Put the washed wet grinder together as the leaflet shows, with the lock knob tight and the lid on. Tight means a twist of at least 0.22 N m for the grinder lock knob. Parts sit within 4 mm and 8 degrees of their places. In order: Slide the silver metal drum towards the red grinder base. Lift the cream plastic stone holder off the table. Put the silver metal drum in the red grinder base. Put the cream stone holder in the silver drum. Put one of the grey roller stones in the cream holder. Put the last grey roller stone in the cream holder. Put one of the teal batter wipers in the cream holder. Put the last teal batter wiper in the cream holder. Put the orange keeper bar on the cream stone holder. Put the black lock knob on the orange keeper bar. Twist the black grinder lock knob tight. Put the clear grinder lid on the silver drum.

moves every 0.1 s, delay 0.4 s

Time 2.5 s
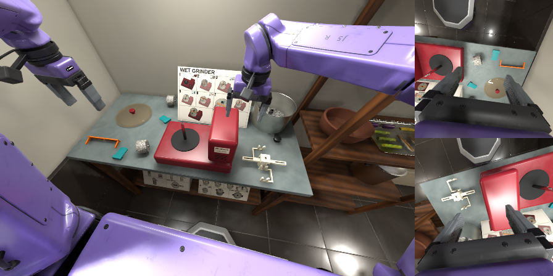C552 R531578336501600502402500521094e583518271 L407566334500600501402500520094e454499264 E513552

hold
R498500506502500500500
R496501517505499499500
R492502532509499498500
R490503547513499497500
R488503557516498497500
R487503561517498497500
R487503562518498497500
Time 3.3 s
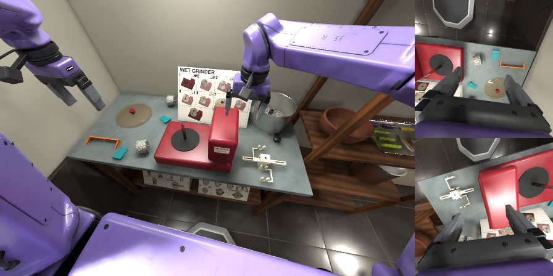C552 R531579339501600505402500520094e582519272 L407566334500600501402500520094e454499265 E513552

R488503561519498497500
R488503562519498497500
R487502563519498496500
R487502557517498497500
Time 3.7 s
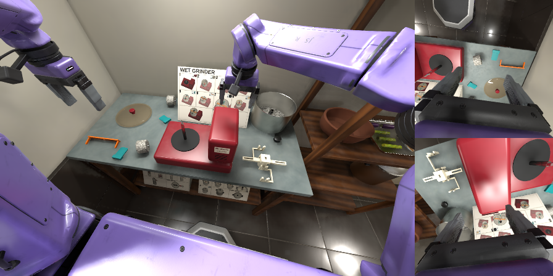C552 R526580360504597523402500518094e572524279 L407566334500600501402500520094e454499264 E513552

R489501545514499497500
R493500529510499498500
R497499515
hold
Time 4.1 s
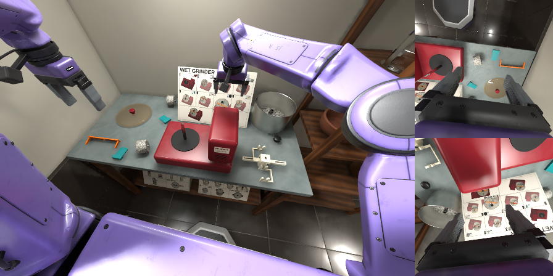C552 R522581377507592540401500517094e564530284 L407566334500600501402499520094e454499264 E513552

R500500502
hold
hold
R500500500
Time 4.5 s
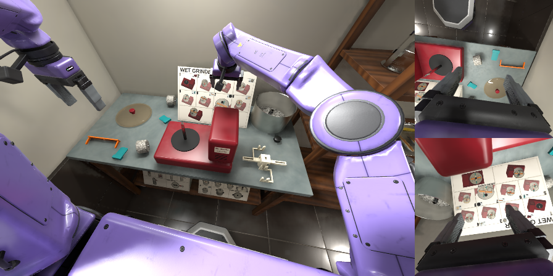C553 R520581387508587549401501515094e557537287 L407566334500600501402500520094e454499264 E513552

B501500500
R501499497 B502500501
R501500495 L500500499 B504500502
R500500494 L499500499 B506500503
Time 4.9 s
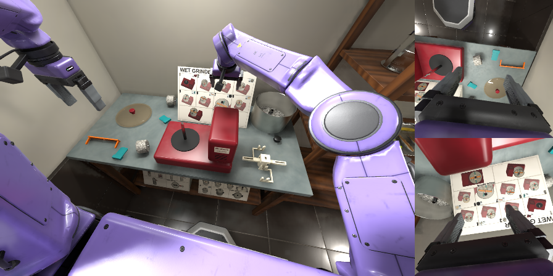C552 R520581387508586550401501515094e556537288 L407566334500600501402500520094e454499264 E513552

R500500492 L498500499 B507500504
R501500490500501500500 L498500499500499500500 B509500504
R502500487e509486493 L498500498 B510500505
R503500486 B511500506
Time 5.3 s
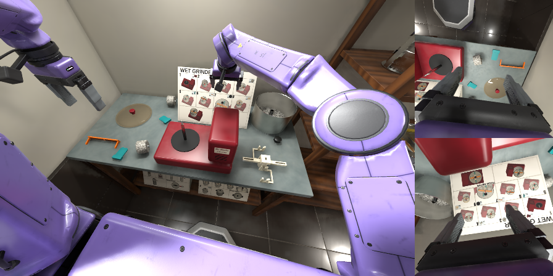C552 R520581386508586550401501515094e557536287 L407566334500600501402500520094e454499264 E513552

R503500485500501500500 L499500499 B512500506
R503500482 B514500506
R505500481499502500500 L499500499 B515500507
R505500480 L499500500 B516500507
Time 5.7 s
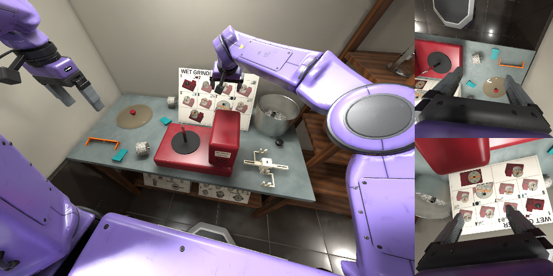C552 R520581383509586550401501516094e560533285 L406566333500600501402500520094e454499264 E513552

R505500479499502501500 L499500499 B516500508
R505500478500502501500 B517500508
R505500477500502500500 L499499499 B517500508
R505500477500502500500 B517500508
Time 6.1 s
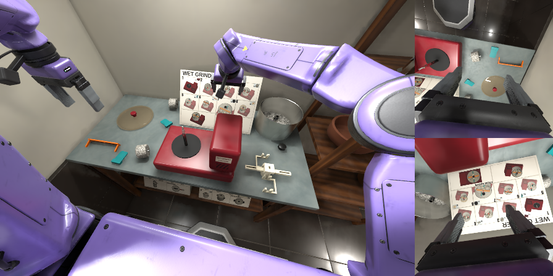C552 R522581376509586549402501518094e565527282 L406566333500600501402500520094e454499264 E513552

R505500477 B517500508
R505500477499502500500 L499500499500499500500 B517500508
R506500477499502500500 B517500508
R506500477499502500500 B517500508
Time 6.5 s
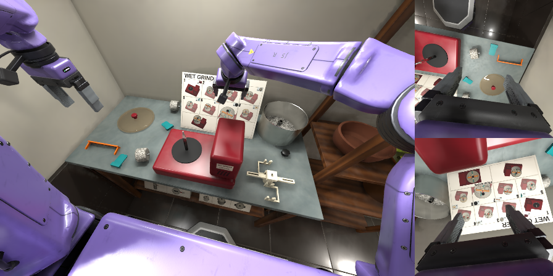C552 R523581369510586550402500520094e570522278 L406566333500600501402500520094e454499264 E513552

R506500478500502500500 L500500500 B516500508
R505500479500502500500 L501500500 B515500507
R505500480500502500500e506490487 L501500500 B514500507
R505499481499502500500 L501500500500501500500 B514500506
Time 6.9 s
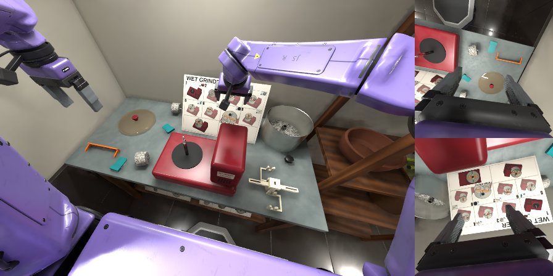C552 R525581362511586549402500521094e573520274 L405566333500600501402500519094e454499263 E513552

R506499482499502500500 L501500501 B513500506
R505500484499502500500 L501500501 B511500505
R505501486 L502500501 B510500504
R504500487500502500500 L502499500 B508500504
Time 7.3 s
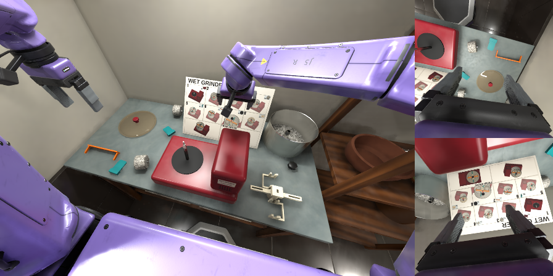C552 R527581355512586549403500524094e577516270 L406566333500600501402500519094e454499263 E513552

R504499489 B507500503
R503500491 L501499501 B505500502
R503500493 L501500501 B504500501
L502500501500501500500
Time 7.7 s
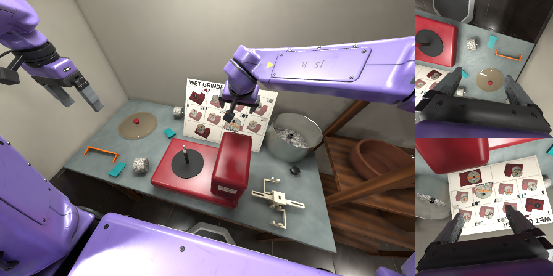C552 R528581350513587548403500525094e579514267 L406566333500600501402500520094e454499264 E513552

R502499498500501500500 L502500501
R502499498
L501500500
L501500501
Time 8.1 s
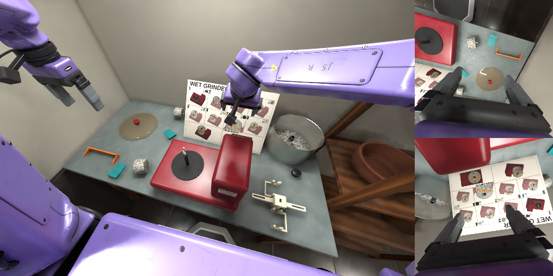C552 R529581347513587548404500527094e581513265 L407566333500600501402500520094e454499264 E513552

L501500501
hold
hold
R500500500
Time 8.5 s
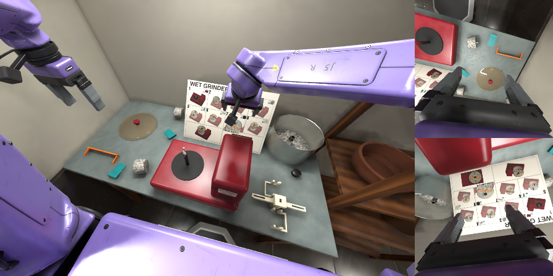C552 R530581347514587548404500527094e581513265 L407566334500600501402500520094e454499264 E513552

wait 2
R510501498498502501500
R522502496496505502496
R537503494494509503500
R548504493493511504497
R554505492491513505500
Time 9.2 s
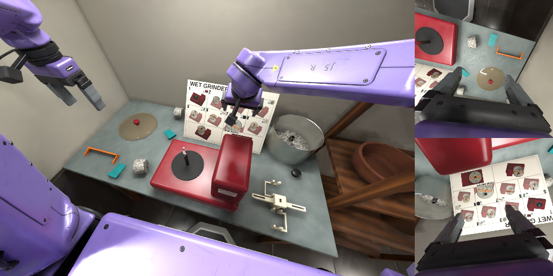C552 R530581347514587548404500527094e581513265 L407566334500600501402500520094e454499264 E513552

R556506492491514505497
R556506492490514505500
R556506491490514505500
R556505491490514505500
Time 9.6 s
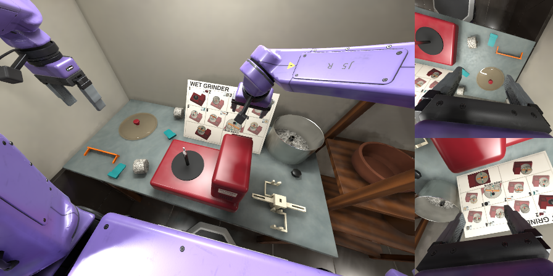C552 R540582346515589542406499535088e587514263 L407566334500600501402500520094e454499264 E513552

R555506490490514505495e519506489
R554507492491514504500
R552510496491513504494
R548516501492513505500
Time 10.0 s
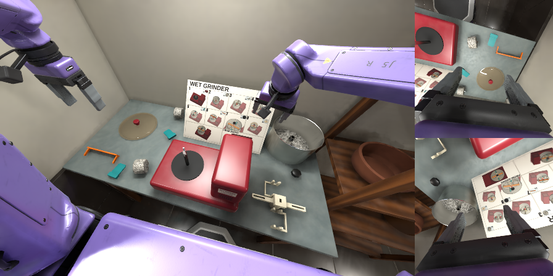C552 R558584343515594530413498549085e597516259 L407566334500600501402500520094e454499264 E513552

R545523507492512506495
R543528512493512506500
R542532516494511506494
R540534518494511506500
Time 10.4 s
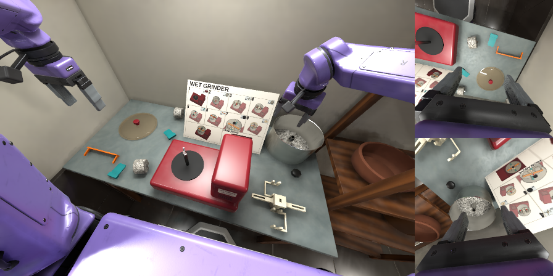C552 R578586341513598516423499564074e604520257 L407566334500600501402500520094e454499265 E513552

R538534519495511506497
R532530516496509505500
R524523512497507503500
R514514507498504502500
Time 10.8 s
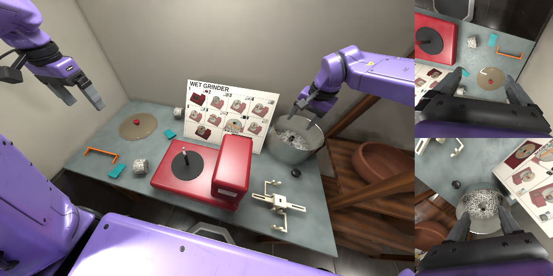C552 R592595345507600507432500573063e607527262 L407566334500600501402500520094e454499264 E513552

hold
hold
hold
hold
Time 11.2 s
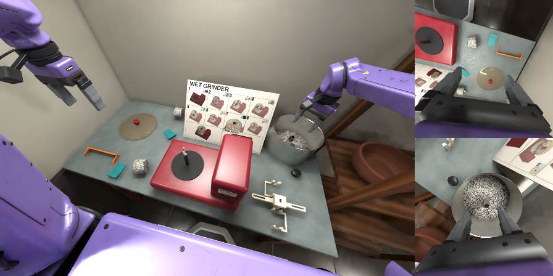C553 R602605350502600501440500580060e607534268 L407566334500600501402500520094e454499264 E513552

hold
R501506502501500500503
R501513504501501500495
R501522506
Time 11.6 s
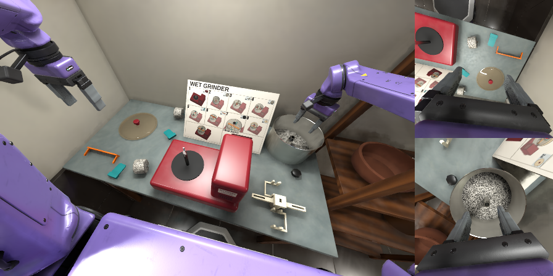C552 R603606350501600500441501580060e608535269 L407566334500600501402500520094e454499264 E513552

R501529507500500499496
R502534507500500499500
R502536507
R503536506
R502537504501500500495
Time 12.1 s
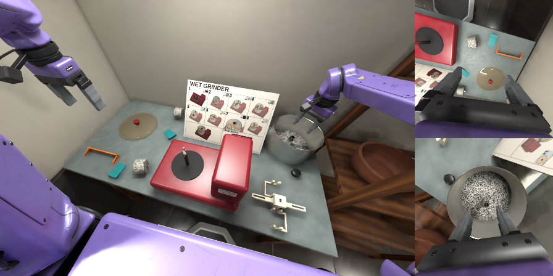C552 R603609352501600501441500581055e608537270 L407566334500600501402500520094e454499265 E513552

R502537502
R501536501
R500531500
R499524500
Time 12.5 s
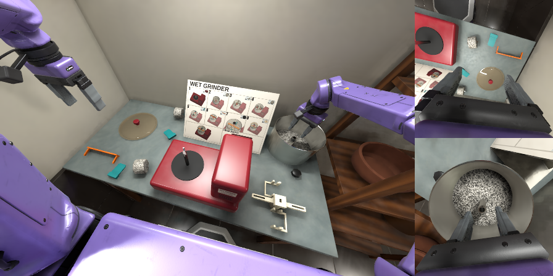C552 R604622354502600501441501581046e608544274 L407566334500600501402500520094e454499264 E513552

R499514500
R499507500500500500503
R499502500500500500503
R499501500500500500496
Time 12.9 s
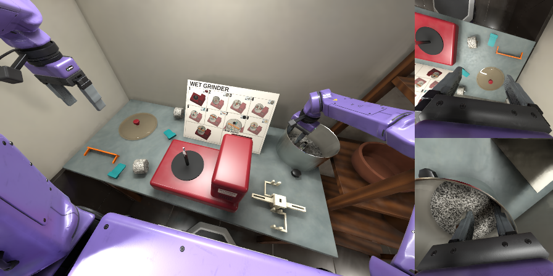C552 R604633354502600501441500581046e608549276 L407566334500600501402500520094e454499264 E513552

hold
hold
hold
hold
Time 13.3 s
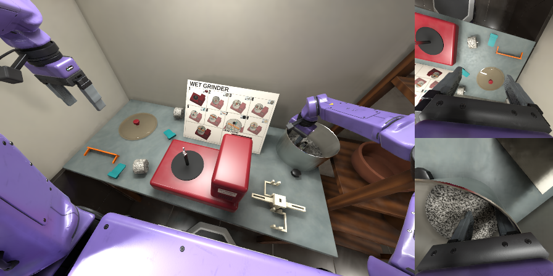C552 R604636355502600502441500581044e608550277 L407566334500600501402500520094e454499265 E513552

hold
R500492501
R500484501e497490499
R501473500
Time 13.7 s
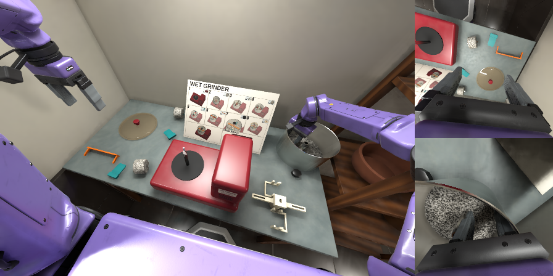C552 R604636354502600501441500581045e608550276 L407566334500600501402500520094e454499264 E513552

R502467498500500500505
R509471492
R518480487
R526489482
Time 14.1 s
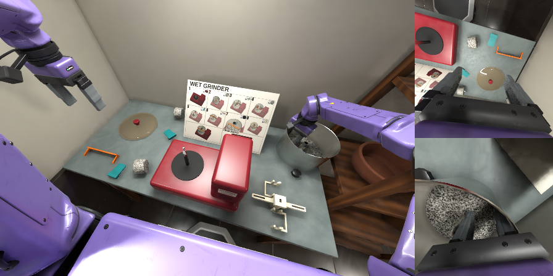C553 R604633354502600501441500581045e608548276 L407566334500600501402500520094e454499264 E513552

R530495480
R527498481
R521500485
R512500490
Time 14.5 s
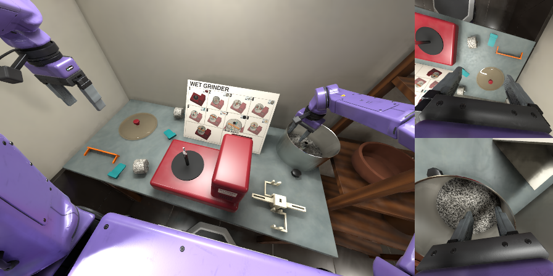C552 R607625353502600502441500581050e609544273 L407566334500600501402500520094e454499264 E513552

hold
hold
hold
R501504499500500500503
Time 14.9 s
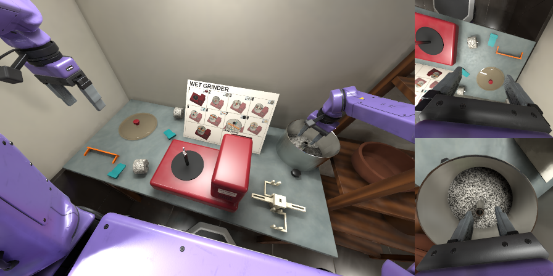C552 R616624346502600502441500581050e615543266 L407566334500600501402500520094e454499265 E513552

R501509499500500500496
R501516499
R501521499
R502524500
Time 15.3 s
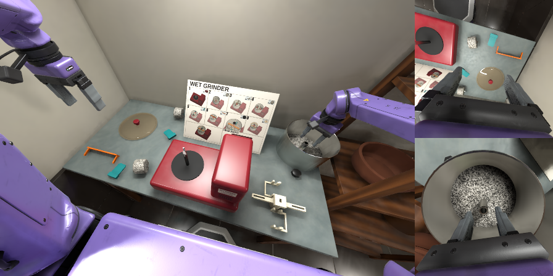C552 R617624346502600501441500581050e615543266 L407566334500600501402500520094e454499264 E513552

R501525499500500500496
R501521499
R501516498
R501509499
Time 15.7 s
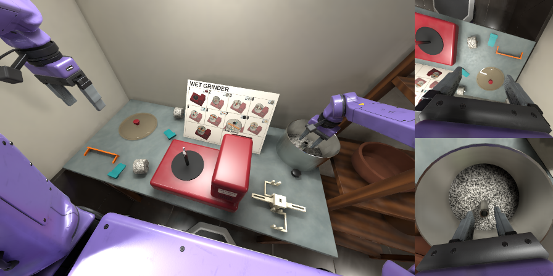C552 R617630345502600501441500581046e616546267 L407566334500600501402500520094e454499264 E513552

hold
hold
hold
R499500501500500500492
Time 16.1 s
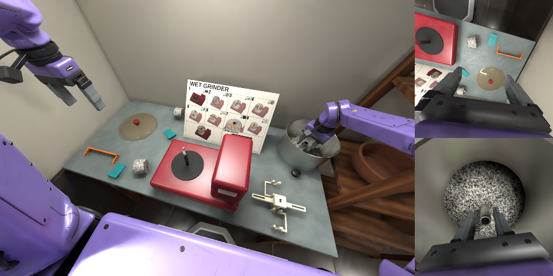C552 R618636345502600501441500581042e616548268 L407566334500600501402500520094e454499264 E513552

R498500502500500500460
R498500502500500500467
hold
hold
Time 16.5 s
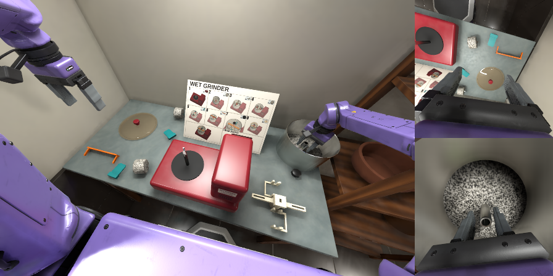C552 R618636345502600501441500581039e616549268 L407566334500600501402500520094e454499264 E513552

hold
hold
R499496500
R498491499
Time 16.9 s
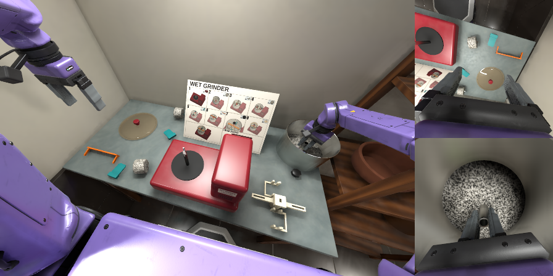C552 R617636345502600501441500581023e616549268 L407566334500600501402500520094e454499265 E513552

R498483499
R497475499
R496466499
R495462498
R495465498
R496465499
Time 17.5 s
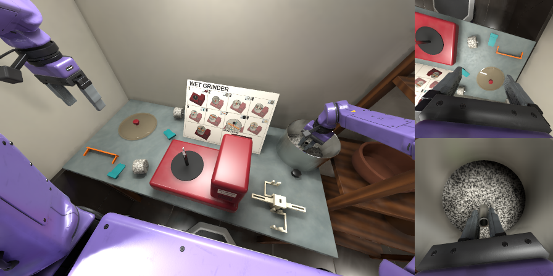C553 R617636344502600501441500581023e615548266 L407566334500600500402500520094e453499263 E513552

R498472499e497489497
hold
hold
hold
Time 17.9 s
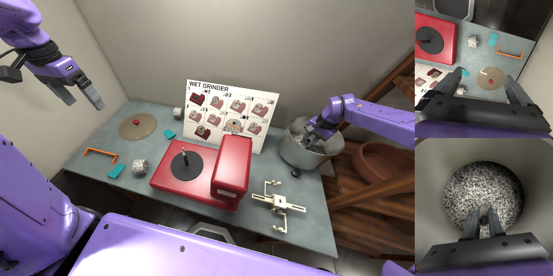C553 R616628344502600501441500581023e615544265 L407566334500600501402500520094e453499264 E513552

hold
hold
hold
hold
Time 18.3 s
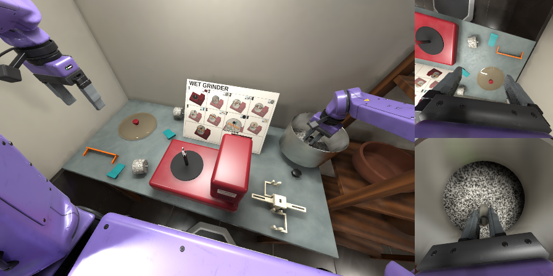C553 R616624344502600501441500581023e614542264 L407565334500600500402500520094e453499263 E513552

R496489497
R495488496
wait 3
R498490498
hold
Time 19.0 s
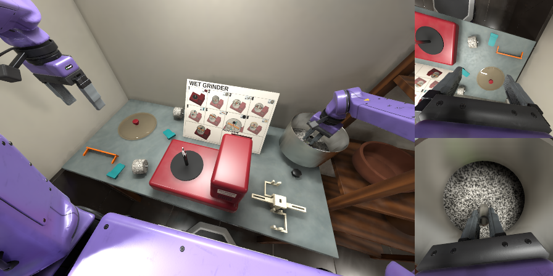C553 R615623344502600501441500581023e615541264 L407565334500600500402500520094e453499263 E513552

hold
R496486496
R493483494
R490478491500499500500
R487473489
R483467486501498500500
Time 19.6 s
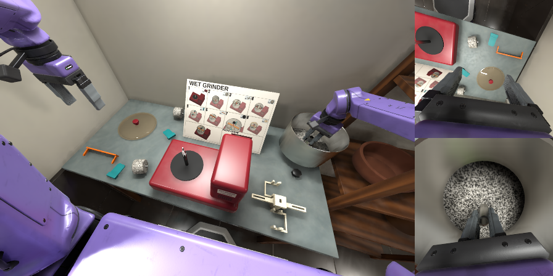C553 R615623344502600501441500581023e615541264 L407565334500600500402500520094e453499263 E513552

R480463484501498500500
R476459481501498500500
R473457479500497500500e499478482
R469456478
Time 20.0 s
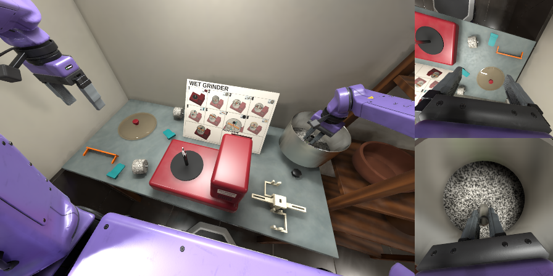C553 R613619342502600501440500580023e615539262 L407565334500600500402500520094e453499263 E513552

R467457477500497500500
R465458477501496500500
R465458476501495500500
R463459476501495500500e495481482
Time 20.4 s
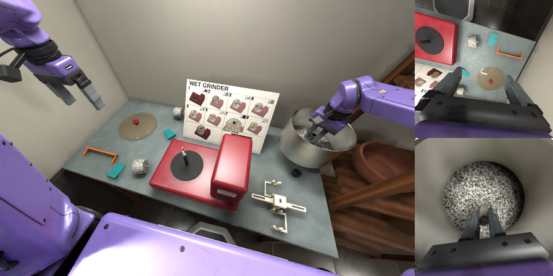C553 R605608335502600501438501578023e615532254 L407565334500600500402500520094e453499264 E513552

R462459475500495500500
R460461475500495500500
R459462476500494500500
R459464477501495500500
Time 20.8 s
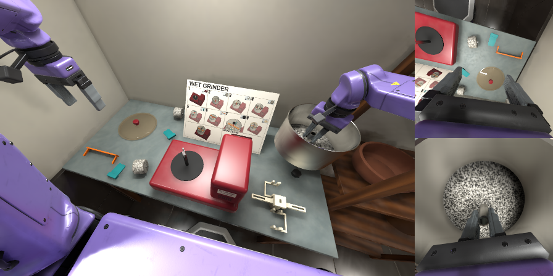C553 R596599329502600501435500576023e615528250 L407566334500600500402500520094e453499264 E513552

R458467479501494500500
R456471482500494500500e487486496
R454475484500494500500
R452479489500493500500
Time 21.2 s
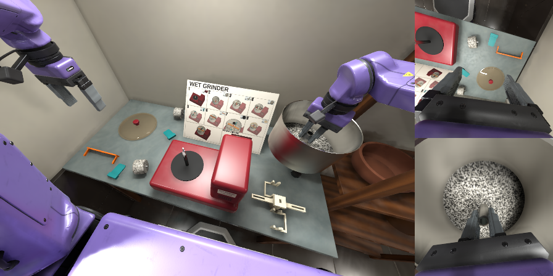C553 R582588321502600501430501571023e613522244 L407566334500600500402500520094e453499264 E513552

R450482492500493500500e481487510
R449485494500493500500
R441495495501493503500e479490515
R432491495501492504500
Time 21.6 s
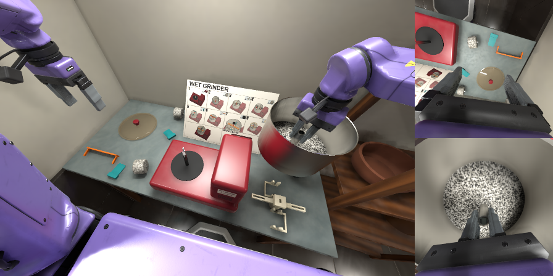C553 R568581316502600501425500566023e609518243 L407566334500600500402500520094e453499264 E513552

R423502497500491503500 L485506501
R485497505500500499500 L483508503 B500500500
hold
L488505503
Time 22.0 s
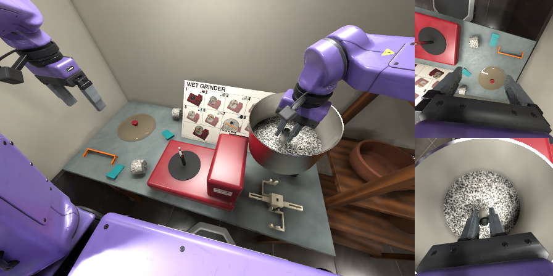C552 R556579315505600501422504562024e597514249 L406564334498600501402498520094e449499266 E513552

hold
hold
R489500499 L498500499
R490499500
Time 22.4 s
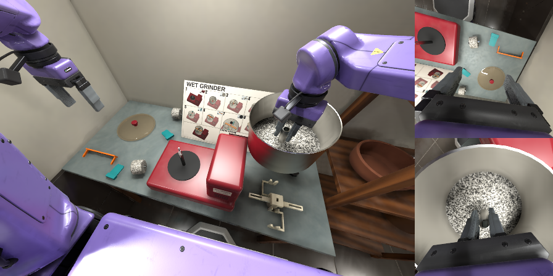C552 R558579315509600500422507563024e598513248 L405566334499600501402499520094e449499265 E513552

R488497501
R488496501
R489497501
R491498500
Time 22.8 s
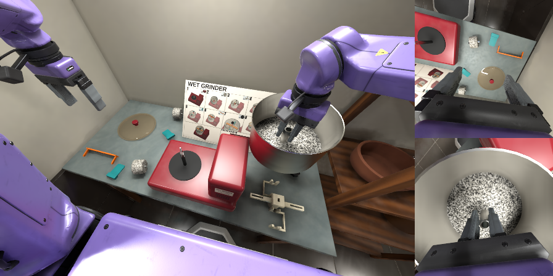C552 R559579315508600500423506563023e600513247 L407565334499600501402499520094e451499264 E513552

hold
R491488501
R491485501501498503500
R492483501501499504500
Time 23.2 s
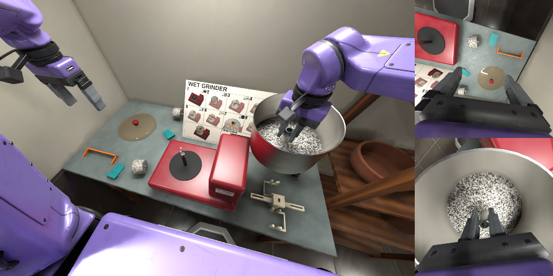C552 R560579315508600500423506563023e601514247 L407565334499600501402499520094e452499264 E513552

R495484500502499506500
R497483499501499507500
R497488499501499507500
R495478498500500506500 L498500499
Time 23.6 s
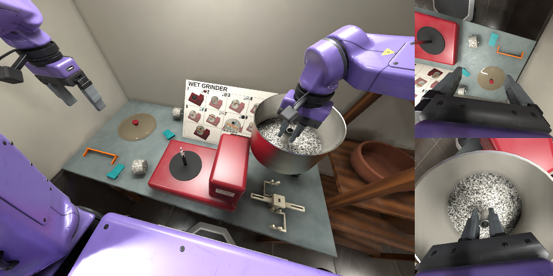C553 R560577314507600499422506562023e603514246 L407566334500600501402500520094e453499264 E513552

R490477498500500505500
R482479497500500504500
R474502497
R468508498
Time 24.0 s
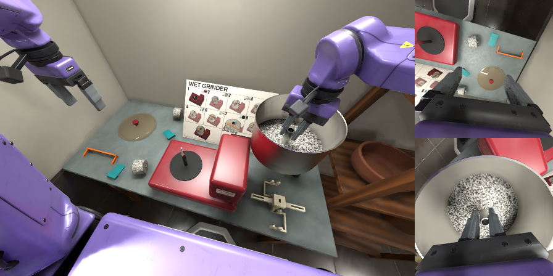C553 R560575314501600499421501561023e605515245 L407566334500600501402500520094e453499264 E513552

R463508497
R459503495
R456501492e480491512
R456501492
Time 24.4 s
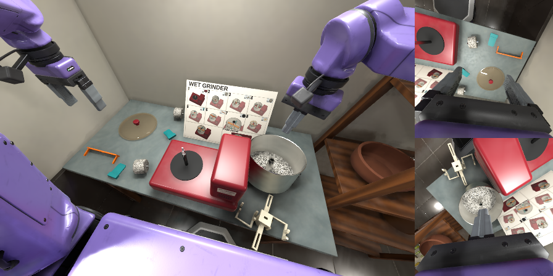C552 R555570314496600499421498561000e605514245 L407566334500600501402500520094e454499265 E513552

R457501494 L499500499
R459501495
R460501496
R462503495
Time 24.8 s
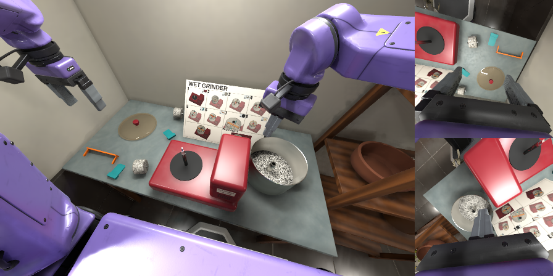C552 R540572311496600499421498562000e598512251 L407566334500600501402500520094e454499265 E513552

R466507495
R473511496
R482514498e489500507
R490514499
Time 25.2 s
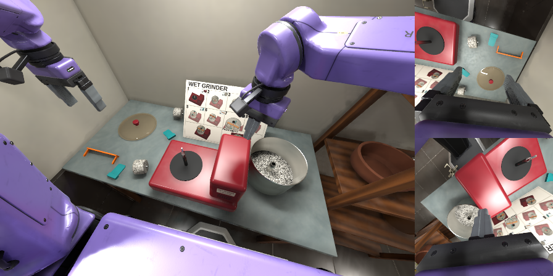C552 R526572310496600499421498562000e591510255 L407566334500600501402500520094e454499264 E513552

R496512500
R499509500
hold
R500502500
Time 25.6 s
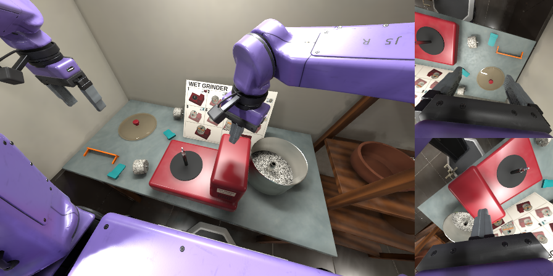C552 R519576309496600499421498562000e587510258 L407566334500600501402500520094e454499265 E513552

hold
hold
hold
hold
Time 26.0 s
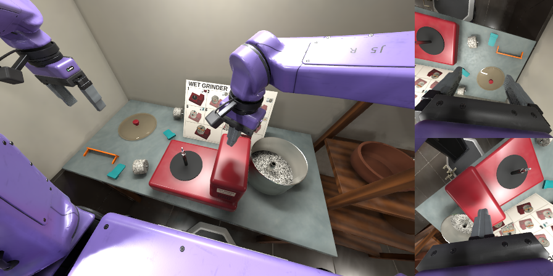C552 R519579309496600499421498562000e586510259 L407566334500600501402500520094e454499265 E513552

R501501501
R502502502
hold
R502501501
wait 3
E498500
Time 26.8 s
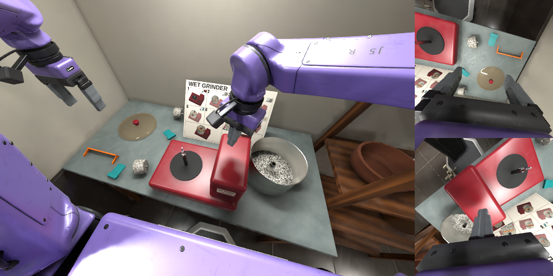C552 R519579309496600499421497562000e586511259 L407566334500600501402500520094e454499264 E513552

E484502
E458505
E426509
E394512
E368515
E349517
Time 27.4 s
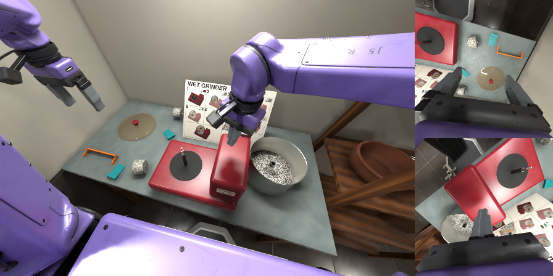C553 R517579310496600499419498559000e586511261 L404566331500600501402500517094e453499263 E511553

E340519
E340519
E350518
E369515
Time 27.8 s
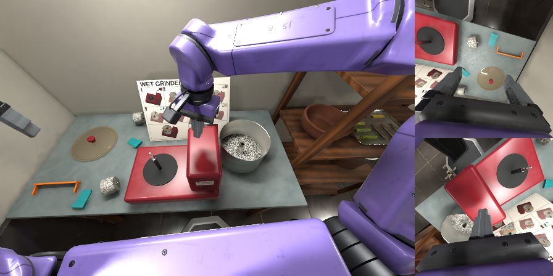C556 R482578310497600497402497519000e565510295 L371565281500600501403500474094e444498240 E486555

E397512
E431508
hold
hold
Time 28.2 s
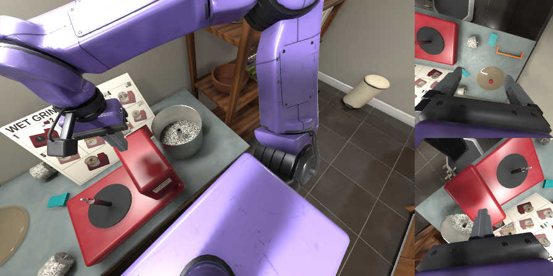C560 R438577283499600496411497455000e512508322 L368564192499600500440500420094e451497205 E448560

hold
hold
hold
hold
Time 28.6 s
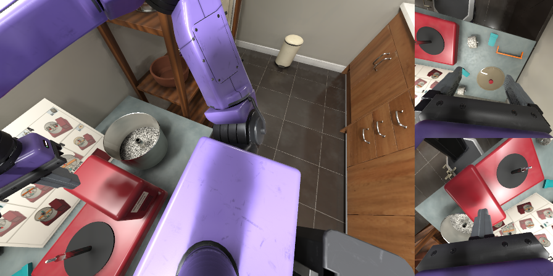C562 R426576263501600496428498431000e486508322 L386563155499600500466500406094e461496192 E431562

hold
E507501
E528502
E560505
E595508
E624510
E642511
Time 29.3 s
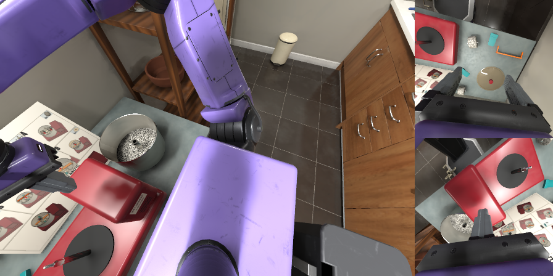C562 R426576263501600496428497431000e486508322 L386563155499600500466500406094e461496192 E431562

E646512
E637511
E616509
E583507
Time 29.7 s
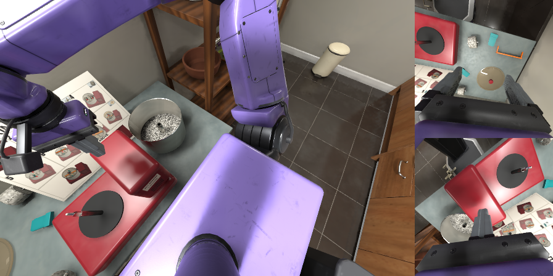C564 R443576290499600496407497463000e521507322 L365563206499600500433500426094e448496211 E453564

E548504
hold
hold
hold
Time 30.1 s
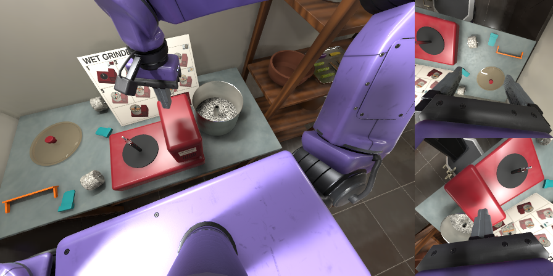C567 R481575314497600497402497519000e564507300 L370562284500600501404500473094e444495244 E485566

hold
hold
hold
E500495
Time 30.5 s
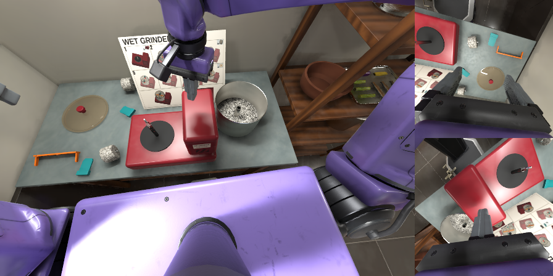C567 R491575316497600497405497530000e571506292 L377562299500600501401500485094e445495251 E492567

E500476
E500452
E500438
E500447
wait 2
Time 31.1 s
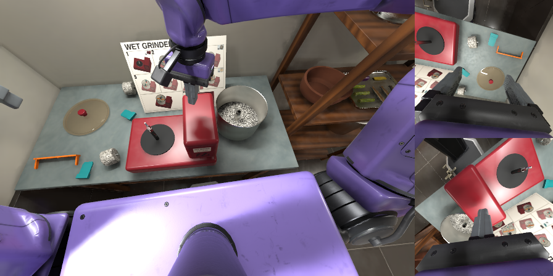C565 R491576315497600497405497530000e571507291 L377563299500600501401500485094e445496250 E492564

hold
hold
hold
hold
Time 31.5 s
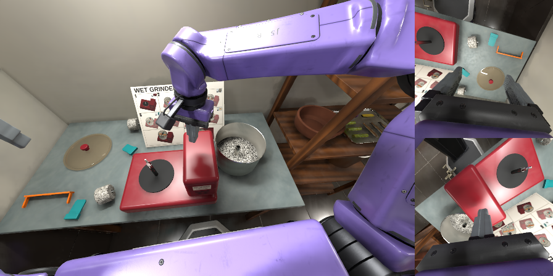C552 R491579311497600497405497530000e571511287 L377566294500600501401500485094e445499246 E492552

hold
B495500498
B483500493
B468500486
B454501479
B445501475
L502497496 B442501475
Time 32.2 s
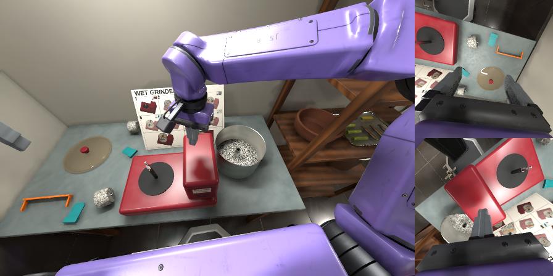C552 R491579310497600497405498530000e571511286 L377566294500600500401500485094e445499245 E492552

B446501477
B455501480
L498502503 B469501487
L499502503 B485500495
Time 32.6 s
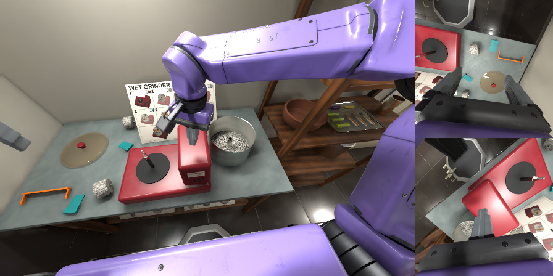C552 R491579310497600497405498530000e571511287 L377566294500600500401500485094e445499245 E492552

hold
hold
hold
hold
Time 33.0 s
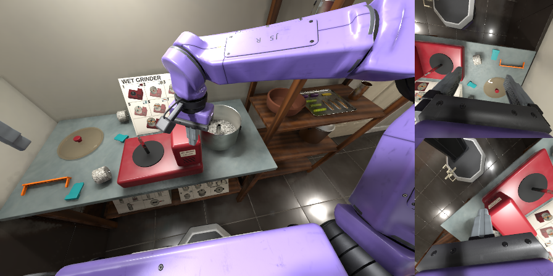C552 R491579311496600498405497530000e571511288 L377566295500600501401500485094e445499247 E492552

hold
hold
hold
hold
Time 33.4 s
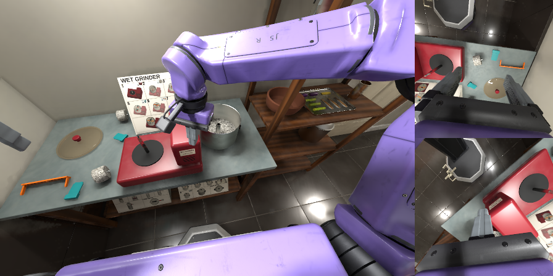C552 R491579310497600497405498530000e572511286 L377566294500600500401500485094e446499245 E492552

R505500501497500501514
R512500500495500501519
R522500501491500502500
R529500503487500503512
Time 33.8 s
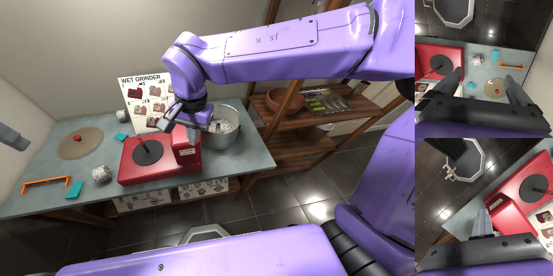C552 R491579310497600498405497530000e571511287 L377566294500600501401500485094e445499246 E492552

R534500505485500504500
R535499504484500504513
R535499503484500504500
R533499502485500503506
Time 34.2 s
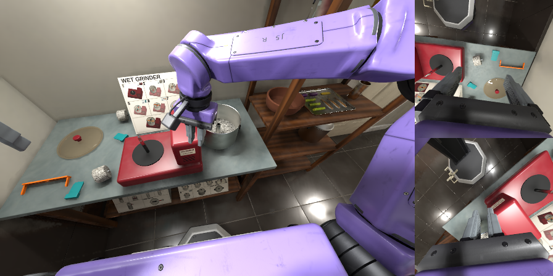C552 R495579311495600491405498530031e577513289 L377566294500600501401500485094e445499246 E492552

R528499502487500503500e520511501
R523499502490500502500
R514499501493499501500
hold
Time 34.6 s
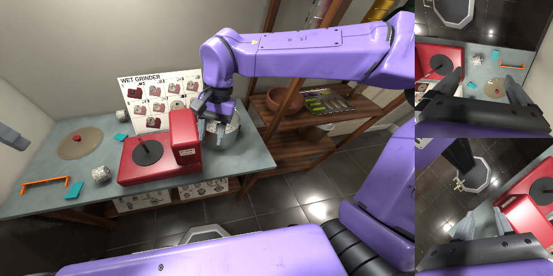C552 R506579312490596474405499530050e587519290 L377566294500600501401500485094e445499245 E492552

hold
hold
hold
hold
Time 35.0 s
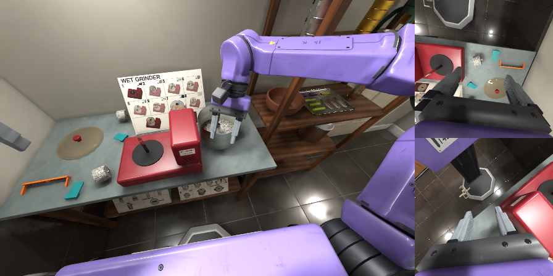C552 R513579313488592463405500530050e591521290 L377566294500600501401500485094e445499245 E492552

R511503501501501499500
R523507503502503497500
R540513506503504495500
R553517509503506494500
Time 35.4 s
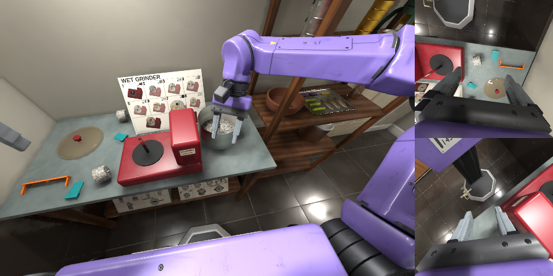C552 R514579313489592462405500530050e591521291 L377566294500600501401500485094e445499246 E492552

R561518510504506493500
R563518510504506492500e532509477
R563518509504506491500
R563519509504506491500
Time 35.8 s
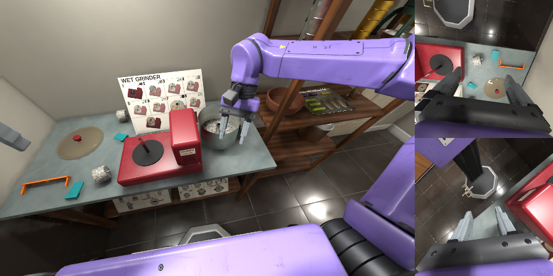C552 R524582315491593465406503534050e598523287 L377566294500600501401500485094e445499246 E492552

R564519509504506491500e533522480
R566519509504506491500e536534482
R567519510504506491500e536542484
R567520510504506491500e533544483
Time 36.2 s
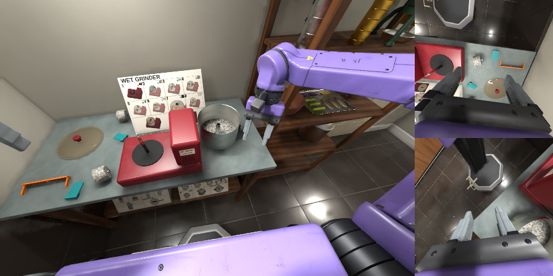C552 R544588318496595470409509541050e609527280 L377566294500600501401500485094e445499246 E492552

R566519510504506491500e529545482
R566519510504507491500
R565519509504507491500e521541481
R565518509504506490500e518543482
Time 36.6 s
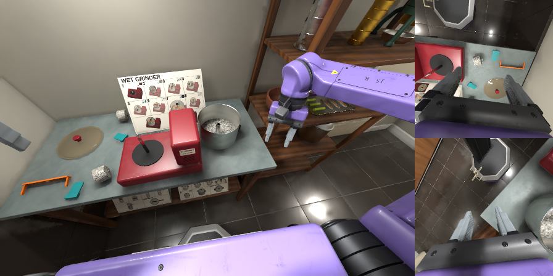C552 R563593321502597474413514547050e618535275 L377566294500600501401500485094e445499246 E492552

R564519508504506490500
R560519507504506491500e512547485
R545515505503505493500
R529510502502503495500
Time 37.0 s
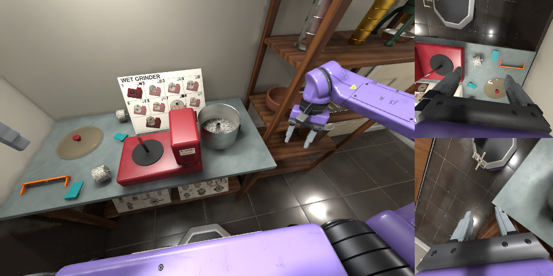C552 R585599324508597478418519554050e627549269 L377566294500600501401500485094e445499245 E492552

R516507500501502496500
R510505500
R509505500501501498500
R510505500501501498500
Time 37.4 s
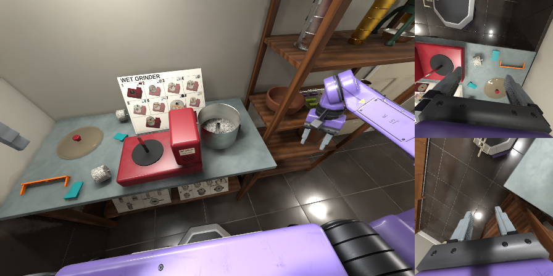C552 R603605327515597482424523560050e632565263 L377565294500600501401500485094e445499245 E492552

R510505499501501498500 Le500498500
R510506499501502498500
R510505499
R510503500501501498500
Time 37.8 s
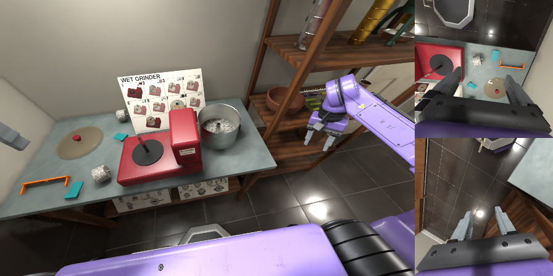C552 R607608327518597483425525562050e632569262 L377566294500600501401500485094e445499246 E492552

R510504500
R516512496
R525522492500500499500
R531534485e504511472
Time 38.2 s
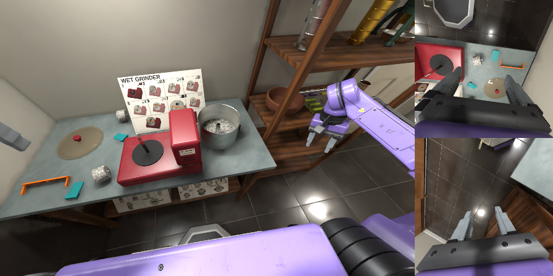C552 R610609327519597484427525563050e633570261 L377566294500600501401500485094e445499245 E492552

R531542479500499499500
R528547474
R525550471501498499500
R523552471501498500500
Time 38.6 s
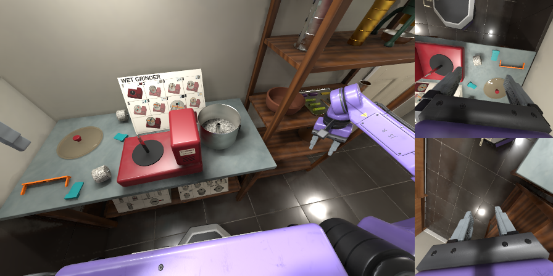C552 R617615325520597484427526563050e634573256 L377566294500600501401500485094e445499245 E492552

R523552471500497500500
R524553471
R525555470500498500500
R526555469500498500500e495507471
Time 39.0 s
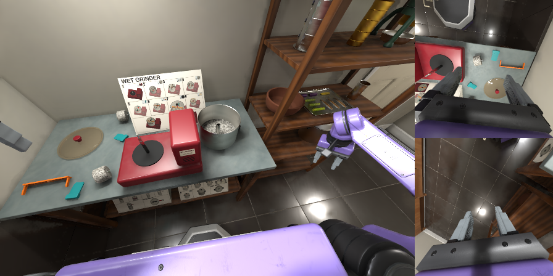C552 R625630317521596484426526562050e634578247 L377567294500600501401500485094e445499246 E492552

R525553470
R522551470500498500500e496499479
R518550471501498500500
R512549470501497500500
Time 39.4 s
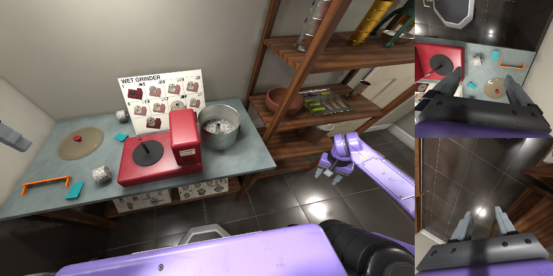C552 R634650307521597485424526560050e632584233 L377567294500600501401500485094e445499246 E492552

R504548469501495501500e496500484
R494547468502493502500
R485545468502491504500e498493487
R477544467503489505500
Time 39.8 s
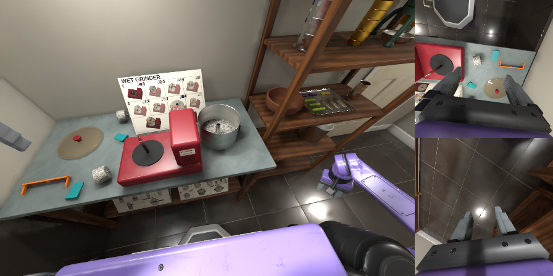C552 R641667297521597485423526558050e630585227 L377567294500600501401500485094e445499246 E492552

R470544466502488506500e497495488
R466543464502488506500e498496492
R465542464503489506500
R465541464503489506500e498502494
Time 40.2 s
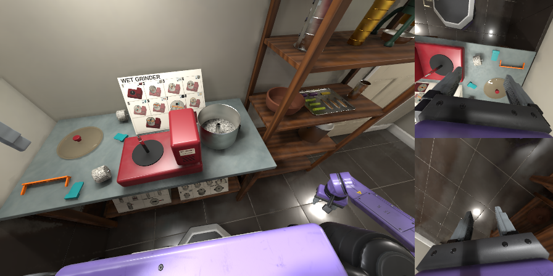C552 R638682286519597489417522551050e629584223 L377566294500600501401500485094e445499245 E492552

R465541465503489506500e499503500
R464541465502488506500
R464541465502488506500
R464541464502488506500e490521490
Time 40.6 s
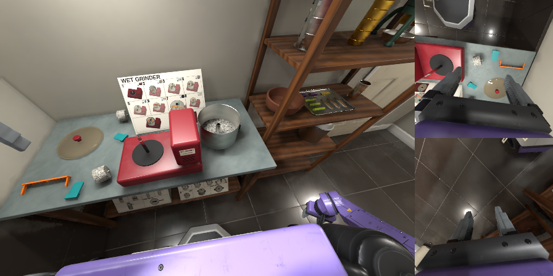C552 R627696275514599494410516540050e629583220 L377566294500600501401500485094e445499245 E492552

R464540463503489506500
R463540463503489506500e487525488
R461541465503488506503
R459541468502488505500e487529497
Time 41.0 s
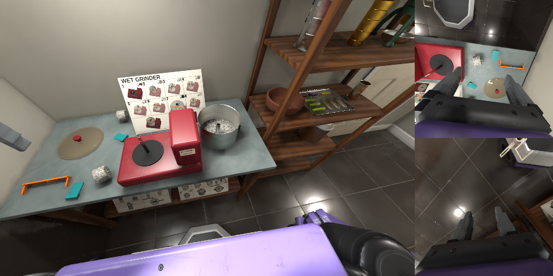C552 R615710263509600497404509528050e627587220 L377567294500600501401500485094e445499245 E492552

R456539470501487504505e485531498
R454538472501487502500e485532503
R452537474500486501505
R450536476500486501500e480535506
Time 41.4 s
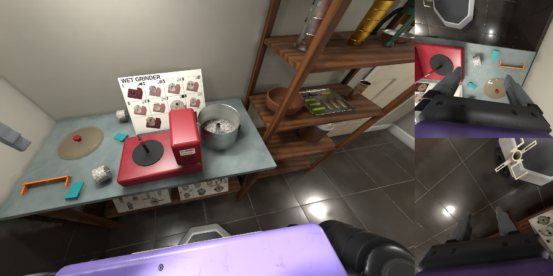C552 R603724251503600501401502515053e623596216 L377566294500600501401500485094e445499246 E492552

R449534478500486501505e479535509
R449533478500486500500e479535514
R450532477500487500500e477535516
R455528480500488500500e477531515
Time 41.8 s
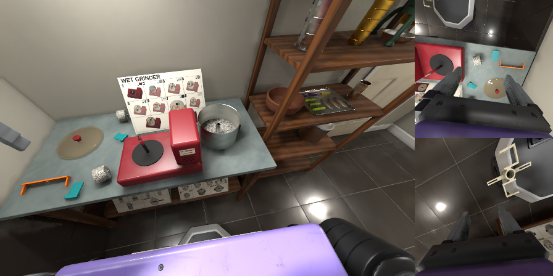C552 R588737242501600502400501500063e617608216 L377566294500600501401500485094e445499245 E492552

R462522483500490500500e479525513
R475514489500493500500
R486507494500496500505
hold
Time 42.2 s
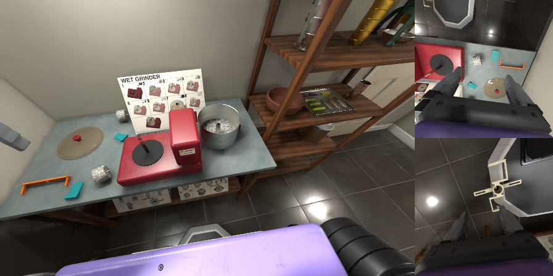C552 R572747235500600502401501484068e609619221 L377566294500600501401500485094e445499245 E492552

R499501499499500501497
hold
hold
R500500500500500500500
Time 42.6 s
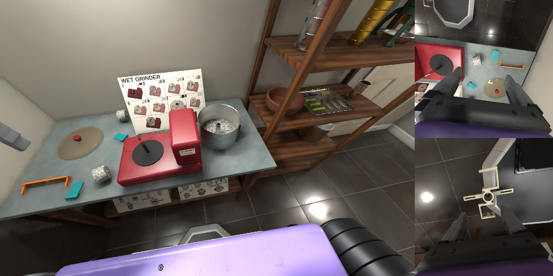C552 R565751232500600502402501478073e605623222 L377566294500600501401500485094e445499245 E492552

hold
hold
hold
R500501500 L500501500
R500506500e501506501 L500506500e500506500
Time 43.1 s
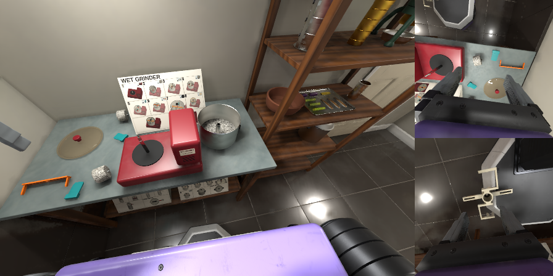C552 R565751232500600501402500478070e605623223 L377566294500600501401500485094e445499245 E492552

R500514500e501515501 L500515500e500515500
R500524500e500524501 L500525500e500523501
R500531501e497529501 L500531500e500527501
R500532501e496530501 L500532500e500528501
R500530500e498529500 L500530500e500527500
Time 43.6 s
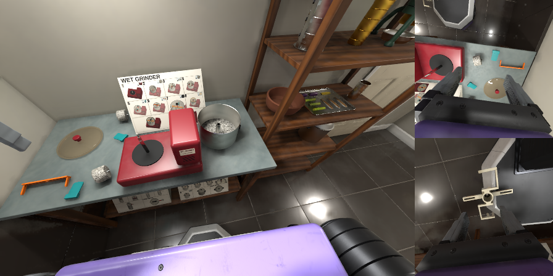C552 R565752232500600502402500479070e605624223 L377566294500600501401500485094e445499246 E492552

R500527500e500527500 L500527500e500527500
R500521500e504524499 L500521500e500527499
R500513500
L500505500
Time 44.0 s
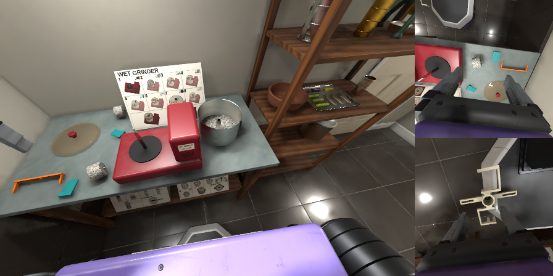C552 R565753232500600502402500478070e604624223 L377568294500600501401500485094e445499246 E492552

hold
hold
hold
hold
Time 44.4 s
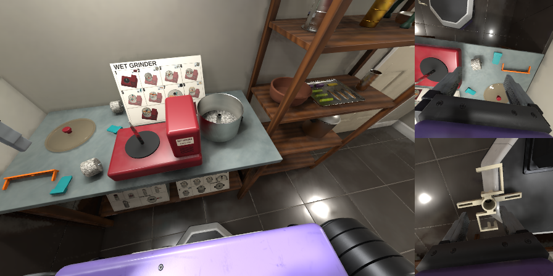C552 R565751232500600502402500479070e605623223 L377566294500600501401500485094e445499245 E492552

R498503499500500500503
R496506498500500500494
R493511497e491510503
R491514496500500500497e489512506
R492514497
R494511496
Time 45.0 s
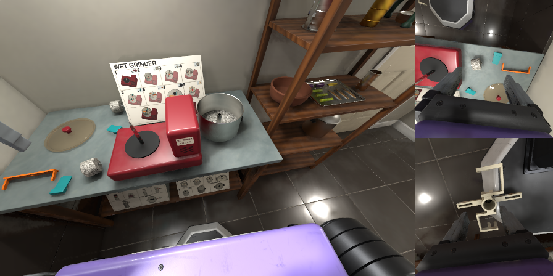C552 R565752232500600502402500479073e604624223 L377566294500600501401500485094e445499246 E492552

R496507498
hold
hold
hold
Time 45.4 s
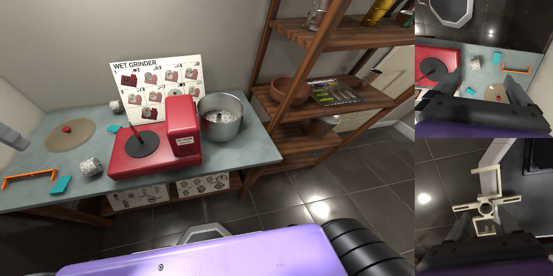C552 R563755231500600502402500478062e602627224 L377566294500600501401500485094e445499245 E492552

hold
R500505500e500505502 L500505500e500505500
R500513500e500514501 L500513500e500513500
R500522500e500522501 L500522500e500522500
R500526500e500526500 L500526500e500527500
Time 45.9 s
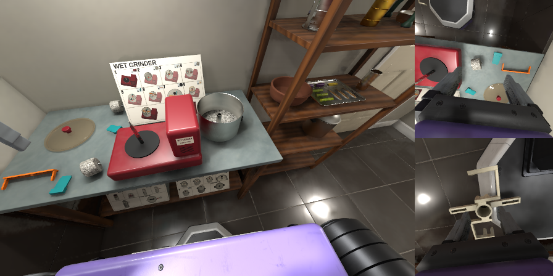C552 R562757230500600502402500478062e600628224 L377566294500600501401500485094e445499245 E492552

R500524500e501525500 L500524500e500525500
R500517500 L500517500
hold
hold
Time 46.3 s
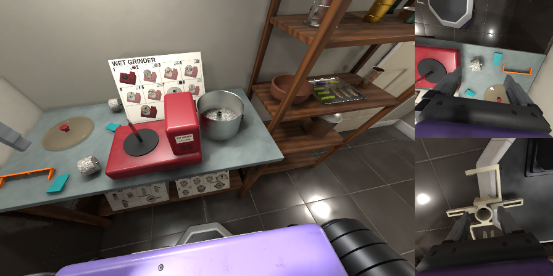C552 R562757230500600502402500478062e599628224 L377566294500600501401500485094e445499246 E492552

hold
hold
R500500500500500500460
R500500500500500500460
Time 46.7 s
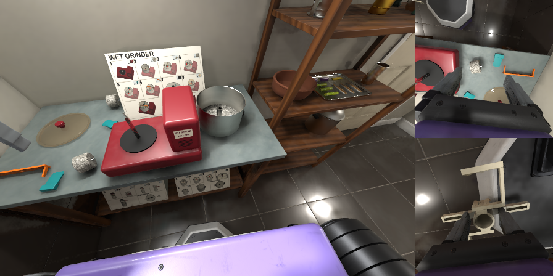C552 R562757230500600502402500478062e600628224 L377566294500600501401500485094e445499246 E492552

R500500500500500500460
R500500500500500500490
R500500500500500500490
R500500500500500500490
hold
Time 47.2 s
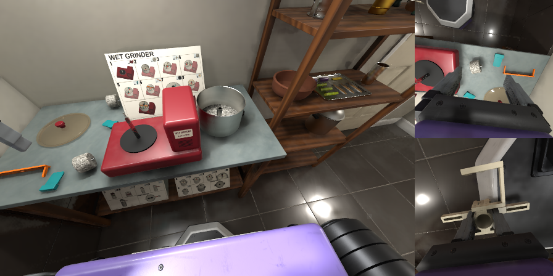C552 R562757230500600502402500478038e599628224 L377567294500600501401500485094e445499246 E492552

hold
R500499500 L500499500
R500496500 L500496500
R500490500e502491500 L500490500e500492500
R500482500e501483500 L500483500e500484500
R500474500e501475500 L500475500e500476500
R500468500e504470500 L500469500e500473499
R500467500e505469500 L500467500e500472499
R500469500e503471500 L500469500e500472499
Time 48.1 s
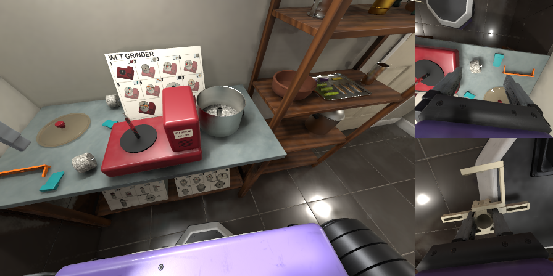C552 R562757230500600502402500479038e600628224 L377566294500600501401500485094e445499245 E492552

R500471500e501472500 L500472500e500473500
R500472500e500472500 L500473500e500473500
R500472500e500472500 L499473500e500473500
R500472500e500472500 L500472500e500472500
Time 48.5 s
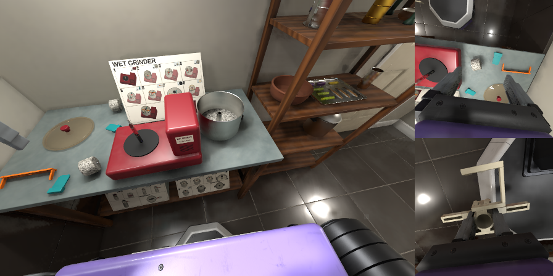C552 R562755230500600502402500479038e601626224 L377565294500600501401500485094e445498245 E492552

R500472500e500472500 L500472500e500472500
R500471500e500472500 L500472500e500472500
R500472500e500472500 L500472500e500472500
R500472500e500472500 L500473500e500472500
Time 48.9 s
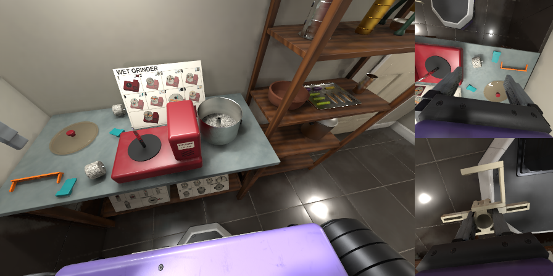C552 R562755230500600502402500478038e601627224 L377564294500600501401500485094e445499245 E492552

R500473500e500472500 L500473500e500472500
R500473500e499473500 L500474500e500472500
R500477500e496475500 L500477500e500472501
R500483500e495480500 L500483500e500477502
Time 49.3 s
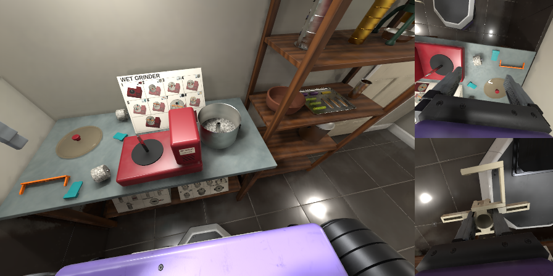C552 R562755230500600502402500479038e601627224 L377564294500600501401500485094e445499245 E492552

hold
hold
hold
R500498500
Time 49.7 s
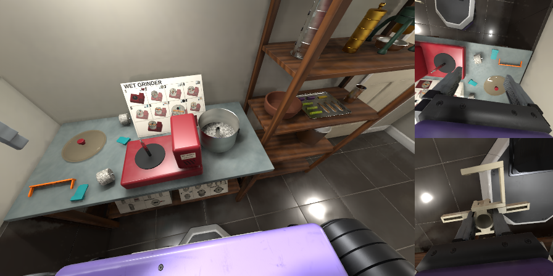C552 R562756230500600502402500479038e600627224 L377565294500600501401500485094e445498245 E492552

hold
hold
R501498501500501500500
R508493504500502500500 L502500500500500499500
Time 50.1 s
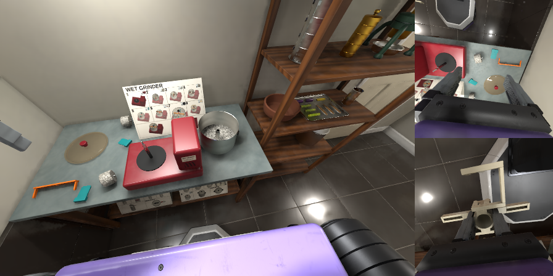C552 R562757230500600502402500479038e600628224 L377566294500600501401500485094e445499246 E492552

R517486508500504500500 L504500501501500497500
R530477513500507500500 L509500502501500495500e499500500
R540470518500510500500 L512501503501500494500
R547465521500512500500 L514501504501500493500
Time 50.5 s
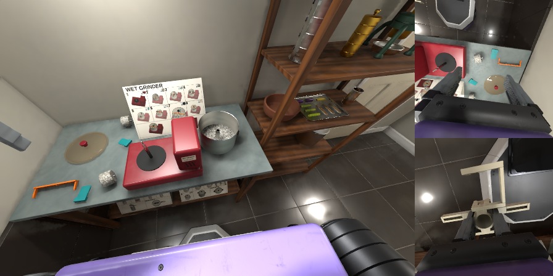C552 R562756231500600502402500479038e600627224 L377566294500600501401500485094e445499246 E492552

R550463523501512500500 L514501505501500492497e497500501
R551462523501512500500 L514501505502499492500
R551461522500512500500 L513501505502499492500
R551461524500512500500 L514502505502499492500e496500501
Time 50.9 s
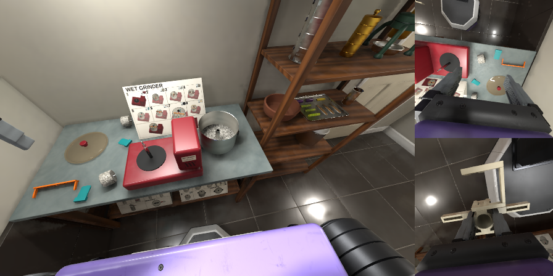C552 R574748236500600502401500489038e612619227 L381566295506600502401506485094e445499245 E492552

R549462525500512500500 L514501505501500491500
R546462526500512498500 L514501505501500491500
R543462526499512497500 L513501505501500492503e496500501
R540460528498511496500 L513501504502500492500
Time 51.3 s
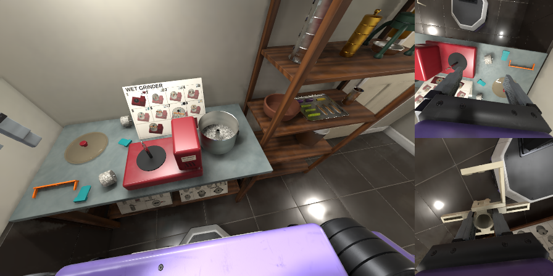C552 R588737242500600502400500501038e622608231 L385567297513599504402514484091e444499245 E492552

R539459531498511495500 L514501504502500492494e499500502
R538457533498511495500 L515501504502500492500
R537457534498511495500 L515501504501499492500e499500502
R537457534498511495500 L514500504501499492500
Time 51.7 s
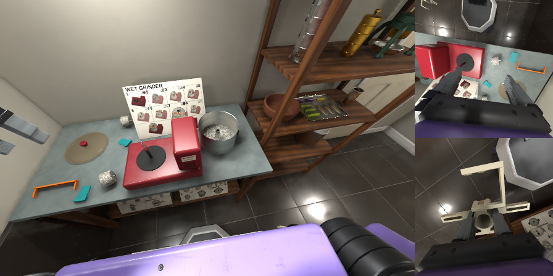C552 R605723252503600501401503517038e632589244 L390567299524597505404524484094e442499245 E492552

R537458534498511494500 L513500504501499492500e497501501
R538457535498511494500 L513500504502500492500
R538457535498511494500 L513500504502500492497e497501501
R539457535497511495500 L513500504502500491500
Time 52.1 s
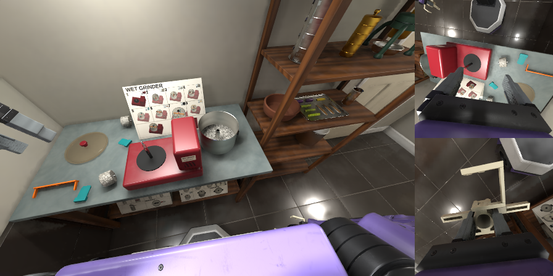C552 R617709263509600498405509529038e632573260 L395568300532594507407533484088e442499245 E492552

R539457534497511495500 L513500504501500492500
R539456535498511495500 L513501504501500492500e497500501
R537455535498511494500 L514500505502500492500
R532455535498511494500 L514500504502499492500e498500502
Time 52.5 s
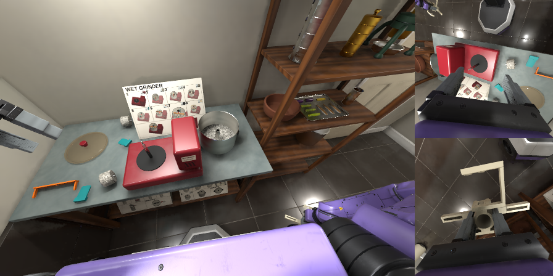C552 R630694274514599494410516541038e626557276 L399568301541591509410542485085e441499245 E492552

R525455535498511494500 L514500504502499491500
R514453534499509496500 L513500504501499491503
R506450532500508498500 L513500505501500492497e495501501
R495448529500506499500 L513500504501500492500
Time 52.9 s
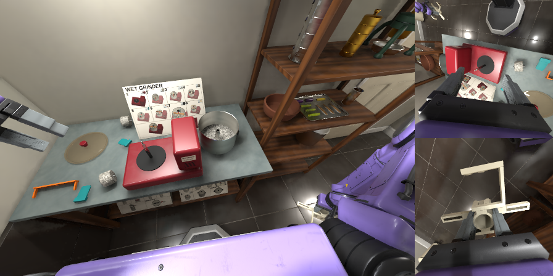C552 R641682284519598490416521550038e612548292 L403568303548587511414549486085e440499245 E492552

R487446527501505500500 L514500504502500492500e498501502
R479446526501504501500 L514500504502500492500
R474445524501504502500e450472496 L513500504502500492500
R472445524501505502500 L513500504501500492500e497500502
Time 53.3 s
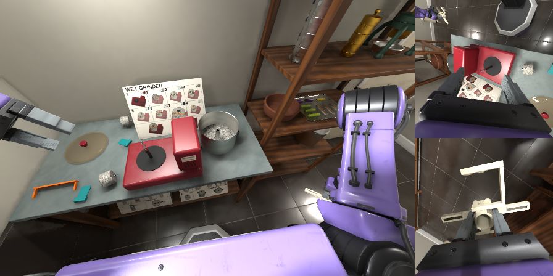C552 R645664296521597487423525559038e583544309 L409568305556582512420558486082e439499245 E492552

R472444525501505502500 L512500504501499492500e499501504
R473445526501504502500 L513500504501499492503e501502506
R472447526501504502500 L514500504502499492497
R472447525501504502500 L514500504502500492500e500501505
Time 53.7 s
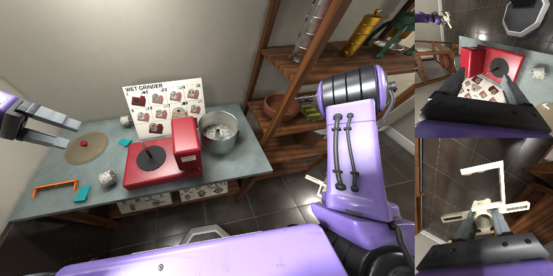C552 R637646304519597487426523563038e567535309 L413568306563576514425565487082e437499245 E492552

R471446525501504502500 L513499504502500492495e500501506
R471446525501504502500 L513499504502500492500
R469449524501504502500 L513500504501500492500e500502505
R464453522501505504500e481478473 L513500504501500491500e501502506
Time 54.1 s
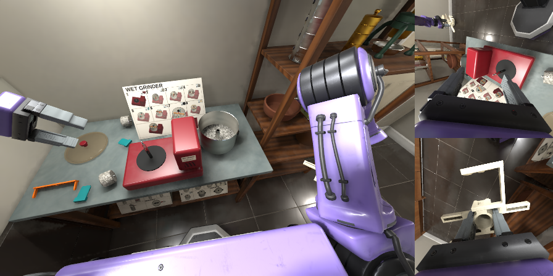C552 R628629313517598488429521567038e552528303 L418568307570570516431572487079e438499246 E492552

R459457519500507507500e493470467 L513500504501499492500
R453462517500509511500e507465464 L513499504502499492503
R448466515499511514500 L513499504502499492497
R442470513499512517500 L514499503502500492500
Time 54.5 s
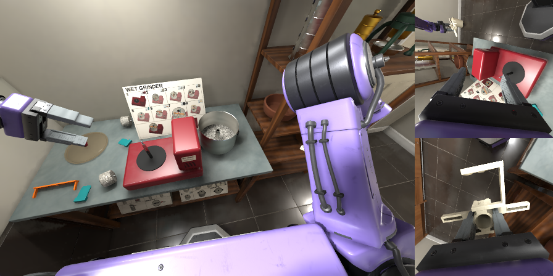C552 R619614320515598488431519570038e544523298 L422568309575564517437577489078e438500248 E492552

R437472512498512518500 L513499504502500492500
R434472512498512519500 L512499504501500492500e495501500
R432471512498512519500 L512499505501499492500
R432471512499512520500 L513499504501499492500
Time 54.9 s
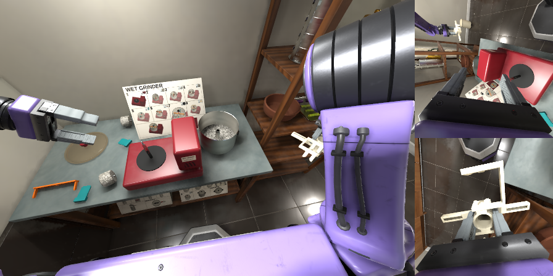C552 R601600326500599486439511578038e542512286 L427568311581555519446583490075e437500249 E492552

R432471511499513520500 L514499504502499492503
R433471511499513520500e506488480 L513499504502500492500
R434472512499513519500 L513499504502500492494
R435474512499512519500 L512499505502500492500
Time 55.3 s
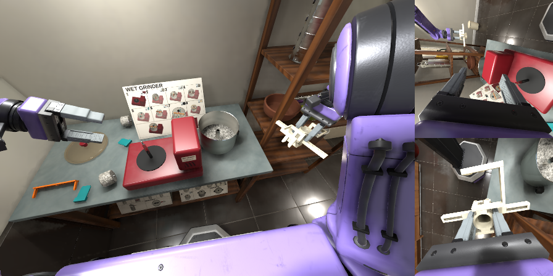C552 R582592329481597485448503585038e542509280 L431568312585549519452587491075e436500248 E492552

R435477511498512520500 L513500504501500492500
R436479507496509521500e511493488 L513499504501499492500
R438481502495505522500 L513499503501499492500
R439484497494502522500 L513499504502499492500
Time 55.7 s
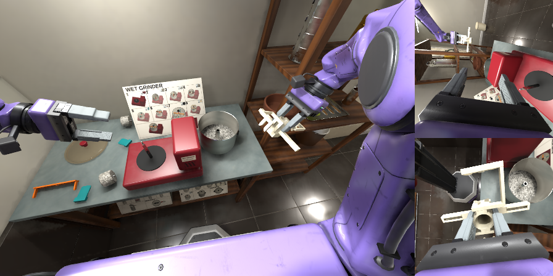C552 R558583333457590489463494593038e543504271 L435567314590539521462592493072e432500249 E492552

R440486495493501523500e516496499 L513499504502500492503e494502504
R441488493493501523500 L513499504502500492500
R445490492493500522500 L512499504501500492494
R461492494495500516500
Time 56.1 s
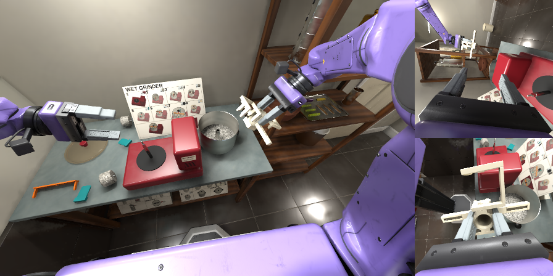C552 R540577334440579489472492596038e546502268 L439567315592532522469595494072e431501249 E492552

R478495497
R492497499
hold
L501500500
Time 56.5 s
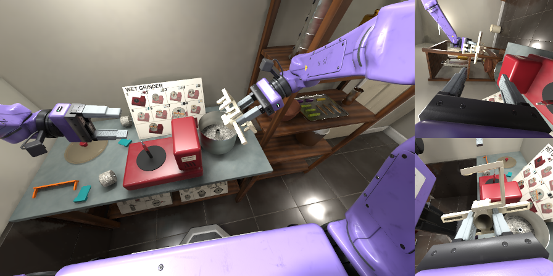C552 R521574331423562483474494596038e550501268 L444567316595523522478597496069e428501250 E492552

R500499500500500501500
hold
hold
R481496498498500507500e501501503 L504499501501500497500
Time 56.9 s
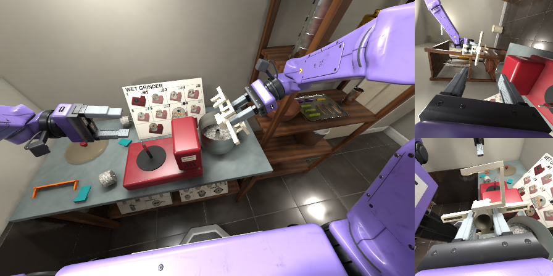C552 R518573331420557482475494597038e552501269 L444567317595521522479598496069e428502250 E492552

R462492496495500514500 L507499502501499495503
R447490493493500519500e506503511 L510499504502499493500
R443490493493500521500 L510500504502499492495
R444490492493501522500e506506516 L512500504502500492500
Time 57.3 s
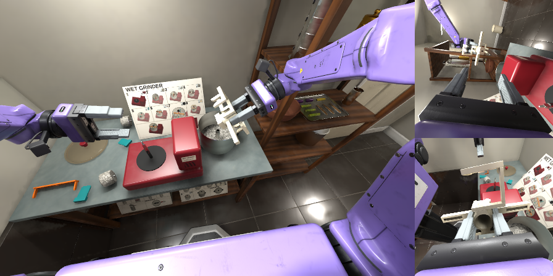C552 R517573331419556482475494597038e553501269 L444567317595521522480598496069e427502250 E492552

R445489491492501522500 L512499504501500492500
R446489490492501522500e504510520 L513499504501500492500
R447489490492500522500 L512499503501500492500
R453491492493500519500 L511499503501500493500
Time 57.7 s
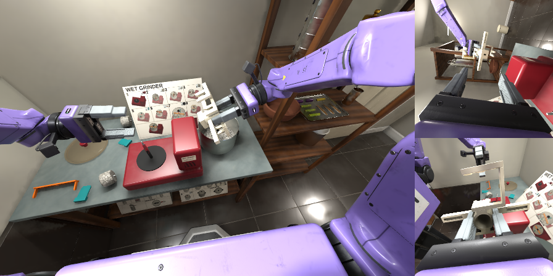C552 R501571329410538479475496597038e554502272 L447567318596514524487599497067e426502251 E492552

R463493495495500515500e498511519 L508500503501499495500
R477496498497501509500 L505500502501499497500
hold
hold
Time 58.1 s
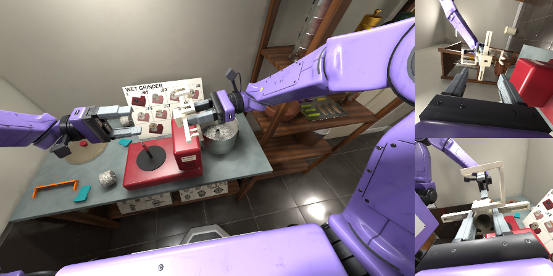C552 R483567326404514477476499597038e555505278 L452566319597504524496600499067e423504252 E492552

R500499499500500501500 L501499499
hold
hold
L505500501500501500503
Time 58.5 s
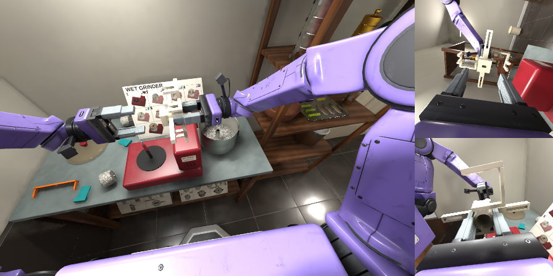C552 R476566325403503477477500597038e555508283 L453566320597501524499600500067e422504253 E492552

L511500502500501500495e508499504
L519500503
R500499500 L525500505499500500495
L529500506
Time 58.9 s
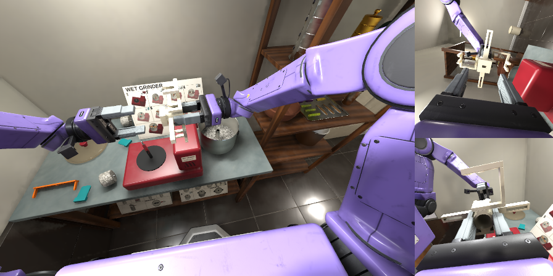C552 R476566325403502477477500597038e555508283 L454566320597501524499600500069e422504253 E492552

L530500507e516499504
L530500507
L530500507500500500496
L526500506
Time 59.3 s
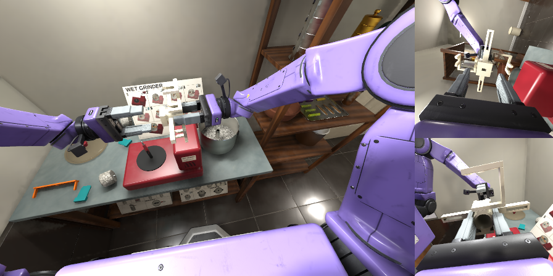C552 R476566325403502477477500597038e555508283 L461566322597501524499600499060e425504255 E492552

L521500505e511500504
L512500503
L506500501
hold
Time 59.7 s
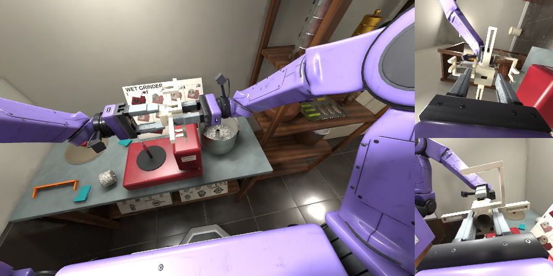C552 R476566325403502477477500597038e555508283 L470566324597501523500600499056e430504256 E492552

hold
hold
L500500500499500500460
L500500500499500500460
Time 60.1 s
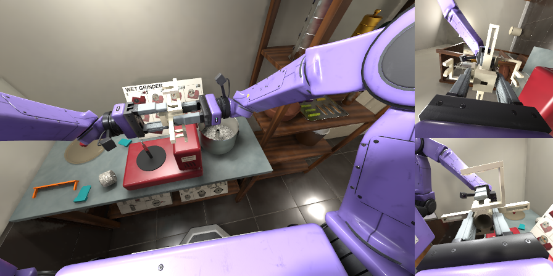C552 R476566325403502477477500597038e555508283 L474566325597501524500600499056e432504257 E492552

L500500500500500500460
L500500500500500500490
L500500500500500500490
L500500500500500500490
hold
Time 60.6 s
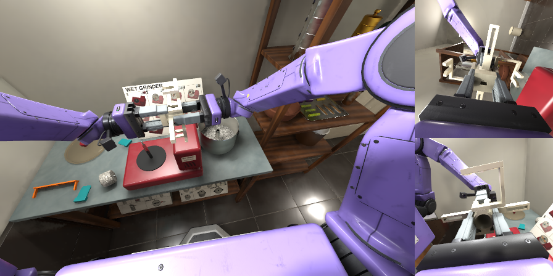C552 R476566325403502477477500597038e555508283 L474567325597501524500600499040e432504257 E492552

hold
hold
hold
R500500499500500500520
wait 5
R509500502 L494499498
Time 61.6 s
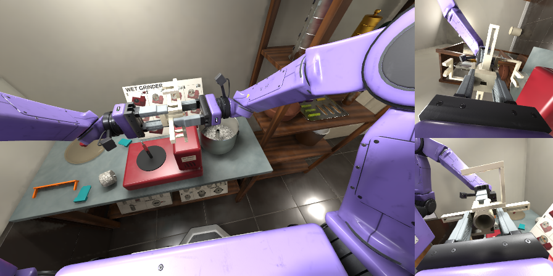C552 R476566325403502477477500597058e555508283 L473567325597501524499600499040e432504257 E492552

R520500504500500500503 L487499497
R534500507e518500502 L476499494e488501498
R542501508 L469500492
R544503509502499497500 L465500490500500501500
R540506509505499493500e510498495 L463501489499501503500e487500494
R534509509508499488500 L463503489498501508500
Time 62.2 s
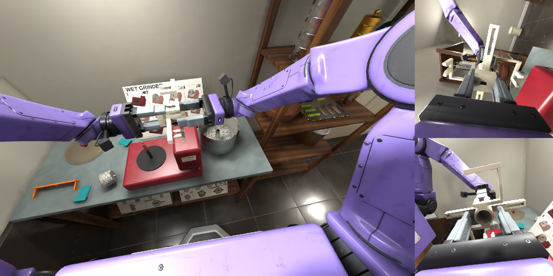C552 R481566326403502477477500597061e558508283 L470567324597501524499600499040e430504256 E492552

R528511508510498484500 L463505488497501513500
R524512508511498482503 L464507488497501517500
R522512508512498482500e480494487 L465509488497501519500e517495494
R522513509512499482497 L466510488497501520500
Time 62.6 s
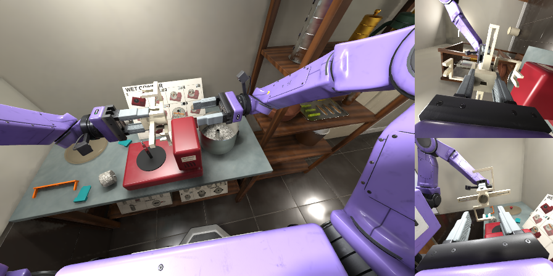C552 R494568329403509477476497597061e562507282 L458567321597504523496600498040e426504254 E492552

R522513509512499482494 L466510487497501520500
R523513510512499482500 L466509487497501520500
R523513509512498482500 L466509486497501520500e520498501
R524512509512498482500 L465509487497501520500
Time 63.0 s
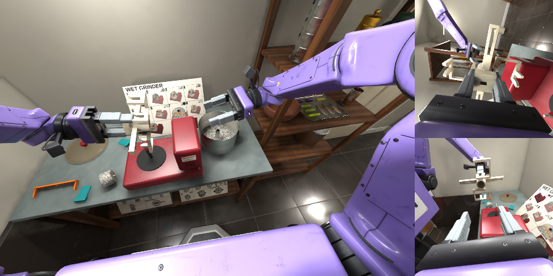C552 R502572332408531478473490596059e557505278 L446570317595524522476597494040e430502252 E492552

R524513510512498481500e474501491 L464508487496501520500
R524513510512499481500 L464508487496501520500
R523514509512498482503 L464507487496501521500
R521515507510497482500e485501494 L464508487497501521500e520504510
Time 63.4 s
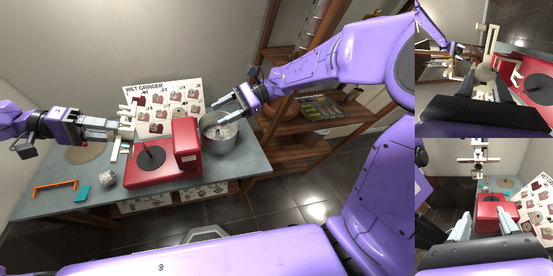C552 R510576335416552482469482593058e551504275 L435573312587546520455589491040e436501252 E492552

R520516506509494482495e492500497 L464508487497501520500
R518518505508493482500e495500499 L465508487497501520500
R517519505508491482495e495502500 L465507487496501520500
R516519504507490482500e494502500 L464507487496501521500
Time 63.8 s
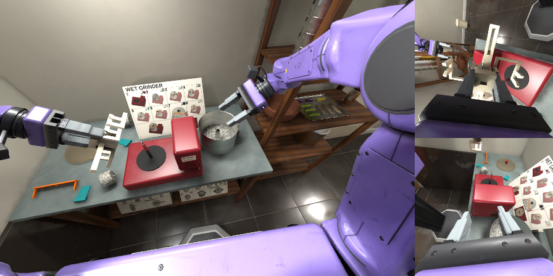C552 R517581338429570488463477590061e543504272 L423576308574565516436576488040e442502253 E492552

R516519503507490482500e494503500 L462506487496501521500
R517518503507490482500e493502500 L462507486496502520500
R517518504507490482500e493502500 L462507486496502520500
R517518505506490482500e492502500 L462506486496502520500e510508511
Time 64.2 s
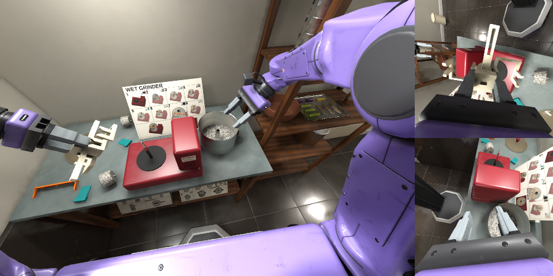C552 R523587340446583489450478584054e542505272 L411579303558580513421560486040e447504258 E492552

R515517506506491482500e493503500 L463506488497501520500e506504504
R511512504505494487500 L473504491498501515500e498496492
R506506502 L485502495e490488481
Le483484473
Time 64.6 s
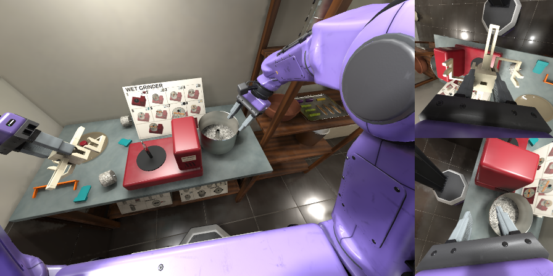C552 R528593341465593491437483576054e540506272 L398581299539592508410540485040e451507262 E492552

R503502500501498497503 L495500498500500503500e483485475
R507508501502496492500e497501500 L485501495499500508500
R509511503504494489496e503499501 L478502493498500512500
R508510502e522494503 L481501494498501510500
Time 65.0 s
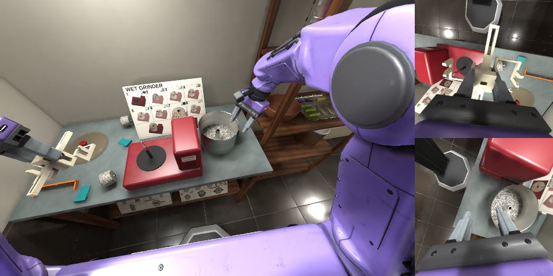C552 R531596342476597494431488571054e538506272 L392582296527596506405528485040e449505258 E492552

Re541491505 L490500497
Re554491508
Re559495510 L500499499500500501500
Re561499511
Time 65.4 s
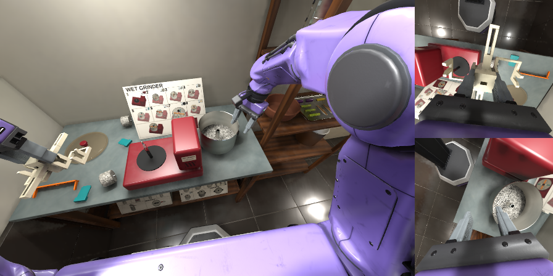C552 R533599343485599496427492568053e540506272 L386583295518598504403519485040e448503256 E492552

Re560505513 L500500500
Re559510514
Re558516515
Re556521516
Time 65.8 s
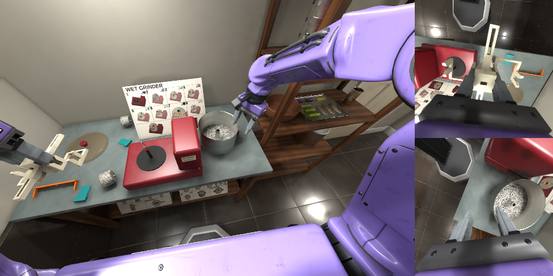C552 R534599343486599496426492567053e557503275 L385583294516599504403517485040e448503256 E492552

Re554526517
Re552531518
R499500500500499500500e552537519
R503503502502498496500e541534518 L491501497499500505500
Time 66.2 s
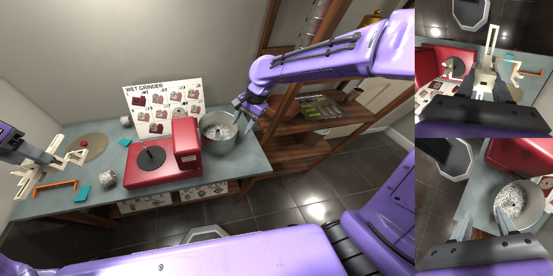C552 R534599343486599496426493567053e572506278 L385583294516599504403517485040e448503256 E492552

R510508505504495490500 L481502493498500511500
R512511505505493487500 L474503490498501514500
R510511503505493488500 L473503490498501513500
R506507501503495491500 L480502492499501509500
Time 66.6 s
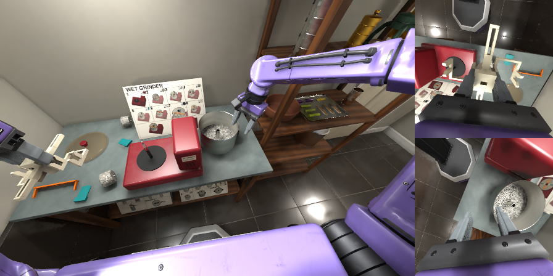C552 R534599343487599496425493566053e592517285 L385583294515599504402516485040e448503256 E492552

L489500496499500505500
hold
R502501501
hold
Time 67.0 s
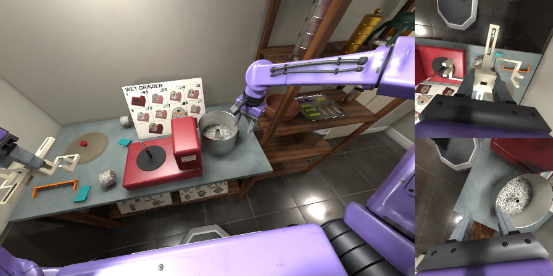C552 R537603344500600501421500561053e590517287 L377584291501600501401502486040e451505259 E492552

hold
hold
hold
R500500499
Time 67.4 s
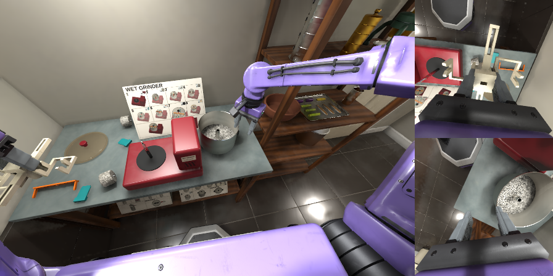C552 R538603345502600501420501560053e589517287 L376584291500600501401500486040e450505259 E492552

R500501499
hold
hold
hold
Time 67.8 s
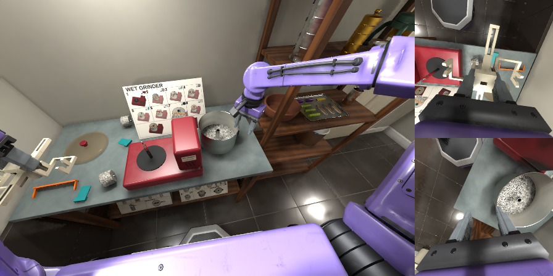C552 R538603345502600501420501560053e589517287 L376584291500600501401500486040e451505259 E492552

B502500501
B512500507
B527500516
B542501526
L498503506 B551502532
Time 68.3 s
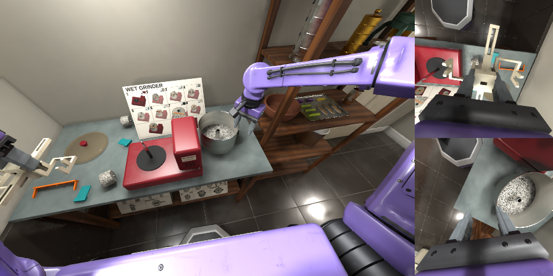C552 R537603345502600501420501560053e589517287 L376584291500600501401500486040e450505259 E492552

R497502506 L497502505499500500500 B553502533
R498500501 B547501527
L500498496 B535501520
B519501511
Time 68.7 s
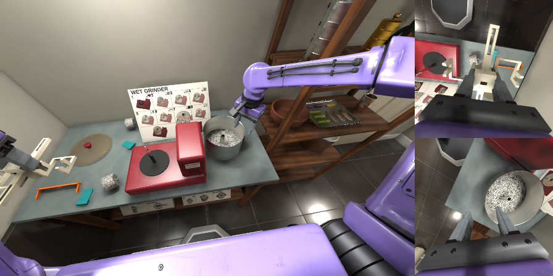C552 R537603345502600501420500560053e589517288 L375584291499600501401500486040e450505259 E492552

L503497494
R502498495
hold
hold
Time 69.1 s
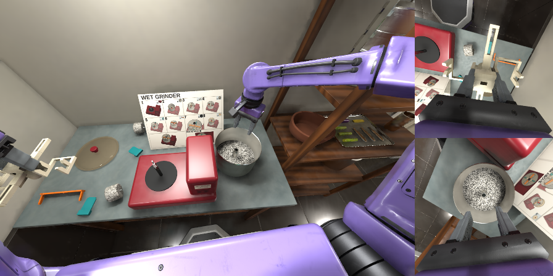C552 R537604344502600501420501560053e589517286 L376584290500600500401500486040e451505257 E492552

hold
hold
hold
hold
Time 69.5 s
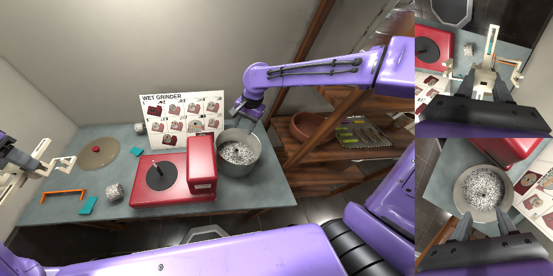C552 R537603345502600501420501560053e589517288 L376584291499600501401499486040e450505259 E492552

B500500500
hold
L500500501
hold
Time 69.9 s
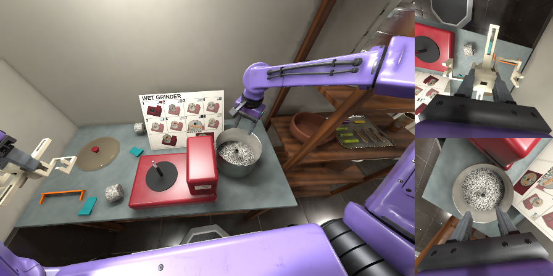C552 R537603344502600501420501560053e589517287 L376584291499600501401499486040e451505259 E492552

hold
hold
hold
hold
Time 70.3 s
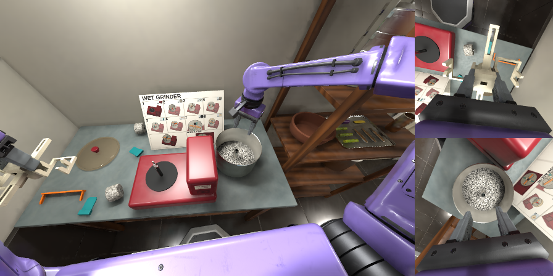C552 R537603344502600501420501560053e589517287 L376584291499600501401499486040e451505259 E492552

hold
R501500500
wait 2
R500506500500500500503
R500514500
R500526499500500500496
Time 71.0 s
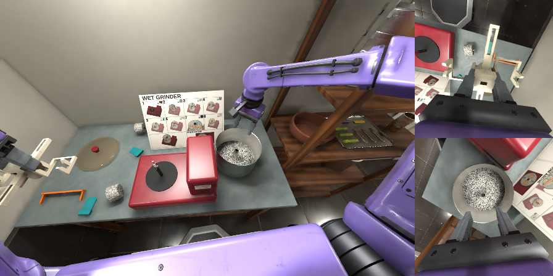C552 R538603344502600501420501560053e589517287 L376584291499600501401499486040e451505259 E492552

R501535499500500500495
R501541499e498513515
R500544498
R499543497
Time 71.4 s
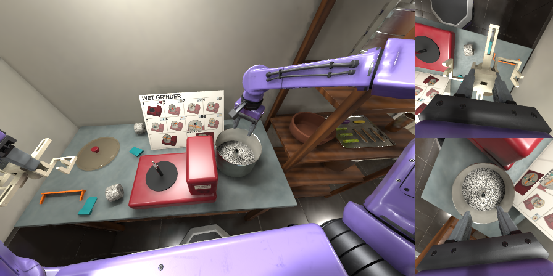C552 R537607344502600501420501560052e589518289 L376584291499600501401499486040e451505259 E492552

R499542498
R499542498e494516517
R499542499501500501503
R499536499
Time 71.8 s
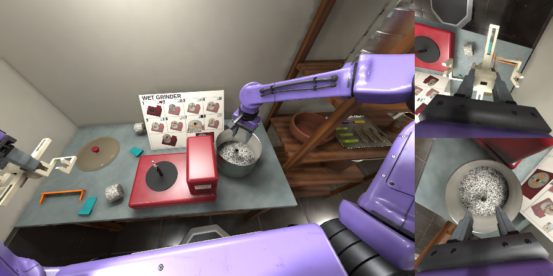C552 R537621344502600501420501560051e587522294 L376584291499600501401499486040e451505259 E492552

R500528500500499501496
R501516500
hold
R500502499501500500506
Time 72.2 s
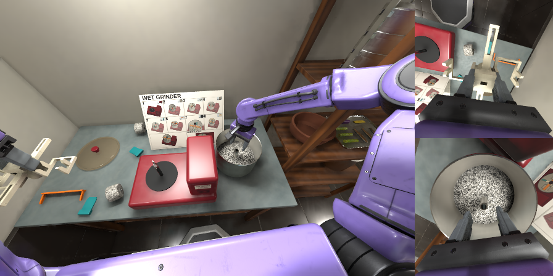C552 R537634344502600501420501560054e585527299 L376584291499600501401499486040e451505259 E492552

hold
hold
hold
hold
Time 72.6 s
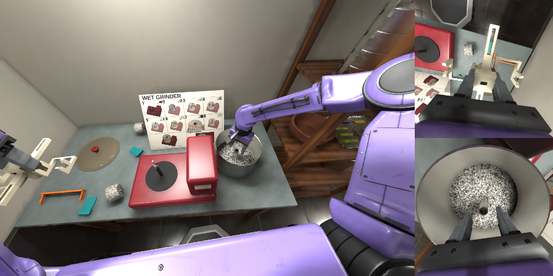C552 R537639344501600501420500559052e584529301 L376584291499600501401499486040e451505259 E492552

hold
R501504500
R501508500500500500493
R501515501
R501520501500500500495
R501523501
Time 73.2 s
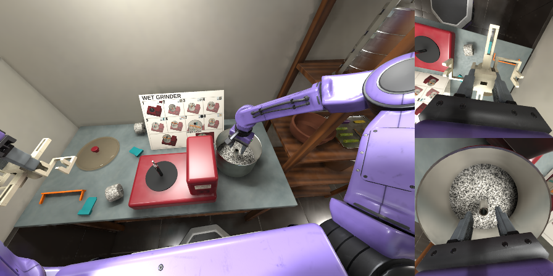C552 R537639343501600502420500559050e583528301 L376584291499600501401499486040e451505259 E492552

R501524500e496514511
R500521500
R500517500
R500510500
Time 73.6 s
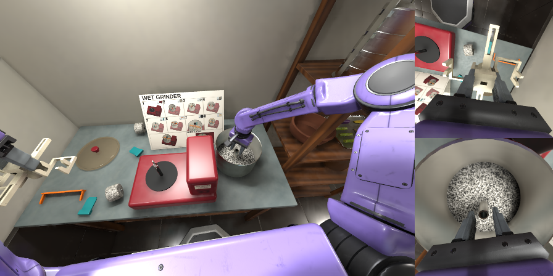C552 R537645344502600501420500559039e582531303 L376584291499600501401499486040e451505259 E492552

R500505500500500500503
hold
R500500499500500500495
hold
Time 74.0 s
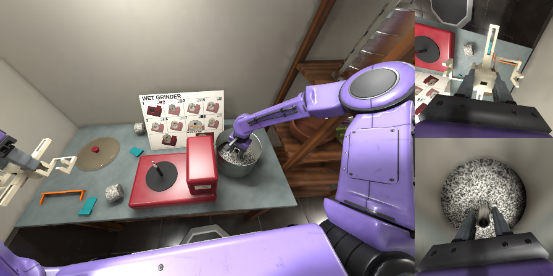C552 R537651344502600501420500559039e581535306 L376584291499600501401499486040e451505259 E492552

hold
hold
hold
R500500500500500500464
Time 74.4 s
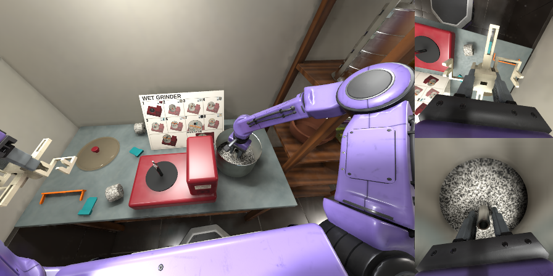C552 R537651344502600501420500559036e580535306 L376584291499600501401499486040e451505259 E492552

hold
hold
hold
hold
hold
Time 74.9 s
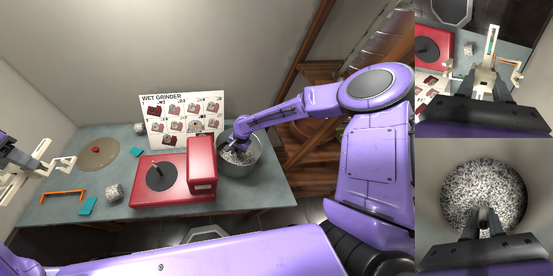C552 R537651344502600501419500559023e580535306 L376584291499600501401499486040e451505259 E492552

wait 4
R500499500
R500497500
R500494500
R501491500
R501488500
R501486500 L500499498
R500484500
R498484500
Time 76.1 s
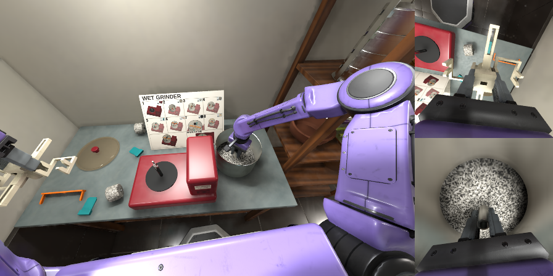C552 R537651343501600502419500559023e580535305 L376584291499600500401499486040e451505258 E492552

hold
R498482499
hold
hold
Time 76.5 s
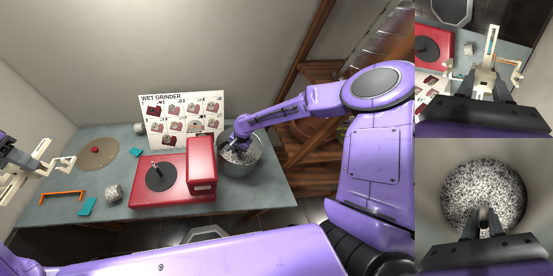C552 R538650343502600501420501560023e580534304 L376584291499600500401499486040e450505258 E492552

hold
hold
hold
hold
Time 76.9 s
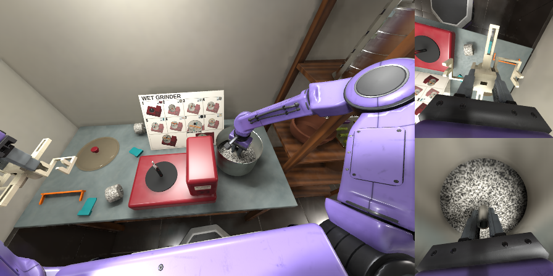C552 R537647343502600501420501559023e581533303 L376584291499600500401499486040e450505258 E492552

R499491498
R499490496
hold
hold
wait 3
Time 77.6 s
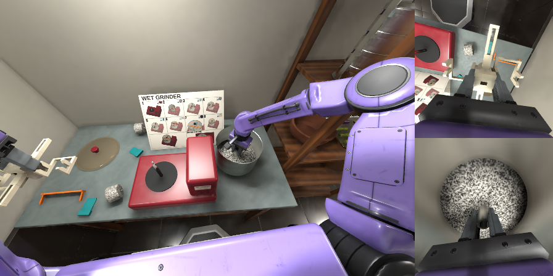C552 R537647343502600501420501559023e581532303 L376584291499600500401499486040e450505258 E492552

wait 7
R499491498
hold
hold
hold
hold
hold
hold
R500486497
R500480497
R500471496
R500464495e511489488
R501456495
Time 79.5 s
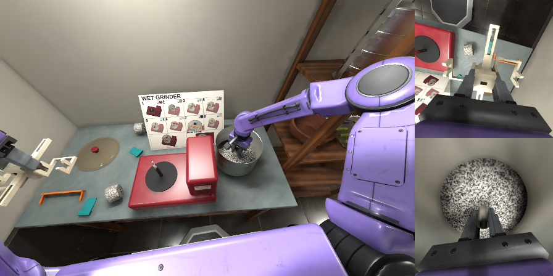C552 R537647343502600501420501559023e581532303 L376584291499600500401499486040e450505258 E492552

R501450495
R502445495501500501500
R502443495
R501442494e513483475
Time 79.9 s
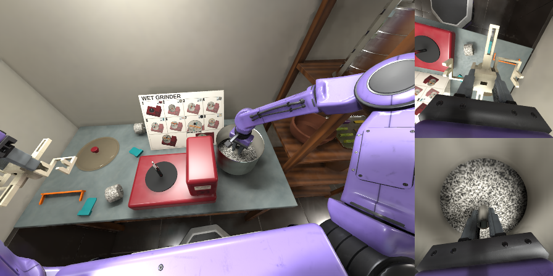C552 R537642342502600501420501559023e582529301 L376584291499600500401499486040e450505258 E492552

R501443493501499500500
R501443492
R502443492
R502443492501499500500
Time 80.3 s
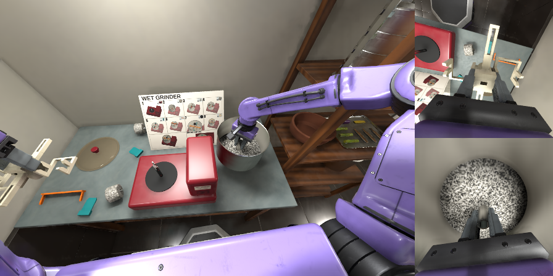C552 R538625341501600500420501560023e588522292 L376584291499600500401499486040e450505258 E492552

R501443491501498500500e509488477
R499444491
R496445492
R490452491501498501500
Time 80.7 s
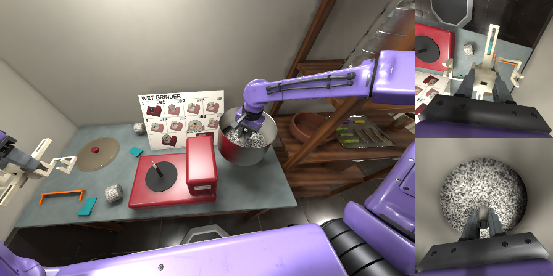C552 R539609339501600500419501559023e591516284 L376584291499600500401499486040e450505258 E492552

R483460490501497501500
R472471486501495501500
R463479484501493500500e482492500
R456486482501493500500
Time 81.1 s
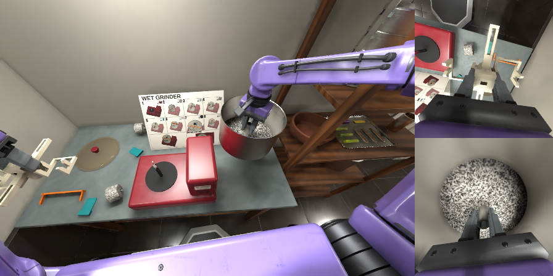C552 R539595337502600500418501557023e593514279 L376584291499600500401499486040e450505258 E492552

R454489481501492500500
R453490481500493500500
R453490481500492500500
R453490481500493500500e471496508
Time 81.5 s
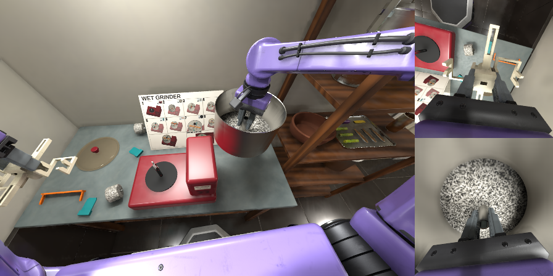C552 R530586333501600501415501552023e587510277 L376584291499600500401499486040e450505258 E492552

R453490481501492501500
R454491481500493501500
R455491481500492501500
R455491482500493501500
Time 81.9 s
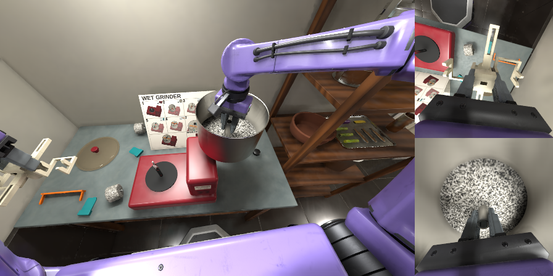C552 R515586328502600501411501545023e578508279 L376584291499600500401499486040e451505258 E492552

R455491482500492501500
R454491484500492500500e466503506
R453492486500492500500
R453494488501492500500
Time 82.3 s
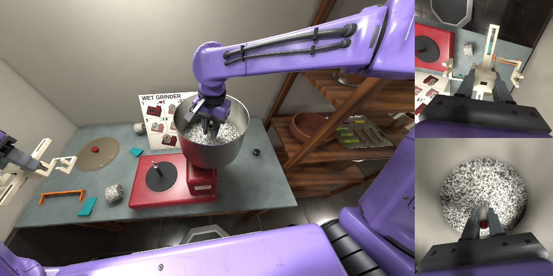C552 R502585323501600501407501538023e571507281 L376584291499600500401499486040e451505258 E492552

R453494488501492501500
R454493487500492501500
R453492487500492501500e464511505
R453492488500491501500
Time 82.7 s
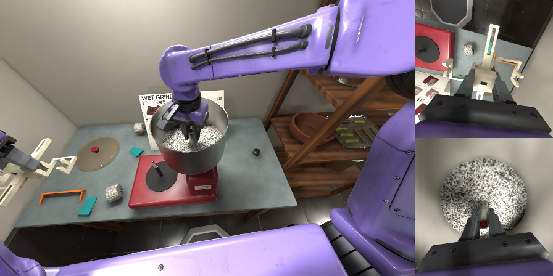C552 R485585317502600501404501528023e556508283 L376584291499600500401499486040e451505258 E492552

R453492489500491501500
R455495489500491501500
R459498490500492501500e467519505
R468503491501494501500e476520510
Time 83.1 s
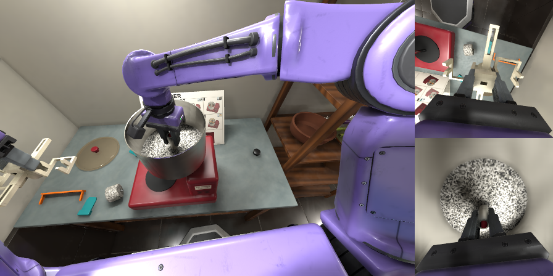C552 R469586314501600501402501518023e543512284 L376584291499600501401499486040e451505258 E492552

R479508494e485521515
R491511497
R498511499e498513513
R502507499
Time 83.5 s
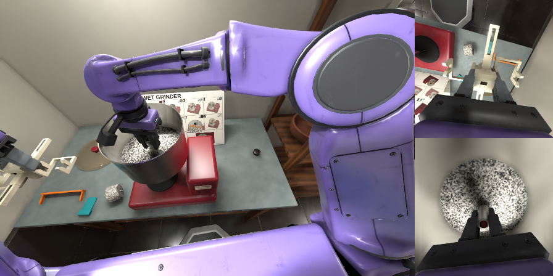C552 R454587310501600501400501508023e532518286 L376584291499600500401500486040e451505258 E492552

R503503499
R502498498
hold
hold
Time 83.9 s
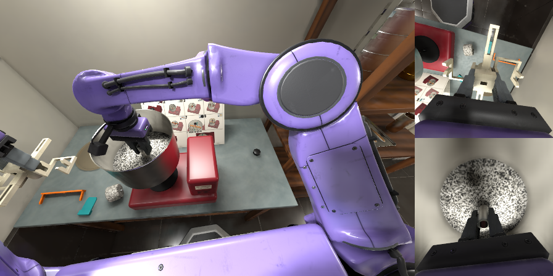C552 R450592309500600502400500506023e530522289 L376584291500600500401500486040e451505258 E492552

hold
hold
hold
hold
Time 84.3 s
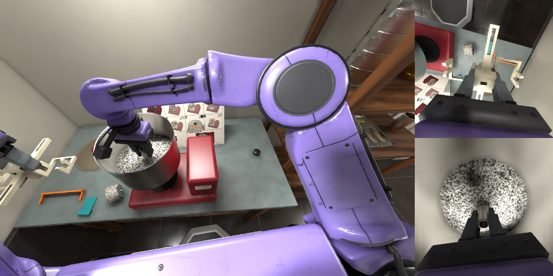C552 R450596310500600502400500506023e530523291 L376584291500600500401500486040e451505258 E492552

R503491498
R504491498
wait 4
R501494498
R502497498
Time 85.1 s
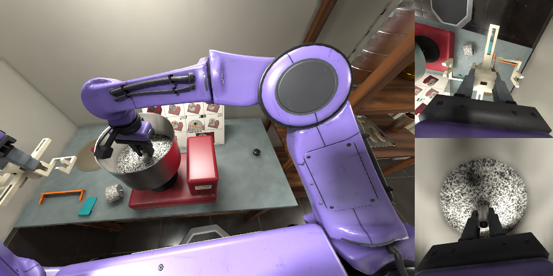C552 R451595310500600502400500506023e531523291 L376584291499600500401500486040e451505258 E492552

R502500498
R502502498
R502503498
R502505498
R502505498
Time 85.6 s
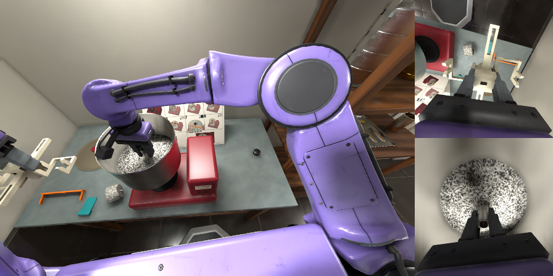C552 R451596310500600502400500506023e531523291 L376584291500600500401500486040e451505258 E492552

R502506498
R502505498
R502505499
R502503499
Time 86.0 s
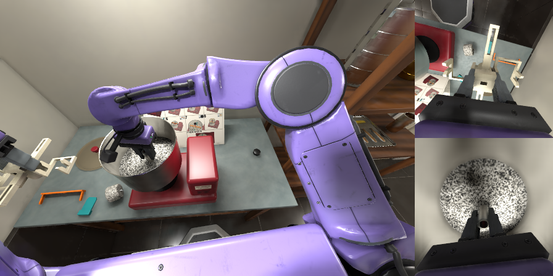C552 R451600310500600502400500506023e530524291 L376584291500600500401500486040e451505258 E492552

R501500499
R501496498
hold
hold
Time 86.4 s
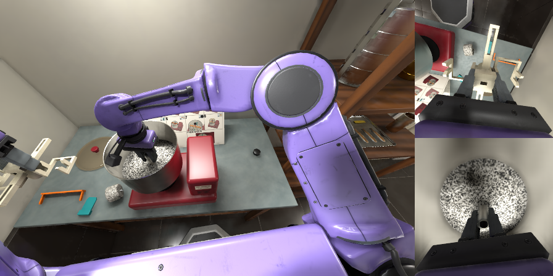C552 R451605310500600502400500506023e529525292 L376584291499600500401500486040e451505258 E492552

hold
R502494498
R502498497
R502502497
R502505497
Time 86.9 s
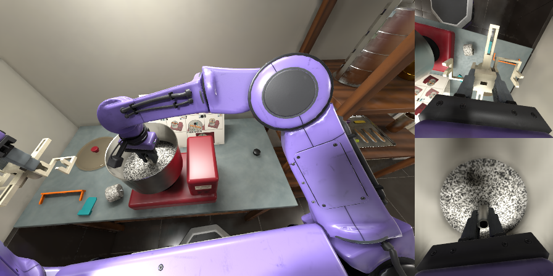C552 R451607310500600502400500506023e529526292 L376584291500600500401500486040e451505258 E492552

R502505497
R502503497
hold
hold
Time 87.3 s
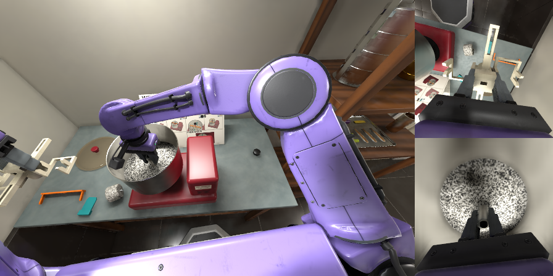C552 R451609310500600502400500506023e529526292 L376584291500600500401500486040e451505258 E492552

R502493496
hold
hold
R501494497
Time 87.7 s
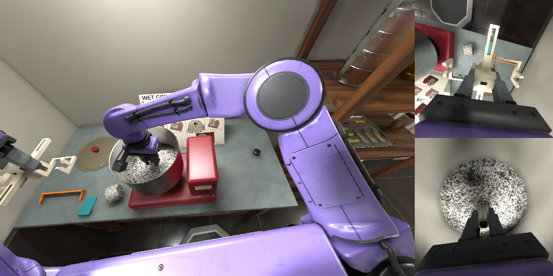C552 R451612310500600502400500506023e528527293 L376584291500600500401500486040e451505258 E492552

R501496497e499505504
R501499497
R501501497
R501502497
R502502497
R501504497
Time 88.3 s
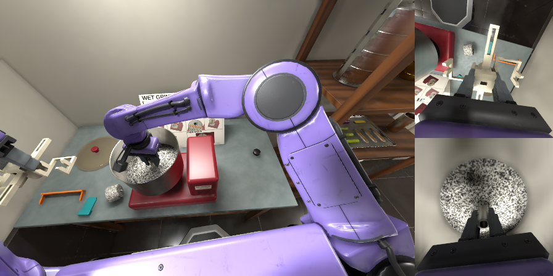C552 R451613310501600502400500506023e528529294 L376584291500600500401500486040e451505258 E492552

R501505498
R501506498
hold
hold
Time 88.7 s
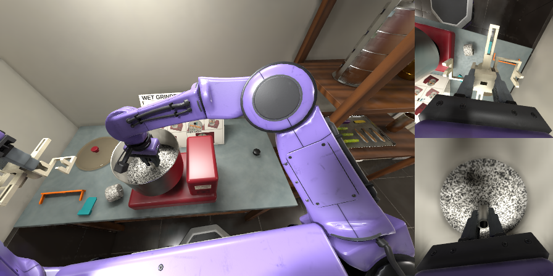C552 R450615311500600503400500506023e527529295 L376584291499600501401499486040e451505259 E492552

R501502498
R501498498
R501494498
R501491498
R501489499
R501488499
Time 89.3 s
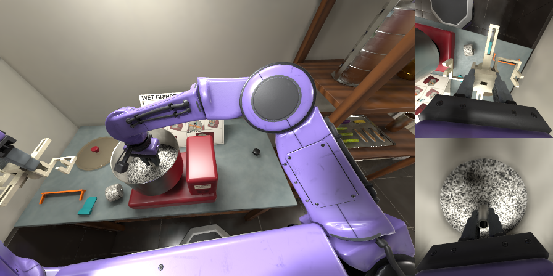C552 R450614311500600503400500506023e527529294 L376584291499600501401500486040e451505259 E492552

R502489500
R502491500
R502495500
R502498499
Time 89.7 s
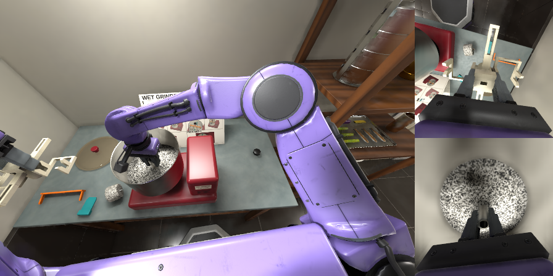C552 R451614310501600502400501506023e527529294 L376584291500600500401500486040e451505258 E492552

R501499498
R501499498
hold
R502494498
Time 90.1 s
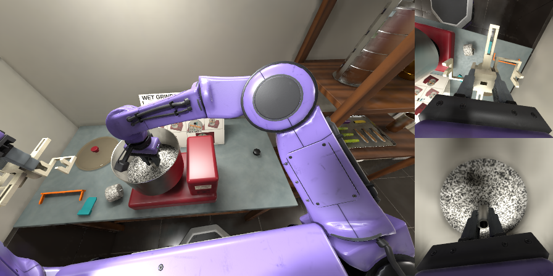C552 R451615311500600502400500506023e527529294 L376584291499600501401500486040e451505258 E492552

hold
hold
hold
hold
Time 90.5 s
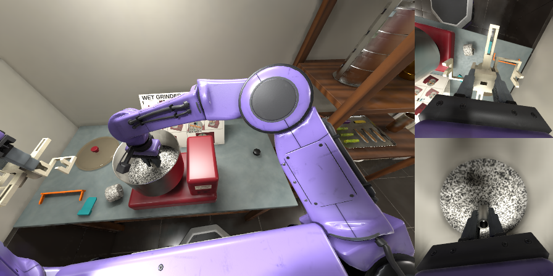C552 R451617310500600502400500506023e527530294 L376584291500600500401500486040e451505258 E492552

R501495499
R501498498
R501504498
R502507498e497508505
R501510498
R501511498e500515512
R501510498
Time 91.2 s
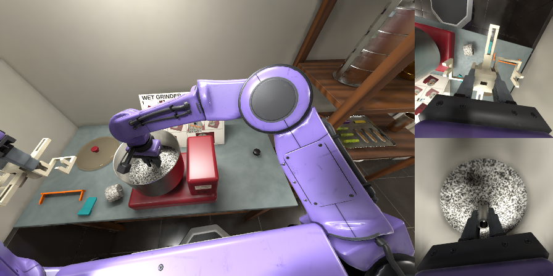C552 R451618311500600502400500506023e526531294 L376584291500600500401500486040e451505258 E492552

R502510498
R502508497
R502506497
R502503497e498507503
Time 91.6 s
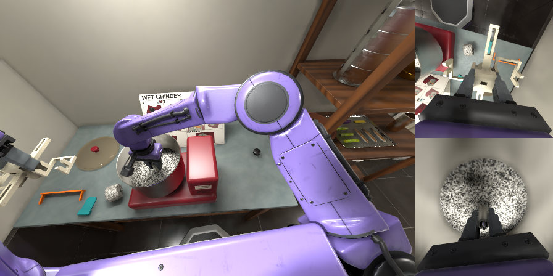C552 R451624311500600502400500506023e526535297 L376584291499600501401500486040e451505258 E492552

R501500498
R501498498e502508507
R501498499
hold
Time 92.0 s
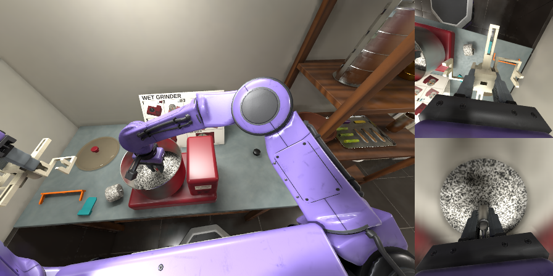C552 R451629310500600502400500506023e525537298 L376584291499600500401500486040e451505258 E492552

hold
hold
hold
R501499499500500500508
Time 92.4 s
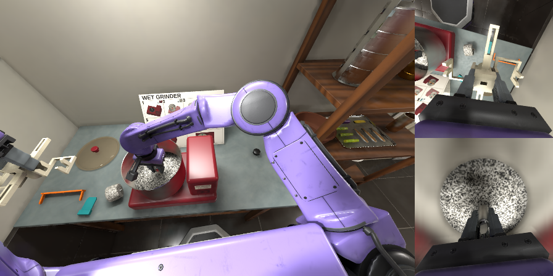C552 R451630311500600502400500506023e526540300 L376584291499600501401499486040e451505259 E492552

hold
hold
hold
hold
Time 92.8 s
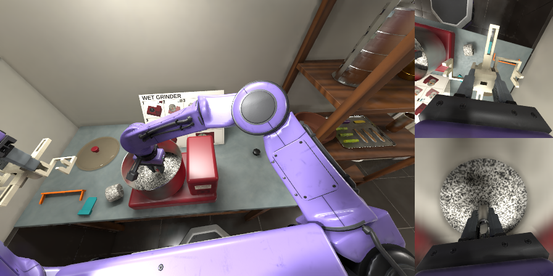C552 R451630311500600502400500506023e526540301 L376584291499600501401500486040e451505259 E492552

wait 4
R501504499500500500514
R501503499500500500505
R501501499
R501497500500500500507
R500496500
R500496500
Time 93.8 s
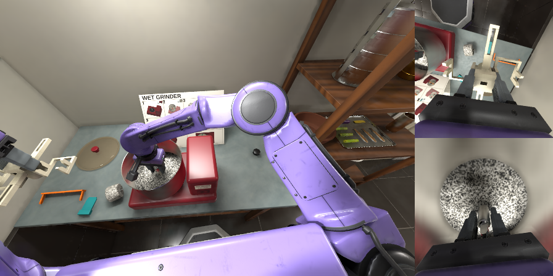C552 R451631311500600502400500506029e526540301 L376584291499600501401499486040e451505259 E492552

hold
hold
hold
hold
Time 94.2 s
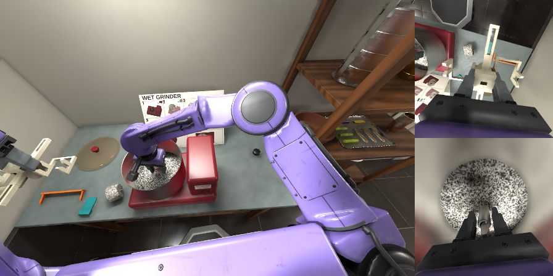C552 R451630311500600502400500506036e526540301 L376584291499600501401499486040e451505259 E492552

hold
hold
R500500501
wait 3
R500492500500500500504
R500482500500500500512
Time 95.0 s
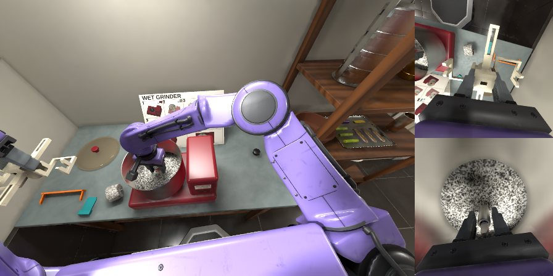C552 R451630311500600502400500506036e526540301 L376584291499600501401499486040e451505259 E492552

R500469501
R499459501500500500508e509484497
R499453501
R500452501500500500504
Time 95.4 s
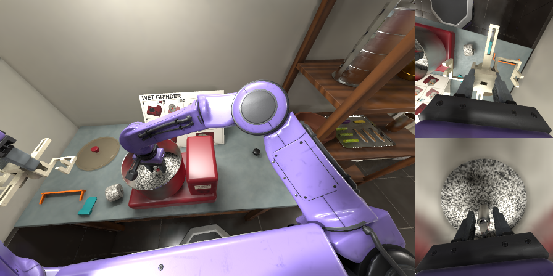C552 R451628311501600502400500506048e526539300 L376584291499600501401500486040e451505259 E492552

R500459500
R500467499
R500480499
hold
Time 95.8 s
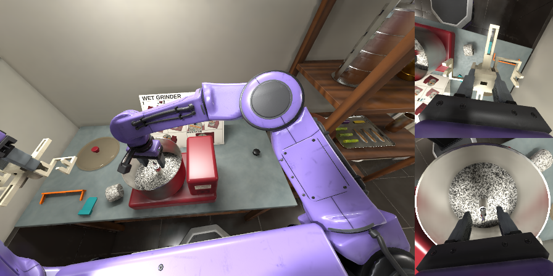C552 R450615312500600502400500506060e529534299 L376584291499600501401499486040e451505259 E492552

hold
hold
hold
hold
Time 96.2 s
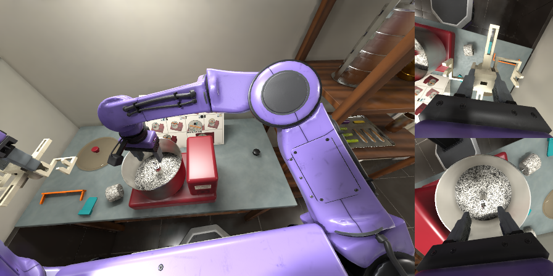C552 R450606311500600502400500506060e530530297 L376584291499600501401500486040e451505259 E492552

R507494499 L501499500
R514487499e516492502 L502499500
R524476499 L504499501
R530470499 L506499501
R533468499500499500500 L507499502
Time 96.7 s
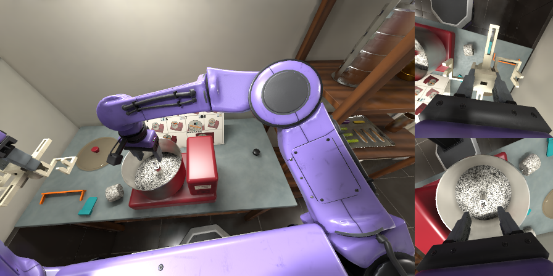C552 R450606311500600502400500506060e530530297 L376584291499600501401499486040e451505259 E492552

R531471499500496500503 L506499502
R526479500501490501500e531491502 L505499502
R520486501502484502503 L505499502
R516492502502481502500 L505500502
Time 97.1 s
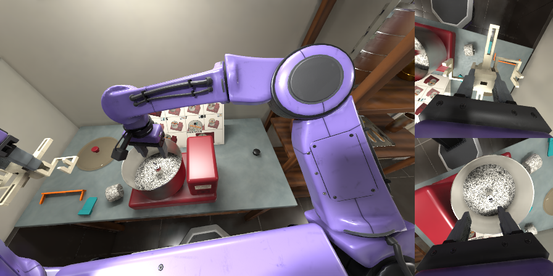C552 R459597311500600502400500506060e539524297 L377584291499600501401500486040e452505259 E492552

R513495502502480502500 L505500502
R509498501502485502500 Le498496494
R504499500 L502499500e493492487
R502499500501495500500 L502499500e490491484
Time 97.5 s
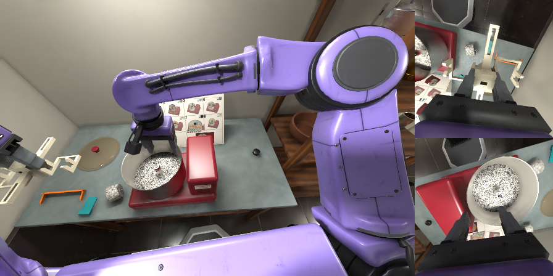C552 R466591312498600504400498494066e547521297 L378584292499600501401499486040e453505259 E492552

R504498500501491501505 L504499501
R508498500502485502500e515506507 L508500503
R511497501503481503500 L514501505
R512497502503479503500 L519502506
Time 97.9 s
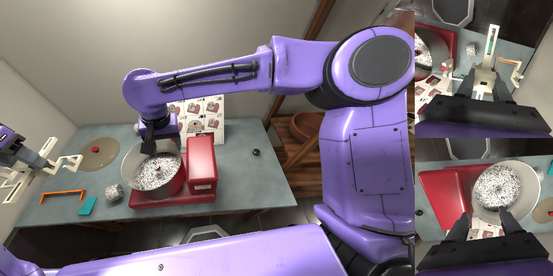C552 R468591312495600505403496478066e553522299 L379584292499600500401499486040e452504255 E492552

R512497503503478503500 L523503507e509498491
R511497502503478503505 L525504508500501500500e507496486
R511498501503478503500 L526504509e504495483
R511497501503478503500 L528504509e505496484
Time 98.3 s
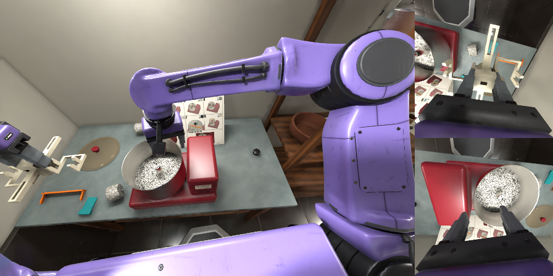C552 R471590312491599507408495460071e558524301 L383585294499600501401499486040e453503254 E492552

R511497501503478503500 L527504509
R510497501503481502500e517513507 L519503506
R507498501502487501500
R503499500501493501505
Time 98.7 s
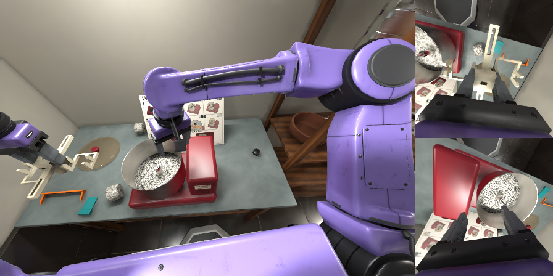C552 R475589313486599507422493438076e565527304 L392586297499600500401499486040e456502249 E492552

R500499500500498500500
hold
R500500500500500500497
R501500500500500500500
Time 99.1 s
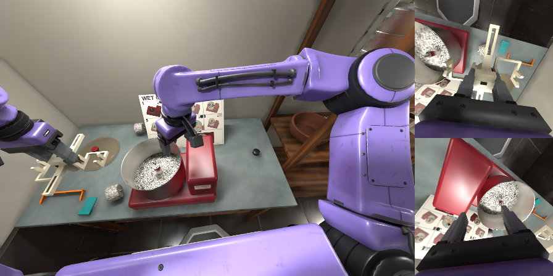C552 R477588314483598507434494425079e569530305 L396587298499600501401499486040e457502248 E492552

hold
hold
hold
hold
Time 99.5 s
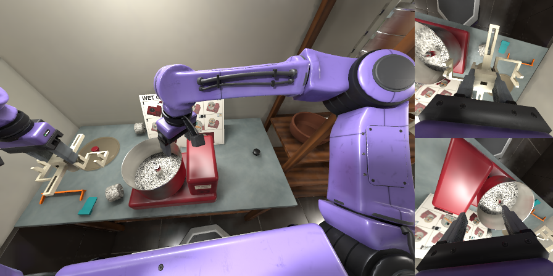C552 R477588314483598507434493425078e570530306 L396587298499600501401499486040e457502248 E492552

hold
hold
L501498500
hold
hold
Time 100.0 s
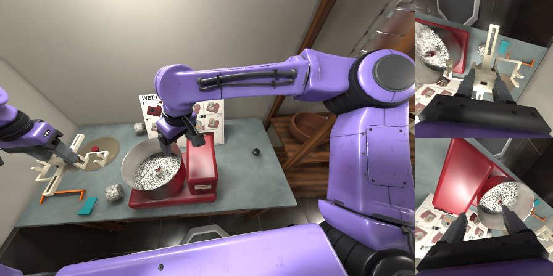C552 R477588314483598507434493425078e570530306 L396587298499600501401499486040e457502248 E492552

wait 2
L500501501500501500500
L501504505500502500500e493498501
L502508513500504500500e483496500
L502508523500505500500e470494499
L500506531500506500500e456493498
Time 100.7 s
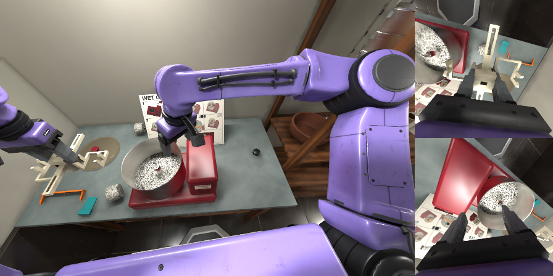C552 R477588314483598507434493425078e570530306 L396587298499600501401499487040e457502248 E492552

L497500536e445494496
L494495537501503500500e437497494
L492492533e432501491
L491490528501500500500e431506489
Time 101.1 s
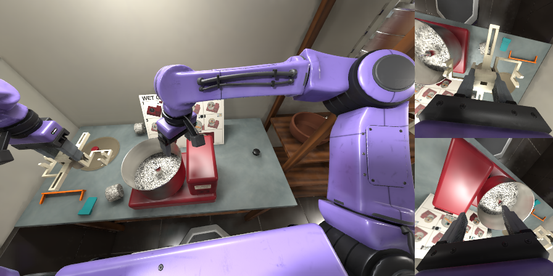C552 R477588314482598507434493425078e570530306 L396589303499600500400499491040e453501248 E492552

L492490522501499500500e434510488
L492490518501498500500e441514489
L492490516501497500500e450515493
L491490515501496500500e462515498
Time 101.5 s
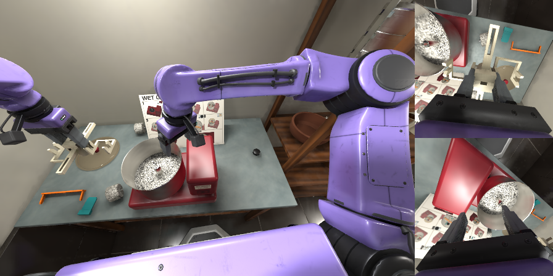C552 R477588314482598507434493425078e570530306 L394588315499600500400499494040e428500245 E492552

L492492512e474512502
L495495508
hold
hold
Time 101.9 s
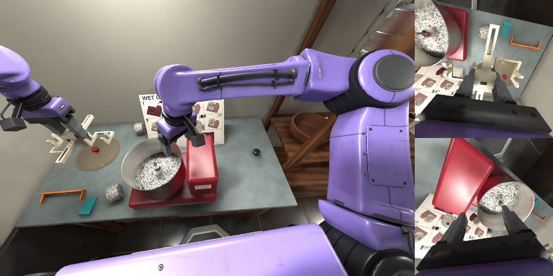C552 R477588314483598507434493425078e570530306 L392585321499600500400500492040e414503243 E492552

hold
hold
Le486506496
Le472514492
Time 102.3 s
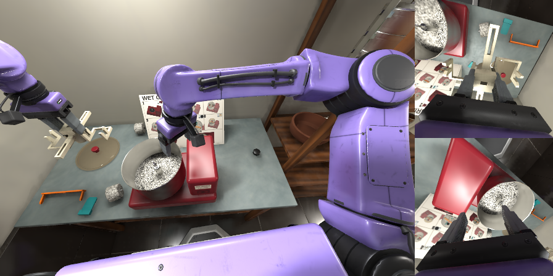C552 R477588314483598507434493425078e570530306 L390584323499600501401499490040e407506243 E492552

Le460523490
Le458528491
Le458532493
Le461534495
L501499500e464536497
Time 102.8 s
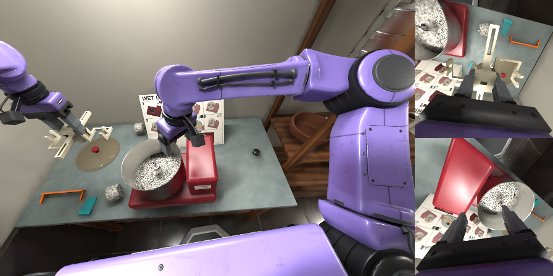C552 R477588314482598507434493425078e569530306 L390584323499600501401499490040e404508242 E492552

Le470534499
L500499500
hold
hold
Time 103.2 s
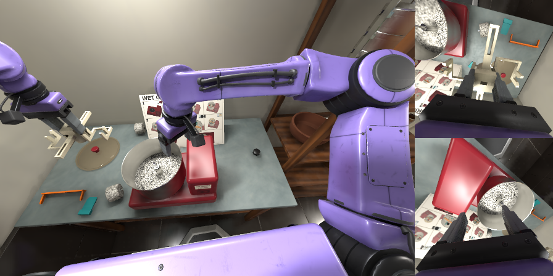C552 R477588314483598507434493425078e570530306 L390584323499600501401499490040e388521239 E492552

hold
hold
R502500500500497500500 L506501498
R504499500501493501503 L513503496
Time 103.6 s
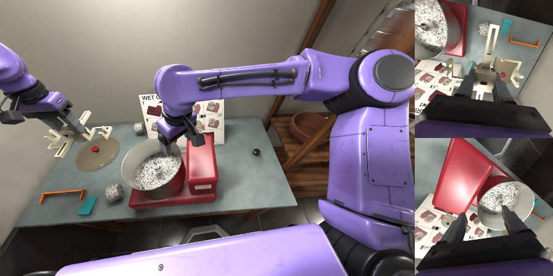C552 R477588314483598507434493425078e570530306 L390584323499600501401500490040e383526239 E492552

R507498500502488502500 L523505494e500499498
R509498500502484503503 L531507493
R511498501503481503500 L535508492
R511498501503480503500 L536509491
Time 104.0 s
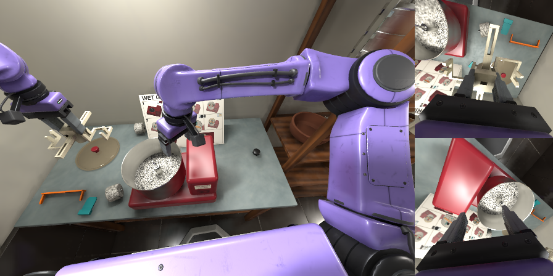C552 R478588314482598506436493423081e571531306 L392584323499600501401499490040e383526239 E492552

R511497501503480502500 L536509490e499502501
R510497501503480502504 L536508490e493509503
R510498501503480502500 L535508489e490515505
R510498501503479503503 L534508490e493511506
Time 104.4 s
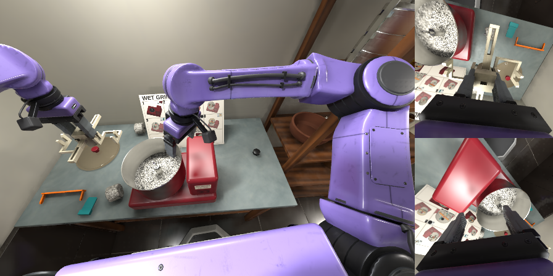C552 R481587314478597505453494412084e575534307 L402587321499600501401499490040e384525238 E492552

R511498501502480503500 L535509490
R511497500502480503500e514517503 L537509491
R512498500502480503500 L538509490
R511498500503480503503 L537508490
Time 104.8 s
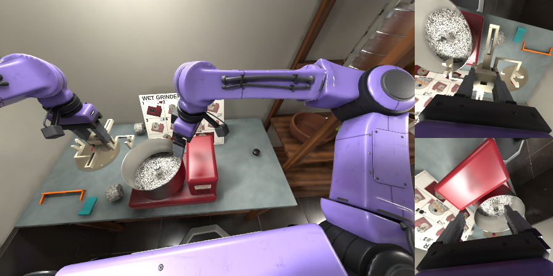C552 R484587315474597503475496403091e581538308 L413590317499600501401499490040e382528240 E492552

R509498500503483502500 L531507491
R507498500502487501500 L524506493e506495506
R504498499501492501500 L514504496
L507502498
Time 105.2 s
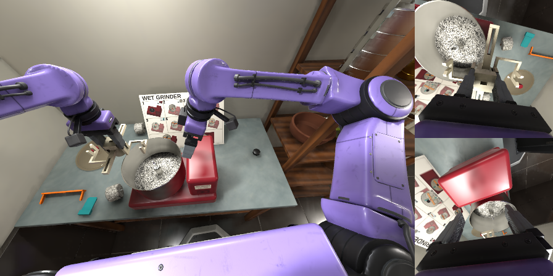C552 R487586315470595499498498400094e586544309 L425593314499600501401499490040e384526242 E492552

L502500499
R500500500
hold
hold
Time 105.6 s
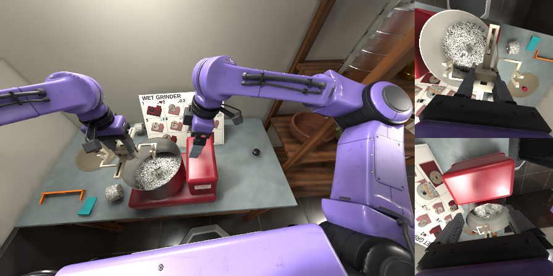C552 R489585315469595497510500400094e587545308 L431595313499600501401499490040e386524244 E492552

L507500499
L515501498
L527503496
L535503495e516488514
L539504495500500501500
L538506495
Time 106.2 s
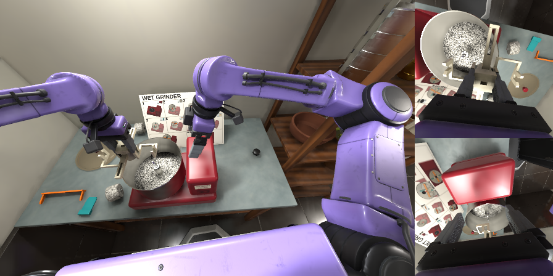C552 R489585315469595497510500400094e588546308 L433595313500600501401500490040e387523245 E492552

L527512496
L516518498e507501512
L506523499
L502525499
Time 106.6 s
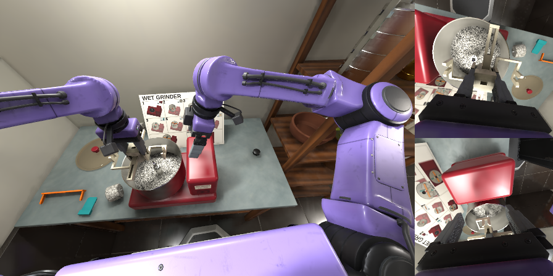C552 R489585315469595497510500400094e588546308 L442596311499600501401499490040e391520248 E492552

L500525499
L500524499
L501521499
L501516499
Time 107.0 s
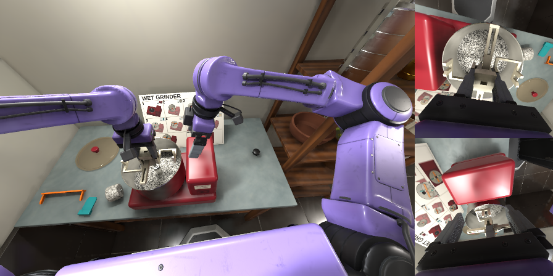C552 R489585315469595497510500400094e588546308 L449602311498600501401498490040e395519254 E492552

L500510500e498504505
hold
L500501500
hold
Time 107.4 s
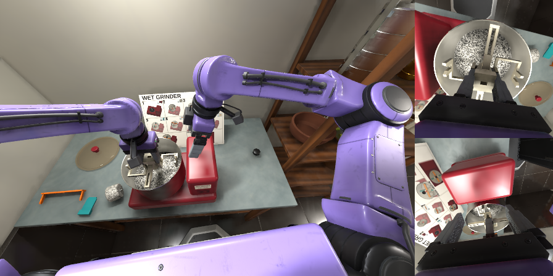C552 R489585315469595497510500400094e588546308 L449610310498600501401498490040e395521257 E492552

hold
L500499501
L500500502
hold
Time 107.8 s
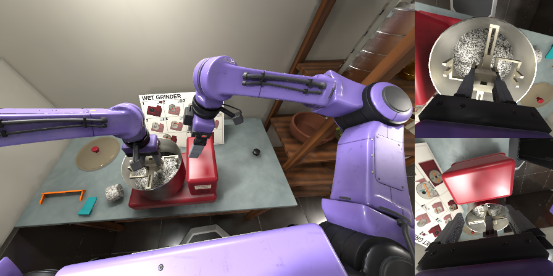C552 R489585315469595497510500400094e588546308 L449612311498600501401499490040e395522258 E492552

L500500502
L500500501
hold
hold
hold
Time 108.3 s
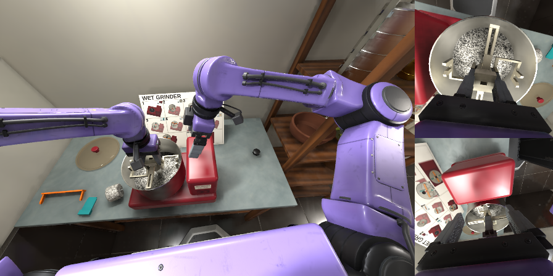C552 R489585315469595497510500400094e588546308 L449612311498600501401499490040e395522258 E492552

hold
L500500500
L500501500
L500502500
L500503500
L500504499
L500504499
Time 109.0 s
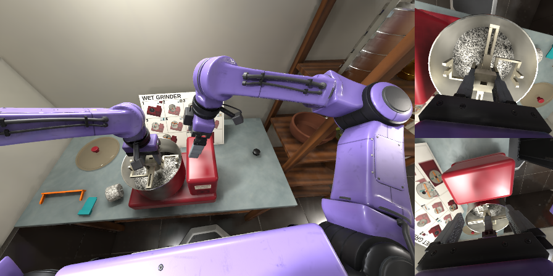C552 R489585315469595497510500400094e588546308 L449613311498600501401499490040e395522258 E492552

L500504499
hold
hold
hold
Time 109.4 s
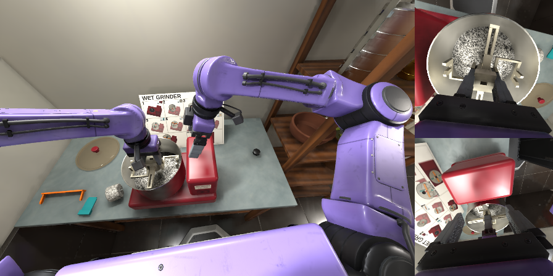C552 R489585315469595497510500400094e588546308 L449614311499600501401499490040e395522259 E492552

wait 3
L500500500
L500501500
L500502500
L500503500
L501504500
L501504499
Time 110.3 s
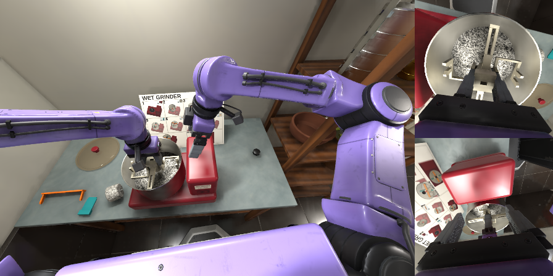C552 R489585315469595497510500400094e588546308 L449615311498600501401499490040e395522259 E492552

L501504499
L500504499
L500504500
L500503500
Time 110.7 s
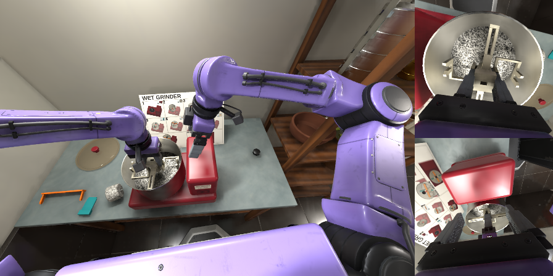C552 R489585315469595497510500400094e588546308 L449616311499600501401499490040e396523260 E492552

L500502500
hold
L500500500
hold
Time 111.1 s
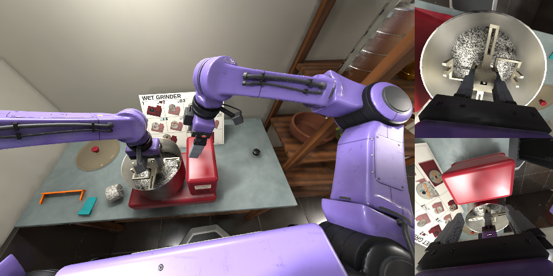C552 R489585315469595497510500400094e588546308 L449618311498600501401498490040e396523261 E492552

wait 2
L500500500
L500502500
L500503499
L500504499
L500504499
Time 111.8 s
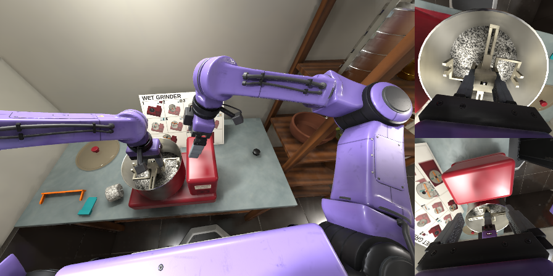C552 R489585315469595497510500400094e588546308 L449618311498600501401499490040e396523261 E492552

L500504500
L500504500e497504502
hold
L499502500
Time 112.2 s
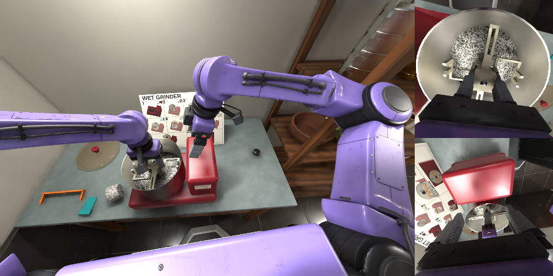C552 R489585315469595497510500400094e588546308 L449619311498600501401499490040e396523261 E492552

hold
hold
hold
hold
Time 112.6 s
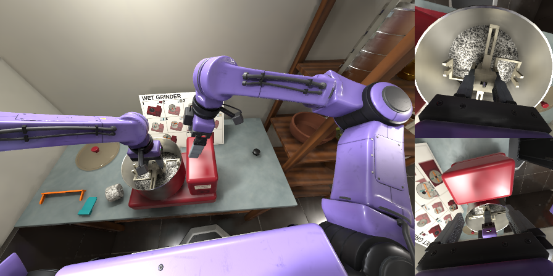C552 R489585315469595497510500400094e588546308 L449621311499600501401499490040e395524262 E492552

hold
L500500500
L501502500
L501503500
L500504500
L500505500
L500506500
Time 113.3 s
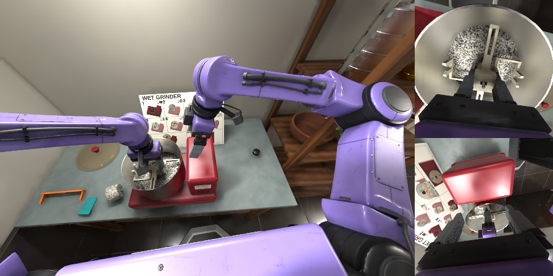C552 R489585315469595497510500400094e588546308 L449621311499600501401499490040e395525262 E492552

L500505500
L499504500
hold
hold
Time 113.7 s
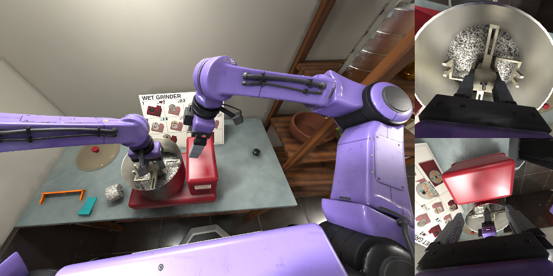C552 R489585315469595497510500400094e588546308 L449622311498600501401499490040e395525263 E492552

hold
hold
hold
L499501500500500500514
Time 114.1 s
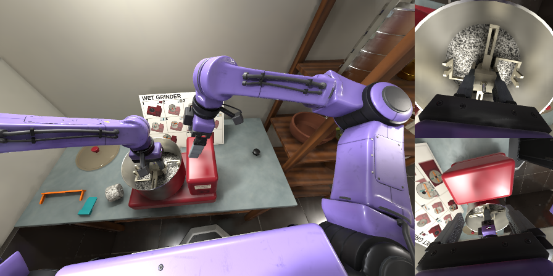C552 R489585315469595497510500400094e587546309 L449624311499600501401499490040e395525264 E492552

L499501500500500500512
L500501500
hold
hold
hold
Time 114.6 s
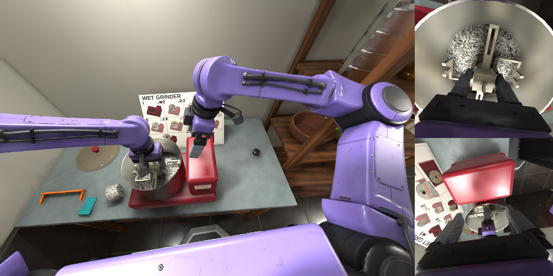C552 R489585315469595497510500400094e588546309 L449624311499600501401499490052e395525264 E492552

L500496499
L500490499500500500504
L500480499
L499471500501500500508
L498461500e495491481
L496454500500500500507
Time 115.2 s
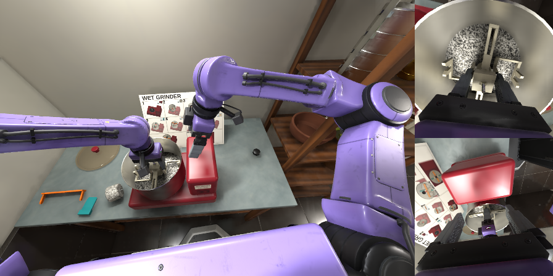C552 R489585315469595497510500400094e588546308 L449623311499600501401499490053e395525263 E492552

L493453499500502500500
L488459497499505500504
L482471495499510500500e484504478
L476483493499515500504
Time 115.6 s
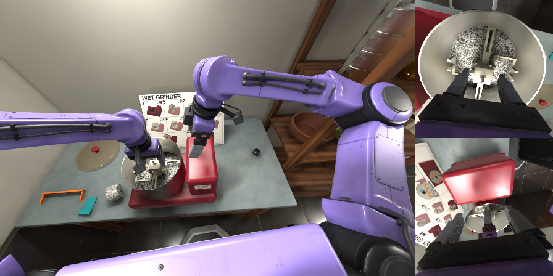C552 R489585315469595497510500400094e588546308 L448614311499600502401499490071e394522257 E492552

L472493492500519500500
L469498491500520501503
L469500491500521501500
L469500491499520501504e475527481
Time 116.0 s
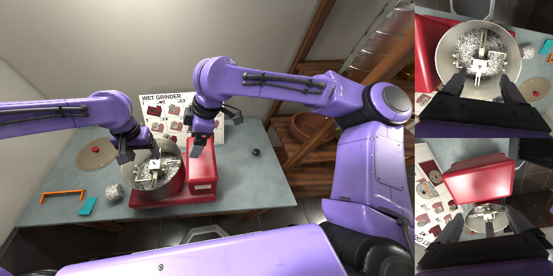C552 R489585315469595497510500400094e588546309 L444601310499600501400499496079e389522249 E492552

L469500491499521500500e474533482
L469500491499521500503e474538482
L468500491500521500500
L468500491500520500504e479539481
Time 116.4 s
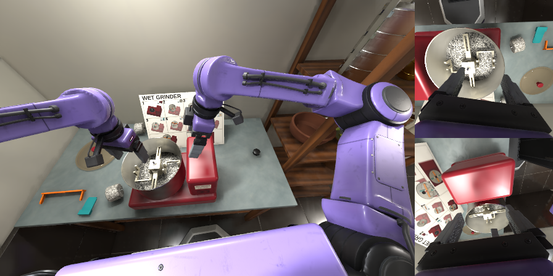C552 R489585315469595497510500400094e588546308 L435600307500600502402499519086e382529242 E492552

L468501491500520501500e482540482
L469502490499520501500
L470507491499520501500
L471512491500520501500
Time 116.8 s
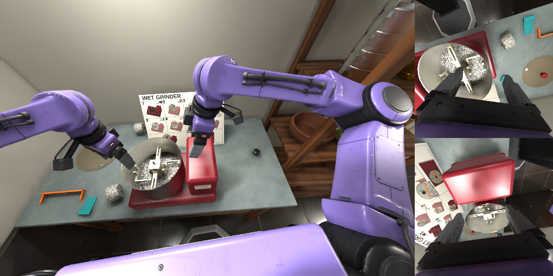C552 R489585315469595497510500400094e588546308 L425600304501600501409500542093e373542236 E492552

L472518491500521501500
L474522491500521501500
L475525491500521501500
L476526491500520500500
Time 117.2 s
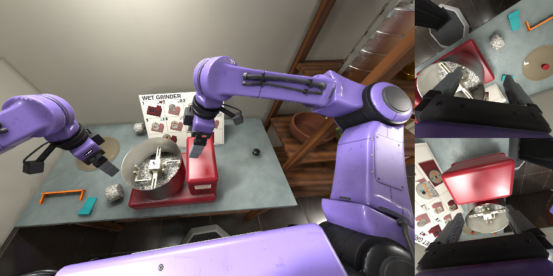C552 R489585315469595497510500400094e588546308 L415601301501600501421500561093e369554230 E492552

L476527491499520500500
L478529491499519500500
L483536493500515501500
L489543495500509501500e503522486
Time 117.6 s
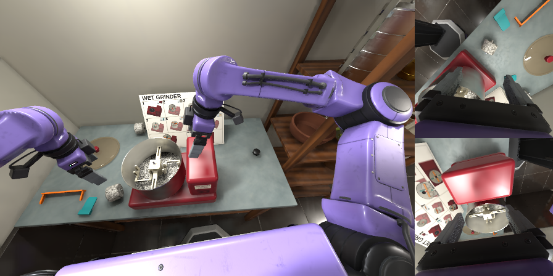C552 R489585315469595497510500400094e588546309 L406608299501600501438499578093e367567223 E492552

L494551497
L497554498500502501500
L499549499
L500540500
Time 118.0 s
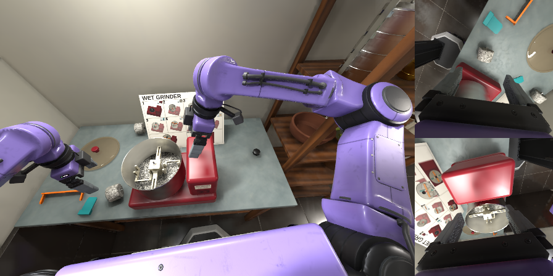C552 R489585315469595497510500400094e588546309 L400616296501600501453500588093e368576219 E492552

L500525500
hold
hold
hold
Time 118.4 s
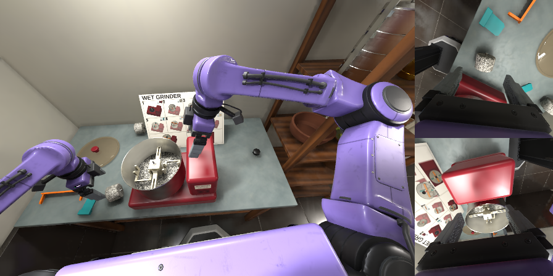C552 R489585315469595497510500400094e588546308 L398633295501600500457500590093e369580216 E492552

hold
L499507500
L498514500500501500500
L497523500
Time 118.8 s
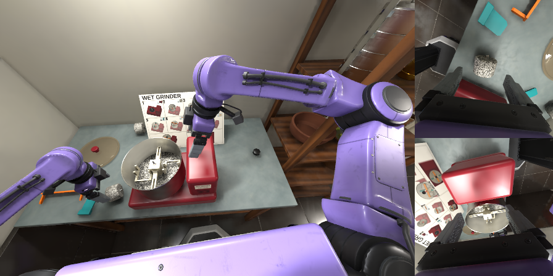C552 R489585315469595497510500400094e588546308 L398639295500600501457500590093e369580216 E492552

L497528500500501500492e500502501
L498531500
L499531500500501500491
L500527500
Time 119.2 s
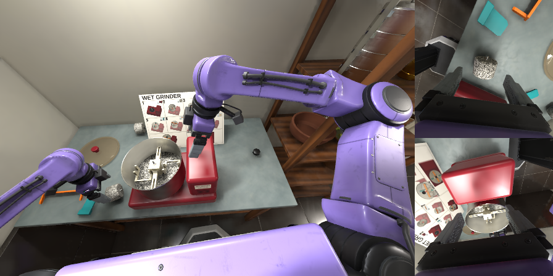C552 R489585315469595497510500400094e588546308 L398643295500600501458500591093e369580216 E492552

L500521500
L500513500
hold
hold
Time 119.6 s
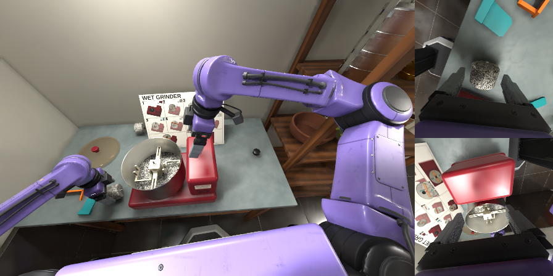C552 R489585315469595497510500400094e588546308 L397653295500600500459500591082e368578219 E492552

hold
hold
L501500500500500500460
L500499500500500500460
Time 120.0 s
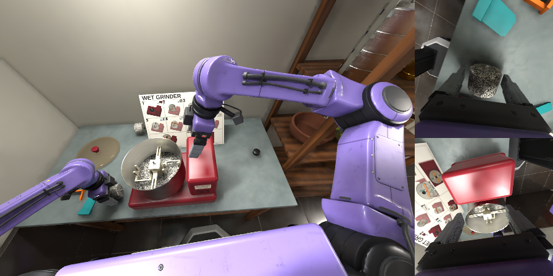C552 R489585315469595497510500400094e588546308 L397657295500600500459500591082e368575220 E492552

L500499500500500500460
L500500500501500500490
L500500500501500500490
L500500500500500500490
hold
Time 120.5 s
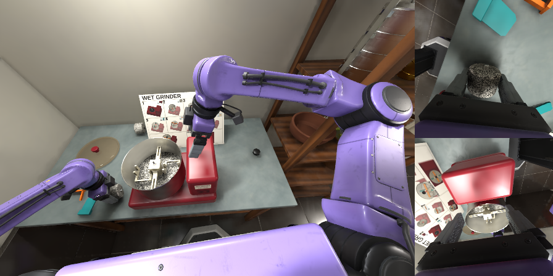C552 R489585315469595497510500400094e588546308 L397657295501600500459500591065e368576220 E492552

hold
hold
hold
L501494500
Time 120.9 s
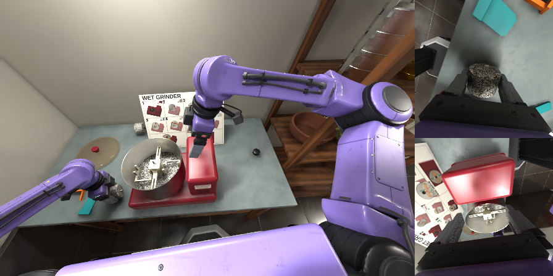C552 R489585315469595497510500400094e588546309 L397657295500600501459499591065e368576220 E492552

L501487501
L501477502
L500468502
L500462501
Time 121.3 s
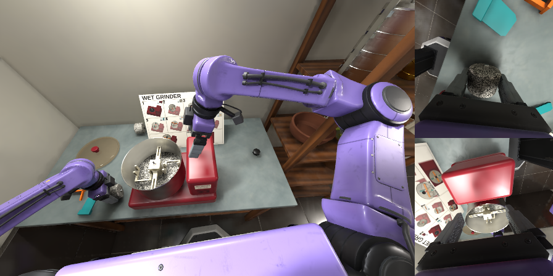C552 R489585315469595497510500400094e588546308 L397656295500600500459500591065e368576220 E492552

L501458500
L502454499
L503451500
L504448500
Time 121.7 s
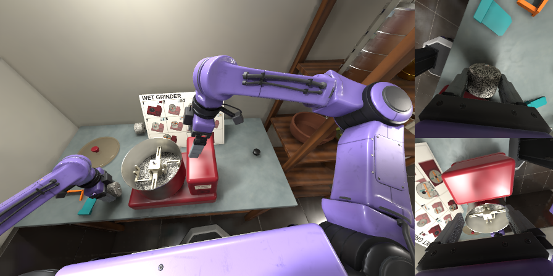C552 R489585315469595497510500400094e588546308 L398648296501600500459500591065e369580217 E492552

L504446501500500500500
L504444501
L504442501
L505443501
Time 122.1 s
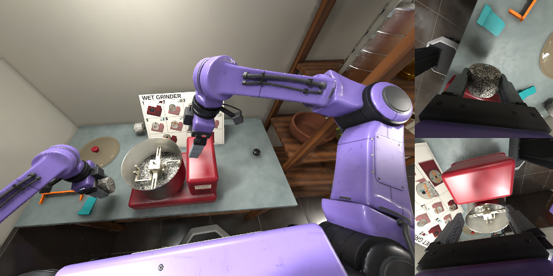C552 R489585315469595497510500400094e588546308 L398635295501600501459500591065e369580216 E492552

L507444501
L513449503500501500500
L520455505500503500500
L531463508500506500500
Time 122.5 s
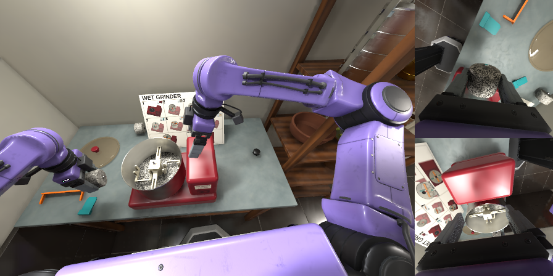C552 R489585315469595497510500400094e588546308 L399615296501600501459500591065e368575219 E492552

L540470510500509500500
L547476512500510500500
L551480513500511500500
L553485513500510500500
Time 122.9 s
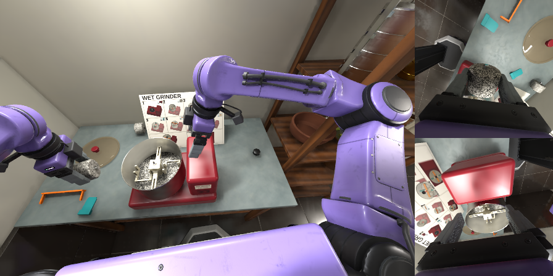C552 R489585315469595497510500400094e588546308 L405600297501600501461500592065e368565224 E492552

L554489513501508499500
L555494513501507499500
L555497513501506499500
L555499514500506499500
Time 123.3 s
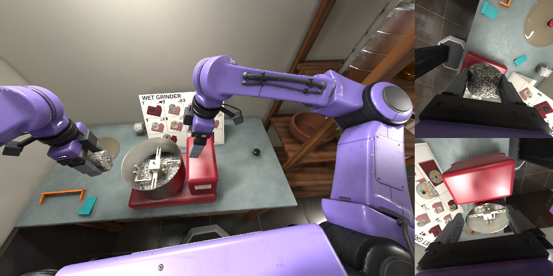C552 R489585315469595497510500400094e588546308 L418594301500600500471500596065e369552231 E492552

L555500514500506499500
L554500514500506499500
L553502512501506499500
L549504511501506499500e530487535
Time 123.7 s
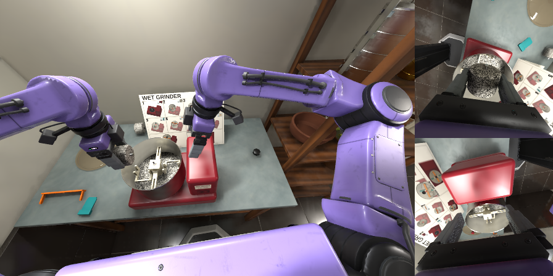C552 R489585315469595497510500400094e588546308 L438592306500600500479500598065e379536246 E492552

L543508511501505499500
L533515508
L522522506500502499500
L512527503
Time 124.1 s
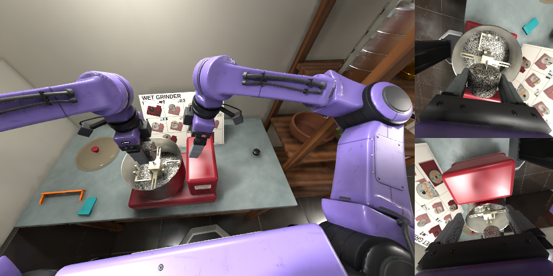C552 R489585315469595497510500400094e588546308 L455593310500600500486500599065e389528258 E492552

L505530502
L502527501
L501522500e499510508
L501513500
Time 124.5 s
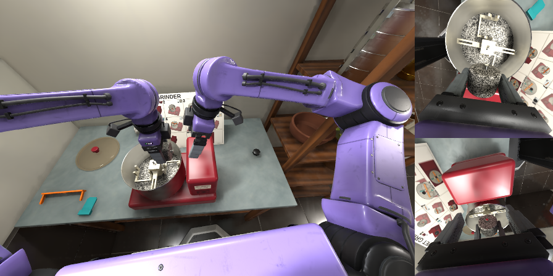C552 R489586315469595497510500400094e588546308 L464600313501600500489500599065e395528266 E492552

hold
hold
hold
hold
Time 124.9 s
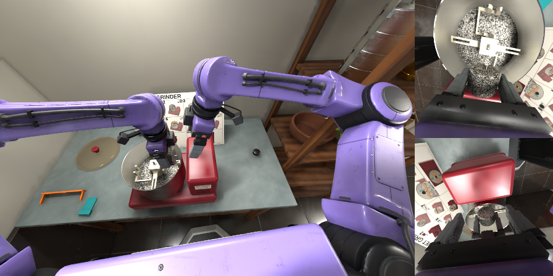C552 R489586315469595497510500400094e588546308 L465608313501600500490500599065e395531269 E492552

L499502499
L498506500
L497512499
L498517499
L498520499
L499521499
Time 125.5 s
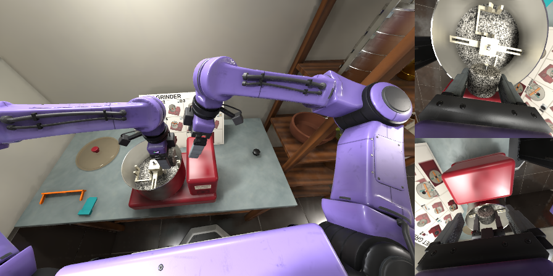C552 R489586315469595497510500400094e588546308 L465609313501600500489500599065e395532270 E492552

L500521499
L500520500e500511508
L500517500
L501514500
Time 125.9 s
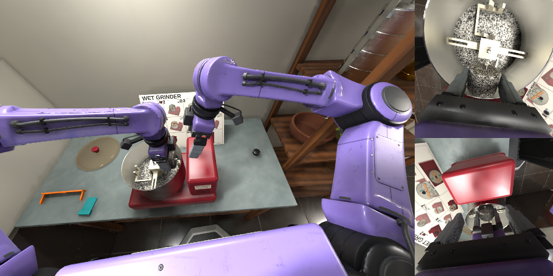C552 R489586315469595497510500400094e588546308 L464614313501600500489500599065e395534271 E492552

L501508500
L501504499
hold
hold
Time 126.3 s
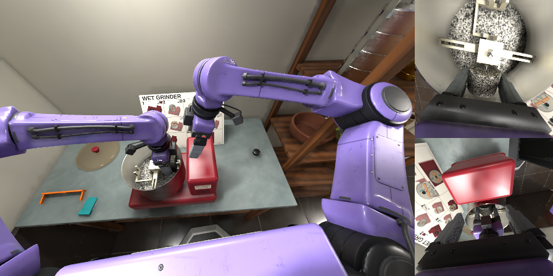C552 R489586315469595497510500400094e588546308 L464622313501600500489500599065e395538274 E492552

hold
hold
L501499500
L501501500
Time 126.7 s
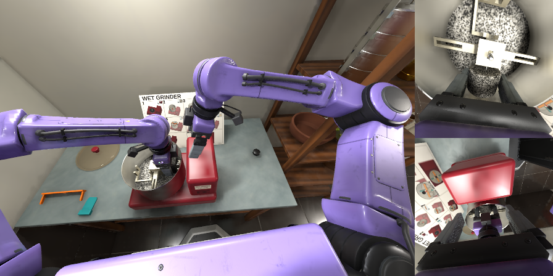C552 R489586315469595497510500400094e588546308 L464624313501600500489500599065e395538274 E492552

L501503500
L501505500
L501505500
L501506500
L501506500
L501507499
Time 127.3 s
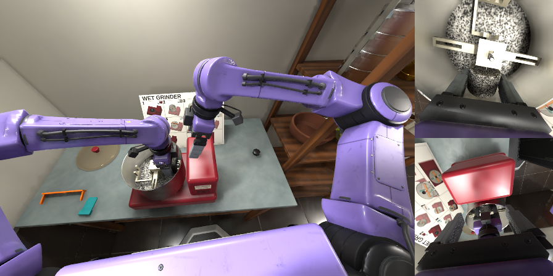C552 R489586315469595497510500400094e588546308 L464625313501600500489500599065e395538275 E492552

L501507499
L501506499
L501505499
L501504500
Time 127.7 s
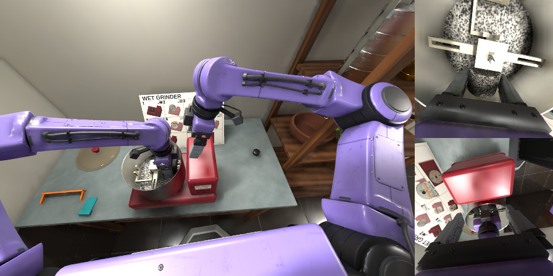C552 R489586315469595497510500400094e588546308 L464628313501600500489500599065e396540276 E492552

hold
hold
hold
hold
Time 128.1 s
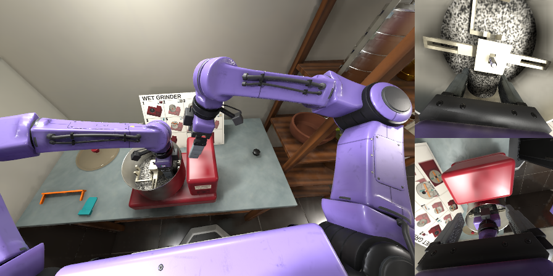C552 R489586315469595497510500400094e588546308 L464630313501600500489500599065e396540276 E492552

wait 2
L501501499500500500514
L501501499500500500511
hold
L500501500
hold
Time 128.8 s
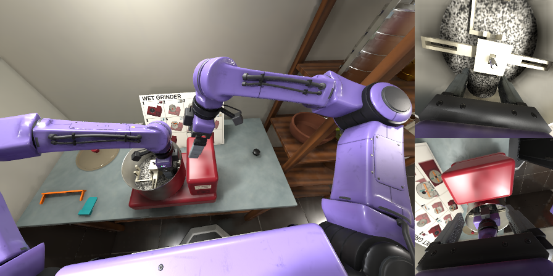C552 R489586315469595497510500400094e588546308 L464631313501600500489500599079e396541277 E492552

hold
hold
L500494500
L500487500500500500504
L500477500e497492492
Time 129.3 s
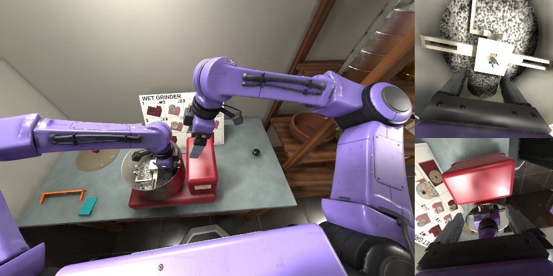C552 R489586315469595497510500400094e588546309 L464631313501600500489500599076e396541277 E492552

L500469499
L500461499
L499454499e497483484
L497449500
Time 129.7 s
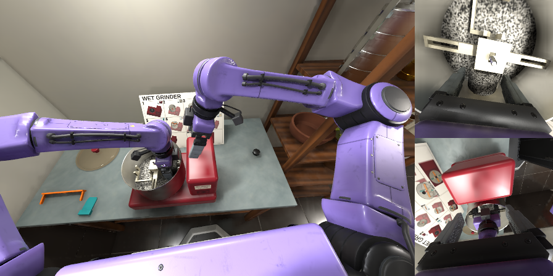C552 R489586315469595497510500400094e588546308 L464628313501600500489500599080e396539276 E492552

L493447501500500500503
L483454504501500501500
L473464507502500501503e484496477
L459477512503499501500
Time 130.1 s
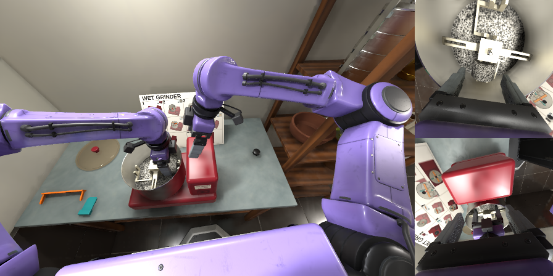C552 R489585315469595497510500400094e588546308 L464615313501600500489500599080e395535272 E492552

L448487516504499500503
L441494518504499501500
L439497518505499501500e471522474
L439499518505499501500
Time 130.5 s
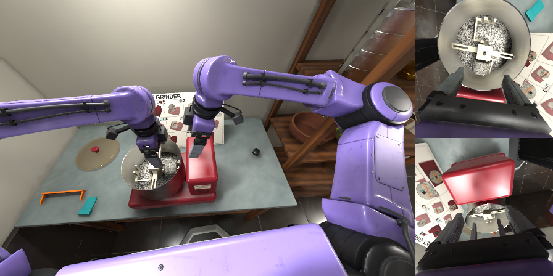C552 R489585315469595497510500400094e587546309 L456600315501600503489497599086e390531263 E492552

L440501518505499501504
L441502519505499501500
L443503521505499502500
L449506527507499502500
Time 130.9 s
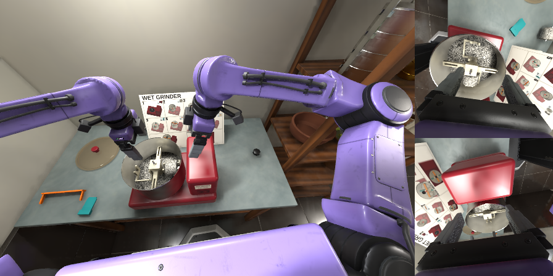C552 R489585315469595497510500400094e588546308 L440598320501600507488493599089e383535256 E492552

L456510535509498502500
L464515544511498502500e498514507
L470519550512497502500
L473522553513498503500
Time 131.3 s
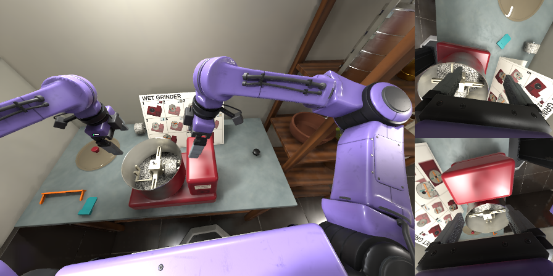C552 R489586315469595497510500400094e588546309 L418599327500599514487486598093e375544248 E492552

L475523554513498503500
L476525554514498503500
L478527553513497502500e507512523
L483532551510498501500
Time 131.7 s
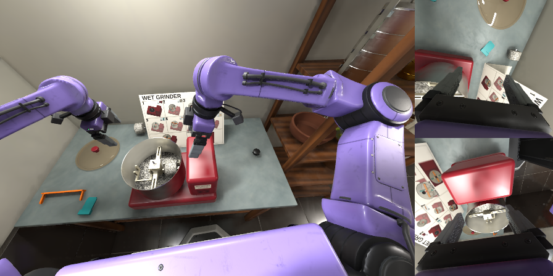C552 R489585315469595497510500400094e588546308 L407604342498597525485475596093e375548251 E492552

L489538549507499501500
L494543546
L498546545
L500547544
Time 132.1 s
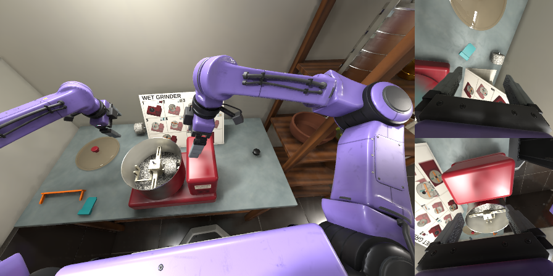C552 R489585315469595497510500400094e588546308 L400611357494593536483463591093e377550257 E492552

L501546543e529529540
L502540536
L503531528
L503519517
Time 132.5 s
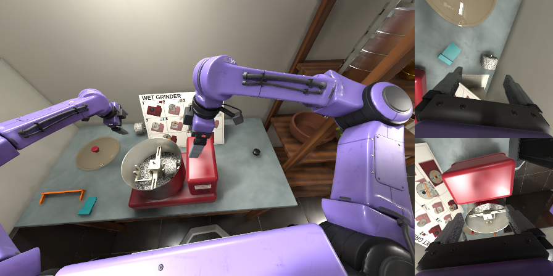C552 R489585315469595497510500400094e588546308 L397627374494592540483460590093e385556272 E492552

hold
hold
hold
hold
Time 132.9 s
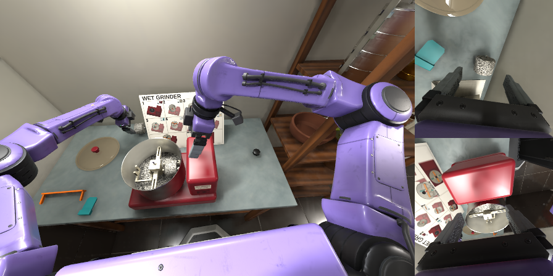C552 R489586315469595497510500400094e588546308 L397638384494591540483460590093e393564281 E492552

hold
hold
hold
L500500501
hold
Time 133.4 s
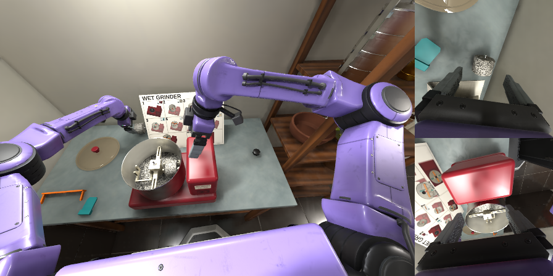C552 R489586315469595497510500400094e588546308 L398639385494591541483459590093e393565282 E492552

hold
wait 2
L500505501
L500511503500501500493
L499520506500502500500
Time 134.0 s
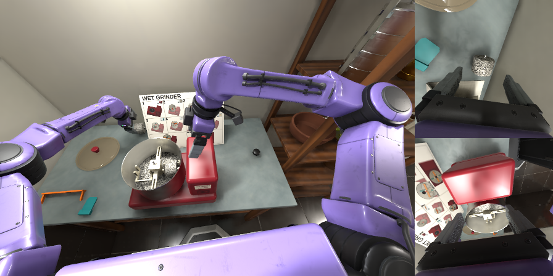C552 R489586315469595497510500400094e588546308 L397639385494591541483459590093e393565282 E492552

L497525509500503500491
L497528510
L497526510500501500497
L498523509
L499521508
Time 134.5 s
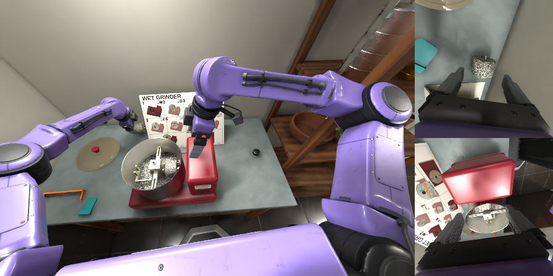C552 R489586315469595497510500400094e588546309 L397644387494591541485459590084e396569284 E492552

L500518507
L500514506
L500508504
hold
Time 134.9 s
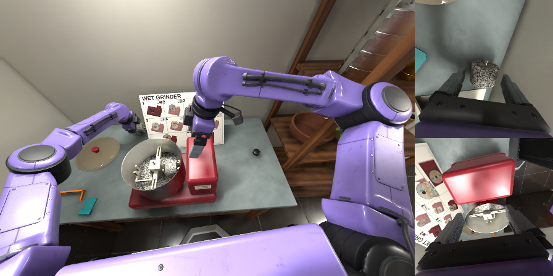C552 R489586315469595497510500400094e588546308 L396652390495591540486459590081e400574287 E492552

L500501500
hold
hold
L500500500500500500460
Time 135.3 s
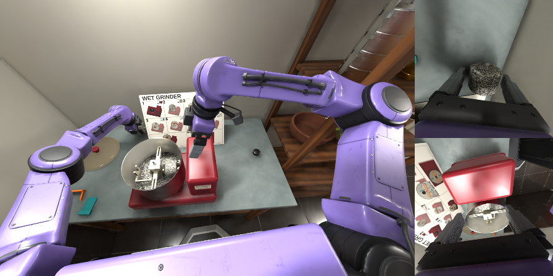C552 R489586315469595497510500400094e588546308 L396656392495591540486459590081e405578289 E492552

L500500500500500500460
L500500500500500500460
L500501499500500500490
L500501499500500500490
L500501500500500500490
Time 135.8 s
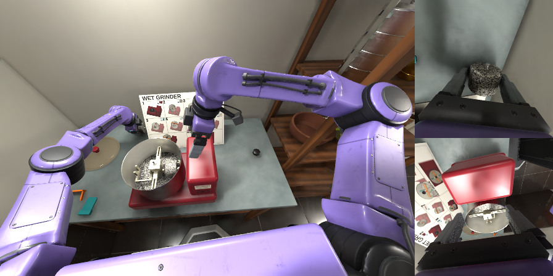C552 R489586315469595497510500400094e588546308 L396656392495591541486459590066e405579289 E492552

hold
hold
hold
L500495498
L501488495
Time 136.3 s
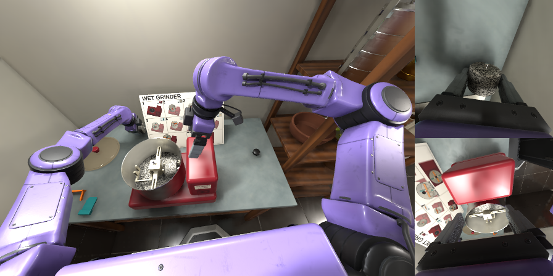C552 R489586315469595497510500400094e588546309 L396656392495591541486458590066e404579289 E492552

L501478491
L501469488e475476486
L501463483
L501461481
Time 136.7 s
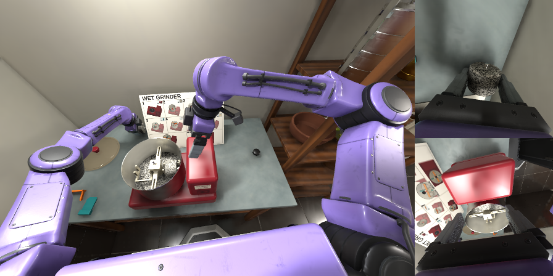C552 R489586315469595497510500400094e588546308 L396656391495591541486459590066e404577289 E492552

L500458478
L500457474
L500455470e471473470
L500454466
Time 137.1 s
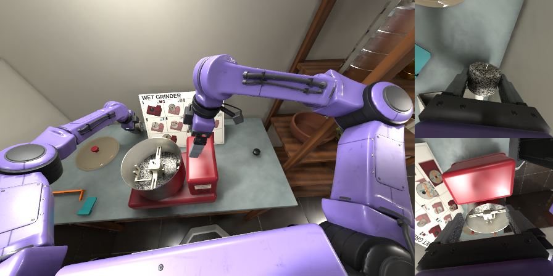C552 R489584315469595497510500400094e588545308 L397645387495591541486459590066e395568284 E492552

L499454465
L499455464
L500456464
L502457463499500500500
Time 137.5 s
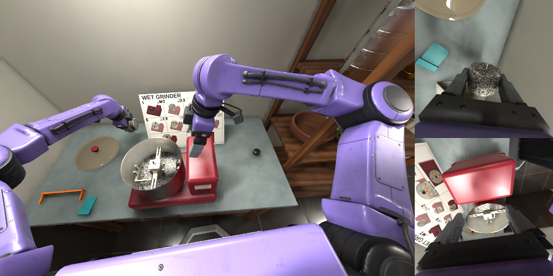C552 R489585315469595497510500400094e588546308 L397632377495591541486459590066e386560274 E492552

L506460460496501499500
L510464457493501499500e488492471
L516467455491501499500
L520469454489501499500
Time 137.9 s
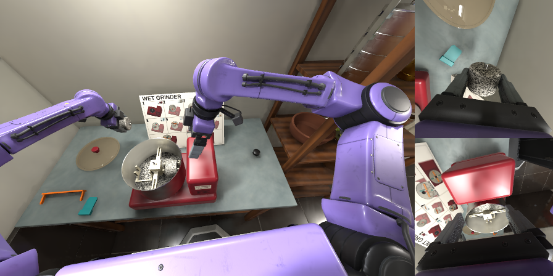C552 R489586315469595497510500400094e588546308 L396620367495591541486459590066e380555265 E492552

L521469454488501498500
L522470453488501498500
L523471453488501498500
L525473453488501499500
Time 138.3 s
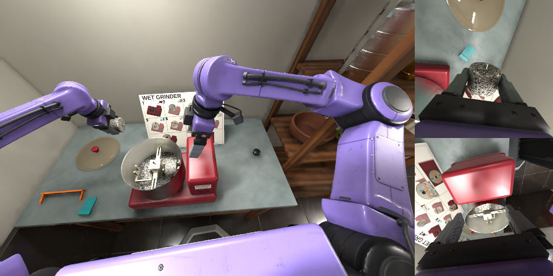C552 R489585315469595497510500400094e588546308 L400608353496594534486465593066e376550255 E492552

L529477455489501499500e500490491
L533482458490501499500
L538488461491502499500
L542493462492502499500
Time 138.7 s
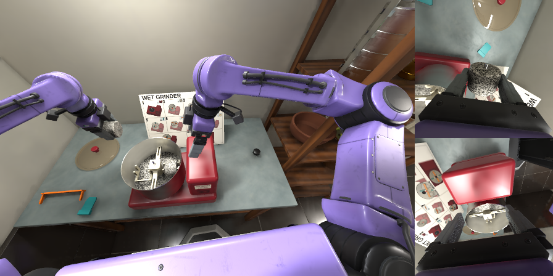C552 R489585315469595497510500400094e588546308 L408598336498598520487480597066e375546248 E492552

L545496463492502499500
L545499464492501499500
L540504469493501499500
L533509475494501499500
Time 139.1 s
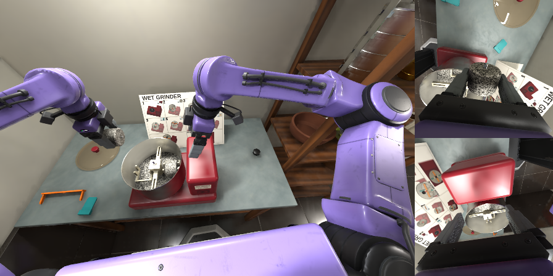C552 R489585315469595497510500400094e588546308 L418595324500599511488489599066e375544246 E492552

L522517483
L513524489e499508507
L506530494
L502532498
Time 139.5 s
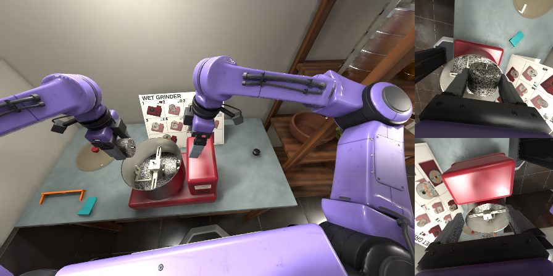C552 R489585315469595497510500400094e588546308 L433596313501600502489498599066e377539248 E492552

L501528499
L500522500
L500513499
hold
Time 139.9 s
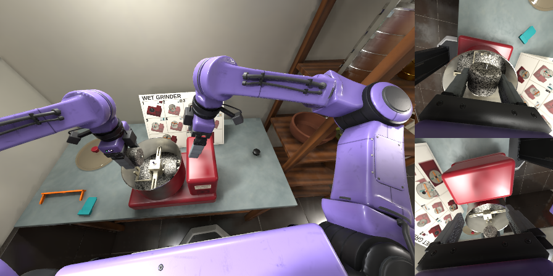C552 R489585315469595497510500400094e588546308 L436606310501600500490500599066e377541250 E492552

hold
hold
hold
L501501500
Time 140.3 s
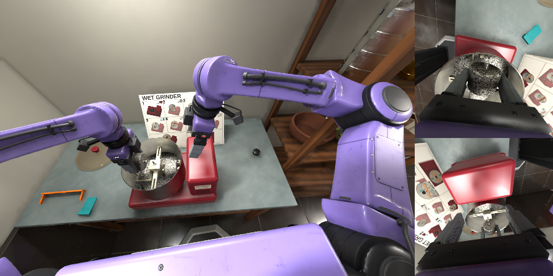C552 R489585315469595497510500400094e588546308 L436612310501600500490500599066e377543251 E492552

L501505500
L501510500
L500514500
L500516501
L500517501
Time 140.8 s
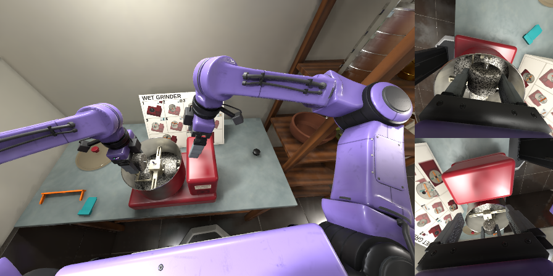C552 R489585315469595497510500400094e588546308 L436612310501600500490500599066e377544251 E492552

L500514500
L500511500
hold
hold
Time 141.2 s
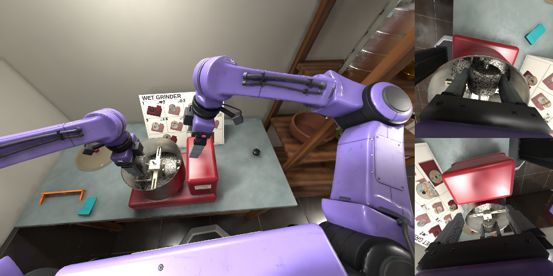C552 R489585315469595497510500400094e588546308 L436617310501600500490500599066e377545252 E492552

hold
hold
hold
L501500499
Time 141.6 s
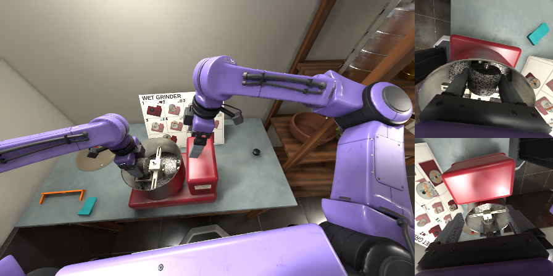C552 R489585315469595497510500400094e588546308 L436621310501600500490500599066e377546253 E492552

L501501499
L501504499
L501505500
L501507500
L501507500
L501507499
L501507499e499506502
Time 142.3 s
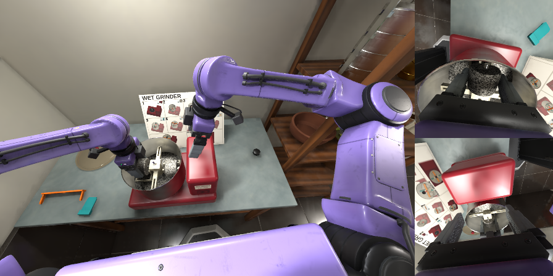C552 R489585315469595497510500400094e588546308 L437622310501600500490500599066e377546254 E492552

L500507499
L500507499
L500507500
L501507500
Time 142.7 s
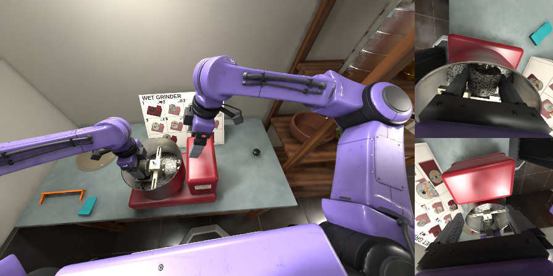C552 R489585315469595497510500400094e588546308 L437625310501600500489500599066e377547254 E492552

L501506500
L501504500
hold
hold
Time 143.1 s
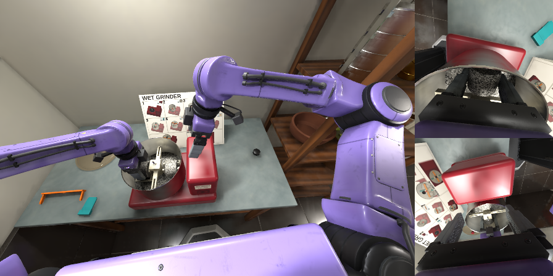C552 R489585315469595497510500400094e588546308 L436628310501600500490500599066e376549255 E492552

hold
hold
hold
L501500499500500500514
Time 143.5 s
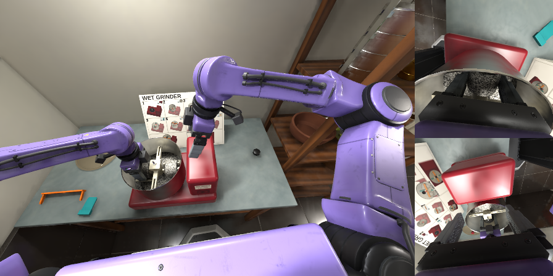C552 R489585315469595497510500400094e588546308 L437630310501600500489500599066e377549256 E492552

L501500499500500500510
hold
hold
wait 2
L500494500
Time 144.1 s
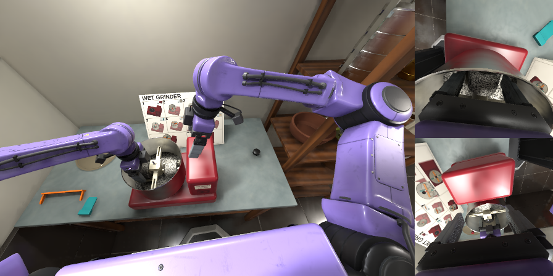C552 R489585315469595497510500400094e588546309 L437630310501600500489500599076e376549256 E492552

L500487500500500500505
L500477500
L500470500500500500497
L500461500
L499455499e500487489
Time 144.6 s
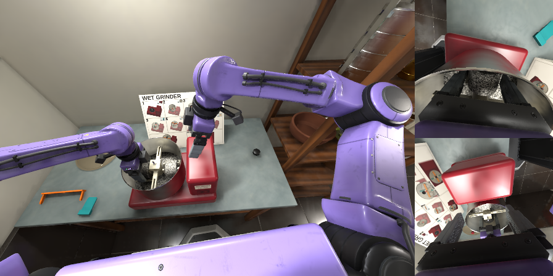C552 R489585315469595497510500400094e588546308 L437628310501600500489500599081e376549255 E492552

L497451501
L493452505500501500496
L485460515500505500500
L477471524499510500500
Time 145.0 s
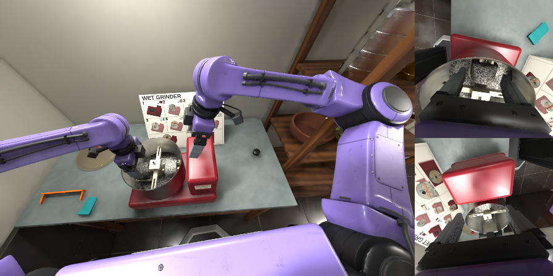C552 R489585315469595497510500400094e588546308 L437619310501600501490499599078e377546253 E492552

L468483534499514501500
L462491541500517501496e502507511
L460499544500518500500
L461506544500518500500
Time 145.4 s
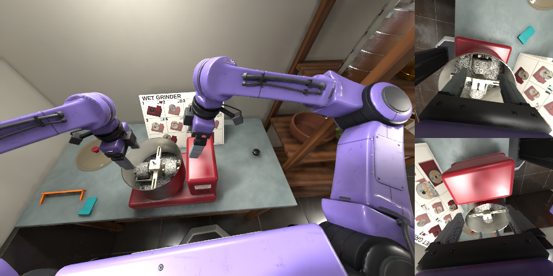C552 R489586315469595497510500400094e588546309 L433603314501600501494499600074e377542250 E492552

L465517542500517498500
L469527540500517497500
L474536538499516496500
L476541537499516496500
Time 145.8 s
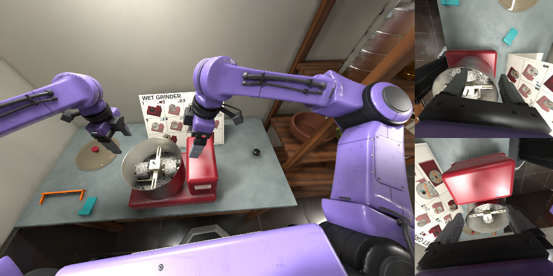C552 R489585315469595497510500400094e588546308 L420601327502600500514500599070e378543254 E492552

L479545535499516495500
L482548531500515495500e509527526
L488553524500511497500
L493558516
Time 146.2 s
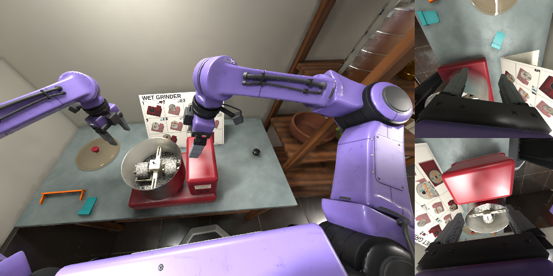C552 R489585315469595497510500400094e588546309 L412609338505600498530501595070e379547260 E492552

L498562510501502500500
L500562506e505528511
L501554504
L501543502
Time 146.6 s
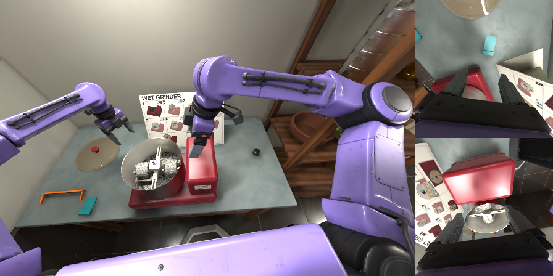C552 R489585315469595497510500400094e588546308 L406627348510599494545501589070e383557270 E492552

L500526501
hold
L501504500
hold
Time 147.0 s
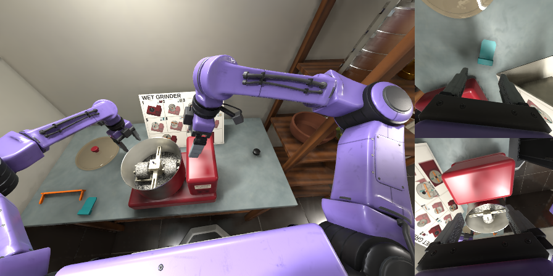C552 R489585315469595497510500400094e588545308 L406645350510599495545500589070e385564274 E492552

hold
hold
L500505500500500500503
L499511500500500500495
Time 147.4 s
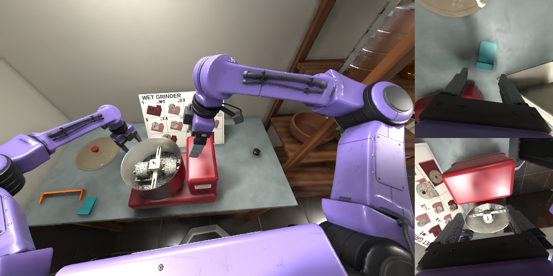C552 R489585315469595497510500400094e588545308 L406648350510599495545500589070e385565275 E492552

L500518501
L500522502500500500492
L501523502
L500522501
L500518500
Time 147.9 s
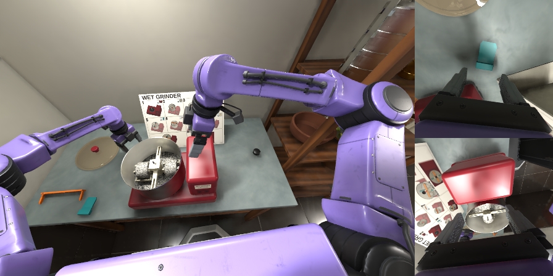C552 R489585315469595497510500400094e588545308 L406649350510599496545500589071e386566275 E492552

L499515499500500500497
L499511500
L499509500
L499506500
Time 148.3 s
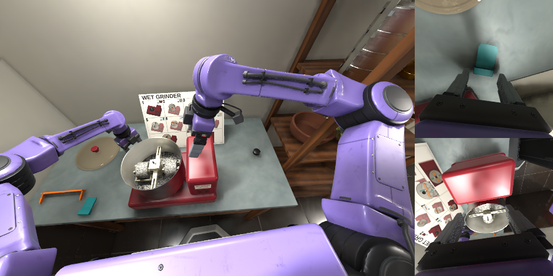C552 R489585315469595497510500400094e588545308 L406657351510599495545500589063e388570277 E492552

hold
hold
hold
L500500500500500500460
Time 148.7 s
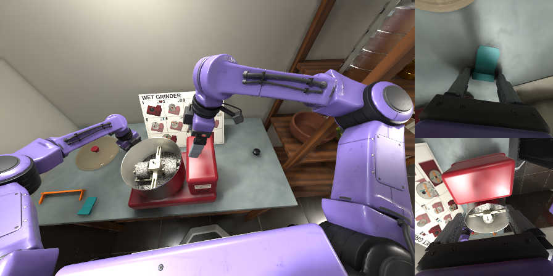C552 R489585315469595497510500400094e588545308 L406661351510599495545500589060e388572278 E492552

L500500500500500500460
L500500500500500500460
L501499500500500500490
L501500500500500500490
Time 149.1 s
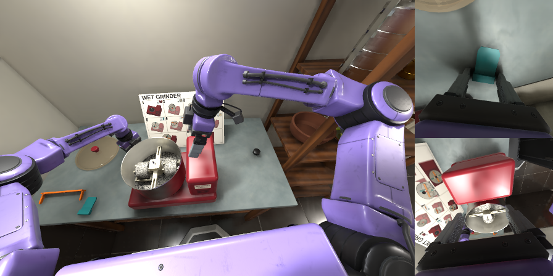C552 R489585315469595497510500400094e588545308 L406662351510599495545500589060e388572278 E492552

L500500500501500500490
L500500500
hold
L500500500500500500500
hold
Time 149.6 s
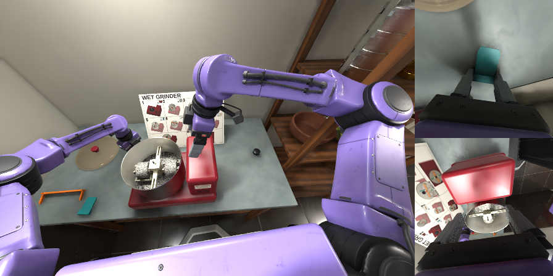C552 R489585315469595497510500400094e588545308 L406662351510599495545500589047e388572278 E492552

hold
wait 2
R498500500499503500500 L500492499
R495499499498506500494 L499484499
R490498499495511500500 L498471499e493489493
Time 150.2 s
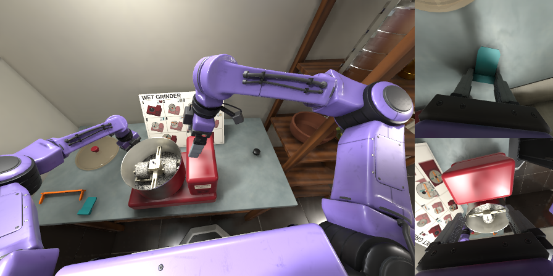C552 R489585315469595497510500400094e588545308 L406662351510599496545500589047e388572278 E492552

R487496498494514501496 L498462499
R485495499493517501500 L498453498
R485494499493518501496 L498448497
R484495499492518502500 L497445495
R484496498492518502496e490493503 L497444494e491479487
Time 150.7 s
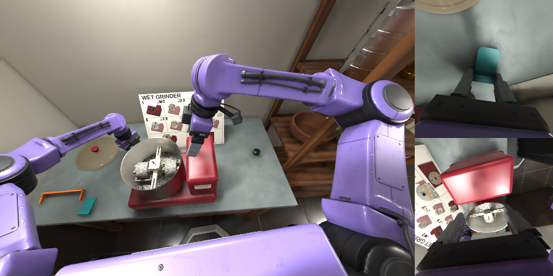C552 R488584315469595497504498400088e586544308 L406658351509599496545499589047e387569276 E492552

R484496499493518502500 L497443492
R484496499493518501496 L500444491499500499500
R484496499493518501500 L505449486498497495500
R484495498492518501496 L511454480497494489500
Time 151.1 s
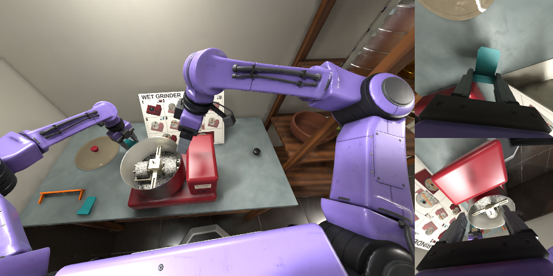C552 R483582314467594495485490402079e583541308 L405641350509599496545499589047e384562273 E492552

R484495498492518502500 L516459474496492485500
R484495498492518502495e490494500 L518462471496491482500
R485496499493518502500 L519464469496491481500
R485495499493518501496 L519465469496490481500e484503470
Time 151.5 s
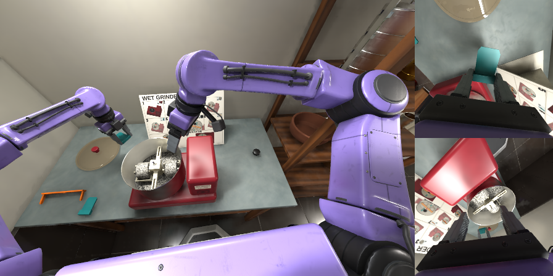C552 R477582314465593494463480409067e578539309 L405622346512599496544498590047e381555266 E492552

R485495499493518501500 L520465469495490481500
R484495499493518501496 L522464469495491481500
R484496499492518502500 L523462469495491481500
R485495499492518502496 L524462470496491481500
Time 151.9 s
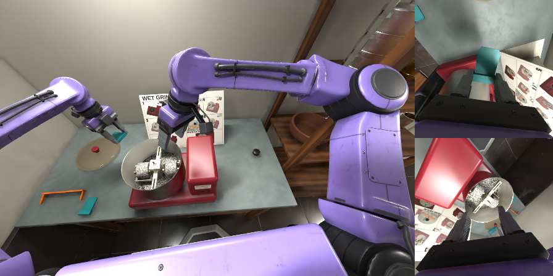C552 R472581313462592493445472421058e575536308 L411610337531595495533494594047e375554256 E492552

R485495499492518502500e490494498 L526466473496491481500
R485495499493518501496 L529472475496490481500
R484495499493518501500 L533480479496490481500
R483495500493518501496 L537486482496490481500
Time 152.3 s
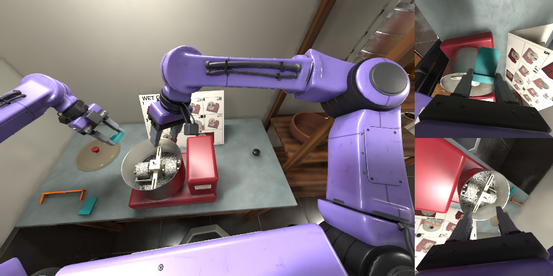C552 R467580313459591494431465437050e571533307 L418598327551586496521492597047e372555246 E492552

R483496500493518502500 L539490484496491481500
R484496500492518502496 L540493485496491481500
R485496499492518502500e489494496 L540493486496490481500
R486495499493518501500 L539494487496490481500
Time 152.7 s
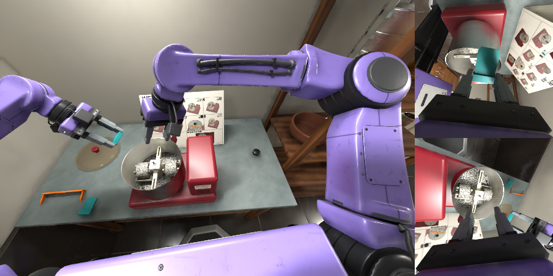C552 R461578312457590495420459456042e567530306 L428589320568574499509493599047e369559238 E492552

R488496500494515501500 L533495488496492484500
R491497500495512501500 L526496491497494487500
R494498500 L516498494498496492500
R497499500499504501503 L509499498
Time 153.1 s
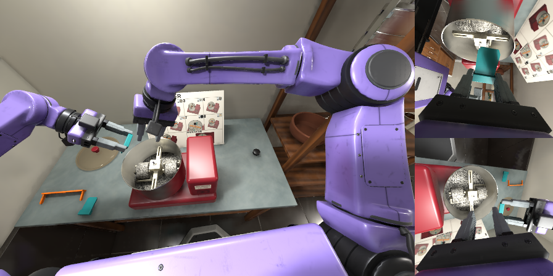C552 R456577312455589496414455477038e563528304 L441586315581558505497496600047e368563233 E492552

R499500500500501500500 L503500500500499498500
R500500500500500500494 L501500500
hold
hold
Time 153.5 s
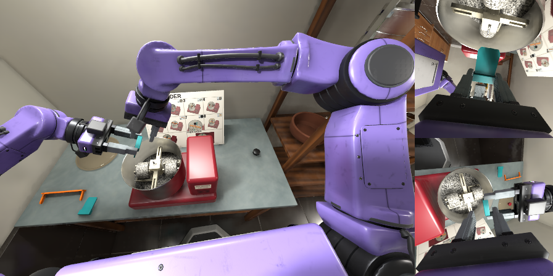C552 R453576312454589497412454490038e562526303 L448585313588547508490500600047e368564230 E492552

hold
hold
hold
R498504500500500500503
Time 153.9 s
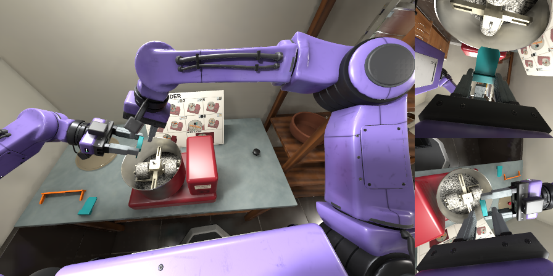C552 R453576312454588497412453491036e561526303 L449585312588546509489500599047e367565230 E492552

R495509501500500500495
R491516501
R489520501500501499489e488508505
R488521500
R489519499
R491515499500500500500
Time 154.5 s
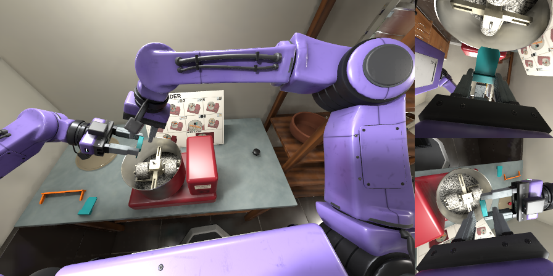C552 R452577312453588497412453491030e560526304 L449585312588546509489500599047e367565230 E492552

R494511499
R497506500
R499503500500500501503
hold
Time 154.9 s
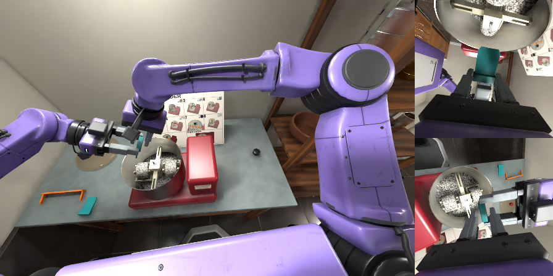C552 R449583312454589497411454492028e557528305 L449585312588546509489500599047e367565230 E492552

R501501500500500500495
R501500500
hold
hold
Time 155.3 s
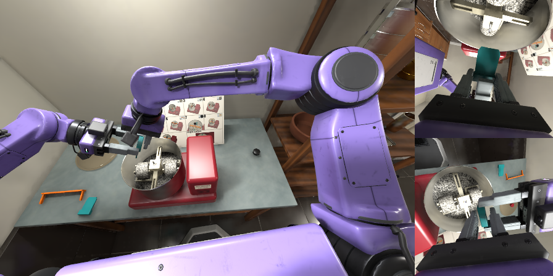C552 R447586312454589497412454491031e555529305 L449585312588546509489500599047e367565230 E492552

hold
hold
R500500500500500500474
hold
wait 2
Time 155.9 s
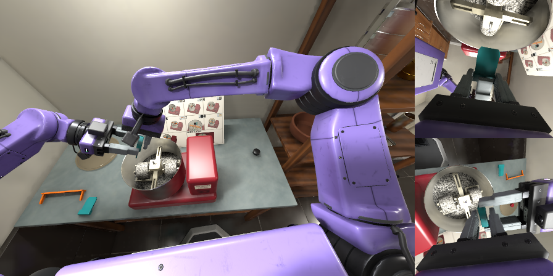C552 R447586312454589497412454491026e555529305 L449585312588546509489500599047e367565230 E492552

hold
hold
hold
hold
L501500500500500500515
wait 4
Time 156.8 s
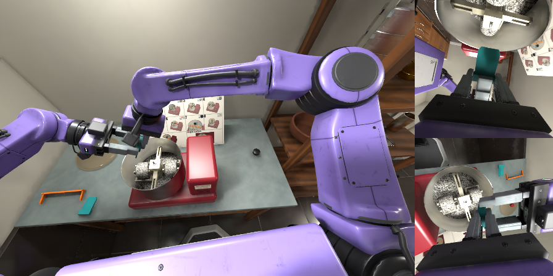C552 R447586312454589497412454491013e555529305 L449585312588546509490500599047e367565230 E492552

hold
L494497500
L488494499500500500505
L479490498
R500499499 L472489496500500501497
L464494493500503503500
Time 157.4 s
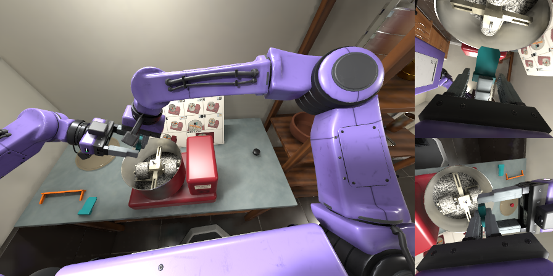C552 R447586312454589497412454492013e555529305 L449585312588546509490500599062e367565230 E492552

L459502489500507504500
L454513485500511507500
R500500501 L450522483500514508500
R500499502 L447527480501516510500
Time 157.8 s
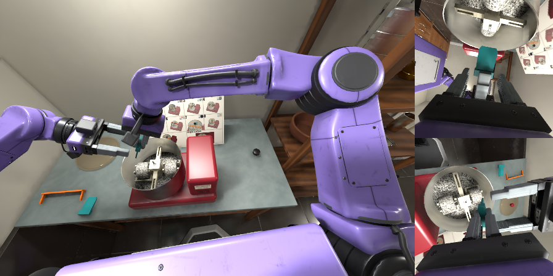C552 R447586312454589497412454492013e555529305 L442582311588546509489500599064e367566227 E492552

R500499504 L447530479501517510500
R500500505500500497500 L451529478501517510500
R501501507501500493500 L456529479502517511500
R501502510501500490500 L464527481504518511500
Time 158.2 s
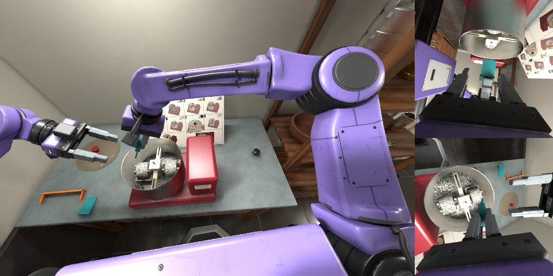C552 R447586312454589497412454492013e555529305 L425587306585553498503499600064e367568224 E492552

R501502513501500489500 L470527483505518511500
R501502514501500488500 L475527484505518511500
R502502515502500488500 L477527484506518511500
R503502515502500488500 L477527484506518511500
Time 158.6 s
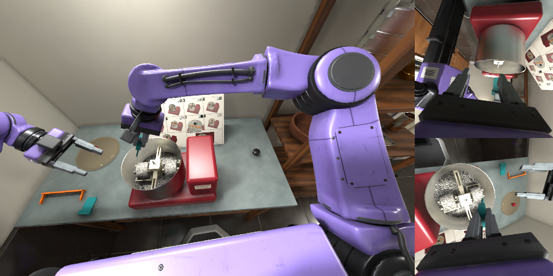C552 R447586314458591497410458491013e553529305 L411595299577562485520499598064e367568224 E492552

R503503515502500489500 L477526484506518511500
R502502514501500489500 L477526485506517511500
R501502515501500488500 L477526486506517511500
R501502515501500488500 L477526487506517511500
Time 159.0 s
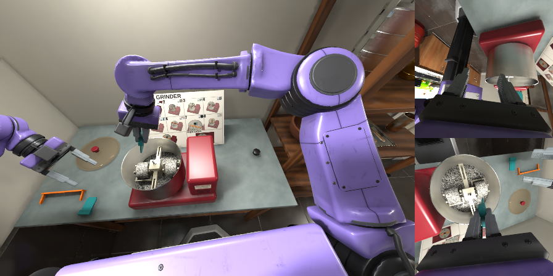C552 R447587319471596499405471491013e546529303 L403604294565571475539496592064e367569223 E492552

R501502514502500488500 L477525487506517511500
R502503513502500488500e474511495 L477525487506518511500
R502504511502500489500 L477525487507518510500
R502506509501500492500 L479525488507517509500
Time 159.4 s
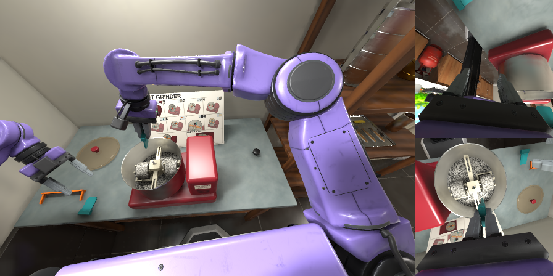C552 R448587324485599500402485490013e536530301 L394614288549581469559496581064e367570221 E492552

R501509507501499494500 L481525489508517508500
R501511505 L484524490508518507500
R501513503 L486523492509518505500
R501514502500500500500 L487524492509518504500
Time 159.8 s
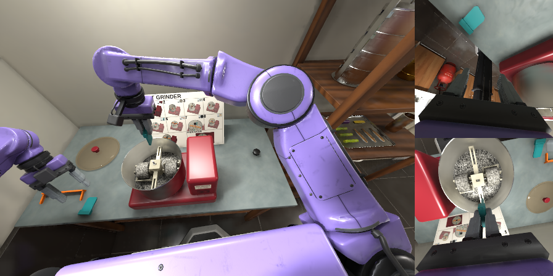C552 R448589328497600502401498490013e528534299 L387623284533589467574498567064e368572218 E492552

R501515501 L487524493510518504500e504510482
R500516500 L488525492510519504500
R500517500 L488525492510519504500
R500516500 L488524493510519504500
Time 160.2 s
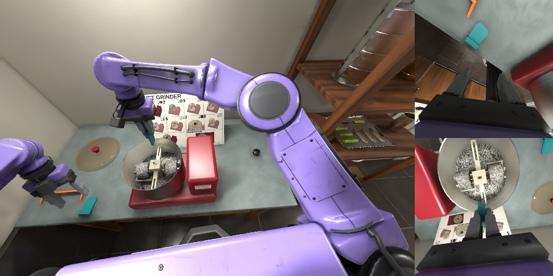C552 R449593329500600502401501489013e526536299 L381631281520593470586498551064e369576213 E492552

R501516500 L487524494509518503500
R501516499 L487525494509518503500
R501517499 L488525494509518503500
R500514500 L490522495508515503500e513521480
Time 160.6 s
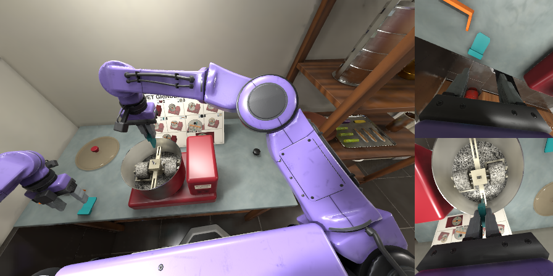C552 R449598330500600502401500490013e526537300 L377638278510597478595497531064e371579207 E492552

R500511500e500504504 L492516496507512503500
L496510498
L499505499502504501500
hold
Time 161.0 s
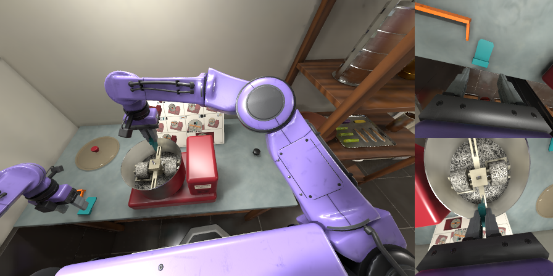C552 R449603329500600502401500489013e527539301 L373647276503599486599498511064e374585200 E492552

L500500500
R500500500
hold
hold
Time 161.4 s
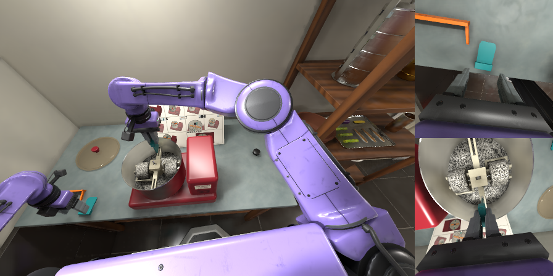C552 R449605329500600502401500490013e527540302 L372650275501599489600500504064e376589198 E492552

hold
R500501500 L500503500
R500503500500501500500 L500506500500500500503
R500505500 L499512500
R501506500 L499516500500500500495
R501506500 L499518500
R501506500 L499518500501500500494
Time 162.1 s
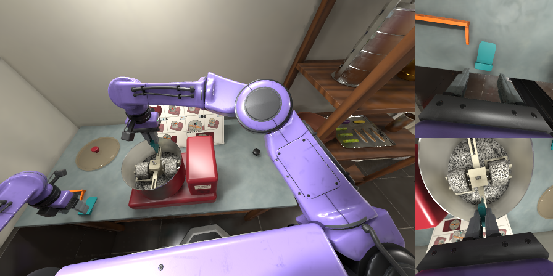C552 R448606330500600502401500490013e527540302 L372651275501599489600499504067e376589198 E492552

R501506500 L499516500501500500504
R501506500 L500514500501500500490
R500506500 L501512500
R500506500 L501510500
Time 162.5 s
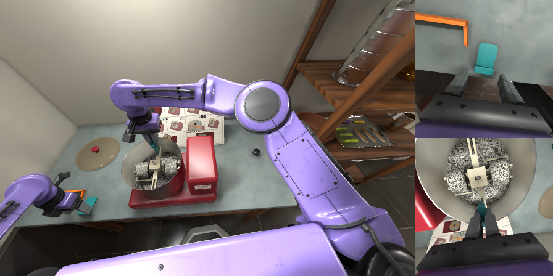C552 R449608330500600502400500490013e527541302 L371656275501599489600499504067e376589198 E492552

R500505500 L500508500
L500506500
L500504500
R500501500 L501502500500500501505
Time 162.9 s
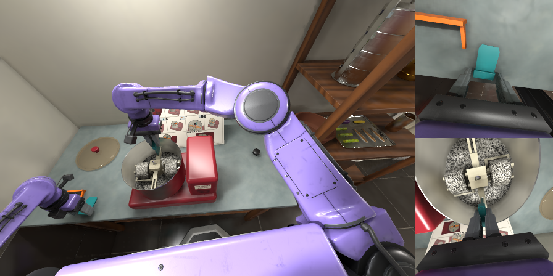C552 R449610330500600502400500490013e526542302 L371661275501599490600499504057e376590199 E492552

hold
L500500500500500500497
L500500500
hold
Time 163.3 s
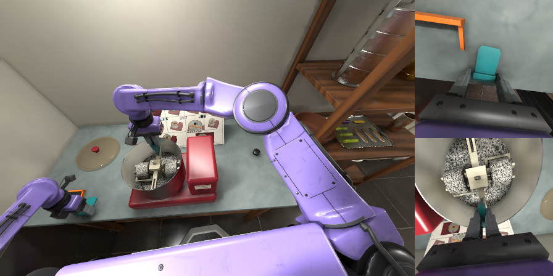C552 R449611330500600502400500490013e526542302 L371662275501599490600499504062e376590199 E492552

hold
hold
hold
R500502500 L500500500500500500503
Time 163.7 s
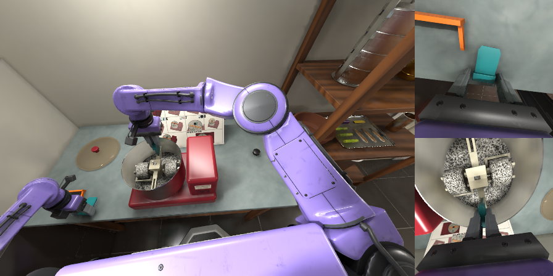C552 R449611330500600502400500490013e526542302 L371662275501599490600499504059e376590199 E492552

R500505500 L500500500500500500497
R500509500
R500512499 L500499500500500500491
R500514499
R500515499
R500515500
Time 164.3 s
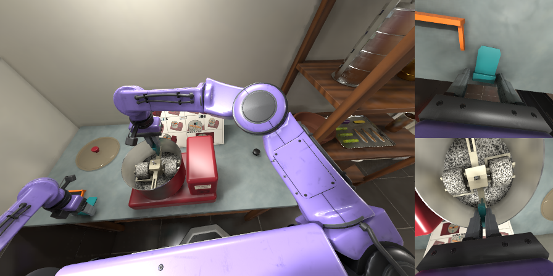C552 R449612330500600502400500490013e526543302 L371663275501599490600499504062e376590199 E492552

R500515500e500509504 L501500500500500500494
R500513500
R500511500
R500508500 L500500500
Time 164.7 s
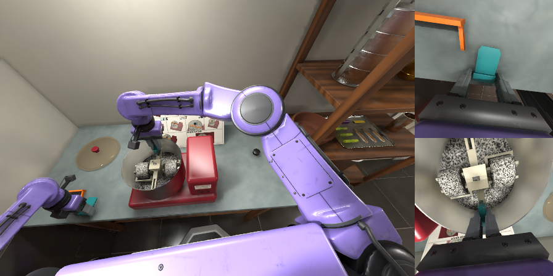C552 R448616329500600502400500490013e526544303 L371662275501599490600499504053e376590199 E492552

R501506500 L500500499500500500497
R501505500 L500500499500500500507
L500500500500500500506
R500502500 L500500500
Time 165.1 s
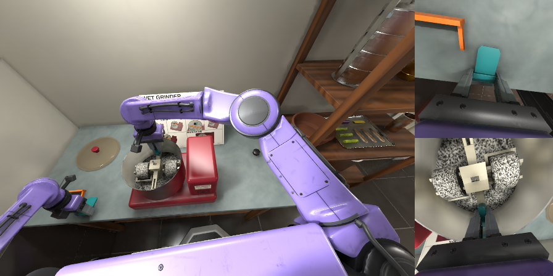C552 R448621329500600502400500490013e526546304 L371663275501599490600499504048e376590199 E492552

R500501500
hold
hold
hold
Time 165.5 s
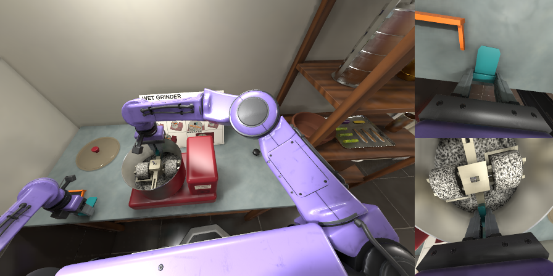C552 R449622330500600502400500490013e526547304 L371663275501599490600499504047e376590199 E492552

R500501500500500500514 L500500500500500500490
R500501500500500500513
hold
hold
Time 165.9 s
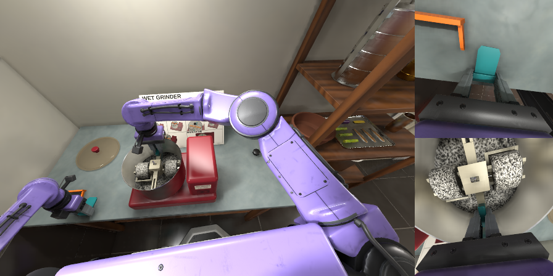C552 R449622330500600502400500490013e525547304 L371663275501599490600499504047e376590199 E492552

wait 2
R500497500 L501493500
R501495500500500500504 L501485500
R501491500 L502473501
R501489500 L502466501499499500500
R501487500 L503463502497496500500
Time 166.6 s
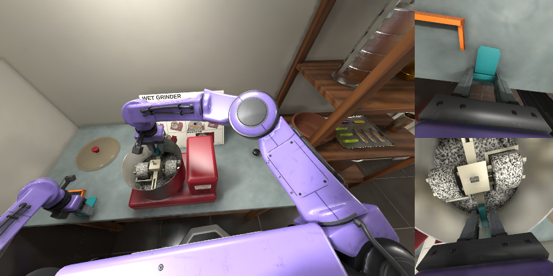C552 R449623329500600502400500490026e525547304 L371663275501599490600499504047e376590199 E492552

R500487500 L505465502494492499500
R500487500 L507469503492487498500
R500487500 L510472503491484497500
R500486500 L510474504490483496500
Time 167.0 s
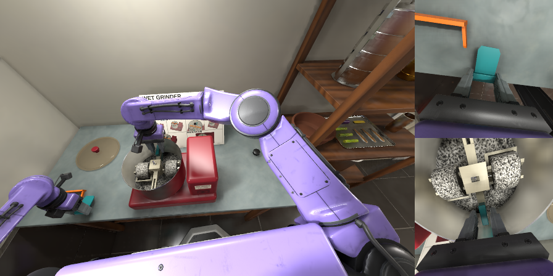C552 R449620330500600502400500490030e526546304 L372654276501599490600499505047e375588198 E492552

R501486500 L511474503490483496500
R501485499 L510474503490483496500
R501484500500501500505 L511473503490482497500
R501482499e503495499 L511473503490482497500
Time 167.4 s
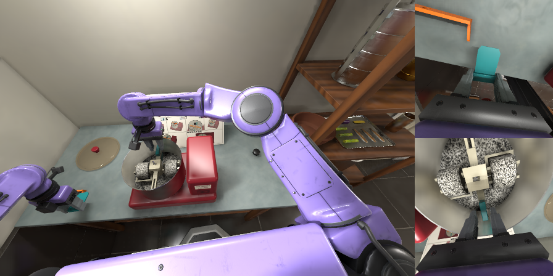C552 R449616329500600502400500490030e526544303 L374644276505598482598498519047e372582203 E492552

R501482499 L512474504490482497500
R501482498500500500500 L512475504490483496500
R502481498 L513475505490483496500
R502481498 L516474506491483495500
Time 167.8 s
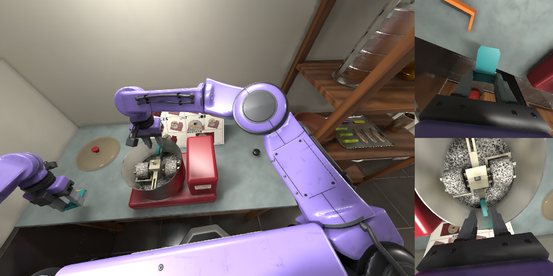C552 R449611329500600502400500491035e527541302 L378635278514595474592497539047e370577209 E492552

R502482497 L520473508492483493500
R503483496 L523473508493483491500
R503483495 L524473510493483490500
R503483492500500503500 L525474510493483490500
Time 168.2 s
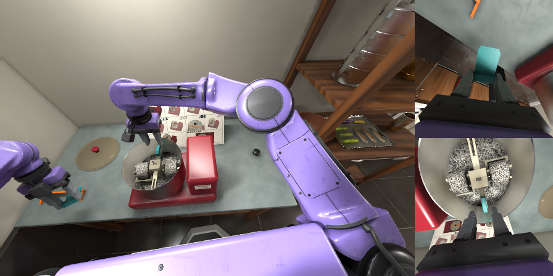C552 R449604329500600502400500491035e528539301 L382627279524591467583499556047e368574214 E492552

R502484490499500506500 L525473511494483491500
R502484488499500508500 L525474511494483491500
R502485486499499509500e523489504 L525473511494483491500
R502485485499499509500 L526473511494483490500
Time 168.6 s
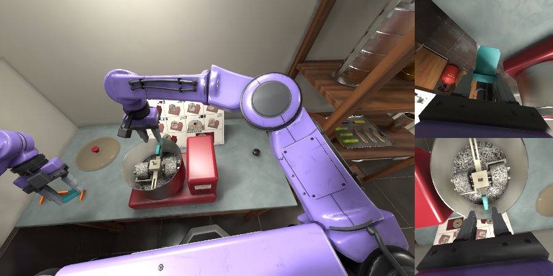C552 R450599328500600502400500491035e529535300 L389618282539586466570497571047e368571218 E492552

R502486484499500509500 L526473511494483490500
R503486483499500509500 L526473512494483490500
R503486482499500509500 L526473513494483490500
R503486482499500509500 L527472513494483490500
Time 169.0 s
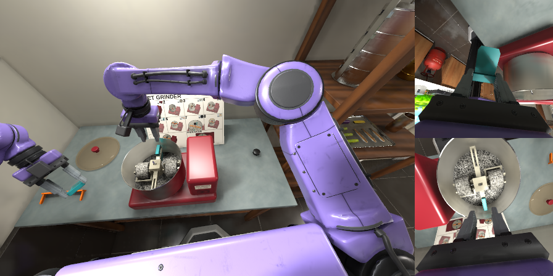C552 R450594324493600501401493491035e534532301 L396610286552580469556496583047e368571219 E492552

R503486482499500509500 L527472512494483490500
R503485482499500509500e522494501 L530474512495483490500
R503485483499500508500 L535478512496484491500
R503485484499499509500 L543483512497485491500
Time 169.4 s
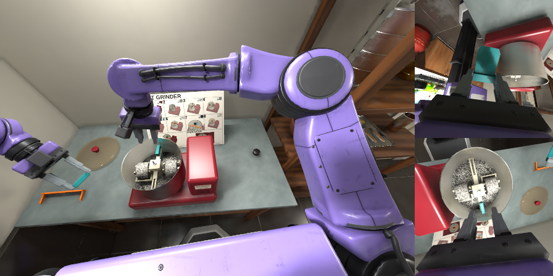C552 R451589318481598500402481491035e544527301 L406600291567570476537497593047e368570220 E492552

R504485484499499509500 L551487511498486491500
R504486484499499509500 L555489511499486491500
R503486483499500509500 L557490511500486492500
R502486483499500509500 L557490512500486492500
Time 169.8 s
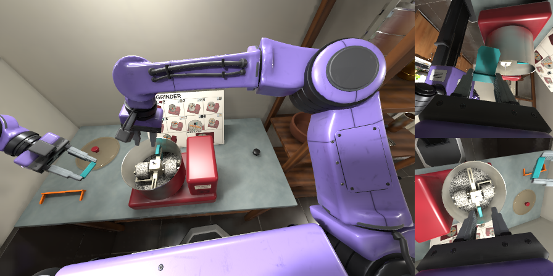C552 R452585313472596500404472491035e550525301 L414592294577562485520499598047e368570220 E492552

R502486483499500509500 L556490511500487492500
R502487486499500507500 L548491509501489493500
R502490489499500506500e512501501 L538493506501491494500
R502494493 L524496504
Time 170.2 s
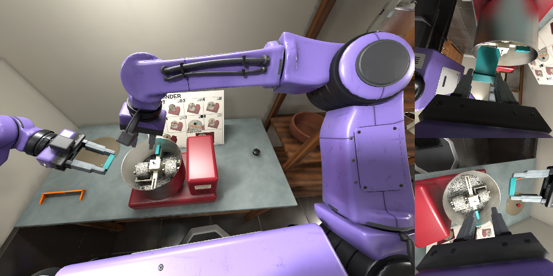C552 R453580308463593499408463490035e557524301 L431588298584554496505500600047e367570219 E492552

hold
hold
hold
hold
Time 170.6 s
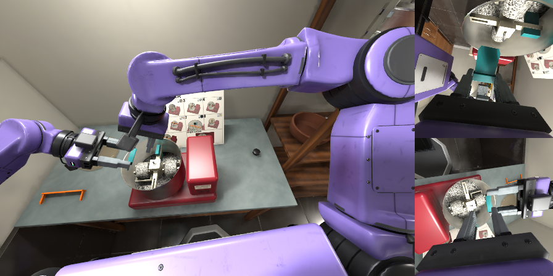C552 R454576303455589498411455491035e562522300 L447585302588548507492500600047e367570220 E492552

R500500500
hold
hold
R497505500500500500503
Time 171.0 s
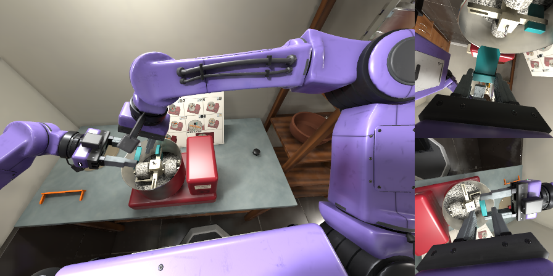C552 R454575302453588498412453491035e563523301 L450585303588546509489500599047e367569221 E492552

R495510500500500500496
R491517500
R489521499499499500496
R489522499
R490520499
R492516499500500500500
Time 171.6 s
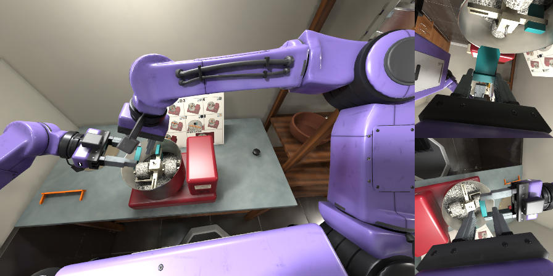C552 R453577302453588497412453491031e562523301 L450585303588546509489500599047e367569221 E492552

R494511499
hold
R498503500500500500503
hold
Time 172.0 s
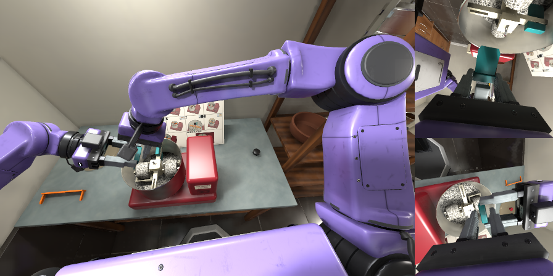C552 R450584302454589496412453491027e558525302 L450585303588546509489500599047e367569221 E492552

hold
R501500500500500500496
hold
hold
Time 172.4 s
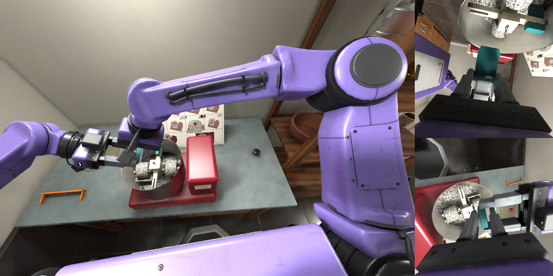C552 R448586302454589496412453491030e556526303 L450585303588546509489500599047e367569221 E492552

hold
R500500500
hold
hold
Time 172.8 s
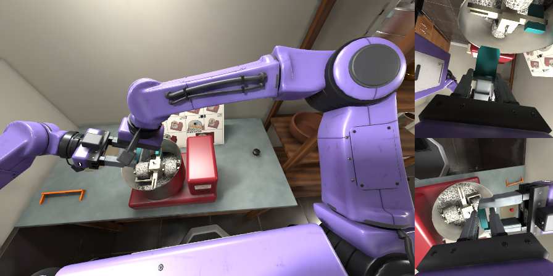C552 R448587302454589496412454491026e556525303 L450585303588546509489500599047e367569221 E492552

R500500500500500500474
hold
hold
hold
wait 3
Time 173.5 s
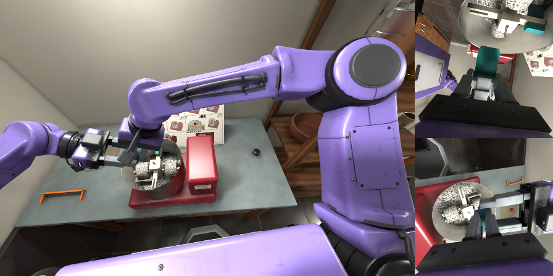C552 R448587302454589496412454491013e556526303 L450585303588546509489500599047e367569221 E492552

hold
L501500499500500500515
hold
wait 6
L495498500
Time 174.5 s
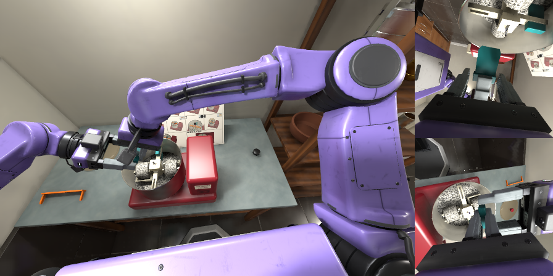C552 R448587302454589496412454491013e556526303 L450585302588546509489500599062e367570221 E492552

L490495499
L481491498
L473489497500500501503
R500499499 L465492497500500503500
L459499498500499505492
L452510498500499508500
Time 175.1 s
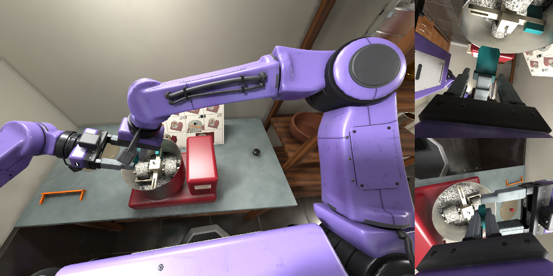C552 R448587302454589496412454491013e556526303 L448584302588546509489500599062e367570219 E492552

R501499499 L447519498500498510496
R502500498501500497500e497500500 L443524498500498512500
R502501496501500494500 L442525498500498513497
R503502493501501490500 L442526497500498514500
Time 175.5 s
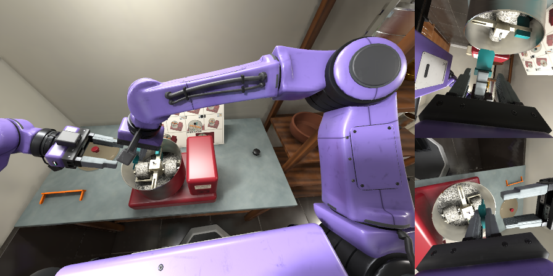C552 R448586302454589496412454491013e556525303 L437582301587549510489500599057e368572216 E492552

R503502491501501486500 L442528497500498515500
R504502489502501484500 L444532496500498516500
R504502488502500483500 L446534496500498518496
R505502488502500482500 L448536495500499520500
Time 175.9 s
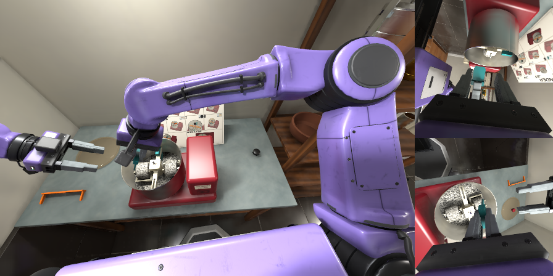C552 R449587301458591497410458491013e554525302 L416590300578561513486497599050e369575211 E492552

R505503488502500482500 L450537495501499521500
R505503489501500482500 L451538494501499522500
R504504489502500483500e471499486 L452539493501498521496
R504507491501500486500 L451539493501498521500
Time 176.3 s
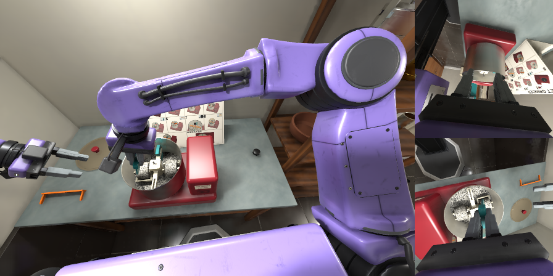C552 R450587297474596499404474490013e548522298 L401600299568572514485495599046e370576209 E492552

R503511493501500490500 L451538494501498521500
R503517496 L451538495500498521500
R501522499 L453539497500498521494
R500524500 L455542498500499521500
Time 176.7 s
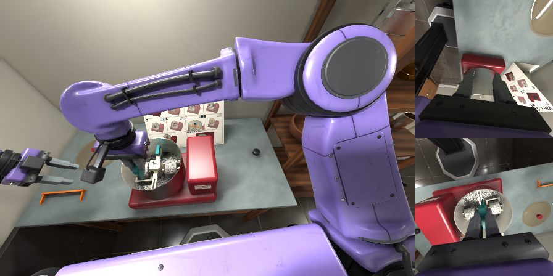C552 R452589293495600501401495490013e537520292 L383614297547587516485490598042e371578206 E492552

R499525501 L457545499501499520496
R500525500 L458548500501500519500
R500524500e496509506 L459548500501500518500
R501521500 L465541500501500516500e499497502
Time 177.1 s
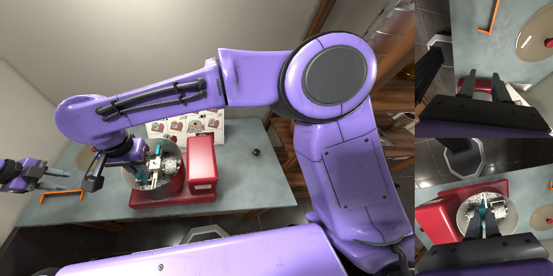C552 R452594293500600502400500490013e534521291 L369625295529594517486487598036e371579204 E492552

R501516500500500500500 L473532500501500513500
R501509500 L484519500501500509500
L492510500501500505503
hold
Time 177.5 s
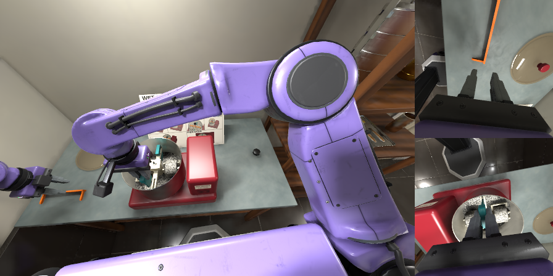C552 R452603293500600502400500490013e532524293 L354642295507598517489484598032e371579205 E492552

L499501500500500501495
L500500500
hold
hold
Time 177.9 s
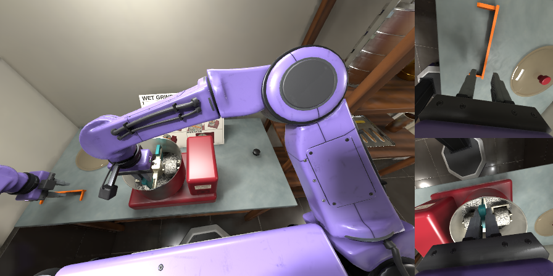C552 R452605293500600502400500490013e532525294 L349647295500598518490482598035e371579205 E492552

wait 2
R500501500 L500502501
L499506501500500500503
R501502500 L499510503
R501502501 L499514503500500500495
R502503501 L500515504
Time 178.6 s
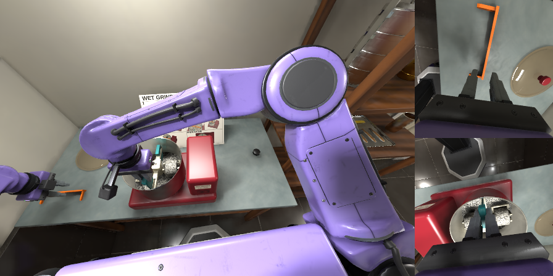C552 R452605293500600502400500490013e531525294 L349647295499598518490483598030e371579205 E492552

R502503500 L500516504
R501503500 L499514504
R501504500 L499513503
R500505499 L500511503
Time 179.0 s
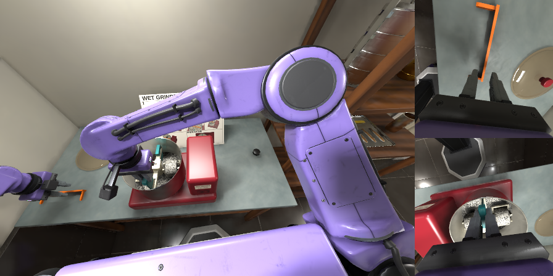C552 R452606293500600502400500490013e532525294 L349650296499598517490483598026e370578207 E492552

R500505499 L500510502501500500497
R500505499 L501509502501500500507
R501505499 L501508502
R501506500 L501508502
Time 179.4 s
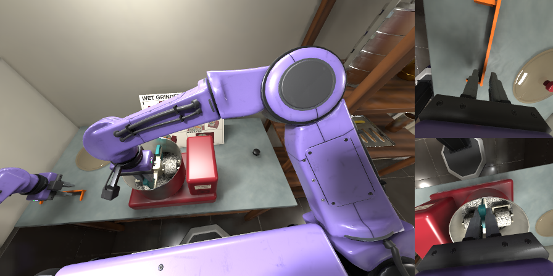C552 R452607293500600502400500490013e531525294 L349655297499598517490483598026e370577210 E492552

R501506500 L500508502
R500505501 L500508501
R500504500 L500506500500500500503
hold
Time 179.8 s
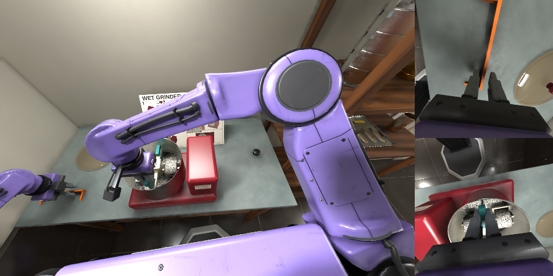C552 R452609293500600502400500490013e531526294 L349658298499598518490482598023e369577210 E492552

L501501500500500500495
hold
hold
L500500500
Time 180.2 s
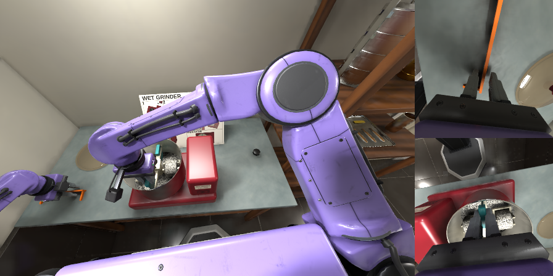C552 R452611293500600502400500490013e530526294 L349661298499598518490482598026e369576212 E492552

hold
hold
hold
hold
R500502500 L500500500500500500503
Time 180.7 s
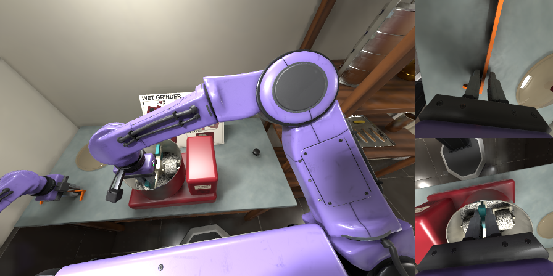C552 R452611293500600502400500490013e530526294 L349661298499598518490482598021e369576212 E492552

R500505500 L500500500500500500495
R500510500
R500513499e497507504 L501499500500500500490
R500515499
R500515499 L501499500500500500497
R501515499 L500500500
R501514499
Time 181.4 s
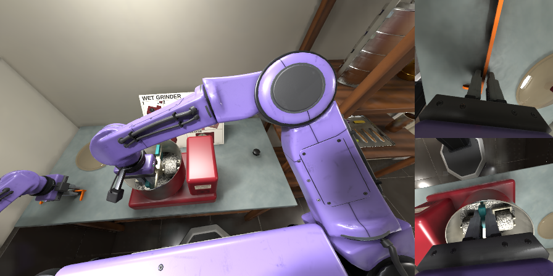C552 R452612293500600502400500490013e530527294 L349661298499598518490482598016e369576212 E492552

R500512500
R500510500 L500500500500500500491
R500508500
R500506500
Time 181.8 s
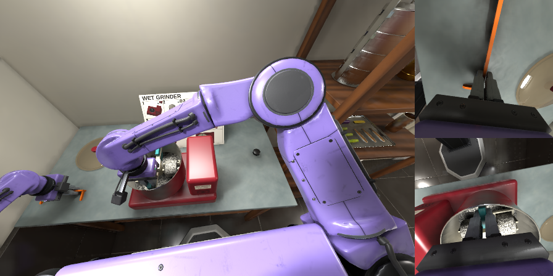C552 R452618293500600502400500490013e528529295 L349661298499598518490482598009e369576212 E492552

R500505499
hold
R500502499
hold
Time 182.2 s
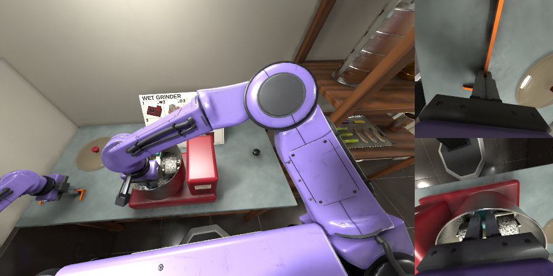C552 R452621293500600502400500490013e528530296 L349661298499598518490482598005e369576212 E492552

hold
hold
hold
R500500499500500500515
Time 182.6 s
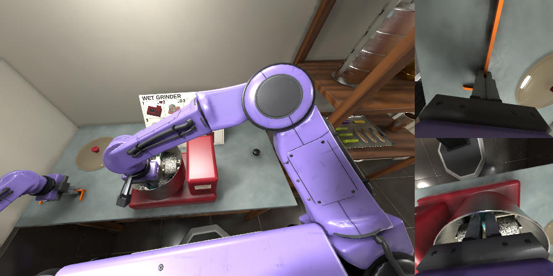C552 R452622293500600502400500490013e527531296 L349661298499598518490482598005e369576212 E492552

R500500499500500500513
hold
hold
R501500501
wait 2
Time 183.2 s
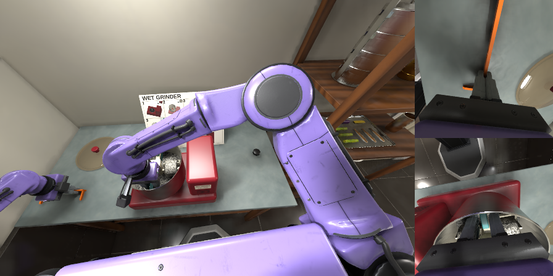C552 R452622292500600502400500490026e527531296 L349661299499598518490482598005e369576212 E492552

hold
R500497500 L500493499
R500493500500500500505 L500486498
R501487500e505497501 L500476498
R502483500 L500470497
R502481499 L502464496
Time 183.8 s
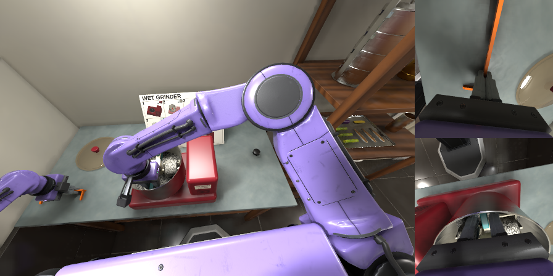C552 R452622293500600502400500490026e527531296 L349661298499598518490482598005e369576212 E492552

R501480499 L506460496500501500500
R501479500 L512457496502504499500
R501477501500500500503 L518454496503507497500
R501475501 L523452498505510496500
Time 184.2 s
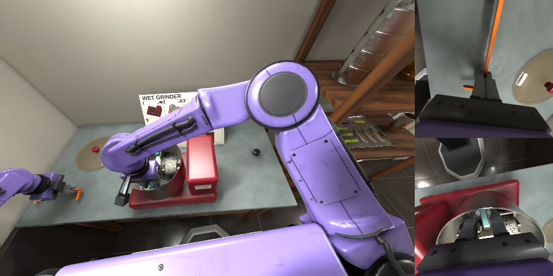C552 R452618293500600502400500490031e529529296 L349653298499598518490482598005e370578208 E492552

R502473501500500500503e508492498 L527451499505511495500
R502472502 L529455500506513494500
R502472502500500500503 L530459500507514493500
R502472504 L529465500508516493500
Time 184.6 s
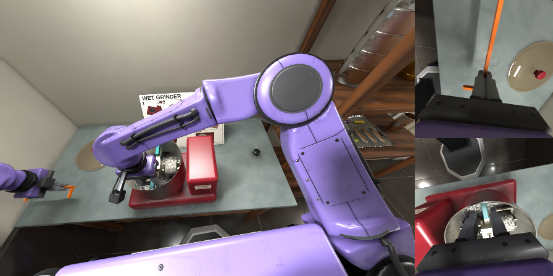C552 R453611293500600502400500490034e531526294 L353639296502598521494479598005e372580203 E492552

R502473506 L529469499508517492500
R501473510499500503500 L530472499509517492500
R499474514499500507500e517498506 L530473500509517492500
R498476519499500510500 L530474501509517492500
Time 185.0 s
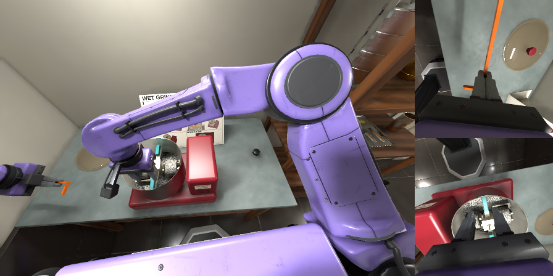C552 R453602293500600502400500490040e534523293 L362625296511596527506472596005e374581199 E492552

R497478522499500512505 L529475501509518492500
R497477525499500513500 L529475500509518492500
R497477525499500514500 L529474499509518492500
R496478525499500514500 L529474499509517492500
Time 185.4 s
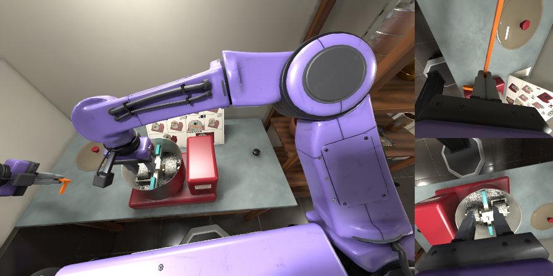C552 R453594296497600502401497490040e537521294 L370616296523592532520463591005e375583198 E492552

R496479525499500514500e523508513 L529474499509517492500
R496479525499500514500 L529474500509517492500
R496479525499500514503 L529475499509518492500
R496480524499500514500 L530475499509518492500
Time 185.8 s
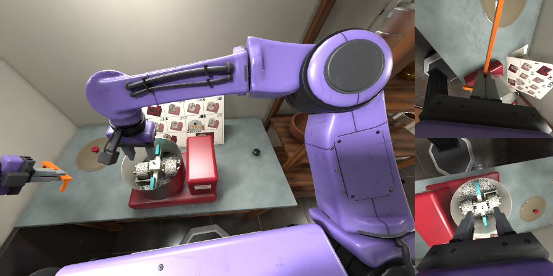C552 R452586304481598500402481490045e546522298 L381607296539585536535451580005e375584197 E492552

R497483522499499514496 L532476498509517492500
R498485519499499511500 L537478499509517492500
R499488515499500508500 L544482500509517492500
R499492510500500505506 L550485501509518492500
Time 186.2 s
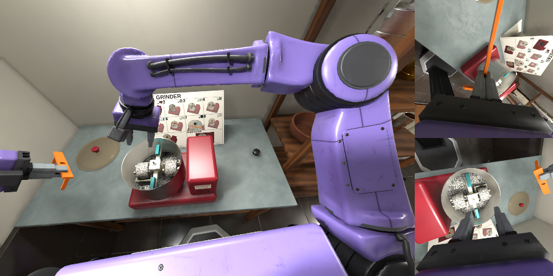C552 R450579313466594499407466491048e552525302 L391598296553577535545440566005e374584199 E492552

R500495505 L554487501509517492500
R500498502500500501500 L556488501510517492500
L557489500509517492500
L558490500509517491500
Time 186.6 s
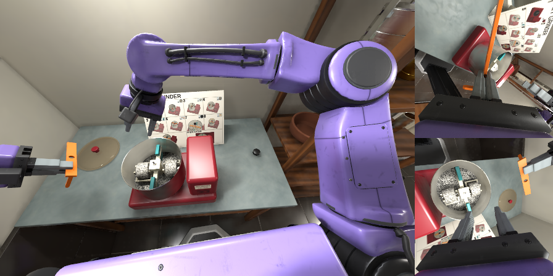C552 R449574319455589497411455491046e556527304 L403591295566569531550429550005e373584201 E492552

L558490500509517491500
L557490500510517492500
L555490500509517492500
R501500499 L547492500508514493500
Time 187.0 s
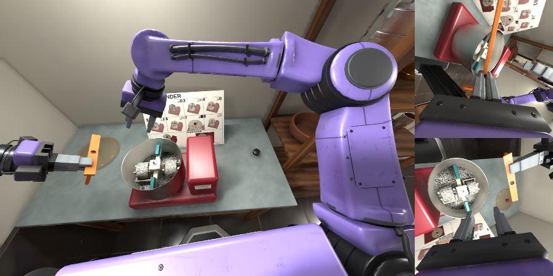C552 R449574320453588497412453491044e557527304 L421587296577560523552421532005e372583205 E492552

L537493499506511494500
L523496499504506496500
hold
hold
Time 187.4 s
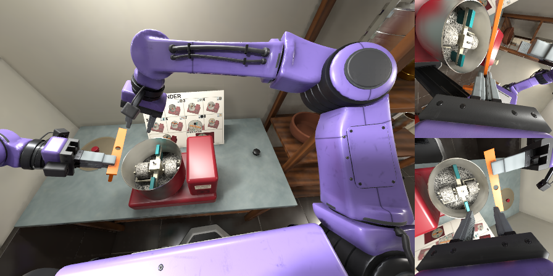C552 R449574320453588497412453491044e557527304 L438584296584552514550415515005e370579210 E492552

hold
hold
hold
R498504499
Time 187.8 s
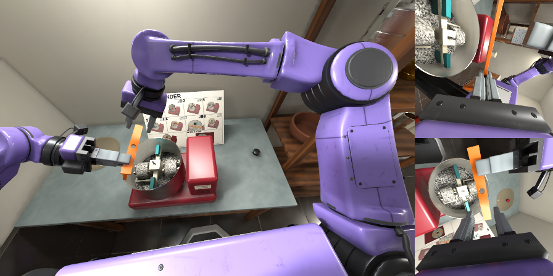C552 R450574319453588497412453491044e557527304 L447583296588547508546412506005e368576215 E492552

R494509498500500500497
R490516496500500499507e491507504
R487519496
R487520497
R488519498500500500496
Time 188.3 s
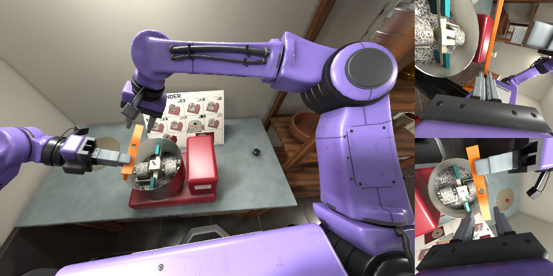C552 R449574319453588497412453491044e557527304 L447583296588546508546411506005e368576215 E492552

R491516499
R494513499
hold
hold
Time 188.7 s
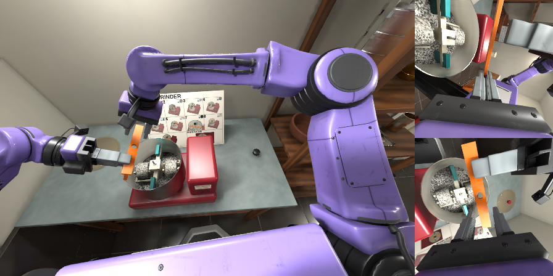C552 R445581318454589497412454491039e552530305 L448583296588546508546411506005e369576215 E492552

hold
hold
R500500500500500500463
hold
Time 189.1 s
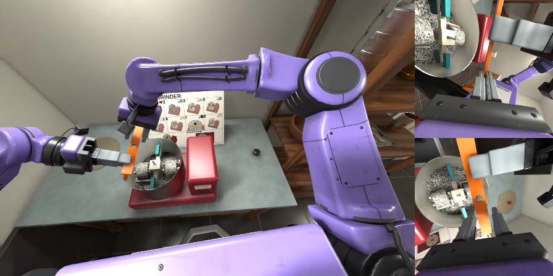C552 R443584318454589497412454491037e551531306 L447583296588546508546411506005e368576215 E492552

hold
hold
hold
hold
hold
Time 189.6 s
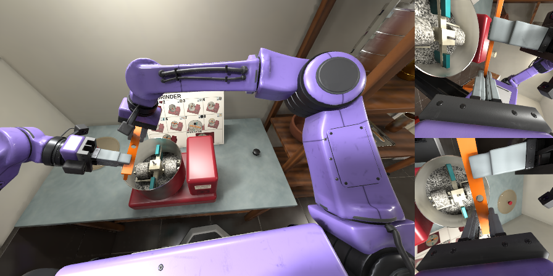C552 R443585318454589497412454491023e551531306 L447583296588546508546411506005e368576215 E492552

hold
L501500500500501500515
hold
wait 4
L497498500
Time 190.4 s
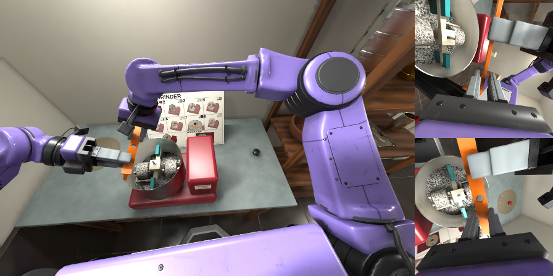C552 R443585318454589497412454491023e551531306 L448583296588546508546411505020e368576215 E492552

L493496500500500500504
L488492500
L484490499
L481489499
L480489499500499501500
L478491501497496502500
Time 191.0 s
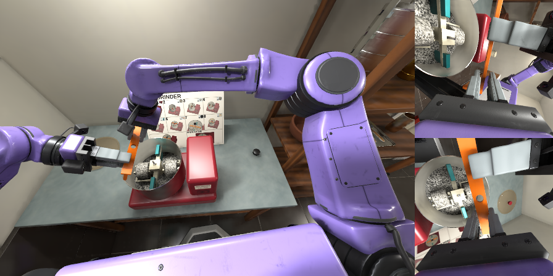C552 R443585318454589497412454491023e550531306 L446582296588546508546411505024e368576215 E492552

R500500499500498500500 L477492504494493503507
R500501498502492499500 L475494506491490504500
R499502496504486497500 L475496508489488505504
R499503495505481496500 L474497509488487505500
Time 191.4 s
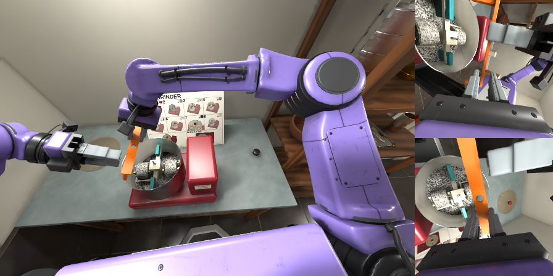C552 R443585318454589497412454491023e551531306 L440579295588547508546412506024e369577213 E492552

R499503495505479495500e488511504 L473498509488487505504
R499504495505478495500 L473498508488487505500
R499504495506479495500 L476498507488487505500
R499504495506479495500 L480499506489487506500
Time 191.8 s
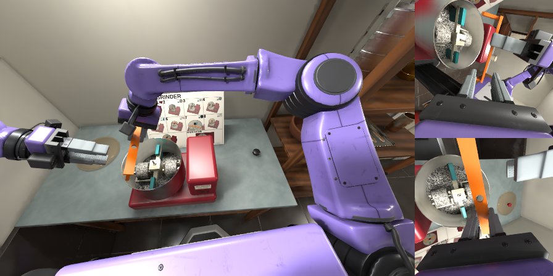C552 R443585317456590495412456481023e549533306 L432577297585552513549415520035e369577213 E492552

R499504495506479495500 L484500506489487506504
R499504495506478495500 L488501505489487506500
R499504496506478495500e485509500 L492503505488487505500
R499504496506478495500 L494504505488487505500
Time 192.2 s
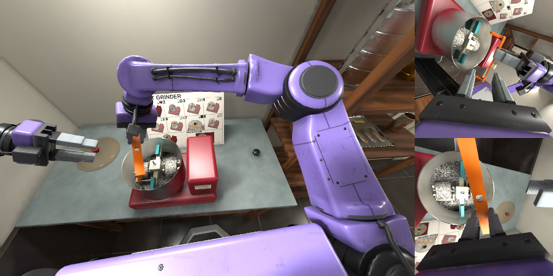C552 R443586316463592491418463458023e545536307 L423576300579558518549422539039e369576213 E492552

R499504496506479495500 L495505504488487505503
R499503496506479496500 L496505504489487506500
R499503496506479496500 L496505504489487506500
R499503496506479495500 L495504504489487506500
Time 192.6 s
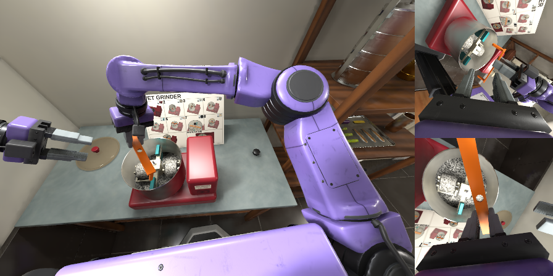C552 R442588314471595489429471436023e540538307 L419577302573565521546431555043e368574214 E492552

R499503496506479495500e484507496 L495504504488487505504
R499503496506479495500 L495504504488487505500
R499504496506478495500 L495504504488487505500
R499503497506478495500 L495504504489487505500
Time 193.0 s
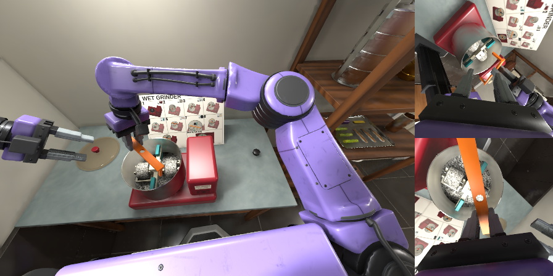C552 R442589313477597489443478421023e536540306 L418579303566572522542440569046e368573215 E492552

R499504497506478495500 L495504503489488505503
R499503497506479495500 L495505502489487505500
R498504497506479495500 L495505502488487506500
R498504497506479495500 L495505502488487506500
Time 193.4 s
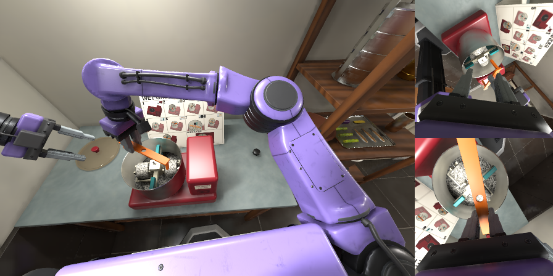C552 R441589312485598491464486408023e531541304 L416580305559578521533453582050e368571218 E492552

R499506497506479495500e489507496 L495504503488487506503
R499510498504483496500 L495504503489487505500
R499515499503488498500 L495503503489487505500
R499521499 L495503503489487505500
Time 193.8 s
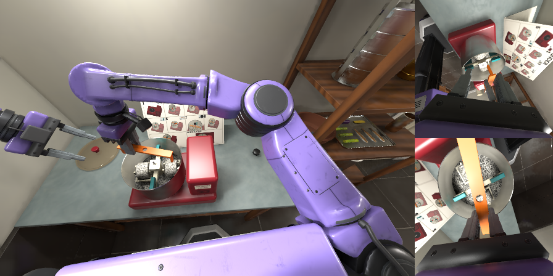C552 R441591311492600495487494401023e527542302 L414581306551584519523466591053e367568220 E492552

R500525499 L495503503488488505503
R500528499 L495504502488488505500
R500527500 L495504502489488505500
R500523501e499513505 L496503502491489505500
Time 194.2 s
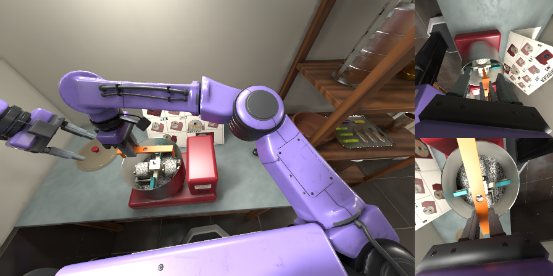C552 R440594311498600500508500400023e524545302 L412583307543589513509481598056e367564225 E492552

R500518500 L497502501493491504500
R501511500
L500501500497497501504
hold
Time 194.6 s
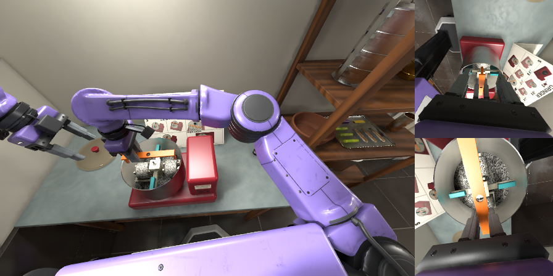C552 R440602310498600500510500400023e524547303 L410584308537593507497493600059e368562228 E492552

hold
L500500500500500500497
hold
hold
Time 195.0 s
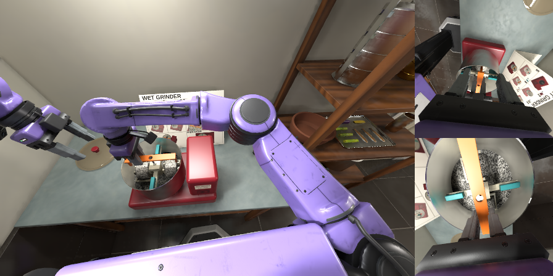C552 R440607310498600500510500400023e524550304 L410585308534594504489500599063e368560230 E492552

hold
hold
R500502500
R500504500500500499500
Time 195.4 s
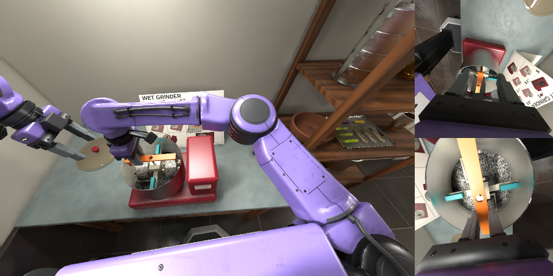C552 R440607310498600500509500400023e524550304 L409585308534594504489500599060e368560230 E492552

R500508500
R500511499
R500513499
R500514499
R500513500
R500512501
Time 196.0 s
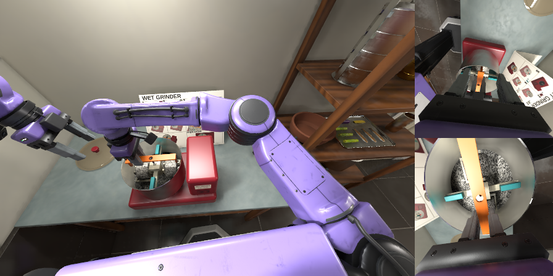C552 R440608311498600500509500400023e524551304 L409585308534594504489500599060e368560230 E492552

R500510500
R500508500
R500507500
R500507500
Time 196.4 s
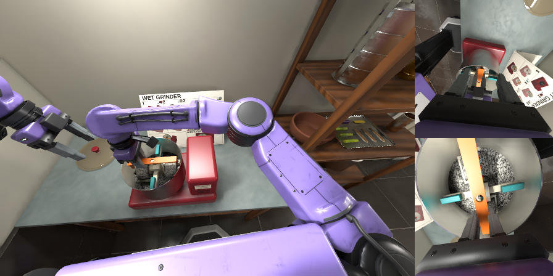C552 R440613310499600500509500400023e523553304 L409585308534594504489500599060e368560230 E492552

R501506499
R501505499
Re501504502
hold
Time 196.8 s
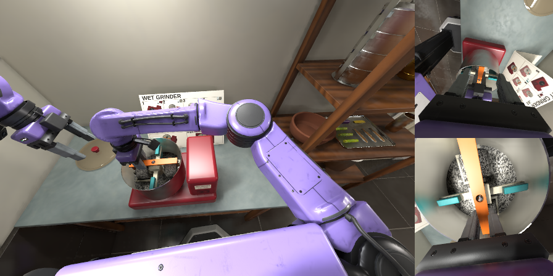C552 R440616311499600500509500400023e523554305 L409585308534594504489500599060e368560230 E492552

hold
hold
hold
hold
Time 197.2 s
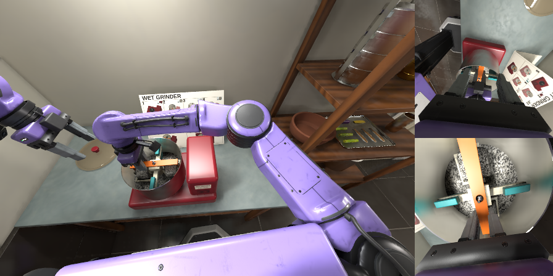C552 R440618310498600500509500400023e523555305 L409585308534594504489500599060e368560230 E492552

R500500500
R500501500
R500502500
R500502500
R500503500
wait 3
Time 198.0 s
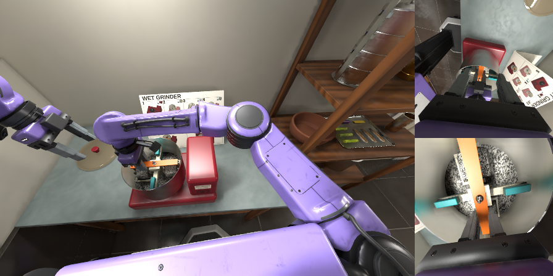C552 R440618310499600500509500400023e523556305 L409585308534594504489500599060e368560230 E492552

hold
hold
R500501500
R500500500500500500514
R500500500500500500511
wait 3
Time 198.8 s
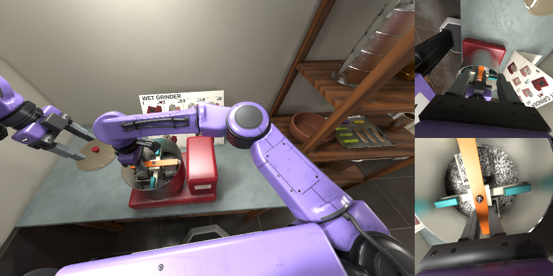C552 R440618311499600500510501400024e523556305 L409585308534594504489500599060e368560230 E492552

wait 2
R500495500
R500489499500500500505
R500481500
R500474500
R503466502e503486498
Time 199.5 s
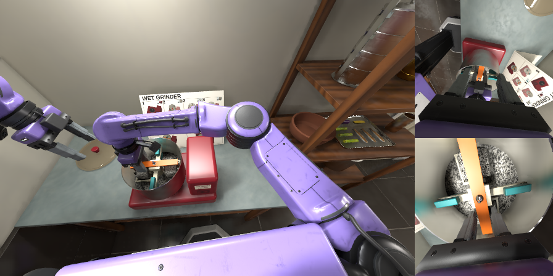C552 R440618311499600500510501400034e523556305 L409585308534594504489500599060e368560230 E492552

R506460503500499500507
R515460506500498500500
R525464508500495500503
R540474511500490500500e539488515
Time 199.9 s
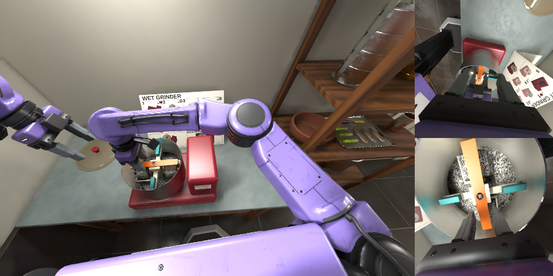C552 R440612310499600501510501400039e523551304 L409585308534594504489500599060e368560230 E492552

R552484515500485500503
R560492517499481500500
R564496519499479500500e562506519
R565498519499479499500
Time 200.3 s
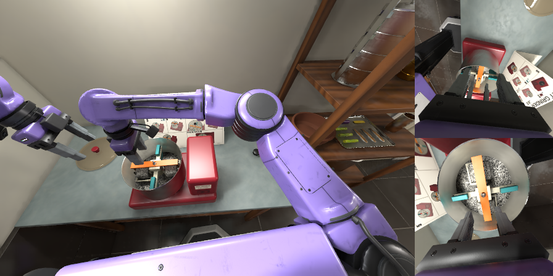C552 R445599313498600501513501401049e531545306 L410585308534594504489500599060e368560230 E492552

R565498519500479499505e562512512
R566497519500479499500
R566498519500479499503e561514503
R566499518500480499500
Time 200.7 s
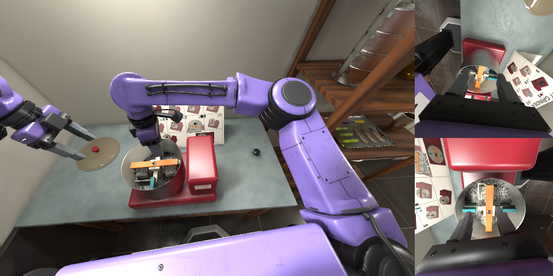C552 R464596318497600500533501406052e550546313 L409585308534594504489500599060e368560230 E492552

R565501517499480499500e557518494
R565504517499480499500
R565509517499479499500
R565512518500479499500e552524484
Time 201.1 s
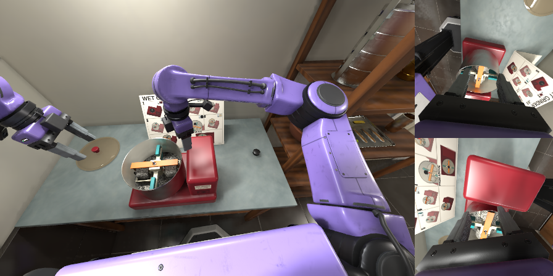C552 R485595325497600500554501416060e571551315 L409585308534594504489500599060e368560230 E492552

R564514517500479499503
R564515517500480499500
R564516517500480499500e544524476
R564517517500480499500
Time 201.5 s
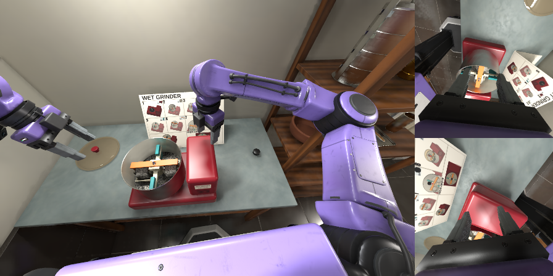C552 R506596331497600499572501430060e589557311 L409585308534594504489500599060e368560230 E492552

R565518516500479499500
R565518516500479499500
R564518516500480499500e531518470
R558521517500481499505 Le500499500
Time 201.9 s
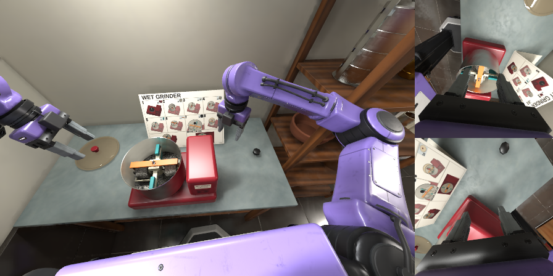C552 R526600336498600499586501449063e604564303 L409584308534594504489500599060e368560230 E492552

R551528516500482499500e520518476
R540538516500484500500
R530549514500487500497
R523555514500488500500
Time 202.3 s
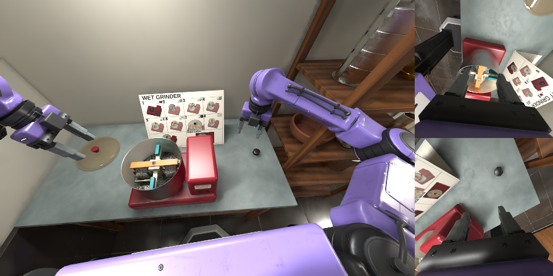C552 R547606342498600498595501470063e616570294 L409584308534594504489500599060e368560230 E492552

R519559513501489499500
R517561513501489499500e500521494
R516560512501489500500
R514553510501491500500
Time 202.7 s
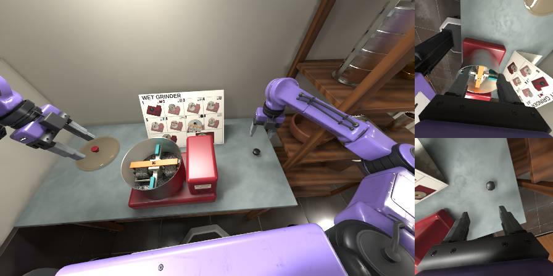C552 R560619347499600498599501488065e620576288 L409584308534594504489500599060e368560230 E492552

R511543508501493500500
R507527505501495500500
hold
hold
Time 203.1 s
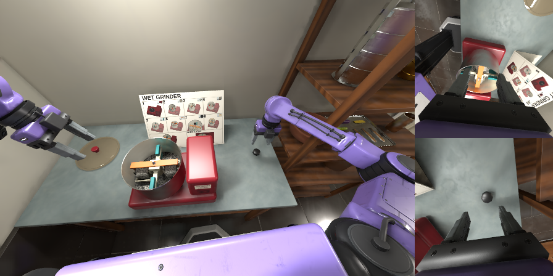C552 R566639351500600497600500500065e619583287 L409585308534594504489500599060e368560229 E492552

hold
hold
hold
R500503499500497500503
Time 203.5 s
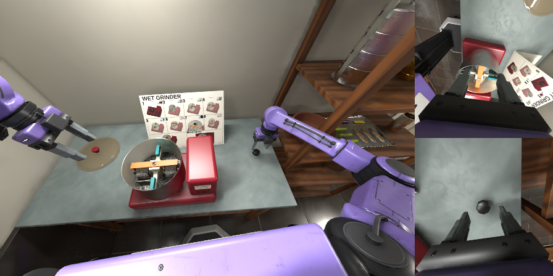C552 R568648353500600498600500506065e619585286 L409586308534594504489500599060e368560229 E492552

R500507499500494500495
R499513498500488500500
R499517497500484500496e499509499
R498520497500483500500
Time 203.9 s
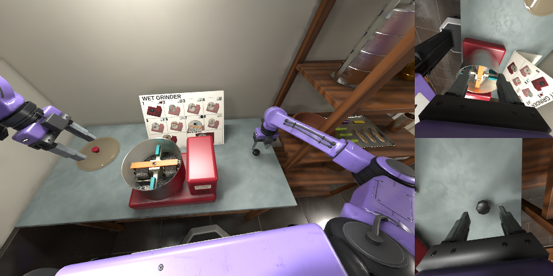C552 R568648353500600498600500507068e619585286 L409585308534594504489500599060e368560229 E492552

R499520498500485500496
R499519499500490500500
R500517499
R500514500
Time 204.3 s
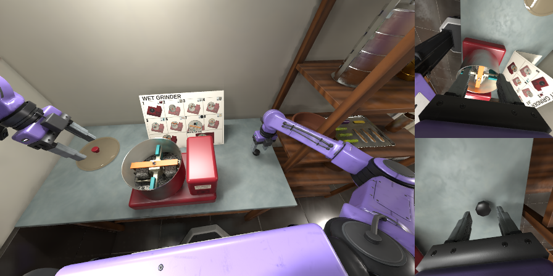C552 R568653352500600498598500522057e619587286 L409585308534594504489500599060e368560230 E492552

R500511500500499500500
hold
R500504500500500500503
R500501500
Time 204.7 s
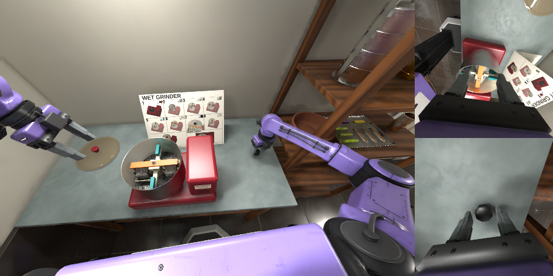C552 R568659352500600498595500530053e618589286 L409585308534594504489500599060e368560230 E492552

R500501500500500500494
R500500500
hold
hold
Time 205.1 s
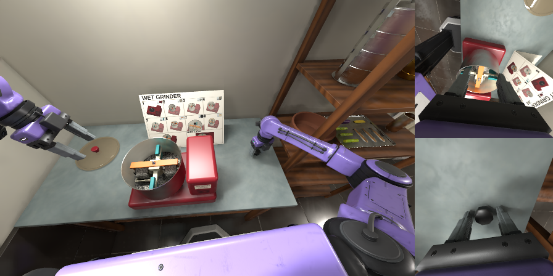C552 R568660352500600498595500531056e618589286 L409585308534594504489500599060e368560230 E492552

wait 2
R500500500500500500497
hold
R500500500500500500497
hold
R500500500500500500497
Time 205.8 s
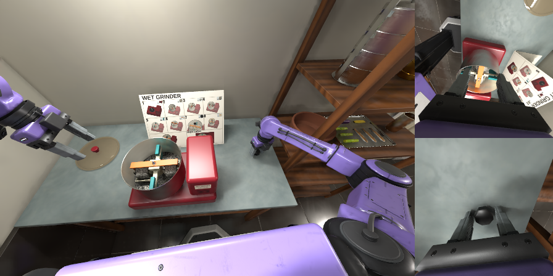C552 R568660352500600498595500531046e618589286 L409585308534594504489500599060e368560230 E492552

hold
R500500500500500500497
hold
R500499500500500500497
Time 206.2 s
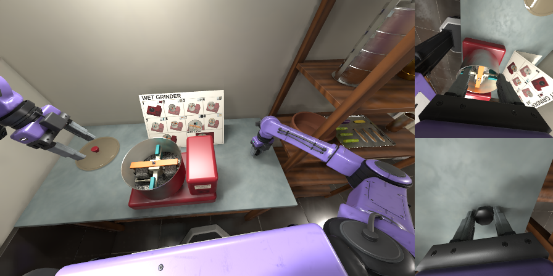C552 R568660352500600498595500531040e618589286 L409585308534594504489500599060e368560230 E492552

hold
R500499500500500500497
hold
hold
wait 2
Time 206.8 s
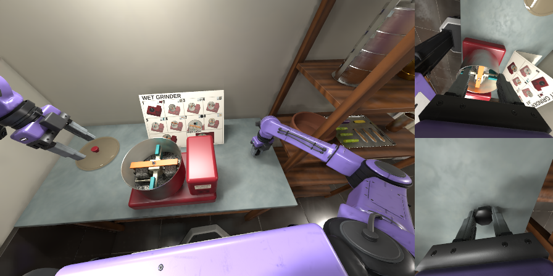C552 R568660352500600498595500531037e618589287 L409585308534594504489500599060e368560230 E492552

hold
R500493500
R500485500
R500473500
R499464499e504490498
R498456498500499500500
R495450497500498500500
R491446495500496500500
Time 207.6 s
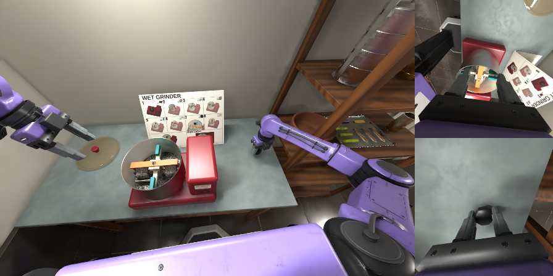C552 R568658352500600498595500531037e618589286 L409585308534594504489500599060e368560230 E492552

R486443493499494500500e500486505
R483442491499493500500
R481442490499493500500
R480443490500493500500
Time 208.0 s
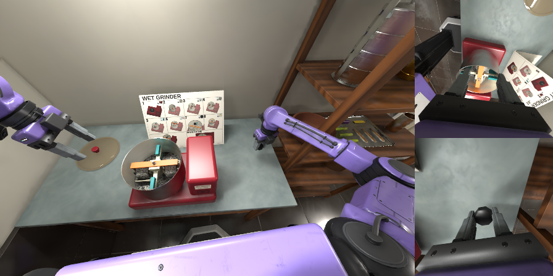C552 R566641351500600499595500533037e620583286 L409585308534594504489500599060e368560230 E492552

R478446490500493500500
R471454489499490500500e488487517
R463461488499487500500
R453470485499484500500
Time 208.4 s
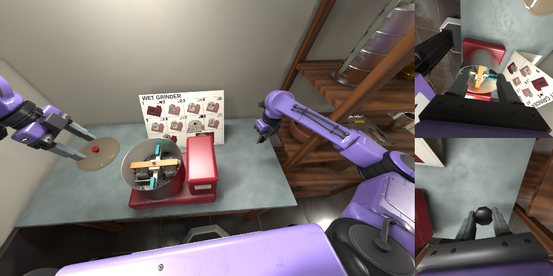C552 R561622348500600499592500540037e619578288 L409585308534594504489500599060e368560230 E492552

R447475483500482500500
R444479482500482500500e471492528
R444480481500482500500
R444481482500482500500
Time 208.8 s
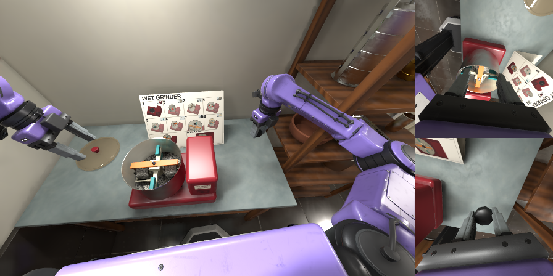C552 R550609344500600498586501551037e615574294 L409585308534594504489500599060e368560230 E492552

R443482483500482500500
R443485483500482501500e459492526
R444488482500481501500
R445492481500480501500
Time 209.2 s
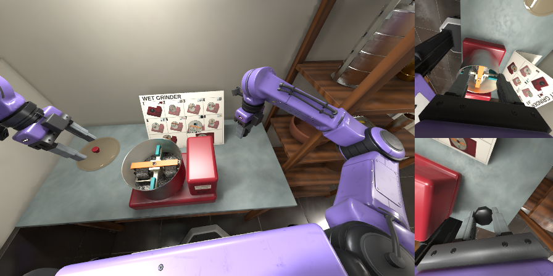C552 R531602338501600498573500568037e604571304 L409586308534594504489500599060e368560229 E492552

R446496482500479500500
R446498483500479500500e453502516
R446499484500479501500 Le500502501
R447500483500479501500
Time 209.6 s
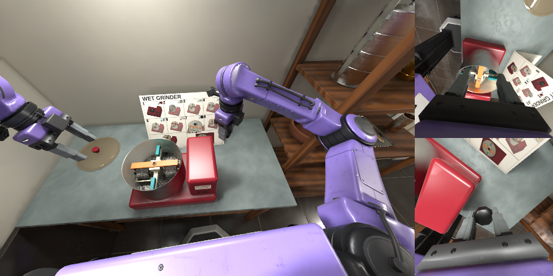C552 R513598332502600498557500582037e591568311 L409586308534594504489500599060e368560229 E492552

R447500482500480501500e450506508
R448502481500480501500
R447502481500479501500
R447500482500479501500
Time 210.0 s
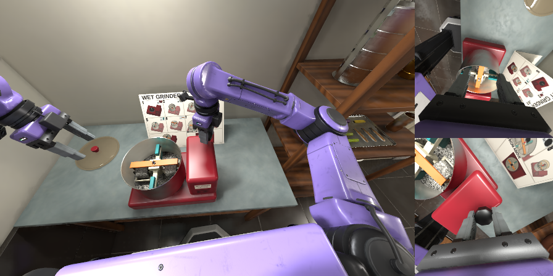C552 R498596327502600499538501592037e579567315 L409584308534594504489500599060e368560230 E492552

R447500483500479501500e449497496
R447499484501479501500 Le500498499
R447499484501479501500
R449499484501479501500
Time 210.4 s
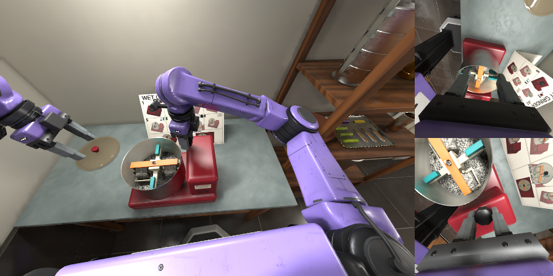C552 R480597321502600499516501599037e562568318 L409584308534594504489500599060e368560230 E492552

R454503484500480501500e455500486
R463508488500484501500
R474513492500490501500
R485515496
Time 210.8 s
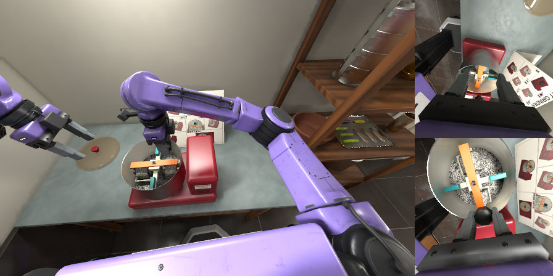C552 R461597314502600499489501599037e541568314 L409585308534594504489500599060e368560230 E492552

R494515498
R498511499500499500500
hold
hold
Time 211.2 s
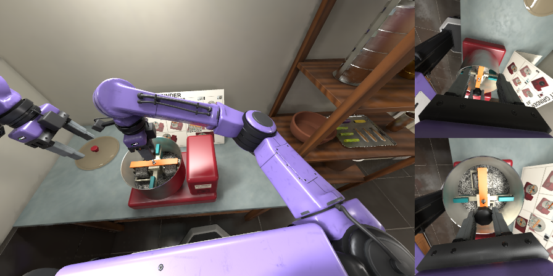C552 R451599311502600500474501597037e531568311 L410584308534594504489500599060e368560230 E492552

hold
hold
hold
R501501501
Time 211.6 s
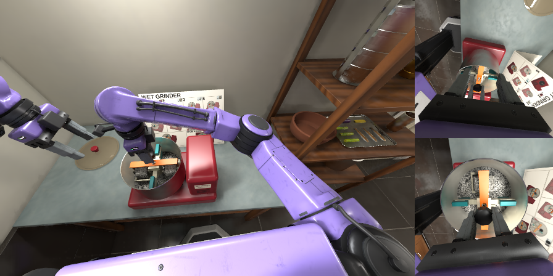C552 R450602310502600500474501596037e530570310 L409584308534594504489500599060e368560230 E492552

R500503500
R500506500
R500508500
R501510500501500501500
R501510501
R501509501
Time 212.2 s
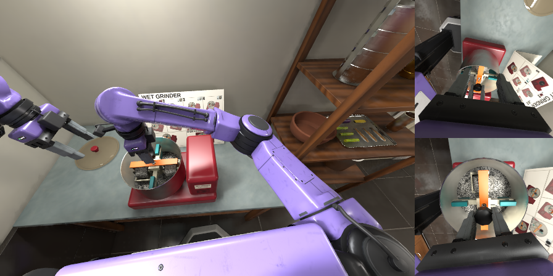C552 R450602311502600500474501596037e531570310 L409584308534594504489500599060e368560230 E492552

R501506501
R500504500
hold
hold
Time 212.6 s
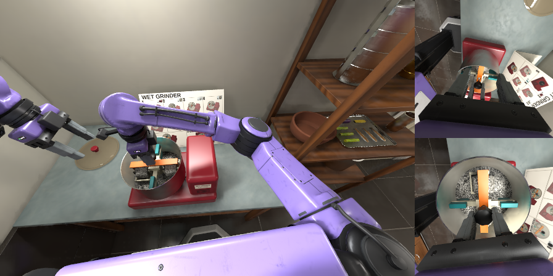C552 R450606311501600500474500596037e531573311 L409584308534594504489500599060e368560230 E492552

hold
hold
hold
R500501499
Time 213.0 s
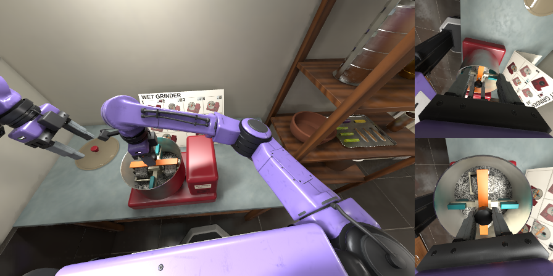C552 R450607311501600500474500596037e531574311 L409584308534594504489500599060e368560230 E492552

hold
R500502499
R500503500
R500503500
R500503500
R500503500
hold
R501502499
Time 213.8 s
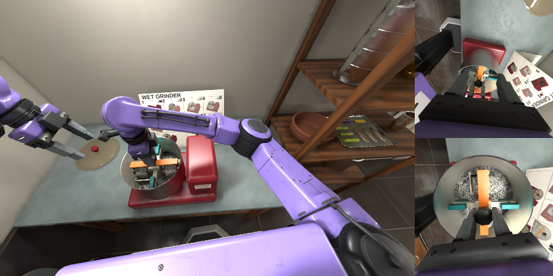C552 R450608311501600500474500596037e531575311 L409584308534594504489500599060e368560230 E492552

hold
hold
hold
hold
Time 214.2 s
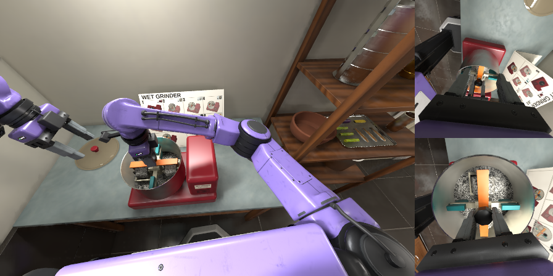C552 R450609311501600500474500596037e531575311 L409584308534594504489500599060e368560230 E492552

hold
R500501500
hold
R500502500
R500503500
hold
R501503500
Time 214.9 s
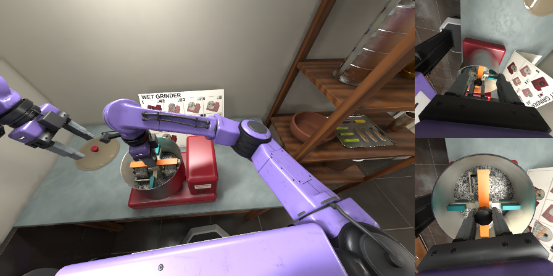C552 R450609310501600500474500596037e532575311 L409584308534594504489500599060e368560230 E492552

hold
hold
hold
hold
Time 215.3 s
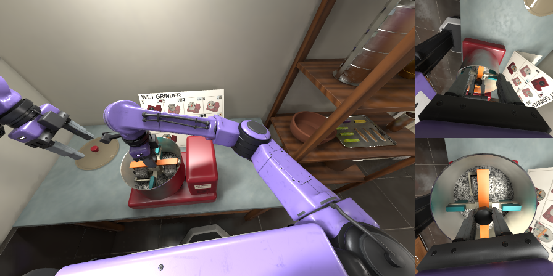C552 R450610310501600500474500596037e532576311 L409584308534594504489500599060e368560230 E492552

hold
hold
R500500500
R500501500
R500503500
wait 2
R500503500
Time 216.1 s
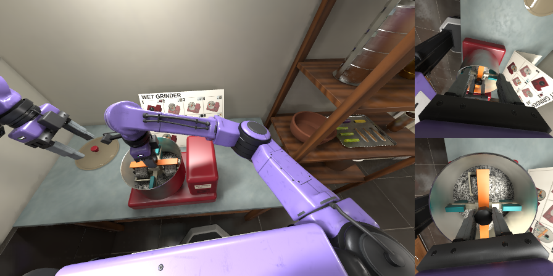C552 R450610311501600500474500596037e532576311 L409584308534594504489500599060e368560230 E492552

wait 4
R501503500500504500500
R501503500500509500500e501502500
R500503500500515500500
R500503500500520500500
R500503500500523500500
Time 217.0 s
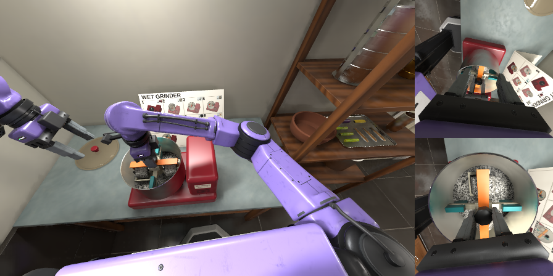C552 R450611311501600500474500596037e531576311 L409584308534594504489500599060e368560230 E492552

R500503500500524500500
R500503500499525500500e502494501
R500503500499525500500 Le500501501
R500503500500525500500
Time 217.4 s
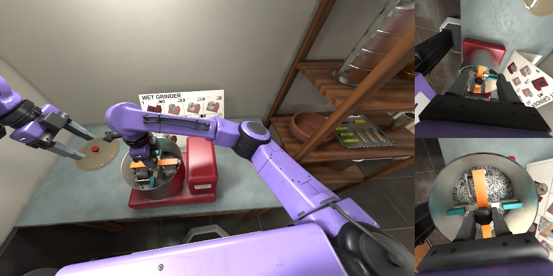C552 R450611311501600500490500600037e532575311 L409584308534594504489500599060e368560230 E492552

R500503500500525500500
R500503500500525500500
R500503500500525500500
R500503500500525500500
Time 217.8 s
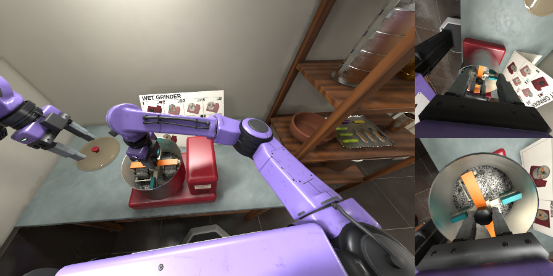C552 R450612311501600500518500598037e532574312 L409585308534594504489500599060e368561230 E492552

R500503500499525500500
R500503501499525500500e502494501
R501503501499525500500
R501503501500525500500
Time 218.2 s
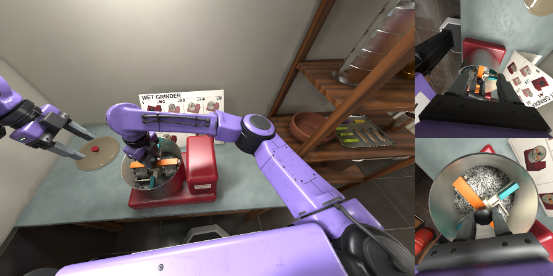C552 R449611311501600499544500590037e533569312 L409584308534594504489500599060e368560230 E492552

R501503500500525500500
R501503500500525500500e501494500
R500503501500525500500
R500503501499525500500
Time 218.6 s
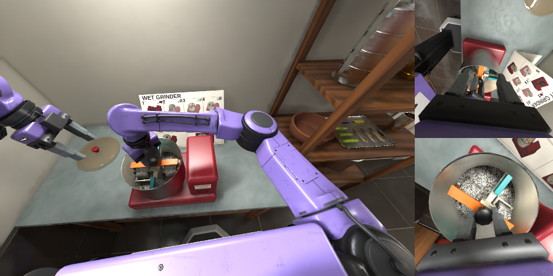C552 R449613311500600499567501574037e534568312 L409585308534594504489500599060e368561230 E492552

R500502501500524500500
R500502501500525500500
R500502501500525500500e501493499
R500502501500525500500
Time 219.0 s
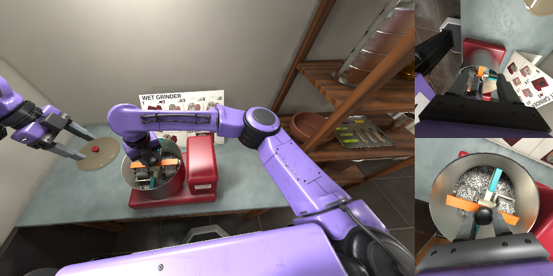C552 R449611311500600499585501553037e534563312 L409584308534594504489500599060e368560230 E492552

R500502500499525500500
R500502500499525500500
R500502500500525500500
R500502500500525500500e501493500
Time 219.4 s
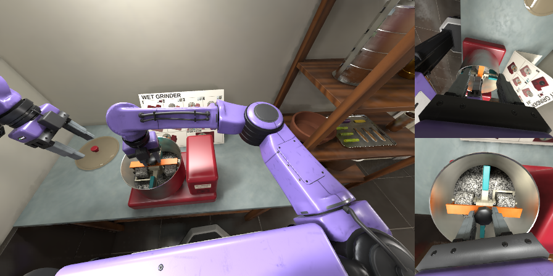C552 R449611311500600499595501531037e534560312 L409584308534594504489500599060e368560230 E492552

R501502500500525500500
R501502500500525500500
R501502500500525500500
R501502500500524500500
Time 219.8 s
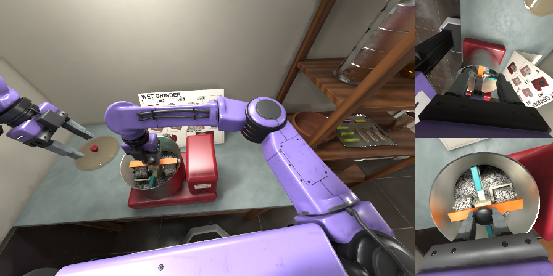C552 R449610311499600499600501500037e534556311 L409583308534594504489500599060e368560230 E492552

R501502500500524500500e500494498
R501502500499525500500
R501502500499525500500
R500502500500525500500
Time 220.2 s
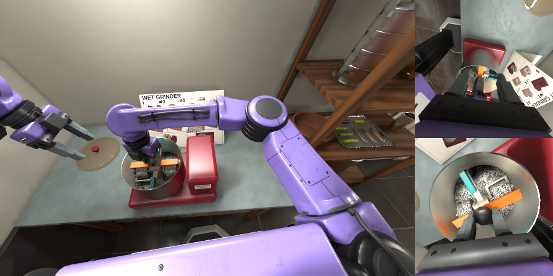C552 R449612311499600499597501475037e534555311 L409585308534594504489500599060e368560230 E492552

R500502501500525500500
R500502501500525500500
R500502501500525500500e499493497
R500502501500525500500
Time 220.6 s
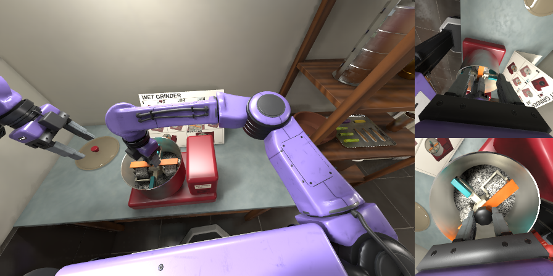C552 R449611311498600499586501450037e534552310 L410584308534594504489500599060e368560230 E492552

R500502501500525500500
R500502501500525500500
R500502501500525500500
R500502501500525500500e499493497
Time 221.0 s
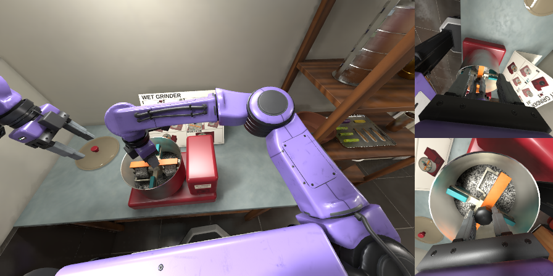C552 R449611312498600499567501426037e533548309 L409584308534594504489500599060e368560230 E492552

R500502501500525500500
R500502501500524500500
R500502501500524500500
R500502501500525500500
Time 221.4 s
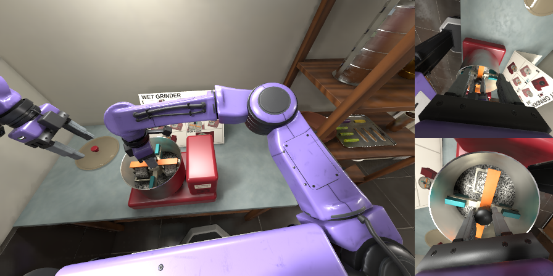C552 R449611312498600500543501410037e533545307 L409584308534594504489500599060e368560230 E492552

R500502501500524500500e499493496
R501501500500521500500
R501501500500517500500
hold
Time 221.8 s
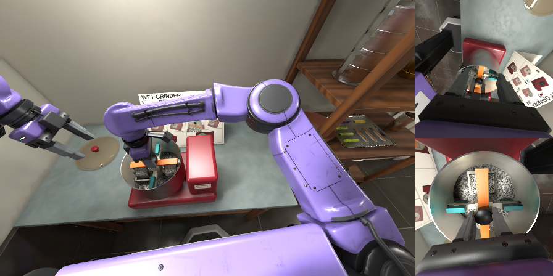C552 R449611312498600500521501402037e532543306 L409584308534594504489500599060e368560230 E492552

hold
R501501500500502500500
hold
hold
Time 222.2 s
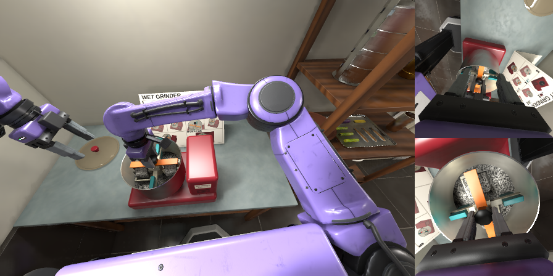C552 R450611312498600501496501400037e532540305 L409584308534594504489500599060e368560230 E492552

hold
R501501500500507500500
R501501500500515500500
R501502500500521500500
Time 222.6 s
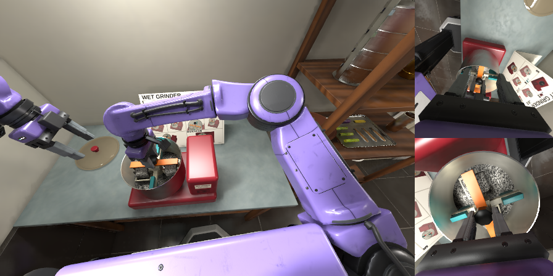C552 R450611312498600501492501400037e532540304 L410584308534594504489500599060e368560230 E492552

R501502500500522500500e498495496
R501502500500523500500
R501501501500523500500
R501501501500523500500
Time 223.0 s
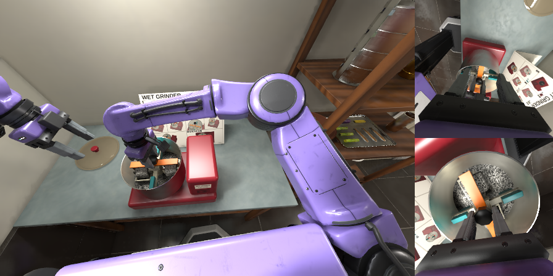C552 R450611312498600501479501402037e532538303 L409584308534594504489500599060e368560230 E492552

R501501501500523500500
R501501500500523500500
R501501500500523500500e498494495
R501501500500523500500
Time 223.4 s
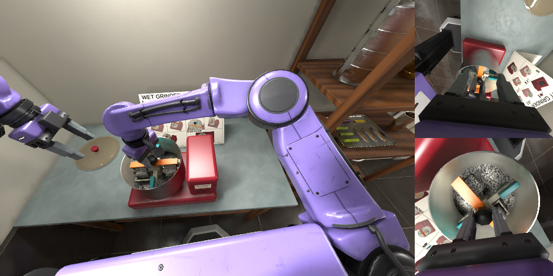C552 R450611312498600502458501409037e531536302 L409584308534594504489500599060e368560230 E492552

R501501500500522500500
R501501500500516500500
hold
hold
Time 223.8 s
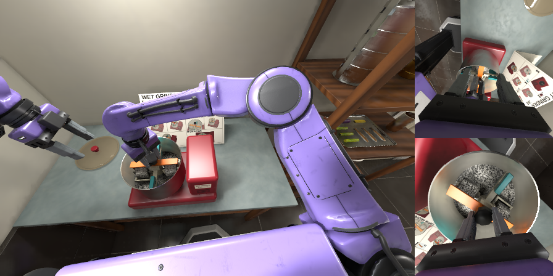C552 R450611311499600502434501425037e530533300 L409584308534594504489500599060e368560230 E492552

hold
hold
R501501500500507500500
R501501500500515500500
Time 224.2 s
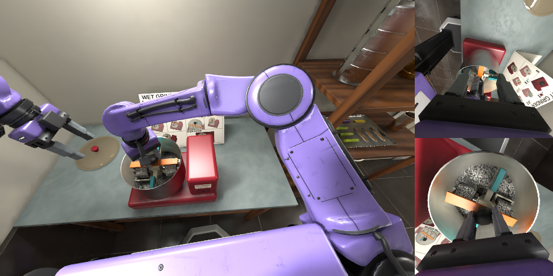C552 R450611311499600502424501435037e529532298 L410584308534594504489500599060e368560230 E492552

R501501500500520500500
R500501500500522500500
R500501500500523500500e497496495
R500501500500523501500
R501501500500523501500
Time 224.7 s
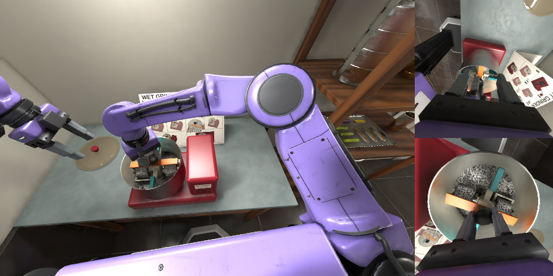C552 R450611311499600502418501443037e529531297 L409584308534594504489500599060e368560230 E492552

R501501500500523500500
R501501500500523500500e499497497
R501501500500523500500e500501500
R501501500500523500500
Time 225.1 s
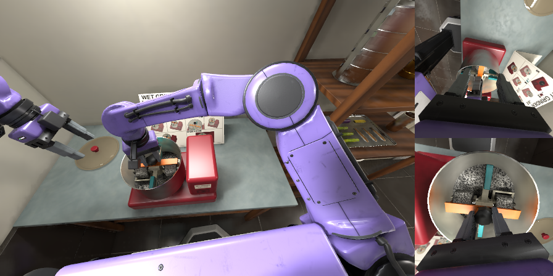C552 R450611311500600502406500466037e528529295 L409584308534594504489500599060e368560230 E492552

R501501500500522500500
R500501500500516500500
hold
hold
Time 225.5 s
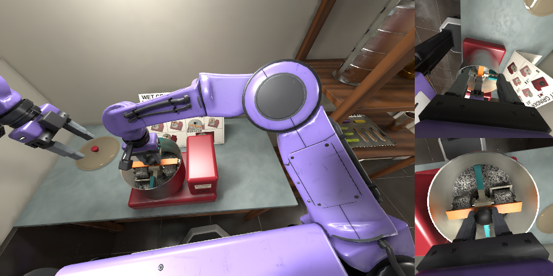C552 R450611311500600502400500491037e527528294 L409584308534594504489500599060e368560230 E492552

hold
hold
R501501500500507500500e503502504
R501502500500514500500e503503505
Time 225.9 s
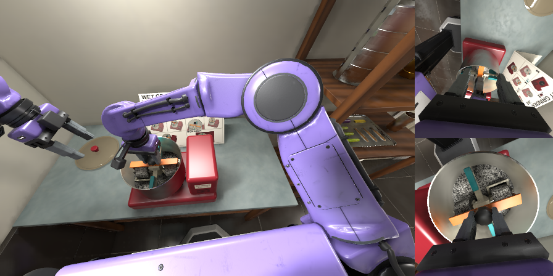C552 R450611311501600502400500508037e526527293 L409583308534594504489500599060e368560230 E492552

R501502500500520500500
R501501500500522500500e501502503
R500501500500523500500e501502503
R500501500500523500500
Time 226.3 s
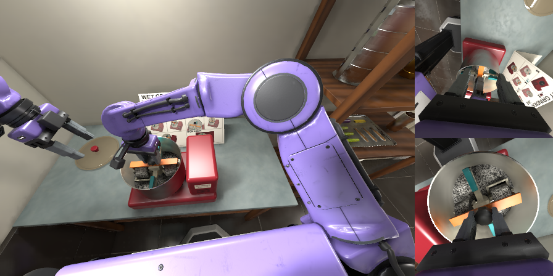C552 R450611311501600502401500512037e527527293 L409583308534594504489500599060e368560230 E492552

R500501500500523500500
R501501500500523500500e500499499
R500501500500523500500e502502502
R500501500500523501500
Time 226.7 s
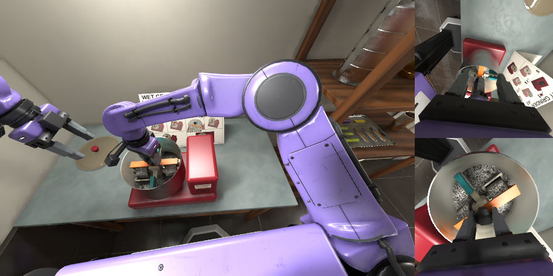C552 R450611311501600502407500536037e527528294 L409584308534594504489500599060e368560230 E492552

R500501500500523501500e501502502
R500501500500521500500e502502502
R500501500500515500500
hold
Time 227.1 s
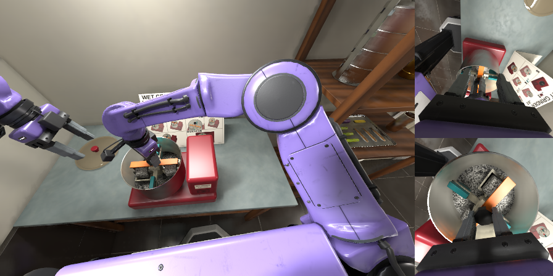C552 R450611311502600501421500562037e527528294 L409584308534594504489500599060e368560230 E492552

hold
R500501500500501500500
hold
hold
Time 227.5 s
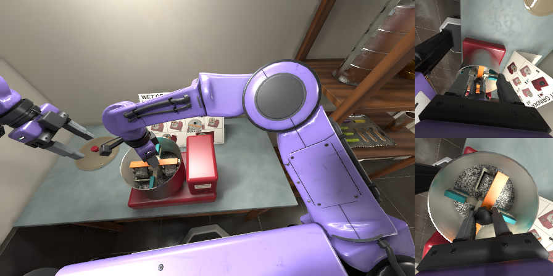C552 R450611311502600501435500576037e527528294 L409584308534594504489500599060e368560230 E492552

R501500500
R501498500500500500519
hold
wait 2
R500499500500496500500
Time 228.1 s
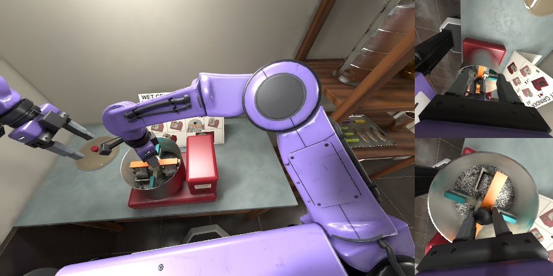C552 R450611311502600501436500577037e527528294 L409584308534594504489500599060e368560230 E492552

R500499500500478500500
R500500500500457500500e508513515
R500500500500441500500
R500500501500434500500e511522522
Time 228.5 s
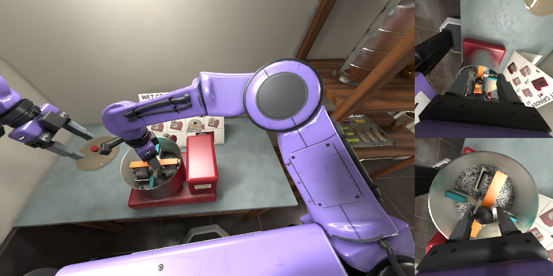C552 R450611311502600501436500576056e527528294 L409584308534594504489500599060e368560230 E492552

R500500501500432500500
R500500501500431500500e509525519
R500500500500431500500
R500500500500431500500e507526516
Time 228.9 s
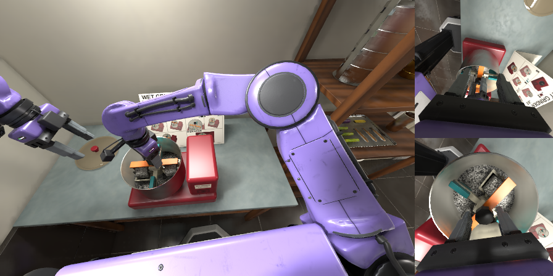C552 R451610311501600502412500548056e529531298 L409584308534594504489500599060e368560230 E492552

R500500500500431500500
R500501500501432500500e505527513
R500500500501432500500
R500500499500432500500e503528510
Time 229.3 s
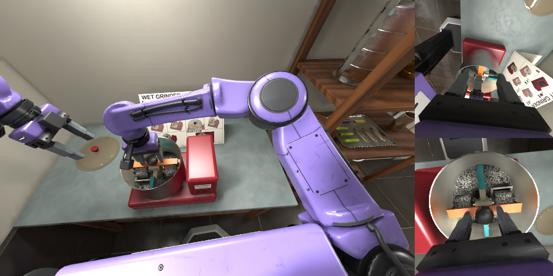C552 R451610311499600502407500462056e533540305 L409584308534594504489500599060e368560230 E492552

R500500500500431500500
R500500500500431500500e501528508
R500500500501431500500
R500500500501431500500e499528505
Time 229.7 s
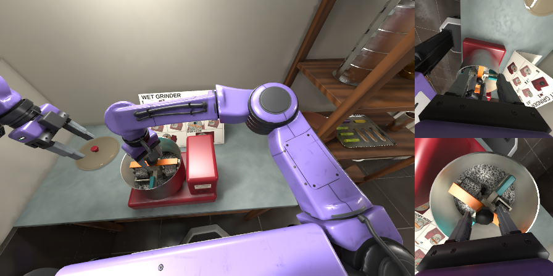C552 R450610312498600501461501408056e534549309 L409583308534594504489500599060e368560230 E492552

R501501500501431500500
R501501500501432500500e498529503
R501500500501432500500 Le500497500
R500500500500432499500e496527500
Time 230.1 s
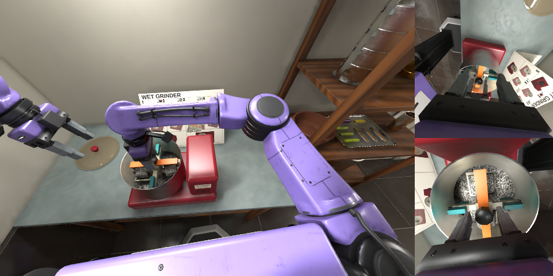C552 R450610312497600500528500404056e534555311 L409583308534594504489500599060e368560230 E492552

R500500500500431499500
R500501500500431500500e494527497
R500501500501431500500 Le500500500
R500500500501431500500
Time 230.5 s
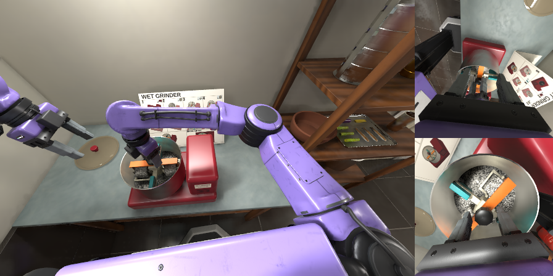C552 R450610312498600499592501461056e534566312 L409583308534594504489500599060e368560230 E492552

R500501500501431500500e496517497
R500499500500431500500e498507498
R500500500500431500500e499503499
R500499499500435500500e500500500
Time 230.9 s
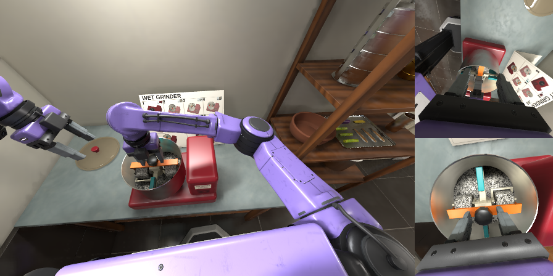C552 R450612311500600498596501528056e533574311 L409585308534594504489500599060e368560230 E492552

R500500499500453500500
hold
hold
hold
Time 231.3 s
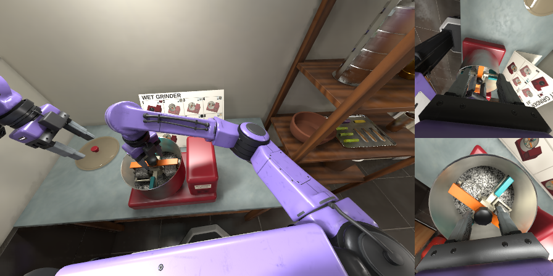C552 R450611311501600499548501588056e531578310 L409584308534594504489500599060e368560230 E492552

hold
hold
R500500499500500500497
hold
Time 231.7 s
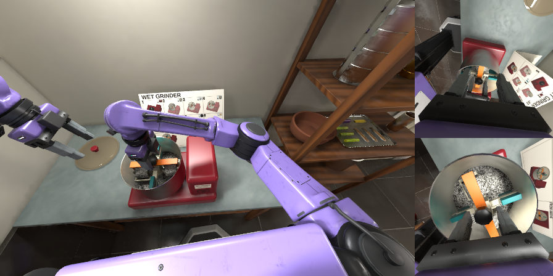C552 R450610311502600499509500600056e531577310 L409583308534594504489500599060e368560230 E492552

R500500500500500500497
hold
R500500500500500500497
hold
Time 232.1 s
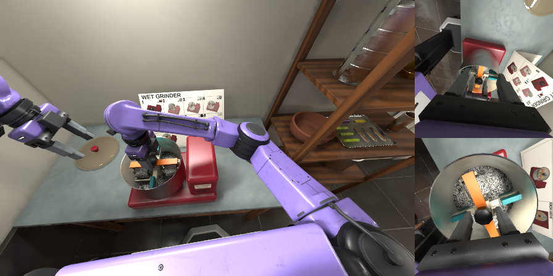C552 R450610311502600499509501600053e531577310 L409584308534594504489500599060e368560230 E492552

R500500500500500500497
hold
R501500500500500500497
hold
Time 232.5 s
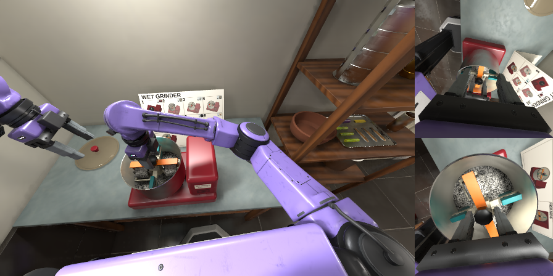C552 R450610311502600499509501600047e531577310 L409584308534594504489500599060e368560230 E492552

R501500500500500500497
hold
R500499500500500500497
hold
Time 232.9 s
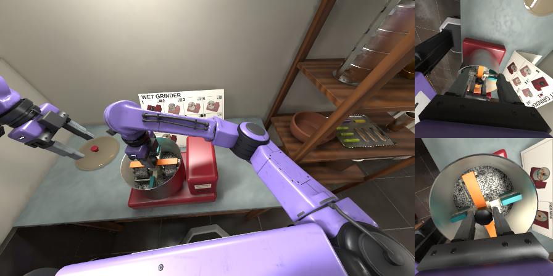C552 R450610311502600499509501600041e531577310 L409584308534594504489500599060e368560230 E492552

hold
hold
hold
hold
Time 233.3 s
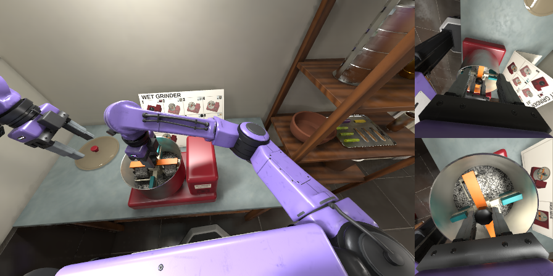C552 R450610311502600499509501600037e531577310 L409583308534594504489500599060e368560230 E492552

R500501500
R500502500500502500500
R500502500500514500500
R500502500500529500500
R501502500500540500500e505487503
R501502501500545500500
R500502501500546500500
R500502501500546500500e503485502
R500502501500546500500
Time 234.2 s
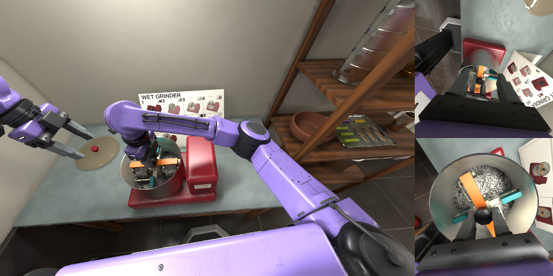C552 R449610311501600499521501598037e531576311 L409583308534594504489500599060e368560230 E492552

R500502501500546500500e502486501
R500502501500547500500
R500501501500547500500
R500501501499547500500e501484499
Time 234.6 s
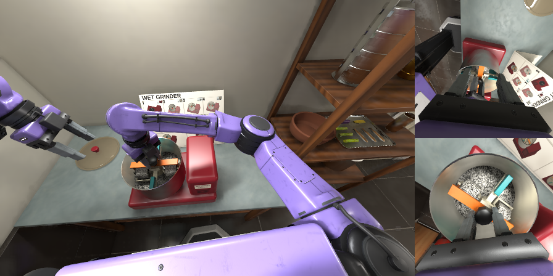C552 R449611311500600499570501571037e533570312 L409584308534594504489500599060e368560230 E492552

R500501501499546500500
R500501501500546500500
R500501501500544500500e501485499
R500501501500532500500
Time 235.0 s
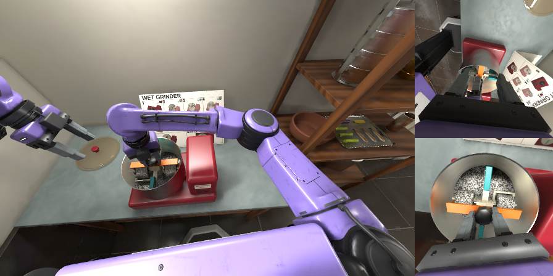C552 R449612311499600499597501526037e534564312 L409585308534594504489500599060e368561230 E492552

hold
hold
hold
hold
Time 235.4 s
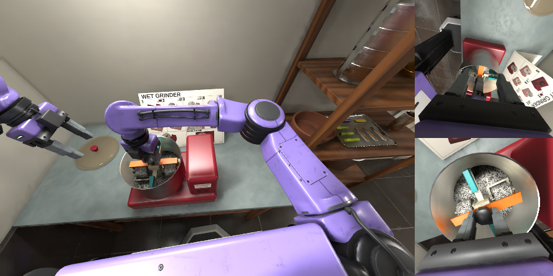C552 R449610311499600499597501475037e534558311 L409583308534594504489500599060e368560230 E492552

R500501501500514500500
R500501501500529500500
R500502501500540500500e500485497
R500502501500545500500
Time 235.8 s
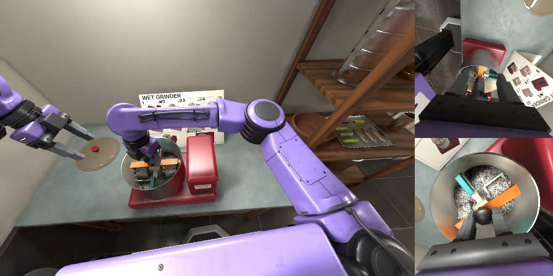C552 R449611311499600499594501466037e534559311 L409584308534594504489500599060e368560230 E492552

R501501501500546500500e500485496
R501501501500546500500
R501501501500546500500
R501501501500546500500e498484493
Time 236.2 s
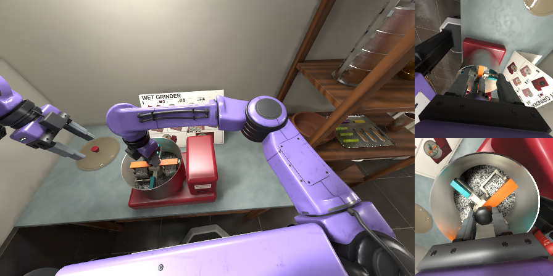C552 R449612312498600499579501439037e534554311 L409584308534594504489500599060e368560230 E492552

R501501501500546500500
R501501501500545500500
R501501500500545500500e497484492
R501501500500546500500
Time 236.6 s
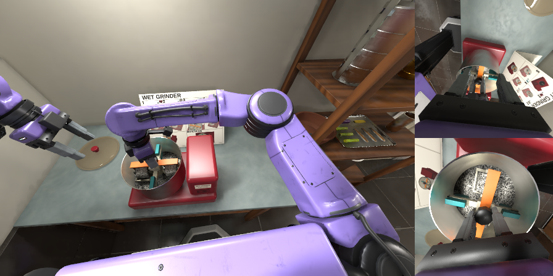C552 R450611312498600500538501407037e534548309 L410584308534594504489500599060e368560230 E492552

R501501500500546500500
R501501500500543500500e496485491
R501501500500531500500
hold
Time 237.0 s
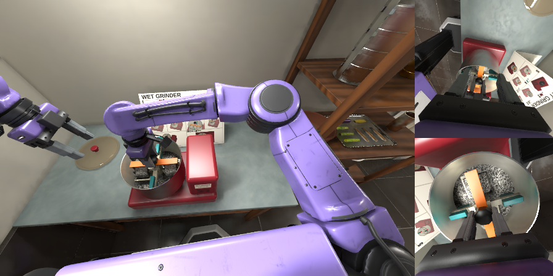C552 R450610312498600501487501401037e533542306 L410583308534594504489500599060e368560230 E492552

hold
hold
hold
R501501500500514500500
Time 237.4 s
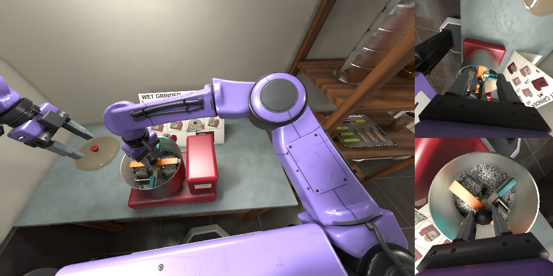C552 R450610312498600502445500416037e532538303 L410583308534594504489500599060e368560230 E492552

R501501500500529500500
R501501500500541500500e495486490
R501501500500545500500
R501501500500545500500
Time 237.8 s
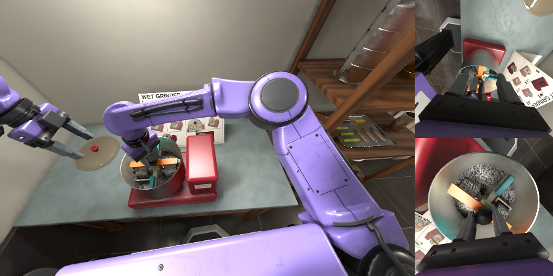C552 R450610311498600502443500418037e532537303 L410583308534594504489500599060e368560230 E492552

R501501500500546500500e493486487
R501501500500546500500
R501501500500546500500
R501501500500545500500e493489487
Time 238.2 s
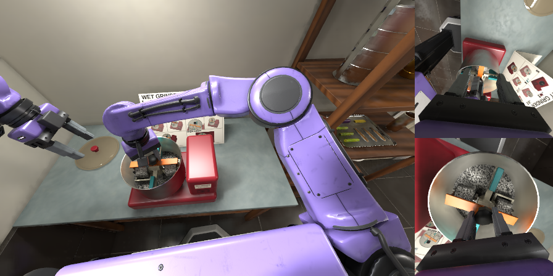C552 R450611311499600502413500451037e530533299 L409584308534594504489500599060e368560230 E492552

R501501500499545500500e496495493
R501501500499546500500e499499498
R501501500500546500500e499500499
R501501500500546500500e499500500
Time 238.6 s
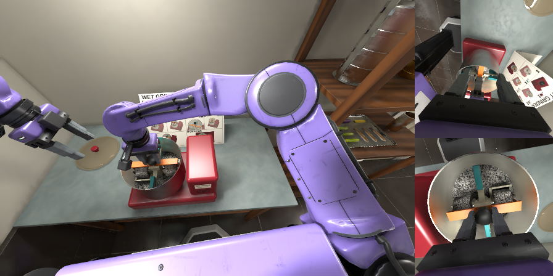C552 R450611311500600502400500494037e528530296 L409584308534594504489500599060e368560230 E492552

R501501500500543500500e499500499
R501501500500531500500
R501501500500517500500
hold
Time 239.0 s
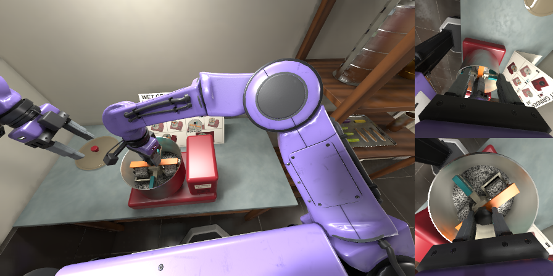C552 R450611311501600502411500545037e528528294 L409584308534594504489500599060e368560230 E492552

hold
hold
R500500500
R500498500
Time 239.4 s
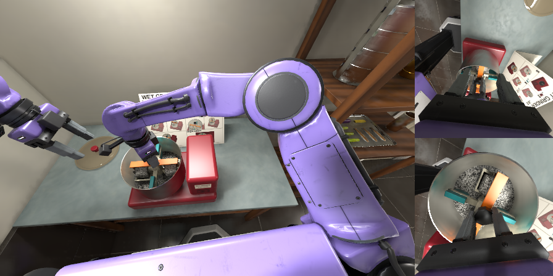C552 R450611311501600501435500576037e527528293 L410583308534594504489500599060e368560230 E492552

R500497500
R500495501
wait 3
R500498501
R500500501500500500519
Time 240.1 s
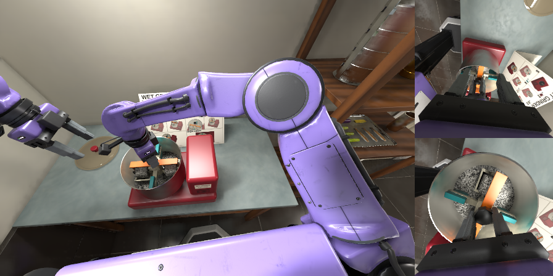C552 R450610311502600501436500576037e527527293 L410583308534594504489500599060e368560230 E492552

hold
hold
hold
R500501500500496500500
R501500499500478500500e505506509
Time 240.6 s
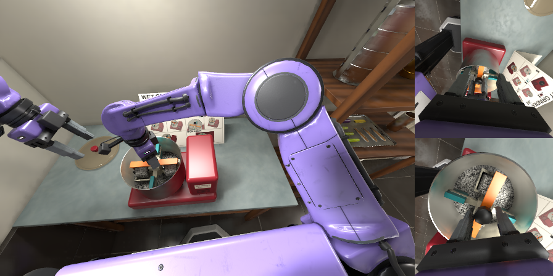C552 R450610311501600501436500577056e527528293 L409583308534594504489500599060e368560230 E492552

R501500499500457500500
R501500500500441500500e511517520
R500500500500434500500
R500500500500432500500e510522520
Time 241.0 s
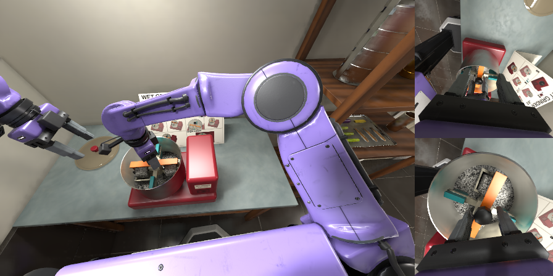C552 R450611311502600501431500572056e527528294 L409583308534594504489500599060e368560230 E492552

R500500500501431500500
R500500500501431500500e508525518
R500500500500431500500
R500499500500432500500e506527515
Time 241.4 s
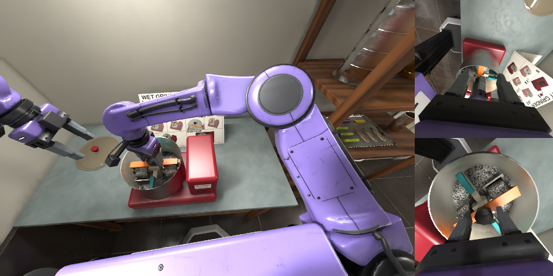C552 R450611311501600502402500520056e529532298 L409584308534594504489500599060e368560230 E492552

R500500500500432500500
R501500500500432500500e505527512
R501500500501431500500
R500500500501431500500e502527510
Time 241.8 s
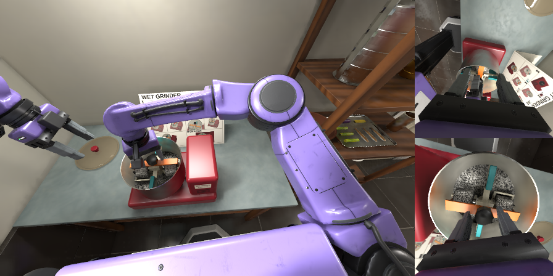C552 R450611311499600502422500437056e533542306 L409584308534594504489500599060e368560230 E492552

R500499501501431500500
R500500501500431500500e500528507
R500500501500431499500
R500500500501431500500e498529504
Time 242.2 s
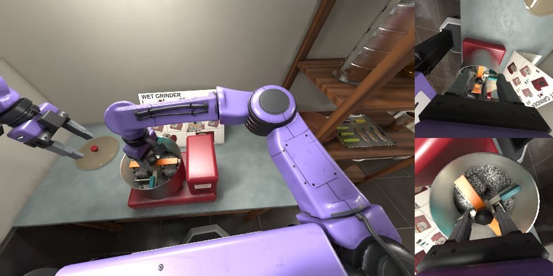C552 R450610311498600501480500402056e534548308 L409583308534594504489500599060e368560230 E492552

R500500500501432500500 Le500497500
R500500499501432500500e498528502
R500500500500432500500 Le500496499
R500501500500431500500e496527499
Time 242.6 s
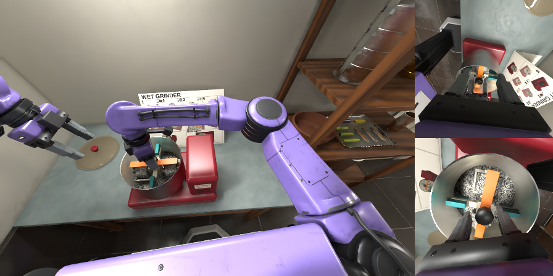C552 R450610312498600499563501422056e534558311 L409583308534594504489500599060e368560230 E492552

R500499500500431500500e496526499
R501501500501431500500 Le500499500
R500500500501431500500e494526496
R500499500501431500500
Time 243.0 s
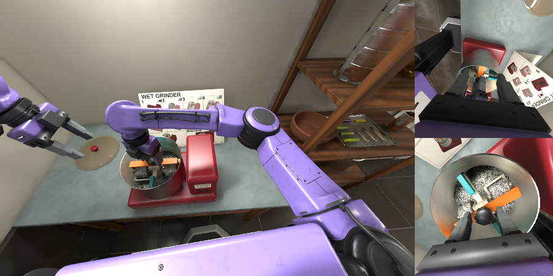C552 R449610312499600498599501489056e533567312 L409583308534594504489500599060e368560230 E492552

R501501499501431500500e496516496
R501500499500432500500e499507499
R501500499500432500500e500501500
R500501500500431500500
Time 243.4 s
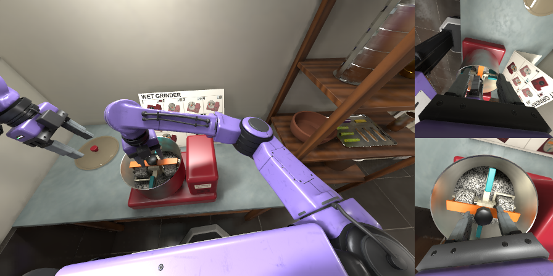C552 R449610311500600498584501555056e532573311 L409583308534594504489500599060e368560230 E492552

R500499500500431500500e499501499
R500500500500431500500
R500500500501435500500
R500500500501453500500
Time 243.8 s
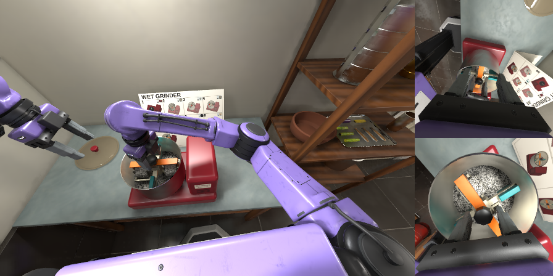C552 R450610311501600499511500599056e531578310 L409583308534594504489500599060e368560230 E492552

R500500500500474500500
hold
hold
hold
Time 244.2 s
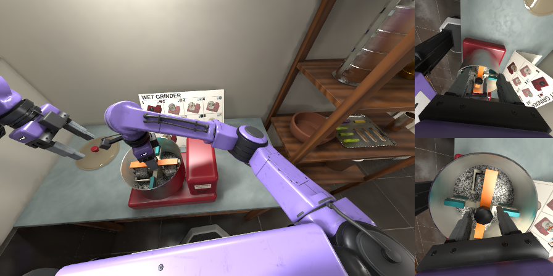C552 R450611311501600501447500585056e531580310 L409584308534594504489500599060e368560230 E492552

hold
R500500500500500500497
hold
R500500500500500500497
hold
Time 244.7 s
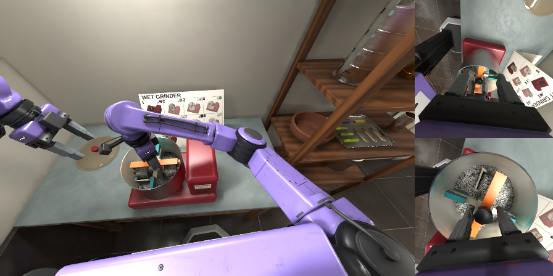C552 R450611311501600501435500576056e530581309 L409584308534594504489500599060e368560230 E492552

R501500500500500500497
hold
R501500500500500500497
hold
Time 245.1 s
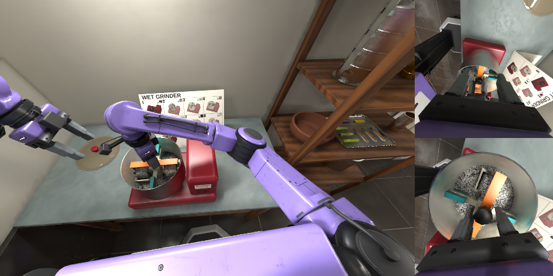C552 R450611311501600501435500576050e530581309 L409584308534594504489500599060e368560230 E492552

R500500500500500500497
hold
R500500500500500500497
hold
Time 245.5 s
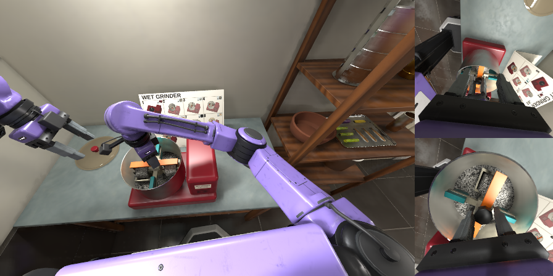C552 R450611311501600501435500576044e530582309 L409584308534594504489500599060e368560230 E492552

R500500500500500500497
hold
hold
hold
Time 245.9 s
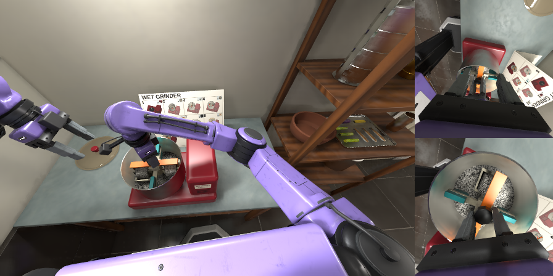C552 R450611311502600501435500576038e530582309 L409584308534594504489500599060e368560230 E492552

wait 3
R500501500500503500500
R500501500500515500500e501498501
R500501500500529500500
R499501500500539500500
R499501500500544500500e504486504
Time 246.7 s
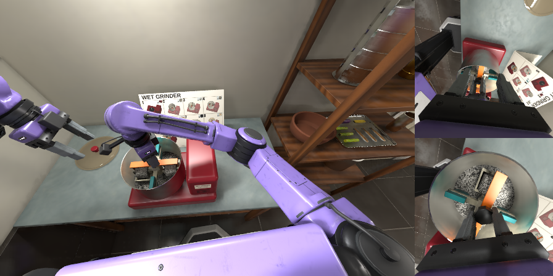C552 R450611311501600501436500577037e530581309 L409584308534594504489500599060e368560230 E492552

R499501500500546500500
R499501500500546500500
R499501500500546500500e504485503
R499501501500546500500
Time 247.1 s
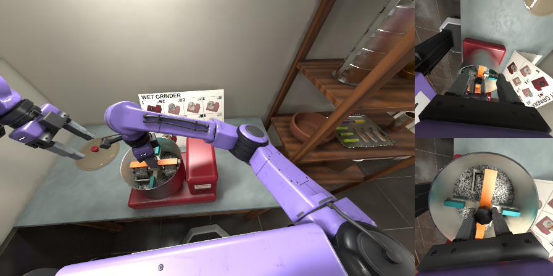C552 R450611311502600500468500595037e531578310 L409584308534594504489500599060e368560230 E492552

R499501501500546500500
R499501501500546500500e503484501
R499501501500546500500 Le500497499
R499501501500543500500e502486500
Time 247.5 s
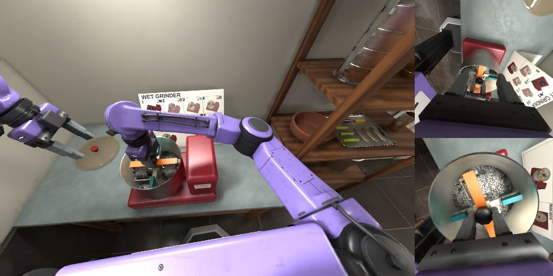C552 R450610311501600499520501598037e532572311 L409583308534594504489500599060e368559230 E492552

R499501501500531500500
R499501501500517500500
hold
hold
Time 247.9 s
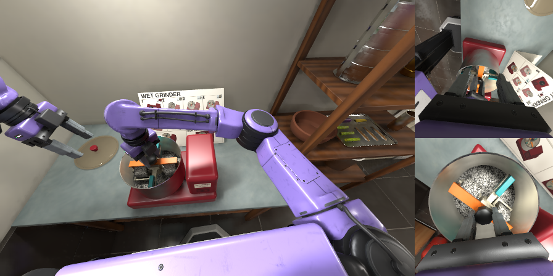C552 R449610311501600499561501579037e533567312 L409582308534594504489500599060e368560230 E492552

hold
R500501501500514500500
R500501501500528500500
R500501501500540500500e502485499
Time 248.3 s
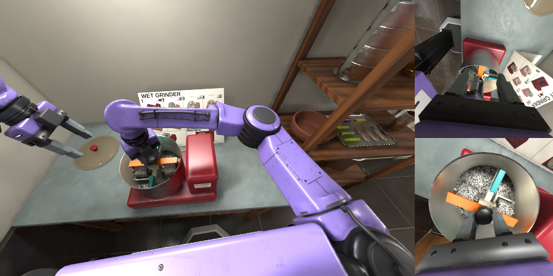C552 R449609311500600498577501564037e533564312 L409582308534594504489500599060e368559230 E492552

R500501501500544500500
R500501501500546500500
R500501501500546500500e500484497
R500501501500546500500
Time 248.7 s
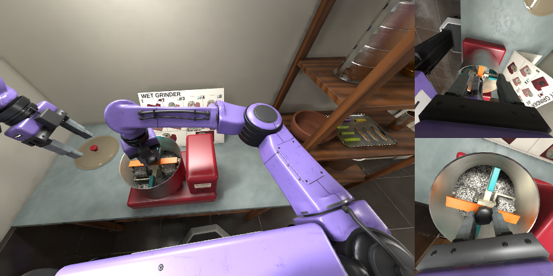C552 R449609311500600498590501544037e534560312 L409582308534594504489500599060e368559230 E492552

R500501502500546500500
R500501502500546500500e500484496
R501501502500546500500
R501500502500546500500
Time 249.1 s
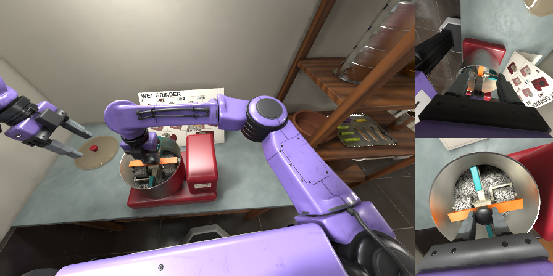C552 R449609311499600498600501493037e534555311 L409582308534594504489500599060e368559230 E492552

R501500502500543500500e499484494
R501500501500531500500
hold
hold
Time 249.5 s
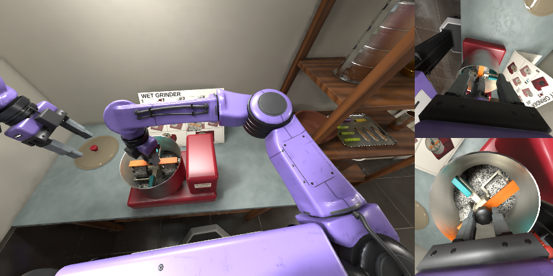C552 R449609311498600499583501444037e534549309 L409582308534594504489500599060e368559230 E492552

R501500501
hold
hold
R501500501500514500500
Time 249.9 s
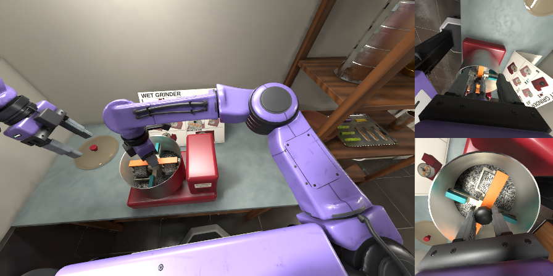C552 R450609311498600499565501424037e534546308 L409581308534594504489500599060e368559230 E492552

R501500501500529500500
R501500501500541500500e497485493
R501500501500544499500
R501500501500545499500
R501500501500546500500e496484490
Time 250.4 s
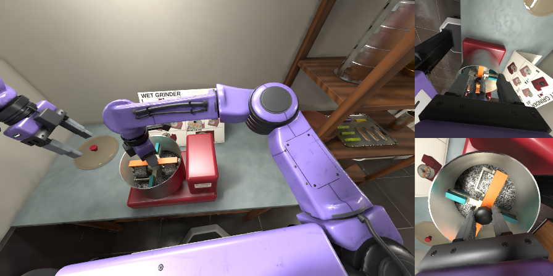C552 R450609311497600499562501422037e534546308 L409581308534594504489500599060e368559230 E492552

R501500501500546500500
R501500501500546500500
R501500500500545500500e495484489
R502500500500546500500
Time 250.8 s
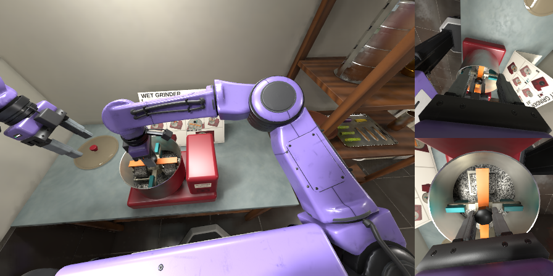C552 R450609312498600500513500401037e532539304 L409582308534594504489500599060e368559230 E492552

R501500500500546500500
R501500500500543499500
R501500500500531499500e495491491
hold
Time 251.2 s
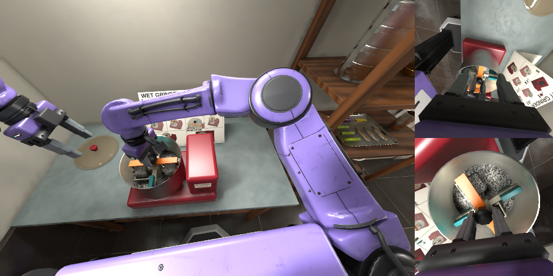C552 R450609312498600501467500405037e531535301 L409581308534594504489500599060e368559230 E492552

R501500500500506500500
hold
hold
hold
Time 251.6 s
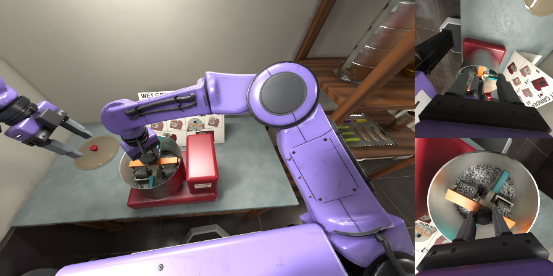C552 R450609311499600502425500433037e529531297 L410582308534594504489500599060e368559230 E492552

R501500500500514500500
R501500500500529500500
R501500500500541500500e494490487
R501500499500545500500e496494492
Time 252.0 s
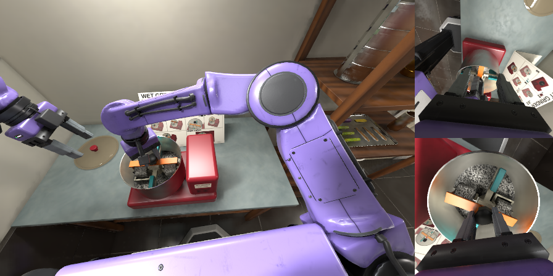C552 R450610311499600502424500435037e529531297 L410582308534594504489500599060e368559230 E492552

R501500500500546500500e497496495
R500500500500546500500e499499498
R500499500500546500500e499500500
R501499500500546500500e500500500
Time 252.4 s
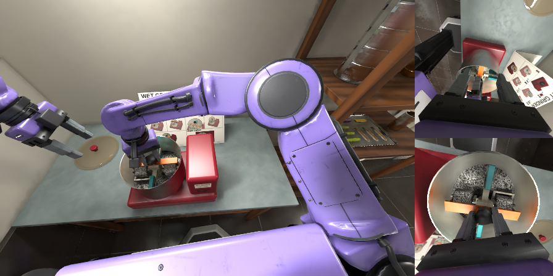C552 R450609311499600502405500468037e528528294 L410582308534594504489500599060e368559230 E492552

R500500500500546500500e500499499
R500500500500546500500e500499499
R500500500500546500500e500501501
R500499500500543500500e501501501
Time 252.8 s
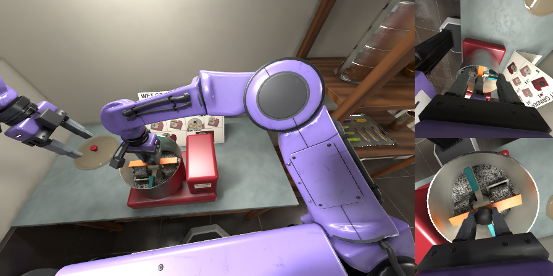C552 R450609311500600502401500513037e527528294 L409582308534594504489500599060e368559230 E492552

R500499500500531500500
hold
hold
R500499500500502500500
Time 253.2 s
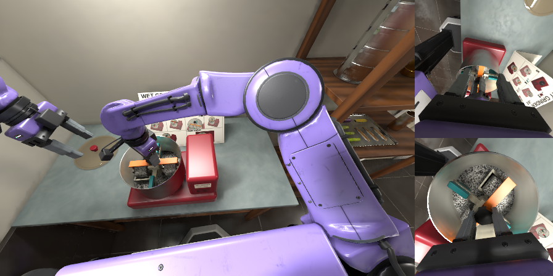C552 R450610311501600502421500561037e527528294 L409582308534594504489500599060e368559230 E492552

hold
hold
hold
hold
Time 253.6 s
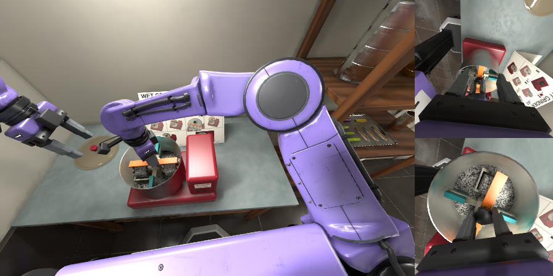C552 R450609311502600501435500576037e527528293 L409582308534594504489500599060e368559230 E492552

R500499500500500500519
hold
hold
hold
R500500500500496500500
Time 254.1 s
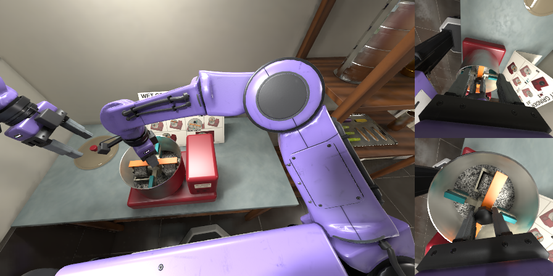C552 R450609311502600501436500577051e527527293 L409582308534594504489500599060e368559230 E492552

R500500500500478500500e505507509
R500500500500457500500
R501500500500441500500e511518521
R501500500500434500500
R501500500500432500500e510523520
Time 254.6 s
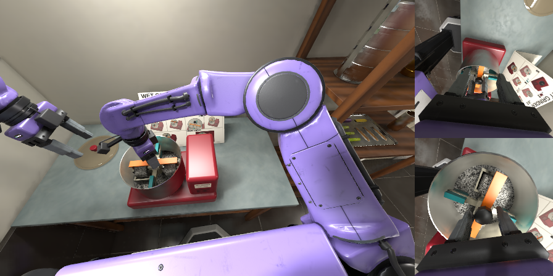C552 R450609311502600501435500576056e527527293 L409582308534594504489500599060e368559230 E492552

R500500501500431500500
R500500500500431500500e507526517
R500499501500431500500
R500500500500432500500e506527515
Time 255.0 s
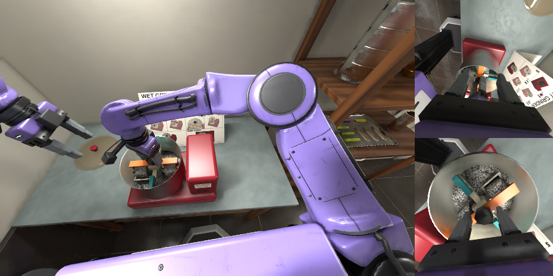C552 R450609311501600502402500520056e531534300 L409582308534594504489500599060e368559230 E492552

R500500500501432500500
R500500500501432500500e504528513
R500500500501431500500
R500500500500431499500e501528509
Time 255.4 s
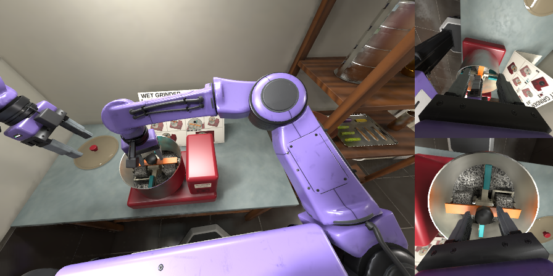C552 R450609311499600502417500445056e533542306 L409582308534594504489500599060e368559230 E492552

R500501500500431499500
R501501500500431500500e500528506
R501501500501431500500
R501500500501432500500e500528505
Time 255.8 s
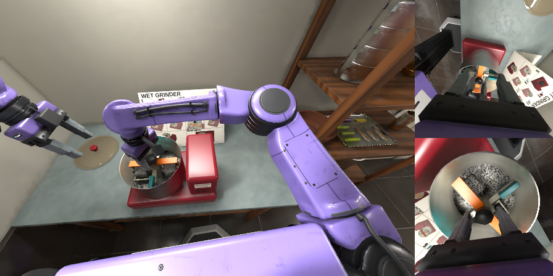C552 R450609312498600501480500402056e534551309 L409582308534594504489500599060e368559230 E492552

R501499500501432500500
R500500499500432500500e497528502
R500501499500431500500
R500501500500431500500e495528499
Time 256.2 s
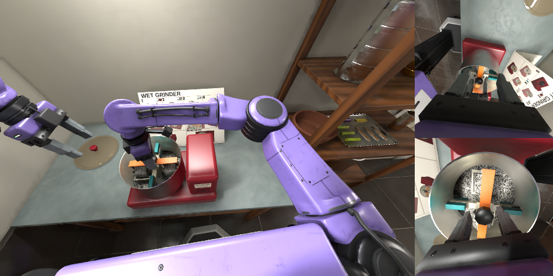C552 R450608312498600499555501417056e534559311 L409581308534594504489500599060e368558230 E492552

R500500500501431500500
R500500500501431500500e494527496
R500499500501431500500 Le500498500
R500499500500431500500e495516497
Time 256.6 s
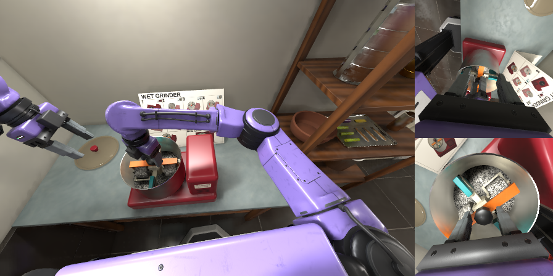C552 R450610311499600498595501470056e533567312 L409583308534594504489500599060e368559230 E492552

R501501500500432500500e498507499
R500500500501432500500e500499500
R500500500501431500500e500500500
R500500500500431500500e499502499
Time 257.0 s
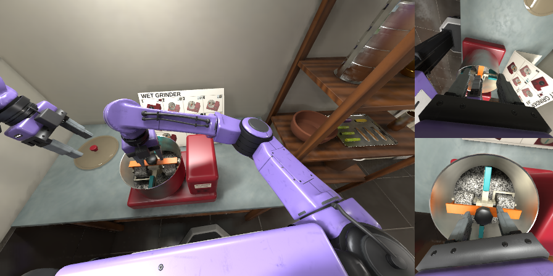C552 R449610311500600498583501555056e531577310 L409582308534594504489500599060e368559230 E492552

R501500500500431500500
R500499500500431500500
R501500500500435500500e494520494
R500500500500453500500
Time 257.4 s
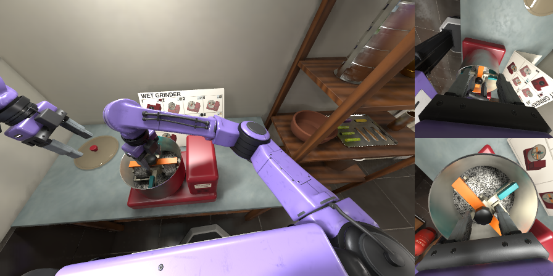C552 R450609311501600500521500598056e531577310 L409582308534594504489500599060e368559230 E492552

R500500500500474500500
R500500500
hold
hold
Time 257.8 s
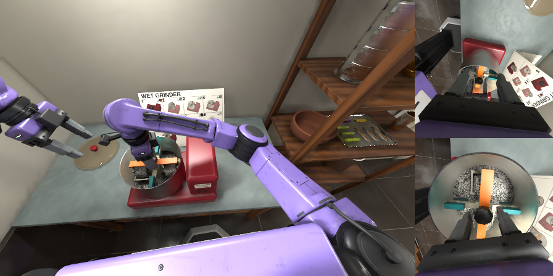C552 R450609311501600500447500585056e530582309 L409582308534594504489500599060e368559230 E492552

hold
R500500500501500500497
hold
R500500500500500500497
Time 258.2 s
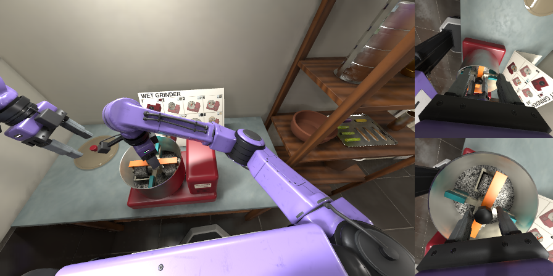C552 R450609311501600501435500576056e529582309 L409582308534594504489500599060e368559230 E492552

hold
R501500500500500500497
hold
R501500500500500500497
hold
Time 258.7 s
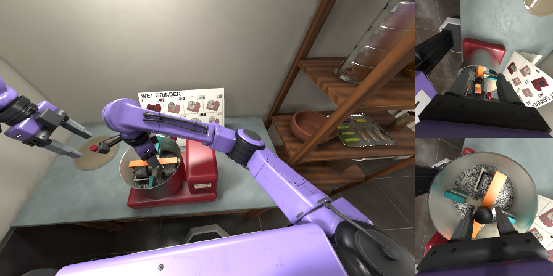C552 R450609311501600501435500576050e529582309 L409582308534594504489500599060e368559230 E492552

R500500500500500500497
hold
R500500500500500500497
hold
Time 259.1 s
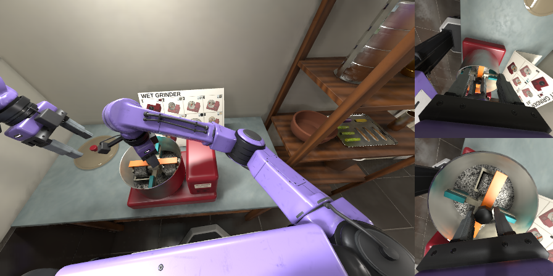C552 R450609311501600501435500576044e529582309 L409582308534594504489500599060e368559230 E492552

R500499499500500500497
hold
R500499500
hold
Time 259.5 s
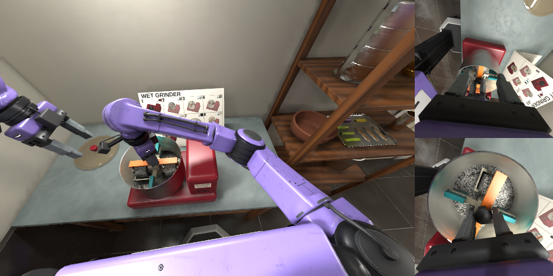C552 R450609311501600501435500576037e529582309 L409582308534594504489500599060e368559230 E492552

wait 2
R500500500
R500501500500503500500
R500501500500514500500
R500502500500528500500
R500502500500538500500e504488504
R500501500500543500500
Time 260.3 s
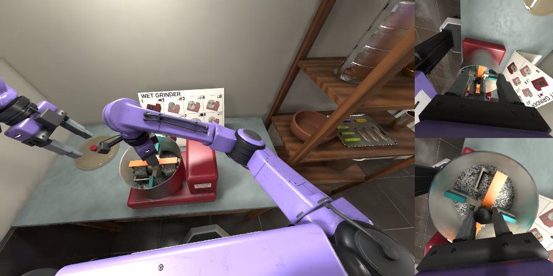C552 R450609311501600501435500576037e529582309 L409582308534594504489500599060e368559230 E492552

R500501500500544500500
R500501501500544500500e505486504
R500501501500544500500
R500501501500544500500
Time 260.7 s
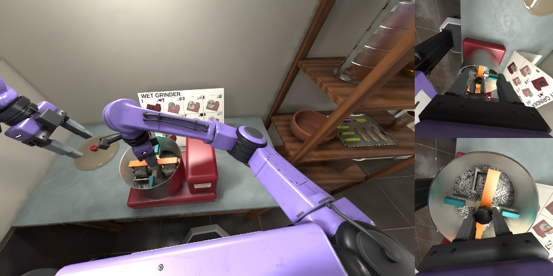C552 R450609311501600501461500592037e530579310 L409582308534594504489500599060e368559230 E492552

R500501501500544500500e504485502
R499501501500542500500 Le500499500
R499501501500530500500
R500501502500517500500
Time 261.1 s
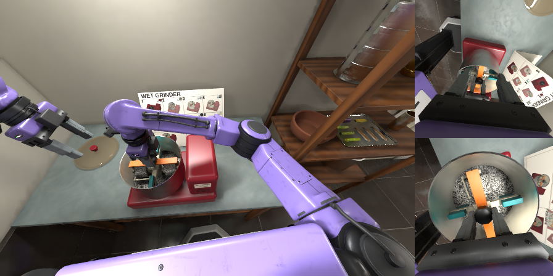C552 R450609311501600500510500600037e532573311 L409582308534594504489500599060e368559230 E492552

hold
R500501502
hold
hold
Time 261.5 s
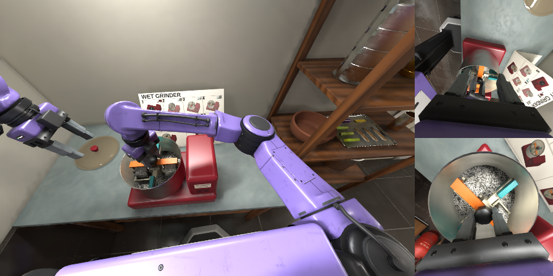C552 R450610311501600499548500588037e532571312 L409583308533594504489500599060e368559230 E492552

R500501502500513500500
R499501501500527500500
R499501501500539500500
R500501502500543500500e503484500
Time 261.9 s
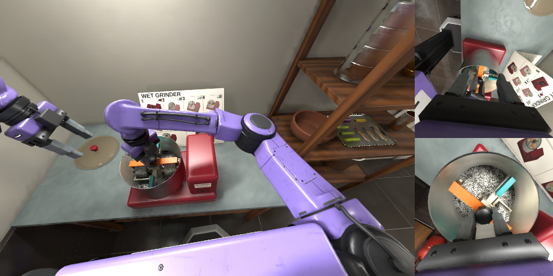C552 R450609311501600499553500585037e533570312 L409582308534594504489500599060e368559230 E492552

R500501502500544500500
R500501502500544500500
R500501502500544500500e502484499
R500501502500544500500
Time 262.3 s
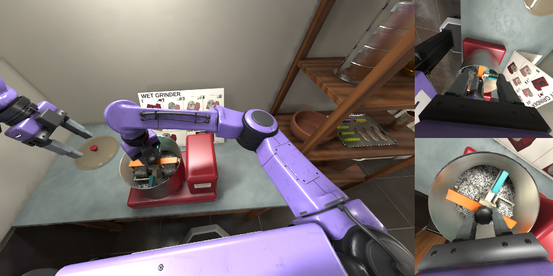C552 R449609311500600498579501561037e533565312 L409582308534594504489500599060e368559230 E492552

R500501502500544500500
R501501502500542500500e501486498
R501501502500530500500
R501501502500517500500
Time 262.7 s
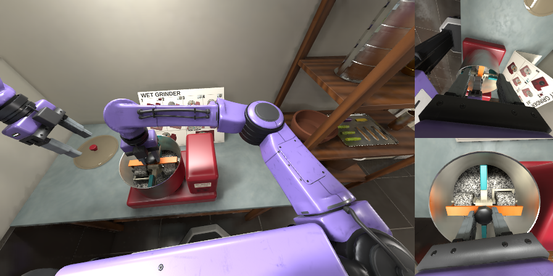C552 R449609311499600498599501515037e534559312 L409581308534594504489500599060e368559231 E492552

hold
hold
hold
hold
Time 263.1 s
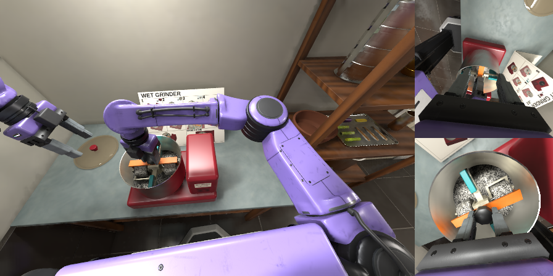C552 R449609311499600498598501479037e534556311 L409581308534594504489500599060e368559231 E492552

R501501502500513500500
R501501502500527500500
R501501502500538500500e500485497
R501501502500543500500
R501500502500544500500
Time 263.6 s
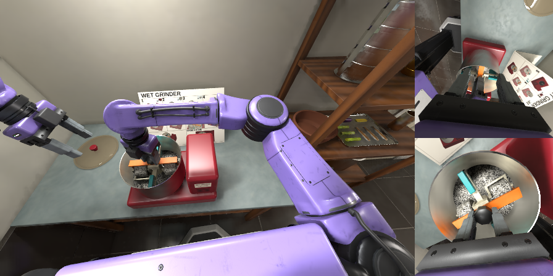C552 R449609311499600498597501475037e534555311 L409581308534594504489500599060e368559231 E492552

R502500502500544500500e499484495
R502500502500544500500
R502500502500544500500
R502500502500544500500e497484493
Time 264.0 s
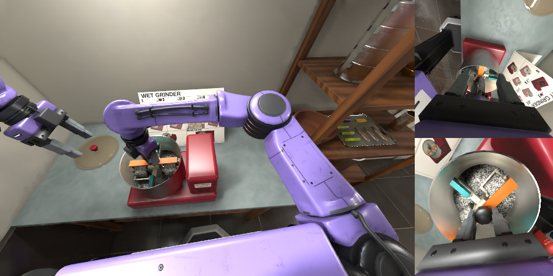C552 R449609311498600499582501443037e534551310 L410582308534594504489500599060e368559231 E492552

R502500501500542499500
R502500501500530499500
hold
hold
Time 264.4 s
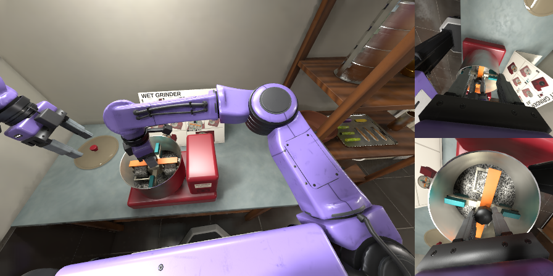C552 R450609312497600500539501408037e534544307 L410582308534594504489500599060e368559230 E492552

hold
hold
R502500501500514500500
R502500501500528500500e498491495
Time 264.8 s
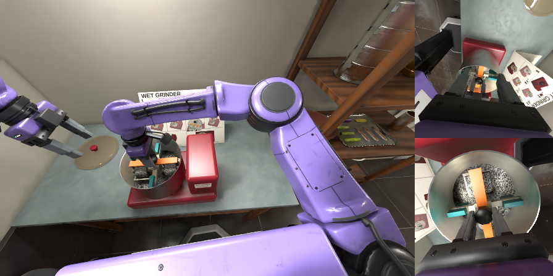C552 R450609312498600500508500400037e533542306 L410582308534594504489500599060e368559230 E492552

R502500501500539500500
R502500501500542500500
R502500500500543500500e495485490
R502500500500544499500
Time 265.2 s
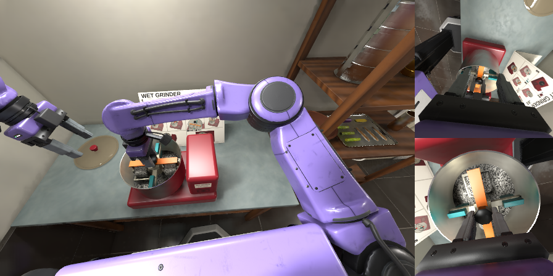C552 R450609312497600500500500400037e533540305 L410582308534594504489500599060e368559230 E492552

R502500500500544499500
R502500500500544500500e494486488
R502500500500544500500
R502500500500542500500
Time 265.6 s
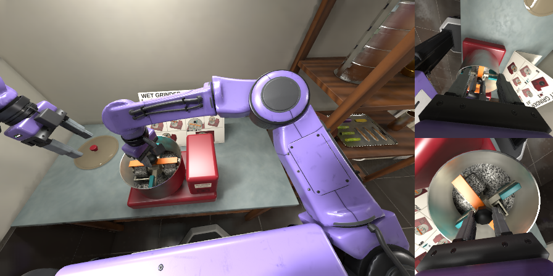C552 R450609312498600501460500408037e532536302 L410582308534594504489500599060e368559230 E492552

R501500500500530500500
hold
hold
hold
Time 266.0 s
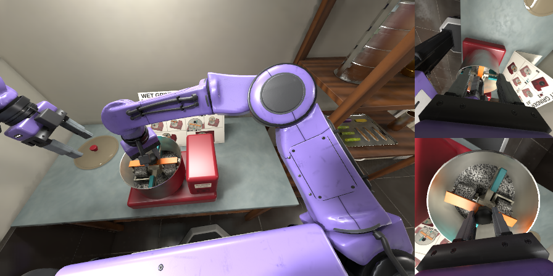C552 R450609312498600502421500439037e530532299 L410582308534594504489500599060e368559230 E492552

hold
hold
R501500500500514500500e498498498
R501500500500528500500
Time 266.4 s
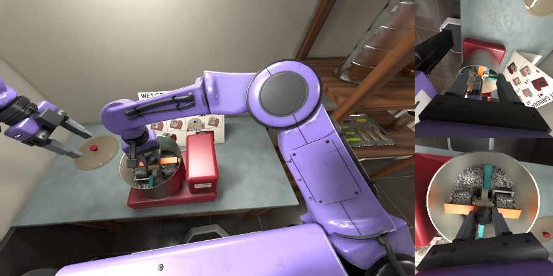C552 R450609311499600502407500462037e529529296 L409582308534594504489500599060e368559230 E492552

R501500500500539500500e496494493
R501500500500543500500e497496495
R501500500500544500500e499499498
R501500500499544500500e499500499
R500500500499544500500e500501501
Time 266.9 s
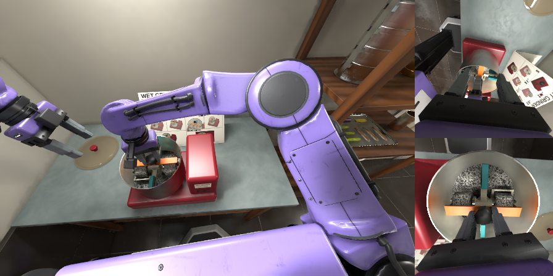C552 R450609311499600502404500474037e528529295 L409582308534594504489500599060e368559230 E492552

R500500500500544500500e499500500
R500500500500544500500e500501501
R500501500500542500500
R500501500500530500500
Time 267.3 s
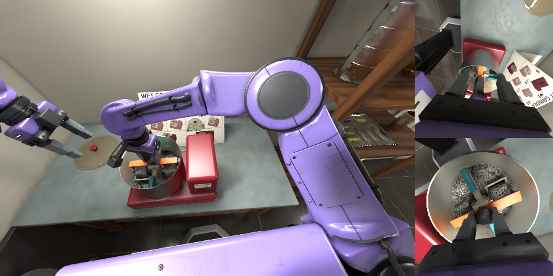C552 R450609311500600502403500522037e528528294 L409582308534594504489500599060e368559230 E492552

R499501501500517500500
hold
hold
hold
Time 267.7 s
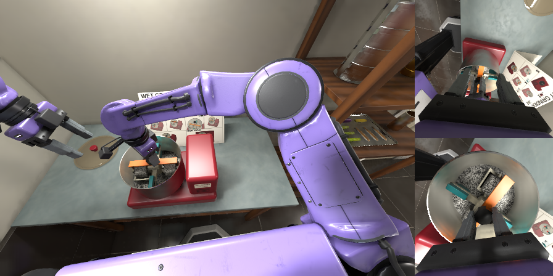C552 R450610311501600501425500566037e527528294 L409582308534594504489500599060e368559230 E492552

hold
hold
R499501501500499500519
hold
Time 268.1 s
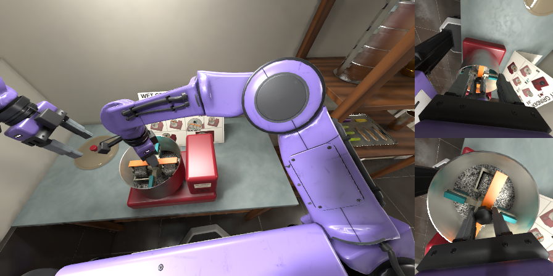C552 R450610311502600501436500577037e526527292 L409582308534594504489500599060e368559230 E492552

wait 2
R501499499500496500500
R501499499500478500500e506506510
R501500499500457500500
R500500500500441500500e511517521
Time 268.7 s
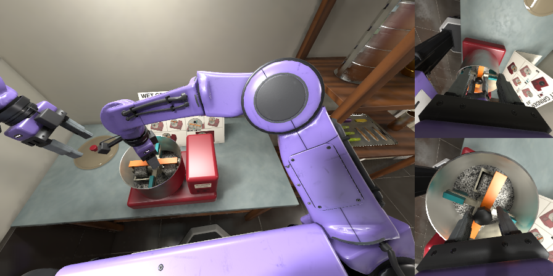C552 R450610311502600501435500576056e527527292 L410582308534594504489500599060e368559230 E492552

R500500500500434500500
R500499500500432500500e511522520
R501499500500432500500
R501500500500431500500e509525518
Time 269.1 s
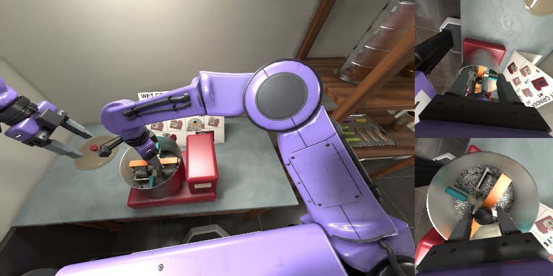C552 R450610311501600502417500555056e529530296 L409582308534594504489500599060e368559230 E492552

R500500500500431500500
R500500500500431500500e506526516
R500500500501432500500
R501500500501432500500e505527513
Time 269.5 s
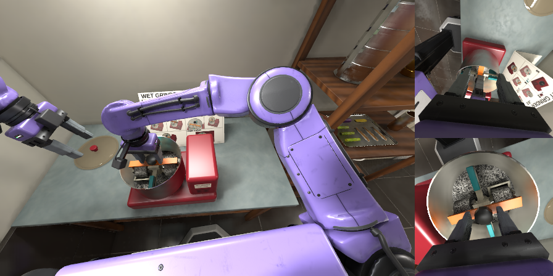C552 R450610311500600502402500481056e532537303 L409582308534594504489500599060e368559230 E492552

R501500500501432500500
R500500500500431500500e502529510
R500500500500431500500
R500501500500431499500e500528507
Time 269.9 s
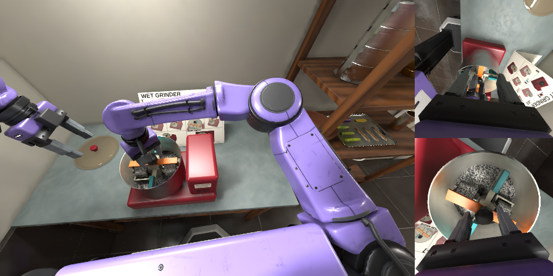C552 R450610312498600502444500417056e534545307 L409582308534594504489500599060e368559230 E492552

R500501500501431500500
R500500500501431500500e499528505
R500500500501432500500
R501500500500432500500e498528502
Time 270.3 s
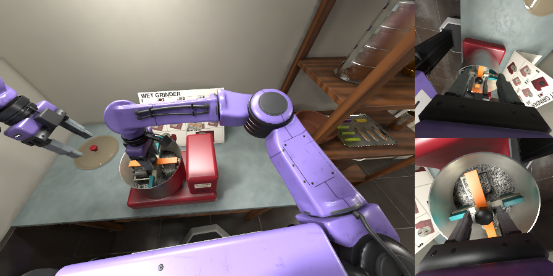C552 R450609312497600500509500400056e534552310 L409582308534594504489500599060e368559230 E492552

R501500500500432500500
R501500500500431500500e496528500
R500499500501431500500
R500500499501431500500e494527497
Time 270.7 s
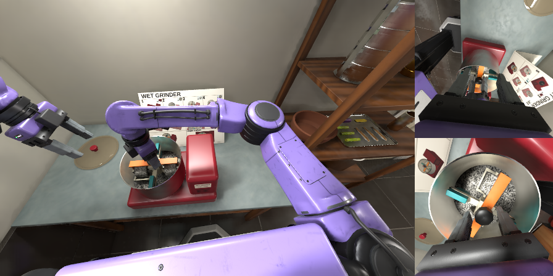C552 R450610312498600499583501444056e534563312 L409582308534594504489500599060e368559230 E492552

R500500499501431500500
R500500500501431500500
R500501500501432500500e496514497
R500500501500432500500e497507499
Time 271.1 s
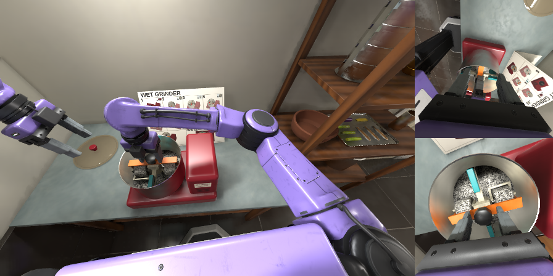C552 R450608311499600498598501519056e533570311 L409581308534594504489500599060e368558230 E492552

R500500500500431500500e499501500
R500499500500431500500e499499500
R500499500501431500500
R500500500501431500500
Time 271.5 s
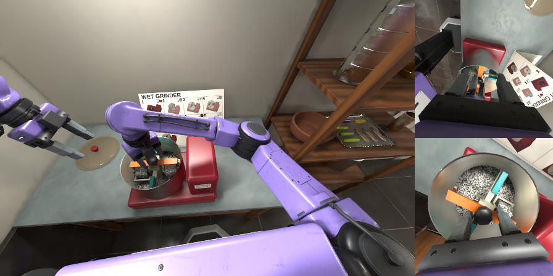C552 R450611311501600499564500577056e532577311 L409583308534594504489500599060e368559230 E492552

R500500500500435500500
R500500500500453500500
R500500500500474500500
R500500500
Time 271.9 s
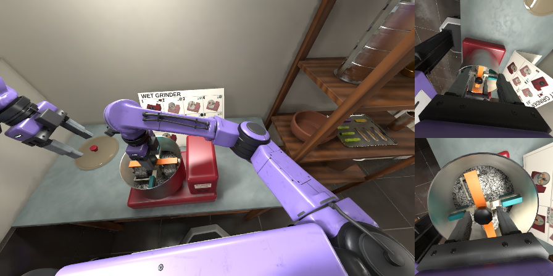C552 R450610311501600500482500598056e531578310 L409582308534594504489500599060e368559230 E492552

hold
hold
hold
R500500500500500500497
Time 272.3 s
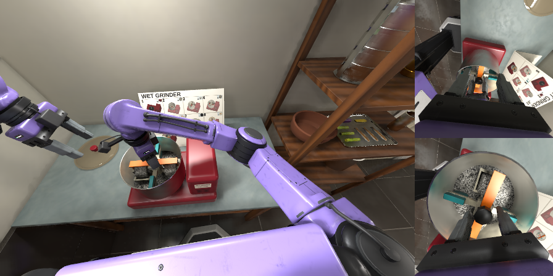C552 R450610311501600501436500577056e530581309 L409582308534594504489500599060e368559230 E492552

hold
R501500500500500500497
hold
R501500500500500500497
R500500500
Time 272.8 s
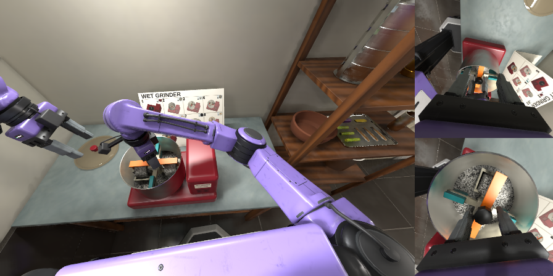C552 R450610311501600501435500576053e530581309 L409582308534594504489500599060e368559230 E492552

R500500500500500500497
hold
R500500500500500500497
hold
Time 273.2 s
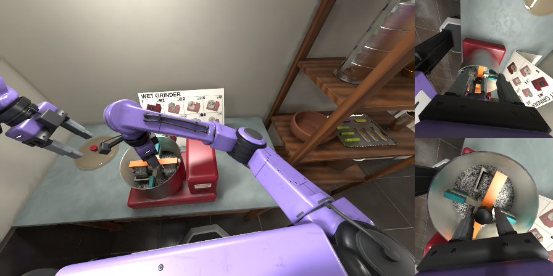C552 R450610311501600501435500576047e530581309 L409582308534594504489500599060e368559230 E492552

R500500500500500500497
hold
R500500500500500500497
hold
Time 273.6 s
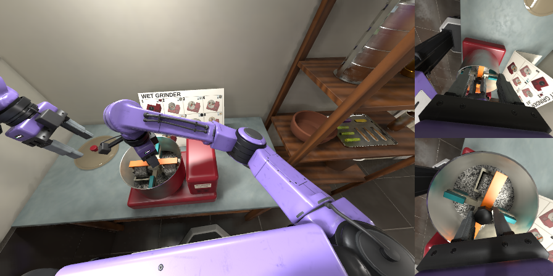C552 R450610311501600501435500576041e530581309 L409582308534594504489500599060e368559230 E492552

hold
hold
hold
hold
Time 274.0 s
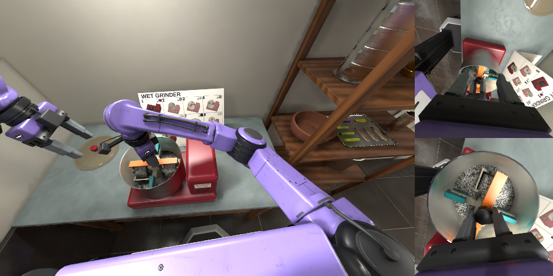C552 R450610311501600501435500576037e530581309 L409582308534594504489500599060e368559230 E492552

hold
R499501500500503500500
R500501500500515500500
R500501500500529500500e502492503
R500501500500540500500
R499501501500544500500
R499501501500546500500e504485503
R499501501500546500500
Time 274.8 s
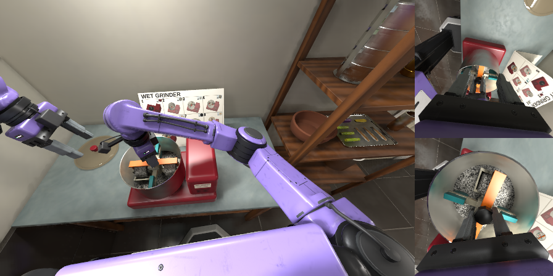C552 R450610311501600501442500581037e530581309 L409582308534594504489500599060e368559230 E492552

R499501501500546500500
R499501501500544500500e503485502
R499501501500532500500 Le500502501
hold
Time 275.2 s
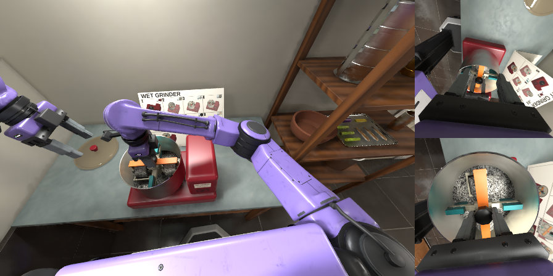C552 R450610311501600500494500600037e531575311 L409582308533594504489500599060e368559230 E492552

hold
hold
hold
hold
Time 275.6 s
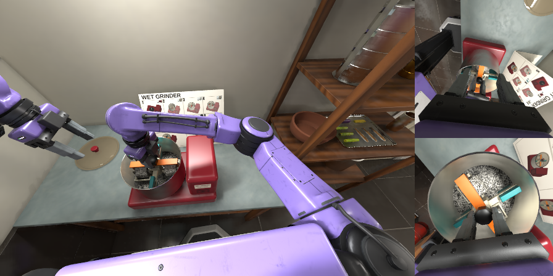C552 R449611311501600499532500595037e532572312 L409583308533594504489500599060e368559230 E492552

R499501501500515500500
R499501501500529500500
R499501501500541500500
R500501502500545500500e503483501
R500501502500546500500
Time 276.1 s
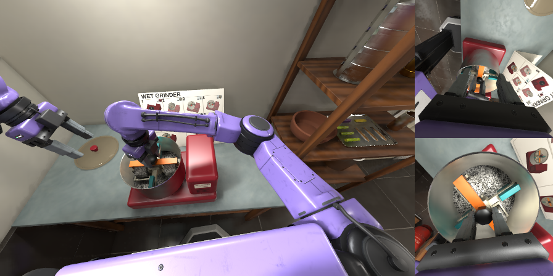C552 R449610311501600499534500594037e532571312 L409582308534594504489500599060e368559230 E492552

R500501502500546500500
R500500501500546500500e502483499
R500500501500544500500
R500500501500532500500
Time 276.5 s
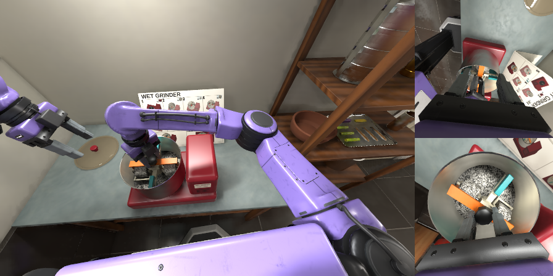C552 R449610311501600499566500575037e533567312 L409582308534594504489500599060e368559230 E492552

R500500501500518500500
hold
hold
hold
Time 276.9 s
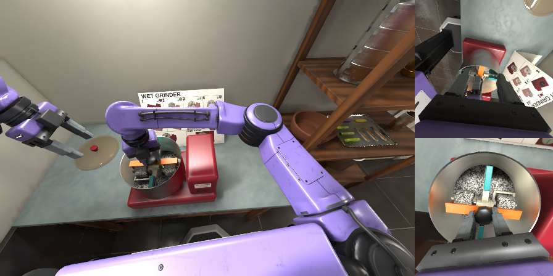C552 R449610311500600498594501533037e534561312 L409582308534594504489500599060e368559230 E492552

R500500502500511500496
R500500502500520500500
R500500502500528500500e501491499
R500500502500530500500
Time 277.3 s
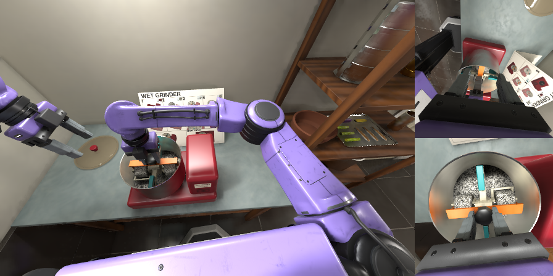C552 R449610311500600498598501518037e534559311 L409582308534594504489500599060e368559230 E492552

R500500501500531500500
R500500501500530500500
R500500501500522500500
R500500501500513500500
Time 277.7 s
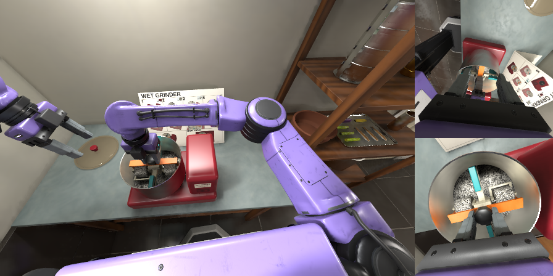C552 R449610311499600498600501494037e534557311 L409582308534594504489500599060e368559231 E492552

hold
hold
hold
R501500501500511500500e500499499
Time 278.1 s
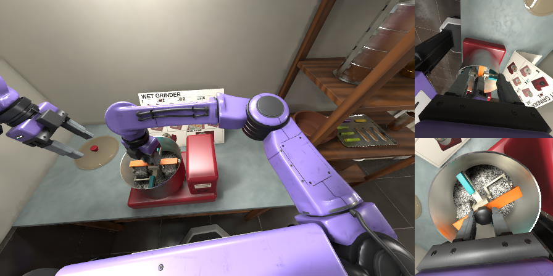C552 R449610311499600498595501468037e534553310 L409583308534594504489500599060e368559230 E492552

R500500501500520500500
R501500501500528500500
R501500501500531500500
R501500501500532500500e499489497
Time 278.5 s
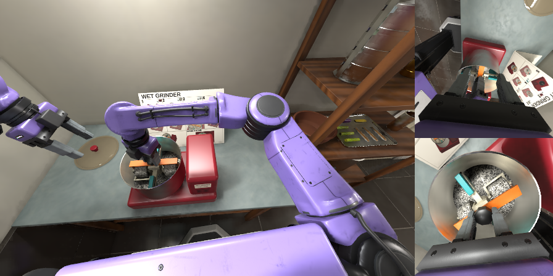C552 R449610311499600498594501465037e534553310 L409582308534594504489500599060e368559230 E492552

R501500501500530500500
R501500501500522500500
hold
hold
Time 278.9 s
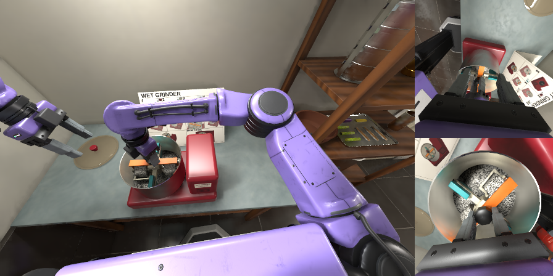C552 R450609311498600499578501438037e534549309 L409581308534594504489500599060e368559231 E492552

hold
hold
R501500501500511500500
R501500501500521500500
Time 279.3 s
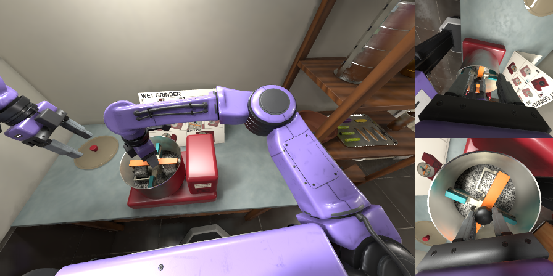C552 R450610311498600499566501425037e534548309 L410582308534594504489500599060e368559230 E492552

R501500501500528500500e498490496
R501500501500529500500
R501500501500522500500
hold
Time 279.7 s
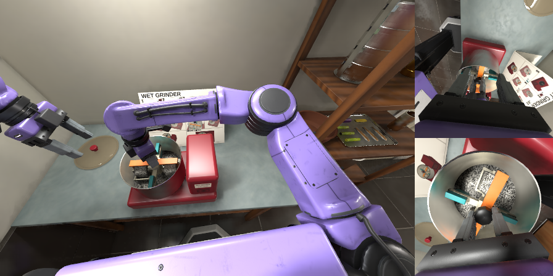C552 R450610311498600499562501421037e534547308 L410582308534594504489500599060e368559230 E492552

hold
hold
hold
R501499501500501500490
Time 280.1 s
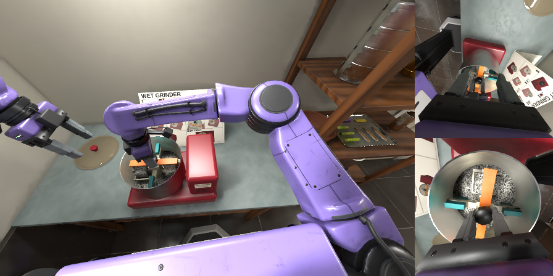C552 R450610312498600500538501407037e534544307 L410582308534594504489500599060e368559230 E492552

R501499501500501500519
hold
hold
hold
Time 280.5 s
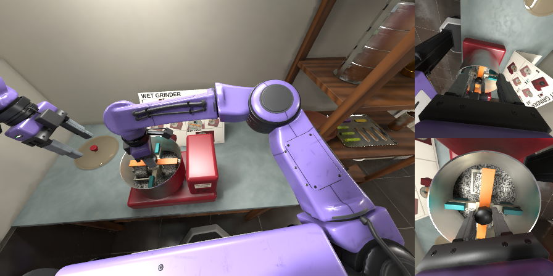C552 R450610312498600500535501407037e533544307 L410582308534594504489500599060e368559230 E492552

hold
hold
hold
R501496500e500494500 L493504504501503502500e500494501
R501492500 L484509509501506504500
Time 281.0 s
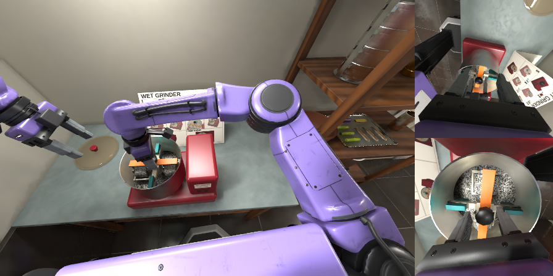C552 R450610312498600500535501406056e533544307 L409582308534594504489500599060e368559230 E492552

R501486500 L472516517502510507500
R501483500 L463523522502513509500
R502478501 L457527526503515511500
R503476501500500500505 L455528527504516511500
R506474501 L455529528504516512500
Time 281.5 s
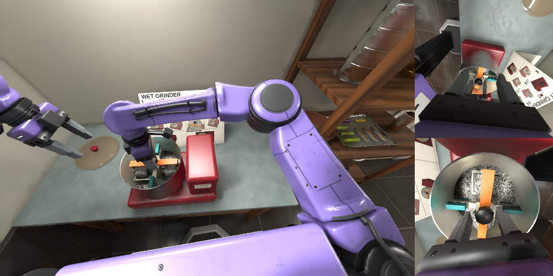C552 R450610312497600500535501406056e533543306 L406585310531595503493499600060e368559231 E492552

R509473501e508489499 L456529528504516512500
R512473501 L457530529504516512500
R515474501 L458530530504516511500
R520477502499502501500 L459531531504515511500e504505522
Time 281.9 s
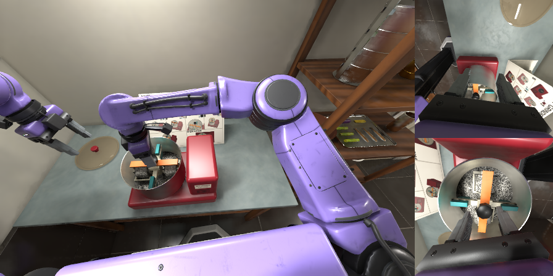C552 R451603312497600500535501406061e535539305 L393594318521598502510496599060e369558236 E492552

R524480501499504504506 L459531532504515511500
R530484502498506506500 L461531533504515511500
R535487502498507508504e550495507 L461531534504515511500
R539489502497508509500 L462531534504514511500
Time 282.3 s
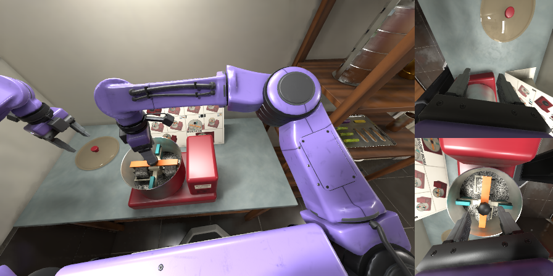C552 R454594312497600500535501406061e540535305 L379604327509600502528495596060e370558243 E492552

R540490502497508509504 L462531533504514511500
R540492503497509509500 L464533530504513510500
R540493503498508509504e557507499 L468536527504512509500
R540493503497508510500 L475541521503509507500
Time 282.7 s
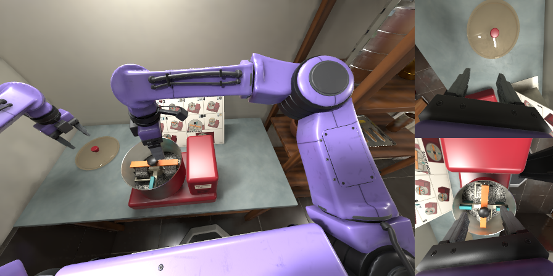C552 R464589313490599499528502404070e555533307 L366615337499600505545497589060e373560252 E492552

R540493503497508509500 L483545517
R535494503497507508500 L490543511
R527495502498506506500 L494536507
R516497501 L497523503
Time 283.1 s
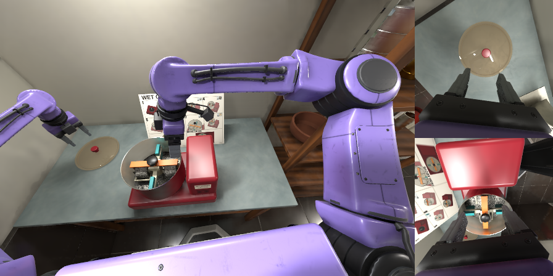C552 R476587314480598498520502402078e569533307 L355624346490599508556499583060e375562259 E492552

R507498500499502501504 L498512501
L499504501
R501500500500500500500
hold
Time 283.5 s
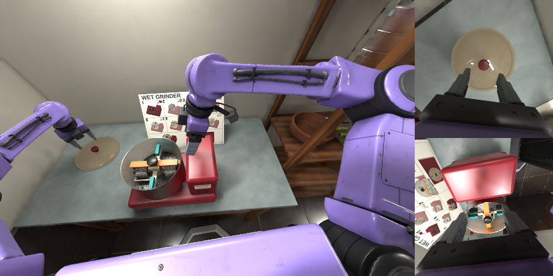C552 R488584315470595497511501401078e587537304 L350640350487599509560500580060e378568265 E492552

hold
hold
R500500499500500500503
hold
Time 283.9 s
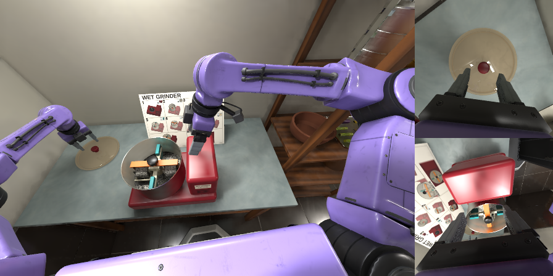C552 R489584315469595497510500400082e588537304 L350642351487599510560500580060e379569266 E492552

R500500500500500500494
hold
hold
hold
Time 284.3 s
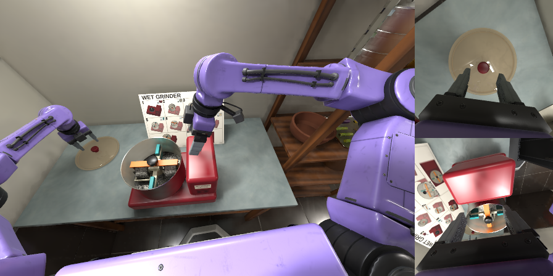C552 R489584315469595497510501401085e588537304 L350641351487599510560500580060e379569266 E492552

L499504500500500500503
L498509501500500500495
L496517501
L495523502500500500491e505514507
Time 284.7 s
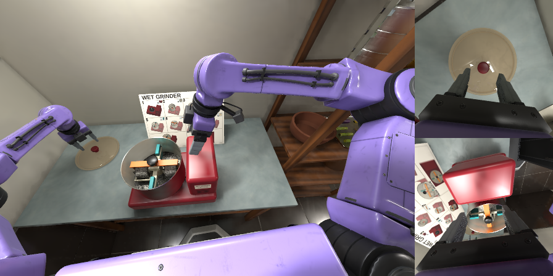C552 R489584315469595497510501401080e588537304 L350641351487599510560500580060e379569266 E492552

L495524502
L496523502500500500497
L497519503
L498517501
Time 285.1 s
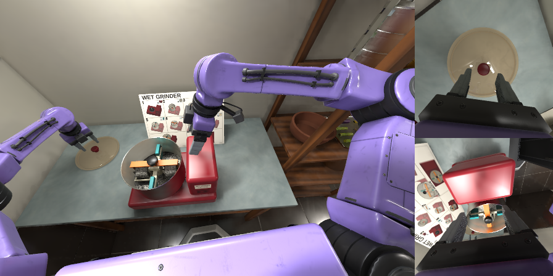C552 R489584315469595497510501401080e588537304 L349646351487599510560500580052e380570267 E492552

L499513502
L500510501
L500506501
L500503500500500500503
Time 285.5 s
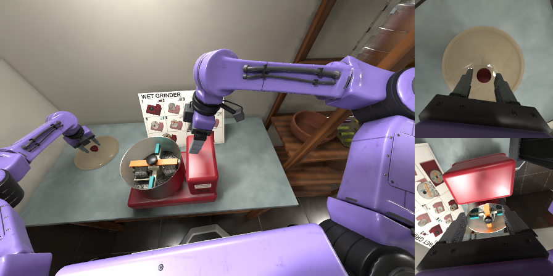C552 R489583315469595497510501401080e588536304 L348652352487599510560500580049e382574270 E492552

hold
L500500500500500500495
hold
hold
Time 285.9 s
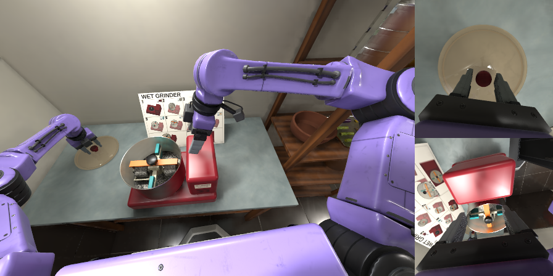C552 R489583315469595497510501401080e588536304 L348654352487599510560500580050e383575271 E492552

hold
hold
hold
L500500500500500500460
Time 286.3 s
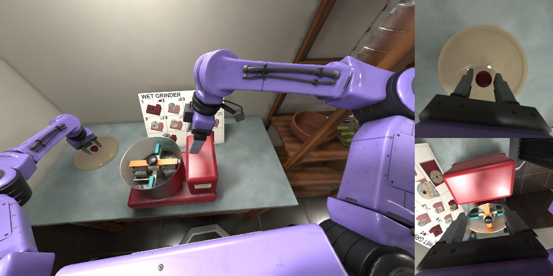C552 R489583315469595497510501401080e588536304 L348654352487599510560500580047e383575271 E492552

L500500500500500500460
L500500500500500500465
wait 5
Re500495502 L501494499e499492499
L501487498
L501477498
L502469497
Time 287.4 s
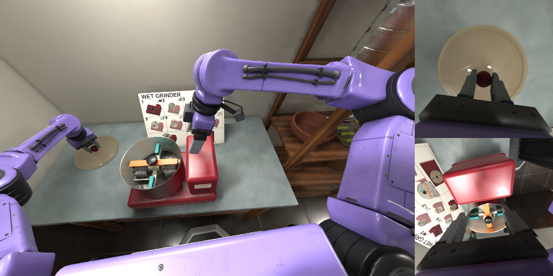C552 R489583315469595497510501401080e588536304 L348654352487599510560500580033e383575271 E492552

L506462495
L510459493
L514458489
L518456487
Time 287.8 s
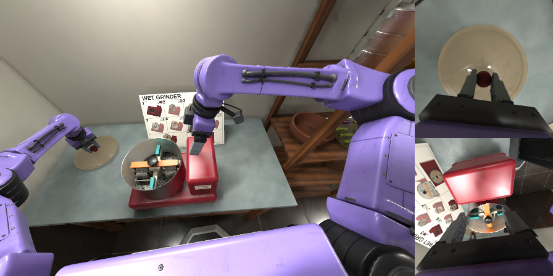C552 R489585315469595497510500401080e588537304 L348651352487599510560500580033e381573269 E492552

L520455485e487483474
L521454484
L521454484
L522454485
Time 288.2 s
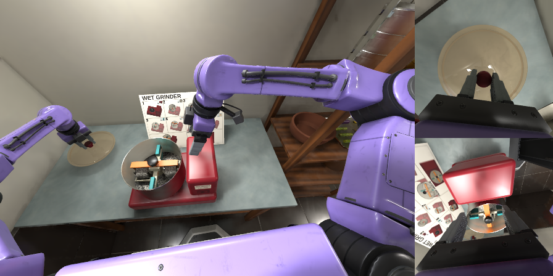C552 R489585315469595497510500401080e588537304 L352637349487599510560500580033e377565262 E492552

L522455485
L523456484
L525458483
L528461483
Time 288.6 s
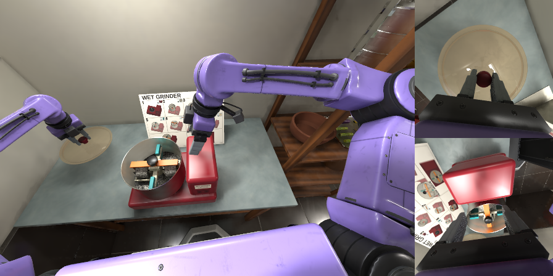C552 R489584315469595497510500401080e588537304 L359622344487599510560499580033e374560254 E492552

L533466482
L539470481e497496487
L541472480
L542473480
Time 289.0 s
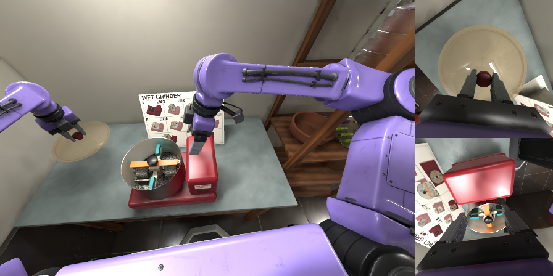C552 R489584315469595497510500401080e588537304 L365610339487599510560499580033e372557250 E492552

L542473480
L543476480
L545479480
L547484481
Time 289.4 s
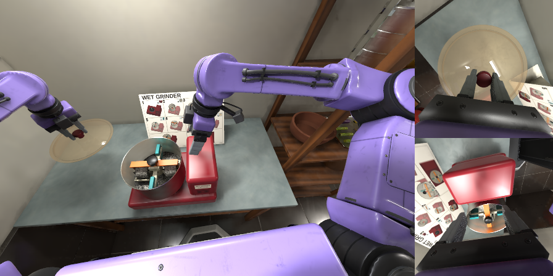C552 R489584315469595497510500401080e588537304 L379599333487599510560499580033e371554245 E492552

L549488483
L551492484
L552495486e505489510
L552498486
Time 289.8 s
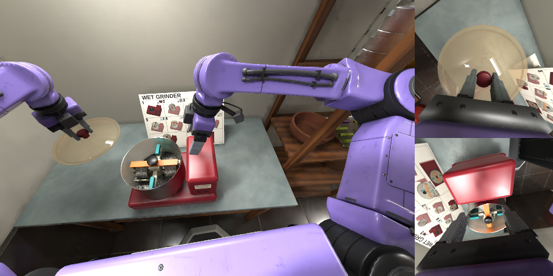C552 R489584315469595497510500401080e588537304 L394592326487599510560499580033e372551243 E492552

L551499487
L551500486
L551499486
L551499485
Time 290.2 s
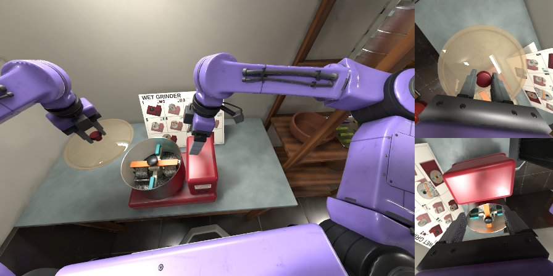C552 R489585315469595497510501401080e588537304 L410590322487599510560500580033e373548246 E492552

L550499486
L550500486e517482519
L548501487
L544502488
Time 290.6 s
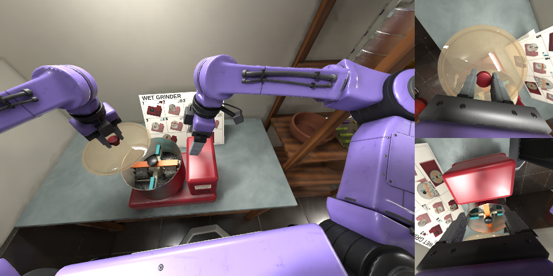C552 R489585315469595497510500401080e588537304 L427590317487599510560500580033e377542250 E492552

L536506491
L527510493
L516515496
L507518498
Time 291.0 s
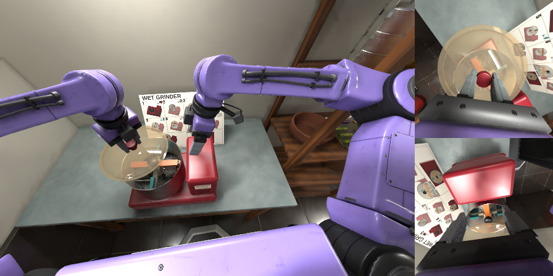C552 R489585315469595497510501401080e588537304 L443591313487599510560500580033e383536257 E492552

L502518499
L501514499
L501508499
hold
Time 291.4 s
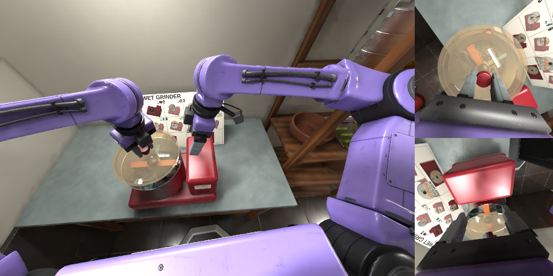C552 R489585315469595497510501401080e588537304 L450595312487599510560500580033e386534261 E492552

hold
hold
hold
L500501500
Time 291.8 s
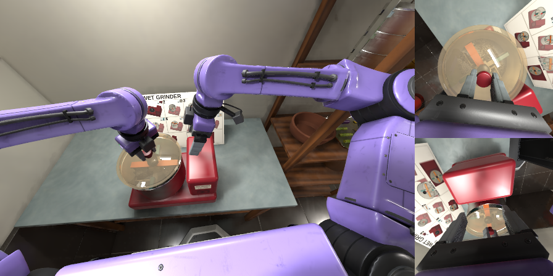C552 R489585315469595497510501401080e588537304 L450599311487599510560500580033e386535262 E492552

L501502501
L501504501
L501504501e499505503
L501505500
L501505500
L500506500
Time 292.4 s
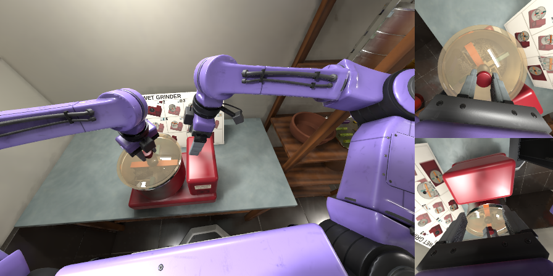C552 R489585315469595497510501401080e588537304 L450599312487599510560500580033e386536262 E492552

L500505500
L500505500
L501505500
L501505500
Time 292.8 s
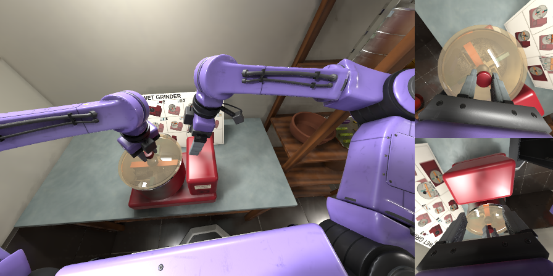C552 R489585315469595497510501401080e588537304 L450601312487599510560500580033e386537263 E492552

L500504500
hold
hold
L501500500
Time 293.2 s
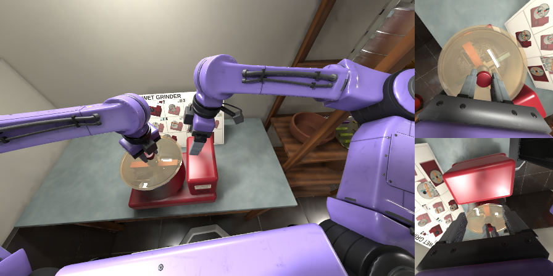C552 R489585315469595497510501401080e588537304 L450603312487599510560500580033e386538263 E492552

hold
hold
L501500500
L501501500
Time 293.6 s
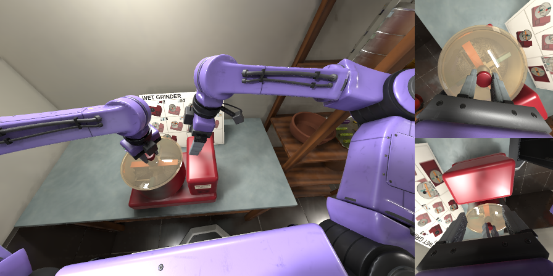C552 R489585315469595497510501401080e588537304 L450604312487599510560500580033e386538264 E492552

L501502500
L501503500
L501503500
L500503500
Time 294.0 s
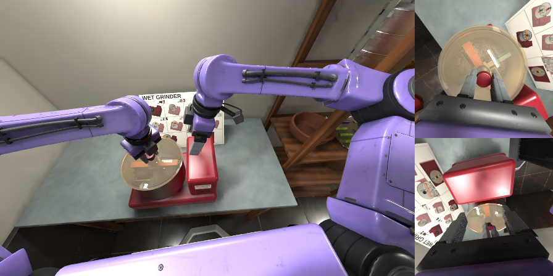C552 R489585315469595497510501401080e588537304 L450604312487599510560500580033e386538264 E492552

hold
hold
hold
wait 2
L501502500
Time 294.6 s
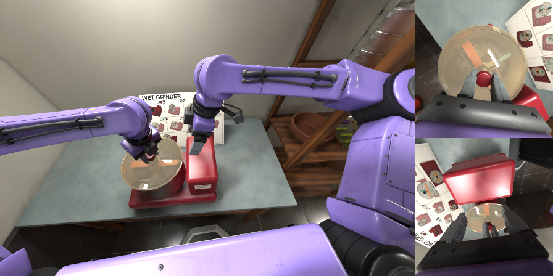C552 R489585315469595497510501401080e588537305 L450604312487599510560500580033e386538264 E492552

L501500500500500499523
hold
hold
hold
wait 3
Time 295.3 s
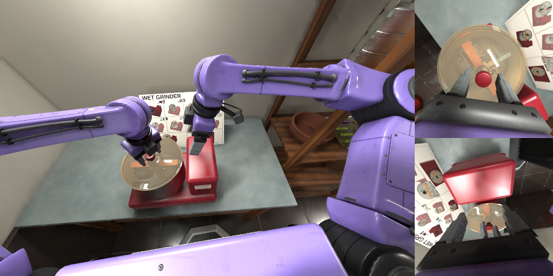C552 R489585315469595497510500401080e588537304 L450604312488599510560499580056e386538263 E492552

R504499498500500500504 L501495499500500501503
R509499496500500501503 L502489498500500501509
R516497493500500502500 L503480497
R521497491 L503473497500500500507
R524496490500500502500 L499470495
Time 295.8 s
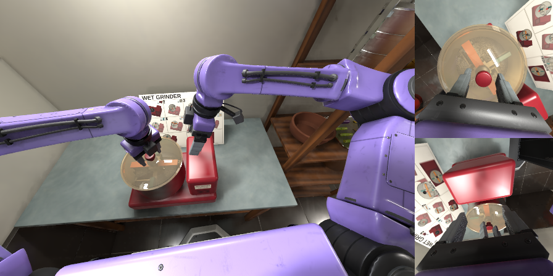C552 R489585315469595497510501401080e588537304 L451604312488599510560499580056e386538263 E492552

R524496490499500502503 L494470493500500500508e496493486
R524496490499500503500 L484471490
R524496489499500503500 L476471487500499500509
R524495489 L468472485
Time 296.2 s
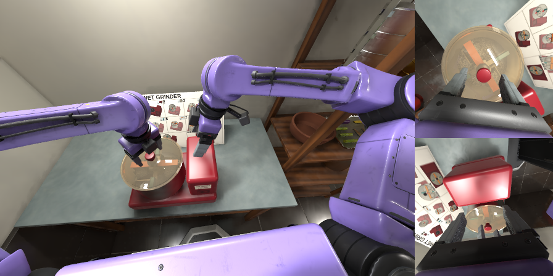C552 R494584313467594498510501401083e595538301 L451598311487599510560500580072e387534261 E492552

R524495489500500502503 L463473483500500500505
R524495489500500502500 L459478481
R524496490500500503500 L457483481
R525497491 L455492480
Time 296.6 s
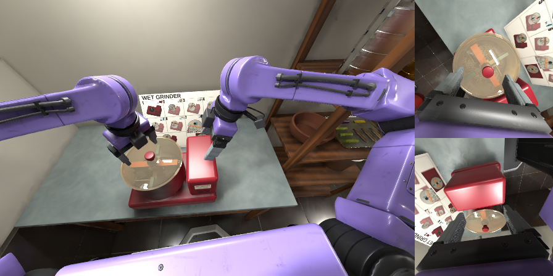C552 R502583310464593497510500400086e605541296 L446588308487599510560499580089e382534253 E492552

R526497491499500502503 L454498480
R526497491499500502500 L453503480
R525496490499500502500 L452505480
R524497490500500502500 L452506480
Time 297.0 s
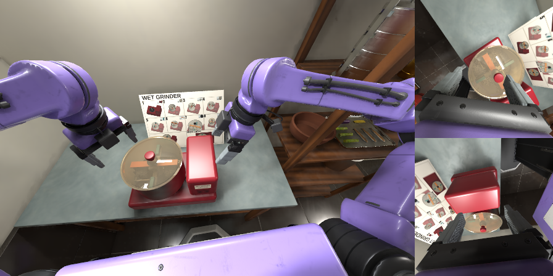C552 R511581307461592497510501400089e613544290 L433581302488599511560498580094e375539240 E492552

R523497490500499502500 L454506480
R520498493500500502500 L461505483
R516499495499500502500 L469504487
R510499497 L481503492
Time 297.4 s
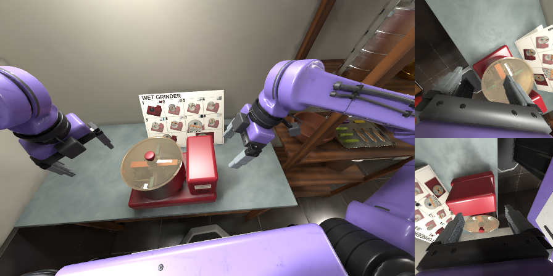C552 R518580304459591497509501400092e619547284 L420581296488599511560498580094e370549231 E492552

hold
hold
hold
hold
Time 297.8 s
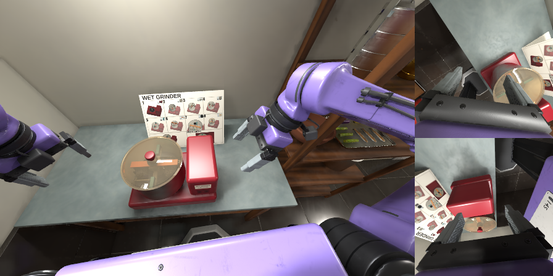C552 R525579301456590497509501400092e625553276 L405582289488599511560498580094e367565222 E492552

R500500500
hold
hold
hold
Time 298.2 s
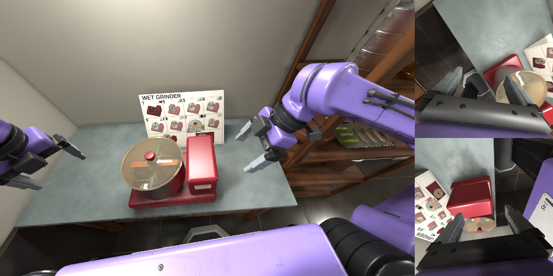C552 R526579301456590496510500400092e625553276 L404583289487599510560499580094e367566221 E492552

hold
hold
hold
hold
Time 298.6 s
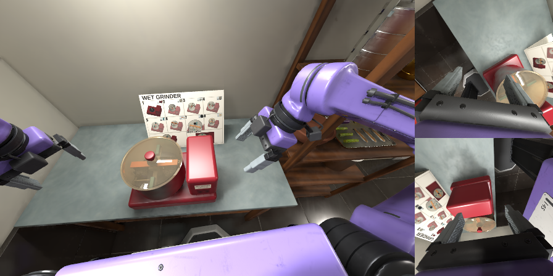C552 R526579301456590496510500400092e625553276 L404583289487599510560499580094e367566222 E492552

hold
hold
hold
hold
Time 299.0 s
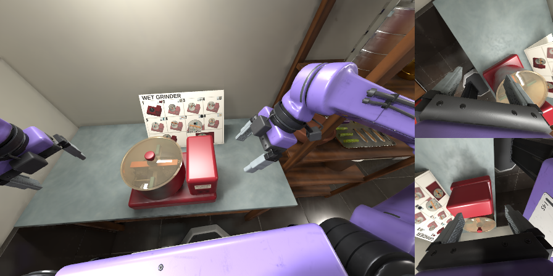C552 R526579301456590496510500400092e625553276 L404583289487599510560499580094e367566221 E492552

done
